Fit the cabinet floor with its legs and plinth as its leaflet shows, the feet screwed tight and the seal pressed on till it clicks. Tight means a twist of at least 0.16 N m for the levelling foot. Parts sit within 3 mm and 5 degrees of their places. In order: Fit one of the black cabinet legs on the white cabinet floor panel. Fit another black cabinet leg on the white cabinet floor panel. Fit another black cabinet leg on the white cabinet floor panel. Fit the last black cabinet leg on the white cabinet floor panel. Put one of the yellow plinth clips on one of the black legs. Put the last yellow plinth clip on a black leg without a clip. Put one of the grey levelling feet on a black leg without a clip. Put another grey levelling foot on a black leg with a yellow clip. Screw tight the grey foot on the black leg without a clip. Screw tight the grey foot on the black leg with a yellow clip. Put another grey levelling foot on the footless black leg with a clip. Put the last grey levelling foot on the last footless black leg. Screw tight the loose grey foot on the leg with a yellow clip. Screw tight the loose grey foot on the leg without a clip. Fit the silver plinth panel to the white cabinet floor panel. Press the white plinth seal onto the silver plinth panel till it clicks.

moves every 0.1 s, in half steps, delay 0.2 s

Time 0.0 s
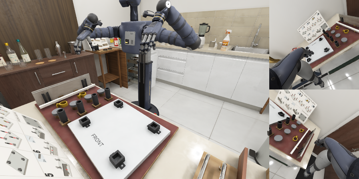C530 R414545470500600500436500424096t515488623i521606624m504606625r487607622l472604602e382523550 L518536419500600500564500577096t515512623i521394624m504394625r487393622l472396602e593535462

hold
R500494500 L500494500
R500480500e500482500 L500480500e500480500
R500464500e500464500 L500464500e500466500
R501456502e500456500 L501456502e500456500
R499456503e500458500 L501456502e500456500
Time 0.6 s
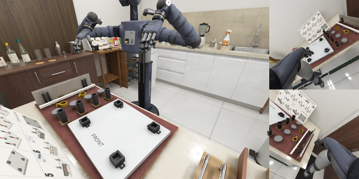C530 R414541470500600500436500424096t515488623i521606624m504606625r487607622l472604602e383518550 L518531419500600500564500577096t515512623i521394624m504394625r487393622l472396602e593530462

R498464501e498462501 L498464501e498464501
R500480500e498476501 L498480501e497482499
Le500496500
R500500500
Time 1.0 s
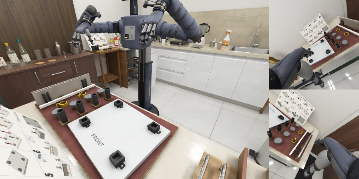C530 R414533471500600500436500424096t515488623i521606624m504606625r487607622l472604602e382511550 L517524420500600500564500577096t515512623i521394624m504394625r487393622l472396602e593523462

hold
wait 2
B500500502
B500500509
B500500518
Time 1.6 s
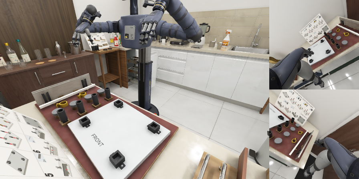C530 R414533470500600500436500424096t515488623i521606624m504606625r487607622l472604602e382511550 L518524420500600500564500577096t515512623i521394624m504394625r487393622l472396602e593523462

B500500527
R504500499 L504500499 B500500535
L504500501 B500500542
B500500549
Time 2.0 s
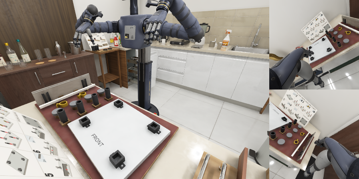C530 R420533465500600500440500420096t515488623i521606624m504606625r487607622l472604602e384511541 L527524421500600500559500581096t515512623i521394624m504394625r487393622l472396602e602523469

R502498499 B500500556
L502500499 B500500563
B500500568
L503500501 B500500572
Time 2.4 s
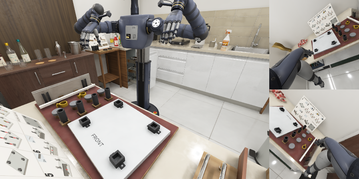C530 R438533452500600500454500411096t515488623i521606624m504606625r487607622l472604602e392511520 L551524426500600500546500589096t515512623i521394624m504394625r487393622l472396602e618523486

B500500575
L501498502 B500500578
B500500580
B500500581
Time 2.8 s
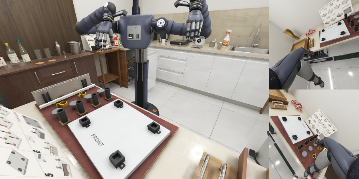C530 R467533440500600500475500403096t515488623i521606624m504606625r487607622l472604602e406511496 L582524439500600500525500597096t515512623i521394624m504394625r487393622l472396602e634523514

B500500581
B500500581
R500500500 B500500579
B500500575
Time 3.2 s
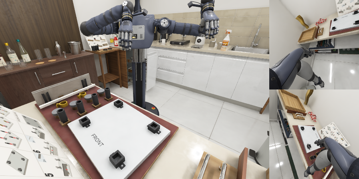C530 R501533435500600500499500400096t515488623i521606624m504606625r487607622l472604602e428511473 L613524462500600500500500600096t515512623i521394624m504394625r487393622l472396602e645523547

B500500571
B500500567
B500500562
B500500555
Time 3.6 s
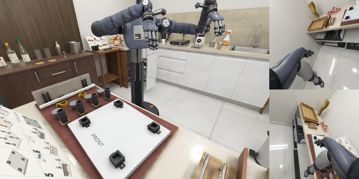C530 R532533437500600500522500402096t515488623i521606624m504606625r487607622l472604602e452511459 L635524489500600500477500597096t515512623i521394624m504394625r487393622l472396602e647523578

R496500501 L497500499 B500500548
B500500541
B500500534
L497498499 B500500525
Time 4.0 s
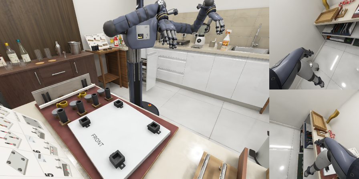C530 R553533443500600500537500407096t515488623i521606624m504606625r487607622l472604602e470511452 L647524511500600500462500592096t515512623i521394624m504394625r487393622l472396602e644523599

R497500499 B500500516
R497500497 L497500497 B500500508
B503500502
B509500499
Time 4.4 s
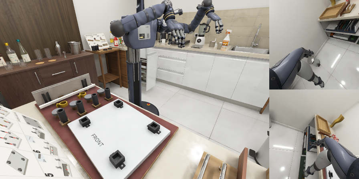C530 R562533446500600500544500410096t515488623i521606624m504606625r487607622l472604602e476511450 L651524520500600500456500590096t515512623i521394624m504394625r487393622l472396602e643523607

L501500497 B517500499
R502502495 B525500500
B532500500
B539500500
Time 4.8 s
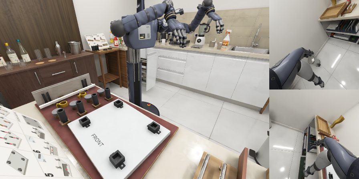C530 R564533442500600500544500410096t515488623i521606624m504606625r487607622l472604602e479511444 L652523516500600499456501590096t515512623i521394624m504394625r487393622l472396602e646523600

B546500500
B552500500
B557500499
B562500499
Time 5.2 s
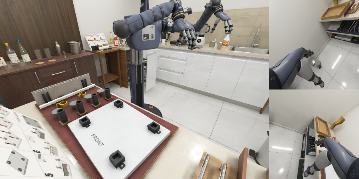C530 R572533426500600500544500410096t515488623i521606624m504606625r487607622l472604602e488511426 L661524500500600500456501590096t515512623i521394624m504394625r487393622l472396602e654523583

B565500500
B568500500
B570500500
B570500500
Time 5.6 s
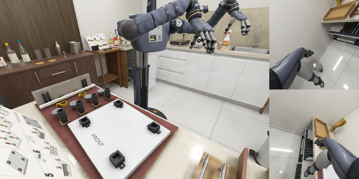C530 R584533400500600500544500410096t515488623i521606624m504606625r487607622l472604602e500511401 L673524474500600500456500590096t515512623i521394624m504394625r487393622l472396602e667523557

B570500500
B569500500
B567500500
B565500500
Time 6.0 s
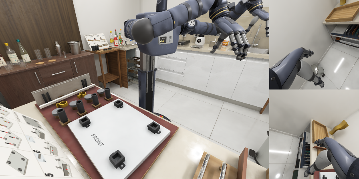C530 R598533372500600500544500410096t515488623i521606624m504606625r487607622l472604602e514511373 L686524446500600500456500590096t515512623i521394624m504394625r487393622l472396602e680523530

B561500500
B556500500
B550500500
B545500500
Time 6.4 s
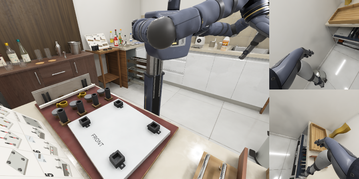C530 R610533347500600500544500410096t515488623i521606624m504606625r487607622l472604602e525511349 L699524421500600500456500590096t515512623i521394624m504394625r487393622l472396602e692523505

B538500500
B531500500
B523500500
B515500500
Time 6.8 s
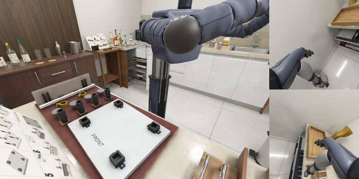C530 R618534330500600500544500410096t515488623i521606624m504606625r487607622l472604602e533511333 L707524404500600500456500590096t515512623i521394624m504394625r487393622l472396602e700523490

B507500500
B502500497
B500500490
B499500481
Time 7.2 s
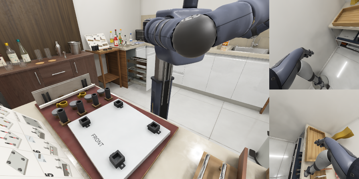C530 R621533325500600500544500410096t515488623i521606624m504606625r487607622l472604602e535511329 L710524399500600500456500590096t515512623i521394624m504394625r487393622l472396602e702523486

B500500472
R496502495 L498500494 B500500464
B500500456
L497498499 B500500449
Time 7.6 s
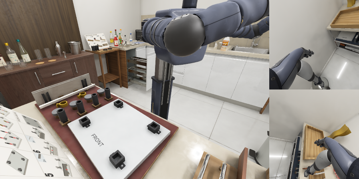C530 R612533322500600500538500407096t515488623i521606624m504606625r487607622l472604602e525511332 L706524390500600500462500592096t515512623i521394624m504394625r487393622l472396602e704522475

B500500442
B500500436
L497500499 B500500431
R497500499 B500500427
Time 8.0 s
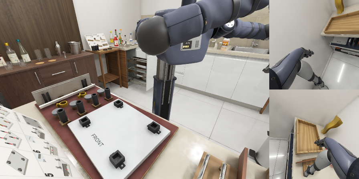C530 R590533316500600500522500402096t515488623i521606624m504606625r487607622l472604602e505511341 L694524368500600500477500597096t515512623i521394624m504394625r487393622l472396602e706522451

B500500424
L498498501 B500500421
B500500419
B500500418
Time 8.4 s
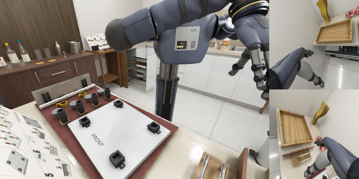C530 R559533314500600500499500400096t515488623i521606624m504606625r487607622l472604602e481511358 L671524341500600500500500600096t515512623i521394624m504394625r487393622l472396602e702522418

B500500419
B500500420
B500500423
B500500426
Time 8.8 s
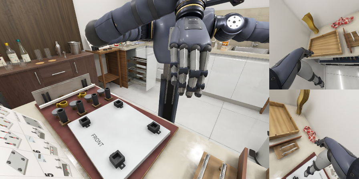C530 R525533320500600500475500403096t515488623i521606624m504606625r487607622l472604602e460511382 L641524318500600500524500597096t515512623i521394624m504394625r487393622l472396602e690522386

B500500430
B500500435
B500500442
B500500448
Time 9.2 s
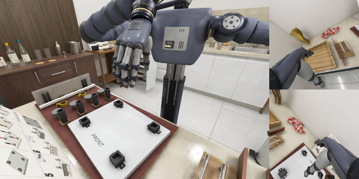C530 R497533332500600500454500411096t515488623i521606624m504606625r487607622l472604602e448511406 L609524305500600500545500589096t515512623i521394624m504394625r487393622l472396602e673522361

L503500501 B500500455
B500500463
B500500472
R504500499 B500500480
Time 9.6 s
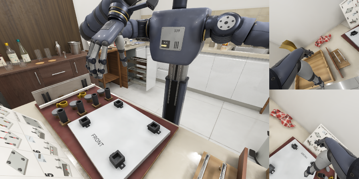C530 R480533344500600500441500419096t515488623i521606624m504606625r487607622l472604602e443511423 L587524300500600500558500581096t515512623i521394624m504394625r487393622l472396602e659522346

L502500499 B500500488
R504498499 L504500501
R502498499
hold
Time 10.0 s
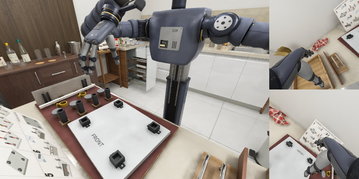C530 R474533349500600500437500423096t515488623i521606624m504606625r487607622l472604602e442511428 L579524299500600500563500578096t515512623i521394624m504394625r487393622l472396602e654522343

hold
hold
hold
L494508502500504500500
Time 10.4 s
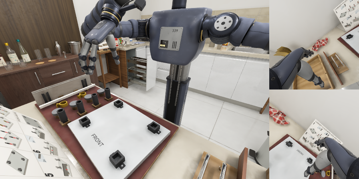C530 R475533348500600500437500422096t515488623i521606624m504606625r487607622l472604602e442511428 L579524299500600500563500578096t515512623i521394624m504394625r487393622l472396602e654523343

L482532509501518497500
L464568517502538493500
L447598530504554492500
L439614543503562497500e474580505
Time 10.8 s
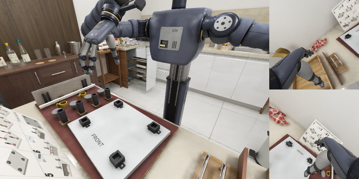C530 R475533349500600500437500422096t515488623i521606624m504606625r487607622l472604602e442511428 L576529301501600500570499572096t515512623i521394624m504394625r487393622l472396602e653527342

L439614554501564502500e476588515
L448600557500558506500e480580522
L461574550501544508500e485562522
L476544534500526506500e491538516
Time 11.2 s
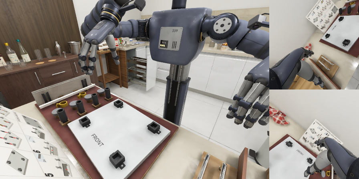C530 R475533348500600500437500422096t515488623i521606624m504606625r487607622l472604602e442511428 L563553310503600500594497533096t515512623i521394624m504394625r487393622l472396602e648545345

L490518514499510503500
hold
hold
hold
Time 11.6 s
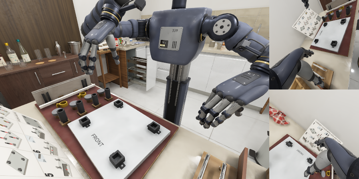C530 R475533348500600500437500422096t515488623i521606624m504606625r487607622l472604602e442511428 L559561316500600500599500516096t515512623i521394624m504394625r487393622l472396602e646550347

R502500499
R506504500501500496500
R513510500500498489500
R520514497500496483500e497504503
R528518496501498478500e497502503
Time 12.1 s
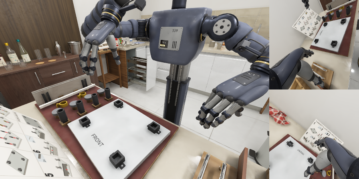C530 R476534348504600500437503422096t515488623i521606624m504606625r487607622l472604602e442512428 L559561316500600500599500517096t515512623i521394624m504394625r487393622l472396602e646550347

R537520495501498472500e497504503
R545524496502498465500e500512500
R550522497503498461500e499516503
R559520498505500454500e499514503
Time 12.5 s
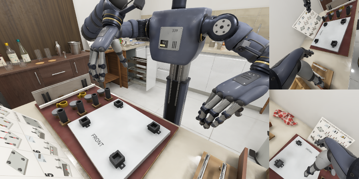C530 R485539347524597502441516421096t515488623i521606624m504606625r487607622l472604602e441513428 L559561316500600500599500517096t515512623i521394624m504394625r487393622l472396602e646550347

R563514499505504447500e498514505
R568508499506506440500e498518505
R570498498509508435500e496520508
R569486497511514430500e496520508
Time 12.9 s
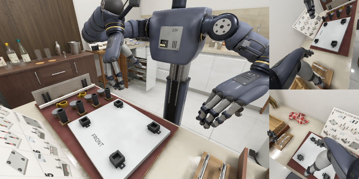C530 R500541347559580505451541423096t515488623i521606624m504606625r487607622l472604602e441516429 L559561316500600500599500517096t515512623i521394624m504394625r487393622l472396602e647550347

R566472493514518425500e494520513
R557462488516522420500e497524510
R545450482521526416500e496524512
R527442473524530413500e496522512
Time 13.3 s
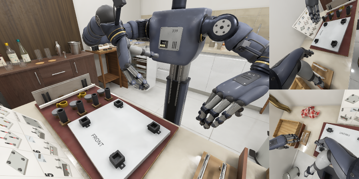C530 R516534345593536501473571434096t515488623i521606624m504606625r487607622l472604602e440521431 L559561316500600500599500517096t515512623i521394624m504394625r487393622l472396602e646550347

R509434465528534411500e498526511
R488430455531538408500e498524511
R465430449535540407500e498522511
R442434444538540406500e498520511
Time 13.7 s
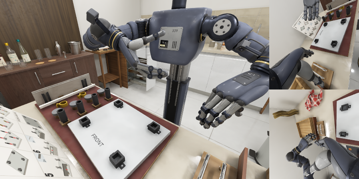C530 R519517337593473477514587453096t515488623i521606624m504606625r487607622l472604602e440526433 L559561316500600500599500517096t515512623i521394624m504394625r487393622l472396602e646550347

R421438439540542403500e498518511
R399448438541542402500e498518511
R380460443543542400500e498516511
R365478450545544399500e497514514
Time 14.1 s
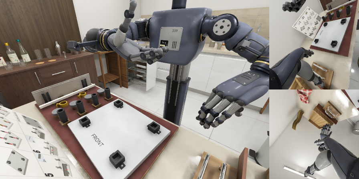C530 R500503322543434439562571467096t515488623i521606624m504606625r487607622l472604602e439529435 L559561316500600500599500517096t515512623i521394624m504394625r487393622l472396602e646550347

R356500460544544397500e497518516
R350522473545544395500
R349548488545544395500
R355564505543544395500e495516521
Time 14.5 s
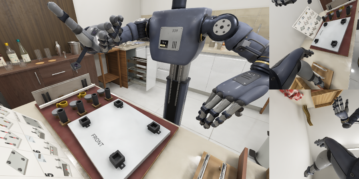C530 R466503312471455415588522458096t515488623i521606624m504606625r487607622l472604602e439532438 L559561316500600500599500517096t515512623i521394624m504394625r487393622l472396602e646550347

R368578522543542400500e495518523
R384588539540542405500e495516523
R400590553538542410500e494516525
R416588562535542415500e494514525
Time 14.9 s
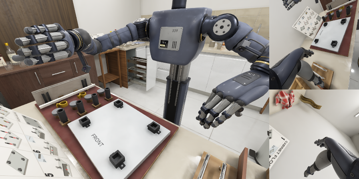C530 R436523316434521428569478431096t515488623i521606624m504606625r487607622l472604602e437535443 L559561316500600500599500517096t515512623i521394624m504394625r487393622l472396602e646550347

R429582570534540422500e494512525
R442572574530538430500e494508525
R451564577528538437500e496510525
R461556576527536444500
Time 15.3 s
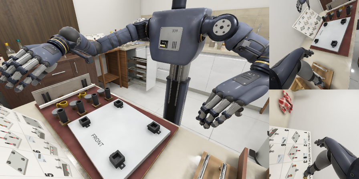C530 R420543332447574459527469409096t515488623i521606624m504606625r487607622l472604602e436538449 L559561316500600500599500517096t515512623i521394624m504394625r487393622l472396602e646550347

R472546571522532450500
R479536567520528455500e497508522
R484530563520526461500
R488526555518522466500
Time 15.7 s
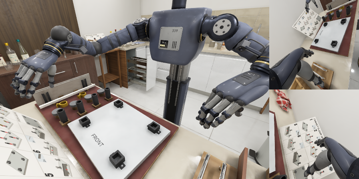C530 R415554349474595484493481402096t515488623i521606624m504606625r487607622l472604602e435540455 L559561316500600500599500517096t515512623i521394624m504394625r487393622l472396602e646550347

R493518545513518472500
R495512538511514477500
R497508529509512484500e501506504
R499506520507508489500
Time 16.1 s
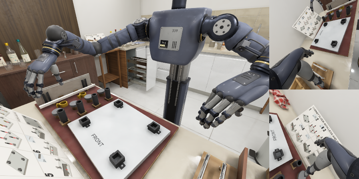C530 R413559360495600497476496403096t515488623i521606624m504606625r487607622l472604602e434540458 L559561316500600500599500517096t515512623i521394624m504394625r487393622l472396602e646550347

R500504511504504494500
hold
hold
hold
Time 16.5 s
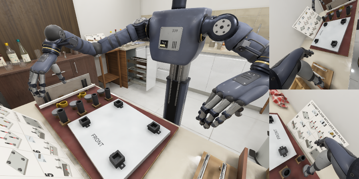C530 R413560363500600500472500404096t515488623i521606624m504606625r487607622l472604602e435541459 L559561316500600500599500517096t515512623i521394624m504394625r487393622l472396602e646550347

hold
Li501500500r500511501l500502501
Li502500500m501500500r500542494l502524507
Li502500500m502500500r502563467l506554496
Lr503549448l507560468
Lr502521458l505537455
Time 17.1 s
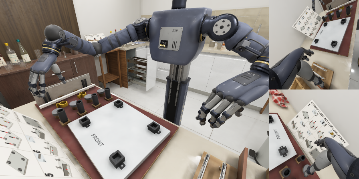C530 R413560363500600500472500404096t515488623i521606624m504606625r487607622l472604602e435541459 L559561316500600500599500517096t515512623i523395624m505394625r488440612l474425609e646550347

Ll501510466
hold
Lr500500498l500498495
Lr500500498l500499497
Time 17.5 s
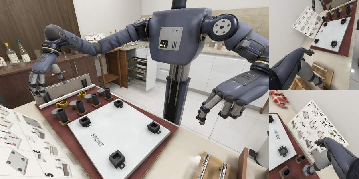C530 R413560363500600500472500404096t515488623i521606624m504606625r487607622l472604602e435541459 L559561316500600500599500517096t515512623i523394624m506394625r490460570l478462563e646550347

Ri501500500r500489501l500498501 Lr500500498l501500498
Ri502500500m501500500r500458494l502476507 Lr500500498
Ri502500500m502500500r502437467l506446496
Rm502500500r503451448l507440468
Rr502479458l505463455 Lr500499499
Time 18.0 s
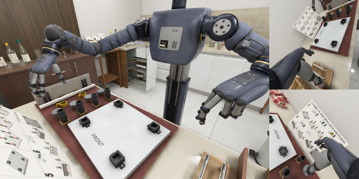C530 R413560363500600500472500404096t515488623i523605624m505606625r487575619l473588608e435541459 L559561316500600500599500517096t515512623i523394624m506394625r490461568l479461560e646550347

Rl501490466
hold
Rt500501500i500498501m500499500r500501495l500501494
R499496498t500509501i500492501m500491500
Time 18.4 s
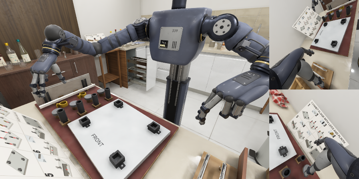C530 R413560363500600500472500404096t515488623i523606624m506606625r490539570l478538564e435541459 L559561316500600500599500517096t515512623i523394624m506394625r490460567l479461560e646550347

R497492497t500512501m500488500
R496494495t500515501i501488500m500488500
R495498493t500513500i501489500m500488500
R496520495t500506500i500489500m500489500
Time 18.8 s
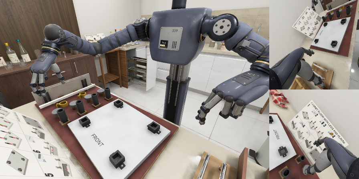C530 R413559363500600500472500404083t515498624i523597626m506596625r490540566l478539560e435540458 L559561316500600500599500517096t515512623i523394624m506394625r490460567l479461560e646550347

R497550497t500505500i500495500m500495500
R500574500t500502500i500501500m501500500
R502584499t500510500i500498500m500497500r500500499l501501499
R502580499t500501500i500500499m500499500r500499500l501500500
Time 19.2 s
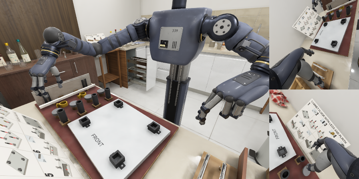C530 R412566361500600500472500404062t515508624i524585626m506585625r490540566l478539560e436544458 L559561316500600500599500517096t515512623i523394624m506394625r490460567l479461560e646550347

R500570500t500510499i499494499m500494499r500500499l500500499
R501546502t500497500i500498500m500499500r500500501l500500501
R501520502
R500502500
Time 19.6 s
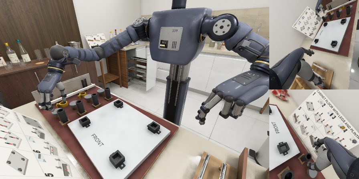C530 R413583362500600501472501404052t515516624i523583625m506582625r490540565l479539559e438550460 L559561316500600500599500517096t515512623i523394624m506394625r490460567l479461560e646550347

Rm500501500
hold
R500510500
R498530501
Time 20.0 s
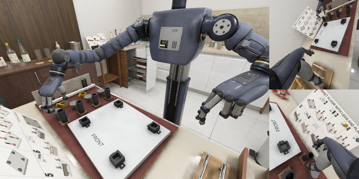C530 R413584362500600500472500404058t515511624i524583625m506583625r490540567l479539560e439550460 L559561316500600500599500517096t515512623i523394624m506394625r490460567l479461560e646550347

R498542501
R497540499
R499526498
R500512500
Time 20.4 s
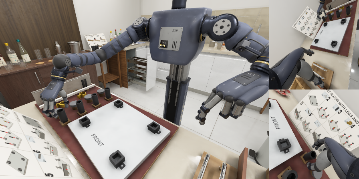C530 R412591361500600500472500404058t515510624i524583625m506583625r490540567l479539560e440553460 L559561316500600500599500517096t515512623i523394624m506394625r490460567l479461560e646550347

hold
Rt500501500i500499500m500499500
Rt500509500i500491500m500491500
Rt500512500i500488500m500488500
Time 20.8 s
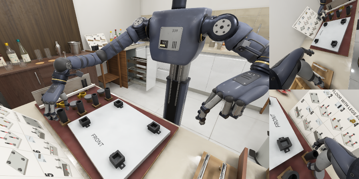C530 R412593361500600500472500404057t515511624i524583625m506583625r490540567l479539560e440553460 L559561316500600500599500517096t515512623i523394624m506394625r490460567l479461560e646550347

Rt500511500i500488500m500488500
Rt500510500i500488500m500488500
Rt500510500i500489500m500489500
Rt500510500i500495500m500495500
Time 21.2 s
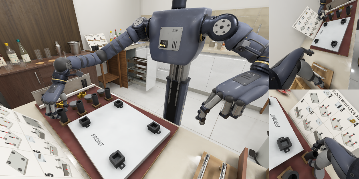C530 R412593361500600500472500404030t515523625i524568625m506568625r490540567l479539560e440553460 L559561316500600500599500517096t515512623i523394624m506394625r490460567l479461560e646550347

Rt500506498i499498499m500497498r500500499l500500499
Rt502518494i498492497m499491496r500500497l500500498
Rt503529489i498486495m499485493l501500497
Rt503531488i498485495m499484493r500500497
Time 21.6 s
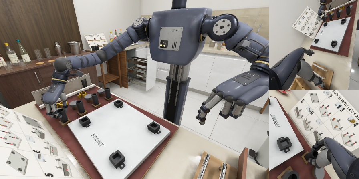C530 R412593361500600500472500404025t515525625i523565625m506566626r490540565l478539559e440553460 L559561316500600500599500517096t515512623i523394624m506394625r490460567l479461560e646550347

R500482500i498484495m500483493r500500497l501501497
R500458500r500500497
R505444496r500500497l500500498
R514446491r500500497l500500498
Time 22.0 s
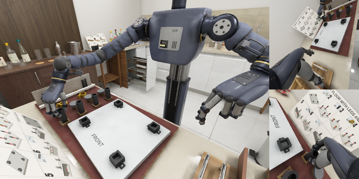C530 R412589361500600500472500404023t515527624i524564625m507566625r490540562l479540555e440552460 L559561316500600500599500517096t515512623i523394624m506394625r490460567l479461560e646550347

R532456476499500498500
R556470461t503530489m498483493r500501497l500501498
R574482450500502500500
R580490444501504502500e515502452
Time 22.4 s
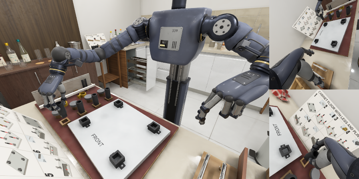C530 R419579356501600500472500404023t515527624i524564625m507566625r490540559l479540553e439550456 L559561316500600500599500517096t515512623i523394624m506394625r490460567l479461560e646550347

R580496439500504500500r500501499l500501499e519502446
R582498439e524504443
R584502438500502500500
R585500440500504500500r499501499
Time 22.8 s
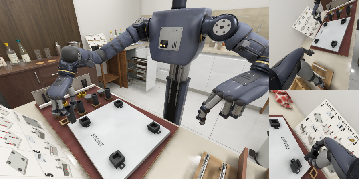C530 R437578344500600500470500405023t515527624i524564625m506565625r490541557l478541552e444551444 L559561316500600500599500517096t515512623i523394624m506394625r490460567l479461560e646550347

R587500439500504500500
R588500439
R588500439500502500500
R587498439498504501500
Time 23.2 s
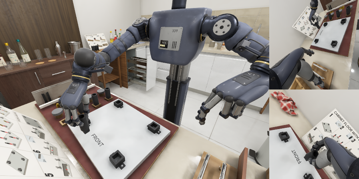C530 R456578330500600500467500405023t515527624i524564625m506565625r490542556l478542551e452551430 L559561316500600500599500517096t515512623i523394624m506394625r490460567l479461560e646550347

R587500439498504501500
R587502439
R575506448500502500500e551482448
R554512461e536482464
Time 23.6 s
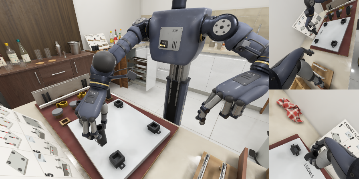C530 R475578316500600500465500406023t515527624i524564625m506565625r490542556l478542551e465550416 L559561316500600500599500517096t515512623i523394624m506394625r490460567l479461560e646550347

R531512478498502501500e519490481
Re506496492
hold
R499500503
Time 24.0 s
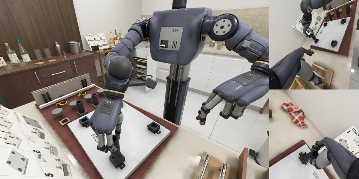C530 R483580311500600500464500407023t515527624i524564625m506565625r490542556l478542551e470547410 L559561316500600500599500517096t515512623i523394624m506394625r490460567l479461560e646550347

hold
R502502499
R502504499498500501500e496496499
R503508501e492494501
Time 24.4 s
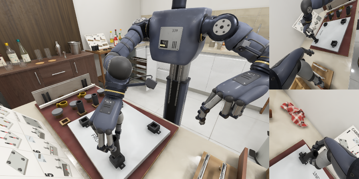C530 R483581311500600499464499407023t515527624i524564625m506565625r490542556l478542551e470547411 L559561316500600500599500517096t515512623i523394624m506394625r490460567l479461560e646550347

R501510502t502530489r500501499l500500499e492494501
R503514501e496498501
R501516502
R501512502
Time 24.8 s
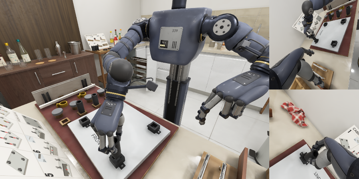C530 R484583311500600499464499407023t515527624i524564625m506565625r490543556l478542551e469546411 L559561316500600500599500517096t515512623i523394624m506394625r490460567l479461560e646550347

hold
hold
hold
hold
hold
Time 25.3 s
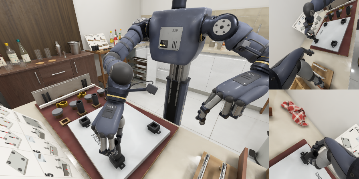C530 R484585311500600499464499407023t515527624i524564625m506565625r490543555l478542550e469547411 L559561316500600500599500517096t515512623i523394624m506394625r490460567l479461560e646550347

hold
R499500503
hold
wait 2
R501504502
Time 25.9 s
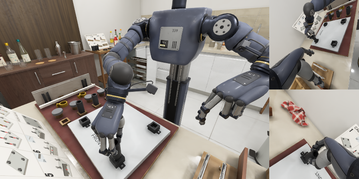C530 R484585311500600499464498407023t515527624i524564625m506565625r490543555l478542550e468547412 L559561316500600500599500517096t515512623i523394624m506394625r490460567l479461560e646550347

R501510502
R500514500
R500514500t501523493i498488496m500487495
R501508502t500508499i499496499m500496499
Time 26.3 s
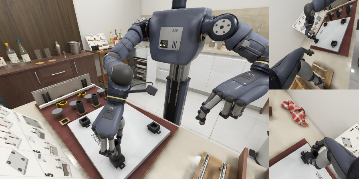C530 R484587311500600499464499407023t515527624i524564625m506565625r490543555l478542550e469548412 L559561316500600500599500517096t515512623i523394624m506394625r490460567l479461560e646550347

R501502502t500499500i500501500m500501500
Rt500499500i500502500m500502500
Rt500498499i500503500m500503500
Rt500496500i500504500m500504500
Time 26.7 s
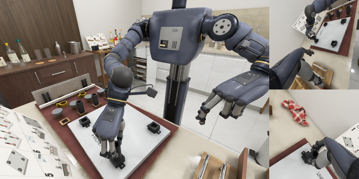C530 R484588311500600499464499407027t515524625i524566626m506567626r490543555l478542550e469548412 L559561316500600500599500517096t515512623i523394624m506394625r490460567l479461560e646550347

Rt500490500i500513500m500512500r500498504l501499504
Rt500487500i500516500m500515500r500499503l500499503
Rm500511500r500498506l501498505
Ri500505500r500499504l500499502
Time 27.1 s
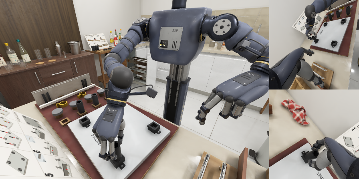C530 R484588311500600499464499407049t515515624i524578626m506579626r490542558l478541553e469549412 L559561316500600500599500517096t515512623i523394624m506394625r490460567l479461560e646550347

Rl500500502
Rr500500502l500500502
R500494500r500500502
R500468500r500500502l501500502
R496444506r500500502l501500502
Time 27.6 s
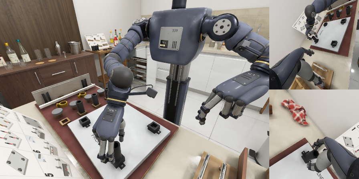C530 R484588311500600499464499407059t515510624i524583626m506584626r490540563l478540557e469548412 L559561316500600500599500517096t515512623i523394624m506394625r490460567l479461560e646550347

R475444530r500500502
R452460555500498500500
R438480571500496500500e435506562
R434496577e436510570
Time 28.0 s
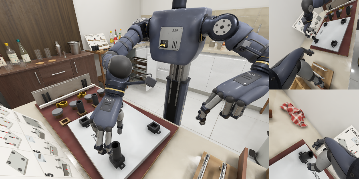C530 R480578315499600498464498407059t515510624i524583626m506584626r490540565l479539559e462546416 L559561316500600500599500517096t515512623i523394624m506394625r490460567l479461560e646550347

R435502579502498499500e442512574
R437498578502496499500e447508576
R438496577502496499500
R437500580
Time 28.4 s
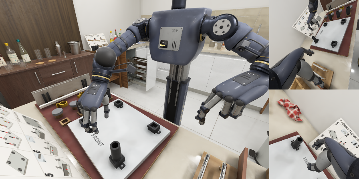C530 R466576332499600498466498406059t515510624i524583626m506584626r490540566l479539559e449548433 L559561316500600500599500517096t515512623i523394624m506394625r490460567l479461560e646550347

R437502578502498499500
R436506576502496499500
R436504576502496499500
R437502578
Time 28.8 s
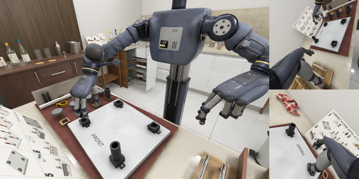C530 R452576349499600499468499405059t515510624i524583626m506584626r490540566l479539559e440549451 L559561316500600500599500517096t515512623i523394624m506394625r490460567l479461560e646550347

R437502580502496499500
R437502578e482478587
R437506574e487474581
R441510568501498497500
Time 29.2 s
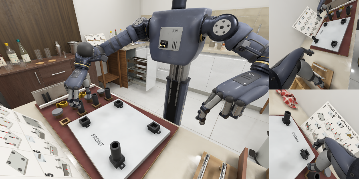C530 R438577366499600500471500404059t515510624i524583626m506584626r490540566l479539559e435546470 L559561316500600500599500517096t515512623i523394624m506394625r490460567l479461560e646550347

R461526546
R478536523500498500500
R492528507
R499510503
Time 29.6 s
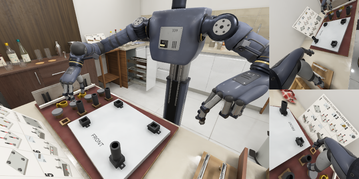C530 R427581378501600500472500404059t515510624i524583626m506584626r490540566l479539559e435544481 L559561316500600500599500517096t515512623i523394624m506394625r490460567l479461560e646550347

hold
hold
R500520500
R499538498
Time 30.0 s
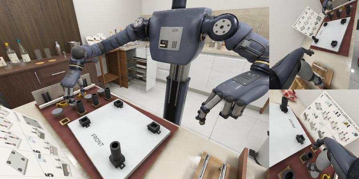C530 R427583379500600500473500404059t515510624i524583626m506584626r490540566l479539559e435544482 L559561316500600500599500517096t515512623i523394624m506394625r490460567l479461560e646550347

R501546497
R499540498
R500524500
hold
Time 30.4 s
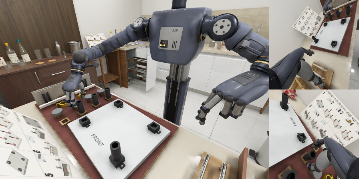C530 R427591379500600500473500404059t515510624i524583626m506584626r490540566l479539559e437548482 L559561316500600500599500517096t515512623i523394624m506394625r490460567l479461560e646550347

hold
Rt500505500i500496499m500495499
Rt500513500i500488499m500487499
Ri500488500m500488500
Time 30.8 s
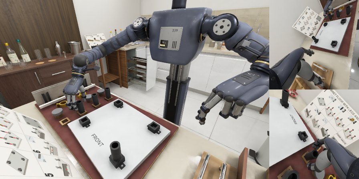C530 R427593379500600500473500404057t515511624i524582625m506583626r490540566l479539559e437548482 L559561316500600500599500517096t515512623i523394624m506394625r490460567l479461560e646550347

Rt500511500i500488500m500488500
Rt500509500i500489500m500488500
Rt500509500m500495500
Rt500497500i500498500m500501500
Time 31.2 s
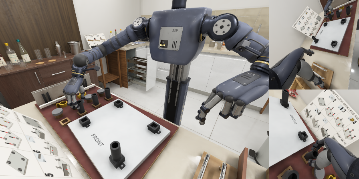C530 R427593379500600500473500404027t515524624i524567625m506567626r490540566l479539559e437548482 L559561316500600500599500517096t515512623i523394624m506394625r490460567l479461560e646550347

Rt501510497i499497498m500494497r500500499
Rt502522493i498491497m500488495r500500497l500500498
Rt502524493i498491497l501500497
R501496502t502520494r500500497
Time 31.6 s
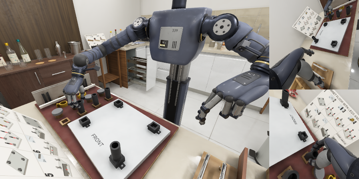C530 R427593379500600500473500404025t515526624i524565625m506566625r490541565l479539559e437548482 L559561316500600500599500517096t515512623i523394624m506394625r490460567l479461560e647550347

R502476499t502521494i499490497m499488496r500500497l501501498
R501456497l500500498
R504446492r500500497l500500498
R510448486
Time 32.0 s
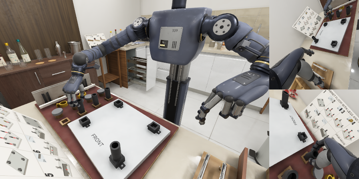C530 R427588378500600500473500404024t515526624i524564625m506565625r490540561l479540555e436546482 L559561316500600500599500517096t515512623i523394624m506394625r490460567l479461560e646550347

R521460463500504500500t502522493r500501497l500501498
R534474441500508500500
R543486425502510499500t502523493i498490497m500488495r500501498l500501498
R543494419500510500500i498489497r500501498
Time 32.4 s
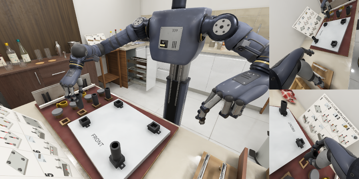C530 R431579371500600500470500405024t515526624i524564625m505565625r490541558l478541553e435546473 L559561316500600500599500517096t515512623i523394624m506394625r490460567l479461560e646550347

R537504431501508502500t502525492i498488497m500487495l500501499
R526510455501506502500t502527490i498487496m500486494r500501499l500501499
R514508480t503529490m500485494r499501499
Rt503529489i497486495
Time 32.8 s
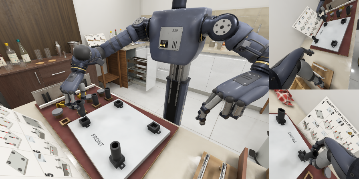C530 R439580356500600501464501407023t515526624i524564625m506565625r490542556l478542551e439549457 L559561316500600500599500517096t515512623i523394624m506394625r490460567l479461560e646550347

hold
R500500500
R500502500498500501500
R502504499498504501500
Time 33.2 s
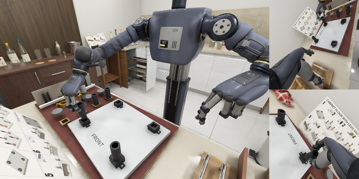C530 R440580356500600501464500407023t515527624i524564625m506566626r489543556l478542551e439549456 L559561316500600500599500517096t515512623i523394624m506394625r490460567l479461560e646550347

R500506500498508501500
R500512500499506503500
R501516502
R500516500
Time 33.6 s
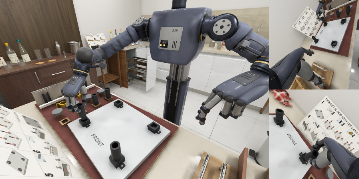C530 R440582356499600499460499408023t515527624i524564625m506566626r489543556l478542551e440551457 L559561316500600500599500517096t515512623i523394624m506394625r490460567l479461560e646550347

R500514500
R502510499
hold
R500500500500502500500
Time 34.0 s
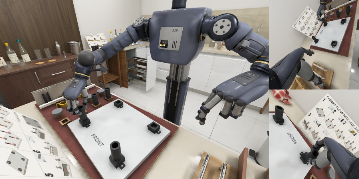C530 R440585356498600499460499408023t515527624i524564625m506566626r489543556l478542551e440552457 L559561316500600500599500517096t515512623i523394624m506394625r490460567l479461560e646550347

hold
hold
R501506502
R501512502e498498505
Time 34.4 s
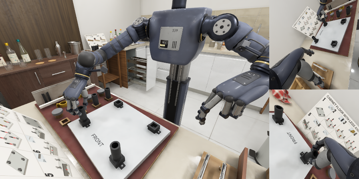C530 R440585355498600499459499409023t515527624i524564625m506566626r489543556l478542551e440552457 L559561316500600500599500517096t515512623i523394624m506394625r490460567l479461560e646550347

R501514502
R500512500t502522493i498489497m500488495
R502510499t500508498i499496499m500496498
Rt500499500i500501500m500501500
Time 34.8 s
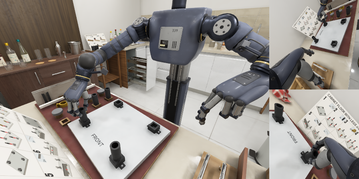C530 R440588356498600499459499409023t515527624i524564625m506566626r489543556l478542551e440552458 L559561316500600500599500517096t515512623i523394624m506394625r490460567l479461560e646550347

Rt500498500i500502500m500502500
Rt500497500i500503500m500503500
Rt500497500i500504500m500504500
Rt500490500i500512500m500511500r500500503l501498503
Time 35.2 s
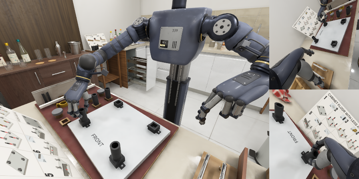C530 R440588356498600499459499409029t515524624i524567625m506568626r489543556l478542551e440553458 L559561316500600500599500517096t515512623i523394624m506394625r490460567l479461560e646550347

Rt501487500i500515500m500514500r500499503l500499503
Rr501498507l500499504
Rr500499503
Rr500500502l501498504
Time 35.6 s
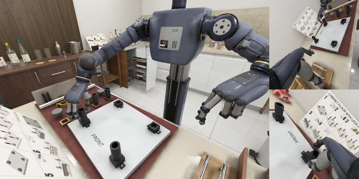C530 R440588356498600499459499409055t515512624i524582625m506582626r490541560l478541554e440553458 L559561316500600500599500517096t515512623i523394624m506394625r490460567l479461560e646550347

Rr500500502
R500494500l501499503
R500468500r500500502
R501444504r500500502
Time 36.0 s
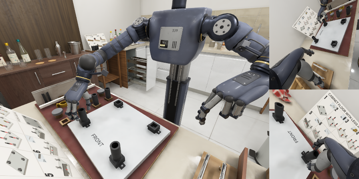C530 R440588356498600499459499409059t515510624i524583625m506584626r490541563l479539558e440552458 L559561316500600500599500517096t515512623i523394624m506394625r490460567l479461560e646550347

R503446531500496500500r500500502l500500501
R503460561500492500500
R501480585501492497500
R500494596501492497500
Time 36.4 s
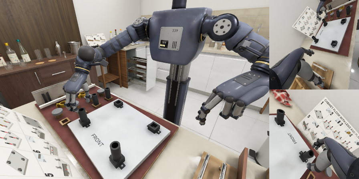C530 R441577362498600499462498408059t515510624i524583625m506584626r490541565l479539560e437548463 L559561316500600500599500517096t515512623i523394624m506394625r490460567l479461560e646550347

R502500599501490497500
R503502597502490499500
R503508592502492499500
R502516584501492497500
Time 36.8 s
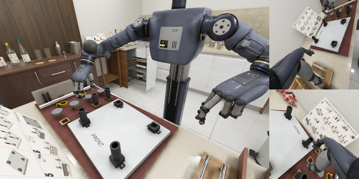C530 R441577383499600499468499405059t515510624i524583625m506584626r490541566l478539560e435544485 L559561316500600500599500517096t515512623i523394624m506394625r490460567l479461560e646550347

R503528556501494497500
R503536527
R500526506
hold
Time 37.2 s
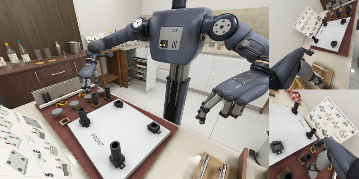C530 R442582396500600500472500404059t515510624i524583625m506584626r490541566l478539560e437540499 L559561317500600500599500517096t515512623i523394624m506394625r490460567l479461560e646550347

R500502500
R501500502
R501502502
R500520500
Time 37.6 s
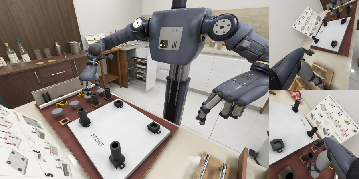C530 R442583396500600500472500404059t515510624i524583625m506584626r490541566l478539560e437540499 L559561316500600500599500517096t515512623i523394624m506394625r490460567l479461560e646550347

R498538501
R498544501
R503538501
R503522501
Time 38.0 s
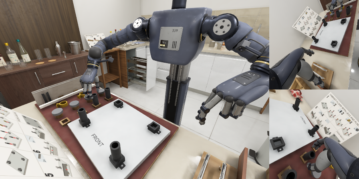C530 R441590396500600500472500404059t515510624i524583625m506584626r490541566l478539560e438542500 L559561316500600500599500517096t515512623i523394624m506394625r490460567l479461560e646550347

Re498496501
hold
Rt500505501i500496500m500496500
R500500500t500513501i500488500m500488500
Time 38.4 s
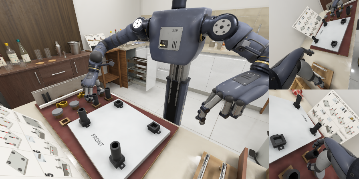C530 R442593396500600500472500404059t515510624i524583625m506584626r490541566l478539560e438542500 L559561316500600500599500517096t515512623i523394624m506394625r490460567l479461560e646550347

Ri500488500m500488500
Rt500511500i500488500m500487500
Rt500511500i500488500m500487500
Rt500511500i500495500m500494500
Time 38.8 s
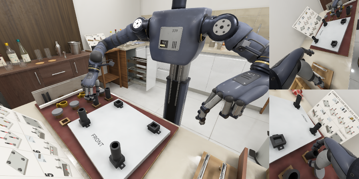C530 R442593396500600500472500404033t515522625i524570625m506570626r490541566l478539560e438542500 L559561316500600500599500517096t515512623i523394624m506394625r490460567l479461560e646550347

Rt500502499i500499500m500499499
Rt501513496i499495498m500494497r500500499l500500499
Rt502524491i498488496m500487494r500500497l501500497
Rt503531488i497484495m500484493
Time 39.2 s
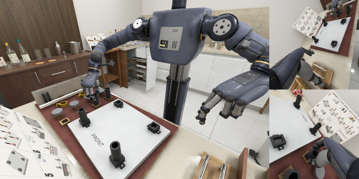C530 R442593396500600500472500404026t515526625i524566626m506567626r490541565l478539559e438542500 L559561316500600500599500517096t515512623i523394624m506394625r490460567l479461560e646550347

R500494500r500500497l501501497
R500474500t503530489i497483495m499483493r500500497l501501497
R502452499i498483494
R510442492r500500497l500500498
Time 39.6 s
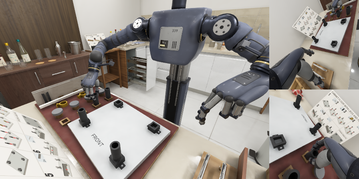C530 R442591396500600500472500404023t515528624i524566626m506566625r490541561l479540555e438541500 L559561316500600500599500517096t515512623i523394624m506394625r490460567l479461560e646550347

R522446484
R548462468t504531488r500501497l500500498
R574480452500502500500
R586492444500504500500
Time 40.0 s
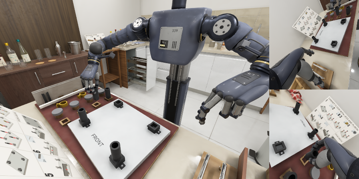C530 R447580393500600500472500404023t515527624i525565625m506565625r490541558l479540553e436542494 L559561316500600500599500517096t515512623i523394624m506394625r490460567l479461560e646550347

R589496440500504500500r499501499l500501499
R589496440
R588498439500502500500e520534391
R590500438500504500500
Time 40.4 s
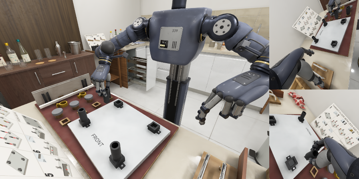C530 R466579380500600500470500405023t515527624i525565625m506565625r490542557l478541552e439553473 L559561316500600500599500517096t515512623i523394624m506394625r490460567l479461560e646550347

R593500439r500501499l500501499
R593498439500502500500
R591498440500504500500
R589500440
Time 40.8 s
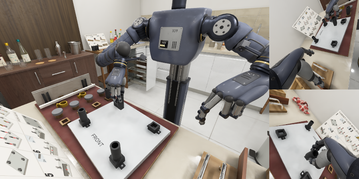C530 R487579366500600500467500405023t515527624i525565625m506565625r490543556l478542551e447559449 L559561316500600500599500517096t515512623i523394624m506394625r490460567l479461560e646550347

R590500442500502500500e559502409
R590500442500502500500
R586502444498504501500
R571510455
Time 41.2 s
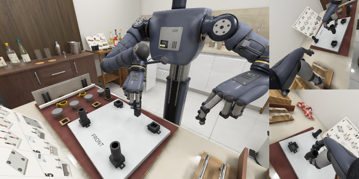C530 R506579353500600501465501406023t515527624i525565625m506565625r490543556l478542551e460560429 L559561316500600500599500517096t515512623i523394624m506394625r490460567l479461560e646550347

R552514468
R526512484
R507504495
hold
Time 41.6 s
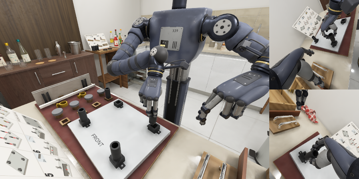C530 R518581346500600500464500407023t515527624i525565625m506565625r490543556l478542551e470561420 L559561316500600500599500517096t515512623i523394624m506394625r490460567l479461560e646550347

hold
R500502500501508497500
R500506500502516493500
R500510500
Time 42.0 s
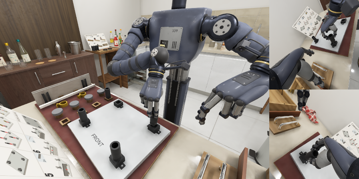C530 R518581346501600500462500408023t515527624i525565625m506565625r490543556l478542551e471561420 L559561316500600500599500517096t515512623i523394624m506394625r490460567l479461560e646550347

R498514501499504498500
R498514501
R500514500t505531488i496483494
hold
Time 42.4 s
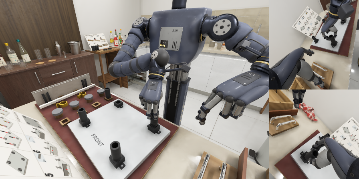C530 R518584346503600500457502410023t515527624i525565625m506565625r490543556l478542551e472563421 L559561316500600500599500517096t515512623i523394624m506394625r490460567l479461560e646550347

hold
hold
R501506502
R501510502
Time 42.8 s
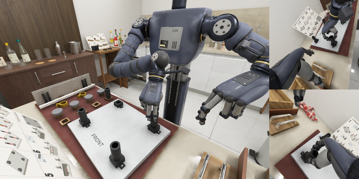C530 R518585345503600500457501410023t516527625i523565625m505565625r490543556l478542551e472563421 L559561316500600500599500517096t515512623i523394624m506394625r490460567l479461560e646550347

R501514502e498500501
R503514501t503524492i499487496m500488496
R501508502t501508498i500495499m500496499
Rt500499500i500501500m500501500
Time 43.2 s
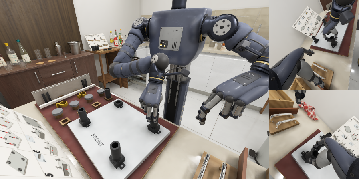C530 R519588345503600500457501410023t516527625i524565625m505565625r490543556l478542551e472564422 L559561316500600500599500517096t515512623i523394624m506394625r490460567l479461560e646550347

Rt500498500i499502500m500502500
Rt500497500i499503500m500503500
Rt500496500i499503500m500503500
Rt500489500i500512500m500512500r500498504l501498504
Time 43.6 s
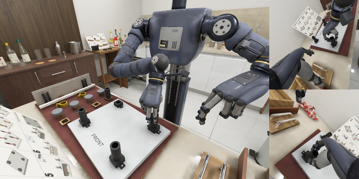C530 R519588346503600500457502410029t516524625i523568626m505568626r490543556l478542551e472564422 L559561316500600500599500517096t515512623i523394624m506394625r490460567l479461560e646550347

R500500500t500486500i500515500m501515500r500499504l500499503
Ri500511500r500498507l501498506
Rt499495499m501505499
Rt499499500r500499505l500500503
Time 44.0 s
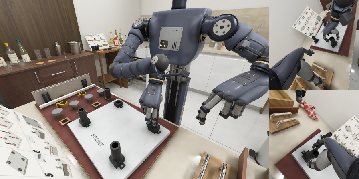C530 R519588346503600500457502410056t516511625i523583626m506583626r490541561l478540555e472564422 L559561316500600500599500517096t515512623i523394624m506394625r490460567l479461560e646550347

Rr500500502l500500502
R500494500r500500502
R499466503
R494438508l501500501
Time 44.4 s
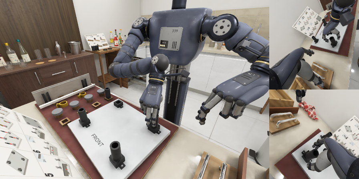C530 R519588346503600500457502410058t515510625i523583626m506584625r490540565l478539559e472564422 L559561316500600500599500517096t515512623i523394624m506394625r490460567l479461560e646550347

R475442530500498500500e462468501
R450462556501496502500e420452526
R432480571501496502500e406456553
R428494577500496500500e420478573
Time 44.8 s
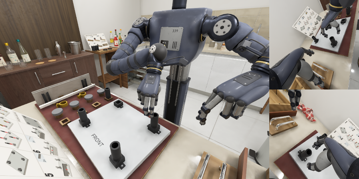C530 R513577352502600500458501409058t515510625i523583626m506584625r490540566l479539559e463557423 L559561316500600500599500517096t515512623i523394624m506394625r490460567l479461560e646550347

R428500577502494499500
R428502577503494501500
R428502577501494502500
R428502577500494500500
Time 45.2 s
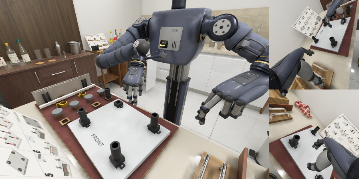C530 R497576369502600500462501408058t515510625i523583626m506584625r490540566l479539559e447554441 L559561316500600500599500517096t515512623i523394624m506394625r490460567l479461560e646550347

R430500576500494500500e455474618
R431500576501496502500e466474618
R431500576501496502500e478470627
R430502578503494501500
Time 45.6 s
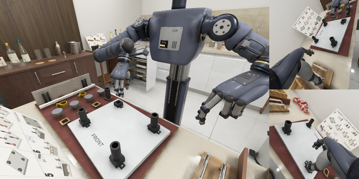C530 R482576385501600500466500406058t515510625i523583626m506584625r490540566l479539559e437550467 L559561316500600500599500517096t515512623i523394624m506394625r490460567l479461560e646550347

R431502580500494500500
R432502577500496500500
R433504575501494502500
R440510568
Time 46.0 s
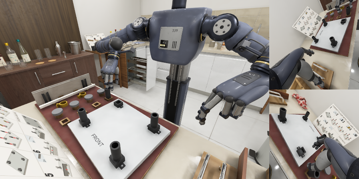C530 R466577402500600500469500405058t515510625i523583626m506584625r490540566l479539559e436537497 L559561316500600500599500517096t515512623i523394624m506394625r490460567l479461560e646550347

R457528547500498500500
R475542524500498500500
R488530508
hold
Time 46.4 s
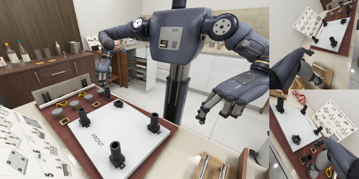C530 R457582413500600500472500404058t515510625i523583626m506584625r490540566l479539559e440525514 L559561316500600500599500517096t515512623i523394624m506394625r490460567l479461560e646550347

hold
hold
hold
hold
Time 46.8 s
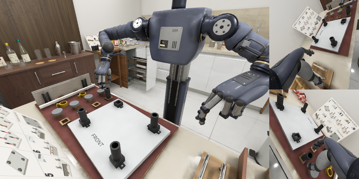C530 R456583413500600500472500404058t515510625i523583626m506584625r490540566l479539559e440525514 L559561316500600500599500517096t515512623i523394624m506394625r490460567l479461560e646550347

R499500498
hold
hold
R500500500
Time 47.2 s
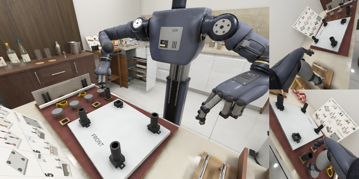C530 R456583413500600500472500404058t515510625i523583626m506584625r490540566l479539559e440525514 L559561316500600500599500517096t515512623i523394624m506394625r490460567l479461560e646550347

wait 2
R502520499
R502540499
R502546499
R500540500
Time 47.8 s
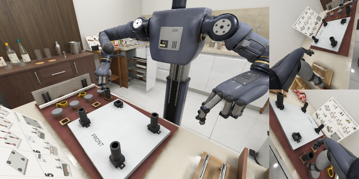C530 R456588413500600500472500404058t515510625i523583626m506584625r490540566l479539559e440527513 L559561316500600500599500517096t515512623i523394624m506394625r490460567l479461560e646550347

R500524500
hold
hold
Rt500504500i501497500m500496501
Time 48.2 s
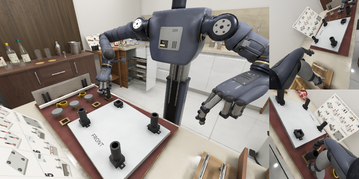C530 R456593413500600500472500404058t515510625i523583626m506584625r490540566l479539559e440529513 L559561316500600500599500517096t515512623i523394624m506394625r490460567l479461560e646550347

Rt500512500i501489500m500488501
Ri500489500m500488500
Rt500511499i500487499m500487499
Rt500511499i500486499m500487499
Rt500510500i500494500m500495500
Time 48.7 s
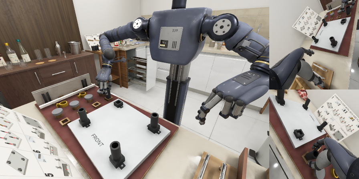C530 R456593413500600500472500404037t515521625i524573626m506572626r490540566l479539559e440529513 L559561316500600500599500517096t515512623i523394624m506394625r490460567l479461560e646550347

Rt500497500i500495500m500501500
Rt501509497i499496498m499494497r500500499l500500499
Rt502521493i498490496m499487495r500500497l500500497
Rt503524493i498491497
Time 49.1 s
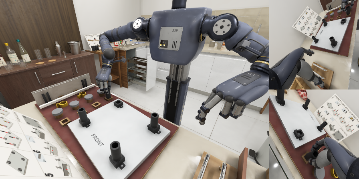C530 R456593413500600500472500404027t515524625i524564626m507567626r490540566l479539559e440529513 L559561316500600500599500517096t515512623i523394624m506394625r490460567l479461560e646550347

R500496500t502521494m500490497r500500497l501500497
R502474499t502521494m500489496r500500497
R501452497i499490497l501501498
R506444492r500500497l500500498
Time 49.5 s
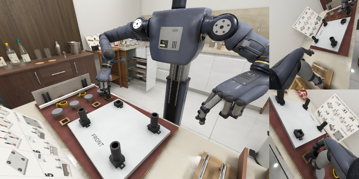C530 R456592413500600500472500404024t515526624i524564625m506566625r490540562l479539556e440528513 L559561316500600500599500517096t515512623i523394624m506394625r490460567l479461560e646550347

R512446481
R532460459500504500500r500501497l500500498
R551476435500508500500e476572404
R562490423502510499500e482584373
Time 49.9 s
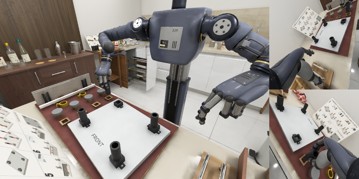C530 R458581410499600500472500404024t515526624i524564625m506565625r490540559l479539554e438531507 L559561316500600500599500517096t515512623i523394624m506394625r490460567l479461560e646550347

R565498421502510499500t501521494r500501498l500501499e495580366
R556506436500508500500
R540512456r500501499l500501499
R520508480498502501500r499501499l500501499
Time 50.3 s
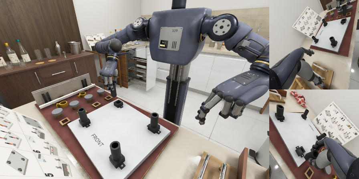C530 R472579394500600501465501406024t515526624i524564625m506565625r490541557l479540552e436547481 L559561316500600500599500517096t515512623i523394624m506394625r490460567l479461560e646550347

Rr499502499
hold
hold
R501504497501502502500
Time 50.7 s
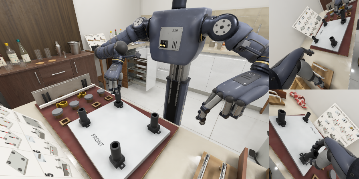C530 R475580390500600500464500407024t515526624i524564625m506566625r490543556l478542551e437550477 L559561316500600500599500517096t515512623i523394624m506394625r490460567l479461560e646550347

R501506497502504506500
R502510499
R501514502501502502500
R499518503
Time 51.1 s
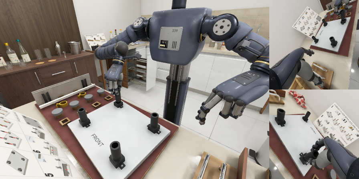C530 R476581389498600501462500408024t515526624i524564625m506566625r490543556l478542551e438551475 L559561316500600500599500517096t515512623i523394624m506394625r490460567l479461560e646550347

R498518501
hold
hold
R500500500
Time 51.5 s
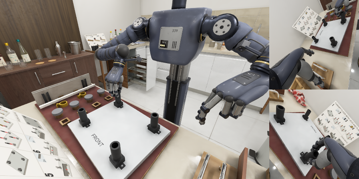C530 R475585389498600501461500408024t515526624i524564625m506566625r490543556l478542551e439553476 L559561316500600500599500517096t515512623i523394624m506394625r490460567l479461560e646550347

hold
hold
R500506500
R500512500
R501514502
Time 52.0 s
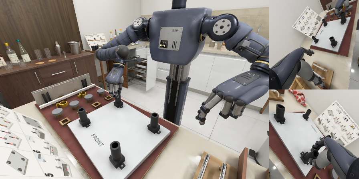C530 R475585389497600501461500408024t515526624i524564625m506566625r490543556l478542551e439553476 L559561316500600500599500517096t515512623i523394624m506394625r490460567l479461560e646550347

R499514503t502516496i499493498m500492497
Rt500505499i499498499m500497499
R500502500t500499500i500501500m500501500
Rt500498500i500502500m500502500
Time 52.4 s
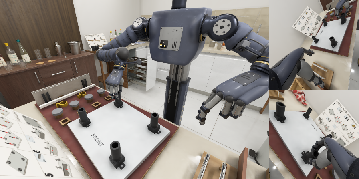C530 R475588390497600501461500408024t515525624i524564625m507566625r490543556l478542551e439554477 L559561316500600500599500517096t515512623i523394624m506394625r490460567l479461560e646550347

Rt500497500i500503500m500503500
Rt500496500i500504500m500504500
Rt500489500i500513500m500512500r500498504l500499504
Rt500488500i500516500m500514500r500499503l500499503
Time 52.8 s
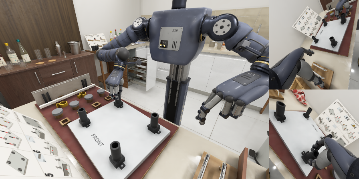C530 R475589390497600501461500408030t515522624i524567625m507569625r490543556l478542551e439554477 L559561316500600500599500517096t515512623i523394624m506394625r490460567l479461560e646550347

Rr500498506l501498506
R500500500r500499504l501499503
Rr500500504l500500503
Rr500500502l500500502
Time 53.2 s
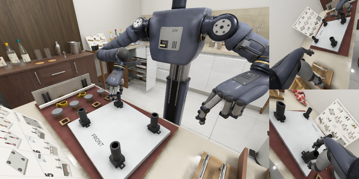C530 R475588390497600501461500408057t514511624i524583625m507583626r490541561l478540556e439554477 L559561316500600500599500517096t515512623i523394624m506394625r490460567l479461560e646550347

R500494500r500500502
R498464501r500500502l501500501
R491436503500498500500t501501500r500500502l501500501
R456442507500492500500
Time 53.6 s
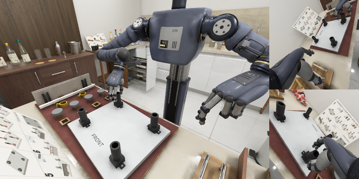C530 R475587390497600501461500408059t514510624i524583625m507583626r490541564l478539558e439553477 L559561316500600500599500517096t515512623i523394624m506394625r490460567l479461560e646550347

R419462512500484500500i500499500m500499499r500499501
R398482511501478497500t500501500m500499499
R391494509499478498500t500502500m500499500
R389498510499480498500t500501500
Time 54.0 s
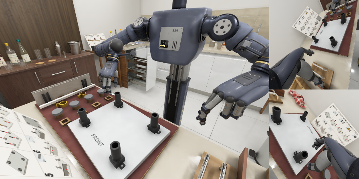C530 R463576391497600501469500405057t515510624i524583625m507583625r490540566l479539559e435542487 L559561316500600500599500517096t515512623i523394624m506394625r490460567l479461560e646550347

R394500512499478498500t500501500
R396498512497478499500i500499500
R395500510498478501500t500501500
R393500511500478500500m500499500
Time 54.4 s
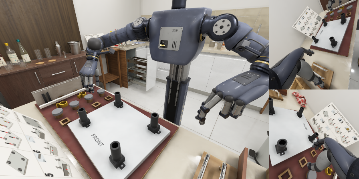C530 R440576393499600501486501401056t515512624i524582625m507582625r490540566l479539559e435534497 L559561316500600500599500517096t515512623i523394624m506394625r490460567l479461560e646550347

R391498511500478500500
R391498509500478500500i500499500e491496476
R393504511500478500500t500501500
R396512512500478500500t500506500i499497500m500498500r500500499
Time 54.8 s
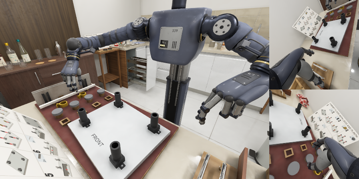C530 R416576396499600500502500400054t515512624i524582625m507581625r490540566l479539559e433533495 L559561316500600500599500517096t515512623i523394624m506394625r490460567l479461560e646550347

R406526510500478500500t500501500i500499500m500499500r501500500
R434552507501486502500r501500500
R465576504r500500501
R489578504501500502500r499500500
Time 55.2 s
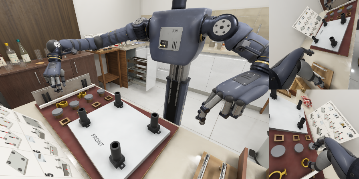C530 R394580397501600500518499402050t515515624i524580625m507580625r490540566l479539559e432536484 L559561316500600500599500517096t515512623i523394624m506394625r490460567l479461560e646550347

R499562503
R503536501
hold
hold
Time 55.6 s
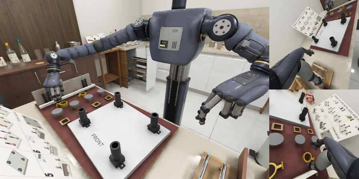C530 R392595398500600500519500402051t515514624i524580625m507580625r490540566l479539559e434541481 L559561316500600500599500517096t515512623i523394624m506394625r490460567l479461560e646550347

hold
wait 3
R499500503
hold
hold
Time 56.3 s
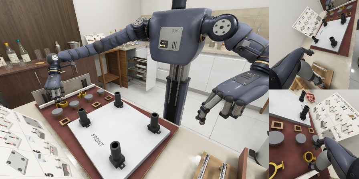C530 R392595398500600500519500402051t515514624i524580625m507580625r490540566l479539559e434541482 L559561316500600500599500517096t515512623i523394624m506394625r490460567l479461560e646550347

hold
R502518499
R503538501
R501544502
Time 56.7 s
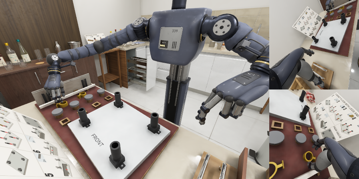C530 R392597398500600500519500402052t515514624i524580625m507580625r490540566l479539559e434542482 L559561316500600500599500517096t515512623i523394624m506394625r490460567l479461560e646550347

R498538501
R498522501
R500506500
hold
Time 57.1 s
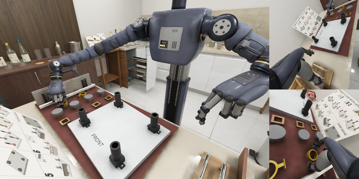C530 R392605398500600500519500402052t515514624i524580625m507580625r490540566l479539559e435545480 L559561316500600500599500517096t515512623i523394624m506394625r490460567l479461560e646550347

Rt500504500i500496500m500496500
Rt500512500i500488500m500488500
Rt500512500i500488500m500488500
Rt500511500i500489500m500489500
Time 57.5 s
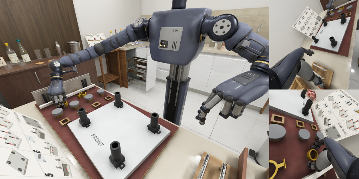C530 R392604398500600500519500402042t515518624i524575625m507575625r490540566l479539559e435545480 L559561316500600500599500517096t515512623i523394624m506394625r490460567l479461560e646550347

Rt500504499i499500500m500497499
Rt501517495i498495498m499493496r500500497l500500498
Rt503529491i498490497m499488494
Rt502530490i498487496m499485494r500500497l501500497
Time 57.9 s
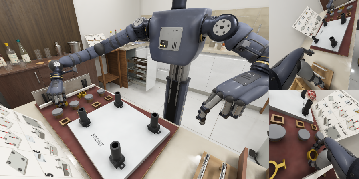C530 R392604398500600500519500402035t515521624i524571625m506572626r490540565l479539559e435545480 L559561316500600500599500517096t515512623i523394624m506394625r490460567l479461560e646550347

R500496500t502530490i498485496m500483494r500500497
R500476500t502529491l501501498
R500452500i499485496r500500497l500500498
R501440502l500500498e490470512
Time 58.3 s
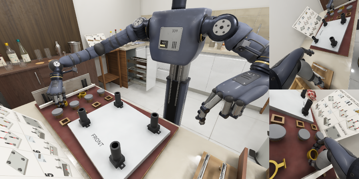C530 R392603398500600500519500402033t516523624i523570625m506572625r490540562l479540555e435544481 L559561316500600500599500517096t515512623i523394624m506394625r490460567l479461560e646550347

R500438500t502530490r500501497l500500498
R500438500
R499440498r500501498l500501498
R507440491
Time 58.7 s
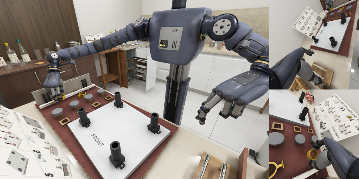C530 R392589398500600500519500402033t516523624i524570625m507571625r490540558l479540553e433538483 L559561316500600500599500517096t515512623i523394624m506394625r490460567l479461560e646550347

R521446482
R542458462500494500500r500501499l500501499
R560474442500490500500
R572488429502490499500
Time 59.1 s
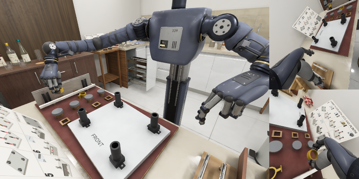C530 R397578394499600500520500402033t516523624i524570625m507571625r490541557l478541551e432535482 L559561316500600500599500517096t515512623i523394624m506394625r490460567l479461560e646550347

R579496423501490497500r500501499e499506456
R579498423499490498500e500506453
R577500426498490501500e503510450
R577500426498490501500e506510445
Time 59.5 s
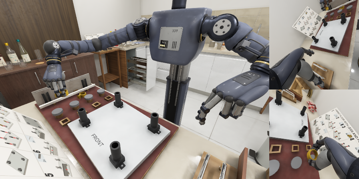C530 R413576378500600501528501404033t516523624i524570625m507571625r490542556l478542551e432537473 L559561316500600500599500517096t515512623i523394624m506394625r490460567l479461560e646550347

R578500427500490500500
R577498426500490500500
R577498426500490500500
R578498427500490500500
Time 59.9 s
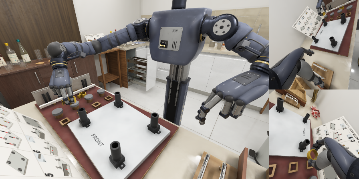C530 R430576362500600500535500406033t516523624i524570625m507571625r490542556l478542551e434539459 L559561316500600500599500517096t515512623i523394624m506394625r490460567l479461560e646550347

R580500427500490500500
R580500427498490501500
R581498429498490501500e528496430
R578496427500490500500e533490427
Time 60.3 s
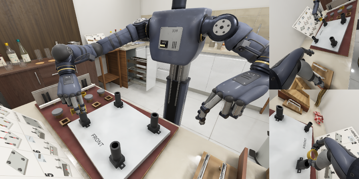C530 R448576345500600501542501409033t516523624i524570625m507571625r490542556l478542551e439540443 L559561316500600500599500517096t515512623i523394624m506394625r490460567l479461560e646550347

R577496426500490500500e541490424
R579498425498490501500
R577500426498492501500
R576500426500492500500
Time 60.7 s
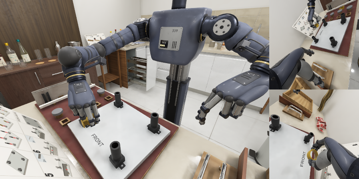C530 R465576329500600501549501413033t516523624i524570625m507571625r490542556l478542551e448538426 L559561316500600500599500517096t515512623i523394624m506394625r490460567l479461560e646550347

R572500429499490498500
R559508440498492501500
R544514457498494501500
R522510479
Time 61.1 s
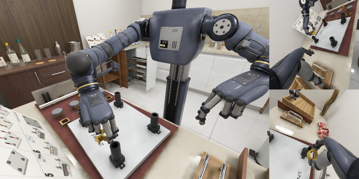C530 R481577314500600501555501416033t516523624i524570625m507571625r490542556l478542551e462535410 L559561316500600500599500517096t515512623i523394624m506394625r490460567l479461560e646550347

hold
R498500501
hold
hold
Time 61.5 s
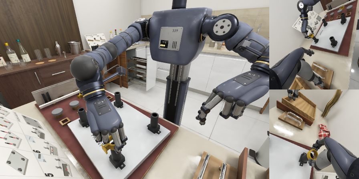C530 R484578311500600500556500417033t516523624i524570625m507571625r490542556l478542551e466535408 L559561316500600500599500517096t515512623i523394624m506394625r490460567l479461560e646550347

R501504502501498502500
R501510502501496502500
R499518503
R499520503
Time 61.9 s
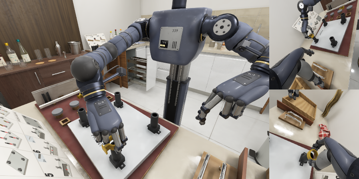C530 R484579311499600501557501418033t516523624i524570625m507571625r490542556l478542551e466535408 L559561316500600500599500517096t515512623i523394624m506394625r490460567l479461560e646550347

R500512500
R500504500
hold
hold
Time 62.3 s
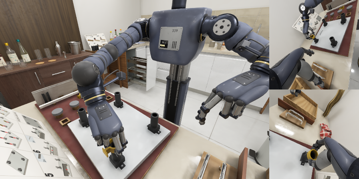C530 R484582311499600501558501418033t516523624i524570625m507571625r490542556l478542551e467536408 L559561316500600500599500517096t515512623i523394624m506394625r490460567l479461560e646550347

R500516500
R500532500e502504499
R501542502e498502501
R496542501e500502500
R499540503e503504497
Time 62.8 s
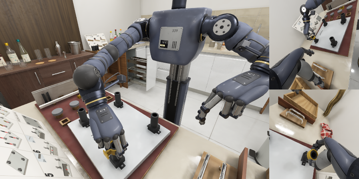C530 R484587311499600501558501418033t516523624i524570625m507571625r490542556l478542551e467537408 L559561316500600500599500517096t515512623i523394624m506394625r490460567l479461560e646550347

R501534502t501523494i498489498m499488497e504502499
R500520500t500508498i499496499m500496499e504500499
R500506500t500499500i500501500m500501500
Rt500498500i500502500m500502500
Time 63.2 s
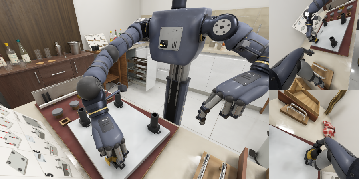C530 R484595312499600501558501418034t515522624i524570625m506572625r490542556l478542551e468537407 L559561316500600500599500517096t515512623i523394624m506394625r490460567l479461560e646550347

Rt500498500i500503500m500503500
Rt500497500i500504500m500504500
Rt500492500i500508500m500507500r500500503l501498504
Rt500494500m500505500r500499504l500499503
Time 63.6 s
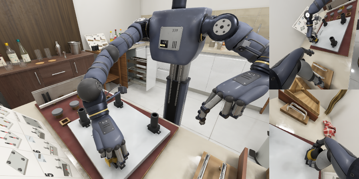C530 R484595312499600501558501418039t515519624i524573625m506575625r490542556l478542551e468538407 L559561316500600500599500517096t515512623i523394624m506394625r490460567l479461560e646550347

Rr500498507l500498505
Rl500500503
R500494500r500499504l500500503
R500464500
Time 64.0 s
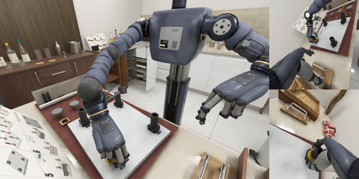C530 R484595312499600501558501418052t515513624i524580625m507580625r490540562l478540556e468538407 L559561316500600500599500517096t515512623i523394624m506394625r490460567l479461560e646550347

R499432503r500500502l500500502
R491416516500504500500l501499502
R480422533500510500500t500499500i500502500m500501500
R461450558500516500500e424484561
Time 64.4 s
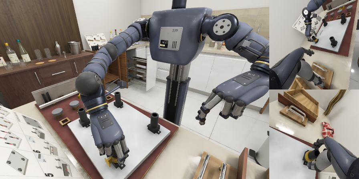C530 R483585312499600500557501418052t515513624i524580625m507580625r490540565l478540558e463533410 L559561316500600500599500517096t515512623i523394624m506394625r490460567l479461560e646550347

R446480581502522499500m500502500e416494585
R441496591501526497500e420502597
R441500591501526497500t500498500i500501500m500502500e433502596
R441502591502526499500e444502599
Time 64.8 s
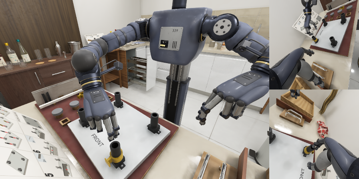C530 R474576326499600500545501411055t515512624i524582625m507582625r490540566l479539559e445531427 L559561316500600500599500517096t515512623i523394624m506394625r490460567l479461560e646550347

R442502589500526500500i500502500e452498598
R443502590500526500500
R443502590502526499500t500499500i500502500m500501500
R441502589502526499500
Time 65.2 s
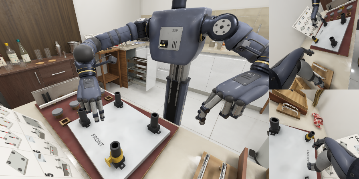C530 R461576346499600500526500403058t515510624i524583625m507583625r490540566l479539559e434531449 L559561316500600500599500517096t515512623i523394624m506394625r490460567l479461560e646550347

R440502587502526499500t500498500i500502500m500502500
R440502587500526500500
R440500587500526500500t500498500m500502500
R440500587502526499500e499476592
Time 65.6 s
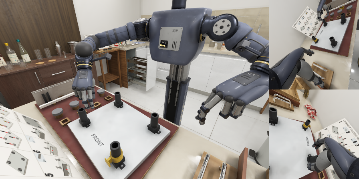C530 R448577365500600500506500400061t515509624i524585625m507585625r490540566l479539559e430530470 L559561316500600500599500517096t515512623i523394624m506394625r490460567l479461560e646550347

R440500587502526499500t500498500i499501500m500502500
R440498587500526500500
R442498589500526500500t500498500i500502500
R442498589500526500500
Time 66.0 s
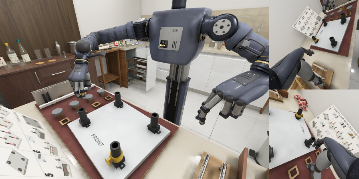C530 R435577385500600500486500401064t515507624i524586625m507587625r490540566l479539559e431525491 L559561316500600500599500517096t515512623i523394624m506394625r490460567l479461560e646550347

R444498588500526500500i500502500m500502500
R444502588502526499500t500499500
R442504587502526499500t500498500
R445514583500526500500i500501500
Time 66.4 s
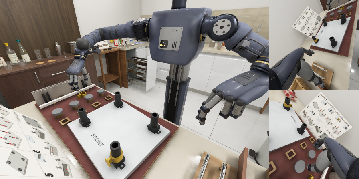C530 R422576404500600500466500406067t515506624i524588625m507588625r490540566l479539559e436520509 L559561316500600500599500517096t515512623i523394624m506394625r490460567l479461560e646550347

R453526576500526500500
R470552551500516500500
R484574527
R495576510
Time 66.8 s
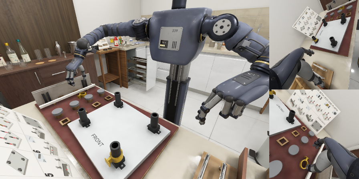C530 R411581421500600500449500414070t515504624i524589625m507589625r490540566l479539559e442515519 L559561316500600500599500517096t515512623i523394624m506394625r490460567l479461560e646550347

R501562502
R502534499
hold
hold
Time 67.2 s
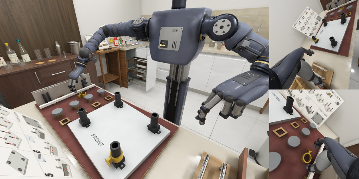C530 R410595423500600500449500414070t515504624i524589625m507589625r490540566l479539559e441518517 L559561316500600500599500517096t515512623i523394624m506394625r490460567l479461560e646550347

hold
R500520500
R499538498
R499542498
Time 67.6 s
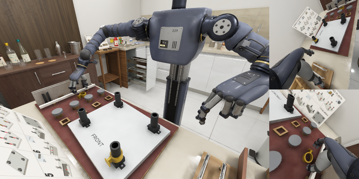C530 R410596423500600500449500414070t515504624i524589625m507589625r490540566l479539559e441519517 L559561316500600500599500517096t515512623i523394624m506394625r490460567l479461560e646550347

R497536499
R499522503
hold
hold
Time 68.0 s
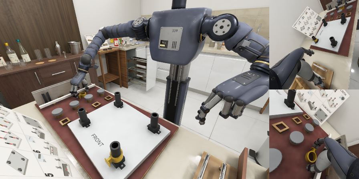C530 R410605423500600500449500414070t515504624i524589625m507589625r490540566l479539559e440521514 L559561316500600500599500517096t515512623i523394624m506394625r490460567l479461560e646550347

Rt500505500i500495500m500496500
Rt500513500i500487500m500488500
Rt500513500i500487500m500488500
Rt500506500i500494500
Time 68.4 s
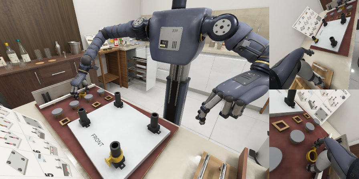C530 R410605423500600500449500414064t515507624i524586625m507586625r490540566l479539559e440521514 L559561316500600500599500517096t515512623i523394624m506394625r490460567l479461560e646550347

Rt501511499m499498499r500500499l500500499
Rt502524496i499492499m499493497r500500497l500500497
R500496500t502533493i499487498m499488496l501500497
R501476497t502530494i499485498m500486497r500500497
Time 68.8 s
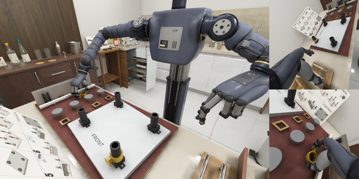C530 R410605423500600500449500414053t515512624i524580625m506581625r490540565l479539559e440521514 L559561316500600500599500517096t515512623i523394624m506394625r490460567l479461560e646550347

R501456497t502532493i499482497m500483496r500500497l501501498
R501444497l500500498
R500440500r500500497l500500498
R500440500l500500498
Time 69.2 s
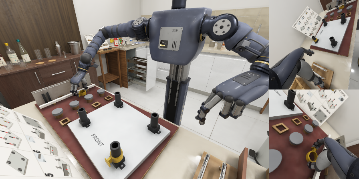C530 R410598423500600500449500414051t515514624i524580625m507581625r490540561l479540555e441519516 L559561316500600500599500517096t515512623i523394624m506394625r490460567l479461560e646550347

R501440497t503533492r500501497l500501498
R503442490502500499500
R508444480
R514454457500504500500r499501499l500501499
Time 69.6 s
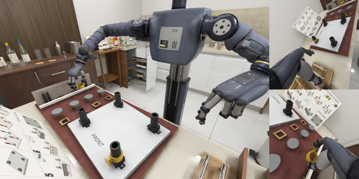C530 R410585422500600500449500414051t514514624i524579625m507580625r491540558l479540553e442516519 L559561316500600500599500517096t515512623i523394624m506394625r490460567l479461560e646550347

R525470434500508500500e472518453
R534486416500510500500e465524432
R537496406500512500500t504533492r500501499l500501499
R540502403500512500500
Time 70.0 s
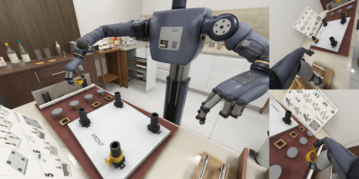C530 R415576412500600500445500416051t515514624i524579625m507580625r490541557l478541552e437519509 L559561316500600500599500517096t515512623i523394624m506394625r490460567l479461560e646550347

R539500401500510500500
R541498402500510500500
R542498404500510500500
R540500403499510503500
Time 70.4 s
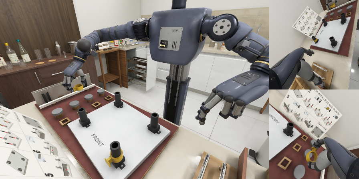C530 R423577390501600500438501421051t515514624i524580625m507580625r490542556l478542551e431527487 L559561316500600500599500517096t515512623i523394624m506394625r490460567l479461560e646550347

R536500404499512503500e501516391
R538500406500512500500e508510391
R537498408500510500500e514508397
R532504425500508500500
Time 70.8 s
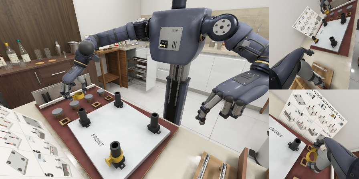C530 R432576369500600500432500427051t515514624i524580625m507580625r490542556l478542551e431531464 L559561316500600500599500517096t515512623i523394624m506394625r490460567l479461560e646550347

R523508447
R512508474498502501500
R504504494
hold
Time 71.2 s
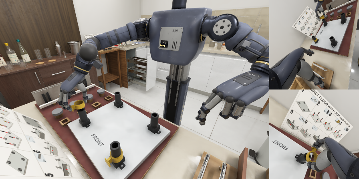C530 R438578354500600501428501430051t515514624i524580625m507580625r490542556l478542551e434533450 L559561316500600500599500517096t515512623i523394624m506394625r490460567l479461560e646550347

hold
R498506501498504501500
R499512503497506499500
R501516502
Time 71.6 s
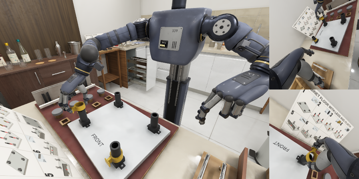C530 R438578354500600500428500431051t515514624i524580625m507580625r490542556l478542551e434533450 L559561316500600500599500517096t515512623i523394624m506394625r490460567l479461560e646550347

R499518503
hold
R500504500
R500500500
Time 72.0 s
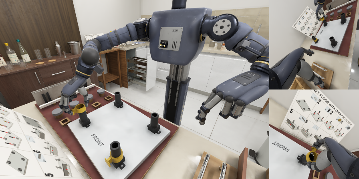C530 R438582354501600499426500432051t515514624i524580625m507580625r490542556l478542551e435535451 L559561316500600500599500517096t515512623i523394624m506394625r490460567l479461560e646550347

hold
R501502502
R501518502
R501534502
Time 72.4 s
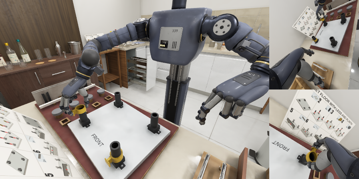C530 R438582354501600499426500432051t515514624i524580625m507580625r490542556l478542551e435535451 L559561316500600500599500517096t515512623i523394624m506394625r490460567l479461560e646550347

R500542500
R500544500
R500542500
R500536500t502525495i498487498m499488498r500501500
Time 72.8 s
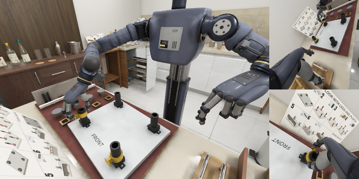C530 R438590355501600499426500433051t515514624i524580625m507580625r490542556l478542551e436539451 L559561316500600500599500517096t515512623i523394624m506394625r490460567l479461560e646550347

R500520500t501509499i499496499m500496499
Rt500499500i500501500m500501500r500499500
Rt500498500i501502500m500502500r500499500
Rt500497500i501503500m500503500
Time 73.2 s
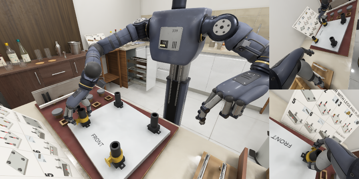C530 R438595354501600499426500432054t515512624i524581625m507581625r490542556l478542551e437541451 L559561316500600500599500517096t515512623i523394624m506394625r490460567l479461560e646550347

Rt500497500i500504500m500504500
Rt500491500i500508500m500508500r500500503l500498504
Rt500494500i499506500m500505500r500499503l500499503
Rr500499507l501498505
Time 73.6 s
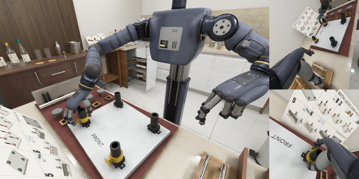C530 R438596354501600499426500432064t515507624i524586625m507587625r490542557l478541552e437541451 L559561316500600500599500517096t515512623i523394624m506394625r490460567l479461560e646550347

Rl500500503
R498494501l500500503e496490501
R499464503r500500502l500500502e492478501
R502432506t500501500r500500502e489470504
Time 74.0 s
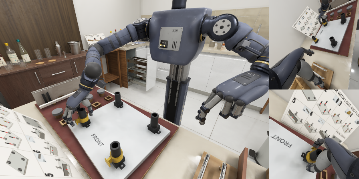C530 R438595355501600499426500432071t515504624i524589625m507589625r490541564l478540557e436541451 L559561316500600500599500517096t515512623i523394624m506394625r490460567l479461560e646550347

R502418518500498500500e485466516
R503422537500492500500i500498500r500500501l501499502e481464535
R505452568500484500500t500501500i500499500m500499500l500500501e478472569
R506484593502478499500i500499500l500499501
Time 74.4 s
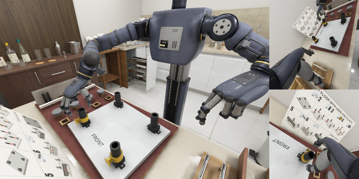C530 R439579359500600498428499431070t515504624i524589625m507589625r490541565l478540559e433534455 L559561316500600500599500517096t515512623i523394624m506394625r490460567l479461560e646550347

R507498608502476499500t500501500
R507496610502476499500i500498500
R505498609502476499500t500506500i500496500m500497500l501500499
R504500607502474499500t500502500i500498500m500498500l501500500
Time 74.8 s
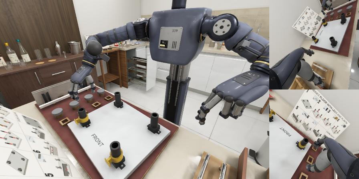C530 R440576381500600499441499419068t515505624i523588625m507588625r490540566l478539560e430530479 L559561316500600500599500517096t515512623i523394624m506394625r490460567l479461560e646550347

R507498608502474499500t500505500i500497500m500497500
R507498610500476500500t499500500i500500501m500499500
R506502611500476500500i500501500
R504508607502476499500t500499500i500501500
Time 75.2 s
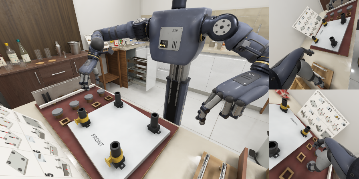C530 R441576404499600500457499410061t515510624i523585625m507585625r490540566l479539559e435521506 L559561316500600500599500517096t515512623i523394624m506394625r490460567l479461560e646550347

R503530586501480497500
R503554563501486497500
R501566533502492499500
R500562511
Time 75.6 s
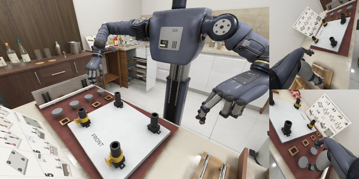C530 R442582424500600500471500404062t515509624i523586625m507585625r490540566l479539559e446512524 L559561316500600500599500517096t515512623i523394624m506394625r490460567l479461560e646550347

R501538502
hold
R502500499
hold
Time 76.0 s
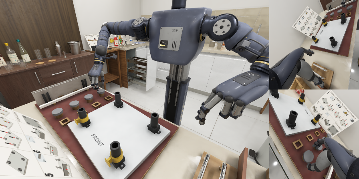C530 R442591425500600501472500404062t515509624i523586625m507585625r490540566l479539559e445513523 L559561316500600500599500517096t515512623i523394624m506394625r490460567l479461560e646550347

R500502500
R499518498
R499534498
R500538500
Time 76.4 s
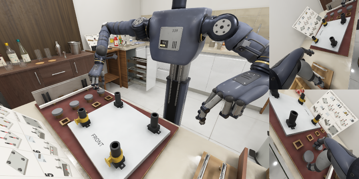C530 R442592425500600500472500404062t515509624i523586625m507585625r490540566l479539559e444514523 L559561316500600500599500517096t515512623i523394624m506394625r490460567l479461560e646550347

R501534502
R501520502
hold
R500500500
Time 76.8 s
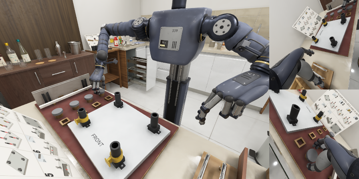C530 R442599425500600501472501404062t515509624i523586625m507585625r490540566l479539559e443516521 L559561316500600500599500517096t515512623i523394624m506394625r490460567l479461560e646550347

Rt500504500i500496500m500496500
Rt500512500i500488500m500488500
Rt500512500i500488500m500488500
Rt500511500i500488500m500488500
Rt500504499i500499499m499499499
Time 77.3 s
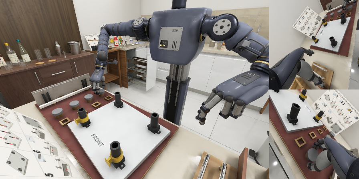C530 R442599425500600501472500404047t515516625i524578625m507578625r490540566l479539559e443516521 L559561316500600500599500517096t515512623i523394624m506394625r490460567l479461560e646550347

Rt501517497i499494499m499494498r500500498l500501498
Rt502529493i499489498m499489496r500500497l500500497
Rt503531492i499486498m500486496l501500497
R500496500t503532491i498482496m500483495r500500497l501501497
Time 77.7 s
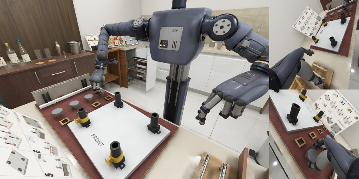C530 R442599425500600501472500404044t515517624i524576625m506576625r490540565l479539558e443516521 L559561316500600500599500517096t515512623i523394624m506394625r490460567l479461560e646550347

R500474500r500500497l501501498
R498452501l500500498
R499442503r500500497l500500498
R502440499
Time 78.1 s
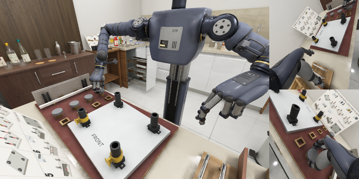C530 R442596425500600500472500404042t515518624i524575625m506576625r490540561l479540555e444514522 L559561316500600500599500517096t515512623i523394624m506394625r490460567l479461560e646550347

R502440499
R501440497r499501498l500501498
R507444491
R517448481
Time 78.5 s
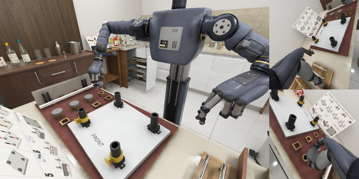C530 R442583425500600500472500404042t515518624i524575625m506576625r491540559l479540553e447510526 L559561316500600500599500517096t515512623i523394624m506394625r490460567l479461560e646550347

R536460464r500501499l500501499
R554474444
R566488430e448544419
R570498424r500501499
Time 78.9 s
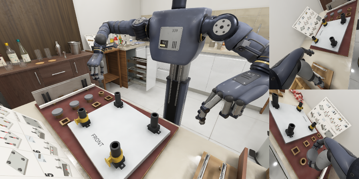C530 R448573419500600500472500404042t515518624i524575625m506576625r490542557l478541551e442514520 L559561316500600500599500517096t515512623i523394624m506394625r490460567l479461560e646550347

R570500422
R570500424
R572498423e472544368
R572500421e483538364
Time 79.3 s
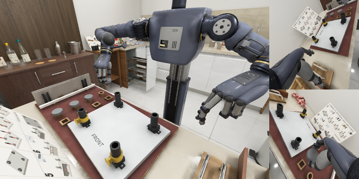C530 R463572403500600501472501404042t515518624i524575625m506576625r490542556l478542551e432525495 L559561316500600500599500517096t515512623i523394624m506394625r490460567l479461560e646550347

R570502422e496536365
R571502426e510532369
R574500427t502529492i498485497m500485496e520526372
R576500426t501523495i499488498m500488497r500501500e531520374
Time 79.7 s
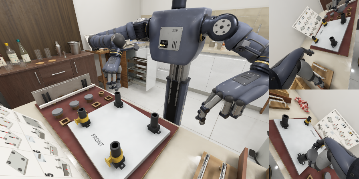C530 R479572386500600501472501404042t515518624i524575625m506576625r490542556l478542551e431533465 L559561316500600500599500517096t515512623i523394624m506394625r490460567l479461560e646550347

R576498426e539514382
R573496425e546510390
R571498426498500501500e551508399
R572500428t502525494m500487496e555504406
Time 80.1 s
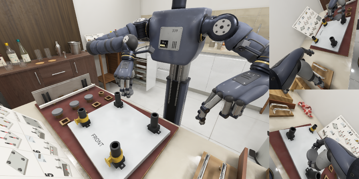C530 R495572370500600501472501404043t515518624i524575625m506576625r490543556l478542551e440536439 L559561316500600500599500517096t515512623i523394624m506394625r490460567l479461560e646550347

R572498428t503528493i498486497m500485496
R572496429t503531491i498484496m500484495
R560504442t503532491m499483495
R543512459
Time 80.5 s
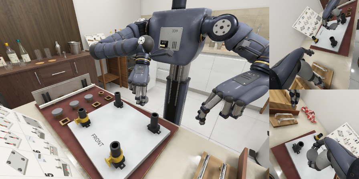C530 R511572353500600501472501404042t515518624i524575625m507576625r490543556l478542551e453537419 L559561316500600500599500517096t515512623i523394624m506394625r490460567l479461560e646550347

R520512480
Rt503529492i497486497m500485495
Rt503526493i498488497m500487496
Rt502523495i498489498m500488497
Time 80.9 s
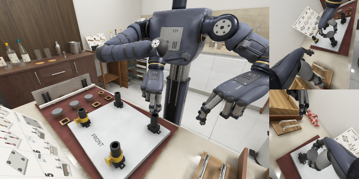C530 R519574346499600501472500404042t515518624i524574625m506575625r490543556l478542551e459538414 L559561316500600500599500517096t515512623i523394624m506394625r490460567l479461560e646550347

hold
R501504497501500502500
R501510497
R500514500t502525494i498487498
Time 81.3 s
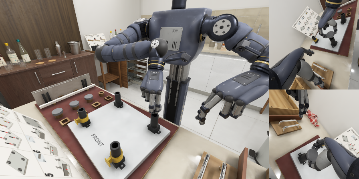C530 R519574346499600500472500404043t515518624i524575625m506575625r490543556l478542551e459538414 L559561316500600500599500517096t515512623i523394624m506394625r490460567l479461560e646550347

R500516500t502528493i498486498m500486496
R498512501t502531491i498484497m500484495
Rt502532491
Rt502525494i499487497m500487496
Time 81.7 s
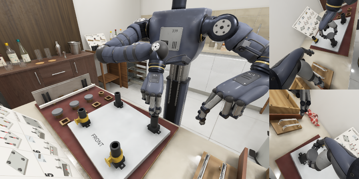C530 R519577345499600501472500404043t515518624i523575626m506575625r490543556l478542551e459540414 L559561316500600500599500517096t515512623i523394624m506394625r490460567l479461560e646550347

Rt502523495i499488498m500488497
hold
R500504500
R500508500t501518496i499491498m500491497
R501506502t500506499i499497499m500497499
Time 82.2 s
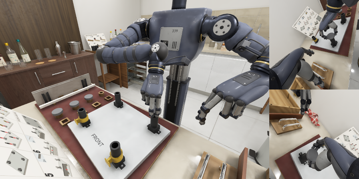C530 R519577345499600500472500404043t515518624i524575626m506576625r490543556l478542551e459540415 L559561316500600500599500517096t515512623i523394624m506394625r490460567l479461560e646550347

Rt500499500i500501500m500501500e499494498
Rt500498500i500502500m500502500
R500502500t500497500i500503500m500503500
Rt500496500i500504500m500504500
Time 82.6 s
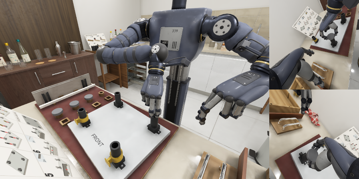C530 R519578345499600500472500404046t515516624i524576625m506577625r490543556l478542551e459539415 L559561316500600500599500517096t515512623i523394624m506394625r490460567l479461560e646550347

Rt500492500i500508500m500509500r500498503l500499504
Rt500494500m500506500r500499503l500499503
Rr500498506l501498505
Rr500499504l500500503
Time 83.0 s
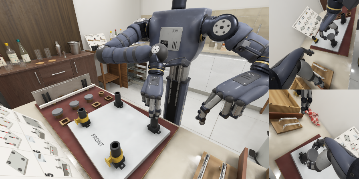C530 R519578345499600501472500404059t515510624i524583626m506584625r490542558l478541553e459540415 L559561316500600500599500517096t515512623i523394624m506394625r490460567l479461560e646550347

R498494501l500500503
R489470506r500500502l500500502
R474448511t500501500r500500502
R445460524r500500502l500500501
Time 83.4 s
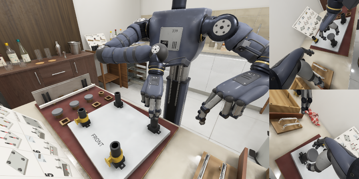C530 R519577346499600501472500404063t515508624i524585625m506586625r490541562l478540557e458538415 L559561316500600500599500517096t515512623i523394624m506394625r490460567l479461560e646550347

R419484535r500500502l500500501
R405498543e434492577
R403498543e438488582
R407498542l501499501e444490586
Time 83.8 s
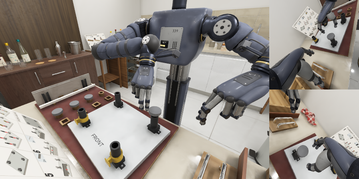C530 R505570351499600500472500404062t515508624i524586625m506586625r490541565l478540558e447536426 L559561316500600500599500517096t515512623i523394624m506394625r490460567l479461560e646550347

R409500541e451492590
R407500542e458492591
R404498541e462486594
R403498539
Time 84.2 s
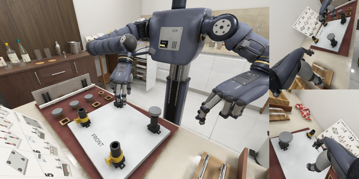C530 R484570360499600500472500404062t515508624i524586625m506586625r490541566l479539559e436534446 L559561316500600500599500517096t515512623i523394624m506394625r490460567l479461560e646550347

R403500539
R404502541
R403500543
R403502543499500498500
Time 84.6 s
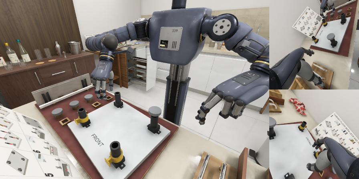C530 R463570369499600500472500404062t515508624i524586625m506586625r490541566l479539559e431531465 L559561316500600500599500517096t515512623i523394624m506394625r490460567l479461560e646550347

R401500544
R402500541
R403502539e502478554
R404502541
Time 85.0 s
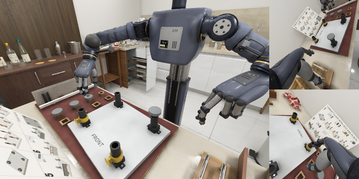C530 R441570379500600500472500404062t515508624i524586625m506586625r490541566l479539559e430527482 L559561316500600500599500517096t515512623i523394624m506394625r490460567l479461560e646550347

R405504543
R414520539
R429542532
R456564520
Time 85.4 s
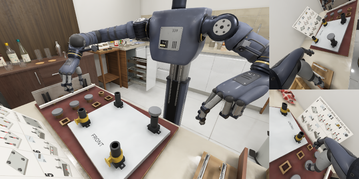C530 R420571387500600500472500404062t515508624i524586625m506586625r490541566l479539559e431525491 L559561316500600500599500517096t515512623i523394624m506394625r490460567l479461560e646550347

R481578507
R496574499
R500558500
R503532501
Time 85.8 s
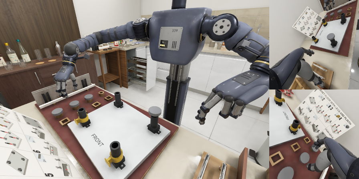C530 R412586391500600500472500404062t515508624i524586625m506586625r490541566l479539559e432529492 L559561316500600500599500517096t515512623i523394624m506394625r490460567l479461560e646550347

hold
hold
hold
R500516500
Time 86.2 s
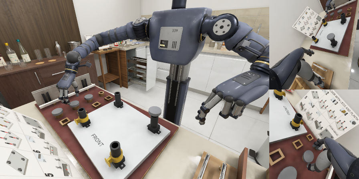C530 R412592391500600500472500404062t515508624i524586625m506586625r490541566l479539559e432530492 L559561316500600500599500517096t515512623i523394624m506394625r490460567l479461560e646550347

R501534502
R501540502
R500532500t500504500i500496500m500496500
R500518500t500512500i500488500m500488500
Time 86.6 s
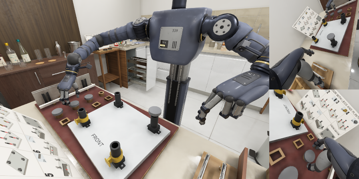C530 R413596391500600500472500404062t515508624i524586625m506586625r490541566l479539559e433532491 L559561316500600500599500517096t515512623i523394624m506394625r490460567l479461560e646550347

Rt500512500i500488500m500488500
Rt500511500i500488500m500488500
Rt500503499i499498499m500498499
Rt501516497i499493498m500494497r500500498l500500498
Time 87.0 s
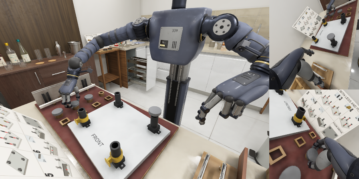C530 R412600391500600500472500404045t515516625i524576626m506576626r490541566l479539559e433533491 L559561316500600500599500517096t515512623i523394624m506394625r490460567l479461560e646550347

Rt502529493i498488497m500489496r500500497
Rt503532492i498485497m500486496l501500497
R500496500t503532491i498483496m500484495r500500497 L497500503500498500500t500496501i500504501m500504500
R500476500r500500497l501501497e497484503 L473498520500480500500t500495501i500505501m500502500r500500499
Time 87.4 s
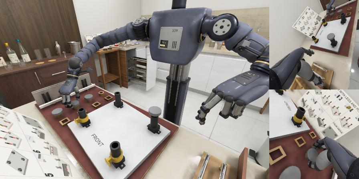C530 R412600391500600500472500404043t515518624i524575625m506575625r490541563l479539558e433533491 L559561316500600500599500517096t515512623i523394624m506394625r490460567l479461560e646550347

R500454500 L448496540500458500500t500485503i500509502m500508500r500500497l500499498
R498444501r499500497l500500498 L428496555500444500500t500494500i501506500m500505500r500500499l500499500e438524469
R500442500l500500498 L417496564500436500500t500496500i501508500m500508500r500500501e396540459
R501440497r500501497l500500498 L410494564500432500500t500500499i500502499l500500501e359540455
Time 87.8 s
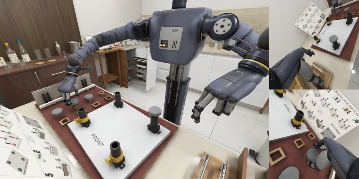C530 R412593391499600500472500404042t515518624i524575625m506575625r491541560l479540554e432530492 L552561322500600500593500537086t515502625i523402626m506400625r490460565l479461559e639552343

R499442496 L413492561501434502500t500493500i500506500m500508500e350516454
R501454496l500501499 L430492548499446503500t500490500m500511500e374492462
R504466494 L446494539498458501500t500496500i500505500m500505500e404464462
R508470493r499501499l500501499 L453496536500462500500t500497500i500504500m500505500e429418449
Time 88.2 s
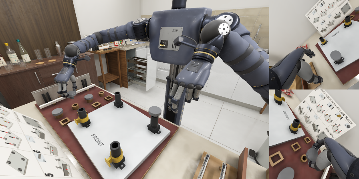C530 R412580390499600500472500404042t515518624i524575625m506575625r490541557l479540552e432526492 L533560335500600500565500576073t515497625i524409626m506409625r490460566l479461560e610556334

R514470486500490500500 L458508532502464499500t500497500i500504500m500505500e439396449
R525470470500466500500 L460532529502464499500i500504500e437414467
R536476451502446499500 L462552524500470500500t500497500i500504500e445440482
R547488436500438500500 L475558513500484500500t500496500i500503500e471466491
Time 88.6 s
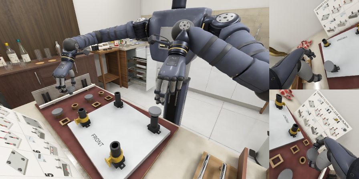C530 R415574388499600500478500402042t515518624i524575625m506575625r490542556l478541551e431525489 L523561343500600499540501592061t515492625i524415626m506417625r490460566l478461560e595538324

R555498429500434500500 L491550503t500492500i500503500m500504500r500500499l500500499e496482495
R560498430500432500500 L500528500t499500500i500501500m500501500r500500499l501500500e505490496
R562496429500432500500 Lt500501500r500500501
R560498430500434500500 Lr500500501
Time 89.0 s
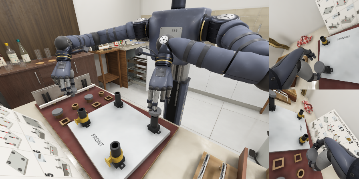C530 R425572374500600501526501403042t515518624i524575625m506575625r490542556l478541551e430528471 L518572345500600499530501595051t515486625i524419626m506420625r490460566l478461559e591533323

R553504434500440500500
R541512447500450500500
R528514465498466501500
R514506485498484501500
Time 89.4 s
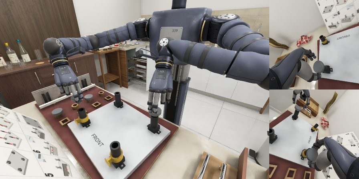C530 R438572359500600501567500426042t515518624i524575625m506575625r490542556l478541551e434530449 L518572345500600499530501595054t515488625i524419626m506419625r490460566l479461560e591533323

hold
hold
R499500503
hold
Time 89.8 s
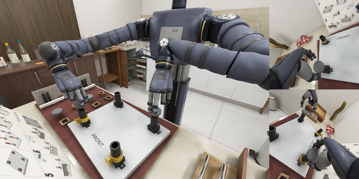C530 R440573356500600500575500434042t515518624i524575625m506575625r490542556l478541551e435531446 L518572345500600499530501595054t515488625i524419626m506419625r490460566l479461560e591533323

hold
R499500498
hold
R500500500 L500500500
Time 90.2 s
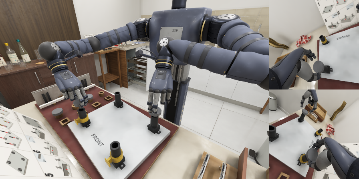C530 R440574356500600500575500434042t515518624i524575625m506575625r490542556l478541551e435531446 L518572345500600499530501595054t515488625i524419626m506419625r490460566l479461560e591533323

hold
hold
R498506501 L503512501e505492496
R496512501 L503524501e505490496
R497516499 L502528499e508498497
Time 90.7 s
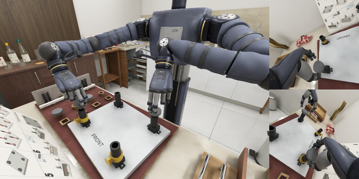C530 R440574356500600500575500434042t515518624i524575625m506575625r490542556l478541551e435531446 L518572345500600499530501595054t515488625i524419626m506419625r490460566l479461560e591532323

R497516499 L501526497e508504499
R500510500 L501516497
hold
R501500502
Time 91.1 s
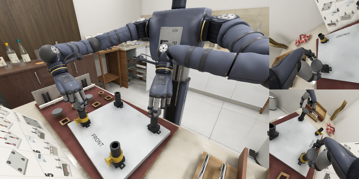C530 R439577356500600500575500434042t515518624i524575625m506575625r490542556l478541551e436532446 L519578345500600499530501595054t515488625i524419626m506419625r490460566l479461560e592532323

hold
R500500500
hold
R500502500t503528493i499485498m499486497r500501499l500501500 Lt500492500i500508500m500505500
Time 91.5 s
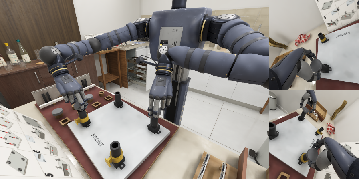C530 R439577356500600500575500434042t515518624i524575625m506575625r490542556l478541551e436532446 L518578345500600499530501595054t515488625i524419626m506419625r490460566l479461560e592532323

R500506500t503525494i499487498m499488497 Lt500489500i500510500
R500508500t503523495i499488498 L502498499501504502500t500495500i500505500m500505500
Rt502521495m500489497 L503498501501508502500t500501500i500500499m500502500
R500502500500522500500t502520496i498489498m500490497 L501500502500530500500t501493499i499505499m500503499r500500499l500500499
R498502501500560500500e482498551 L498500501500566500500t501485498i499508499m500505499r500500497l500500497
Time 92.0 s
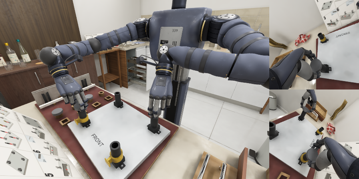C530 R439578356500600500575500434042t516518624i525576626m506575625r490543556l478542551e436533445 L519578345499600500532501595045t515484625i524424626m506423626r490460566l479461560e594532323

R499500503500584500500t501519496 L500500500500586500500t501480496i499511499m500507498
R499500503500588500500m500491498 L503500501500588500500r500500497l501500497
R501502502500586500500i499490499 L501500502500586500500t500482496i499512498m500508498r500500497e576468505
R501502502500582500500e495498523 L500500500502582499500r500500497l500500498e559460504
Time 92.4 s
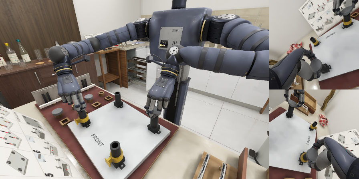C530 R439578356500600500538500408043t515517624i524575625m506575625r490543556l478542551e432532457 L519578345500600500573500568043t516482625i524424626m506424625r490460564l479461557e610527322

R501502502500580500500t502518497 L500500500502580499500r500500497l500500498
R501502502500580500500i499490498 L501500502503580501500
R501502502500578500500 L503500501503578501500r500499497l500499498
R502502499500576500500 L502500499502574499500
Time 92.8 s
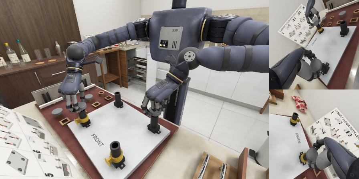C530 R439578356500600500478500402043t515517624i524576626m506575626r490543556l478542551e432532459 L518578345501600499599499513043t515482624i524424626m506425625r490460560l479460554e619520323

R502502499502574499500 L499500498500572500500
R502502499502576499500e517508445 L499500498500576500500r500499498l500499498
R500502500503582501500 L500500500502582499500e460532495
R500502500503586501500 L500500500502588499500
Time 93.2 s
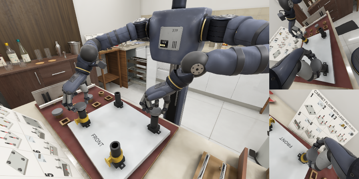C530 R440578356501600500429500430043t515517624i524575626m506575625r490543556l478542551e435535450 L518578345500600500591500458043t515482624i524424626m506425625r490459558l479459553e616520322

R502502499502596499500 L500502500500598500500r499498499
R502502499502596499500t501513498i499494499m500494498 L500500500500596500500t500487498i499508499m500505499r499499500
R500502500502566499500t500504500i500498500m500498500e532502442 L498500501500566500500t500496500i500502500m500502500r500501500
R500500500502520499500t500499500i500501500m500501500 L498500501500520500500t500501500i500499500m500499500
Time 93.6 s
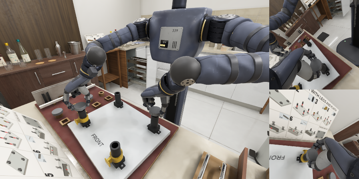C530 R440578356500600499400500491043t515517624i524575625m506575625r490543556l478542551e443538434 L518578345500600500543500410043t515482624i524424626m506425625r490458556l478459551e602526321

R500500500502460499500t501498500i500503500m500502500 L500500500497458499500t500502500i500498500m500498500
R500502500500414500500t501497500i500504500m500504500 L503500501497414499500t500503500i500496500m500496500e575486503
R503500501500400500500t500496500i500505500m500505500r500500501 L503498501500402500500t500504500i500495500m500496500r500500501l500500501
R503498503500404500500m500504500r500499502l500500503 L501498502501404502500i500497500m500496500r500500504l500500503
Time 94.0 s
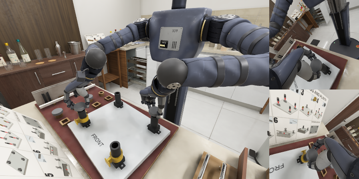C530 R439579355500600500401500488048t515514624i524577626m506577626r490543556l478542551e440536439 L518579345501600500546500411047t515485625i524422626m506422625r490459556l478459551e607525321

R501500502500412500500t500499500r500498506l501498505 L500500500501410502500t500501500m500498500r500501503l500501503
R499500498499418498500t500501500i499500500r500499504l501498506e477482559 L500500500501418502500r500501506l501502505
R499500498499422498500r500497504 L498500501500424500500l500501503
R500498500499422498500r500498503e486482539 L499500503500424500500l500500503
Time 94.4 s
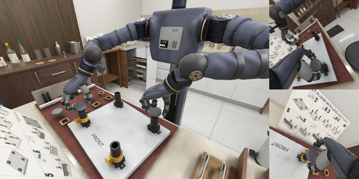C530 R440579356499600501431500427055t515511625i524581626m506581626r490541560l478541555e434534453 L519579345501600500592500462054t515488625i524419626m506418625r490460560l478459554e619522323

R501498502499420498500r500499503l500500502e489480529 L501498502498422501500r500500502l500500502
R498498501497420499500 L500500500498420501500r500500502
R497498499497420499500r500500502 L497498499501420502500l501500501
R499498498499420498500r500501502l501499501 L497498499501418502500r500500502l501500501
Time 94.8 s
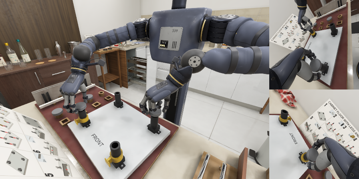C530 R440579356499600501484501401054t515512625i524581626m506581626r490539564l478540559e431530459 L519578345500600500598500519054t515488625i524419626m506418625r490460564l478460558e618524323

R499498498499418498500 L499500498499416498500
R500500500499412498500 L500502500499412498500l500501501
R500500500499412498500t500503500i500497500m500496500 L498502501499412498500t500497500i500503500m501503500
R500500500498432501500t500511500i500490500m500490500 L500500500499432498500t500490500i500511500m501511500
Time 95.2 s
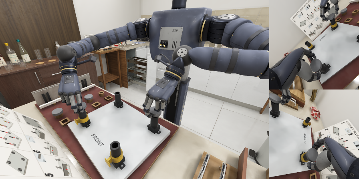C530 R439579356500600501544501410054t515512625i524581626m506581626r490540566l479539560e433532453 L519578345499600500569500573054t515488625i524419626m506418625r490460566l479460559e605531322

R499500498498458501500t500505500i500498500m500498500r500500499l500500499 L500500500499460498500t501495500i500502500m500502500r500499499
R502500499500486500500t500510498i500496499m500496498r500500497l500500498 L503500501499486498500t501490499i499504499m500504499r500500497l500499498
R501500502500508500500t500516497i499493499m500494498l500500497 L503500501499508498500t502483497i499505499m499506498l501500497
R500500500501544502500t500516497i499492499m500492498r500500497l501500497e484494540 L500502500499544498500t502483497i499507499r500500497l501499497e542476493
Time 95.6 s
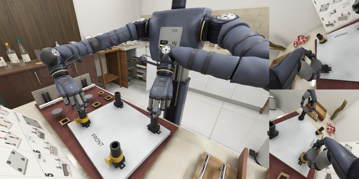C530 R439579356500600500578500437046t516517625i524578626m506577626r490540566l479539559e436532445 L518578345499600500532500595046t514484625i524423626m507423626r490460566l479461559e594535323

R500500500501578502500t501517497i499490498m500491498r500500497 L500502500500576500500t501482497i499510499m500510498r500500497l501499497
R501500502500590500500r500500497l501501498 L503500501500588500500r500500497
R503500501499586498500r500500497l500500498 L503500501500588500500r500500497l500500498
R500500500500582500500i499491499r500500497l500500498 L501502502500586500500i499510498r500500497l500500498e572468504
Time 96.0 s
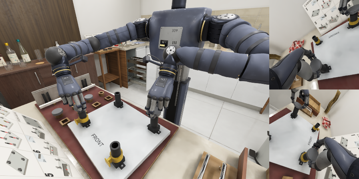C530 R439579356499600501547501412043t514518624i524576625m506576625r490540562l479539556e432531455 L518578345500600500566500575043t515482624i524423626m506424625r491460562l479460555e607530323

R499500498500582500500 L501502502502584499500e552458503
R500500500498582501500t503517497r500501498l500501498e501506502 L503502501502582499500t500482496r499499498l500499498
R500500500498582501500 L503502501503580501500
R501500497500580500500 L502502499503578501500
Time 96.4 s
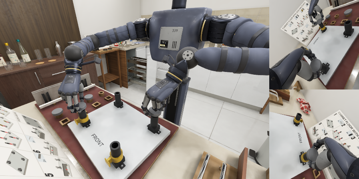C530 R440579356500600501486501401043t514518624i524576625m507576625r490540559l479540554e431530459 L518578345501600499598499521043t515482625i524424625m506424625r491460559l479460553e619522323

R501500497500576500500r500501499l500501499 L501502497502578499500r500499499l500499499
R501500497500578500500 L499502498502578499500
R500500500502584499500e520506438 L500500500502582499500
R500500500502588499500r499501499l500501499 L500500500500588500500i500509499r500499499
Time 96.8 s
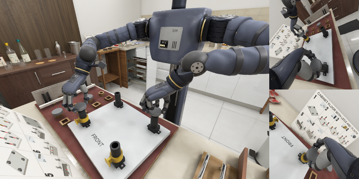C530 R440579356500600500433500426043t515518624i524576625m507576625r490541557l478541552e434533451 L518579345500600500593500463043t515482624i524424625m506424625r490459557l478458552e617521323

R499500498503596501500 L500502500500596500500
R500500500503602501500t502515498i499492499m499493499 L500502500500602500500t501485497i499508499m500507498
R500500500502578499500t501506499i500497499m500497499 L500500500500578500500t500494499i499503499m500503499
R500500500502536499500t500499500i500501500m500501500r501499501l500499501 L500500500500536500500t500501500i499500500m500499500r500501500
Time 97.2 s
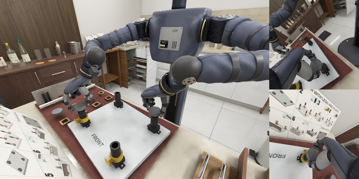C530 R440579356500600499401500485043t515518624i524576625m506576625r490542556l478542551e441536435 L518579345500600500548500413043t515482624i524424625m507424625r490458556l478458551e603525321

R501500502502478499500t500498500i500502500m500502500e487490517 L500500500500476500500t500502500i500498500m500498500
R501500504501424502500t500498500i500503500m500503500 L501500502499424498500t500503500i500497500m500497500
R501498504501402502500t500497500i500504500m500504500 L503500501499402498500t500503500i500496500m500496500
R501498504500402500500t500497500i500503500e463484579 L501498502498402501500t500503500e572480506
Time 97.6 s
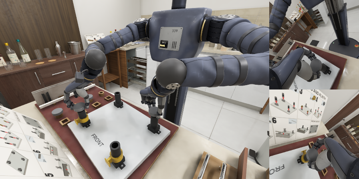C530 R439579355501600500400501494047t515515624i524578625m506577625r491541557l478541552e440535437 L518579345500600500541500409047t515485624i524422625m506422625r490459556l478458551e605525321

R501500502499408498500 L498498501499408503500r500501502l500501502
R500502500499416498500r499500503l500500501 L498498501501416502500r500501506l501502503
R500502500499422498500r500499503l500500503 L500500500501422502500r500500505l501502506
R500500500500422500500m500501500l501498505e486480539 L500500500501424502500r500500503l500501504
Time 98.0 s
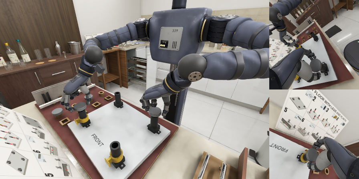C530 R440579356500600501428500430054t515512624i524581625m506581625r491541557l478541552e433532453 L518579345501600500591499458054t515488624i523419625m506419625r490460558l478459552e618521323

R500498500500422500500r500501504l501499503 L501498502500424500500r500500502l500500503e503520503
R500498500499422498500r499501504 L500500500500422500500r500500502l500500502
R498500501499420498500l500500502 L497500499498420501500r500500502
R497500499497420499500r500500502 L497498499498420501500r500500502l500500501e453524493
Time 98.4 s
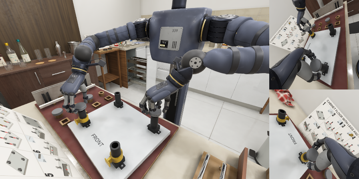C530 R440579356499600501479501402054t515512624i524581625m506581625r490541562l478540556e431529459 L519579345501600501599499514054t515488624i523419625m506419625r490460563l479460557e619524324

R499498498497420499500r500500502 L498498501500420500500r500500502l500500501
R500498500499418498500l501500501 L500500500500418500500e420524497
R499500498499414498500r500499501 L500500500499414498500
R499500498499430498500r500499501 L500502500499428498500
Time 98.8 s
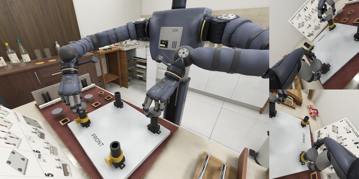C530 R439579356499600500538501408054t515512624i524581625m506581625r490541565l478540558e432530454 L519578345499600501573500568054t515488624i523419625m506419625r490460565l478460559e607530322

R500500500500464500500l500499501 L500502500499464498500
L500500500499490498500
R503498501
R503498501500500500500
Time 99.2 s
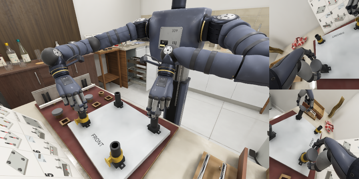C530 R439579356500600500572500430054t515512624i524581625m506581625r490540566l479539559e435531447 L518579345499600500540500592054t515488624i523419625m506419625r490460566l478460559e597533323

hold
hold
hold
R500500500500488500500t500504500i500497500m500497500 L503500501500488500500t500496500i500503500m500503500
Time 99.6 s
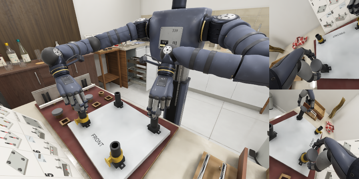C530 R439579356500600500572500430054t515512624i524581625m506581625r490540566l478539560e435531447 L519578345499600500540500592054t515488624i523419625m506419625r490460566l478460559e596533323

R502500499500480500500t500511500i500490500m500489500 L503500501500480500500t500489500i500510500m500511500
R501500497500490500500t501505500i500498500m500498500r500500499 L500502500500490500500t501495500i500502500m500502500
R499500498501510502500t500499500i500499500m500499500r500501500 L500502500499510498500t501500500i500501500m500501500e506492498
R500500500501546502500t500506499i499498499m500498499r500500499l500500499e484492544 L501502502499546498500t501493499i500503499m500502499r500500499
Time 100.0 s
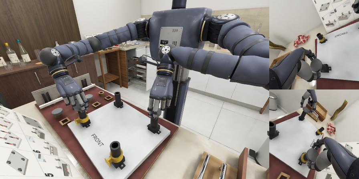C530 R440579356500600500577500437045t515516625i524576625m506576625r490540566l478539560e436531444 L519578345499600500532500595045t514484625i524424626m507424626r490460566l478460559e594535323

R499502503500576500500t501513498i499493499m500493498r500500497l501501498 L501500502500576500500t501487498i499507499m500507498r500500497l500500498
R501500502498586501500t502518497i499491499m500492498l501501497 L501498502501586502500t500482497i499509499m500509498l501500497
R503498501498584501500r500500497 L500498500501584502500t500483497r500500497e582470503
R502498499499580498500t502517497i499490499m500492499r500500497l501500498 L502498499501582502500t500483497i500509499m500509498r500500497l501499498
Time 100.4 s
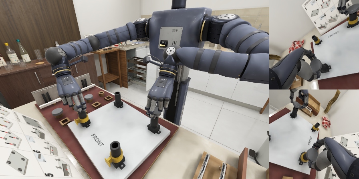C530 R439579356499600501547501412044t514518624i524577625m506576625r490540564l479539558e432529455 L519579345501600500566500575044t516483624i523424625m506423625r490460564l478460558e607530322

R500500500499578498500r500500497l500500498 L502500499500580500500r500500497l500500498e554462504
R500500500500578500500r500500497l500500498e501504497 L500500500500578500500r500500497l500500498
R500498500500580500500 L500500500503578501500
R500498500500580500500r500501497l500501498 L502500499503578501500r500499497l500499498
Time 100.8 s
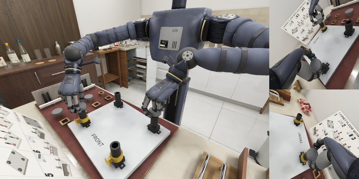C530 R439579356500600501489501401043t514518624i524576625m507575625r490540561l479540555e431528459 L519579345501600499597499523043t515482624i524424625m507424625r490460560l479460555e618522323

R499500498500578500500 L501500497501578502500
R499500498500578500500 L501500497500578500500
R500500500500582500500t503518497m499492498r500501498l500501498e519508440 L499498498500580500500r499499499l500499498e466522495
R499500498503586501500 L498500501502586499500e454538495
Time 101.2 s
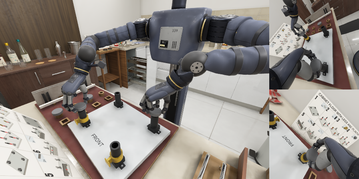C530 R439579356500600500435500424043t514518624i524576626m507575625r490541558l478541553e433531452 L519579345500600500594500466043t515482624i524424625m507424625r491459557l479459553e617520323

R499500498503594501500 L501500502502594499500
R500500500502604499500t503517497m500493498r499501500 L501500502500604500500r500499499
R501500502502584499500t501508499i500496499m500497499r500501500 L498500501501584502500t500492499i499504499m500504499
R501500502503546501500t500499500i500501500m500501500r500499500 L498500501500546500500t500501500i500499500m500499500r500501500
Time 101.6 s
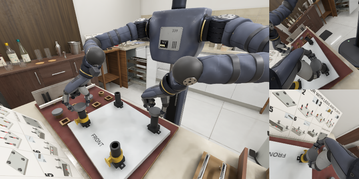C530 R439579355500600499402500481043t514517624i524576626m506575625r490542556l478541551e440533436 L519579345500600500552500414043t515482624i524424625m507424625r490458556l478458551e604527321

R501500502503490501500t500498500i500502500m500502500r500499500e495492504 L501500502499490498500t500502500i500498500m500498500r500501501
R501500502502434499500t500498500i500503500m500503500 L501498502499432498500t500502500i500497500m500497500e558490501
R501498504500404500500t500497500i500504500m500504500 L503500501498402501500t500503500i500496500m500496500
R503498503500400500500t500496500m500504500r500500502l500499502 L501498502498400501500t500503500
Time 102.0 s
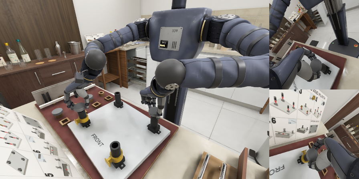C530 R439579355500600500400500496047t514515624i524578626m506577625r490541556l478541551e440533436 L518579345501600500538500407047t515485624i524423625m507422625r490459557l478458551e604526321

R501500504500404500500t501498500r500499506l501498505e468484577 L501500502501404502500m500499500r500500503l501502502
R501502502499412498500l500499504 L498500501501412502500r500501504l501502505
R500500500499418498500 L500498500501420502500l501502505
R500500500499420498500r500500502l500500502e488488543 L500498500500422500500r500501505l500501502
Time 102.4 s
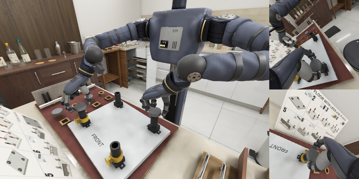C530 R439579356499600501428500431054t514512624i524581626m506581625r490540560l478540554e433530452 L519579345501600500590499457053t515487624i524419625m507419625r490459558l479460552e618523323

R501500502499420498500r500500502e489478534 L501500502500420500500r500500504l500500502
R501500502499418498500r500500502 L500500500498418501500l500500502
R498500501497420499500r500500502l500500502 L497500499498418501500r500500502
R497500499497420499500r500500502 L497498499501420502500r500500502l500500502
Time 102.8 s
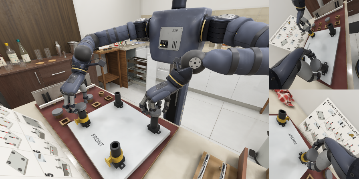C530 R440579356500600501480501402054t515512624i524581626m506581625r490540563l478540557e431526459 L519579345501600500599499515053t515488624i524419625m507419625r490460564l479461557e619525324

R497500499500420500500 L500500500500420500500
R501498497500418500500r500500501l501500501 L500502500499416498500
R500500500499414498500 L500500500499414498500
R500500500499426498500t500509500i500492500m500492500l501499501 L500502500499426498500t500491500i500509500m500508500
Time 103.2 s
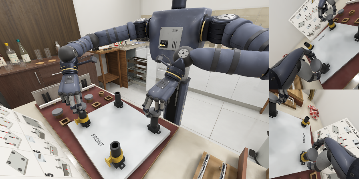C530 R439579356499600501539501408054t515512624i524581626m506581625r490540566l478540559e432529454 L519579345499600500572500569053t515488624i524419625m507419625r490460566l478461559e606532323

R500500500500450500500t500503500i500499500m500499500 L498502501499450498500t500497500i499502500m500501500
R502500499500476500500t501508499i499496499m500496499r500500498l500500499 L500502500499476498500t500491499i499504499m499504499r500500498l501500499
R502500499500498500500t501514498i499494499m500494498r500500497l500500497 L503500501499498498500t502486498i499505499m499506499r500500497l501500497
R500500500501528502500t501517497i499491499m500492498r500500497e490492525 L503500501499528498500t502483497i499508499m500508498r500500497
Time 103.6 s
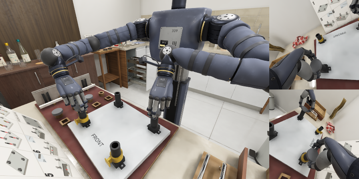C530 R439579356500600500577500436047t515516624i524578626m506578625r490540566l479539560e435530445 L518579345499600500533500594047t514484625i524423625m507422625r490460566l478461559e594537324

R500500500501562502500r500500497l501500497 L500500500499562498500r500500497l501500497
R501500502500582500500t501517497i499490499m500492499r500500497 L500500500500582500500t501484497i499510499m500509498r500500497
R501500502500584500500r500500497l501501498 L502500499500584500500r500500497l500500498e586462497
R500500500500580500500r500500497l500500498 L502500499501580502500r500500497l500500498
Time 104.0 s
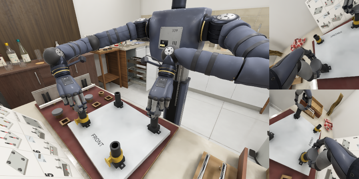C530 R439579356499600501554501416043t515519624i524577625m506577625r490540562l479539556e432528454 L518579345500600500560500580043t516482624i523423625m506423625r490460562l479461555e605533323

R500500500500576500500m500492498l500500498 L500500500503578501500
R500502500500576500500i499491499r500501497l500500498 L502500499502578499500t500483497r500499497l500499498e546464503
R500502500500578500500 L503500501500580500500
R500500500500580500500 L503500501500580500500
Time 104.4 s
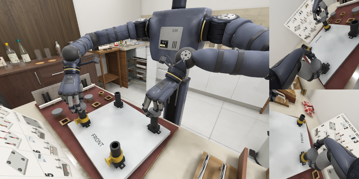C530 R440579356500600501498501400043t514518624i524576625m506576625r491540559l479540553e430525459 L518579345500600500595500532043t516482624i523424625m506424625r490460559l479461553e618525323

R500500500500578500500t502517497r499501499l500501499 L502502499502578499500r499499499l500499499
R500500500500578500500 L499502498503576501500
R500500500500580500500 L500500500503578501500
R500502500500582500500r500502499l500501499 L500500500502582499500t500483497r500498499l500499500
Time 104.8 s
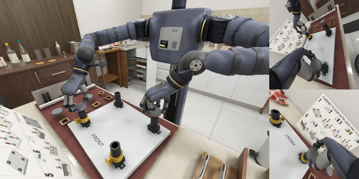C530 R440579356500600500442500418043t515518624i524576626m506576625r490541557l479540552e432527453 L519579345500600499597499474043t515482624i523424625m506424625r490459557l478459551e618522323

R500502500502584499500 L500502500500584500500
R499502498502594499500e537512419 L500502500500594500500
R499502498502600499500t502514498i499493499m500494499 L500500500500600500500t500486498i500507499m500506499
R500500500503574501500t501505500i500497500m500498500 L498500501500574500500t500495500i500503500m500502500
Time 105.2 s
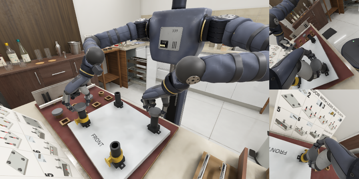C530 R440579356501600499405500468043t515518624i524576626m506576625r490543556l478541551e438531439 L519579345500600500563500422043t515482624i523424625m506424625r490457556l478458551e607525322

R500500500503532501500t500499500i500501500m500501500 Lt500501500i500499500m500499500
R501500502502472499500t500499500i500502500m500502500e486490520 L501500502499470498500t500502500i500498500m500498500
R501500502502420499500t501498500i500504500m500503500 L501500502499420498500t500502500i500496500m500497500
R501500502500402500500t500497500i500504500m500504500 L501500502498402501500t501503500i500496500m500496500
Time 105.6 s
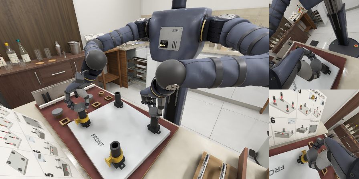C530 R440579355500600500400500507046t514516624i524577626m506577625r490543556l478542551e441531433 L518579345500600501529501404046t515484625i524423625m506423625r490457556l478458551e602526321

R501500502499404498500t500496500e463486581 L501500502498404501500m500498500
R501500502499408498500t500498500i500502500m500501500 L500500500501410502500t500503500r500501502l500501502
R500500500499416498500t500499500r500498503l500499501 L499498498501418502500r500503504l500501503
R500500500499422498500r500499503l501498505 L500498500501422502500t500501500r500502506l501502505
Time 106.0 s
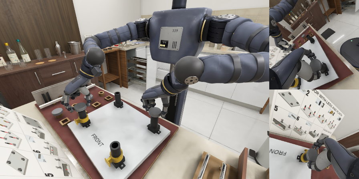C530 R440579356500600501419501441053t514513625i524581626m506581625r490543556l478542551e433528449 L519579345501600500584499445052t515487625i524419625m506419625r490457556l478458551e616524323

R502498499497422499500r500498506l500499504e487480541 L501500502500424500500m500499500l500501503
R502500499499420498500m500501500r500500504l501498504 L501500502500422500500l500500503
R500498500499422498500i500499500r500500502l500499504 L498498501498420501500r500500502l500500502
R497498499497422499500r500500502l501500504 L497498499498422501500r500500502
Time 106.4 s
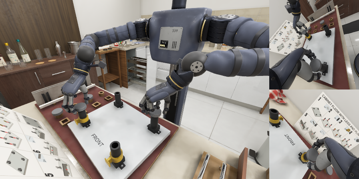C530 R440580356500600501466501406054t514512625i524582626m506581625r490541561l478540555e431525458 L519579345501600500600499501054t515488625i524419625m506419625r490459562l478460556e620524324

R497498497497422499500r500500502 L497500499500424500500r500500502l501500501
R499500498497424499500r500500502 L498500501500422500500r500500502l501500501
R501498497497420499500r500500502 L500502500500418500500
R499498498500414500500e521528446 L500500500499414498500l500501501
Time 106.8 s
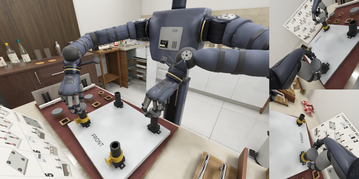C530 R439580356500600501524501403054t514512625i524581626m506582625r490541564l479539559e431527457 L519579345500600500583500556054t515488625i524419625m506418625r490459564l478460558e611530323

R500500500500428500500r500499501 L500502500499430498500
R500500500500464500500r500499501 L500500500497464499500
R500500500500490500500
R503498501
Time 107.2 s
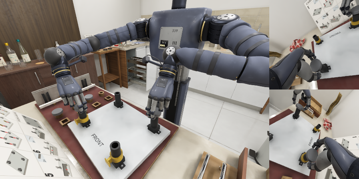C530 R439580356500600500571500429054t514512625i524581626m506582625r490541565l479539559e435531447 L518579345499600500542500591054t515488625i524419625m506418625r490459566l478461559e597536323

hold
hold
hold
R497500499 L498502501
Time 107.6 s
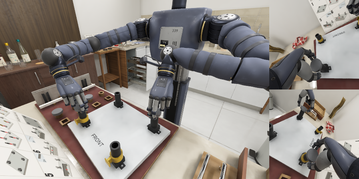C530 R440579356500600500572500431054t514512625i524581626m506582625r490540566l479539559e435531447 L519579345499600499540501591054t515488625i524419625m506418625r490459566l478461559e597536323

L498502501
hold
hold
R500500500500488500500t501503500i500497500m500497500 L500500500502488499500t500497500i500503500m500503500
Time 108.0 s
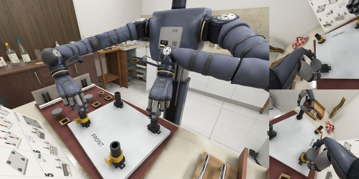C530 R439579356500600500572500430054t514512625i524581626m506582625r490540566l479539559e435531447 L518579345500600499541501591054t515488625i524419625m506418625r490459566l478461559e596536324

R501500502500480500500t501510500i500490500m500489500 L502498499502478499500t500489500i500510500m500511500e479502501
R500500500500490500500t501505500i499498500m500498500 L500498500500490500500t500495500i500502500m500502500
R500500500500512500500t500499500i500498500m501500500 L500500500500510500500t500490498i499504499m500503499r500500498l501500498
R501500502501546502500t500506499i499496499m500498499r500500499 L501500502500546500500t501484497i499506499m500505498r500500497
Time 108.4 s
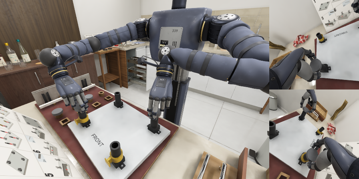C530 R439579356500600500577500437045t515516625i524576626m506576626r490540566l479539559e436531444 L519579345500600500532500595045t515484625i524424626m506424626r490459566l478461559e594536324

R501500502501576502500t500513498i499491499m500493499r500500497l500500497 L501498502500576500500i499508499m500507498r500500497l501499497
R501500502500586500500t501518497i499490498m500491498 L503498501498586501500t501484497i499510499m500509498r500500497e588464496
R501500502497582499500t502517497r500500497 L502498499498584501500i499511498m500510498r500500497l500500498
R500500500498580501500t503518497i499489498m500491498r500500497l501501498e494498530 L500500500501580502500m500509498r500500497l500500498
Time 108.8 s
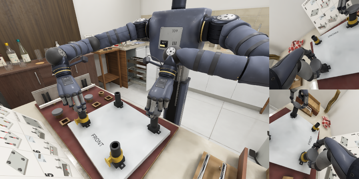C530 R439580356499600501546501411044t514517624i524576626m506576625r490540564l479539558e432530455 L518579345501600500566500575043t515481624i524423625m506423625r490460563l479460556e607531323

R502500499500580500500r500500497l501501498 L500500500503580501500t500483497r500500497l500500498e554462504
R502500499500580500500r500500497l500501498 L502500499502582499500
R500500500500582500500 L502500499502582499500i499509499r500499497l500499498
R499500498500580500500i498490498r500501497l500500498 L500500500501580502500
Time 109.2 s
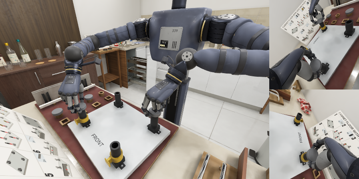C530 R440580356500600501488501401043t514517624i524575625m507575625r490540560l479540555e431530459 L518580345501600500597499523042t516482624i524424625m506424625r490460559l479460554e618524323

R499500498500578500500 L500500500501578502500
R500500500500578500500l500501498e515510452 L499500498503578501500r500499499l500499499
R500500500500582500500 L499500498502582499500
R499500498500588500500r499501499l500501498 L498498501500586500500
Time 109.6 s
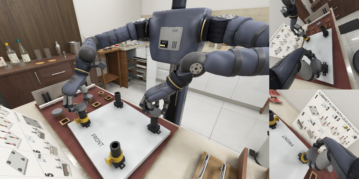C530 R440580356500600500434500425043t514517624i524575625m506575625r491541557l479541553e434532451 L518580345501600500593499464042t515482624i524424625m506424625r490459557l478459552e617522323

R499500498502596499500e535510420 L498498501501594502500r499499499
R500500500503604501500t503517497i499491499m500493498 L500500500501604502500t500484497i499508499m500507499
R500500500503580501500t501507499i500496499m500497499l500500501 L498500501500582500500t500493499i500504499m500503499
R500500500503542501500t500499500i500501500m500501500r501499501 L499500503500542500500t500501500i500499500m500499500r501501500
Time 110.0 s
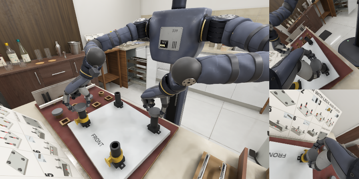C530 R440580355501600499401501483043t514517624i524575625m506575625r490542556l478542551e441535435 L518579345500600500550500414043t515482624i524424625m506424625r490458556l478458551e603525321

R499500503502484499500t500498500i500502500m500502500 L501498502499482498500t500502500i500498500m500498500
R499500504500428500500t501498500i500503500m500503500e463486558 L501500502499426498500t500503500i500497500m500497500
R501500504500404500500t500497500i500504500m500504500 L503500501498402501500t500503500i500496500m500496500
R503498503500402500500t500497500i500504500m500504500r500499502l500500501 L503498501498404501500t500503500m500498500
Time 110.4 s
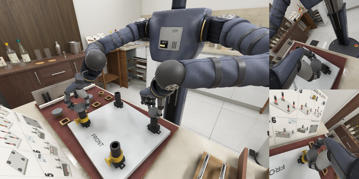C530 R439580355501600500400501495047t514515624i524576625m506577625r491541557l478542552e440535437 L518580345501600500540500408047t515484624i524422625m506422625r491458556l478458551e605525321

R501500502500408500500t500498500r499499504l501497503 L501498502501410502500m500499500r499500503l500501501e556478508
R498502501500416500500l500499503 L498500501501416502500r499501503l500500503
R500502500499420498500r499501505l501497504e483484553 L500502500500422500500m501499500r500501507l500501503e530500506
R500500500499422498500r500501504 L501500502500424500500r500501505l501503504
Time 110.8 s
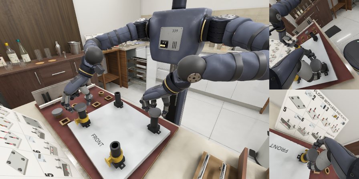C530 R439580356499600501427500432054t514512624i524581625m506581625r490540560l478540554e433532452 L518579345501600500590499456053t515487624i524419625m506420625r490459558l478459552e617522323

R500498500499422498500t500501500r500501503l501499503e488476532 L501500502500422500500l501502504
R500500500499422498500r500500502 L500500500500422500500r500500502l501501503
R498498501497422499500 L497498499499422503500r500500502
R497498499497420499500l500500501 L497498499499420503500r500500502l500500502
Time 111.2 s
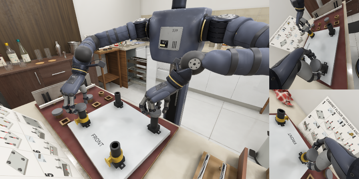C530 R440580356500600501478501403054t515512624i524581625m506581625r490541565l479538558e431528459 L519580345501600500599499513054t515488624i524419625m507419625r490460563l479461557e618525323

R497498499499420498500 L500500500500420500500
R501500497500418500500 L500502500499418498500r500500501e420528497
R500500500500414500500l500501501 L500502500499414498500
R500500500499422498500t500507500i500495500m500493500 L500500500499420498500t500493500i500507500m500506500
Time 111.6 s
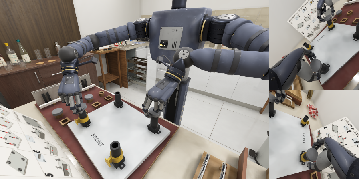C530 R439580356500600501537501407054t515512624i524581625m506581625r490540566l479538559e432529454 L519579345499600501574500567054t515488624i524419625m507419625r490460566l479461559e607531323

R500500500499444498500t500510500m500490500 L500500500499444498500t500498500i500501500m500501500e436518506
R503500501500470500500t500505500i500495500m500495500 L500500500499470498500t500493500i500503500m500503500r500500499l500500499
R503498501501494502500t500501500i499499500m500499500 L503500501499494498500t501487498i499506499m500506499r500500497l501500497
R500500500501522502500t500508499i499496500m500497499r500500499l500500499 L503500501499522498500t501482497i499509499m499509498
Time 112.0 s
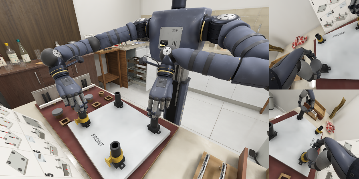C530 R439580356500600500577500436045t515517625i524577626m506576626r490540566l478539560e436531445 L518579345499600500534500594048t515484625i524422625m507421625r490460566l479461559e594535324

R498500501501556502500t501515497i499493499m500493498r500500497l501500497e482494551 L500500500499556498500r500500497l501499497
R499500503500582500500t501518496i499491498m500492497 L500500500499580498500t501483497i499510499m500509498r500500497
R501500502498584501500m500492498r500500497l501501497 L503500501500584500500r500500497l500500498
R500500500498580501500t502518497i499490499m500490498r500500497 L503500501501582502500t500483497r500500497l500500498e578468504
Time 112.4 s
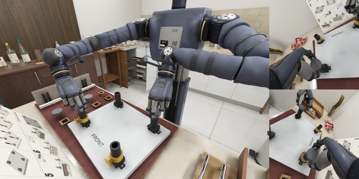C530 R439580356499600501557501418043t515518624i524577626m506576625r490540564l479539558e433530453 L518579345500600500557500582043t516481624i523423625m506423625r490460562l479460556e604532323

R500498500500578500500i499490499l500500498 L500502500502578499500r500500497l500500498
R500498500500576500500r500500497l500500498 L500502500502578499500e547462502
R500500500500578500500 L500502500502580499500r500499498l500499498
R500500500500580500500r500501497l500501498 L500502500502578499500
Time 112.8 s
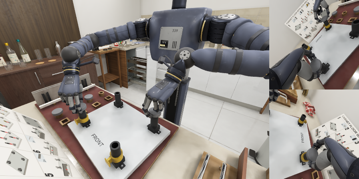C530 R439580356499600501500501400043t514518624i524576626m507575625r490540561l479540555e431527459 L518580345501600500594499535043t515482624i523423625m506424625r490460559l479460553e617525323

R501500497500578500500 L502502499503576501500
R499500498500576500500r500501498l500501498 L502502499503576501500r499499499l500499499
R500500500500578500500 L500502500500578500500
R500500500500584500500 L498502501500584500500
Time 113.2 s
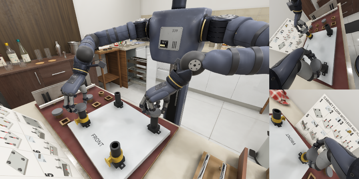C530 R439580356500600500445500417043t514518624i524575626m507575625r490541558l478541553e432529454 L518580345501600500597499477043t515482624i523423625m506424625r490459557l479459551e618521323

R499500498500588500500r500501499l500501499 L500502500500588500500r500498499
R499500498502596499500 L500502500500596500500
R499500498502602499500t502516497i499493499m499492498e545512412 L500502500500602500500t500485497i500507499m500507499
R502500499503578501500t501507499i500497499m500497499l500499500 L500502500502578499500t500494499i500503499m500503499r500501500
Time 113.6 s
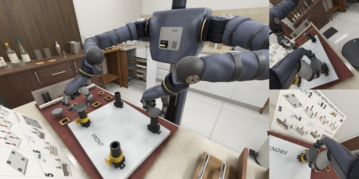C530 R439580356501600499406500466043t514517624i524575626m507575625r490542556l478542551e438533440 L518580345500600499565500424043t515482624i523423625m506424625r490457556l478458551e608524321

R502500499503538501500t500499500i500501500m500501500r500499501 L500500500501538497500t500501500i500499500m500499500
R501500502502478499500t500498500i500502500m501502500 L501500502499478498500t500502500i500498500m500498500
R501500502502422499500t501497500i500503500m500503500 L501500502497422499500t500502500i500497500m500497500
R501500504500402500500t500497500i500504500m500504500e456482579 L503500501498402501500t500503500i500496500m500496500e580484505
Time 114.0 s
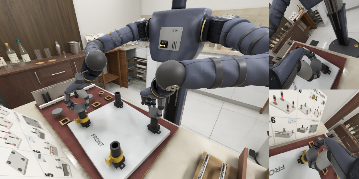C530 R439580355500600500400500508046t513516624i524576626m506576625r490541556l478541551e442533433 L518580345500600501527501404046t515484624i524422625m506423625r490458556l478458551e601525321

R501498504500404500500t500497500i500504500m500504500r500500503l501500501 L501498502501404502500t500503500i500497500
R501500502500410500500t501498500r500499504l501498505 L498498501501408502500t500503500i500499500m500499500r500501502l501502502
R500502500499416498500l501499504 L498500501500416500500r500501506l501502505
R500500500499420498500t501500500r500500505e483486553 L501500502500424500500r500501505l500501504
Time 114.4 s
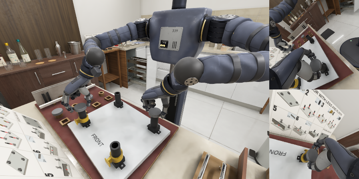C530 R440580356500600501418500443054t514512624i524581626m507581625r490541558l478541552e434530449 L519580345501600500583500444053t515487624i524419625m506419625r490458556l478459551e616522323

R500498500497422499500r500500504l500500502 L501498502500424500500l500501503
R501500502499422498500e489476529 L501498502498422501500r500500502l500500502
R500500500499422498500r500500502l500500502 L500500500498420501500r500500502e487528500
R497498499497422499500l500500502 L497500499501422502500r500500502l500500502
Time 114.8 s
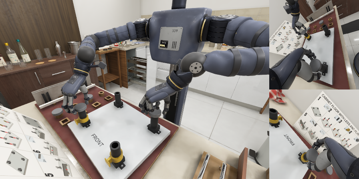C530 R440580356500600501465501406055t515512624i524581626m507581625r491540564l479540556e431527458 L519580345501600500600499500054t515488624i524419625m506419625r490459562l478461556e619522323

R497500499497422499500 L497500497501422502500r500500502
R497500499499424498500l500500501 L499498496498422501500r500500502l500500502
R499500498500420500500l501499501 L500500500499420498500r500500502l501500502e424524495
R500500500500414500500 L500502500499416498500
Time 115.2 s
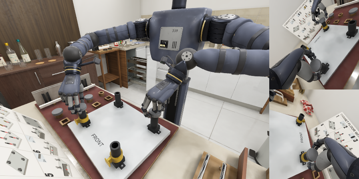C530 R439580356499600501523501403055t515512624i524581626m507581625r491540565l478540558e431527457 L519580345499600500583500556054t515488624i524419625m506419625r490459564l478461558e611529323

R502500499499426498500 L500502500499426498500
R502500499497460499500 L500500500499460498500
L500500500499488498500
R501498502
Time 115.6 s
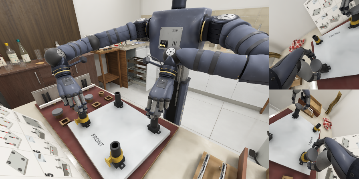C530 R439580355500600500570500429055t515512624i524581626m507581625r491540566l479539559e434530447 L518580345499600500542500591054t515488624i524419625m506419625r490459566l479461560e597534323

hold
hold
R500502500502488499500t500503500i499497500m500497500 L500502500499488498500t500497500i500503500m500502500
R500500500501478502500t500511500i499489500m500490500 L500500500499480498500t500489500i500511500m500510500
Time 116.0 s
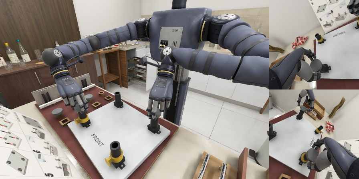C530 R439580356500600499572500430055t515512624i524581626m507581625r491540566l479539559e434530447 L519580345499600500540501592054t515488624i524419625m506419625r490459566l479461560e596534323

R499500498501490502500t500505500i500498500m500498500 L500500500502490499500t500495500i500502500m500502500
R500500500500512500500t500499500i500499500m500499500 L501500502500510500500t500501500i500501500m500500501
R501500502500546500500t500506499i500497499m500497499 L501500502500546500500t501494499i499503499m500502499l500500499e546476492
R499500503500576500500t501513498i499492499m499492498r499500497l500500498 L500500500500576500500t501487498i499507499m500507498r500500497l500500497
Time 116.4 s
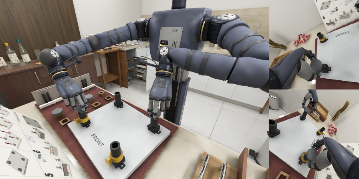C530 R439580355500600500576500435047t515516625i524577626m507578626r491540566l479539559e435530446 L518580345500600500533500594046t515484625i524423625m506423625r490459566l479461560e594535323

R501500502500584500500t501518497i499491499m499491498 L503500501500586500500t501482497i499509499m500509498
R502500499500580500500t502517497r500500497l501500497 L503500501501582502500t500483497r500500497l501500497
R502500499500578500500t502518497i499490498m500491498r500500497 L500500500501578502500t500483497i500510499r500500497l501499498e567468504
R500500500500578500500l501501497e497498516 L500500500500578500500m500509498l501499498e549458501
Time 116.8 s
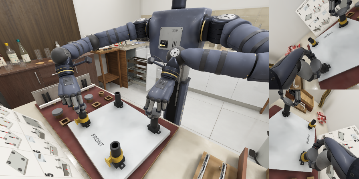C530 R439580356499600501533501406043t514518624i524576625m506576625r490540563l479539557e431528457 L518580345501600500577500564043t516482624i523424625m506424625r490459563l479461557e611529323

R500500500500578500500r500500497 L502500499502580499500r500500497l500500498
R500500500498578501500l500500498 L502500499502580499500
R500498500498578501500r500501497l500500498 L502500499503578501500r500499497l500500498
R500498500500578500500 L502500499501576502500
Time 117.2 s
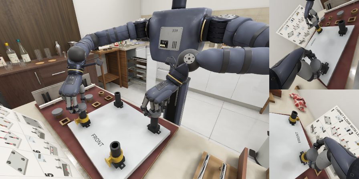C530 R439580356500600501475501403043t514517624i524575625m506575625r490540560l479540554e431528458 L518580345501600500599499510043t515482624i524424625m507424625r490460560l479460554e619521323

R499498498500578500500 L500500500501576502500
R501500497500580500500t503518497r500501499l500501499e518506443 L500500500502580499500r499499498l500499499
R499500498500584500500 L500498500502584499500
R499500498503590501500 L500500500500590500500
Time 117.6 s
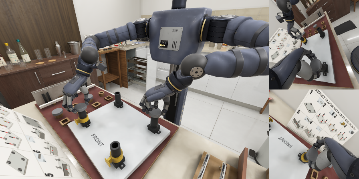C530 R440580356501600500426500433043t514517624i524575625m506575625r490541558l479540552e434530449 L518580345500600500589500454043t515483624i524425625m507424625r490459558l479460552e615521322

R499500498502600499500r499501499l500501499 L500500500500600500500r500499499l500499499
R500500500502590499500t502510499i499495500m500495499r500501499e541506424 L498500501500588500500t500490498i499505499m500505499
R501500502503554501500t500501500i500499500m500499500r500499500l500499500 L498500501500554500500t500499500i500501500m500501500r500501500l500500501
R501500502503502501500t500499500i500501500m500501500r500499501l500499501 L500498500500502500500t500501500i500498500m500499500r500501501l500501501
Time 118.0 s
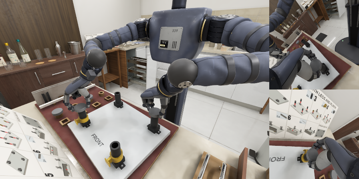C530 R440580355501600499400501496043t514517624i524575625m506575625r490542556l478541551e442533433 L518580345500600500538500408043t515483624i524425626m507424625r490458556l478459551e601524321

R499500503500444500500t500498500i500503500m500503500 L501498502500442500500t500502500i500497500m500497500
R499500504500408500500t500497500i500504500m500504500 L501500502498406501500t500503500i500496500m500496500e578488504
R501500504500402500500t500497500i500504500m500504500 L501500502498402501500t500503500i500496500m500496500
R503500501500406500500t500497500 L501498502500406500500m500498500r500500501l501500501
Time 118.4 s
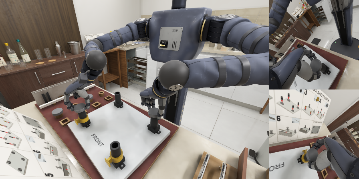C530 R439580355500600500402500482048t514514625i524577626m506577625r490541557l478540552e438532440 L518580345500600500551500414048t515485624i524422626m507422625r490458557l478459552e608524321

R501500502500414500500t500499500m500502500r500500502l501499502e475484566 L500500500501414502500r500501504l501501504
R500500500499420498500t501500500i500501500l501498503 L500500500501422502500r500501503l501501503
R500498500499422498500r500499506l501499505 L501500502500424500500r500501506
R500500500499422498500r500499504e488478536 L499500503500422500500l501501503
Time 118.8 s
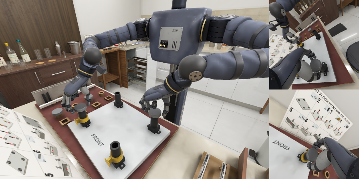C530 R439580356499600501435500424054t514512625i524580625m506581625r490541558l478540553e432529454 L518580345501600500594499466054t515488624i524419626m507419625r490459560l479460554e618520323

R500500500499420498500l500500503 L498500501500422500500r500500504
R497498499499422498500r500500502l500500502 L497498499500422500500
R497498499497424499500r500500502 L499498498499422503500r500500501l500500502
R497498499497424499500r500500502l500500501 L500500500498422501500r500500501
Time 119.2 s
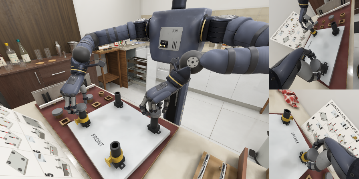C530 R440581356499600502488502401054t515512624i524581625m506581625r490540563l479539558e431526459 L519580345501600500597499523054t515488624i524419626m507419625r490460565l479461558e617524323

R499498498499422498500r500500502 L500500500500420500500
R499498498500416500500 L500502500499416498500
R500502500500414500500t500504500i500497500m500496500 L500502500499416498500t500496500i499504500m499503500
R502502499500434500500t500511500i500490500m500490500 L500500500499436498500t500489500i499511500m499510500
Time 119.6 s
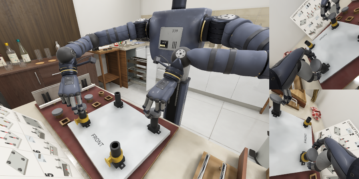C530 R439580356500600501545501411054t515512624i524581625m506581625r490540566l478539559e432529452 L519580345499600500567500574054t515488624i524419626m507419625r490460566l479461559e604531322

R502500499500460500500t500505500i499498500m500498500r500500499 L500502500499460498500t500495500i499502500m500502500e453508504
R501498502500486500500t501510499i499496500m500496499r500500498l501501498 L501502502499486498500t500490499i500503500m500504499r500500497l500499498
R501498502500508500500t501516497i499493499m500494498r500500497 L503500501499508498500t502483497i499506499m500507498l501500497
R501498502500542500500t501516497m500492498r500500497l501501497 L502500499499542498500i499508499m500508498r500500497l501500497
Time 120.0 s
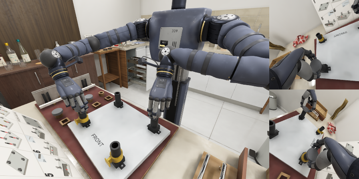C530 R439580356500600500578500437046t515516625i524577626m506577626r490540566l478539559e435530444 L518580345499600500532500595046t515484625i523423626m506423626r490460566l479461559e593533323

R500500500501574502500t500517496i499489498m500490497r500500497 L502502499499574498500t501483496i499510498m500511497r500500497l501499498
R501498502499586503500r500500497l500500498 L502500499500584500500t500483497r500500497l501500498
R503498501498582501500t501517497r500500497l500500498 L502500499500582500500m500510498r500500497l500500498
R500498500497578499500t502517497m500490498r500500497l500500498 L500500500500580500500r500500497l500500498e567468504
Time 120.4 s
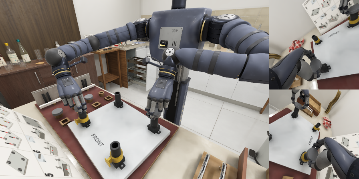C530 R439580356499600501548501413043t514518624i524576625m506576625r490540562l479540556e432529455 L518580345501600500565500576043t516482624i523424625m506424625r490460562l479460556e606529322

R500500500500576500500 L501502502502578499500e552460503
R500500500500578500500t503518497r500501498l500501498 L503502501503578501500r500499497l500499498
R500500500500580500500 L503502501503580501500
R501498497500578500500 L502502499503578501500
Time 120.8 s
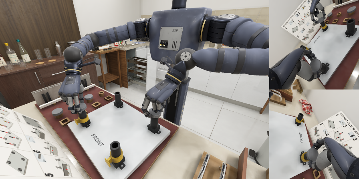C530 R440580356500600501492501400043t514518624i524576625m506576625r490540559l479540553e431526459 L518580345501600499596499527043t515482624i523424625m506424625r490460559l479460553e618522323

R501498497500576500500m500491498r499501499l500501499 L499502498502574499500r499499499l500499499
R500500500500574500500 L499502498500574500500
R500500500500578500500 L500502500500578500500
R499500498502582499500r500501499l500500499 L500500500503582501500r500498499e463534496
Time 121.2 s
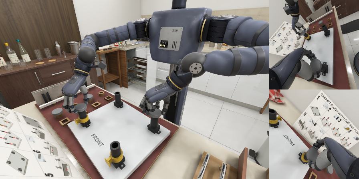C530 R440580356500600500438500421043t514518624i524576625m506576625r490541557l478542552e433529453 L518580345501600499595499470043t515482624i523425625m506424625r490459557l478459551e617520322

R499500498502588499500 L500502500503588501500
R499500498503598501500 L500502500500598500500
R500500500503594501500t502512498i499494499m500494498e543508419 L498500501500594500500t501488498i500505499m500506499
R501500502502562499500t500503500i500499500m500499500 L498500501500562500500t500497500i500501500m500501500r500501500
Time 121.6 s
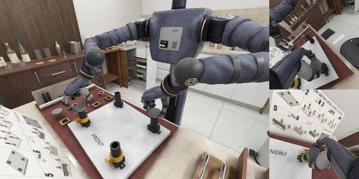C530 R440580356501600499403501474043t514518624i524576625m506576625r490542556l478542551e439533438 L518580345500600500558500419043t515482624i523425625m506424625r490457556l478459551e606525321

R501500502502514499500t500499500i500501500m500501500 L498500501499514498500t500501500i500499500m500499500
R501500502500454500500t500498500i500503500m500503500 L501500502499454498500t499502500i500498500m500498500
R499500503500412500500t500497500i500504500m500504500 L503502501500412500500t499503500i500496500m500496500
R501500504500402500500t500496500i500504500m500504500r500499501l500500501e459484581 L503500501498402501500t500504500i500496500m500496500e579482506
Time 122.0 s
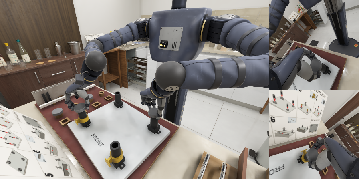C530 R440581355501600500400501503046t514516625i524577625m506577625r490542556l478542551e441533435 L518580345500600500532500405046t516484625i524423625m506423625r490458556l478459551e603526321

R501500502500404500500r500499504l501498503 L501498502500404500500r500501502l500501501
R500500500500412500500t501499500l501498505 L498498501501412502500r500501504l500501503
R500500500500418500500r500499507l500499503 L498500501500420500500r500501503
R500500500499422498500e485486548 L500500500500424500500t500499500r500501506l501501506
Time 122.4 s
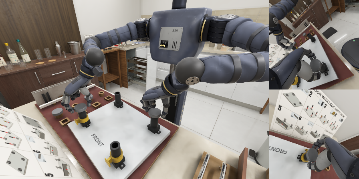C530 R439580356500600501422500437054t514512624i524581625m506581625r490541559l478540553e433530450 L518580345501600500586499450054t515488625i524419625m506419625r490459557l478459552e617523323

R500500500499422498500r500500504l500500502e488476536 L500500500500424500500e512514504
R500498500499422498500r500500502 L500498500500422500500r500500504
R500498500499422498500 L500500500498420501500r500500502l500500502
R500498500497422499500l500500502 L499500498498422501500r500500502
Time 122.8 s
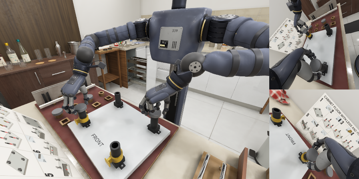C530 R439581356499600501471501404054t515512624i524581625m506581625r490540565l478540556e431526458 L519580345501600500600499505054t515488625i524419625m506419625r490460564l479461558e619525324

R499498498497422499500 L497500499498422501500
R499500498499422498500 L498500501500422500500e437528495
R499500498499418498500l501500501 L500500500500418500500
R500500500500414500500 L500502500499414498500e409528501
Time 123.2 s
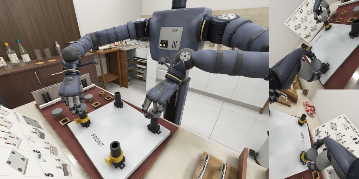C530 R439580356499600501529501404054t515512624i524581625m506581625r490540566l478540558e431528456 L518580345500600500580500560053t515488625i524419625m506419625r490460566l479461559e609531323

R500500500498438501500 L500502500499438498500
R500498500498474501500l500499501 L500500500499474498500
R501498502
R503498501500500500500
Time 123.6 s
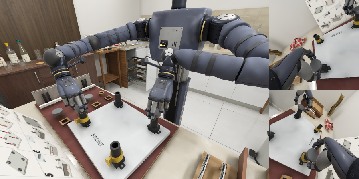C530 R439581356500600500571500430054t515512624i524581625m506581625r490540566l479540559e434530447 L518580345499600500541500591053t515488625i524419625m506419625r490460566l479461559e597535323

hold
Rt500502500i500498500m500498500 L500500500499500498500t500498500i500502500m500502500
R499502498500492500500t500510500i500490500m500490500 L500500500499492498500t500490500i500510500m500510500
R500500500500482500500t500504500i500498500m500498500l500500499 L500500500500482500500t500496500i500502500m500502500
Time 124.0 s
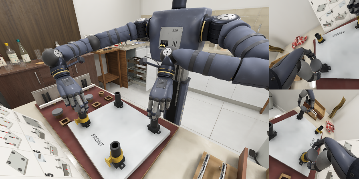C530 R439580356500600500572500430054t515512624i524581625m506581625r490540566l478539560e434530447 L519580345500600500540500592053t515488625i524419625m506419625r490460566l479461559e596535323

Rt501509499i499496499m500496499r500501498l500501498 L500500500500486500500t500491499i500504500m500503499r500500498l500500498
R500500500501502502500t501515497i499494499m500495498r500500497l501500497 L500500500500502500500t501485497i499505499m500506498r500500497
R500500500501534502500t501517497i499492499m500493498r500500497l501501497 L500500500500534500500t502484497i499508499m499508498r500500497l501500497
R498500501500568500500t500517497i499490499m500491498r500500497 L500500500500568500500t502483497i499510499m499510498r500500497
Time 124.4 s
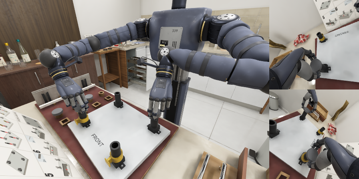C530 R439580356500600500577500436045t515517624i524577625m506577625r490541565l478539558e435530445 L519580345500600500533500594045t515483625i524423625m507422625r490460565l478461558e594536324

R501500502500584500500r500500497l501501498 L503500501500584500500r500500497l501499498e587464494
R503500501500582500500t501516497r500500497l500500498 L503500501500584500500t500483497r500500497l501499498
R500500500499578498500r500500497l500500498 L500500500500580500500i499510498r500500497l500500498
R500500500499578498500 L500500500501578502500l500500498
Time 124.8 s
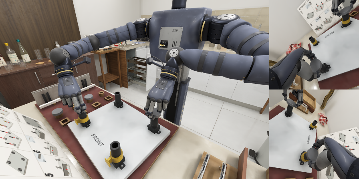C530 R439580356499600501537501407043t514518624i524576625m506577625r490540561l479540555e431528456 L519580345501600500574500568043t516482624i524424626m506424625r490460561l479460555e610530323

R500502500500578500500t502517497r500501497l500501498 L500502500503578501500r500499497l500500498e543460502
R502500499500578500500 L503500501502580499500
R499500498500580500500 L502500499500578500500i499509499l500499498
R499500498500578500500r499501499l500501498 L500502500501576502500
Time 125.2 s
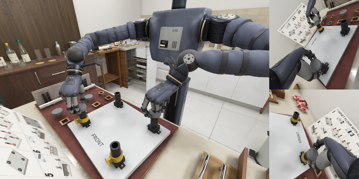C530 R440581356500600501480501402043t514518624i524576625m506576625r490541558l478541553e431526458 L518580345501600499599499515043t516482624i524424625m506424625r490459558l479460553e619523323

R500500500500576500500 L500502500502576499500m501508498r499499499
R500500500500580500500 L500502500502580499500
R499500498503584501500t503517497r500502499 L498500501500584500500
R499500498503588501500 L500500500500588500500r500498499l500499500
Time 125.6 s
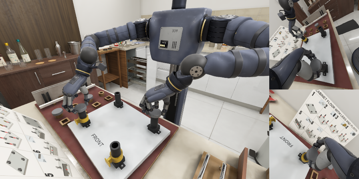C530 R440581356501600500429500429043t514518624i524576625m506576625r490542556l478542551e433529450 L518580345501600499591499458043t516482624i523424625m506424625r490459556l478459551e616521322

R499500498502596499500e539512418 L500502500502596499500
R500500500502596499500t502512498i499494499m500494499 L500500500502596499500t500488498i500506499m500506499r500499500
R500500500503566501500t500504500i500498500m500498500r500499500 L498500501500566500500t500496500i500502500m500502500r500501500l500501500
R501500502503522501500t500499500i500501500m500501500 L498500501500520500500t500501500i500499500m500499500
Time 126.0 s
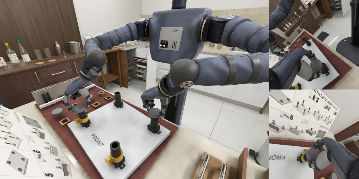C530 R440580355501600499400501490043t515518624i524576625m506576625r490543556l478542550e441533434 L518580345500600500544500410043t516482624i524424626m506424625r490457556l478458551e602525321

R501500502502460499500t500498500i500503500m500503500 L501500502498460501500t500502500i500497500m500498500r500501500
R501500502500414500500t500497500i500504500m500504500e459484570 L503502501498414501500t500503500i500496500m500496500
R501500504500402500500t500497500i500504500m500504500 L503500501500400500500t500504500i500496500m500496500r500500501l501500501
R503500503500404500500m500502500 L501498502500404500500r500501504
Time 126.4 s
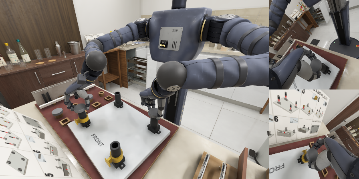C530 R439581355500600500401500487048t515515624i524578626m506579625r490542556l478542550e438532438 L518581345500600500546500411048t516485625i524422626m506422625r490458556l478459551e607525321

R501500502499412498500 L498498501501412502500m500499500r500501503l501502505
R498500501499418498500r500498503l501498502e479488561 L498500501501420502500r500501506l500501504
R500502500499422498500r500498506l501498505 L501500502500424500500
R500500500499422498500r500499505l500499504e487474534 L501500502500422500500t499500500l500500502
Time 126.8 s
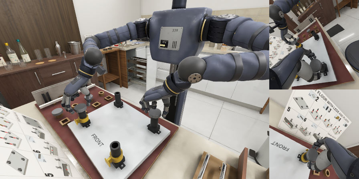C530 R439581356500600501431500427054t514513624i524581626m506581625r490542556l478542550e432529453 L518581345500600500592500462054t516488625i524419626m506419625r490459559l479460554e618522323

R500498500499422498500l500499506 L500500500500422500500r500500502
R500496500499422498500r500500502 L499498498498422501500r500500502l500500502
R497498499497422499500r500500502l501499504 L497498499498422501500r500500502
R497498499497422499500r500500502 L497498499500422500500r500500502l500500502
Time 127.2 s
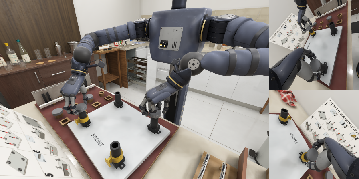C530 R440581356500600501483501401054t514513624i524582626m506581625r490541561l478539557e430525458 L519581345501600500598499519054t515488625i524419626m506419625r490460564l478460557e618525323

R500500500499422498500r500500502 L497498499500422500500l501500501
R500500500500420500500r500500502 L500502500500418500500
R500500500500414500500t501501500i500499500m500499500r500500502 L500502500499414498500t500499500i500501500m500501500l501501501
R502500499500428500500t501509500i500491500m500491500 L500502500499428498500t500491500i500509500m500509500e419524506
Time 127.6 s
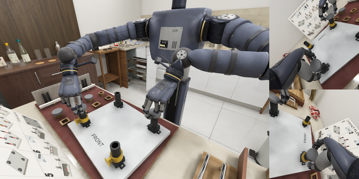C530 R439580356500600501541501409054t514512624i524582626m506581625r490540564l479539560e432528454 L518580345500600500571500570054t515488625i524419626m506419625r490460566l479460559e606532323

R501500497498452501500t501503500i500498500m500499500 L500502500499452498500t500497500i500501500m500501500
R500498500498478501500t500509499i499496499m500496499r500500499l500501498 L500500500499478498500t501491499i499504499m500504499r500500498l500500499
R501498502500500500500t500515497i499495499m500495498r500500497l501500497 L501500502499500498500t501486498i499505499m500506498r500500497l500500497
R500500500500532500500t500517497i499492499m500492498l501500497 L501500502499532498500t502483497i499508499m499508498r500500497l501500497
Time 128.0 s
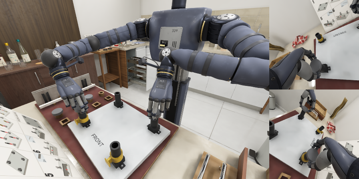C530 R439581356500600500577500436047t516516625i524578626m506578625r490540566l479539560e435530445 L518581345499600500533500595047t514484625i524423626m507422626r490460566l479461560e594536324

R500500500501566502500t501516497i499490499m500491498r500500497l501500497 L500498500499566498500t501485497r500500497l501499497
R501500502500584500500r500500497 L502498499500584500500t501483497i499510499m500510498r500500497
R501498502500584500500r500500497l500500498 L503500501501584502500t500484497r500500497l500500498e585466499
R500498500500578500500t502516497r500500497l500500498 L503500501501580502500r500500497l500500498
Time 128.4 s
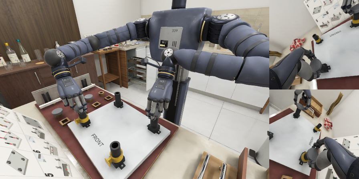C530 R439581356499600501553501415043t515519624i524577625m507577625r490540562l479539556e432529454 L518581345501600500561500579043t516481624i523423625m506423625r490460562l479461556e605532323

R499500498500576500500 L500500500500578500500
R500500500500578500500r500501497l500501498 L500500500500578500500m500509498r500499497l500499498e541462502
R503500501500578500500 L503500501502578499500
R500500500498578501500 L503500501502578499500
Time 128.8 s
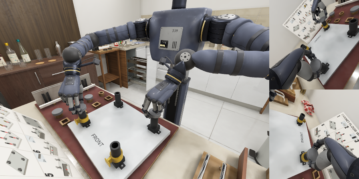C530 R439581356500600501496501400043t515518624i523577625m507577625r490540559l479539553e431526459 L518581345501600499595499530043t515482624i523424625m506424625r491460559l479460554e617524323

R500500500498578501500r499501499l500501499 L502500499503578501500t499483497r499499499l500499499
R500500500500578500500 L501500497503576501500
R501500497502580499500 L500500500500578500500
R501500497502582499500r500501499l500501499 L500500500500582500500r500499499l500499499
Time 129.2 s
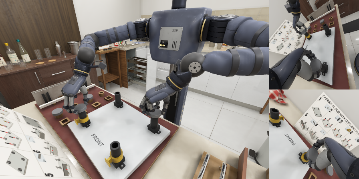C530 R440581356500600500441500419043t515518624i523577625m507576625r490541557l478541552e432528453 L518581345500600499596499473043t515482624i523424625m506424625r490459557l479459552e618520323

R500500500500586500500 L500500500502586499500
R500500500502596499500e537510419 L500500500502596499500
R500500500502600499500t501513498i500493499m499494499 L500500500500600500500t500487498i500506499m500507499
R500500500503570501500t500504500i500498500m500498500 L498500501501570502500t500496500i500502500m500502500
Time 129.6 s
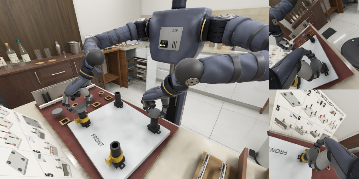C530 R440581356501600499405500470043t515518624i523577625m507576625r490542556l478542551e438531439 L518581345500600500562500421043t514482624i523424625m506424625r490458556l478458551e606524321

Rt500499500i500501500m500501500 L500500500500526500500t500501500i500499500m500499500
R501500502502472499500t501498500i500503500m500502500 L501500502497470499500t500502500i500498500m500498500
R501500502500428500500t501498500i500504500m500503500 L501500502497426499500t500503500i500496500m500497500
R501500502500408500500t500497500i500504500m500504500e459484574 L501500502500408500500t500504500i500496500m500496500e574486505
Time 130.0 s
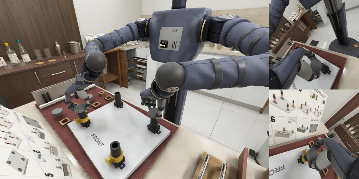C530 R440581355500600500400500507046t514516624i524578626m506577625r490542556l478542551e441533433 L518581345500600500529500404046t514484625i524423626m506423626r490458556l478458551e601525321

R501500504500404500500i500502500m500502500 L501500502501406502500m500497500r500501504l500500503
R501500502500412500500 L500498500501412502500t501502500l501502505
R500500500499420498500t500499500r500498502l500499501 L500498500501420502500r500501507l501503506
R500500500499434498500t500506500i500492500m500492500r500498510l501497509e485486546 L500498500501436502500t501494500i500509500m500509500r500501507l501502506
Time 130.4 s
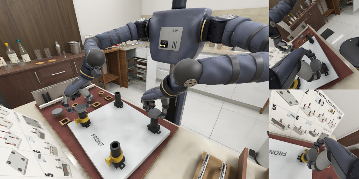C530 R440581356500600501417500444053t515513624i524581626m506581625r490542556l478542551e434530449 L518581345500600500582499443053t514488625i524419626m506419625r490459558l478458553e616522322

R500500500499452498500t500506500i500489500m500490500 L501500502500454500500t500498500i500501500m500501500
R500498500500476500500i500495500m500495500 L500500500500476500500t501492499i500503499m500503499r500500501l500500501
R500498500500498500500m500500499 L500500500500498500500t501486498i499504499m500505498r500500497l500500497
R500500500499524498500t501511499i499497499m500497499r500500499l500501499 L500500500500524500500t501481497i499509499m500509498
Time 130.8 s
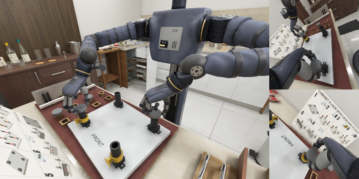C530 R440581356500600501449501414045t515515625i524575626m506575626r490540565l479539559e432528455 L518581345500600500598500482048t515485625i524423626m506422626r490460566l479461559e619521323

R502500499499550498500t501517497i499493498m500493498r500500497l501500497 L500502500499550498500t501484497r500500497
R502500499500566500500t501518496i499491498m500492498l501500497 L499500498500566500500t501484497i499509499m500510498r500500497l501499498
R499500498501570502500t502518497i499490499m500490498r500500497l501500497 L499500498501572502500t500483497l501499498
R499500498501572502500r500500497e521504441 L500500500500572500500m500509498r500500497l501499498e457508494
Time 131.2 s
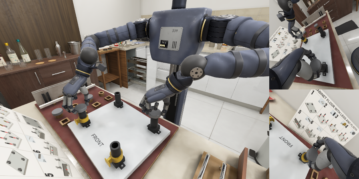C530 R440581356501600500429501429043t514518624i524576625m506576625r490540564l479539558e433530450 L518581345501600499591499458043t516482624i524424625m506423625r490460562l479461556e616521322

R500500500500572500500l500500498 L500500500500572500500l500500498
R500500500500572500500r500500497l500500498 L500502500500572500500r500499497l500500498
R500500500500572500500 L500502500500572500500
R500500500503556501500r500501497l500501498 L500500500500556500500t496483496m500507498l500499498e448500497
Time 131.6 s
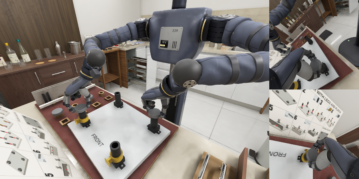C530 R440581356501600500403501476043t514517624i524575626m506575625r490540561l479539555e439532438 L518581345500600500556500417043t518482625i523424625m506424625r490460559l479460553e606524321

R502500499503528501500t505519496l500501498 L501500502500528500500t494483496r499499499
Lt492483496
R501500502t508519496i498492498r500501499l500501499
Lt491483497i500509499r500499499
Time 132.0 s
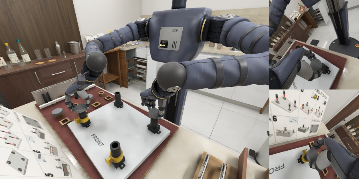C530 R440581355500600500400500508042t511517624i525574626m507575625r490541557l479540552e443533432 L518581345500600500528500404042t520482624i523424625m505425625r490458557l478459551e600524321

Rt509518497i498491498l500501499
Rr499501499 Lt490483496r500499499l500499500
R501498502
hold
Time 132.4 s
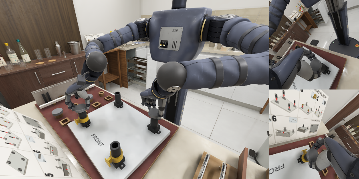C530 R440581355500600500400500507043t513517624i524574625m507575625r490542557l478541551e443533432 L518581345500600500528500404042t519482625i524425626m505425625r490458556l478459551e600524321

hold
R502498499500508500500t505514498i499493499m499493498 L498500501500508500500t493487498i500505499m501505499
Rt502505500i499498500m500498500 Lt497496500i500502500m500502500
R500498500500486500500t500499500i500501500m500501500 L498500501500488500500t500501500i500499500m500499500
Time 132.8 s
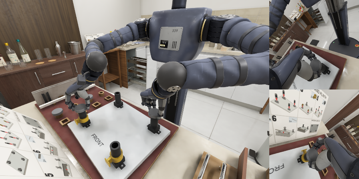C530 R440581356500600500400500508043t513517624i524575625m507575625r490542556l478542551e443533431 L518581345500600500528500404042t518482624i524425626m505424625r490457556l478458551e599524321

R501498502500460500500t501498500i500502500m500502500e477486532 L498500501500462500500t500502500i500498500m500498500
R501500502499448498500t500497500i500503500m500503500 L501500502500448500500t500503500i500497500m500497500
R501500502499448498500t502504500i499497500m500498500r500498510l501497509 L503500501500448500500t497496500i500502500m501501500r500503510l501503508
R500498500500458500500t502512499i499493499m500494499r500498508l501498507 L501500502500458500500t497489498i499506499m501505499r500502508l501503507
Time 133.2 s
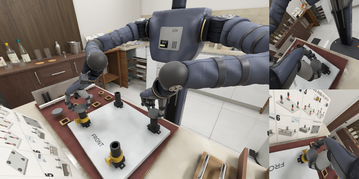C530 R440581356500600500400500490047t514515624i525577626m506577626r490542556l478542551e439531437 L518581345500600500544500410047t519485625i524423626m505422625r490457556l478458551e605524321

R500500500500470500500t502518497i499490498m500491497r500500503l501500503 L500500500500470500500t498482497i499510498m501508498r500500503l501501503
R500500500500488500500t501519496i499490498m500491497r500500497l501501497 L499500498501490502500t501482496i499509498m500509498r500500497l501500498
R500500500500506500500t499519496i499490498m500492498r500500497 L499500498501508502500r500500497e497494499
R499500498498522501500r500500497l500500498 L500500500500522500500t503482497i499508499r500500497l500500498
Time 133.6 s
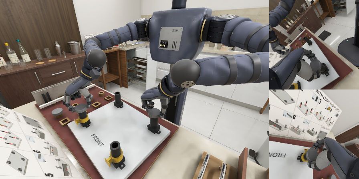C530 R440581356500600501407500463043t517517624i524576625m506575625r490541563l479540557e437531442 L518581346500600500567500425043t515482624i524425625m506423625r490459562l479460557e610523322

R500500500498532501500t498518497r500501497l500500498 L500500500500532500500l500500498
R501500502500536500500t500518497l500500498 L500500500500536500500t502483497r500499497l500499498
R500500500500538500500e516502469 L501500502500536500500
R500500500500538500500t503518497r500501498l500501498 L501500502500538500500
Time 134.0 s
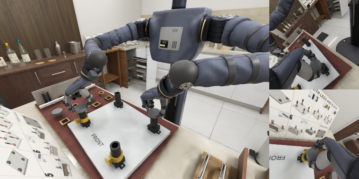C530 R440581356500600500402500481043t513518624i524576625m507575625r490541559l479540553e439532437 L518581345500600500552500415042t518482624i524425625m506424625r490459559l479460554e605524321

R499500503502534499500 L501500502500536500500t495483497i499509499r500499498l500499498
R499500503502522499500t509518497 L500500500500522500500
hold
Lt491484496i500509498r500499499
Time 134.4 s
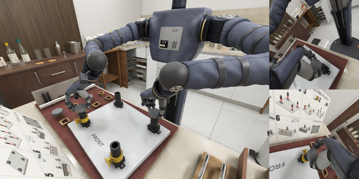C530 R440581356501600500400501506043t509518624i525575625m507576625r490542557l478541551e442533432 L518581345499600500529501404041t523481624i523425625m505425625r490458557l478459552e600525321

Rt510518497m498490498r500501499l500501500 L499500503
Rt508514498i499494499m499493498 Lt494488498i500507499m501505499
R499500503500508500500t502505500i499498500m500498500l501500500 L498498501499508498500t498496500i499502500m500502500
Rt499499500i500501500m501501500r500499501l500499500 Lt500501500i499498500m500499500r500501500
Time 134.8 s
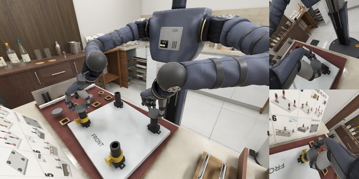C530 R440581356501600500400501507043t510518624i525575625m507576625r490543556l478542551e442533432 L518581345499600500528501404041t523481624i524426625m505425625r490457556l478459551e600525321

R500500500500486500500t499498500i500502500m500502500 L498500501500486500500t500502500i499497500m500498500
R502500499500460500500t500497500i500503500m500504500 L500500500500460500500t499503500i500496500m500496500e536492500
R502498499498448501500t500496500i500504500m500504500 L503500501500448500500t499504500i500496500m500496500
R502498499498448501500t506506500i499495500m499495500r500498509l501498509e475488543 L503498501498448501500t492495500i501504500m502504500r500502510l501502509
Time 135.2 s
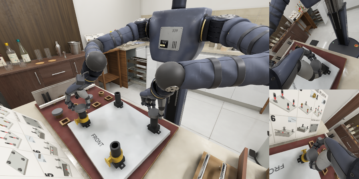C530 R440581356501600501400501501047t509515624i525577625m507578625r490542557l478541551e441533434 L518581345500600500534500406045t523484624i523423625m505423625r490458556l478459551e602524321

R501500502500458500500t506506500i499495500m499495500 L500500500500458500500t492494500i501505500m502504500
R500500500500470500500t504506500i499495500m499495500 L499500498501470502500m501505500
R499500498500488500500t501504500i499499500m500499500 L500502500501490502500t498497500i500501500m500502500
R500500500500506500500t500511499i499495500m500496499r500501499l501501498 L502502499500508500500t501490499i499503500m499505499r500499499l500500499
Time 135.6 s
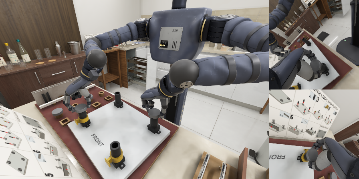C530 R440581356500600500406500466045t514516624i524576625m506576626r490540565l478539559e437531442 L518581345500600500565500424045t516484625i524425625m507423625r491460565l479461559e610523321

R502500499500524500500t500517497i499492499m500493498r500500497 L500502500500522500500t502483497i499506499m499508498r500500497l500500497
R499500498500534500500t500518496i499490498m500492497r500500497l501500497 L499502498500532500500t502481496i499508498m500509497
R499500498500536500500t501519496i499489498m500490497r500500497l500500497 L499500498500536500500t501481496i499509498m500510497r500500497l501500497e467500497
R500500500500536500500r500500497 L498500501500538500500r500500497
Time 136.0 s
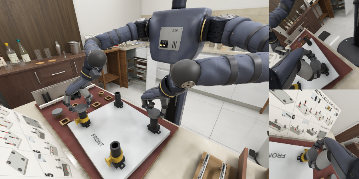C530 R440581356500600500403500475043t513518624i524576626m506576626r490540564l479540558e438532438 L518581345500600500558500419043t518482625i524425625m506423625r491460564l479461558e607524321

R499498503500538500500t506518497r500500497l500500498 L499500503500538500500t496482496m500509498l501499498
R499498503500536500500r500500497l501501498e516500473 L501500502500534500500i500510499r500500497l500500498
R501498502500522500500t510518497l501501498 L500500500500522500500t491483497l500500498
R499500504t512518497r500501498l500501498 L498500501r499499497l500500498
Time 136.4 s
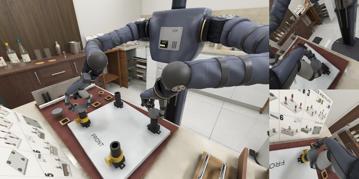C530 R440581355500600500400500501042t507518624i525574625m507576625r490540560l479540555e442533432 L518581345500600500534500406040t524481624i523425625m505425625r491460560l479460555e601524321

R499500504 Lt489484496l500499498
hold
Rt510514498i498493499m499492498r500501499l500500499 Lt494488498i499506499m501506499
R499500503502498499500t503505500i499498500m500497500r500500499 L496500501500496500500t497496500i500502500m500502500
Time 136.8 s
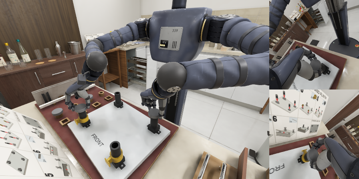C530 R440581355500600500400500507042t507518624i526574625m507576625r490541558l479541552e442533432 L519581345500600500528501404040t524480624i524426625m505425625r490459557l479459552e600524321

R499500503502492499500t500499500i500501500m500501500r500500501l500500501 L496500501500492500500t500501500i500499500m500499500r500500501l500501501
Rt500498500i500502500m500502500l500500501 L498500501498494501500t500502500i500498500m500498500
R499496503500498500500t500497500i500503500m500503500 L500496500t499503500i500496500m500497500
R494470502500498500500t500496500i500504500m500504500 L501468497t499504500i500496500m500496500
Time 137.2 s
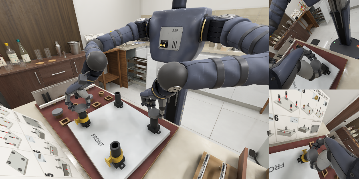C530 R440581356500600500400500503046t507516624i526576626m507578626r491541558l478541553e442533433 L518581346499600500532500405043t525483624i524425626m505423625r490459558l478460553e600524321

R485446505500492500500t504492500i499509500m500508500r500500502l501499502 L503436497t495509500i500491500m501492500r500500502l501500502
R463456515499468498500t506494501i498508500m499506500r500500504l501498503 L509418495t494507500m501494500r500502503l501501503e511458496
R440480528499444498500t506496501i498505500l501498503 L516414492500494500500t493505500m501496500r500500505l500501505
R425494533500432500500i499501500r499500504l500499503e456478603 L528432484499474498500r500500504
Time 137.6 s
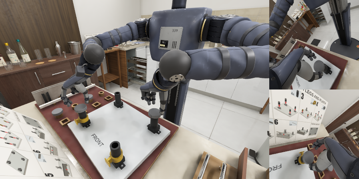C530 R436573357501600500400501492060t511509624i525584626m507585626r491541560l479540555e438529438 L519569344499600500532500405059t520490624i524416626m505416625r490460560l479461555e602519320

R423498534498430501500t502500500r499500502 L539458473501450497500r500499503l500499503
R425498533498430501500r500500502l500500502 L554482460502438499500t498500500r500500502l501500501
R425498535500430500500r500500502 L562496454501434502500r500500502l501500501
R425500535500430500500t501500500l500500501 L566500453500434500500
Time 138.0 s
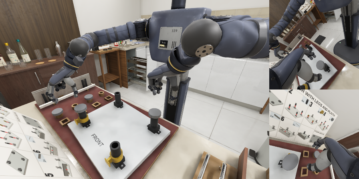C530 R419572364500600501417501444062t514508625i524585626m506586626r490541564l479539558e430525459 L527559339500600500560500420062t516492624i524415626m506415625r490460564l479461559e618514322

R424504536499430498500l500501501 L564500454500434500500
R429514534497432499500 L562500454500434500500
R440526528497440499500 L563502452500434500500
R459550517498464501500 L567502449500434500500
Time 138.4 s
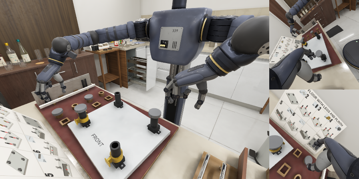C530 R403573372501600502457502410062t515508625i524585626m506586626r490541566l478539559e429524472 L542559328500600500592500460062t515492624i524415626m506415625r490460566l479461559e640513331

R479572506e505524496 L565502451500434500500
R494574500e504520494 L554506461500446500500
R500560500498500501500 L539512473499460498500
R498536501 L518510485499478498500
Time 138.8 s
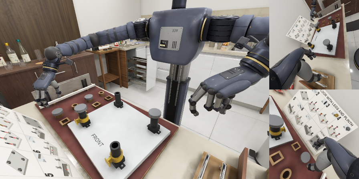C530 R398587374500600501472501404062t515508625i524585626m506586626r490541566l478539559e430529471 L555560318499600500600501506062t515492624i524415626m506415625r490460566l479461559e655512342

hold
L500500500
L502500499500500500500
hold
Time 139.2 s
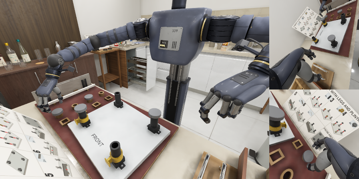C530 R397591374500600500472500404062t515508625i524585626m506586626r490541566l478539559e430531471 L558561316500600500599500516062t515492624i524415626m506415625r490460566l479461559e657512344

hold
hold
L500498500
hold
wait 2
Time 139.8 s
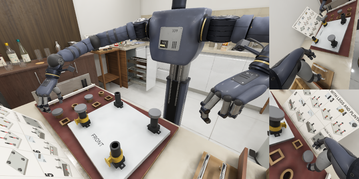C530 R397591374500600500472500404062t515508625i524585626m506586626r490541566l478539559e430531471 L558561316500600500599500516062t515492624i524415626m506415625r490460566l479461559e657512344

R501518502
R501536502
R501542502
R501536502
R501522502
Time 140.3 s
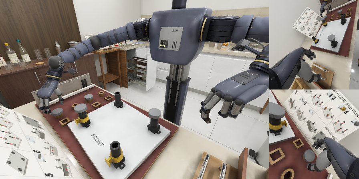C530 R397596374500600500472500404062t515508625i524585626m506586626r490541566l478539559e431533470 L558561316500600500599500516062t515492624i524415626m506415625r490460566l479461559e657512344

hold
R500498500
Rt500504500i500497500m500496500
Rt500511500i500489500m500488500
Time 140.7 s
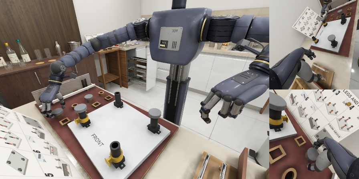C530 R398600374500600500472500404062t515508625i524585626m506586626r490541566l478539559e431535470 L558561316500600500599500516062t515492624i524415626m506415625r490460566l479461559e657512344

Rt500511500i500489500m500488500
Rt500510500i500488500m500488500
Rt500499500i500499500m500499500
Rt501511498i499494499m500495498r500500499l500500499
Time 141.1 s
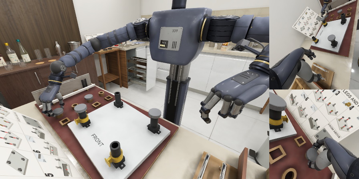C530 R397600374500600500472500404044t515516625i525576626m506575626r490541566l478539559e431535470 L558561316500600500599500516062t515492624i524415626m506415625r490460566l479461559e657512344

Rt502524494i498489497m500489495r500500497l501500497
Rt503532491i498485496m499485494
R500496500i498485496m499486495r500500497l501501497
R502474499t502532491i498482496m500484495r500500497
R502448499l500500498
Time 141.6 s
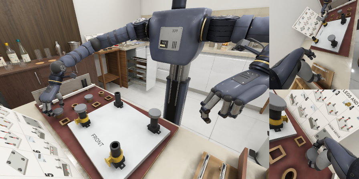C530 R397600374500600500472500404042t515518624i524576625m506574625r490541563l479539557e431535470 L558561316500600500599500516062t515492624i524415626m506415625r490460566l479461559e657512344

R502438499r500500497l500500498
R503438497
R501438497r500501497l500501498
R502440499
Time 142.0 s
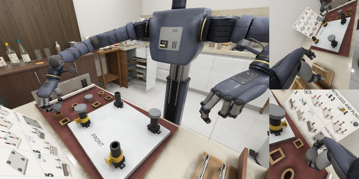C530 R398589374500600500472500404042t515518624i524575625m507574625r490541559l479540554e430530472 L558561316500600500599500516062t515492624i524415626m506415625r490460566l479461559e657512344

R506440498e494472502
R511440494r500501498l500501498e494472496
R527448482e496478489
R547458464
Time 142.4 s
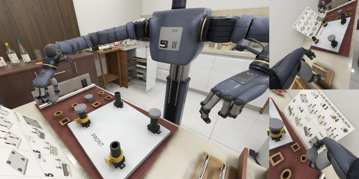C530 R399576374500600500472500404042t515518624i524575625m507574625r490542557l478541552e429525472 L558561316500600500599500516062t515492624i524415626m506415625r490460566l479461559e657512344

R567476449
R581490437
R587498435 L500500500
R587498435
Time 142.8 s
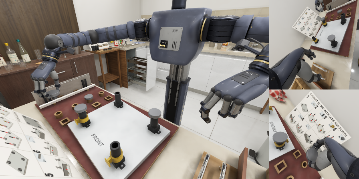C530 R410569365500600500472500404042t515518624i524575625m507574625r490542556l478542551e429523466 L558561316500600500599500516062t515492624i524415626m506415625r490460566l479461559e657513344

R584500438e510496439
R584502438
R584500438
R587502439
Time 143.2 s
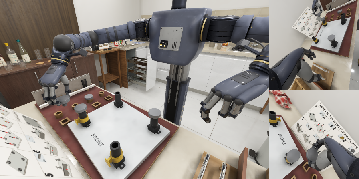C530 R429569351500600500472500404042t515518624i524575625m507574625r490542556l478542551e431523453 L558561316500600500599500516062t515492624i524415626m506415625r490460566l479461559e657512344

R588500437
R590502436e532494423
R590500436
R585496435
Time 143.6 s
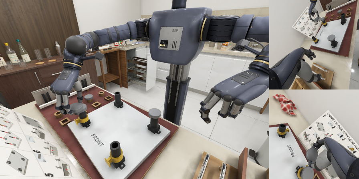C530 R448569337500600500472500404042t515518624i524575625m507574625r490542556l478542551e437524437 L558561316500600500599500516062t515492624i524415626m506415625r490460566l479461559e657512344

R585498435
R583498436
R584498438
R582500443e560494436
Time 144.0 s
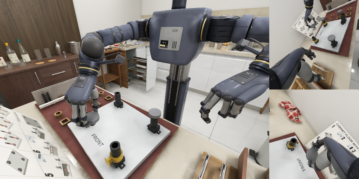C530 R468569323500600501472501404042t515518624i524575625m507574625r490542556l478542551e448524420 L558561316500600500599500516062t515492624i524415626m506415625r490460566l479461559e657512344

R560516459e546498456
R534530475
R511524490
hold
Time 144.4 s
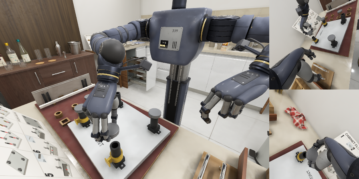C530 R483571312500600501472501404042t515518624i524575625m507574625r490542556l478542551e459524410 L558561316500600500599500516062t515492624i524415626m506415625r490460566l479461559e657512344

R499502503
hold
hold
hold
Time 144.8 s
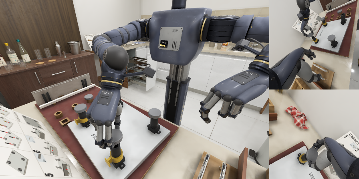C530 R483574311500600500472500404042t515518624i524575625m507574625r490542556l478542551e459525410 L558561316500600500599500516062t515492624i524415626m506415625r490460566l479461559e657512344

R498502501
R496506501502500499500
R498510501
R500510500
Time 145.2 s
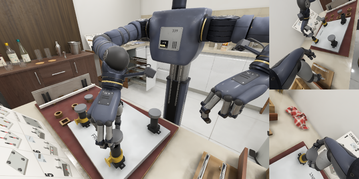C530 R483574311500600500472500404042t515518624i524575625m507574625r490542556l478542551e459525410 L558561316500600500599500516062t515492624i524415626m506415625r490460566l479461559e657512344

R500512500
R500514500
R501508502499500498500
R501502502
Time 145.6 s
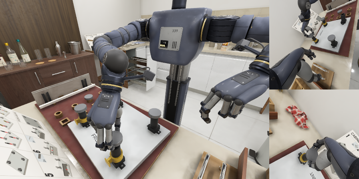C530 R483577311500600501472501404042t515518624i524575625m507574625r490542556l478542551e460527410 L558561316500600500599500516062t515492624i524415626m506415625r490460566l479461559e657512344

hold
hold
R500504500
R498510501t502525494i499487498m499488497r500501500
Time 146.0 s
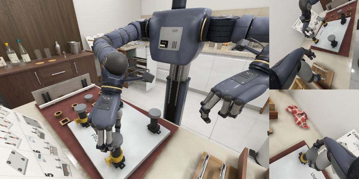C530 R483577311501600501472501404042t515518624i524575625m507574625r490542556l478542551e460527410 L558561316500600500599500516062t515492624i524415626m506415625r490460566l479461559e657512344

R498508501t501509499i500496500m500496500
Rt500499500i500501500m500501500r500499500
Rt500498500i500502500m500502500r500499500
Rt500497500i500503500m500503500
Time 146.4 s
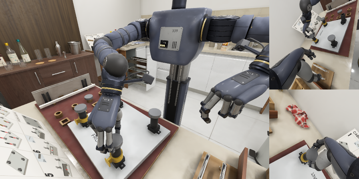C530 R483578311501600501472501404044t515517625i524576626m506575626r490543556l478542551e460528410 L558561316500600500599500516062t515492624i524415626m506415625r490460566l479461559e657512344

Rt500496500i500504500m500504500
Rt500491500i499509500m500509500r500499502l500498503
Rt500493500i499506500m500507500r500499506l500499503
Rt500496500r500499505l501498506
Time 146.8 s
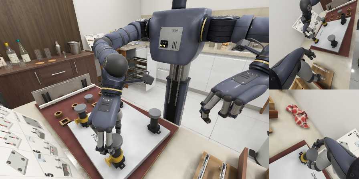C530 R483579311501600501472501404055t515511625i524582626m506581625r490541556l478541551e460528410 L558561316500600500599500516062t515492624i524415626m506415625r490460566l479461559e657512344

Rl501499503
R501494502t500501500r499501504l500500502
R494466508l500500502
R487442522r500500502
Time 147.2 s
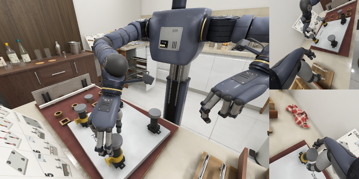C530 R483578311501600501472501404063t515507625i523585626m506585625r490541562l479540556e460528410 L558561316500600500599500516062t515492624i524415626m506415625r490460566l479461559e657512344

R469456556r500500502l500500502
R452482585r500499501e428492572
R442498599r500499501l500500501e427498586
R442502599e435502591
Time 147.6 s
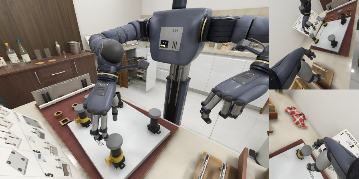C530 R477570322501600500472500404062t515508625i523585626m506585625r490541565l478540558e449524420 L558561316500600500599500516062t515492624i524415626m506415625r490460566l479461559e657512344

R443504597e443502595
R445502596l501500501e450498597
R446500598
R444498599
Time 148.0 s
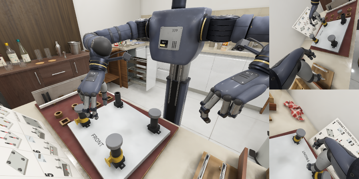C530 R464570343501600500472500404062t515508625i523585626m506585625r490540566l478539559e436524440 L558561316500600500599500516062t515492624i524415626m506415625r490460566l479461559e657512344

R443500597
R445502596
R446500594501500502500e487486607
R446500594
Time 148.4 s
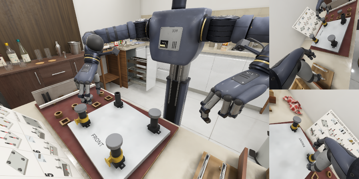C530 R452570365501600500472500404062t515508625i523585626m506585625r490540566l479539560e429524464 L558561316500600500599500516062t515492624i524415626m506415625r490460566l479461559e657513344

R447500595
R448502597
R446502598
R446504598
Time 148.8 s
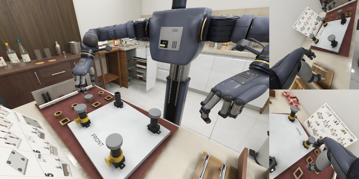C530 R440570386500600500472500404062t515508625i523585626m506585625r490540566l479539560e430521488 L558561316500600500599500516062t515492624i524415626m506415625r490460566l479461559e657512344

R448516593
R454534580
R469562549
R486580520
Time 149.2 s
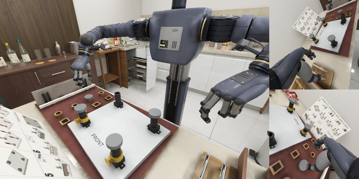C530 R429574406500600500472500404062t515508625i523585626m506585625r490540566l479539560e436517509 L558561316500600500599500516062t515492624i524415626m506415625r490460566l479461559e657512344

R495578504
R502566499
R502538499
hold
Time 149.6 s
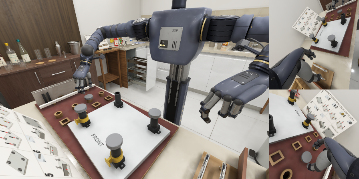C530 R427590408500600501472501404062t515508625i523585626m506585625r490540566l479539560e437520509 L558561316500600500599500516062t515492624i524415626m506415625r490460566l479461559e657512344

hold
hold
hold
hold
R500518500
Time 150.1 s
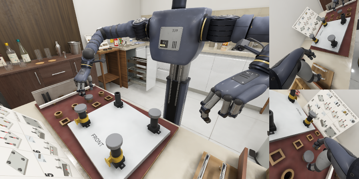C530 R427591408500600500472500404062t515508625i523585626m506585625r490540566l479539560e436521508 L558561316500600500599500516062t515492624i524415626m506415625r490460566l479461559e657512344

R502536499
R500540500e495506485
R499534498t500503500i500496500m500496500
R499518498t500511500i500489500m500488500
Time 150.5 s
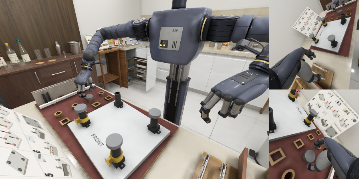C530 R427596408500600501472501404062t515508625i523585626m506585625r490540566l479539560e436522507 L558561316500600500599500516062t515492624i524415626m506415625r490460566l479461559e657512344

R501506502t500511500i500489500m500488500
Rt500511500i500488500m500488500
Rt500504499i500499499m500498499
R500500500t501517497i499495498m500494497r500501498l500500498
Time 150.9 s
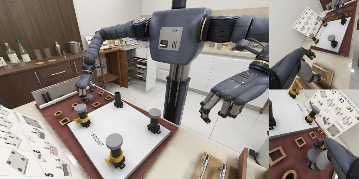C530 R427600408500600500472500404045t515515625i524576626m506576626r490540566l479539560e436523506 L558561316500600500599500516062t515492624i524415626m506415625r490460566l479461559e657512344

Rt503529492i499490497m499489495r500500497
Rt503530492i499487497m499486495r500500497l501500497
R500496500t502531492i499483497m499483495r500500497 L496500499500496500500t500499500m501500500
R498474501i498482497r500500497l501500498 L465498498500476500500
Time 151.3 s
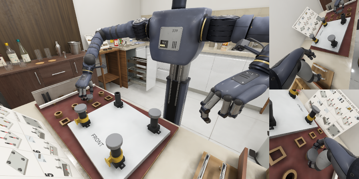C530 R427600408500600500472500404043t515518624i524576625m506576625r490540564l479540558e436523506 L558561316500600500599500516062t515492624i524415626m506415625r490460566l479461559e657512344

R498452501m500483495r500500497l500500498 L430498495500456500500
R497444499t502531491r500500497l500500498 L408496493500442500500t500495500i500502500m500503500r500500499l500500499e422498437
R499444498 L399494491499434498500t500499500m500501500r500500501l500499500e398494428
R498440501r500501497l500501498 L393494492500430500500t500496500m500502500r500499500e374494428
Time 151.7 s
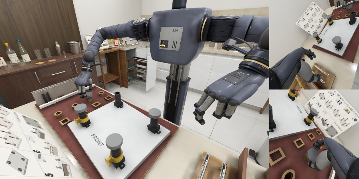C530 R427593408500600500472500404042t515517624i524575625m506575625r490540560l479540555e436520508 L548560315500600500592500538061t515491624i524415626m507415625r490460566l479461559e647513336

R501440502 L391496492498428501500t500501500i500499500m499500500r500500501l500500501e356496435
R509442497500498500500e502492506 L391496492498428501500i500501500e339494449
R521446493500494500500r499501499l500501498 L389498493498428501500t500501500i500500499e333496466
R532458489500472500500e498496501 L389498493497428499500i500502500m500501500e325496486
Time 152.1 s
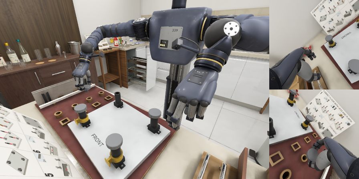C530 R427580408500600500472500404042t515518624i524575625m506575625r490541557l479541553e437517510 L525559313500600501561499579057t515489624i524416626m506417625r490460566l479461560e617511322

R542472487500446500500e493496487 L389496493497428499500i500501500m501500500e325494503
R551484482502434499500r500502499 L391496492499428498500t500495500i500503500m501502500r500500499l500500499
R560492478499432498500 L398498494499430498500t500499500i500501500
R566498476499430498500 L416520498497442499500t500495500i500503500m500503500
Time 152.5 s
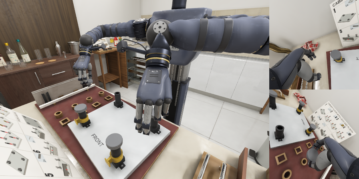C530 R435572405499600501499501400042t515518624i524575625m506575625r490542556l478541551e436517507 L501559311500600501511500599056t515489624i524418625m506417625r490460566l479461560e579511322

R566498476500430500500 L438544499498456501500t500501500i500499500m500501500
R567500474500430500500 L466558499500476500500i500499500r500500501l500500501
R566500472500432500500 L489560500500492500500i500499500m500499500
R566500470500432500500 L500540500e497514503
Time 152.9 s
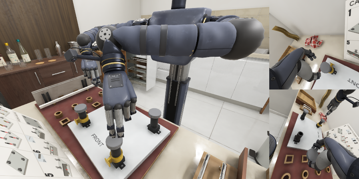C530 R449571400499600500550501413042t515518624i524575625m506575625r490543556l478542551e432520496 L484565311500600500471500596051t515486625i524419625m507420625r490460566l478461559e557516331

R566500470500430500500
R565500473500430500500
R563502475500434500500e497510408 L501500502
R555508480500444500500e501508421
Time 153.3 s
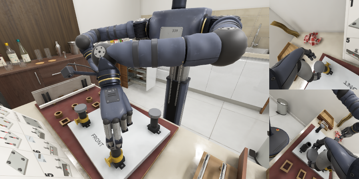C530 R463571394499600500587501451042t515518624i524575625m506575625r490543556l478542551e429524478 L484571311500600500470500595053t515487624i524419625m507419625r490460566l478461560e556517332

R544514486500454500500e505510437
R527510492500474500500t501531491
R508504497500492500500
R499500503
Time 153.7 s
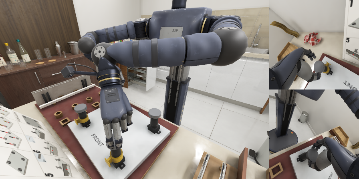C530 R474573390499600500599501488042t515518624i524575625m506575625r490543556l478542551e430525464 L484572311500600500470500595053t515487624i524419625m507419625r490460566l478461560e556517332

hold
L500500500
R502504499 L501510497
R500510500 L502522499
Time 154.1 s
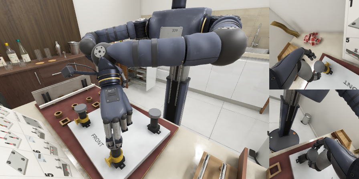C530 R474574390499600500599501489042t514517624i524575625m506575625r490543556l478542551e430526464 L483571311500600500470500595053t515487624i524419625m507419625r490460566l478461560e556517332

R501516502 L500530500
R501518502 L498528501
R500512500 L501518502
R500504500 L501506502
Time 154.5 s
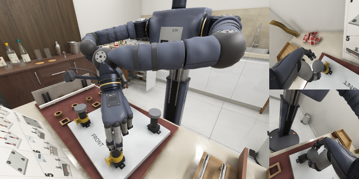C530 R475576390499600500599501489042t514517624i524575625m506575625r490543556l478542551e430527465 L484576311500600500470500595053t515487624i524419625m507419625r490460566l478461560e556521332

hold
hold
hold
R501506502 Lt500497500i500503500m500503500
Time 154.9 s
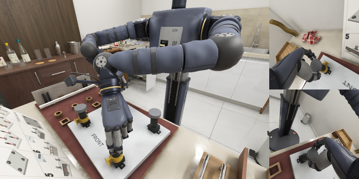C530 R475577390499600500599501489042t514517624i524575625m506575625r490543556l478542551e430527465 L484578311500600500470500595053t515487624i524419625m507419625r490460566l478461560e556521332

R503510501t502528493i498486497m500486496 Lt500490500i500510500m500510500
R503508501t502525494i498487497m501487496 L500500500500506500500t500495500i500502500m500502500r500500499l501500499
R500502500500506500500t501523495i499488497m501488497 L500500500498518501500t500501500i500501500m499500500l501500500
R500500500500546500500t501521496i499489498m500489498 L502500499500554500500t500494499i499503500m500503499l500500499
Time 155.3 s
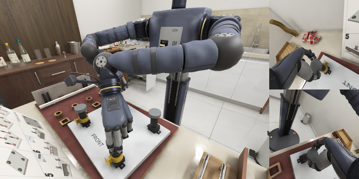C530 R475578390499600500599501489042t514517624i523575625m506575625r490543556l478542551e430528465 L483578311500600500471500596045t515484625i524424625m507424625r490460566l478461560e557521332

R503500501500586500500t502521496i499490498m500490498 L502500499500588500500t501487498i499508499m500507498r500500497l500500497e573484461
R503500501500598500500t503520496e497482573 L503500501500598500500t501482497i499509499m500509498
R501500502500594500500t503519496 L501500502501594502500r500500497
R500500500499588498500t503519497i498491499 L500500500501588502500t500482496i499510498m500509498r500500497l501499498
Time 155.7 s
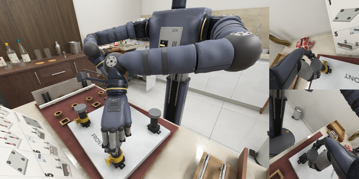C530 R475578390499600500586501449043t513517624i524574625m507575625r490543556l478542551e429526476 L484578311501600500517500598044t515483624i524424625m506424625r490460564l479461558e570519325

R500500500500584500500t503519497 L500500500501584502500l501499498
R500500500500582500500 L501500502500582500500r500500497l501499498e551490488
R500500500500580500500i499491498 L501500502502578499500t501482497r500500497l500500498
R500500500500576500500 L501500502502574499500e524494496
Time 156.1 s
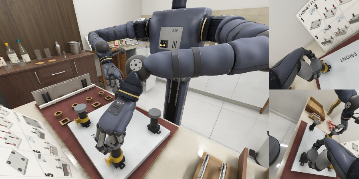C530 R475578390500600501538501407043t513517624i523575626m507575625r490543556l478542551e430525483 L483579311500600499574500567043t515482624i524424625m506424625r490460561l479460555e583518322

R500500500501572502500t504518496 L500500500503572501500r500499498l500500498
R500500500501572502500t504518497m499490498 L502500499501572502500
R499500498501572502500 L502500499500572500500
R499500498500572500500 L500498500500570500500i499509499r499499499l500499499
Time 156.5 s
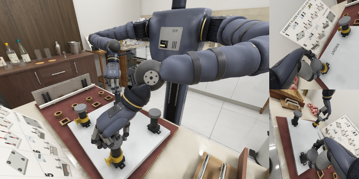C530 R475578390500600501483501402043t514517624i524575625m507575625r490543556l478542551e430530478 L483578311501600500598500518043t515482624i524424625m506425625r490460558l479460553e586519321

R500500500500578500500 L498498501500576500500e459548515
R500500500501586502500 L500498500500586500500e437554525
R502502499503582501500t501512498i499494499m500494498e525530404 L501500502502582499500t500488498i499506499m500505499
R501500502503554501500t500503500i500499500m500499500e516508437 L501500502500554500500t500497500i500501500m500501500
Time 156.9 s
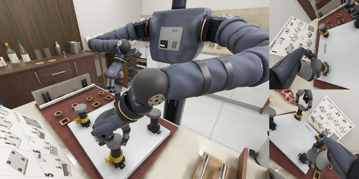C530 R475578390501600500432500427043t515516624i523575625m506575626r490543556l478542551e433538461 L483578311500600499593500462043t515482624i524424625m506424625r490459557l478459552e577528324

R501500504501514502500t500499500i500501500m500501500e499482479 L501498502498514501500t500501500i500499500m500499500
R501500504501462502500t501498500i500502500m500502500 L503498501500460500500t500502500i500498500m500498500
R501500504502422499500t500497500i500503500m500503500 L503500501499422498500t500503500i500496500m500497500
R501498502500414500500t500496500i500505500m500505500r500499501l500500501 L503498501500414500500t500504500i500496500m500496500
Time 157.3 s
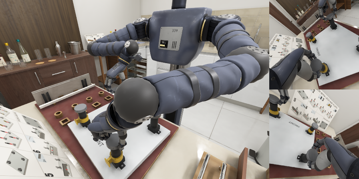C530 R475579390500600500416500446046t515515624i524576625m506576626r490543556l478542551e433536457 L483578311500600500580500440046t515484625i524423626m506423625r490459557l478459552e574529325

R500498500500418500500t500498500i500504500r500498504l500499504 L499498503499418503500
R499498498500422500500r500499503l500499503 L498500501499422503500i500499500
R499498498499422498500r500499506l501498505 L500500500500424500500r500500503l501502503e520490495
R500500500499420498500l500500503 L500500500502422499500r500501503l500502506
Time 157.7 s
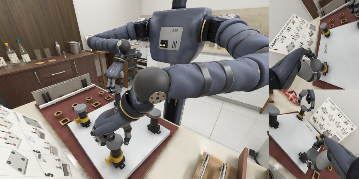C530 R475579390499600502463501407054t515512624i523581625m506581626r490542558l478541553e430529475 L483578311500600499600500498054t515488625i524419626m506419625r490459557l478459552e586526322

R498498501497420499500r500500504l500500503 L499500498500420500500r500501507l500501505
R498498501497422499500r500500502 L497498499500422500500l500501503
R497498499499422498500r500500502l501500502 L498500501500422500500r500500504l501500502
R497498497499422498500 L498502501500420500500t500499500r500500502
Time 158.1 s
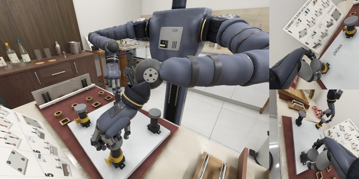C530 R475579390499600501521501402055t515512624i523581625m506581626r490541564l478540557e429524483 L484578311500600500584500554054t515488625i524419626m506419625r490460562l478461557e584526322

R499500496499420498500r500499501 L497502499500418500500r500500502l500500502
R499500498497418499500r500499501l500499501 L500500500499418498500e433500520
R500498500500410500500 L500500500499410498500l500500501
R500498500500400500500t500502500i500498500m500498500e502508423 L500500500499398498500t500498500i500502500m500502500
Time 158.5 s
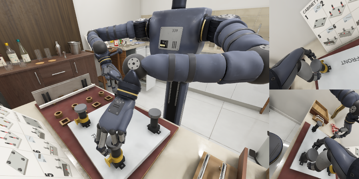C530 R475579390499600501573501431055t515512624i523581625m506581626r490540565l479540559e429524477 L483578311499600500539500592054t515488625i524419626m506419625r490460566l478461559e573528326

R499498498499416498500t500510500i500490500m500490500 L501502502501416497500t500490500i500510500m500510500
R499500498500448500500t500504500i500498500m500498500 L501504504501448497500t500496500i500502500m500502500
Rt500509499i500497500m500496499r500501498l501500498 Lt500491499i499504499m500503499r500500498l501499498
R503500501500502500500t500514498i499494499m500495498r500500497 L503502503499502498500t502485497i499504499m500505498r500500497
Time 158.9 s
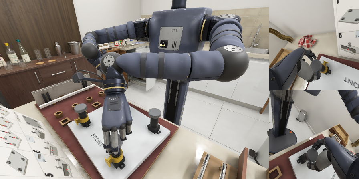C530 R474578390500600500599500487045t515516625i524577626m506576626r490540566l478539560e430525464 L483578311500600500477500597045t515484625i524424626m506423625r490460566l478461560e558529333

R503500501500540500500t501516497i499492499m500493498r500500497l501500497 L504500501500540500500t502484497i499507499m500508498r500500497l501500497
R501500502501582502500t501517497i499490499m500491498r500500497e495486568 L502500499502582499500t501484497i499509499m500510498r500500497l501500497e575492460
R501500502500596500500r500500497l501500497 L502500499502596499500i499510499r500500497
R503500501500592500500i499490498r500500497 L503500501500592500500t500484497r500500497l500500498
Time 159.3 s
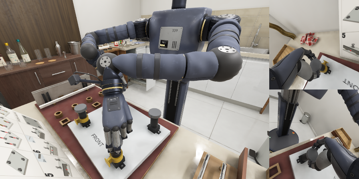C530 R475579390499600500596501471043t515518624i523577625m506576625r490540563l479539557e429524471 L483579311500600500493500600043t516481624i524423625m506423625r490460563l479461557e565529329

R501500502500586500500r500500497l500500498 L503500501500588500500r500500497l500500498e570490475
R500502500498582501500t503517497r500501497l500500498 L500500500500584500500
R501502502500580500500 L500500500501580502500r500499497l500499498
R503500501500578500500r500501498l500501498 L500500500503580501500e541488490
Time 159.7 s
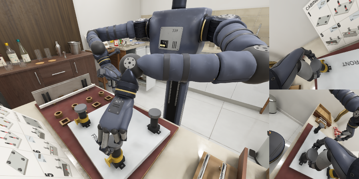C530 R475579390499600501556501417043t514518624i523576625m506576625r490540559l479539554e429522482 L484578311501600499557500582042t516482624i524424625m506424625r490460560l479460554e580527323

R502500499500578500500 L502500499503578501500
R500500500498578501500 L502500499501578502500r500499499l500499499
R500500500498576501500r499501499l500501499 L500500500501578502500
R500500500501576502500 L500500500500576500500
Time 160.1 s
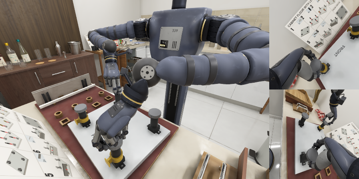C530 R475579390500600501501501400043t514518624i523576625m506576625r490541557l479540552e429525481 L483579311501600500593500536042t516482624i524424625m506423625r490459557l478459552e586525322

R500500500501578502500 L500500500500576500500t499483497r500499499l500499499
R502500499501580502500r500502499l500501500 L500500500502580499500
R502500499501586502500 L502500499500586500500
R500500500503584501500t502512498i500493499m500494499r500501500e522522401 L500500500500584500500t500488498i500506499m500506499e425496521
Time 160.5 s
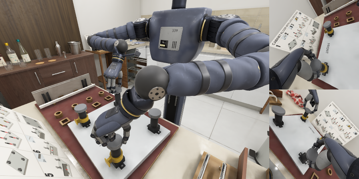C530 R475579390501600500446500416043t515518624i523576625m506576625r490542556l478541551e431533467 L483579311500600500598500479042t515482624i524424625m506424625r490458556l478458551e581529324

R500500500503556501500t501504500i500498500m500498500r500499500l500499500e514500431 L500500500500556500500t500496500i500502500m500502500
R500500500501518502500t500499500i500501500m500501500e503482471 L500500500500518500500t501501500i500499500m500499500
R503500501500466500500t500498500i499503500m500502500r500499500e484462527 L500500500498466501500t500502500i500497500m500498500
R503500501502426499500t500497500i500504500m500504500 L500500500498424501500t500503500i500496500m500496500
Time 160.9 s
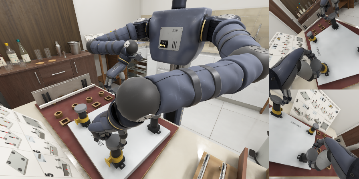C530 R475579390500600500413500451045t514517624i524576625m507576625r490543556l478541551e434534453 L483579311500600500576500435044t515483625i524424626m506423625r490458556l478458551e570528327

R501498502500414500500t500497500i500504500m500504500 L502498499500412500500t500503500i500496500m500496500
R501498502498418501500i500501500 L501498502501418502500t500504500m500498500r500501501l500501501
R498500501500422500500t500498500r500498502l500500502 L499498503501424502500t500502500r500501504l501502504
R497500499500422500500i500500501r500499506l501499503 L499500503500424500500l500501503
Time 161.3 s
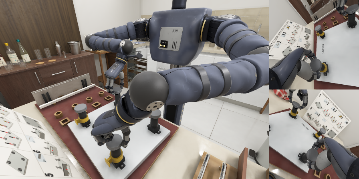C530 R475579390500600501448501415052t514514624i524581625m507580625r490542556l478541551e429527470 L483579311501600500598499482052t515486625i524420626m506419625r490458556l478458551e584527323

R498500501499422498500i500501500r500499505l502498504 L500500500500424500500r500501507l501502505
R500498500499422498500l501499505 L500500500500424500500l500500503
R500498500497424499500r500500502 L500498500500424500500r500501505l500500503
R497498499497424499500r500500502l500500503 L497498499500424500500l500500502
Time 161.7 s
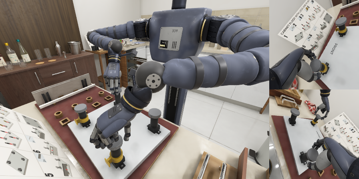C530 R475579390500600502503502400054t514512625i523581625m506581625r490540561l479539555e429521481 L484579311501600500592500538054t515488625i524419626m506419625r490460563l479460556e586524322

R497500499500424500500r500500502 L497500499500424500500l501501502
R499500498500422500500r500500502l500500502 L500502500500422500500l501501502
R499500498499422498500r500500502 L500502500500420500500
R499500498499416498500r500500502 L500500500499416498500e426500524
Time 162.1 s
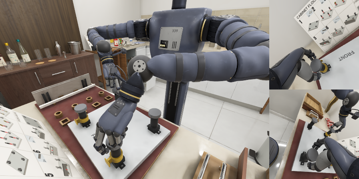C530 R475579390499600501557502418054t514512625i523582625m506581625r490540564l479539559e429519479 L483578311500600500557500582054t515488625i524419626m506419625r490460566l479461559e577525324

R500500500500404500500 L501500502501404497500
R500500500499412498500 L501500502499410498500
R501498497499450498500 L499502503499450498500
R502498499500484500500 L501502502
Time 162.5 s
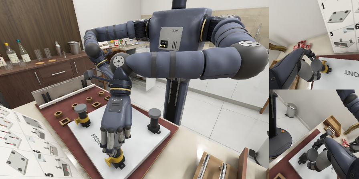C530 R475579390499600500596501471054t514512625i523582625m506581625r490540566l478539560e429523467 L484578311499600500494500600054t515488625i524419626m506419625r490460566l479461560e561527330

L503500503502498499500
hold
hold
hold
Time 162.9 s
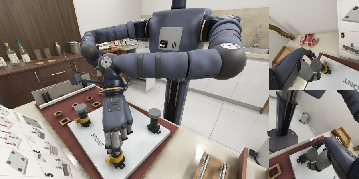C530 R475578390500600500599500484054t514512625i523582625m506581625r490540566l478539560e429523465 L484578311500600500480500598054t515488625i524419626m506419625r490460566l479461560e560527331

R499504498
L499500498
L500500500
hold
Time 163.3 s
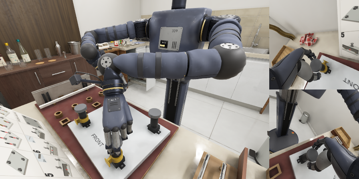C530 R475579390500600500599500484054t514512625i523582625m506581625r490540566l478539560e429523465 L483579311500600500480500598054t515488625i524419626m506419625r490460566l479461560e559527331

hold
R498500501500488500500t501503500i500498500m500497500 L500500500500488500500t500497500i500503500m500502500
R497498499500480500500t501511500i500489500m500490500 L499500498500480500500t500489500i500510500m500510500
R499498498500490500500t501505500i500498500m500498500 L500500500500490500500t500496500i499502500m500502500
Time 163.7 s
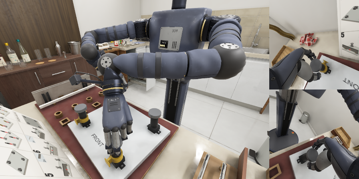C530 R475579390500600500599500488053t515513625i523581625m506580625r490540566l478539560e429523464 L484579311500600500477500597053t515487625i524419626m506419625r490460566l479461560e558527332

R500500500500512500500t500499500i501500500m500499500 L500500500500512500500t500501500i500501500m500502500
R501500502501554502500t500506499i500498500m500497499r500500499l501500499 L502500499500552500500t501494499i499504499m500503499l500500499e546490473
R503500501501588502500t501513498i499493499m500493498r500500497l501500497 L502500499500588500500t501487498i499508499m500507499r500500497l500500498
R503498501498594501500t501518497i499491499m500491498e497482573 L503498501500596500500t501481497i499509499m500508498l500500497
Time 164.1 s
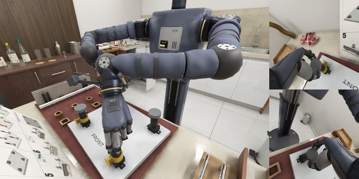C530 R474579390499600500597501475046t515516625i524578625m507577625r490540566l479539560e429523467 L483579311500600500489500599045t515484625i524424625m506424625r490460566l479461559e561527330

R503498501497588499500r500500497l501500497 L503498501500588500500r500500497
R502498499499584498500t502517497i499490499m499490498r500500497 L500498500501582502500i499510499m500509498r500500497l501499497e567492478
R500500500500578500500i499491499r500500497l500500498 L500500500501580502500t500482496i499510498r500500497
R503500501500576500500t503518497r500500497l500500498e503510520 L500500500501578502500r500500497l501499498e548490487
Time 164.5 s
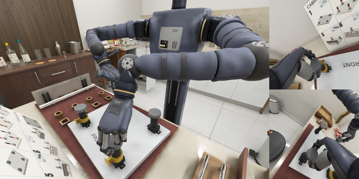C530 R475579390499600501560501420043t514518624i524576625m507575625r490540562l479539556e429520480 L483579311501600500554500584043t516482625i524425626m506424625r491460562l479461556e577525324

R503500501500576500500 L500500500501576502500t499482496r500500497l500500498e539486490
R500500500498576501500m500492498r500501497l500501498 L500500500501576502500
R500500500498576501500 L500500500501576502500r499499498l500500498
R502500499500578500500 L500500500501576502500
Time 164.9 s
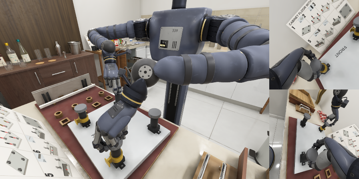C530 R475579390500600501507501400043t514518624i524576626m506575625r490540559l479540554e429523481 L483579311500600500591500541042t515482624i524425625m506425625r491460559l479460553e585523322

R501500497500576500500r499501499l500501498 L501500497500574500500
R499500498500574500500e507526430 L501500497500574500500r500499499l500499499
R499500498501578502500 L500500500500578500500
R499502498503586501500r500501499l500501499 L500500500500586500500
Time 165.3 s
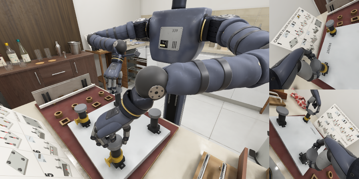C530 R475579390501600500452500412043t514518624i524576626m506575625r490541557l478541551e430529471 L483579311500600500599500486042t515482624i524425625m506425625r490459557l479459552e584526323

R500502500503584501500t502513498i499494499m500494499e523532405 L500500500500584500500t500487498i499506499m500506498
R500500500503556501500t501504500i500498500m500498500l500500501 L500500500500556500500t500496500i500502500m500502500
R498500501503518501500t500499500i500501500m500501500r500499501l500499501e503488473 L498498501500518500500t500501500i500499500m500499500
R499502503503466501500t500498500i500502500m500502500e484462527 L500498500500466500500t500502500i500498500m500498500
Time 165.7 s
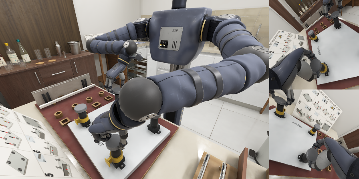C530 R475579389501600499413500450044t514517625i524576626m506575626r490542556l478542551e434535454 L483579311500600500577500437043t515483624i524425625m506424625r490459557l478459551e570528327

R501502502501424502500t500497500i500504500m500504500 L500500500497424499500t500503500i500496500m500496500
R503498503500414500500t500496500i500504500m500505500 L503500501498414501500t500504500i500496500m500496500r500500501l500501501
R501498504500418500500r500499504l501498502 L501496502501420502500t500503500i500496500r500501502
R499500503500422500500l501498505 L498498501501424502500i500498500r500501506l500502505
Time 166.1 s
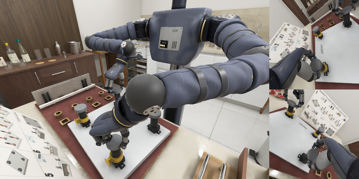C530 R475579390500600501442501419051t514513625i524580626m506579626r490541557l478541552e430527465 L483579311500600499597499475051t515487625i524421625m506420625r490459557l478459552e581527323

R498500501500422500500t501500500l501499505 L498500501500424500500r500500504
R498500501499422498500r500500505 L498500501500424500500r500500503
R498500501499424498500 L500500500500424500500r500500502l501500502
R500500500499424498500r500501503l500500502 L500500500500424500500t500499500r500500502
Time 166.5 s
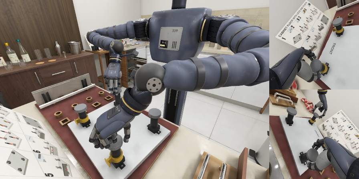C530 R475579390499600501496501400054t515512625i524581626m506581626r490540562l479539557e429522480 L483579311501600500595500531054t515488625i524419625m506419625r490460562l478461556e586523322

R499498498499424498500r500500502 L500500500500422500500r500500502l501500502
R497498497500424500500l500500502 L500500500500422500500r500500502l500500502
R497500499500422500500 L500500500500422500500r500500502
R500500500499422498500 L500500500500422500500
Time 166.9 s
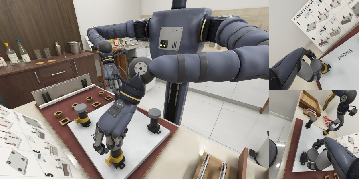C530 R475579390499600501551501414054t515512625i524581626m506581626r490540566l478539559e429519481 L483579311500600500563500578053t515488625i524419625m506419625r490460565l479461559e580524323

R500500500499416498500 L500502500499416498500
R500500500500404500500 L500502500501404497500e413506535
R502500499499406498500t500507500i500493500m500493500 L499502503501406497500t500493500i500507500m500505500
R501500497499434498500t500502500i500499500m500499500 L501500502499434498500t500490500i500510500
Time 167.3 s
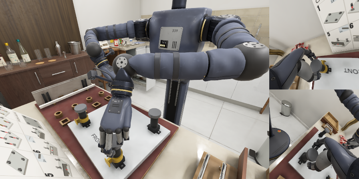C530 R474579390499600500593501463054t515512625i524581626m506581626r490540566l478539559e429521470 L483579311499600500503500600053t515488625i524419625m506419625r490460566l479461559e565526328

R500500500500468500500t500507499i500497499m500496499r500500499l501500499 L503502503499468498500t500495500i500505500m500505500
R503498501501494502500t501513498i499494499m500494498r500500497l501500497 L503500503502494499500t501499500m500501500
R503498501501524502500t501518497i499490499m500491498 L503500501502522499500t502492499i499503499m500504499r500500499l500500499
R501498502500566500500t501516497r500500497l501500497 L502500499500564500500t502485497i499507499m500507498r500500497l501500497e557492469
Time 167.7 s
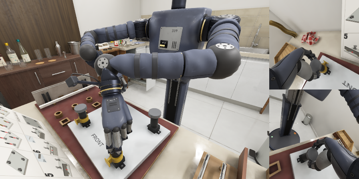C530 R474579390500600500600500492045t515518624i524578625m506577625r490540565l479539558e429523463 L483579311500600500473500596045t514484625i524424626m506423626r490460566l479461559e557527332

R501500502500594500500t501517497i499490499m500491498r500500497 L501500502500592500500t501482496i499509498m500508497
R501498502500594500500r500500497l500500498 L503500503500594500500m500508498r500500497l501499497e579488465
R501498502498586501500r500500497l500500498 L503500501500588500500t500482497i499510499m500509498r500500497
R500500500498580501500r500500497l500500498 L502500499500582500500i499510499l500500498
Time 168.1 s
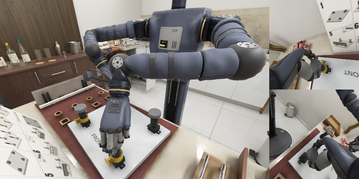C530 R475579390500600501579501438043t514518624i524577625m506576625r490540561l479539555e429521476 L483579311500600500530500595042t516482624i524425625m506424625r490460563l479461556e571525326

R500500500500578500500 L500500500500578500500r500500497l500500498
R500500500500576500500t503517497r500501498l500501498 L500500500501576502500e547488488
R502500499500576500500 L500502500503576501500t499482496r500499497l500499498
R502498499500574500500 L500500500502576499500e521488494
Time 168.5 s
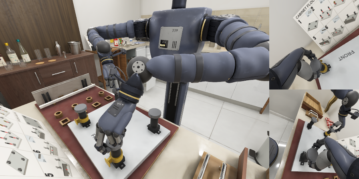C530 R475579390500600501531501405043t514518624i524576625m506576625r490540558l479540553e429520482 L483579311500600499578500562042t516482624i524425626m506424625r491460559l479460554e583524322

R502498499500574500500r499501499l500501499 L499500498500574500500
R499498498498574501500 L499500498501574502500r499499499l500499499
R499500498501574502500 L501500497503574501500
R501500497501574502500m500493499r500502499l500501500 L499500498503574501500
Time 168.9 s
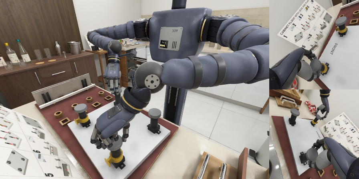C530 R475579390500600500476500403043t515518624i524576626m506575625r490541557l478541551e429525477 L483579311500600499599500511042t515482624i524425626m506424625r490459557l479459552e586523322

R502500499501578502500e511528413 L499502498500578500500r500499499l500499499
R500500500502584499500 L499502498500584500500
R500500500502580499500t501511498i499494499m500495499 L499502498500578500500t500488498i499506499m500506499
R500500500503552501500t500503500i500499500m500499500r500499500e518514436 L500502500500552500500t500497500i500501500m500501500l500501501
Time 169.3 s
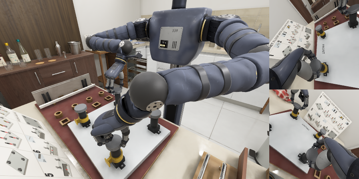C530 R475579390501600500426500433043t515518624i524576626m506576625r490543556l478542551e432532460 L483579311500600500588500453042t515482624i524425626m506424625r490458556l478458551e576528325

R500500500503512501500t500499500i500501500m500501500e503480473 L501502502500512500500t500501500i500499500m500499500r500501501
R500500500503462501500t500498500i500503500m500502500e483460529 L501502502499462498500t500502500i500498500m500498500
R503500501503426501500t500497500i500504500m500504500 L502500499499426498500t500503500i500496500m500496500
R503500503500416500500t500496500i500504500m500504500 L503498501500416500500t500504500i500494500m500495500r500500501
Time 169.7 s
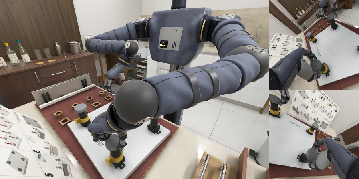C530 R475579389500600500419500441047t515516624i524578626m506577626r490542556l478542551e432530456 L483580311500600500584500445046t515484624i525424626m506422625r490459557l478459552e573528325

R499500503500420500500 L499498503498422501500i499495500m500497500r500502503l500500501
R499500503500424500500i500501500r500500502l500499501 L497500503499426503500i499498500r500501506l501503503
R498500501499424498500l501498503 L498500501501426502500l501502505
R500500500499424498500r500499505l501498506 L500500500502424499500m501500500r500500503l500500504
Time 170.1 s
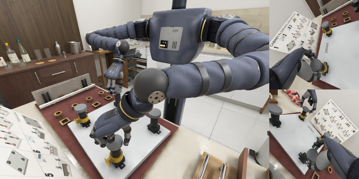C530 R475579390499600501467501406054t515512624i524582626m506581626r490542557l478542551e429524473 L483579311500600499600500502055t515488624i524418626m506418625r490460560l478460553e585525322

R500500500499424498500i500499500l500499504 L502500499502424499500r500500502l501500503
R500500500499424498500 L499498498500424500500t500499500r500500502l500500502
R497498499499426498500r500500502l500500502 L497498499498426501500r500500502
R497500499499426498500r500500502 L498500501498426501500l500500502
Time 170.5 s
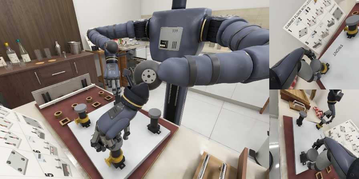C530 R475579390499600501523501403054t515512624i524581626m506581626r490541561l478540556e429519482 L483579311500600500583500556055t515488624i524418626m507418625r490460564l479461558e584523322

R499500498499424498500r500500502 L500502500500424500500r500500501
R499500498500422500500r500500502l501500501 L500500500502422499500
R500498500498418501500r500500502l501500501 L500500500501418497500
R502500499499408498500r500500502 L500500500499406498500
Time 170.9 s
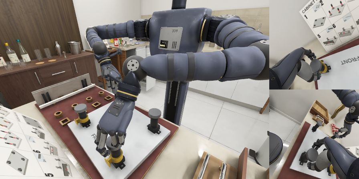C530 R474579390499600501572501431054t515512624i524581626m506581626r490541564l478540558e428519477 L483579311499600500540500592054t515488624i524418626m507418625r490460566l478461560e574525325

R502500499499406498500 L500500500499404498500e414502539
R501498497499440498500 L501502502501440497500
Rl500499501
hold
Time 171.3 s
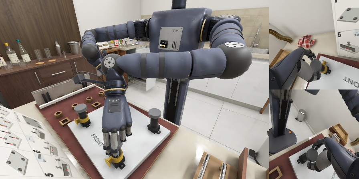C530 R474579390500600499599500483054t515512624i524581626m506581626r490541566l479540559e429522465 L483579311500600500481500598054t515488624i524418626m507418625r490460566l478461560e560526331

R503500503501500502500 L503498503500500500500
R501500502
hold
R499500498500498500500t500505500i500495500m500495500 L499502498500498500500t500495500i500505500m500505500
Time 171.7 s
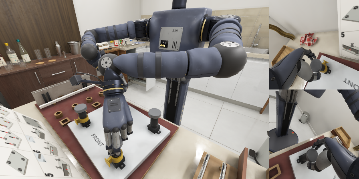C530 R475579390500600500599500484054t515512624i524581626m506581626r490541566l479539560e429522465 L483579311500600500480500598054t515488624i524418626m507418625r490460566l478461560e559526331

R500500500500488500500t500511500i500490500 L500500500500488500500t500497500i500504500
R501500502500482500500i500495500m500495500 L501500502500480500500t500494499m500503499r500500499l500500499
R501500502500492500500t500499500i500499500m500494500 L500500500500492500500t501488498i500505499m500505498r500500497l501500497
R500500500500514500500t500503499i499496499m500498499 L499500498500516500500t501482497i499509499m499508498
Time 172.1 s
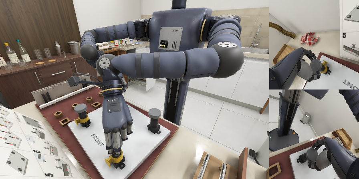C530 R475579390500600500600500492045t515517625i524576626m506577626r490541566l479539560e429522463 L483579311500600500472500596047t515484624i524422626m507422625r490460566l478461560e557527332

R500502500500556500500t501510498i499492498m500496498r500500498l500501498 L501500497500556500500r500500497l501499497
R501502502500590500500t502519497i499490498m500494498r500500497l501500497e495486574 L503500501500590500500i499509499m500509499r500500497l501500497
R501500502500596500500t502519497m500493499l501500497 L503500503500596500500t501483497r500500497l500500498
R500500500500588500500i499490499m500493499r500500497l501501497 L501500502500588500500r500500497l500500498e571490472
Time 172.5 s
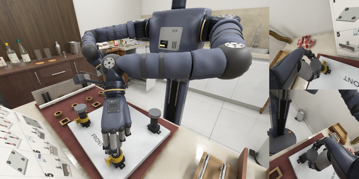C530 R475579390499600500590501456043t514517624i524575625m506575625r490541564l479539558e429521472 L483579311500600500510500600043t515482624i523423626m506424625r490460562l479460556e566526328

R500500500500582500500t503518497m500492498r500500497l501500497 L500500500500582500500m500508498r500500497l500500498
R500500500500578500500r500500497l500500498 L500500500500578500500
R501500502498576501500r500500497l500500498 L500500500501578502500t500483497r500499498l500499498e548488487
R501500502498576501500 L500500500503576501500
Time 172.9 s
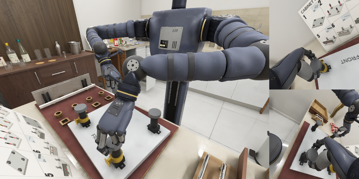C530 R475579390500600501547501412043t514517624i525575626m507575625r490540560l479539555e429518481 L483579311501600499566500575043t516482624i524424626m506424625r491460558l479461553e580525323

R500500500500576500500r500501497l500501498 L500500500503574501500e528492494
R500500500500574500500 L500500500501574502500r499499499l500499499
R500500500500574500500 L500500500501574502500
R500500500500574500500t504518497r499501499l500501499 L500500500500574500500
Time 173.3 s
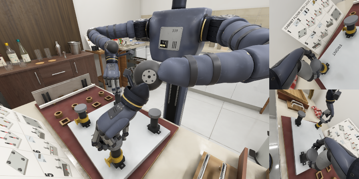C530 R475579390500600500492500400043t514517624i525575626m507575625r490541557l479540552e429522480 L483579311500600500596500527043t516482624i524424626m506424625r490459557l478459552e586523322

R499500498501574502500 L500500500500574500500r500498499
R500500500503578501500 L500500500500578500500
R500500500503584501500r500501499l500501499 L498500501500584500500
R500500500501582502500t502514498i499492499m500495499e522532407 L498500501500582500500t500487498i499506499m500506499e423522528
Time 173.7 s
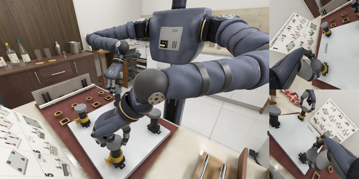C530 R475579390501600500440501420043t515517624i525575626m507575625r490542557l478541551e430528466 L483579311500600500596499471043t516482624i524424626m506424625r490457556l478459551e581527323

R500500500501556502500t501505500i499497500m500498500l500499500 L500500500501556502500t500496500i500502500m500502500
R500500500t500499500i500501500m500501500r500499501l500499501e508496468 Lt500501500i500499500m500499500r500501500
R501500502503472501500t500498500i500502500m500502500e488474521 L500500500497472499500t500502500i500498500m500498500
R500502500503428501500t500497500i500503500m500503500 L500502500499428498500t500502500i500496500m500496500
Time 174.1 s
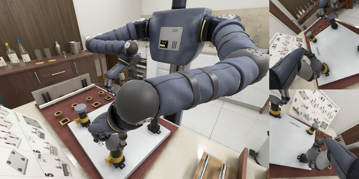C530 R475579390500600499413500451045t515516625i524576626m507576625r490542556l478541551e433532453 L483579311499600501577501436045t516484624i524423626m506423625r490457556l478459551e570530327

R501500502500412500500t500496500i500504500m500504500 L503500501500412500500t500503500i500496500m500496500
R501498502500414500500i500505500m500504500r500499502l500500502 L501498502499416503500
R501500502500418500500t500499500i499503500r500499506l501500503e491468582 L499498503499420503500r500500503l500501502
R501500502499420498500l501499503 L498500501500422500500r500501504l501502505e524492496
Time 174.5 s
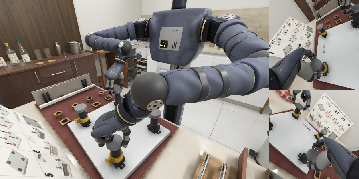C530 R475579390500600501454501411054t515512625i525580626m507580625r490541557l478541552e429526470 L483580311500600499599500488053t516487624i524419626m506419625r490458556l478459551e584529323

R500500500499420498500l501498504 L500500500502422499500t499501500r500501507l500501504
R498500501500422500500r500500502 L500500500501420502500
R498498501499424498500r500500502l501499503 L499498498500422500500r500501504l500500502
R498498501499424498500r500500502l500500502 L500500500500426500500r500500502
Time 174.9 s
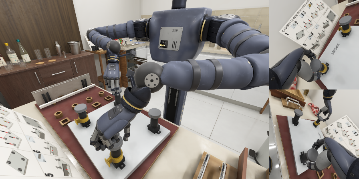C530 R475580390499600501512502401055t515512625i524582626m507581625r490540563l479539557e429519481 L483579311500600500589500546054t515488624i524418626m506419625r490459563l478460555e586528323

R498500501499426498500r500500502 L498500501500426500500r500500502
R499500498499426498500l500500501 L500502500499424498500l500500502e445500513
R499500498497424499500 L500502500499424498500
R499498498497420499500e501534461 L500502500501420497500r500500501
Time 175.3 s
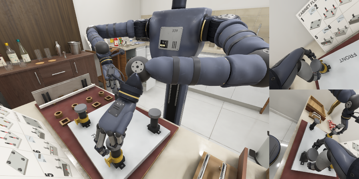C530 R475580390499600501563501422055t515512625i524582626m507581625r490540566l478539559e428517479 L483579311500600500551500586054t515488624i524418626m506419625r490460565l478460557e577530325

R502500499500408500500 L500502500502406499500l501500501
R502500499500404500500t500506500i500494500m500494500 L502500499499404498500t500494500i500506500m500506500
R499500498500430500500t500501500i500499500m500499500 L501502502501432497500t500499500i500501500m500501500
R499500498500464500500t501507499i500497499m500497499r500500499 L501502502501464497500t500493499i500503499m500503499r500500499
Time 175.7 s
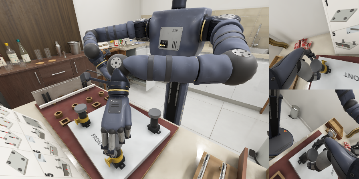C530 R475579390500600500597500478052t515513625i524580626m507580625r490540566l479539559e429523467 L483579311499600500487500599052t515487624i524420626m506420625r490460566l479461559e561531331

R503500501501492502500t500504500i500494500m500495500r500500501 L503500503499490498500t500496500i500505500m500505500
R503500501501520502500t500504500i500495500m500495500 L503498503499520498500t500496500m500505500
R503500501501562502500i500499500m499500500e495488551 L500498500500562500500t500499500i499500500m500501500e552490468
R501500502500592500500t501511498i500498499m500499499r500500498l500501499 L500500500502592499500t501491499i500501499m500502499r500500499l500500499
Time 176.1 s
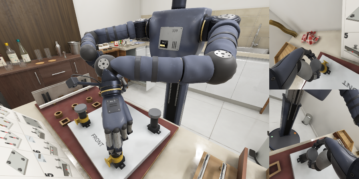C530 R475580390500600500599500487046t515515625i524576626m507576626r490540566l479539559e429524464 L483580311500600500478501598045t515484624i524424626m506424626r490460566l479460559e559532333

R501500502500594500500t503517497i499494499m500495498r500500497l501500497 L503500501502594499500t501484497i500505499m500505498r500500497l500500497
R501500502500588500500t503517497i499492499m500492498r500500497l501501497 L503500501500586500500t500482497i500507499m500507498e575490471
R500500500500582500500t503517497i499490498m500490498r500500497 L500500500501582502500i499508499r500500497l501500498
R502500499498578501500r500500497l500500498 L500500500501580502500t500483497i499510499m500509498r500500497l501499498
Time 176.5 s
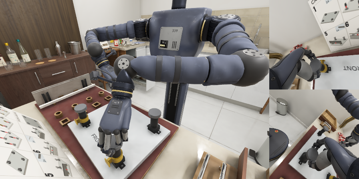C530 R475580390499600501569502428043t514519624i524577626m506577625r490540564l479539557e429521478 L483580311501600499543500590043t516482624i524423625m506423625r490460563l479460557e575530325

R502500499498576501500m500491498r500500497l500500498 L500500500501576502500t500483497l501499498
R503500501499576498500r500500497l500500498 L500500500502576499500i499509499r500500497l500500498e535480490
R500502500500578500500 L501500497502578499500l500500498
R500502500498580501500r500501497l500501498 L501498497501580502500r500499497l500500498
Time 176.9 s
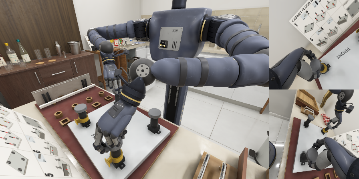C530 R475580390500600501518501402043t515518624i524576625m506576625r490540560l479540554e429521482 L483580311501600499586499551043t515482624i524424625m506423625r490460560l479460554e584527323

R501500497498578501500 L500500500501578502500
R501500497501578502500 L499500498503576501500l500499498
R499500498501578502500t503518497r500501498l500501498 L499500498503578501500r499499499
R499500498500582500500 L499500498500582500500
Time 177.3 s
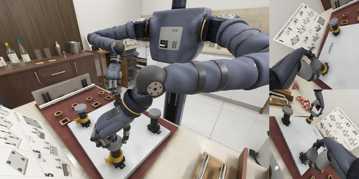C530 R475580390500600500460501408043t515518624i524576625m506576625r490541558l478541552e430528473 L483580311500600500600500495043t516482624i524424625m506423625r491459557l479459552e584528323

R499500498501588502500e520536402 L499500498500588500500
R500500500501574502500t502509499i499495500m500496500 L500500500500574500500t500491499i500504500m500504499
R500500500503544501500t500501500i500501500m500500501r500500501l500500501e515508446 L500500500500544500500t500501500i500500501m500501500r501500500
R500500500503498501500t500499500i500502500m500502500e495474491 L500500500500498500500t500501500i500499500m500499500
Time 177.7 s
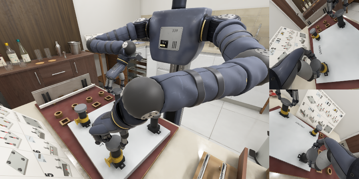C530 R475580390501600499415500447043t515518624i524576625m506576625r490542556l478542551e433535456 L483580311500600500580500440043t516482624i524424626m506423625r490458557l478459551e571530327

R500500500501448502500t500498500i500503500m500503500e478456546 L500500500500448500500t500502500i500497500m500497500
R501500502501420502500t500497500i500503500m500504499 L503500501499420498500t500503500i500496499m500496500e579494476
R501500504500416500500t500497500e485478595 L503500503500416500500t500503500i500496500m500496500
R501498502500420500500 L499498503499422503500t500503500i500498500m500499500r499501502l500501501
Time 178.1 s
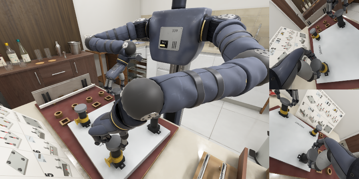C530 R475580390500600500433500426050t515515625i524579625m506580625r490542557l478542552e430528462 L483580311501600500593499464049t516485624i524421626m506420625r491458557l479459551e579530324

R498500501500422500500t500498500r500499502l500499501 L499500503500424500500r500502503l500501503
R498500501499422498500r500499504l501497503 L498500501500422500500r499501506l500501503e516492496
R500500500499420498500l500499503 L500500500501422502500t499500500r500500504l500501505
R500500500500420500500i499501500l500500502 L500498500501422502500r500500502
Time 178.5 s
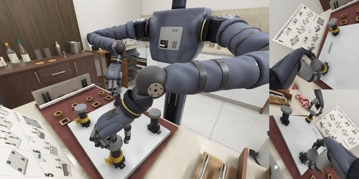C530 R475580390500600501486501401053t514512625i524581625m506581625r491541559l478540553e429524478 L483580311501600499598500522054t516488624i524418626m506419625r490460560l478460554e586526322

R500498500500424500500t501500500r500500502l500501504 L500498500500424500500r500500502l500500503
R499498498499426498500l500500503 L497500499500424500500
R497500499499426498500r500500502 L497500499500424500500r500500502l500500502e453502511
R497500499499424498500r499500502l500500501 L500502500499424498500r500500502
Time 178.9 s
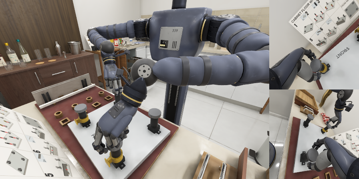C530 R475580390499600501543501410054t515512625i523581625m506581625r491541562l478540557e429519481 L483580311499600500570501572054t515488624i524418626m506419625r490460564l478460558e582527323

R500498500499422498500 L500500500499422498500r500500502l501500501
R502500499499414498500r500500502l501500501 L500500500502412499500
R502500499500400500500r500500502 L500502500502400499500e412504538
R502500499500420500500 L501502502501420497500
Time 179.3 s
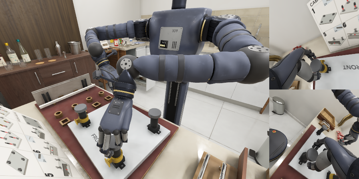C530 R475580390499600500587501450054t515512625i523581625m506581625r490541564l478540558e429521473 L483579311499600500516500599054t515488624i524418626m506419625r490460566l479460559e569529327

R501498497499462498500l500499501 L501500502499462496500
hold
R503500503501500502500
hold
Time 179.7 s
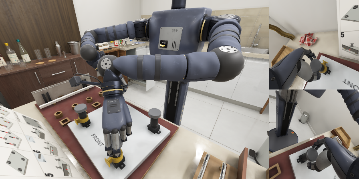C530 R475580389500600500599499485054t515512625i523581625m506581625r490540566l478539559e429522465 L483580311500600499480501598054t515488624i524418626m506419625r490460566l479460559e559529332

Rt500501500i500499500 Lt500499500i500501500m500501500
R497500499500494500500t500509500i500491500m500491501 L497502499502494499500t500491500i500509500m500505500
R497500499500482500500t500503500i500499500m500499500 L499500498502482499500t500490500i500511500
R500500500t500509499i500496500m500496500r500500499l501500498 Lt500496500i500506500m500505500
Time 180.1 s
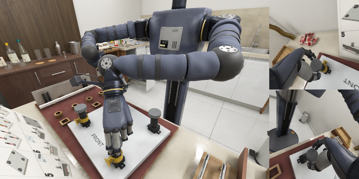C530 R475580390500600500599500486049t515515625i523579625m506579625r490540566l478539560e429522464 L483580311501600500478500598049t515485625i524421626m506421625r490460566l479460559e559529332

R500500500500500500500t500514497i500494499m500495498r500500497 L501500502500500500500t501497499i499502499m500502499l500501500
R503500501500536500500t500517497i499491499m500492498l501500497 L500500500501536502500t501490499i499505499m500504499r500500498l500500499
R503500501500578500500t501517497i499490499m500491498r500500497 L500500500501578502500t502482497i499508498m500506498r500500497l500500497
R501500502500594500500r500500497l501500497e495484574 L503500501500594500500t501481496i499509498m500507498r500500497e581488460
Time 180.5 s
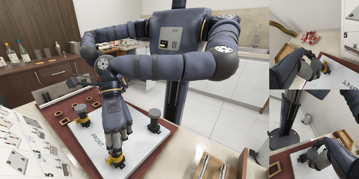C530 R474580390500600500598500481044t515519624i524577625m506577625r490540563l479539557e429523466 L483580311500600500483500599044t515484624i524424626m506424625r490460565l479461559e560529332

R501500502500590500500 L503500501500590500500i499510498m500508498r500500497l501500498
R500500500500584500500r500500497l500500498 L500500500500586500500r500500497l501499498
R500500500500580500500l500500498 L499498498501582502500r500500497l501499498
R500500500500578500500r500501497l500501498 L500498500501578502500r500500497l500500498e552492486
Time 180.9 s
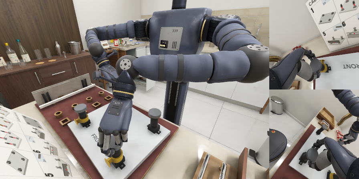C530 R475580390499600501565501424043t515518624i524576626m507577625r490540560l479539554e429520479 L483580311501600500549500587043t515482624i524424625m506424625r490460561l479460556e576528325

R502500499500576500500e503518509 L500498500501576502500r500499497l500500498
R502500499500576500500 L502500499501576502500e533482490
R500500500500576500500t503517497r500501499l500501499 L502500499501576502500r500499498l500499498
R497500499501576502500 L499498498501576502500
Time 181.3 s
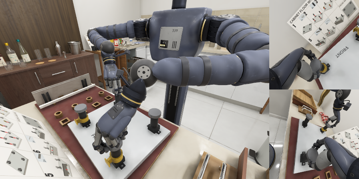C530 R475580390500600501513501401043t514518624i524576626m507577625r490541558l479540552e429522482 L483580311501600500589500546043t515482624i524424625m506424625r491459558l479460553e585525322

R499500498501578502500e500526447 L499498498501576502500
R499500498500578500500r499501499l500501499 L499498498500576500500r499499499l500499499
R500502500500578500500 L499498498500578500500
R500502500501584502500e515532405 L500500500500584500500
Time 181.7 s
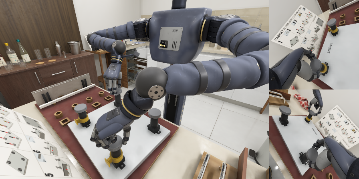C530 R475580390501600500456500410043t515518624i524576626m507577625r490542557l478541551e430528472 L483580311500600499600500491043t515482624i524424625m506424625r490459557l478459551e584527323

R500502500503588501500t502515498i499493499m499493499r500501499 L500500500500588500500t500485498i499509499m500507499r500499500
R499500498503566501500t501506499i500497499m500497499r500501500e521522422 L500498500500566500500t500494499i500504499m500503499
R500500500503532501500t500499500i500501500m500501500r500499500e510500458 L498498501500532500500t500501500i500499500m500499500r500501500
R499500503503482501500t500498500i500502500m500502500r500499500e491470510 L500498500500482500500t500502500i500498500m500498500r500501500
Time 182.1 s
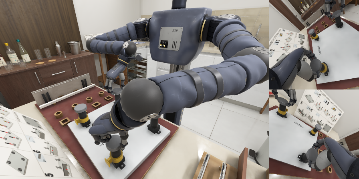C530 R475580390501600499414500448044t515517624i524576626m506577625r490543556l478542551e433534455 L483580311500600500578500438043t515483624i524424625m506424625r490458556l478458551e571529327

R499500503503434501500t500498500i500503500m500503500 L501498502497434499500t500502500i500497500m500497500
R501500504503414501500t500497500i500504500m500504500 L503500501497414499500t500503500i500496500m500496500
R501500502500416500500 L501498504501416502500m500498500
R500500500500422500500t500498500m500501500r500500501l500499501 L501498502501422502500t500502500m500499500r500501502l500502502
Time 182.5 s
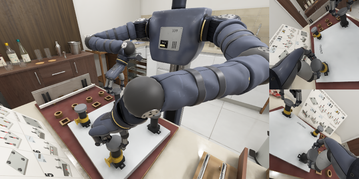C530 R475580390500600501438501422051t515514624i524580625m506580625r490542556l478542551e430528464 L483580310501600499595499470050t515486624i524421625m506420625r490459556l478458551e580528324

R498500501500424500500r500498503l500500503 L500500500501424502500r500501506l500501503e525490493
R498500501499422498500r500499506l500499504 L500502500501424502500l501503504
R500500500499422498500r500499504l501497504 L501502502500424500500l501501505
R500500500499424498500l501498505 L500498500500424500500m500499500r500500502l500500503
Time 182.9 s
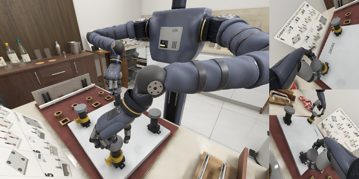C530 R475580390499600501492501400054t515513624i524581626m506581625r490540559l478541554e429522479 L483580311500600500596500527053t515487624i524419625m506419625r490460561l478460554e586526322

R497498499499426498500r500500502 L497498499500426500500r500500502l500500503
R497498499499426498500r500500502 L497500499500426500500r500500502
R499500498499426498500r500500502l500500502 L499502498500424500500r500500502
R499500498500424500500r500500502 L500502500499422498500r500500502l500500501
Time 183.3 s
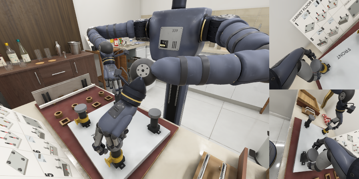C530 R475580390499600501547501412054t515513624i524581626m506581625r490540563l478539558e429518481 L483580311500600500567500574053t515487624i524419625m506419625r490460564l478461558e581527323

R500498500498420501500r500500502e501528461 L500500500501420497500e432504522
R500500500499408498500r500500502 L498500501501410497500
R500500500501400497500t500503500i500497500m500497500 L500500500499400498500t500496500i500503500m500503500
R501498497500422500500t500510500i500489500m500490500 L501502504499422498500t500490500i500505500m500511500e430504536
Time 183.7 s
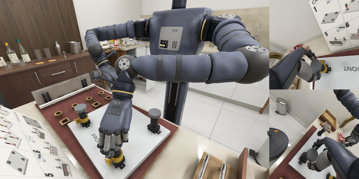C530 R475580390499600500590501456054t515513624i524581626m506581625r490540565l478539560e429523472 L483579310500600500511500599053t515488624i524419625m506418625r490460566l478461559e567529328

R502500499500456500500t501505500i500498500m500498500l501500499 L501502502501454497500t500495500i500505500
Rt501511498i499496499m500496499r500501498l501500498 L503500501502484499500t500501500i500505500m500499500
R501500502501508502500t501517497i499494499m500495498r500500497l501500497 L503500503500508500500i500505500
R500500500501550502500i499492499m500493498r500500497 L501500502500548500500t500498500i499500500m500502499
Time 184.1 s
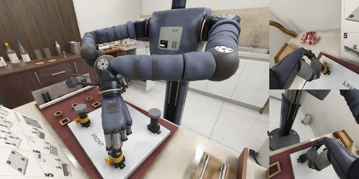C530 R475580390500600500600500493045t516517624i524578626m506577625r490540565l479539559e430524463 L483580311500600500472500596045t515485625i524425625m506424626r490460566l478461559e557529333

R500500500500588500500t500516497i499490498m500491498r500500497l501500497 L500500500500586500500t500490499i499502500m500507499r500500499l501500499e573492461
R501500502500596500500r500500497 L503500501500596500500t501483497i499505499m500510498r500500497l501500497
R501500502498588501500t501517497i499491499r500500497l500500498 L505500502500590500500t500482497i500508499m500509498
R500500500498582501500t502517497r500500497l500500498 L503500501500584500500t500482497i500509499m500511498r500500497l501500497e564492477
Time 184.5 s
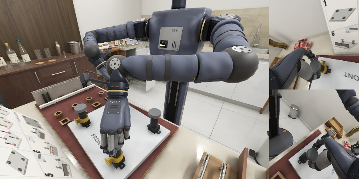C530 R474580390499600501582501443043t514518624i523576625m507576625r490540561l479539555e429523475 L483580311500600500523500597043t516483624i523426625m506424625r490460565l479461558e570528327

R500500500500578500500 L500500500502580499500t499483497i499509498r500500497
R500500500500576500500r500501497l500501498 L500500500502578499500l500499498
R502500499500576500500 L500500500501576502500r500500497l500500498e541486490
R502500499500576500500 L502500499501576502500
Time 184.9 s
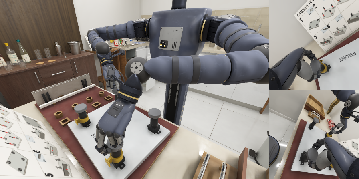C530 R475580390500600501536501407043t514518624i524576625m507576625r490540558l479540553e429522482 L483580311501600499575500566042t516483624i524427625m506425626r490460561l479461555e582527323

R501500497500578500500r499501499l500501499 L502500499503576501500t499482497i499507499r500499497l500499498
R499500498500578500500 L501500497503576501500
R499500498500576500500 L501500497500576500500
R501500497501576502500t503517497r500502499l500501499 L501502497500578500500r499499499l500499499
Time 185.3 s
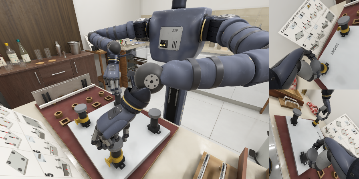C530 R475580390501600501479501402043t514518624i523576625m507576625r490541557l478541552e430527478 L483580311500600500599500515042t516483624i524427625m506425626r490459558l479460552e586526322

R500500500501580502500 L499502498502580499500
R500500500501586502500e519536404 L501502497502586499500
R499500498503584501500t502512498i500494499m500494499 L501502497500584500500t499487498i500505499m500508498r500499499
R501500497503556501500t500504500i500498500m500498500e518518432 L500502500500556500500t500496500i500501500m500502500r501500500
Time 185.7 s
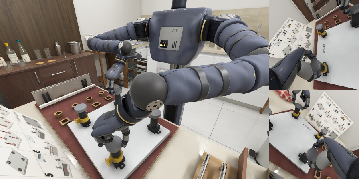C530 R475580390501600499427500431043t515518624i523576625m507576625r490543556l478542551e432534462 L483580311500600500590500456042t516483624i524427625m506425626r490458557l478459552e577529325

R500500500503518501500t500499500i500501500m500501500r500499500e504488471 L500502500500518500500t500501500i500499500m500499500
R501502502503468501500t500498500i500503500m500502500e483462525 L502502499499468498500t500502500i500497500m500498500r500501500
R501502502502428499500t500497500i500504500m500504500 L502502499499426498500t500503500i500496500m500497500
R501500502500416500500t500497500i500504500m500504500 L503500501500416500500t500504500i500495500m500495500r499500501l500500501
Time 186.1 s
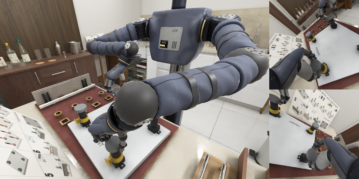C530 R475580390500600500418500442047t514516624i524578626m507578625r490542556l478542551e433533456 L483580311500600500583500444046t516485625i524425625m506423626r491459557l478459551e573529326

R501498502500418500500i500502500m500502500 L499498503499420503500i500496500r500500503l500500503
R499500503500422500500t500498500r500500501l500500501 L498498501499422503500t499501500r500501503l500501503
R498500501499422498500r500500503l500498504 L499498503501424502500r500501506l501502505
R500500500499422498500r500499503l500499503 L498498501500424500500i500499500l501502504
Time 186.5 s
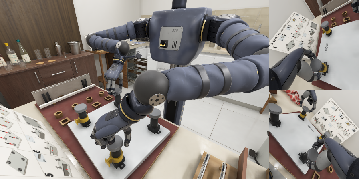C530 R475580390499600501466501406053t514513624i524581626m507581625r490542556l478542551e429527474 L483580311500600499600500502054t516489625i524420625m506418626r490459559l478459554e585527322

R500498500499422498500t501500500r500498506l501499504 L498500501500424500500r500500504l500501504
R498500501499424498500r500499504l500500503 L500500500500424500500m500501500r500500502l500500502
R497500499497424499500l500500503 L499500498500424500500r500500502
R499498496497424499500r500500502 L497500499500422500500
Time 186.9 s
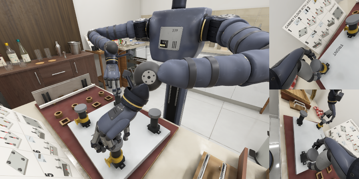C530 R475581390499600502523502403054t515512624i524581626m507581625r490540562l478540556e429521482 L483580311500600500583500556054t515488625i524419625m506418626r490460565l478461559e584526322

R499498498499424498500r500500502l501500502 L500500500500422500500
R499498498500422500500r500500502 L500500500500422500500
R501500497500416500500r500500502 L500500500501416497500
R502500499499404498500l500499501 L500502500501404497500e415506535
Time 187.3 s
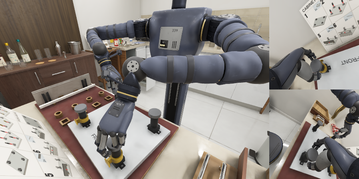C530 R474580390499600500573501431054t515512624i524581626m507581625r490541564l478540558e429520477 L483580311499600500539501592054t515488625i524419625m506419626r490460566l479461559e574528325

R500500500499408498500 L500502500499408498500
R500500500499446498500 L501500502499446498500
L501500504
R504498501501498502500
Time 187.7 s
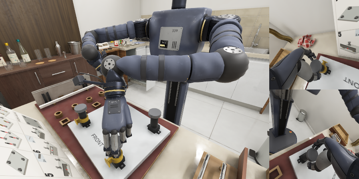C530 R474580390500600500599500483054t515512624i524581626m507581625r490540566l478540559e429523465 L483580310500600500482500598054t515488625i524419625m506419626r490460566l479461559e560530332

hold
hold
R498500501500490500500t500506500i500494500m500494500 L499502498502488499500t500494500i500506500m500506500
R498500501500480500500t500501500i500499500m500499500 L500502500500478500500t500489500i500510500
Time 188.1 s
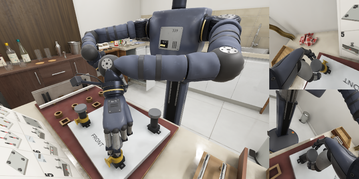C530 R475580390500600500599500484054t515512624i524581626m507581625r490540566l478539559e429523465 L483580311500600500481500598054t515488625i524419625m506419626r490460566l479461559e559530332

R500500500500490500500t500506500i500497500m500498500l501500500 L501500502500490500500i500505500m500506500
R502500499500512500500t501513498i499494499m500495499r500500497l501500498 L500500500500512500500t500500499i499500500m500502499
R503500501500554500500t501519497i499491499m499491498 L502500499500552500500t501494498i499503499m500505498r500500499e544490474
R501500502501588502500t501516497r500500497l501500497 L500500500500588500500t501487498i499507499m500508498r500500497l500500497
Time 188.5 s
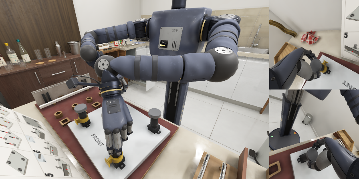C530 R475580390500600500599500488045t515518624i524578625m507577625r490540565l479540559e429524464 L483580311500600500476500597045t515484625i524424626m506423626r490460566l479461559e558530333

R501500502500594500500t501516497i499490499m500491498r500500497 L503500501500596500500t501482497i499508499m500509498l501500497
R500500500498588501500l500500498 L503500501500588500500t500482497r500500497e577492470
R500502500500582500500t502517497r500500497l500500498 L503500501501582502500t500482497i499509499m500509498r500500497l501499498
R500502500500578500500l500500498 L500500500501580502500l500500498
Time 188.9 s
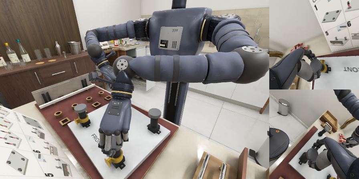C530 R475580390499600501571501430043t514518624i524577625m506576625r490540561l479540556e429521478 L483580311501600500540500592043t516483624i523425625m506424625r490460563l479461556e574528325

R501500502500576500500r500501497l500501498 L500500500500578500500r500500497l500500498
R501502502500576500500 L500500500500576500500t499482497l500500498e536482489
R500502500500578500500r500501498l500501498 L502500499503576501500r500499497l500499498
R500502500500578500500 L502500499503576501500
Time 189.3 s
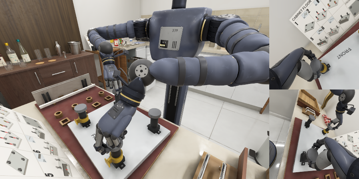C530 R475580390500600501521501402043t514518624i524576625m507576625r490541558l479541553e429522482 L483580311501600499584500554043t516483624i523425626m506424625r490460559l479460554e584526322

R500500500500576500500 L502500499501576502500
R500500500501574502500r499501499l500501499 L501500497500576500500r500499499l500499498
R500500500501574502500 L499500498500574500500
R499500498502578499500 L499502498500578500500
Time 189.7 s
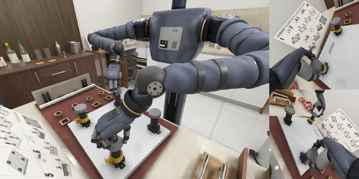C530 R475580390500600500465500406043t514518624i524577626m507576625r490541557l478541551e430528475 L483580311500600499600500500043t515483624i524425626m507424626r490459557l478459552e585527322

R499500498503586501500e518536402 L499502498500586500500i500509498r499499499
R500500500503584501500t502512498i499494499m500494499r500501500 L500502500502584499500t500488498i500506499m500507498
R500500500503556501500t501504500i500498500m500498500r500501500e517514434 L500500500502556499500t500496500i500502500m500502500r501500500
R500500500503518501500t500499500i500501500m500501500r500499500e503488471 L500500500500518500500t500501500i499499500m500499500r501501501
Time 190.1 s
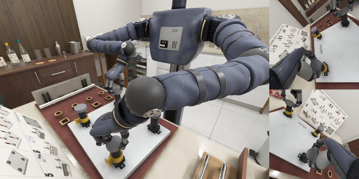C530 R475580390501600499418500443043t514518624i524577626m507576625r490542556l478542551e433536457 L483580311500600500582500443043t515483624i524425625m507424626r490458556l478458551e572529326

R501500502503468501500t500498500i500502500m500502500r500499500e485462522 L500500500498468501500t500502500i499497500m500497500e535496485
R501500502503428501500t500497500i500504500m500504500 L502500499499426498500t500503500i500496500m500496500
R501500502500416500500t500497500i500504500m500504500 L503498501500416500500t500504500i500495500m500496500l500500501
R501498502500420500500t500497500 L499496503501422502500t500503500i500496500r500501502l500501503
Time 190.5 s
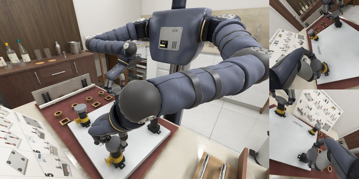C530 R475580390500600501429501430049t514515625i524579626m507579625r490542556l478542551e431530461 L483581310501600500591499458049t516486625i524422626m507421626r491459557l478458551e577528324

R501498502500424500500m500501500r500500501l500499501 L499498503501426502500i500498500r499501506l501503504
R498500501499424498500r500498503 L499500503500426500500r499500504l501502505
R498502501499424498500r500499506l501498505 L500500500500424500500t500499500r500500503l500501503
R500500500500424500500t501500500r500499504l501499503 L500500500500424500500r500500502l500500502
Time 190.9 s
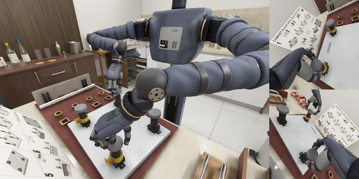C530 R475580390500600501479501402054t514512625i524582626m507581625r490541557l478541552e429525477 L483580311500600500599500515054t515488625i524419626m507419626r490460562l479461555e586525322

R500498500500424500500r500500503l501499505 L500500500500424500500r500500502l500500502
R499500498499426498500r500500502l500499504 L499500498500424500500r500500502
R497500499499426498500r500500502l500499504 L500502500500426500500r500500502l500500502
R497500499499424498500r500500502l500500502 L498500501500424500500r500500502
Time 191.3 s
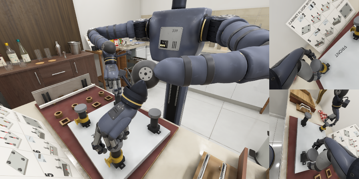C530 R475581390499600501535502406054t515512625i524582626m507581625r490540563l479539557e429520482 L483580311500600500575500566054t516488625i524419626m507419626r490460564l478461558e583524322

R499500498499424498500i500499500r500500502 L498500501500422500500
R502498499499420498500r500500502 L500500500499420498500
R502498499500408500500 L500502500501408497500e416504532
R500500500500402500500t500504500i500496500m500496500 L498502501501400497500t499496500i500504500m500505500
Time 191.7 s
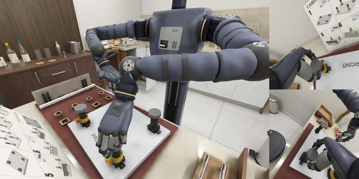C530 R475580390499600501581501441054t515512625i524581626m507581625r490540565l478539559e429520475 L483580311499600500527500596054t516488625i524419626m507419626r490460566l478461559e571526326

R500500500499424498500t500507500i500493500m500493500 L501500502499424498500t499490500i500511500m500506500
R500500500499458498500t500505500i500497500m500498500 L501502504499458498500t500494500i500507500m500506500
Rt500499500i500499500m500498500 L503502503501488497500t500501500i500506500m500501500
R502500499501512502500t500505499i499496499m500497499 L503500503502512499500t502494499i499502499m499504499r500500499
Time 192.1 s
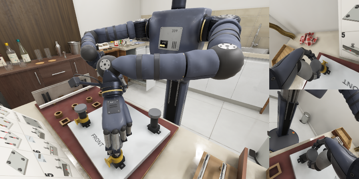C530 R474580390500600500600500492046t515516625i524577626m507577625r490540566l478539560e429523463 L483580311500600499473500596044t514484625i524425626m507423626r490460566l478461559e557528333

R502500499501554502500t500512498i499493499m499494499r500500497l501500497 L503500501500552500500t502486498i499505499m499507498r500500497l501499498e546490473
R500502500501590502500t501518497i499491499m499492498 L500502500500588500500t502480496i499507498m499509497
R501500502500596500500r500500497 L503500501500596500500t500482497r500500497l501499497
R501500502498588501500t502517497i499490498m500491498r500500497l501501498e499480558 L503500501500588500500t499481497i499509499m500509498r500500497
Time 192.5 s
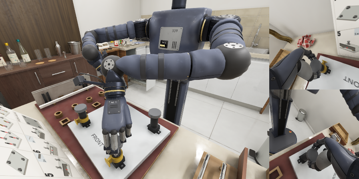C530 R475581390499600501590501457043t515518624i524576625m506576625r490540563l479539557e429522471 L483580311500600500508500600043t516483624i523425625m506424625r490460564l479460558e566526328

R500502500498582501500l501501498 L502500499500582500500r500500497l500500498e567492478
R500502500500578500500r500500497l500500498e503500531 L500500500502580499500r500500497l500500498
R500502500500576500500i499491499r500500497l500500498 L500502500502578499500
R500502500500576500500 L499502498501576502500t499482496r500499497l500499498e541486490
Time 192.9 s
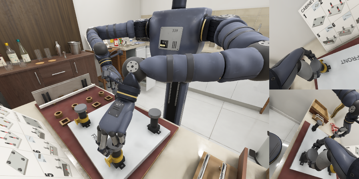C530 R475581390499600501547501412043t515518624i524575625m506575625r490540560l479540555e429520481 L483580311501600500565500576042t516482625i523425626m506424626r490460560l479460555e580525323

R500502500500574500500r500501498l500501498 L501502497501576502500
R500502500500574500500 L503502497501574502500
R499502498500574500500 L501502497501574502500r499499498l500499498
R499500498500574500500r500501499l500501499 L501502496502574499500
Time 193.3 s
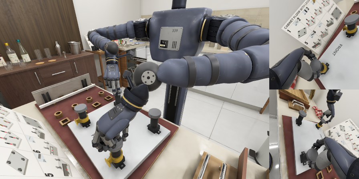C530 R475581390500600501493501400043t515518624i524575625m506576625r490540558l479541552e429524480 L483580311500600499596500529042t515482624i523425626m506424626r490459558l479459553e586523322

R500500500500574500500e505526432 L501502496502574499500
R500502500503578501500 L499502498500576500500t498483496r500498499
R499502498503582501500r499501499 L499502498500582500500
R499502498503584501500t502514498i499492499m500493499 L499502498500584500500t498486497i500508498m500508498r500499500e423524528
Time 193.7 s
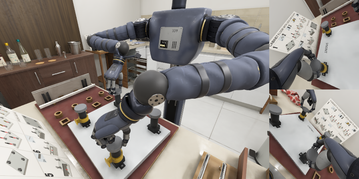C530 R475581390501600500441500420043t515518624i524575626m506576625r490541557l478542552e430531467 L483580311500600499596499473042t515482624i523425626m506424626r490458556l478458551e581527323

R500500500503560501500t501505500i500497500m500498500r500501500e518520432 L500502500503562501500t500495500i500503500m500503500r500501500
R500500500503526501500t500499500i500501500m500501500r501499501e506492464 L500502500502528499500t501500500i500499500m500499500
R500500500503476501500t500498500i500502500m500502500e486466515 L502500499499476498500t501501500i499497500m500498500
R501502502503432501500t500498500i500504500m500503500 L502502499499430498500t500502500i500496500m500497500
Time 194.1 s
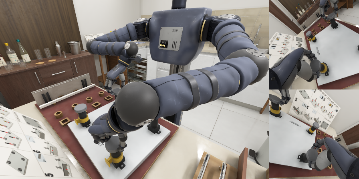C530 R475581390501600500413500451045t514516625i524576626m506576625r490542557l478542551e434534453 L483580311500600500576500435044t515484624i524425626m506423626r490458556l478458551e569530327

R501500504500416500500t500497500i500504500m500504500 L503500501500414500500t500504500i500496500m500496500
R501498502500416500500t500497500 L501498504501418502500i500495500r500501504l500501501
R501498502500418500500i500503500r500500501l500499501 L499498503501422502500i500497500l501502505
R498500501500420500500i500501500r499500503l500500503 L497500503501422502500i500499500r500501507l500502504e523512498
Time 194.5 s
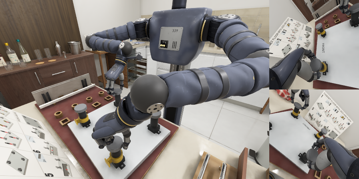C530 R475581390500600501451501413052t514513625i524580626m506580625r491541557l478542551e430527469 L484581311501600500599499486053t515487624i524420626m506419626r490458557l478458551e583530323

R499500498499426498500t501506500i499495500m500496500r499499509l501498508 L498500501501426502500t500495500i500504500m500505500r500501507l501502507e509540507
R499500498497444499500t501510500i499489500m500495500 L500500500500444500500t500494500i500511500m500511500
R500498500497466499500t500505500i500494500m500495500 L499500498500464500500m500506500r500500503
R500500500499488498500t500499500i500499500m500495500 L499500498500488500500t500501500i500502500m500501500
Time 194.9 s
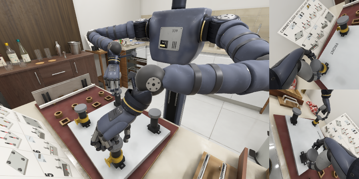C530 R475581390499600501501501400046t515516625i524576626m506578625r490540565l479539559e429522480 L483581311500600500593500536046t515485624i524423626m506423626r490460565l479461559e586534324

R499500498500508500500t500505499i500496499m500498499 L502500499500510500500t501492499i500501499m500503498l500499500
R500500500500536500500t500512498i499493499m500497499r500500498l500500498 L502500499500536500500t502485498i499504499m500506498r500500497l500500498
R500500500500560500500t501520496i499491498m500494498r500500497 L502500499499560498500t502480497i499508499m500508498l501500497
R502500499500570500500i499490498m500493498r500500497l501500497e500520451 L500500500500570500500t501482497i499508499r500500497l501500497
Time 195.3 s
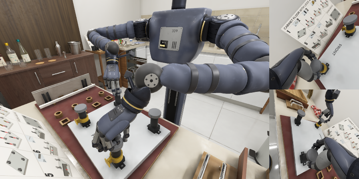C530 R475581390500600500495500400044t515516624i524575626m506576625r490540566l479539559e429523480 L483581311500600500595500530044t515484624i524424625m506425625r490460565l479461559e586534324

R500500500500572500500i499489498m500491498r500500497 L500500500501570502500i499510498m500510497r500500497l501499497
R500500500501572502500t503518497r500500497l501500498 L500500500500572500500t499483497r500500497
R502500499501572502500r500500497l500500498 L500500500500572500500r500500497l500500498
R500500500502570499500r500500497l500500498 L498500501500572500500m500509498r500500497l500500498
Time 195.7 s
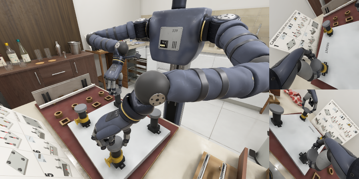C530 R475581390500600500445500417043t514518624i524575625m506576625r490540562l479539556e430529468 L483581311500600500598500478043t516483624i524425625m506425625r490460561l479460555e582534325

R500500500502566499500e519524427 L498500501500566500500
R500500500501542502500t505518497r500501497l500501498 L499500503500542500500r500499498l500499498
L501500502498516501500
Rt509519497i498491498l500501498
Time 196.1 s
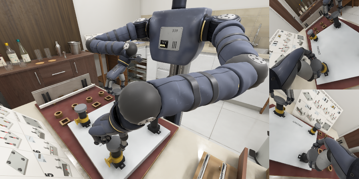C530 R475581389500600500414500448043t511517624i525573625m507576625r490540559l479540554e433534454 L483581311500600500579500438042t518483625i523425625m506426625r491460558l479460553e570533328

Lt496482497r499499499l500499499
R499498503t509519497m499491498r500501499l500501499 L499500503
L500500500
R500500500500506500500t504509499i499495499m500496499 L500500500500504500500t498491499i500504500m500504499
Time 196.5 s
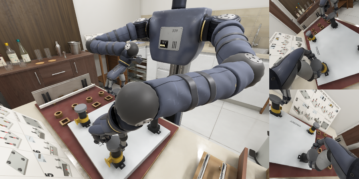C530 R475581390500600500414500448043t513517624i525574625m507576625r490541557l478541552e433534454 L483581311500600500578500437043t518483625i523425625m506426625r490459557l478459551e570533328

R500498500500512500500t499500500i500499500m501500500r500499501l500499500e500494487 L500500500500510500500t501500500i500499500m500500501r501500500
R498498501500498500500t499498500i500501500m500502500 L500500500500492500500t500501500i500499500m500498500
R500498500500472500500t500497500i500503500m500503500 L500500500500456500500t499503500i500497500m500497500
R501500502500452500500t500497500i500504500m500504500 L503500501500432500500t499503500i500496500m500496500
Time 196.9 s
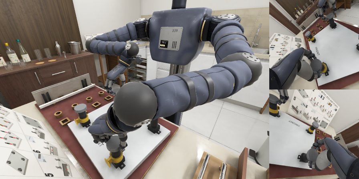C530 R475581390500600500414500450046t512515624i525575626m507577625r490540557l478541552e433533453 L483581311500600499578500438046t519485625i524423625m505425626r491458557l478459551e570533328

R501500502500446500500t501496500i499506500m500504500r500500502l501500502e484472557 L503498501501424502500t499504500i500496500m500495500r499501502l500501502
R501498502500452500500t503506500i498494500m500495500r500500509l501499508 L501498502501434502500t497494500i500505500m501506500r499501509l500502508
R501500502500462500500t503506500i499494500 L498500501501454502500t497494500i500505500m501506500e529492492
R500500500499478498500t502506500i499494500 L498502501500476500500t498494500i500505500m501506500
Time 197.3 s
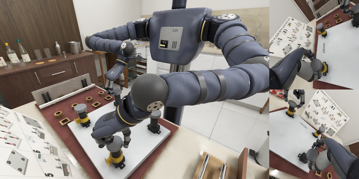C530 R475581390500600501437500422051t513513624i524578626m507580625r490540561l479540555e430528464 L483580311500600499599500485050t517487625i524421625m506422626r490460560l478460554e583535325

R498500501499498498500t501500500i500499500 L499500498500498500500t500498499i500501500m500502499
R500500500500516500500t500507499i499495499m499498499r500500499 L502500499500520500500t501491498i500503499m500505498r500500499l501500500
R502500499500528500500t501514498i499492499m499495499r500500497l500500497 L502500499500538500500t502484497i499506499m499508497r500500497l501500497
R501502497500536500500t501519497i499490498m500492498 L500500500500548500500t502480497i499508499m499509498
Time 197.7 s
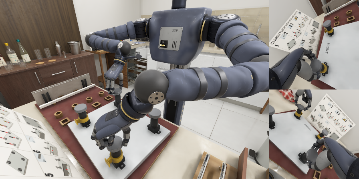C530 R475581390500600500440500420045t515515625i524575626m506576625r490540566l479539560e430527466 L483581311500600499599500488045t515485624i524424625m506425626r490459566l478461559e584534324

R500502500500538500500r500500497l501500497 L500500500502552499500m500509498r500500497
R501500502500536500500t505519497i499489498m500491498r500500497l501501498 L500500500502552499500t497483497i499509499r500500497l501500498
R498500501500536500500i498490498r500500497l501501498e511510460 L499500503500552500500t494484497m501509497l501499498
R498500501501530502500t509518497r500500497l500500498 L499500503498542501500t493484497r500500497l500499498
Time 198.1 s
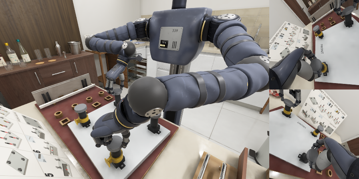C530 R475581390501600500421500438043t509517624i525574625m507575625r490540562l479540556e432531458 L483581311500600500588500453042t521482624i523424626m505426625r490460562l479461556e575534326

R501500502501516502500t510519497r500500497l500500498 L501500502500522500500
R501500502 L501500502t492483497r500499497l500500498
Rt511519497r500501498l500501498
Lt490483496i500509498m501508498r500499498l500499498
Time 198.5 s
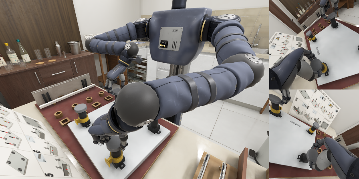C530 R475581390500600500414500449042t510517624i525574625m507575625r491540559l479540553e433532453 L483581311500600500578500438042t521482624i523424626m505426625r490459559l479460553e570533328

hold
Rt511519497r499501499l500501499
Lt489483496r500499499l500499499
R501500502t512519497r499501499
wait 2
Rt512519496i497489498r500501499 L501498502500508500500t495491498i500504499m501504499
L501498502500510500500t501500500i500501500m500501500
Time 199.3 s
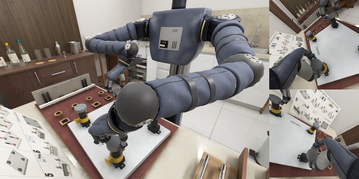C530 R475581390500600500414500448043t511517624i525574625m507575625r490542557l478542551e433532453 L483581311500600500578500438042t518483624i523425625m505426625r490458556l478458551e570533328

L501498502500488500500t500501500i500499500m500499500
Rt513519497m498491498 L503498501500462500500t500502500i500497500m500497500
L504500501500448500500t500503500i500496500m500496500e555502482
L502500499500448500500t496499500i500504500m501500500r500502510l501503509
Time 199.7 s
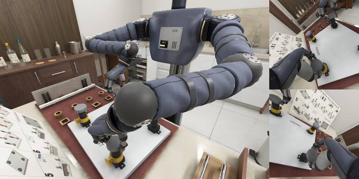C530 R475581390500600500414500448043t512517624i524574625m507575625r490542556l478542551e433532453 L483581311500600500582500443046t519485624i524424625m505425625r490458556l478458551e573534327

R502500499 L500500500500458500500i500505500m501500500
L500500500501470502500t497499500m501500500
L500500500501488502500t500495500i500501500m500501500
L502500499500506500500t501488499i499503500m500505499r500500498l500500498
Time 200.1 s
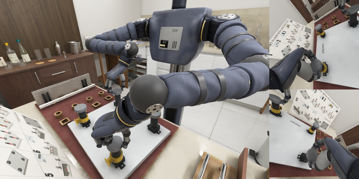C530 R475581390500600500414500448043t513517624i524574626m505575625r490542556l478542551e433532453 L483581311500600500597500474047t515486624i524425625m506423625r490460565l479461559e581534325

L500500500500522500500t502482497i499506499m500508498r500500497
L499500498498534501500t502483497i499508499m500508498r500500497l501500497
L500500500500538500500t502483497i499510498m500510498r500500497l501499497
L500500500500536500500t500483497r500500497
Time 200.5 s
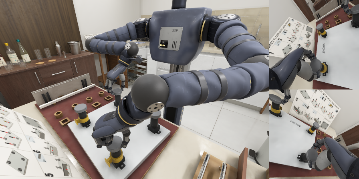C530 R475581390500600500414500448043t513517624i524575626m505575625r490542556l478542551e433532453 L483581311500600500594500467043t516483624i523424625m506424625r490460563l479461558e579534325

L500500500500536500500t497483497m500508498r500500497l500500498
L501500502500536500500t494482496r500500497l500500498
L501500502500524500500t491482496i500511498m501506498l500500498
Lt490482497i500510499r500499498l500499498
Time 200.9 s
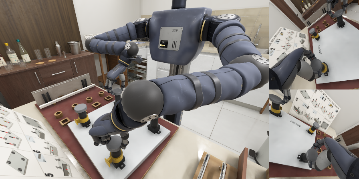C530 R475581390500600500414500448043t513517624i524575626m505575625r490542556l478542551e433532453 L483581311500600500582500443042t523483624i523425625m505426625r490460560l479460555e571533328

L503498501
Lt489483497r499499498l500499498
hold
Lt489483496r499499499l500499499
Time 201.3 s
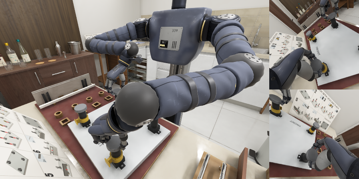C530 R475581390500600500414500448043t513517624i524574626m505575625r490542556l478542551e433532453 L483581311500600500578500438042t522482625i523425626m505426625r491459558l479459552e570533328

hold
hold
L503498501t489483496r500498499
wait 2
R501500502500508500500t509514498i498491498m500494498e501496491 L502498499500498500500t493487498i500507499m501505499
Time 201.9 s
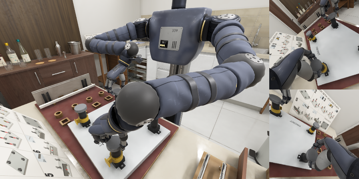C530 R475581390500600500414500448043t513517624i524574626m505575625r490542556l478542551e433532453 L483581311500600500579500438042t518483624i524425626m505426625r490457556l478458551e570533328

R501498502500510500500t503505500i499497500m500498500e502490487 L503498501500492500500t498496500i500502500m500502500
R502498499500488500500t500499500i500501500m500501500e494486508 L503498501500494500500t501501500i500499500m500499500r500501500
R504500499500462500500t500498500i500502500m500503500 L502494499t501502500i500498500m500498500
R503500501500448500500t500497500i500503500m500504500 L500468500t501503500i500497500m500497500e498478494
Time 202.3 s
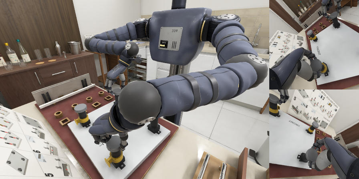C530 R475581390500600500415500447044t513516624i524576626m505575626r490542556l478542551e433530453 L483581311500600500581500442044t518484625i524424626m505425625r490457556l478458551e572534327

R501500502500448500500t502504500i499497500m501498500r500498510l501497508 L500436500t500504500i500496500m500496500
R499500503500458500500t503512499i499493499m501494499r500498508l501497507 L510414499t498507500i500492500m501492500r500502503l500502504
R501498502499470498500t503518497i499490498m501491498r500500503l500499503 L527412499500498500500r500502506l500501503
R502498499499488498500t501519496i499490498m500491497r500500497l500500498 L558434501500484500500t497503500r500501505l501502505
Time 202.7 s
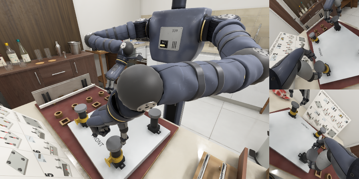C530 R475581390500600501440500420045t515517624i524576626m506576625r490540563l479539557e430526464 L484569311500600500581500441055t518489625i524418626m505419625r490458557l478459552e573528325

R502498499500506500500r500500497 L585462506500470500500l500500503
R504498499500522500500t498518496r500500497l501501498 L602484506502466499500r500500502l500500503e630498483
R504498499500532500500m500492498r500501497l501501498 L609496508502468499500r500500502l500500502
R500500500500536500500m500491498l500501498e510508456 L605500509502470499500r500500502
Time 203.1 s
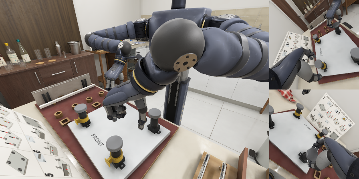C530 R475581390500600500438501421043t515518624i524576625m506575625r490541560l479539555e430527464 L500558311500600499590500457062t515492625i524415626m506415625r490459562l478460557e595525321

R498500501500538500500 L598498507502470499500r500500502l501500501
R499500503500538500500t503517497r500501498l500501498 L596498508502470499500r500500502l501500501
R501500502501534502500t506517498 L601500509500470500500r500500502
R501500502501522502500t509517498 L603500510500470500500l500501501
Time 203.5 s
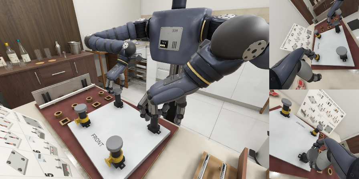C530 R475581390501600500419501441042t508518623i525575625m506576625r490542558l478541553e432529456 L523558313500600500598500479062t515492625i524415626m506415625r490460565l479460558e621524324

Rt512517498r500501499l500501499 L604500512502470499500
Rt514517497m499489497 L601500510502470499500
L596500508499470498500
Rt515518497 L579508506499476498500
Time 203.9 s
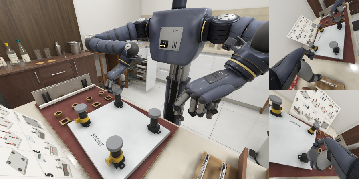C530 R475581390500600500414500448042t507519624i525574625m507576625r490543556l478542551e433531453 L546559315499600500600501503062t515492625i524415626m506415625r490460566l478461559e646519335

L555514506502484499500
L527510503502492499500
Rt515518497i497491499
hold
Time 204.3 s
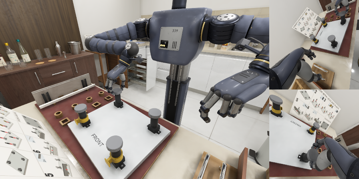C530 R475581390500600500415500448042t509518624i526574625m507576625r490543556l478542551e433531453 L558560316500600500599500516062t515492625i524415626m506415625r490460566l478461560e657514345

hold
L500500500
hold
hold
L498500501
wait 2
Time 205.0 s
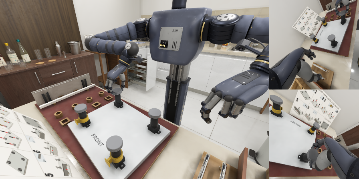C530 R475581390500600500415500448042t510518624i526574626m506576625r490543556l478542551e433531453 L558561316500600500599500516062t515492625i524415626m506415625r490460566l478461560e657514344

hold
R501500502502498499500t507509499i498495499m499494499
R501500502502494499500t499500500i500499500m500499500
R501500502500496500500t500498500i500501500m500501500
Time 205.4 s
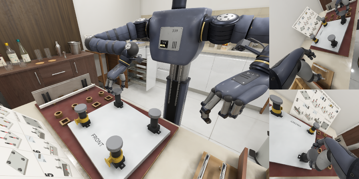C530 R475581390500600500415500447043t511518624i526574626m506577625r490543556l478542551e433530453 L558561316500600500599500516062t515492625i524415626m506415625r490460566l478461560e657514344

R499496503t501500500 L501500502
R489470504500504500500t501499500i500502500m500502500
R472446510500510500500t501500500m500501500
R443456525500522500500t501493500i499509500m500507500r500499502l500499502e485468546
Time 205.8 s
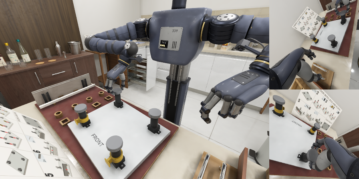C530 R474578390500600500416500446047t510516624i526576626m506578626r490543556l478542551e432529455 L558561316500600500599500516062t515492625i524415626m506415625r490460566l478461560e657514344

R417482540500536500500t503496500i499505500m500503500r500497504e484476569
R402496548500540500500t503497500i498504500m500502500r500498506l501498505e488484581
R400500548500540500500t503501501i499499500m500498500r500499504l500499503e494488579
R401498544500540500500t502501501l501498503e498490573
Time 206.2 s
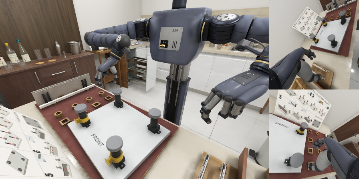C530 R458572398500600500406500466056t513511624i525582626m506582626r490540560l478541554e429524468 L558561316500600500599500516062t515492625i524415626m506415625r490460566l478461560e657514344

R401496544500540500500t501502500i500497500m500498500r500500504l500499504e503490567
R400498547500540500500t501505499i499498499m500498499e506488557
R400502547501540502500t500502500i500497500m500498500e504488554
R400502547501540502500t500503500i500498500m500497500
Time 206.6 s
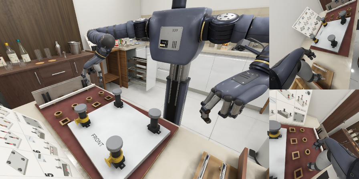C530 R436572408501600500400501496051t515514624i524580625m506580625r490540565l478539559e429521484 L558561316500600500599500516062t515492625i524415626m506415625r490460566l478461560e657514344

R400500547500540500500t501507499i500495500m500495499r500500498l501500498
R402502546500540500500t500503500i500498500m500499500r500500501l501500500
R404502545501540502500t500507499i500496499m500496499r500500499l500500499
R404500545501540502500t500498500i500501500m500500501r500500501l500500501
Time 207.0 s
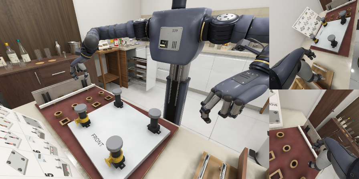C530 R414572418501600500404501527041t515520624i524576625m506576625r490540565l479539558e431520492 L558561316500600500599500516062t515492625i524415626m506415625r490460566l478461560e657514344

R403498543501540502500t500498500i500501500l500500501
R401500544501540502500t500498501i500500501m500500501e498494494
R406508540500538500500t500499500i500500501e496492489
R432526531500526500500t500505500i500498500m500497499e498504488 Le500500500
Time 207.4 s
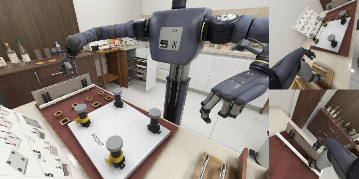C530 R392572428501600500416501555042t515519624i524576625m506576626r490540566l479539559e431519493 L558561316500600500599500516062t515492625i524415626m506415625r490460566l478461560e657514344

R464540517501514502500t500501500m500499500
R487530507t500499500
R499512503t500498500m500501500
hold
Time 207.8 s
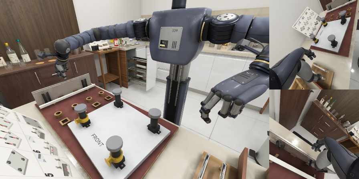C530 R382579432501600500424501566039t515521624i524574625m506574626r490540566l479539559e430521491 L558561316500600500599500516062t515492625i524415626m506415625r490460566l478461560e657514344

hold
hold
hold
R497522499
R496546499
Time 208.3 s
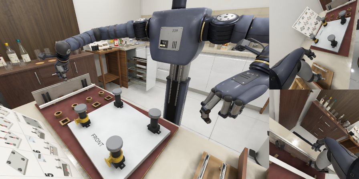C530 R382579432501600500424500565040t515520624i524574625m506575625r490540566l479539559e430521491 L558561316500600500599500516062t515492625i524415626m506415625r490460566l478461560e657514344

R497554499
R498548501
R500528500
hold
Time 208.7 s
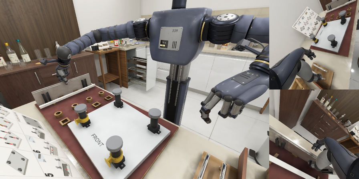C530 R381588432501600500424500565040t515520624i524574625m506575625r490540566l479539559e431524489 L558561316500600500599500516062t515492625i524415626m506415625r490460566l478461560e657514344

hold
Rt500504500i500496500m500496500
Rt500512500i500488500m500488500
Ri500488500m500488500
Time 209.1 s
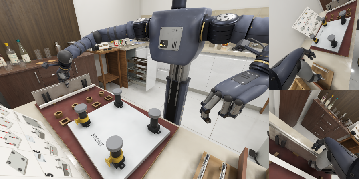C530 R381590432501600500424500565040t515520624i524574625m506574625r490540566l479539559e431525489 L558561316500600500599500516062t515492625i524415626m506415625r490460566l478461560e657514344

Rt500511500i500487500m500488500
Rt500506500i500494500m500495500
Ri500496500m500495500
Rt500505498i499495498m500497498
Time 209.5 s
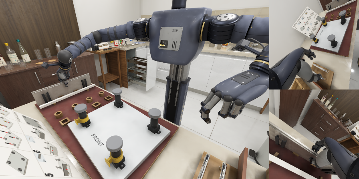C530 R381590432501600500424500565012t515532624i524559626m506560626r490540566l479539559e431525489 L558561316500600500599500516062t515492625i524415626m506415625r490460566l478461560e657514344

Rt502519493i498489496m499491496r500500498l500500498
R500496500t503530486i497485493m499487492r500500497l501500497
R499474498t503527488i497486494m499488494
R501448497t503527488i497485494m499487494r500500497l501501497
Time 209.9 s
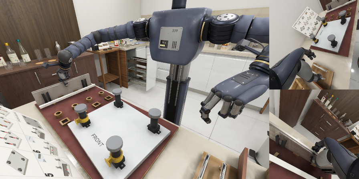C530 R381590432501600500424500565007t515535624i524557625m506557624r490540564l479539558e431525489 L558561316500600500599500516062t515492625i524415626m506415625r490460566l478461560e657514344

R502434499r500500497
R501432502t503525489i497486494m500488494l500500498
R499434503t503523491i497487495m501489495r500500497l500500498e498474507
R501438502t503520492i498488495m500490495l500500498
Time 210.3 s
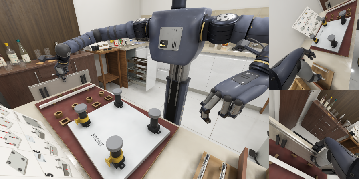C530 R381578432500600500424500565006t515536624i524557625m505557625r491540561l479540555e430521491 L558561316500600500599500516062t515492625i524415626m506415625r490460566l478461560e657514344

R502438499t502518493i499489496m499491496r499501497l500501498
R504436494t501517494i498490496m499492496
R512440485500498500500t501516495i498491497m500493497l500501499
R519444470500492500500t501515495r500501499l500501499
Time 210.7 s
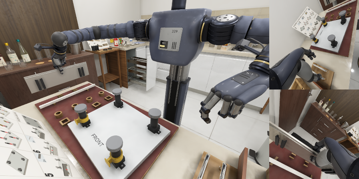C530 R381565432501600500424500565007t515535624i524557625m506557625r490541557l479541552e430517491 L558561316500600500599500516062t515492625i524415626m506415625r490460566l478461560e657514344

R532458448500480500500
R545474431500470500500t501514495i498492497m499494497r500501499
R552490420500466500500r500502499
R555498417500466500500t501513495e495498455
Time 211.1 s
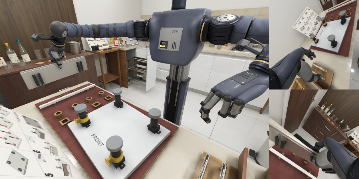C530 R388556421501600500416500554007t515535624i524557626m506557625r490542556l478542551e429515486 L558561316500600500599500516062t515492625i524415626m506415625r490460566l478461560e657514344

R554500415500466500500t502514495e495494451
R554500413500466500500t502516495i499491497m500493497
R554500413500468500500t502519493i498490496m500492496
R554502413499468498500
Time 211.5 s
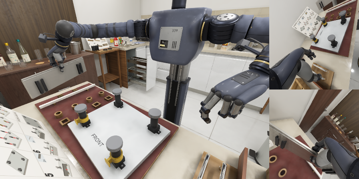C530 R400556403500600501405500531007t515535624i524557626m506557625r490543556l478542551e428515475 L558561316500600500599500516062t515492625i524415626m506415625r490460566l478461560e657514344

R553500415499466498500t502519493i498489496m500491496
R553498417498466501500e505494447
R554496419498466501500
R556498418500466500500t502518493i498490496
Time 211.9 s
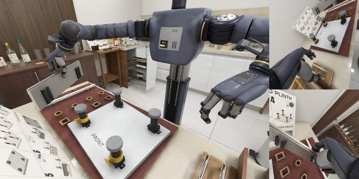C530 R412557384501600501400500506007t515535624i524556626m507557625r490543556l478542551e429515463 L558561316500600500599500516062t515492625i524415626m506415625r490460566l478461560e657514344

R555498417500468500500t502517494m499492496
R555496417500468500500t502516495i498492497m499492497
R554494415497466499500t502515495e518494438
R553494411497466499500m499493497e522492437
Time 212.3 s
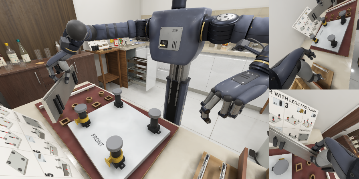C530 R424556365500600501402501481007t515535624i524556625m507557625r490543556l478542551e432516449 L558561316500600500599500516062t515492625i524415626m506415625r490460566l478461560e657514344

R556496412500466500500t502514496e527496433
R557496416500466500500t502513496i498493498m500494497e528498441
R556496418498466501500e530496441
R554498419498468501500t502512497i499494498m500495498e533498444 Le500500500
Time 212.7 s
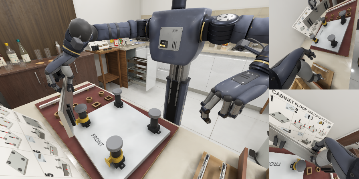C530 R436556346501600502410501456007t515534624i524556626m506557625r490543556l478542551e438515435 L558561316500600500599500516062t515492625i524415626m506415625r490460566l478461560e657514344

R551502418498466501500t502511497e537504442
R546510422497468499500t501510497i499494498m499496498e537506449
R537538442499478498500t501508497i499495498m499497498e531516461
R523560464498488501500t501507498i499496499
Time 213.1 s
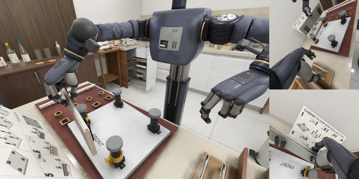C530 R447557328500600502424501435008t515534625i524556626m507557626r490543556l478542551e446515422 L558561316500600500599500516062t515492625i524415626m506415625r490460566l478461560e657514344

R511570483498494501500r500499501l500500501
R502558495t502511497i499495498m500495498
R499534503t502513496i499494497
Ri499493497m500495498r500501499l500500499
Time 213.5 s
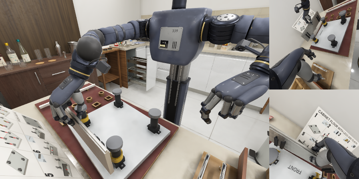C530 R451571323500600501428501430008t515534624i524556626m506557625r490542557l478542552e449522419 L558561316500600500599500516062t515492625i524415626m506415625r490460566l478461560e657514344

R501498502
Rt501514496i498492498m499494498
R501498502
R504500505501502502500
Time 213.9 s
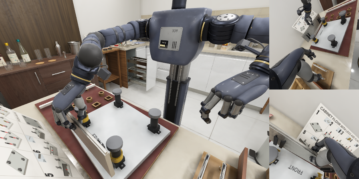C530 R451573323500600501428501430008t515534624i524556626m506557626r490543556l478542551e449523419 L558561316500600500599500516062t515492625i524415626m506415625r490460566l478461560e657514344

R507504508501504504500t501511496i499493497
R508504510502504506500t501509497i499494497m500496498
R508504510502502506500t501507498i499496498m500497499r499500501l501500501
R506508506r500499501
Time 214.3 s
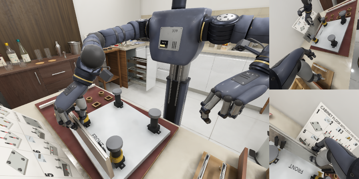C530 R452574324498600502427500432008t515533624i524556626m506557626r490543556l478542551e449523419 L558561316500600500599500516062t515492625i524415626m506415625r490460566l478461560e657514344

R502510506t501511497i499495499m500496498
hold
R501500502i499494498r500501499
Rt501509497l500500499
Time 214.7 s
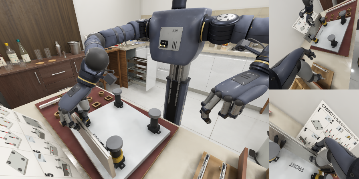C530 R452576325497600502427499432008t515534624i524556626m506557626r490542557l478541552e449524419 L558561316500600500599500516062t515492625i524415626m506415625r490460566l478461560e657514344

Rt501508498i499495498
Rm500497499r499499500l500500501
Rr499499501
R500498500498502501500
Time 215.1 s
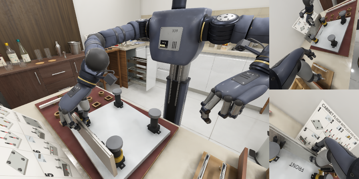C530 R453576325497600502427499432008t515533625i524556626m506557626r490543556l478541551e449524419 L558561316500600500599500516062t515492625i524415626m506415625r490460566l478461560e657514344

hold
R503496501501502502500
R503496501501504502500t501507498i499496499r500500501
R503498503l501499501
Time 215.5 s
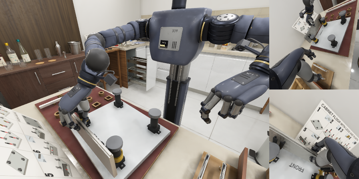C530 R453576325496600502426498433008t515533625i524556626m506557626r489542557l478541552e449524419 L558561316500600500599500516062t515492625i524415626m506415625r490460566l478461560e657514344

R504500505t501506498
R505498507i499496499r500499501
R505498507t501506499i499497499m500498499r500499502l500500501
R503500503
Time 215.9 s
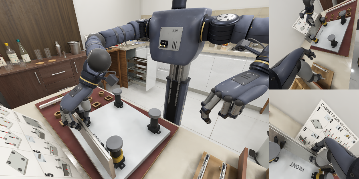C530 R453576326495600502425498434009t515533625i524556626m506557626r490542558l478540553e449524419 L558561316500600500599500516062t515492625i524415626m506415625r490460566l478461560e657514344

R501504502t501508498i499496498m500497498
R500508500t501506498
R497512499t501505499i499497499m500498499l501500501
R497508499t501506498
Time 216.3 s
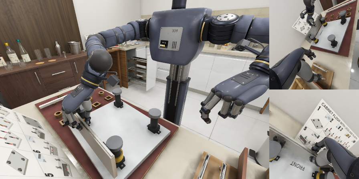C530 R454577326496600502425498434009t515533625i524556626m507557626r490541560l478541554e449525420 L558561316500600500599500516062t515492625i524415626m506415625r490460566l478461560e657514344

Rt501510497i499496499m500496499l501500500
R500498500r500501498l500500499
R502500499t499500501i500502500m500501500r500500503l500499502
R500502500i500503500
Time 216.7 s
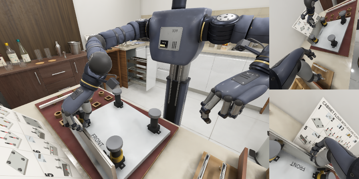C530 R453578326495600502425498434001t516538623i523554625m507555625r490542560l478540554e450526419 L558561316500600500599500516062t515492625i524415626m506415625r490460566l478461560e657514344

Ri500503500m500502500
Ri500501500r500500502l500500502
R498502501t499500500r500500502
R498502501l501500502
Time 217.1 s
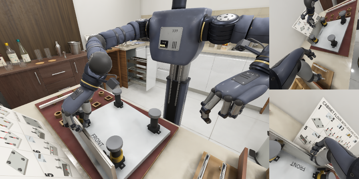C530 R453578326496600502425498434006t515536625i523557625m507557625r490541563l478539557e450526419 L558561316500600500599500516062t515492625i524415626m506415625r490460566l478461560e657514344

Rt500501500
Rr500499501
Rl500500501
Rr500499501
R501492502
R501484502t501501499
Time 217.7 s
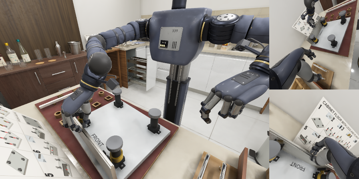C530 R453579326495600502425498434005t515537625i523557625m507557625r490540566l479539559e450526419 L558561316500600500599500516062t515492625i524415626m506415625r490460566l478461560e657514344

R500480500e497482499
R500482500
R497486497t500499500
R494490496
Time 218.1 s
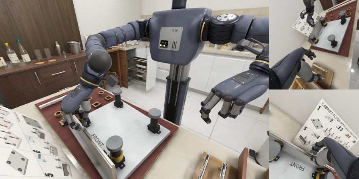C530 R453575326495600502425498434004t515538624i523557625m507557625r490540566l478539560e449523419 L558561316500600500599500516062t515492625i524415626m506415625r490460566l478461560e657514344

hold
R499498498
hold
hold
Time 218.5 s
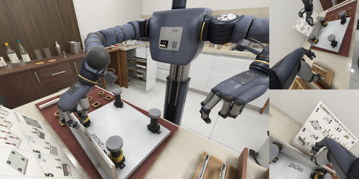C530 R452574325496600502425498434005t515537624i523557625m507557625r490540566l478539560e449523419 L558561316500600500599500516062t515492625i524415626m506415625r490460566l478461560e657514344

hold
hold
R500498500
hold
R503498501
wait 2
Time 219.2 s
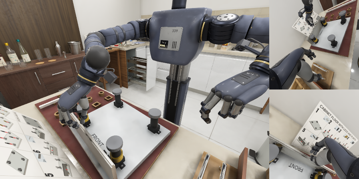C530 R453574325496600502425498434005t515537624i523557625m507557625r490540566l478539560e449522419 L558561316500600500599500516062t515492625i524415626m506415625r490460566l478461560e657514344

hold
R497488499
R497476497498500501500
R497472497
R498474501
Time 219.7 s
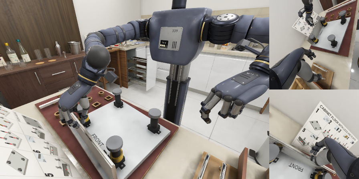C530 R452572325495600502425498434005t515537624i523557625m507557625r490540566l478539560e449521419 L558561316500600500599500516062t515492625i524415626m506415625r490460566l478461560e657514344

R498474501
R499476498
R500490500
R503504501
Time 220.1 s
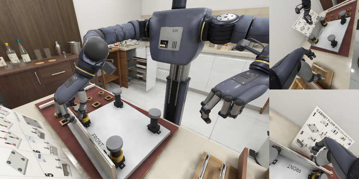C530 R452566325495600501425497434005t515537624i523557625m507557625r490540566l478539560e449519419 L558561316500600500599500516062t515492625i524415626m506415625r490460566l478461560e657514344

R504508505499500503500
R506506506
R506502506500500500500
R506500504
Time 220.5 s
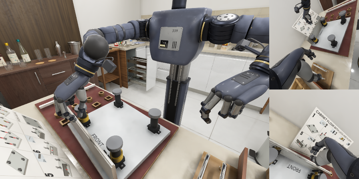C530 R453566325494600500425496434005t515537624i523557625m507557625r490540566l478539560e449520419 L558561316500600500599500516062t515492625i524415626m506415625r490460566l478461560e657514344

R501504502
R498510501
R497512499
R497512497
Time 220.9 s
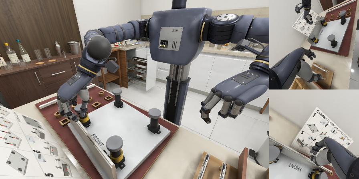C530 R454567326494600501425496434005t515537624i523557625m507557625r490540566l478539560e449520419 L558561316500600500599500516062t515492625i524415626m506415625r490460566l478461560e657514344

R497508499
hold
hold
hold
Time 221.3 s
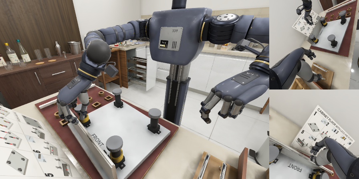C530 R453569325494600501425496434005t515537624i523557625m507557625r490540566l478539560e449521419 L558561316500600500599500516062t515492625i524415626m506415625r490460566l478461560e657514344

R500492500
R500484500
R501478502
R501478502
R497484499
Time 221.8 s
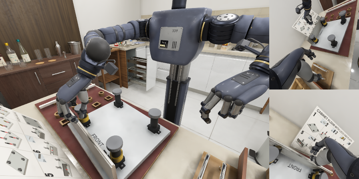C530 R453566325494600501425496434005t515537624i523557625m507557625r490540566l478539560e449520419 L558561316500600500599500516062t515492625i524415626m506415625r490460566l478461560e657514344

R494490496
hold
R499498498
R500500500
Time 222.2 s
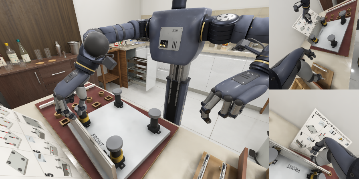C530 R452564325494600501425496434005t515537624i523557625m507557625r490540566l478539560e449519419 L558561316500600500599500516062t515492625i524415626m506415625r490460566l478461560e657514344

hold
R498498501
R497490499e500488500
R499478498
R499474498 L500500500
R497474499
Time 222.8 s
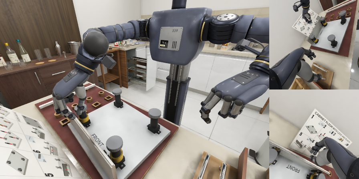C530 R452562324494600501425496434005t515537624i523557625m507557625r490540566l478539560e449517419 L558561316500600500599500516062t515492625i524415626m506415625r490460566l478461560e657513344

R499472498
R499472498
R499472498
R500476500
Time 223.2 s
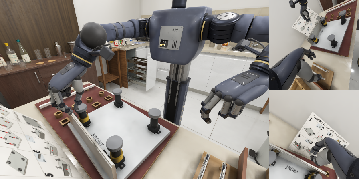C530 R452556324494600501425496434005t515537624i523557625m507557625r490540566l478539560e449514418 L558561316500600500599500516062t515492625i524415626m506415625r490460566l478461560e657513344

R500492500
R503508501
R503510503
R504504505
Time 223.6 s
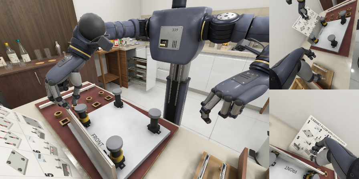C530 R452553324494600501425496434005t515537624i523557625m507557625r490540566l478539560e449513418 L558561316500600500599500516062t515492625i524415626m506415625r490460566l478461560e657513344

R506500504
R506502504
R503506503
R500510500
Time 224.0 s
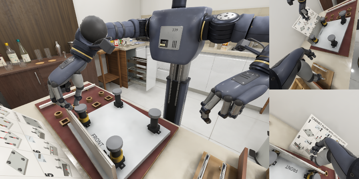C530 R453554325494600500425496434005t515537624i523557625m507557625r490540566l478539560e449514418 L558561316500600500599500516062t515492625i524415626m506415625r490460566l478461560e657513344

R497512499
R497512499
R497508499
hold
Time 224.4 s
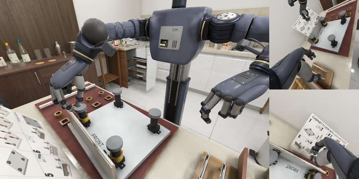C530 R453556325494600501425496434005t515537624i523557625m507557625r490540566l478539560e449515418 L558561316500600500599500516062t515492625i524415626m506415625r490460566l478461560e657513344

hold
R481500530500512500500t500499500i500501500m500501500e483496519
R461500563500526500500t500497500i500503500m500503500e466496542
R447498585499534498500e457498558
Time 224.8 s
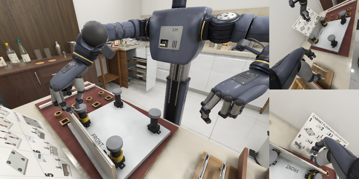C530 R453557325494600501424496435005t515537624i523557625m507557625r490540566l478539560e448515420 L558561316500600500599500516062t515492625i524415626m506415625r490460566l478461560e657513344

R442496593499538498500t500496500i500503500m500503500e460500559
R440494594499540498500i500502500e463500558
R443494590499540498500t500497500i500503500m500503500e467498561
R443496590500540500500
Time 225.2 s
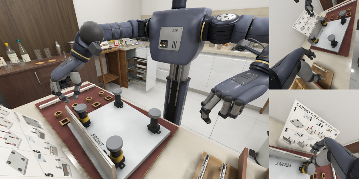C530 R441557344495600501410496457012t515533624i523560625m507560625r490540566l478539560e439515433 L558561316500600500599500516062t515492625i524415626m506415625r490460566l478461560e657514344

R442496593500540500500t500497500i500504500m500504500
R443498597501540497500
R443496597501538497500t500496500i500503500m500503500e479498565
R443496595499538498500e481494566
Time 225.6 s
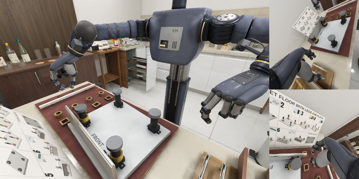C530 R428556363496600501401496486019t515530624i523564625m507564625r490540566l478539560e433516447 L558561316500600500599500516062t515492625i524415626m506415625r490460566l478461560e657514344

R442498593499540498500t500497500i500503500m500503500
R442500593501540497500e488490566
R440500594499540498500t500497500i500504500m500503500e491480563
R442498593500540500500e494486566
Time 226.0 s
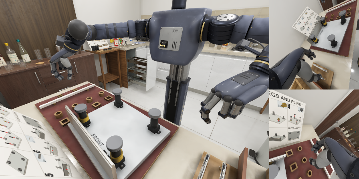C530 R416556384498600501401498515026t515526624i523567625m507567625r490540566l478539560e429514462 L558561316500600500599500516062t515492625i524415626m506415625r490460566l478461560e657514344

R445496594500538500500t500496500i500503500m500503500
R443496595499538498500
R445500594499538498500t500497500i500503500m500503500
R451516583499536498500i500502500
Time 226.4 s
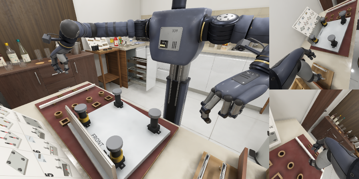C530 R403555405499600500410499544033t515523624i523571625m507571625r490540566l478539560e428513476 L558561316500600500599500516062t515492625i524415626m506415625r490460566l478461560e657514344

R460538567500532500500
R476562538502518499500
R490582514e501520504
R499588503e502522499
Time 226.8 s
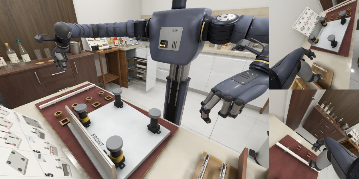C530 R393561422500600500424500565037t515521624i524573625m507573625r490540566l478539560e429516484 L558561316500600500599500516062t515492625i524415626m506415625r490460566l478461560e657514344

R500588500e502524499
R500588500498500501500
R498586501
R497576499
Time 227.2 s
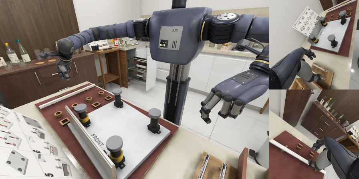C530 R392580422501600500424500565037t515521624i524573625m507573625r490540566l478539560e429522483 L558561316500600500599500516062t515492625i524415626m506415625r490460566l478461560e657514344

R500562500
R500534500
hold
hold
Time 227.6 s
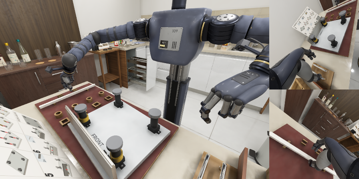C530 R392596422501600500424501565037t515521624i524573625m507573625r490540566l478539560e430527482 L558561316500600500599500516062t515492625i524415626m506415625r490460566l478461560e657514344

hold
hold
R502516499
R502530499
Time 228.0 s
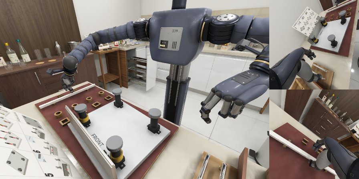C530 R392596422500600500424501565037t515521624i524573625m507573625r490540566l478539560e430527482 L558561316500600500599500516062t515492625i524415626m506415625r490460566l478461560e657514344

R502534499
R500528500t500504500i500496500m500496500
R500518500m500495500
Rt500504500i500496500m500495500
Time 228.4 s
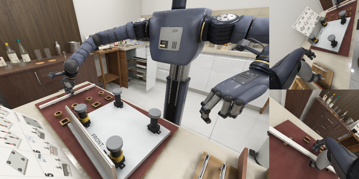C530 R392602422501600500424501565036t515522624i524572625m507572625r490540566l478539560e430529480 L558561316500600500599500516062t515492625i524415626m506415625r490460566l478461560e657514344

Rt500503500i500496500m500495500
Rt500503500i500496500m500495500
Rt500503500i500496500m500495500
Rt500503500i500496500m500495500
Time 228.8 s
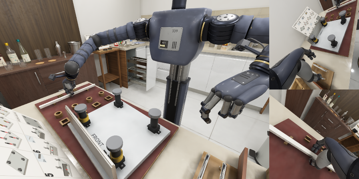C530 R392603422500600500424501565025t515526624i524567625m507565625r490540566l478539560e430530480 L558561316500600500599500516062t515492625i524415626m506415625r490460566l478461560e657514344

Rt500503500i500496500m500495500
Rt500503500i500495500m500495500
Rt500503500i500495500m500496500
Rt500504500i500495500
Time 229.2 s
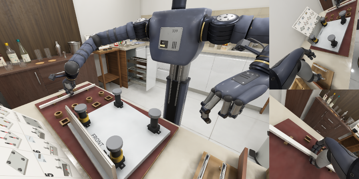C530 R392603422500600500424501565015t515530624i524561625m507559625r490540566l478539560e430530480 L558561316500600500599500516062t515492625i524415626m506415625r490460566l478461560e657514344

Rt500504500m499500500
Rt500505499i500498499m499497498r500500499l500500499
Rt501511497i499496498m499493497r500500497l500500497
R500496500t502516494i498493497m500491496l501500497
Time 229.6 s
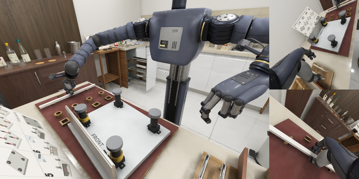C530 R392603422500600500424501565011t515532625i524558625m506558625r490540566l478539560e430530480 L558561316500600500599500516062t515492625i524415626m506415625r490460566l478461560e657514344

R501476502r500500497
R501452502t501516495i499492497m500491496r500500497l501501498e496476508
R503440501t501515495l501501498
R503440501r500500497l500500498
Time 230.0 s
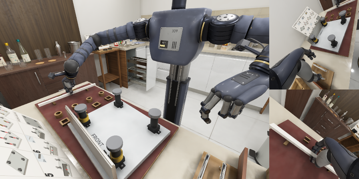C530 R392598422500600500424501565009t516533624i523558625m507557625r490540562l479540556e430527481 L558561316500600500599500516062t515492625i524415626m506415625r490460566l478461560e657514344

R502440499l500500498
R500438500r500501497l500500498
R501440497
R506442492r500501498l500501498
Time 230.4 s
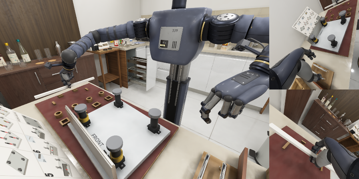C530 R392585422500600500424500565009t516533624i524557625m507557625r490540559l479540553e429523484 L558561316500600500599500516062t515492625i524415626m506415625r490460566l478461560e657514344

R514446480501494502500
R522454467500486506500e496484484
R538470446501474510500r500501499l500501499e496488472
R552486426500464513500e497498461
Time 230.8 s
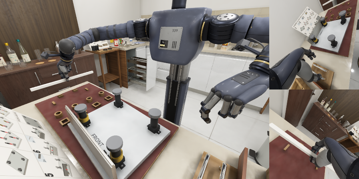C530 R395573418498600500421499561009t516533624i524557625m507557625r490541557l478541552e429519482 L558561316500600500599500516062t515492625i524415626m506415625r490460566l478461560e657514344

R559498415498462513500e498504452
R560502413498462513500r499502499e499506445
R562502412500462513500e501504442
R563502414500462513500
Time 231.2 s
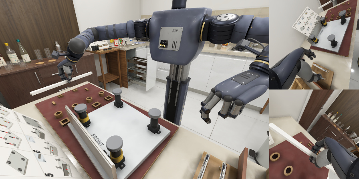C530 R407571400489599498408490537009t516533624i524557625m507557625r490542556l478542551e428519472 L558561316500600500599500516062t515492625i524415626m506415625r490460566l478461560e657514344

R561500415499460515500
R561498416498460513500
R561496415498462513500e511500441
R558496413498462513500e514496438
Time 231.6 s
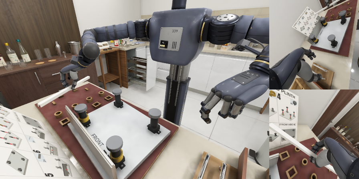C530 R420571381480598493402480509009t516533624i524557625m507557625r489543556l478542551e430521459 L558561316500600500599500516062t515492625i524415626m506415625r490460566l478461560e657514344

R556496414498462513500e516496439
R556498414498462513500e518500443
R556498414498462513500e520502444
R559500415498462513500e523502445
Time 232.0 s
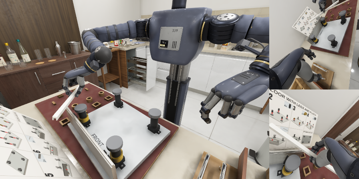C530 R433571362472595486407470481009t516533624i524557625m507557625r489543556l478542551e433520445 L558561316500600500599500516062t515492625i524415626m506415625r490460566l478461560e657514344

R559500415498462513500e523496447
R559500415498460513500e526498448
R557500416498460513500e529500449
R555504421498464513500e528500454
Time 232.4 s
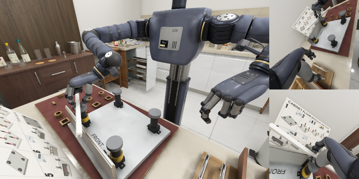C530 R446571343468592477420461455009t516533624i524557625m507557625r489543556l478542551e439520433 L558561316500600500599500516062t515492625i524415626m506415625r490460566l478461560e657514344

R542514438500472511500
R526522459500480506500
R510516481499490503500
R501506497
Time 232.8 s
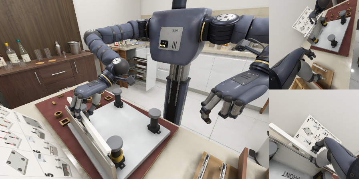C530 R455573328467589470435455439009t516533624i524557625m507557625r489543556l478542551e444522425 L558561316500600500599500516062t515492625i524415626m506415625r490460566l478461560e657514344

R501500502
hold
hold
R500504500
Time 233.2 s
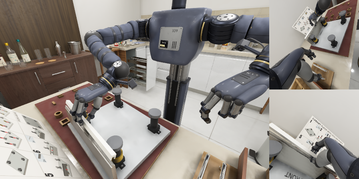C530 R455574328467589469436455438009t516533624i524557625m507557625r489543556l478542551e445522425 L558561316500600500599500516062t515492625i524415626m506415625r490460566l478461560e657514344

R499508503501498502500
R499510503501498504500
R498510501501498504500
R498510501t500516495i499493498
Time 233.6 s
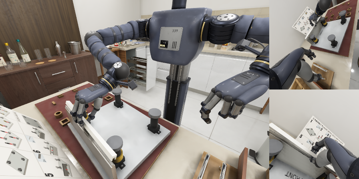C530 R455576328466589469437454438009t516533624i524557625m507557625r489543556l478542551e445523425 L558561316500600500599500516062t515492625i524415626m506415625r490460566l478461560e657514344

R500510500501500502500
R497508497
R496504495
R494500494
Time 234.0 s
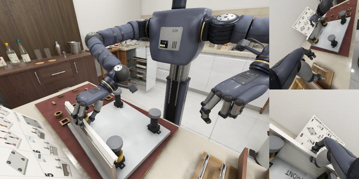C530 R455578327465588469438453437009t515533624i524557625m507557625r489543556l478542551e445524424 L558561316500600500599500516062t515492625i524415626m506415625r490460566l478461560e657514344

R494500494501500497500
R494500494509500490500
R492498494519500482500e501480496
R492498494522500477500e502476493
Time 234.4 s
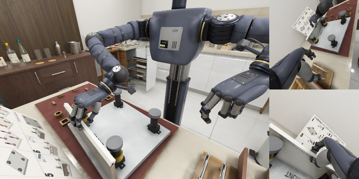C530 R454578326468590472436457436009t515533624i524557625m507557625r489543556l478542551e445524424 L558561316500600500599500516062t515492625i524415626m506415625r490460566l478461560e657514344

R494498496522500477500
R497498497522500477500
R497498497522500477500
R497500497521500475500
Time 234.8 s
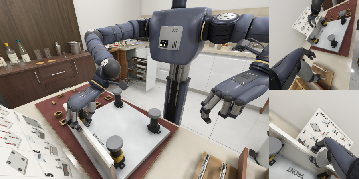C530 R453578326484598488431480431009t515533624i524557625m507557625r489543556l478542551e446520422 L558561316500600500599500516062t515492625i524415626m506415625r490460566l478461560e657513344

R497500499520500478500
R498500501512498487500
hold
hold
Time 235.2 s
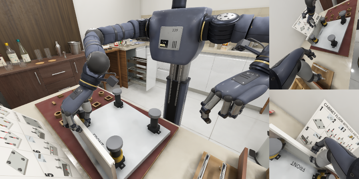C530 R453578326499600502430500429009t515533624i524557625m507557625r489543556l478542551e448519420 L558561316500600500599500516062t515492625i524415626m506415625r490460566l478461560e657513344

R500502500
R499504498
R502506499
R503508501
R501510502
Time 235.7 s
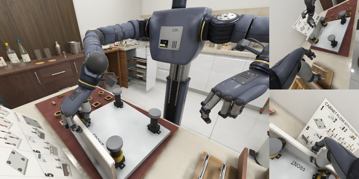C530 R453579326499600502430500429009t515533624i524557625m507557625r489543556l478542551e448519420 L558561316500600500599500516062t515492625i524415626m506415625r490460566l478461560e657513344

R500512500
R500512500
R501510502
R501504502
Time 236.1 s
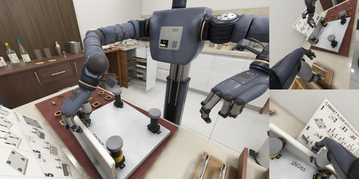C530 R453579326498600501430500429009t515533624i524557625m507556625r489543556l478542551e448520420 L558561316500600500599500516062t515492625i524415626m506415625r490460566l478461560e657513344

R500500500
R500500500
hold
Rt502517495
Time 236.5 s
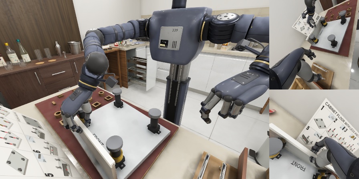C530 R453579326499600502430500429009t515533624i524557625m507556625r489543556l478542551e448520420 L558561316500600500599500516062t515492625i524415626m506415625r490460566l478461560e657513344

R500500500
hold
R501500497
hold
R501500497
Rt501513496i499495498m499494498
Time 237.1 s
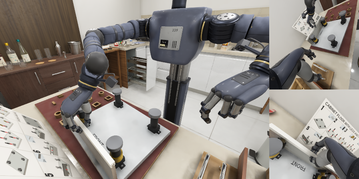C530 R453579325499600502430500429009t515533624i524557625m507556625r489543556l478542551e448520420 L558561316500600500599500516062t515492625i524415626m506415625r490460566l478461560e657513344

Rt500504499i499498499m500498499
Rt500499500i500501500m500501500
Rt500498500i500502500m500502500
Rt500497500i500503500m500503500
Rt500496500i500504500m500504500
Rt500489500i500513500m500513500r500498504l501498503
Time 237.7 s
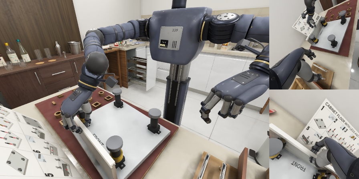C530 R454579325499600502430500429013t515530624i524559625m507558625r489543556l478542551e448520420 L558561316500600500599500516062t515492625i524415626m506415625r490460566l478461560e657513344

Ri500513500m500514500r500499503l500499503
Ri500510500m499510500r500498507l501498505
Rt500498500r500499504l500499503
Rr500500504
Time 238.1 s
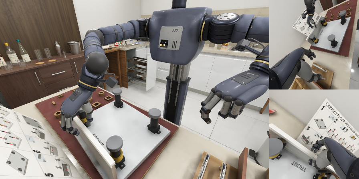C530 R454579325499600502430500429037t515520625i524572625m507572625r490542559l478541554e448520420 L558561316500600500599500516062t515492625i524415626m506415625r490460566l478461560e657513344

Rm500501500r500500502l500500502
R500494500r500500502e501490496
R500468500r500500502l501500502e499476496
R501438504e494466502
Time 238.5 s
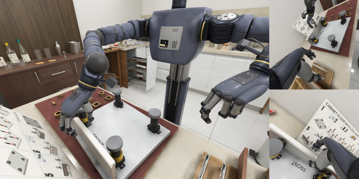C530 R454579325499600502430500429040t515519625i524574625m506574625r490541564l478539557e448519420 L558561316500600500599500516062t515492625i524415626m506415625r490460566l478461560e657514344

R494418519r500499501l501500501e481458519
R489418540e471458538
R479438567l500500501e460468555
R473464586e453476576
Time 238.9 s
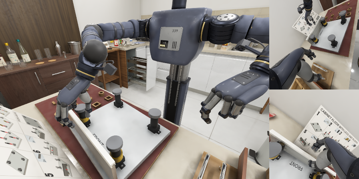C530 R453565328498600501430500429040t515519625i524574625m506575625r490540566l479539559e444511424 L558561316500600500599500516062t515492625i524415626m506415625r490460566l478461560e657514344

R472474595e454484585
R474478594
R478478576
R483484555
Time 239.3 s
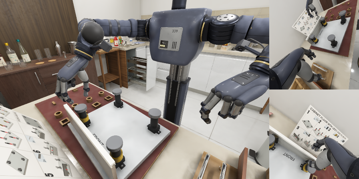C530 R447557346498600501430499429040t515519625i524574625m506575625r490540566l478539560e434507442 L558561316500600500599500516062t515492625i524415626m506415625r490460566l478461560e657514344

R491490529
R497498510
hold
hold
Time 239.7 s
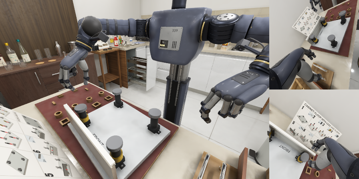C530 R444554357499600501430500429040t515519625i524574625m506575625r490540566l478539560e432506449 L558561316500600500599500516062t515492625i524415626m506415625r490460566l478461560e657514344

hold
hold
hold
hold
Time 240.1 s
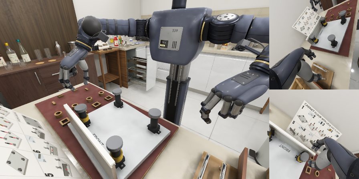C530 R444554356499600502430500429040t515519625i524574625m506575625r490540566l478539560e432506449 L558561316500600500599500516062t515492625i524415626m506415625r490460566l478461560e657514344

hold
hold
hold
hold
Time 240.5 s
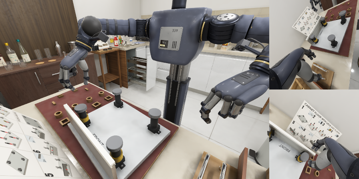C530 R444554356499600502430500429040t515519625i524574625m506575625r490540566l478539560e432506449 L558561316500600500599500516062t515492625i524415626m506415625r490460566l478461560e657514344

hold
hold
hold
hold
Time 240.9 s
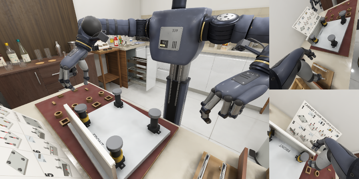C530 R444554356499600502430500429040t515519625i524574625m506575625r490540566l478539560e432506449 L558561316500600500599500516062t515492625i524415626m506415625r490460566l478461560e657514344

done
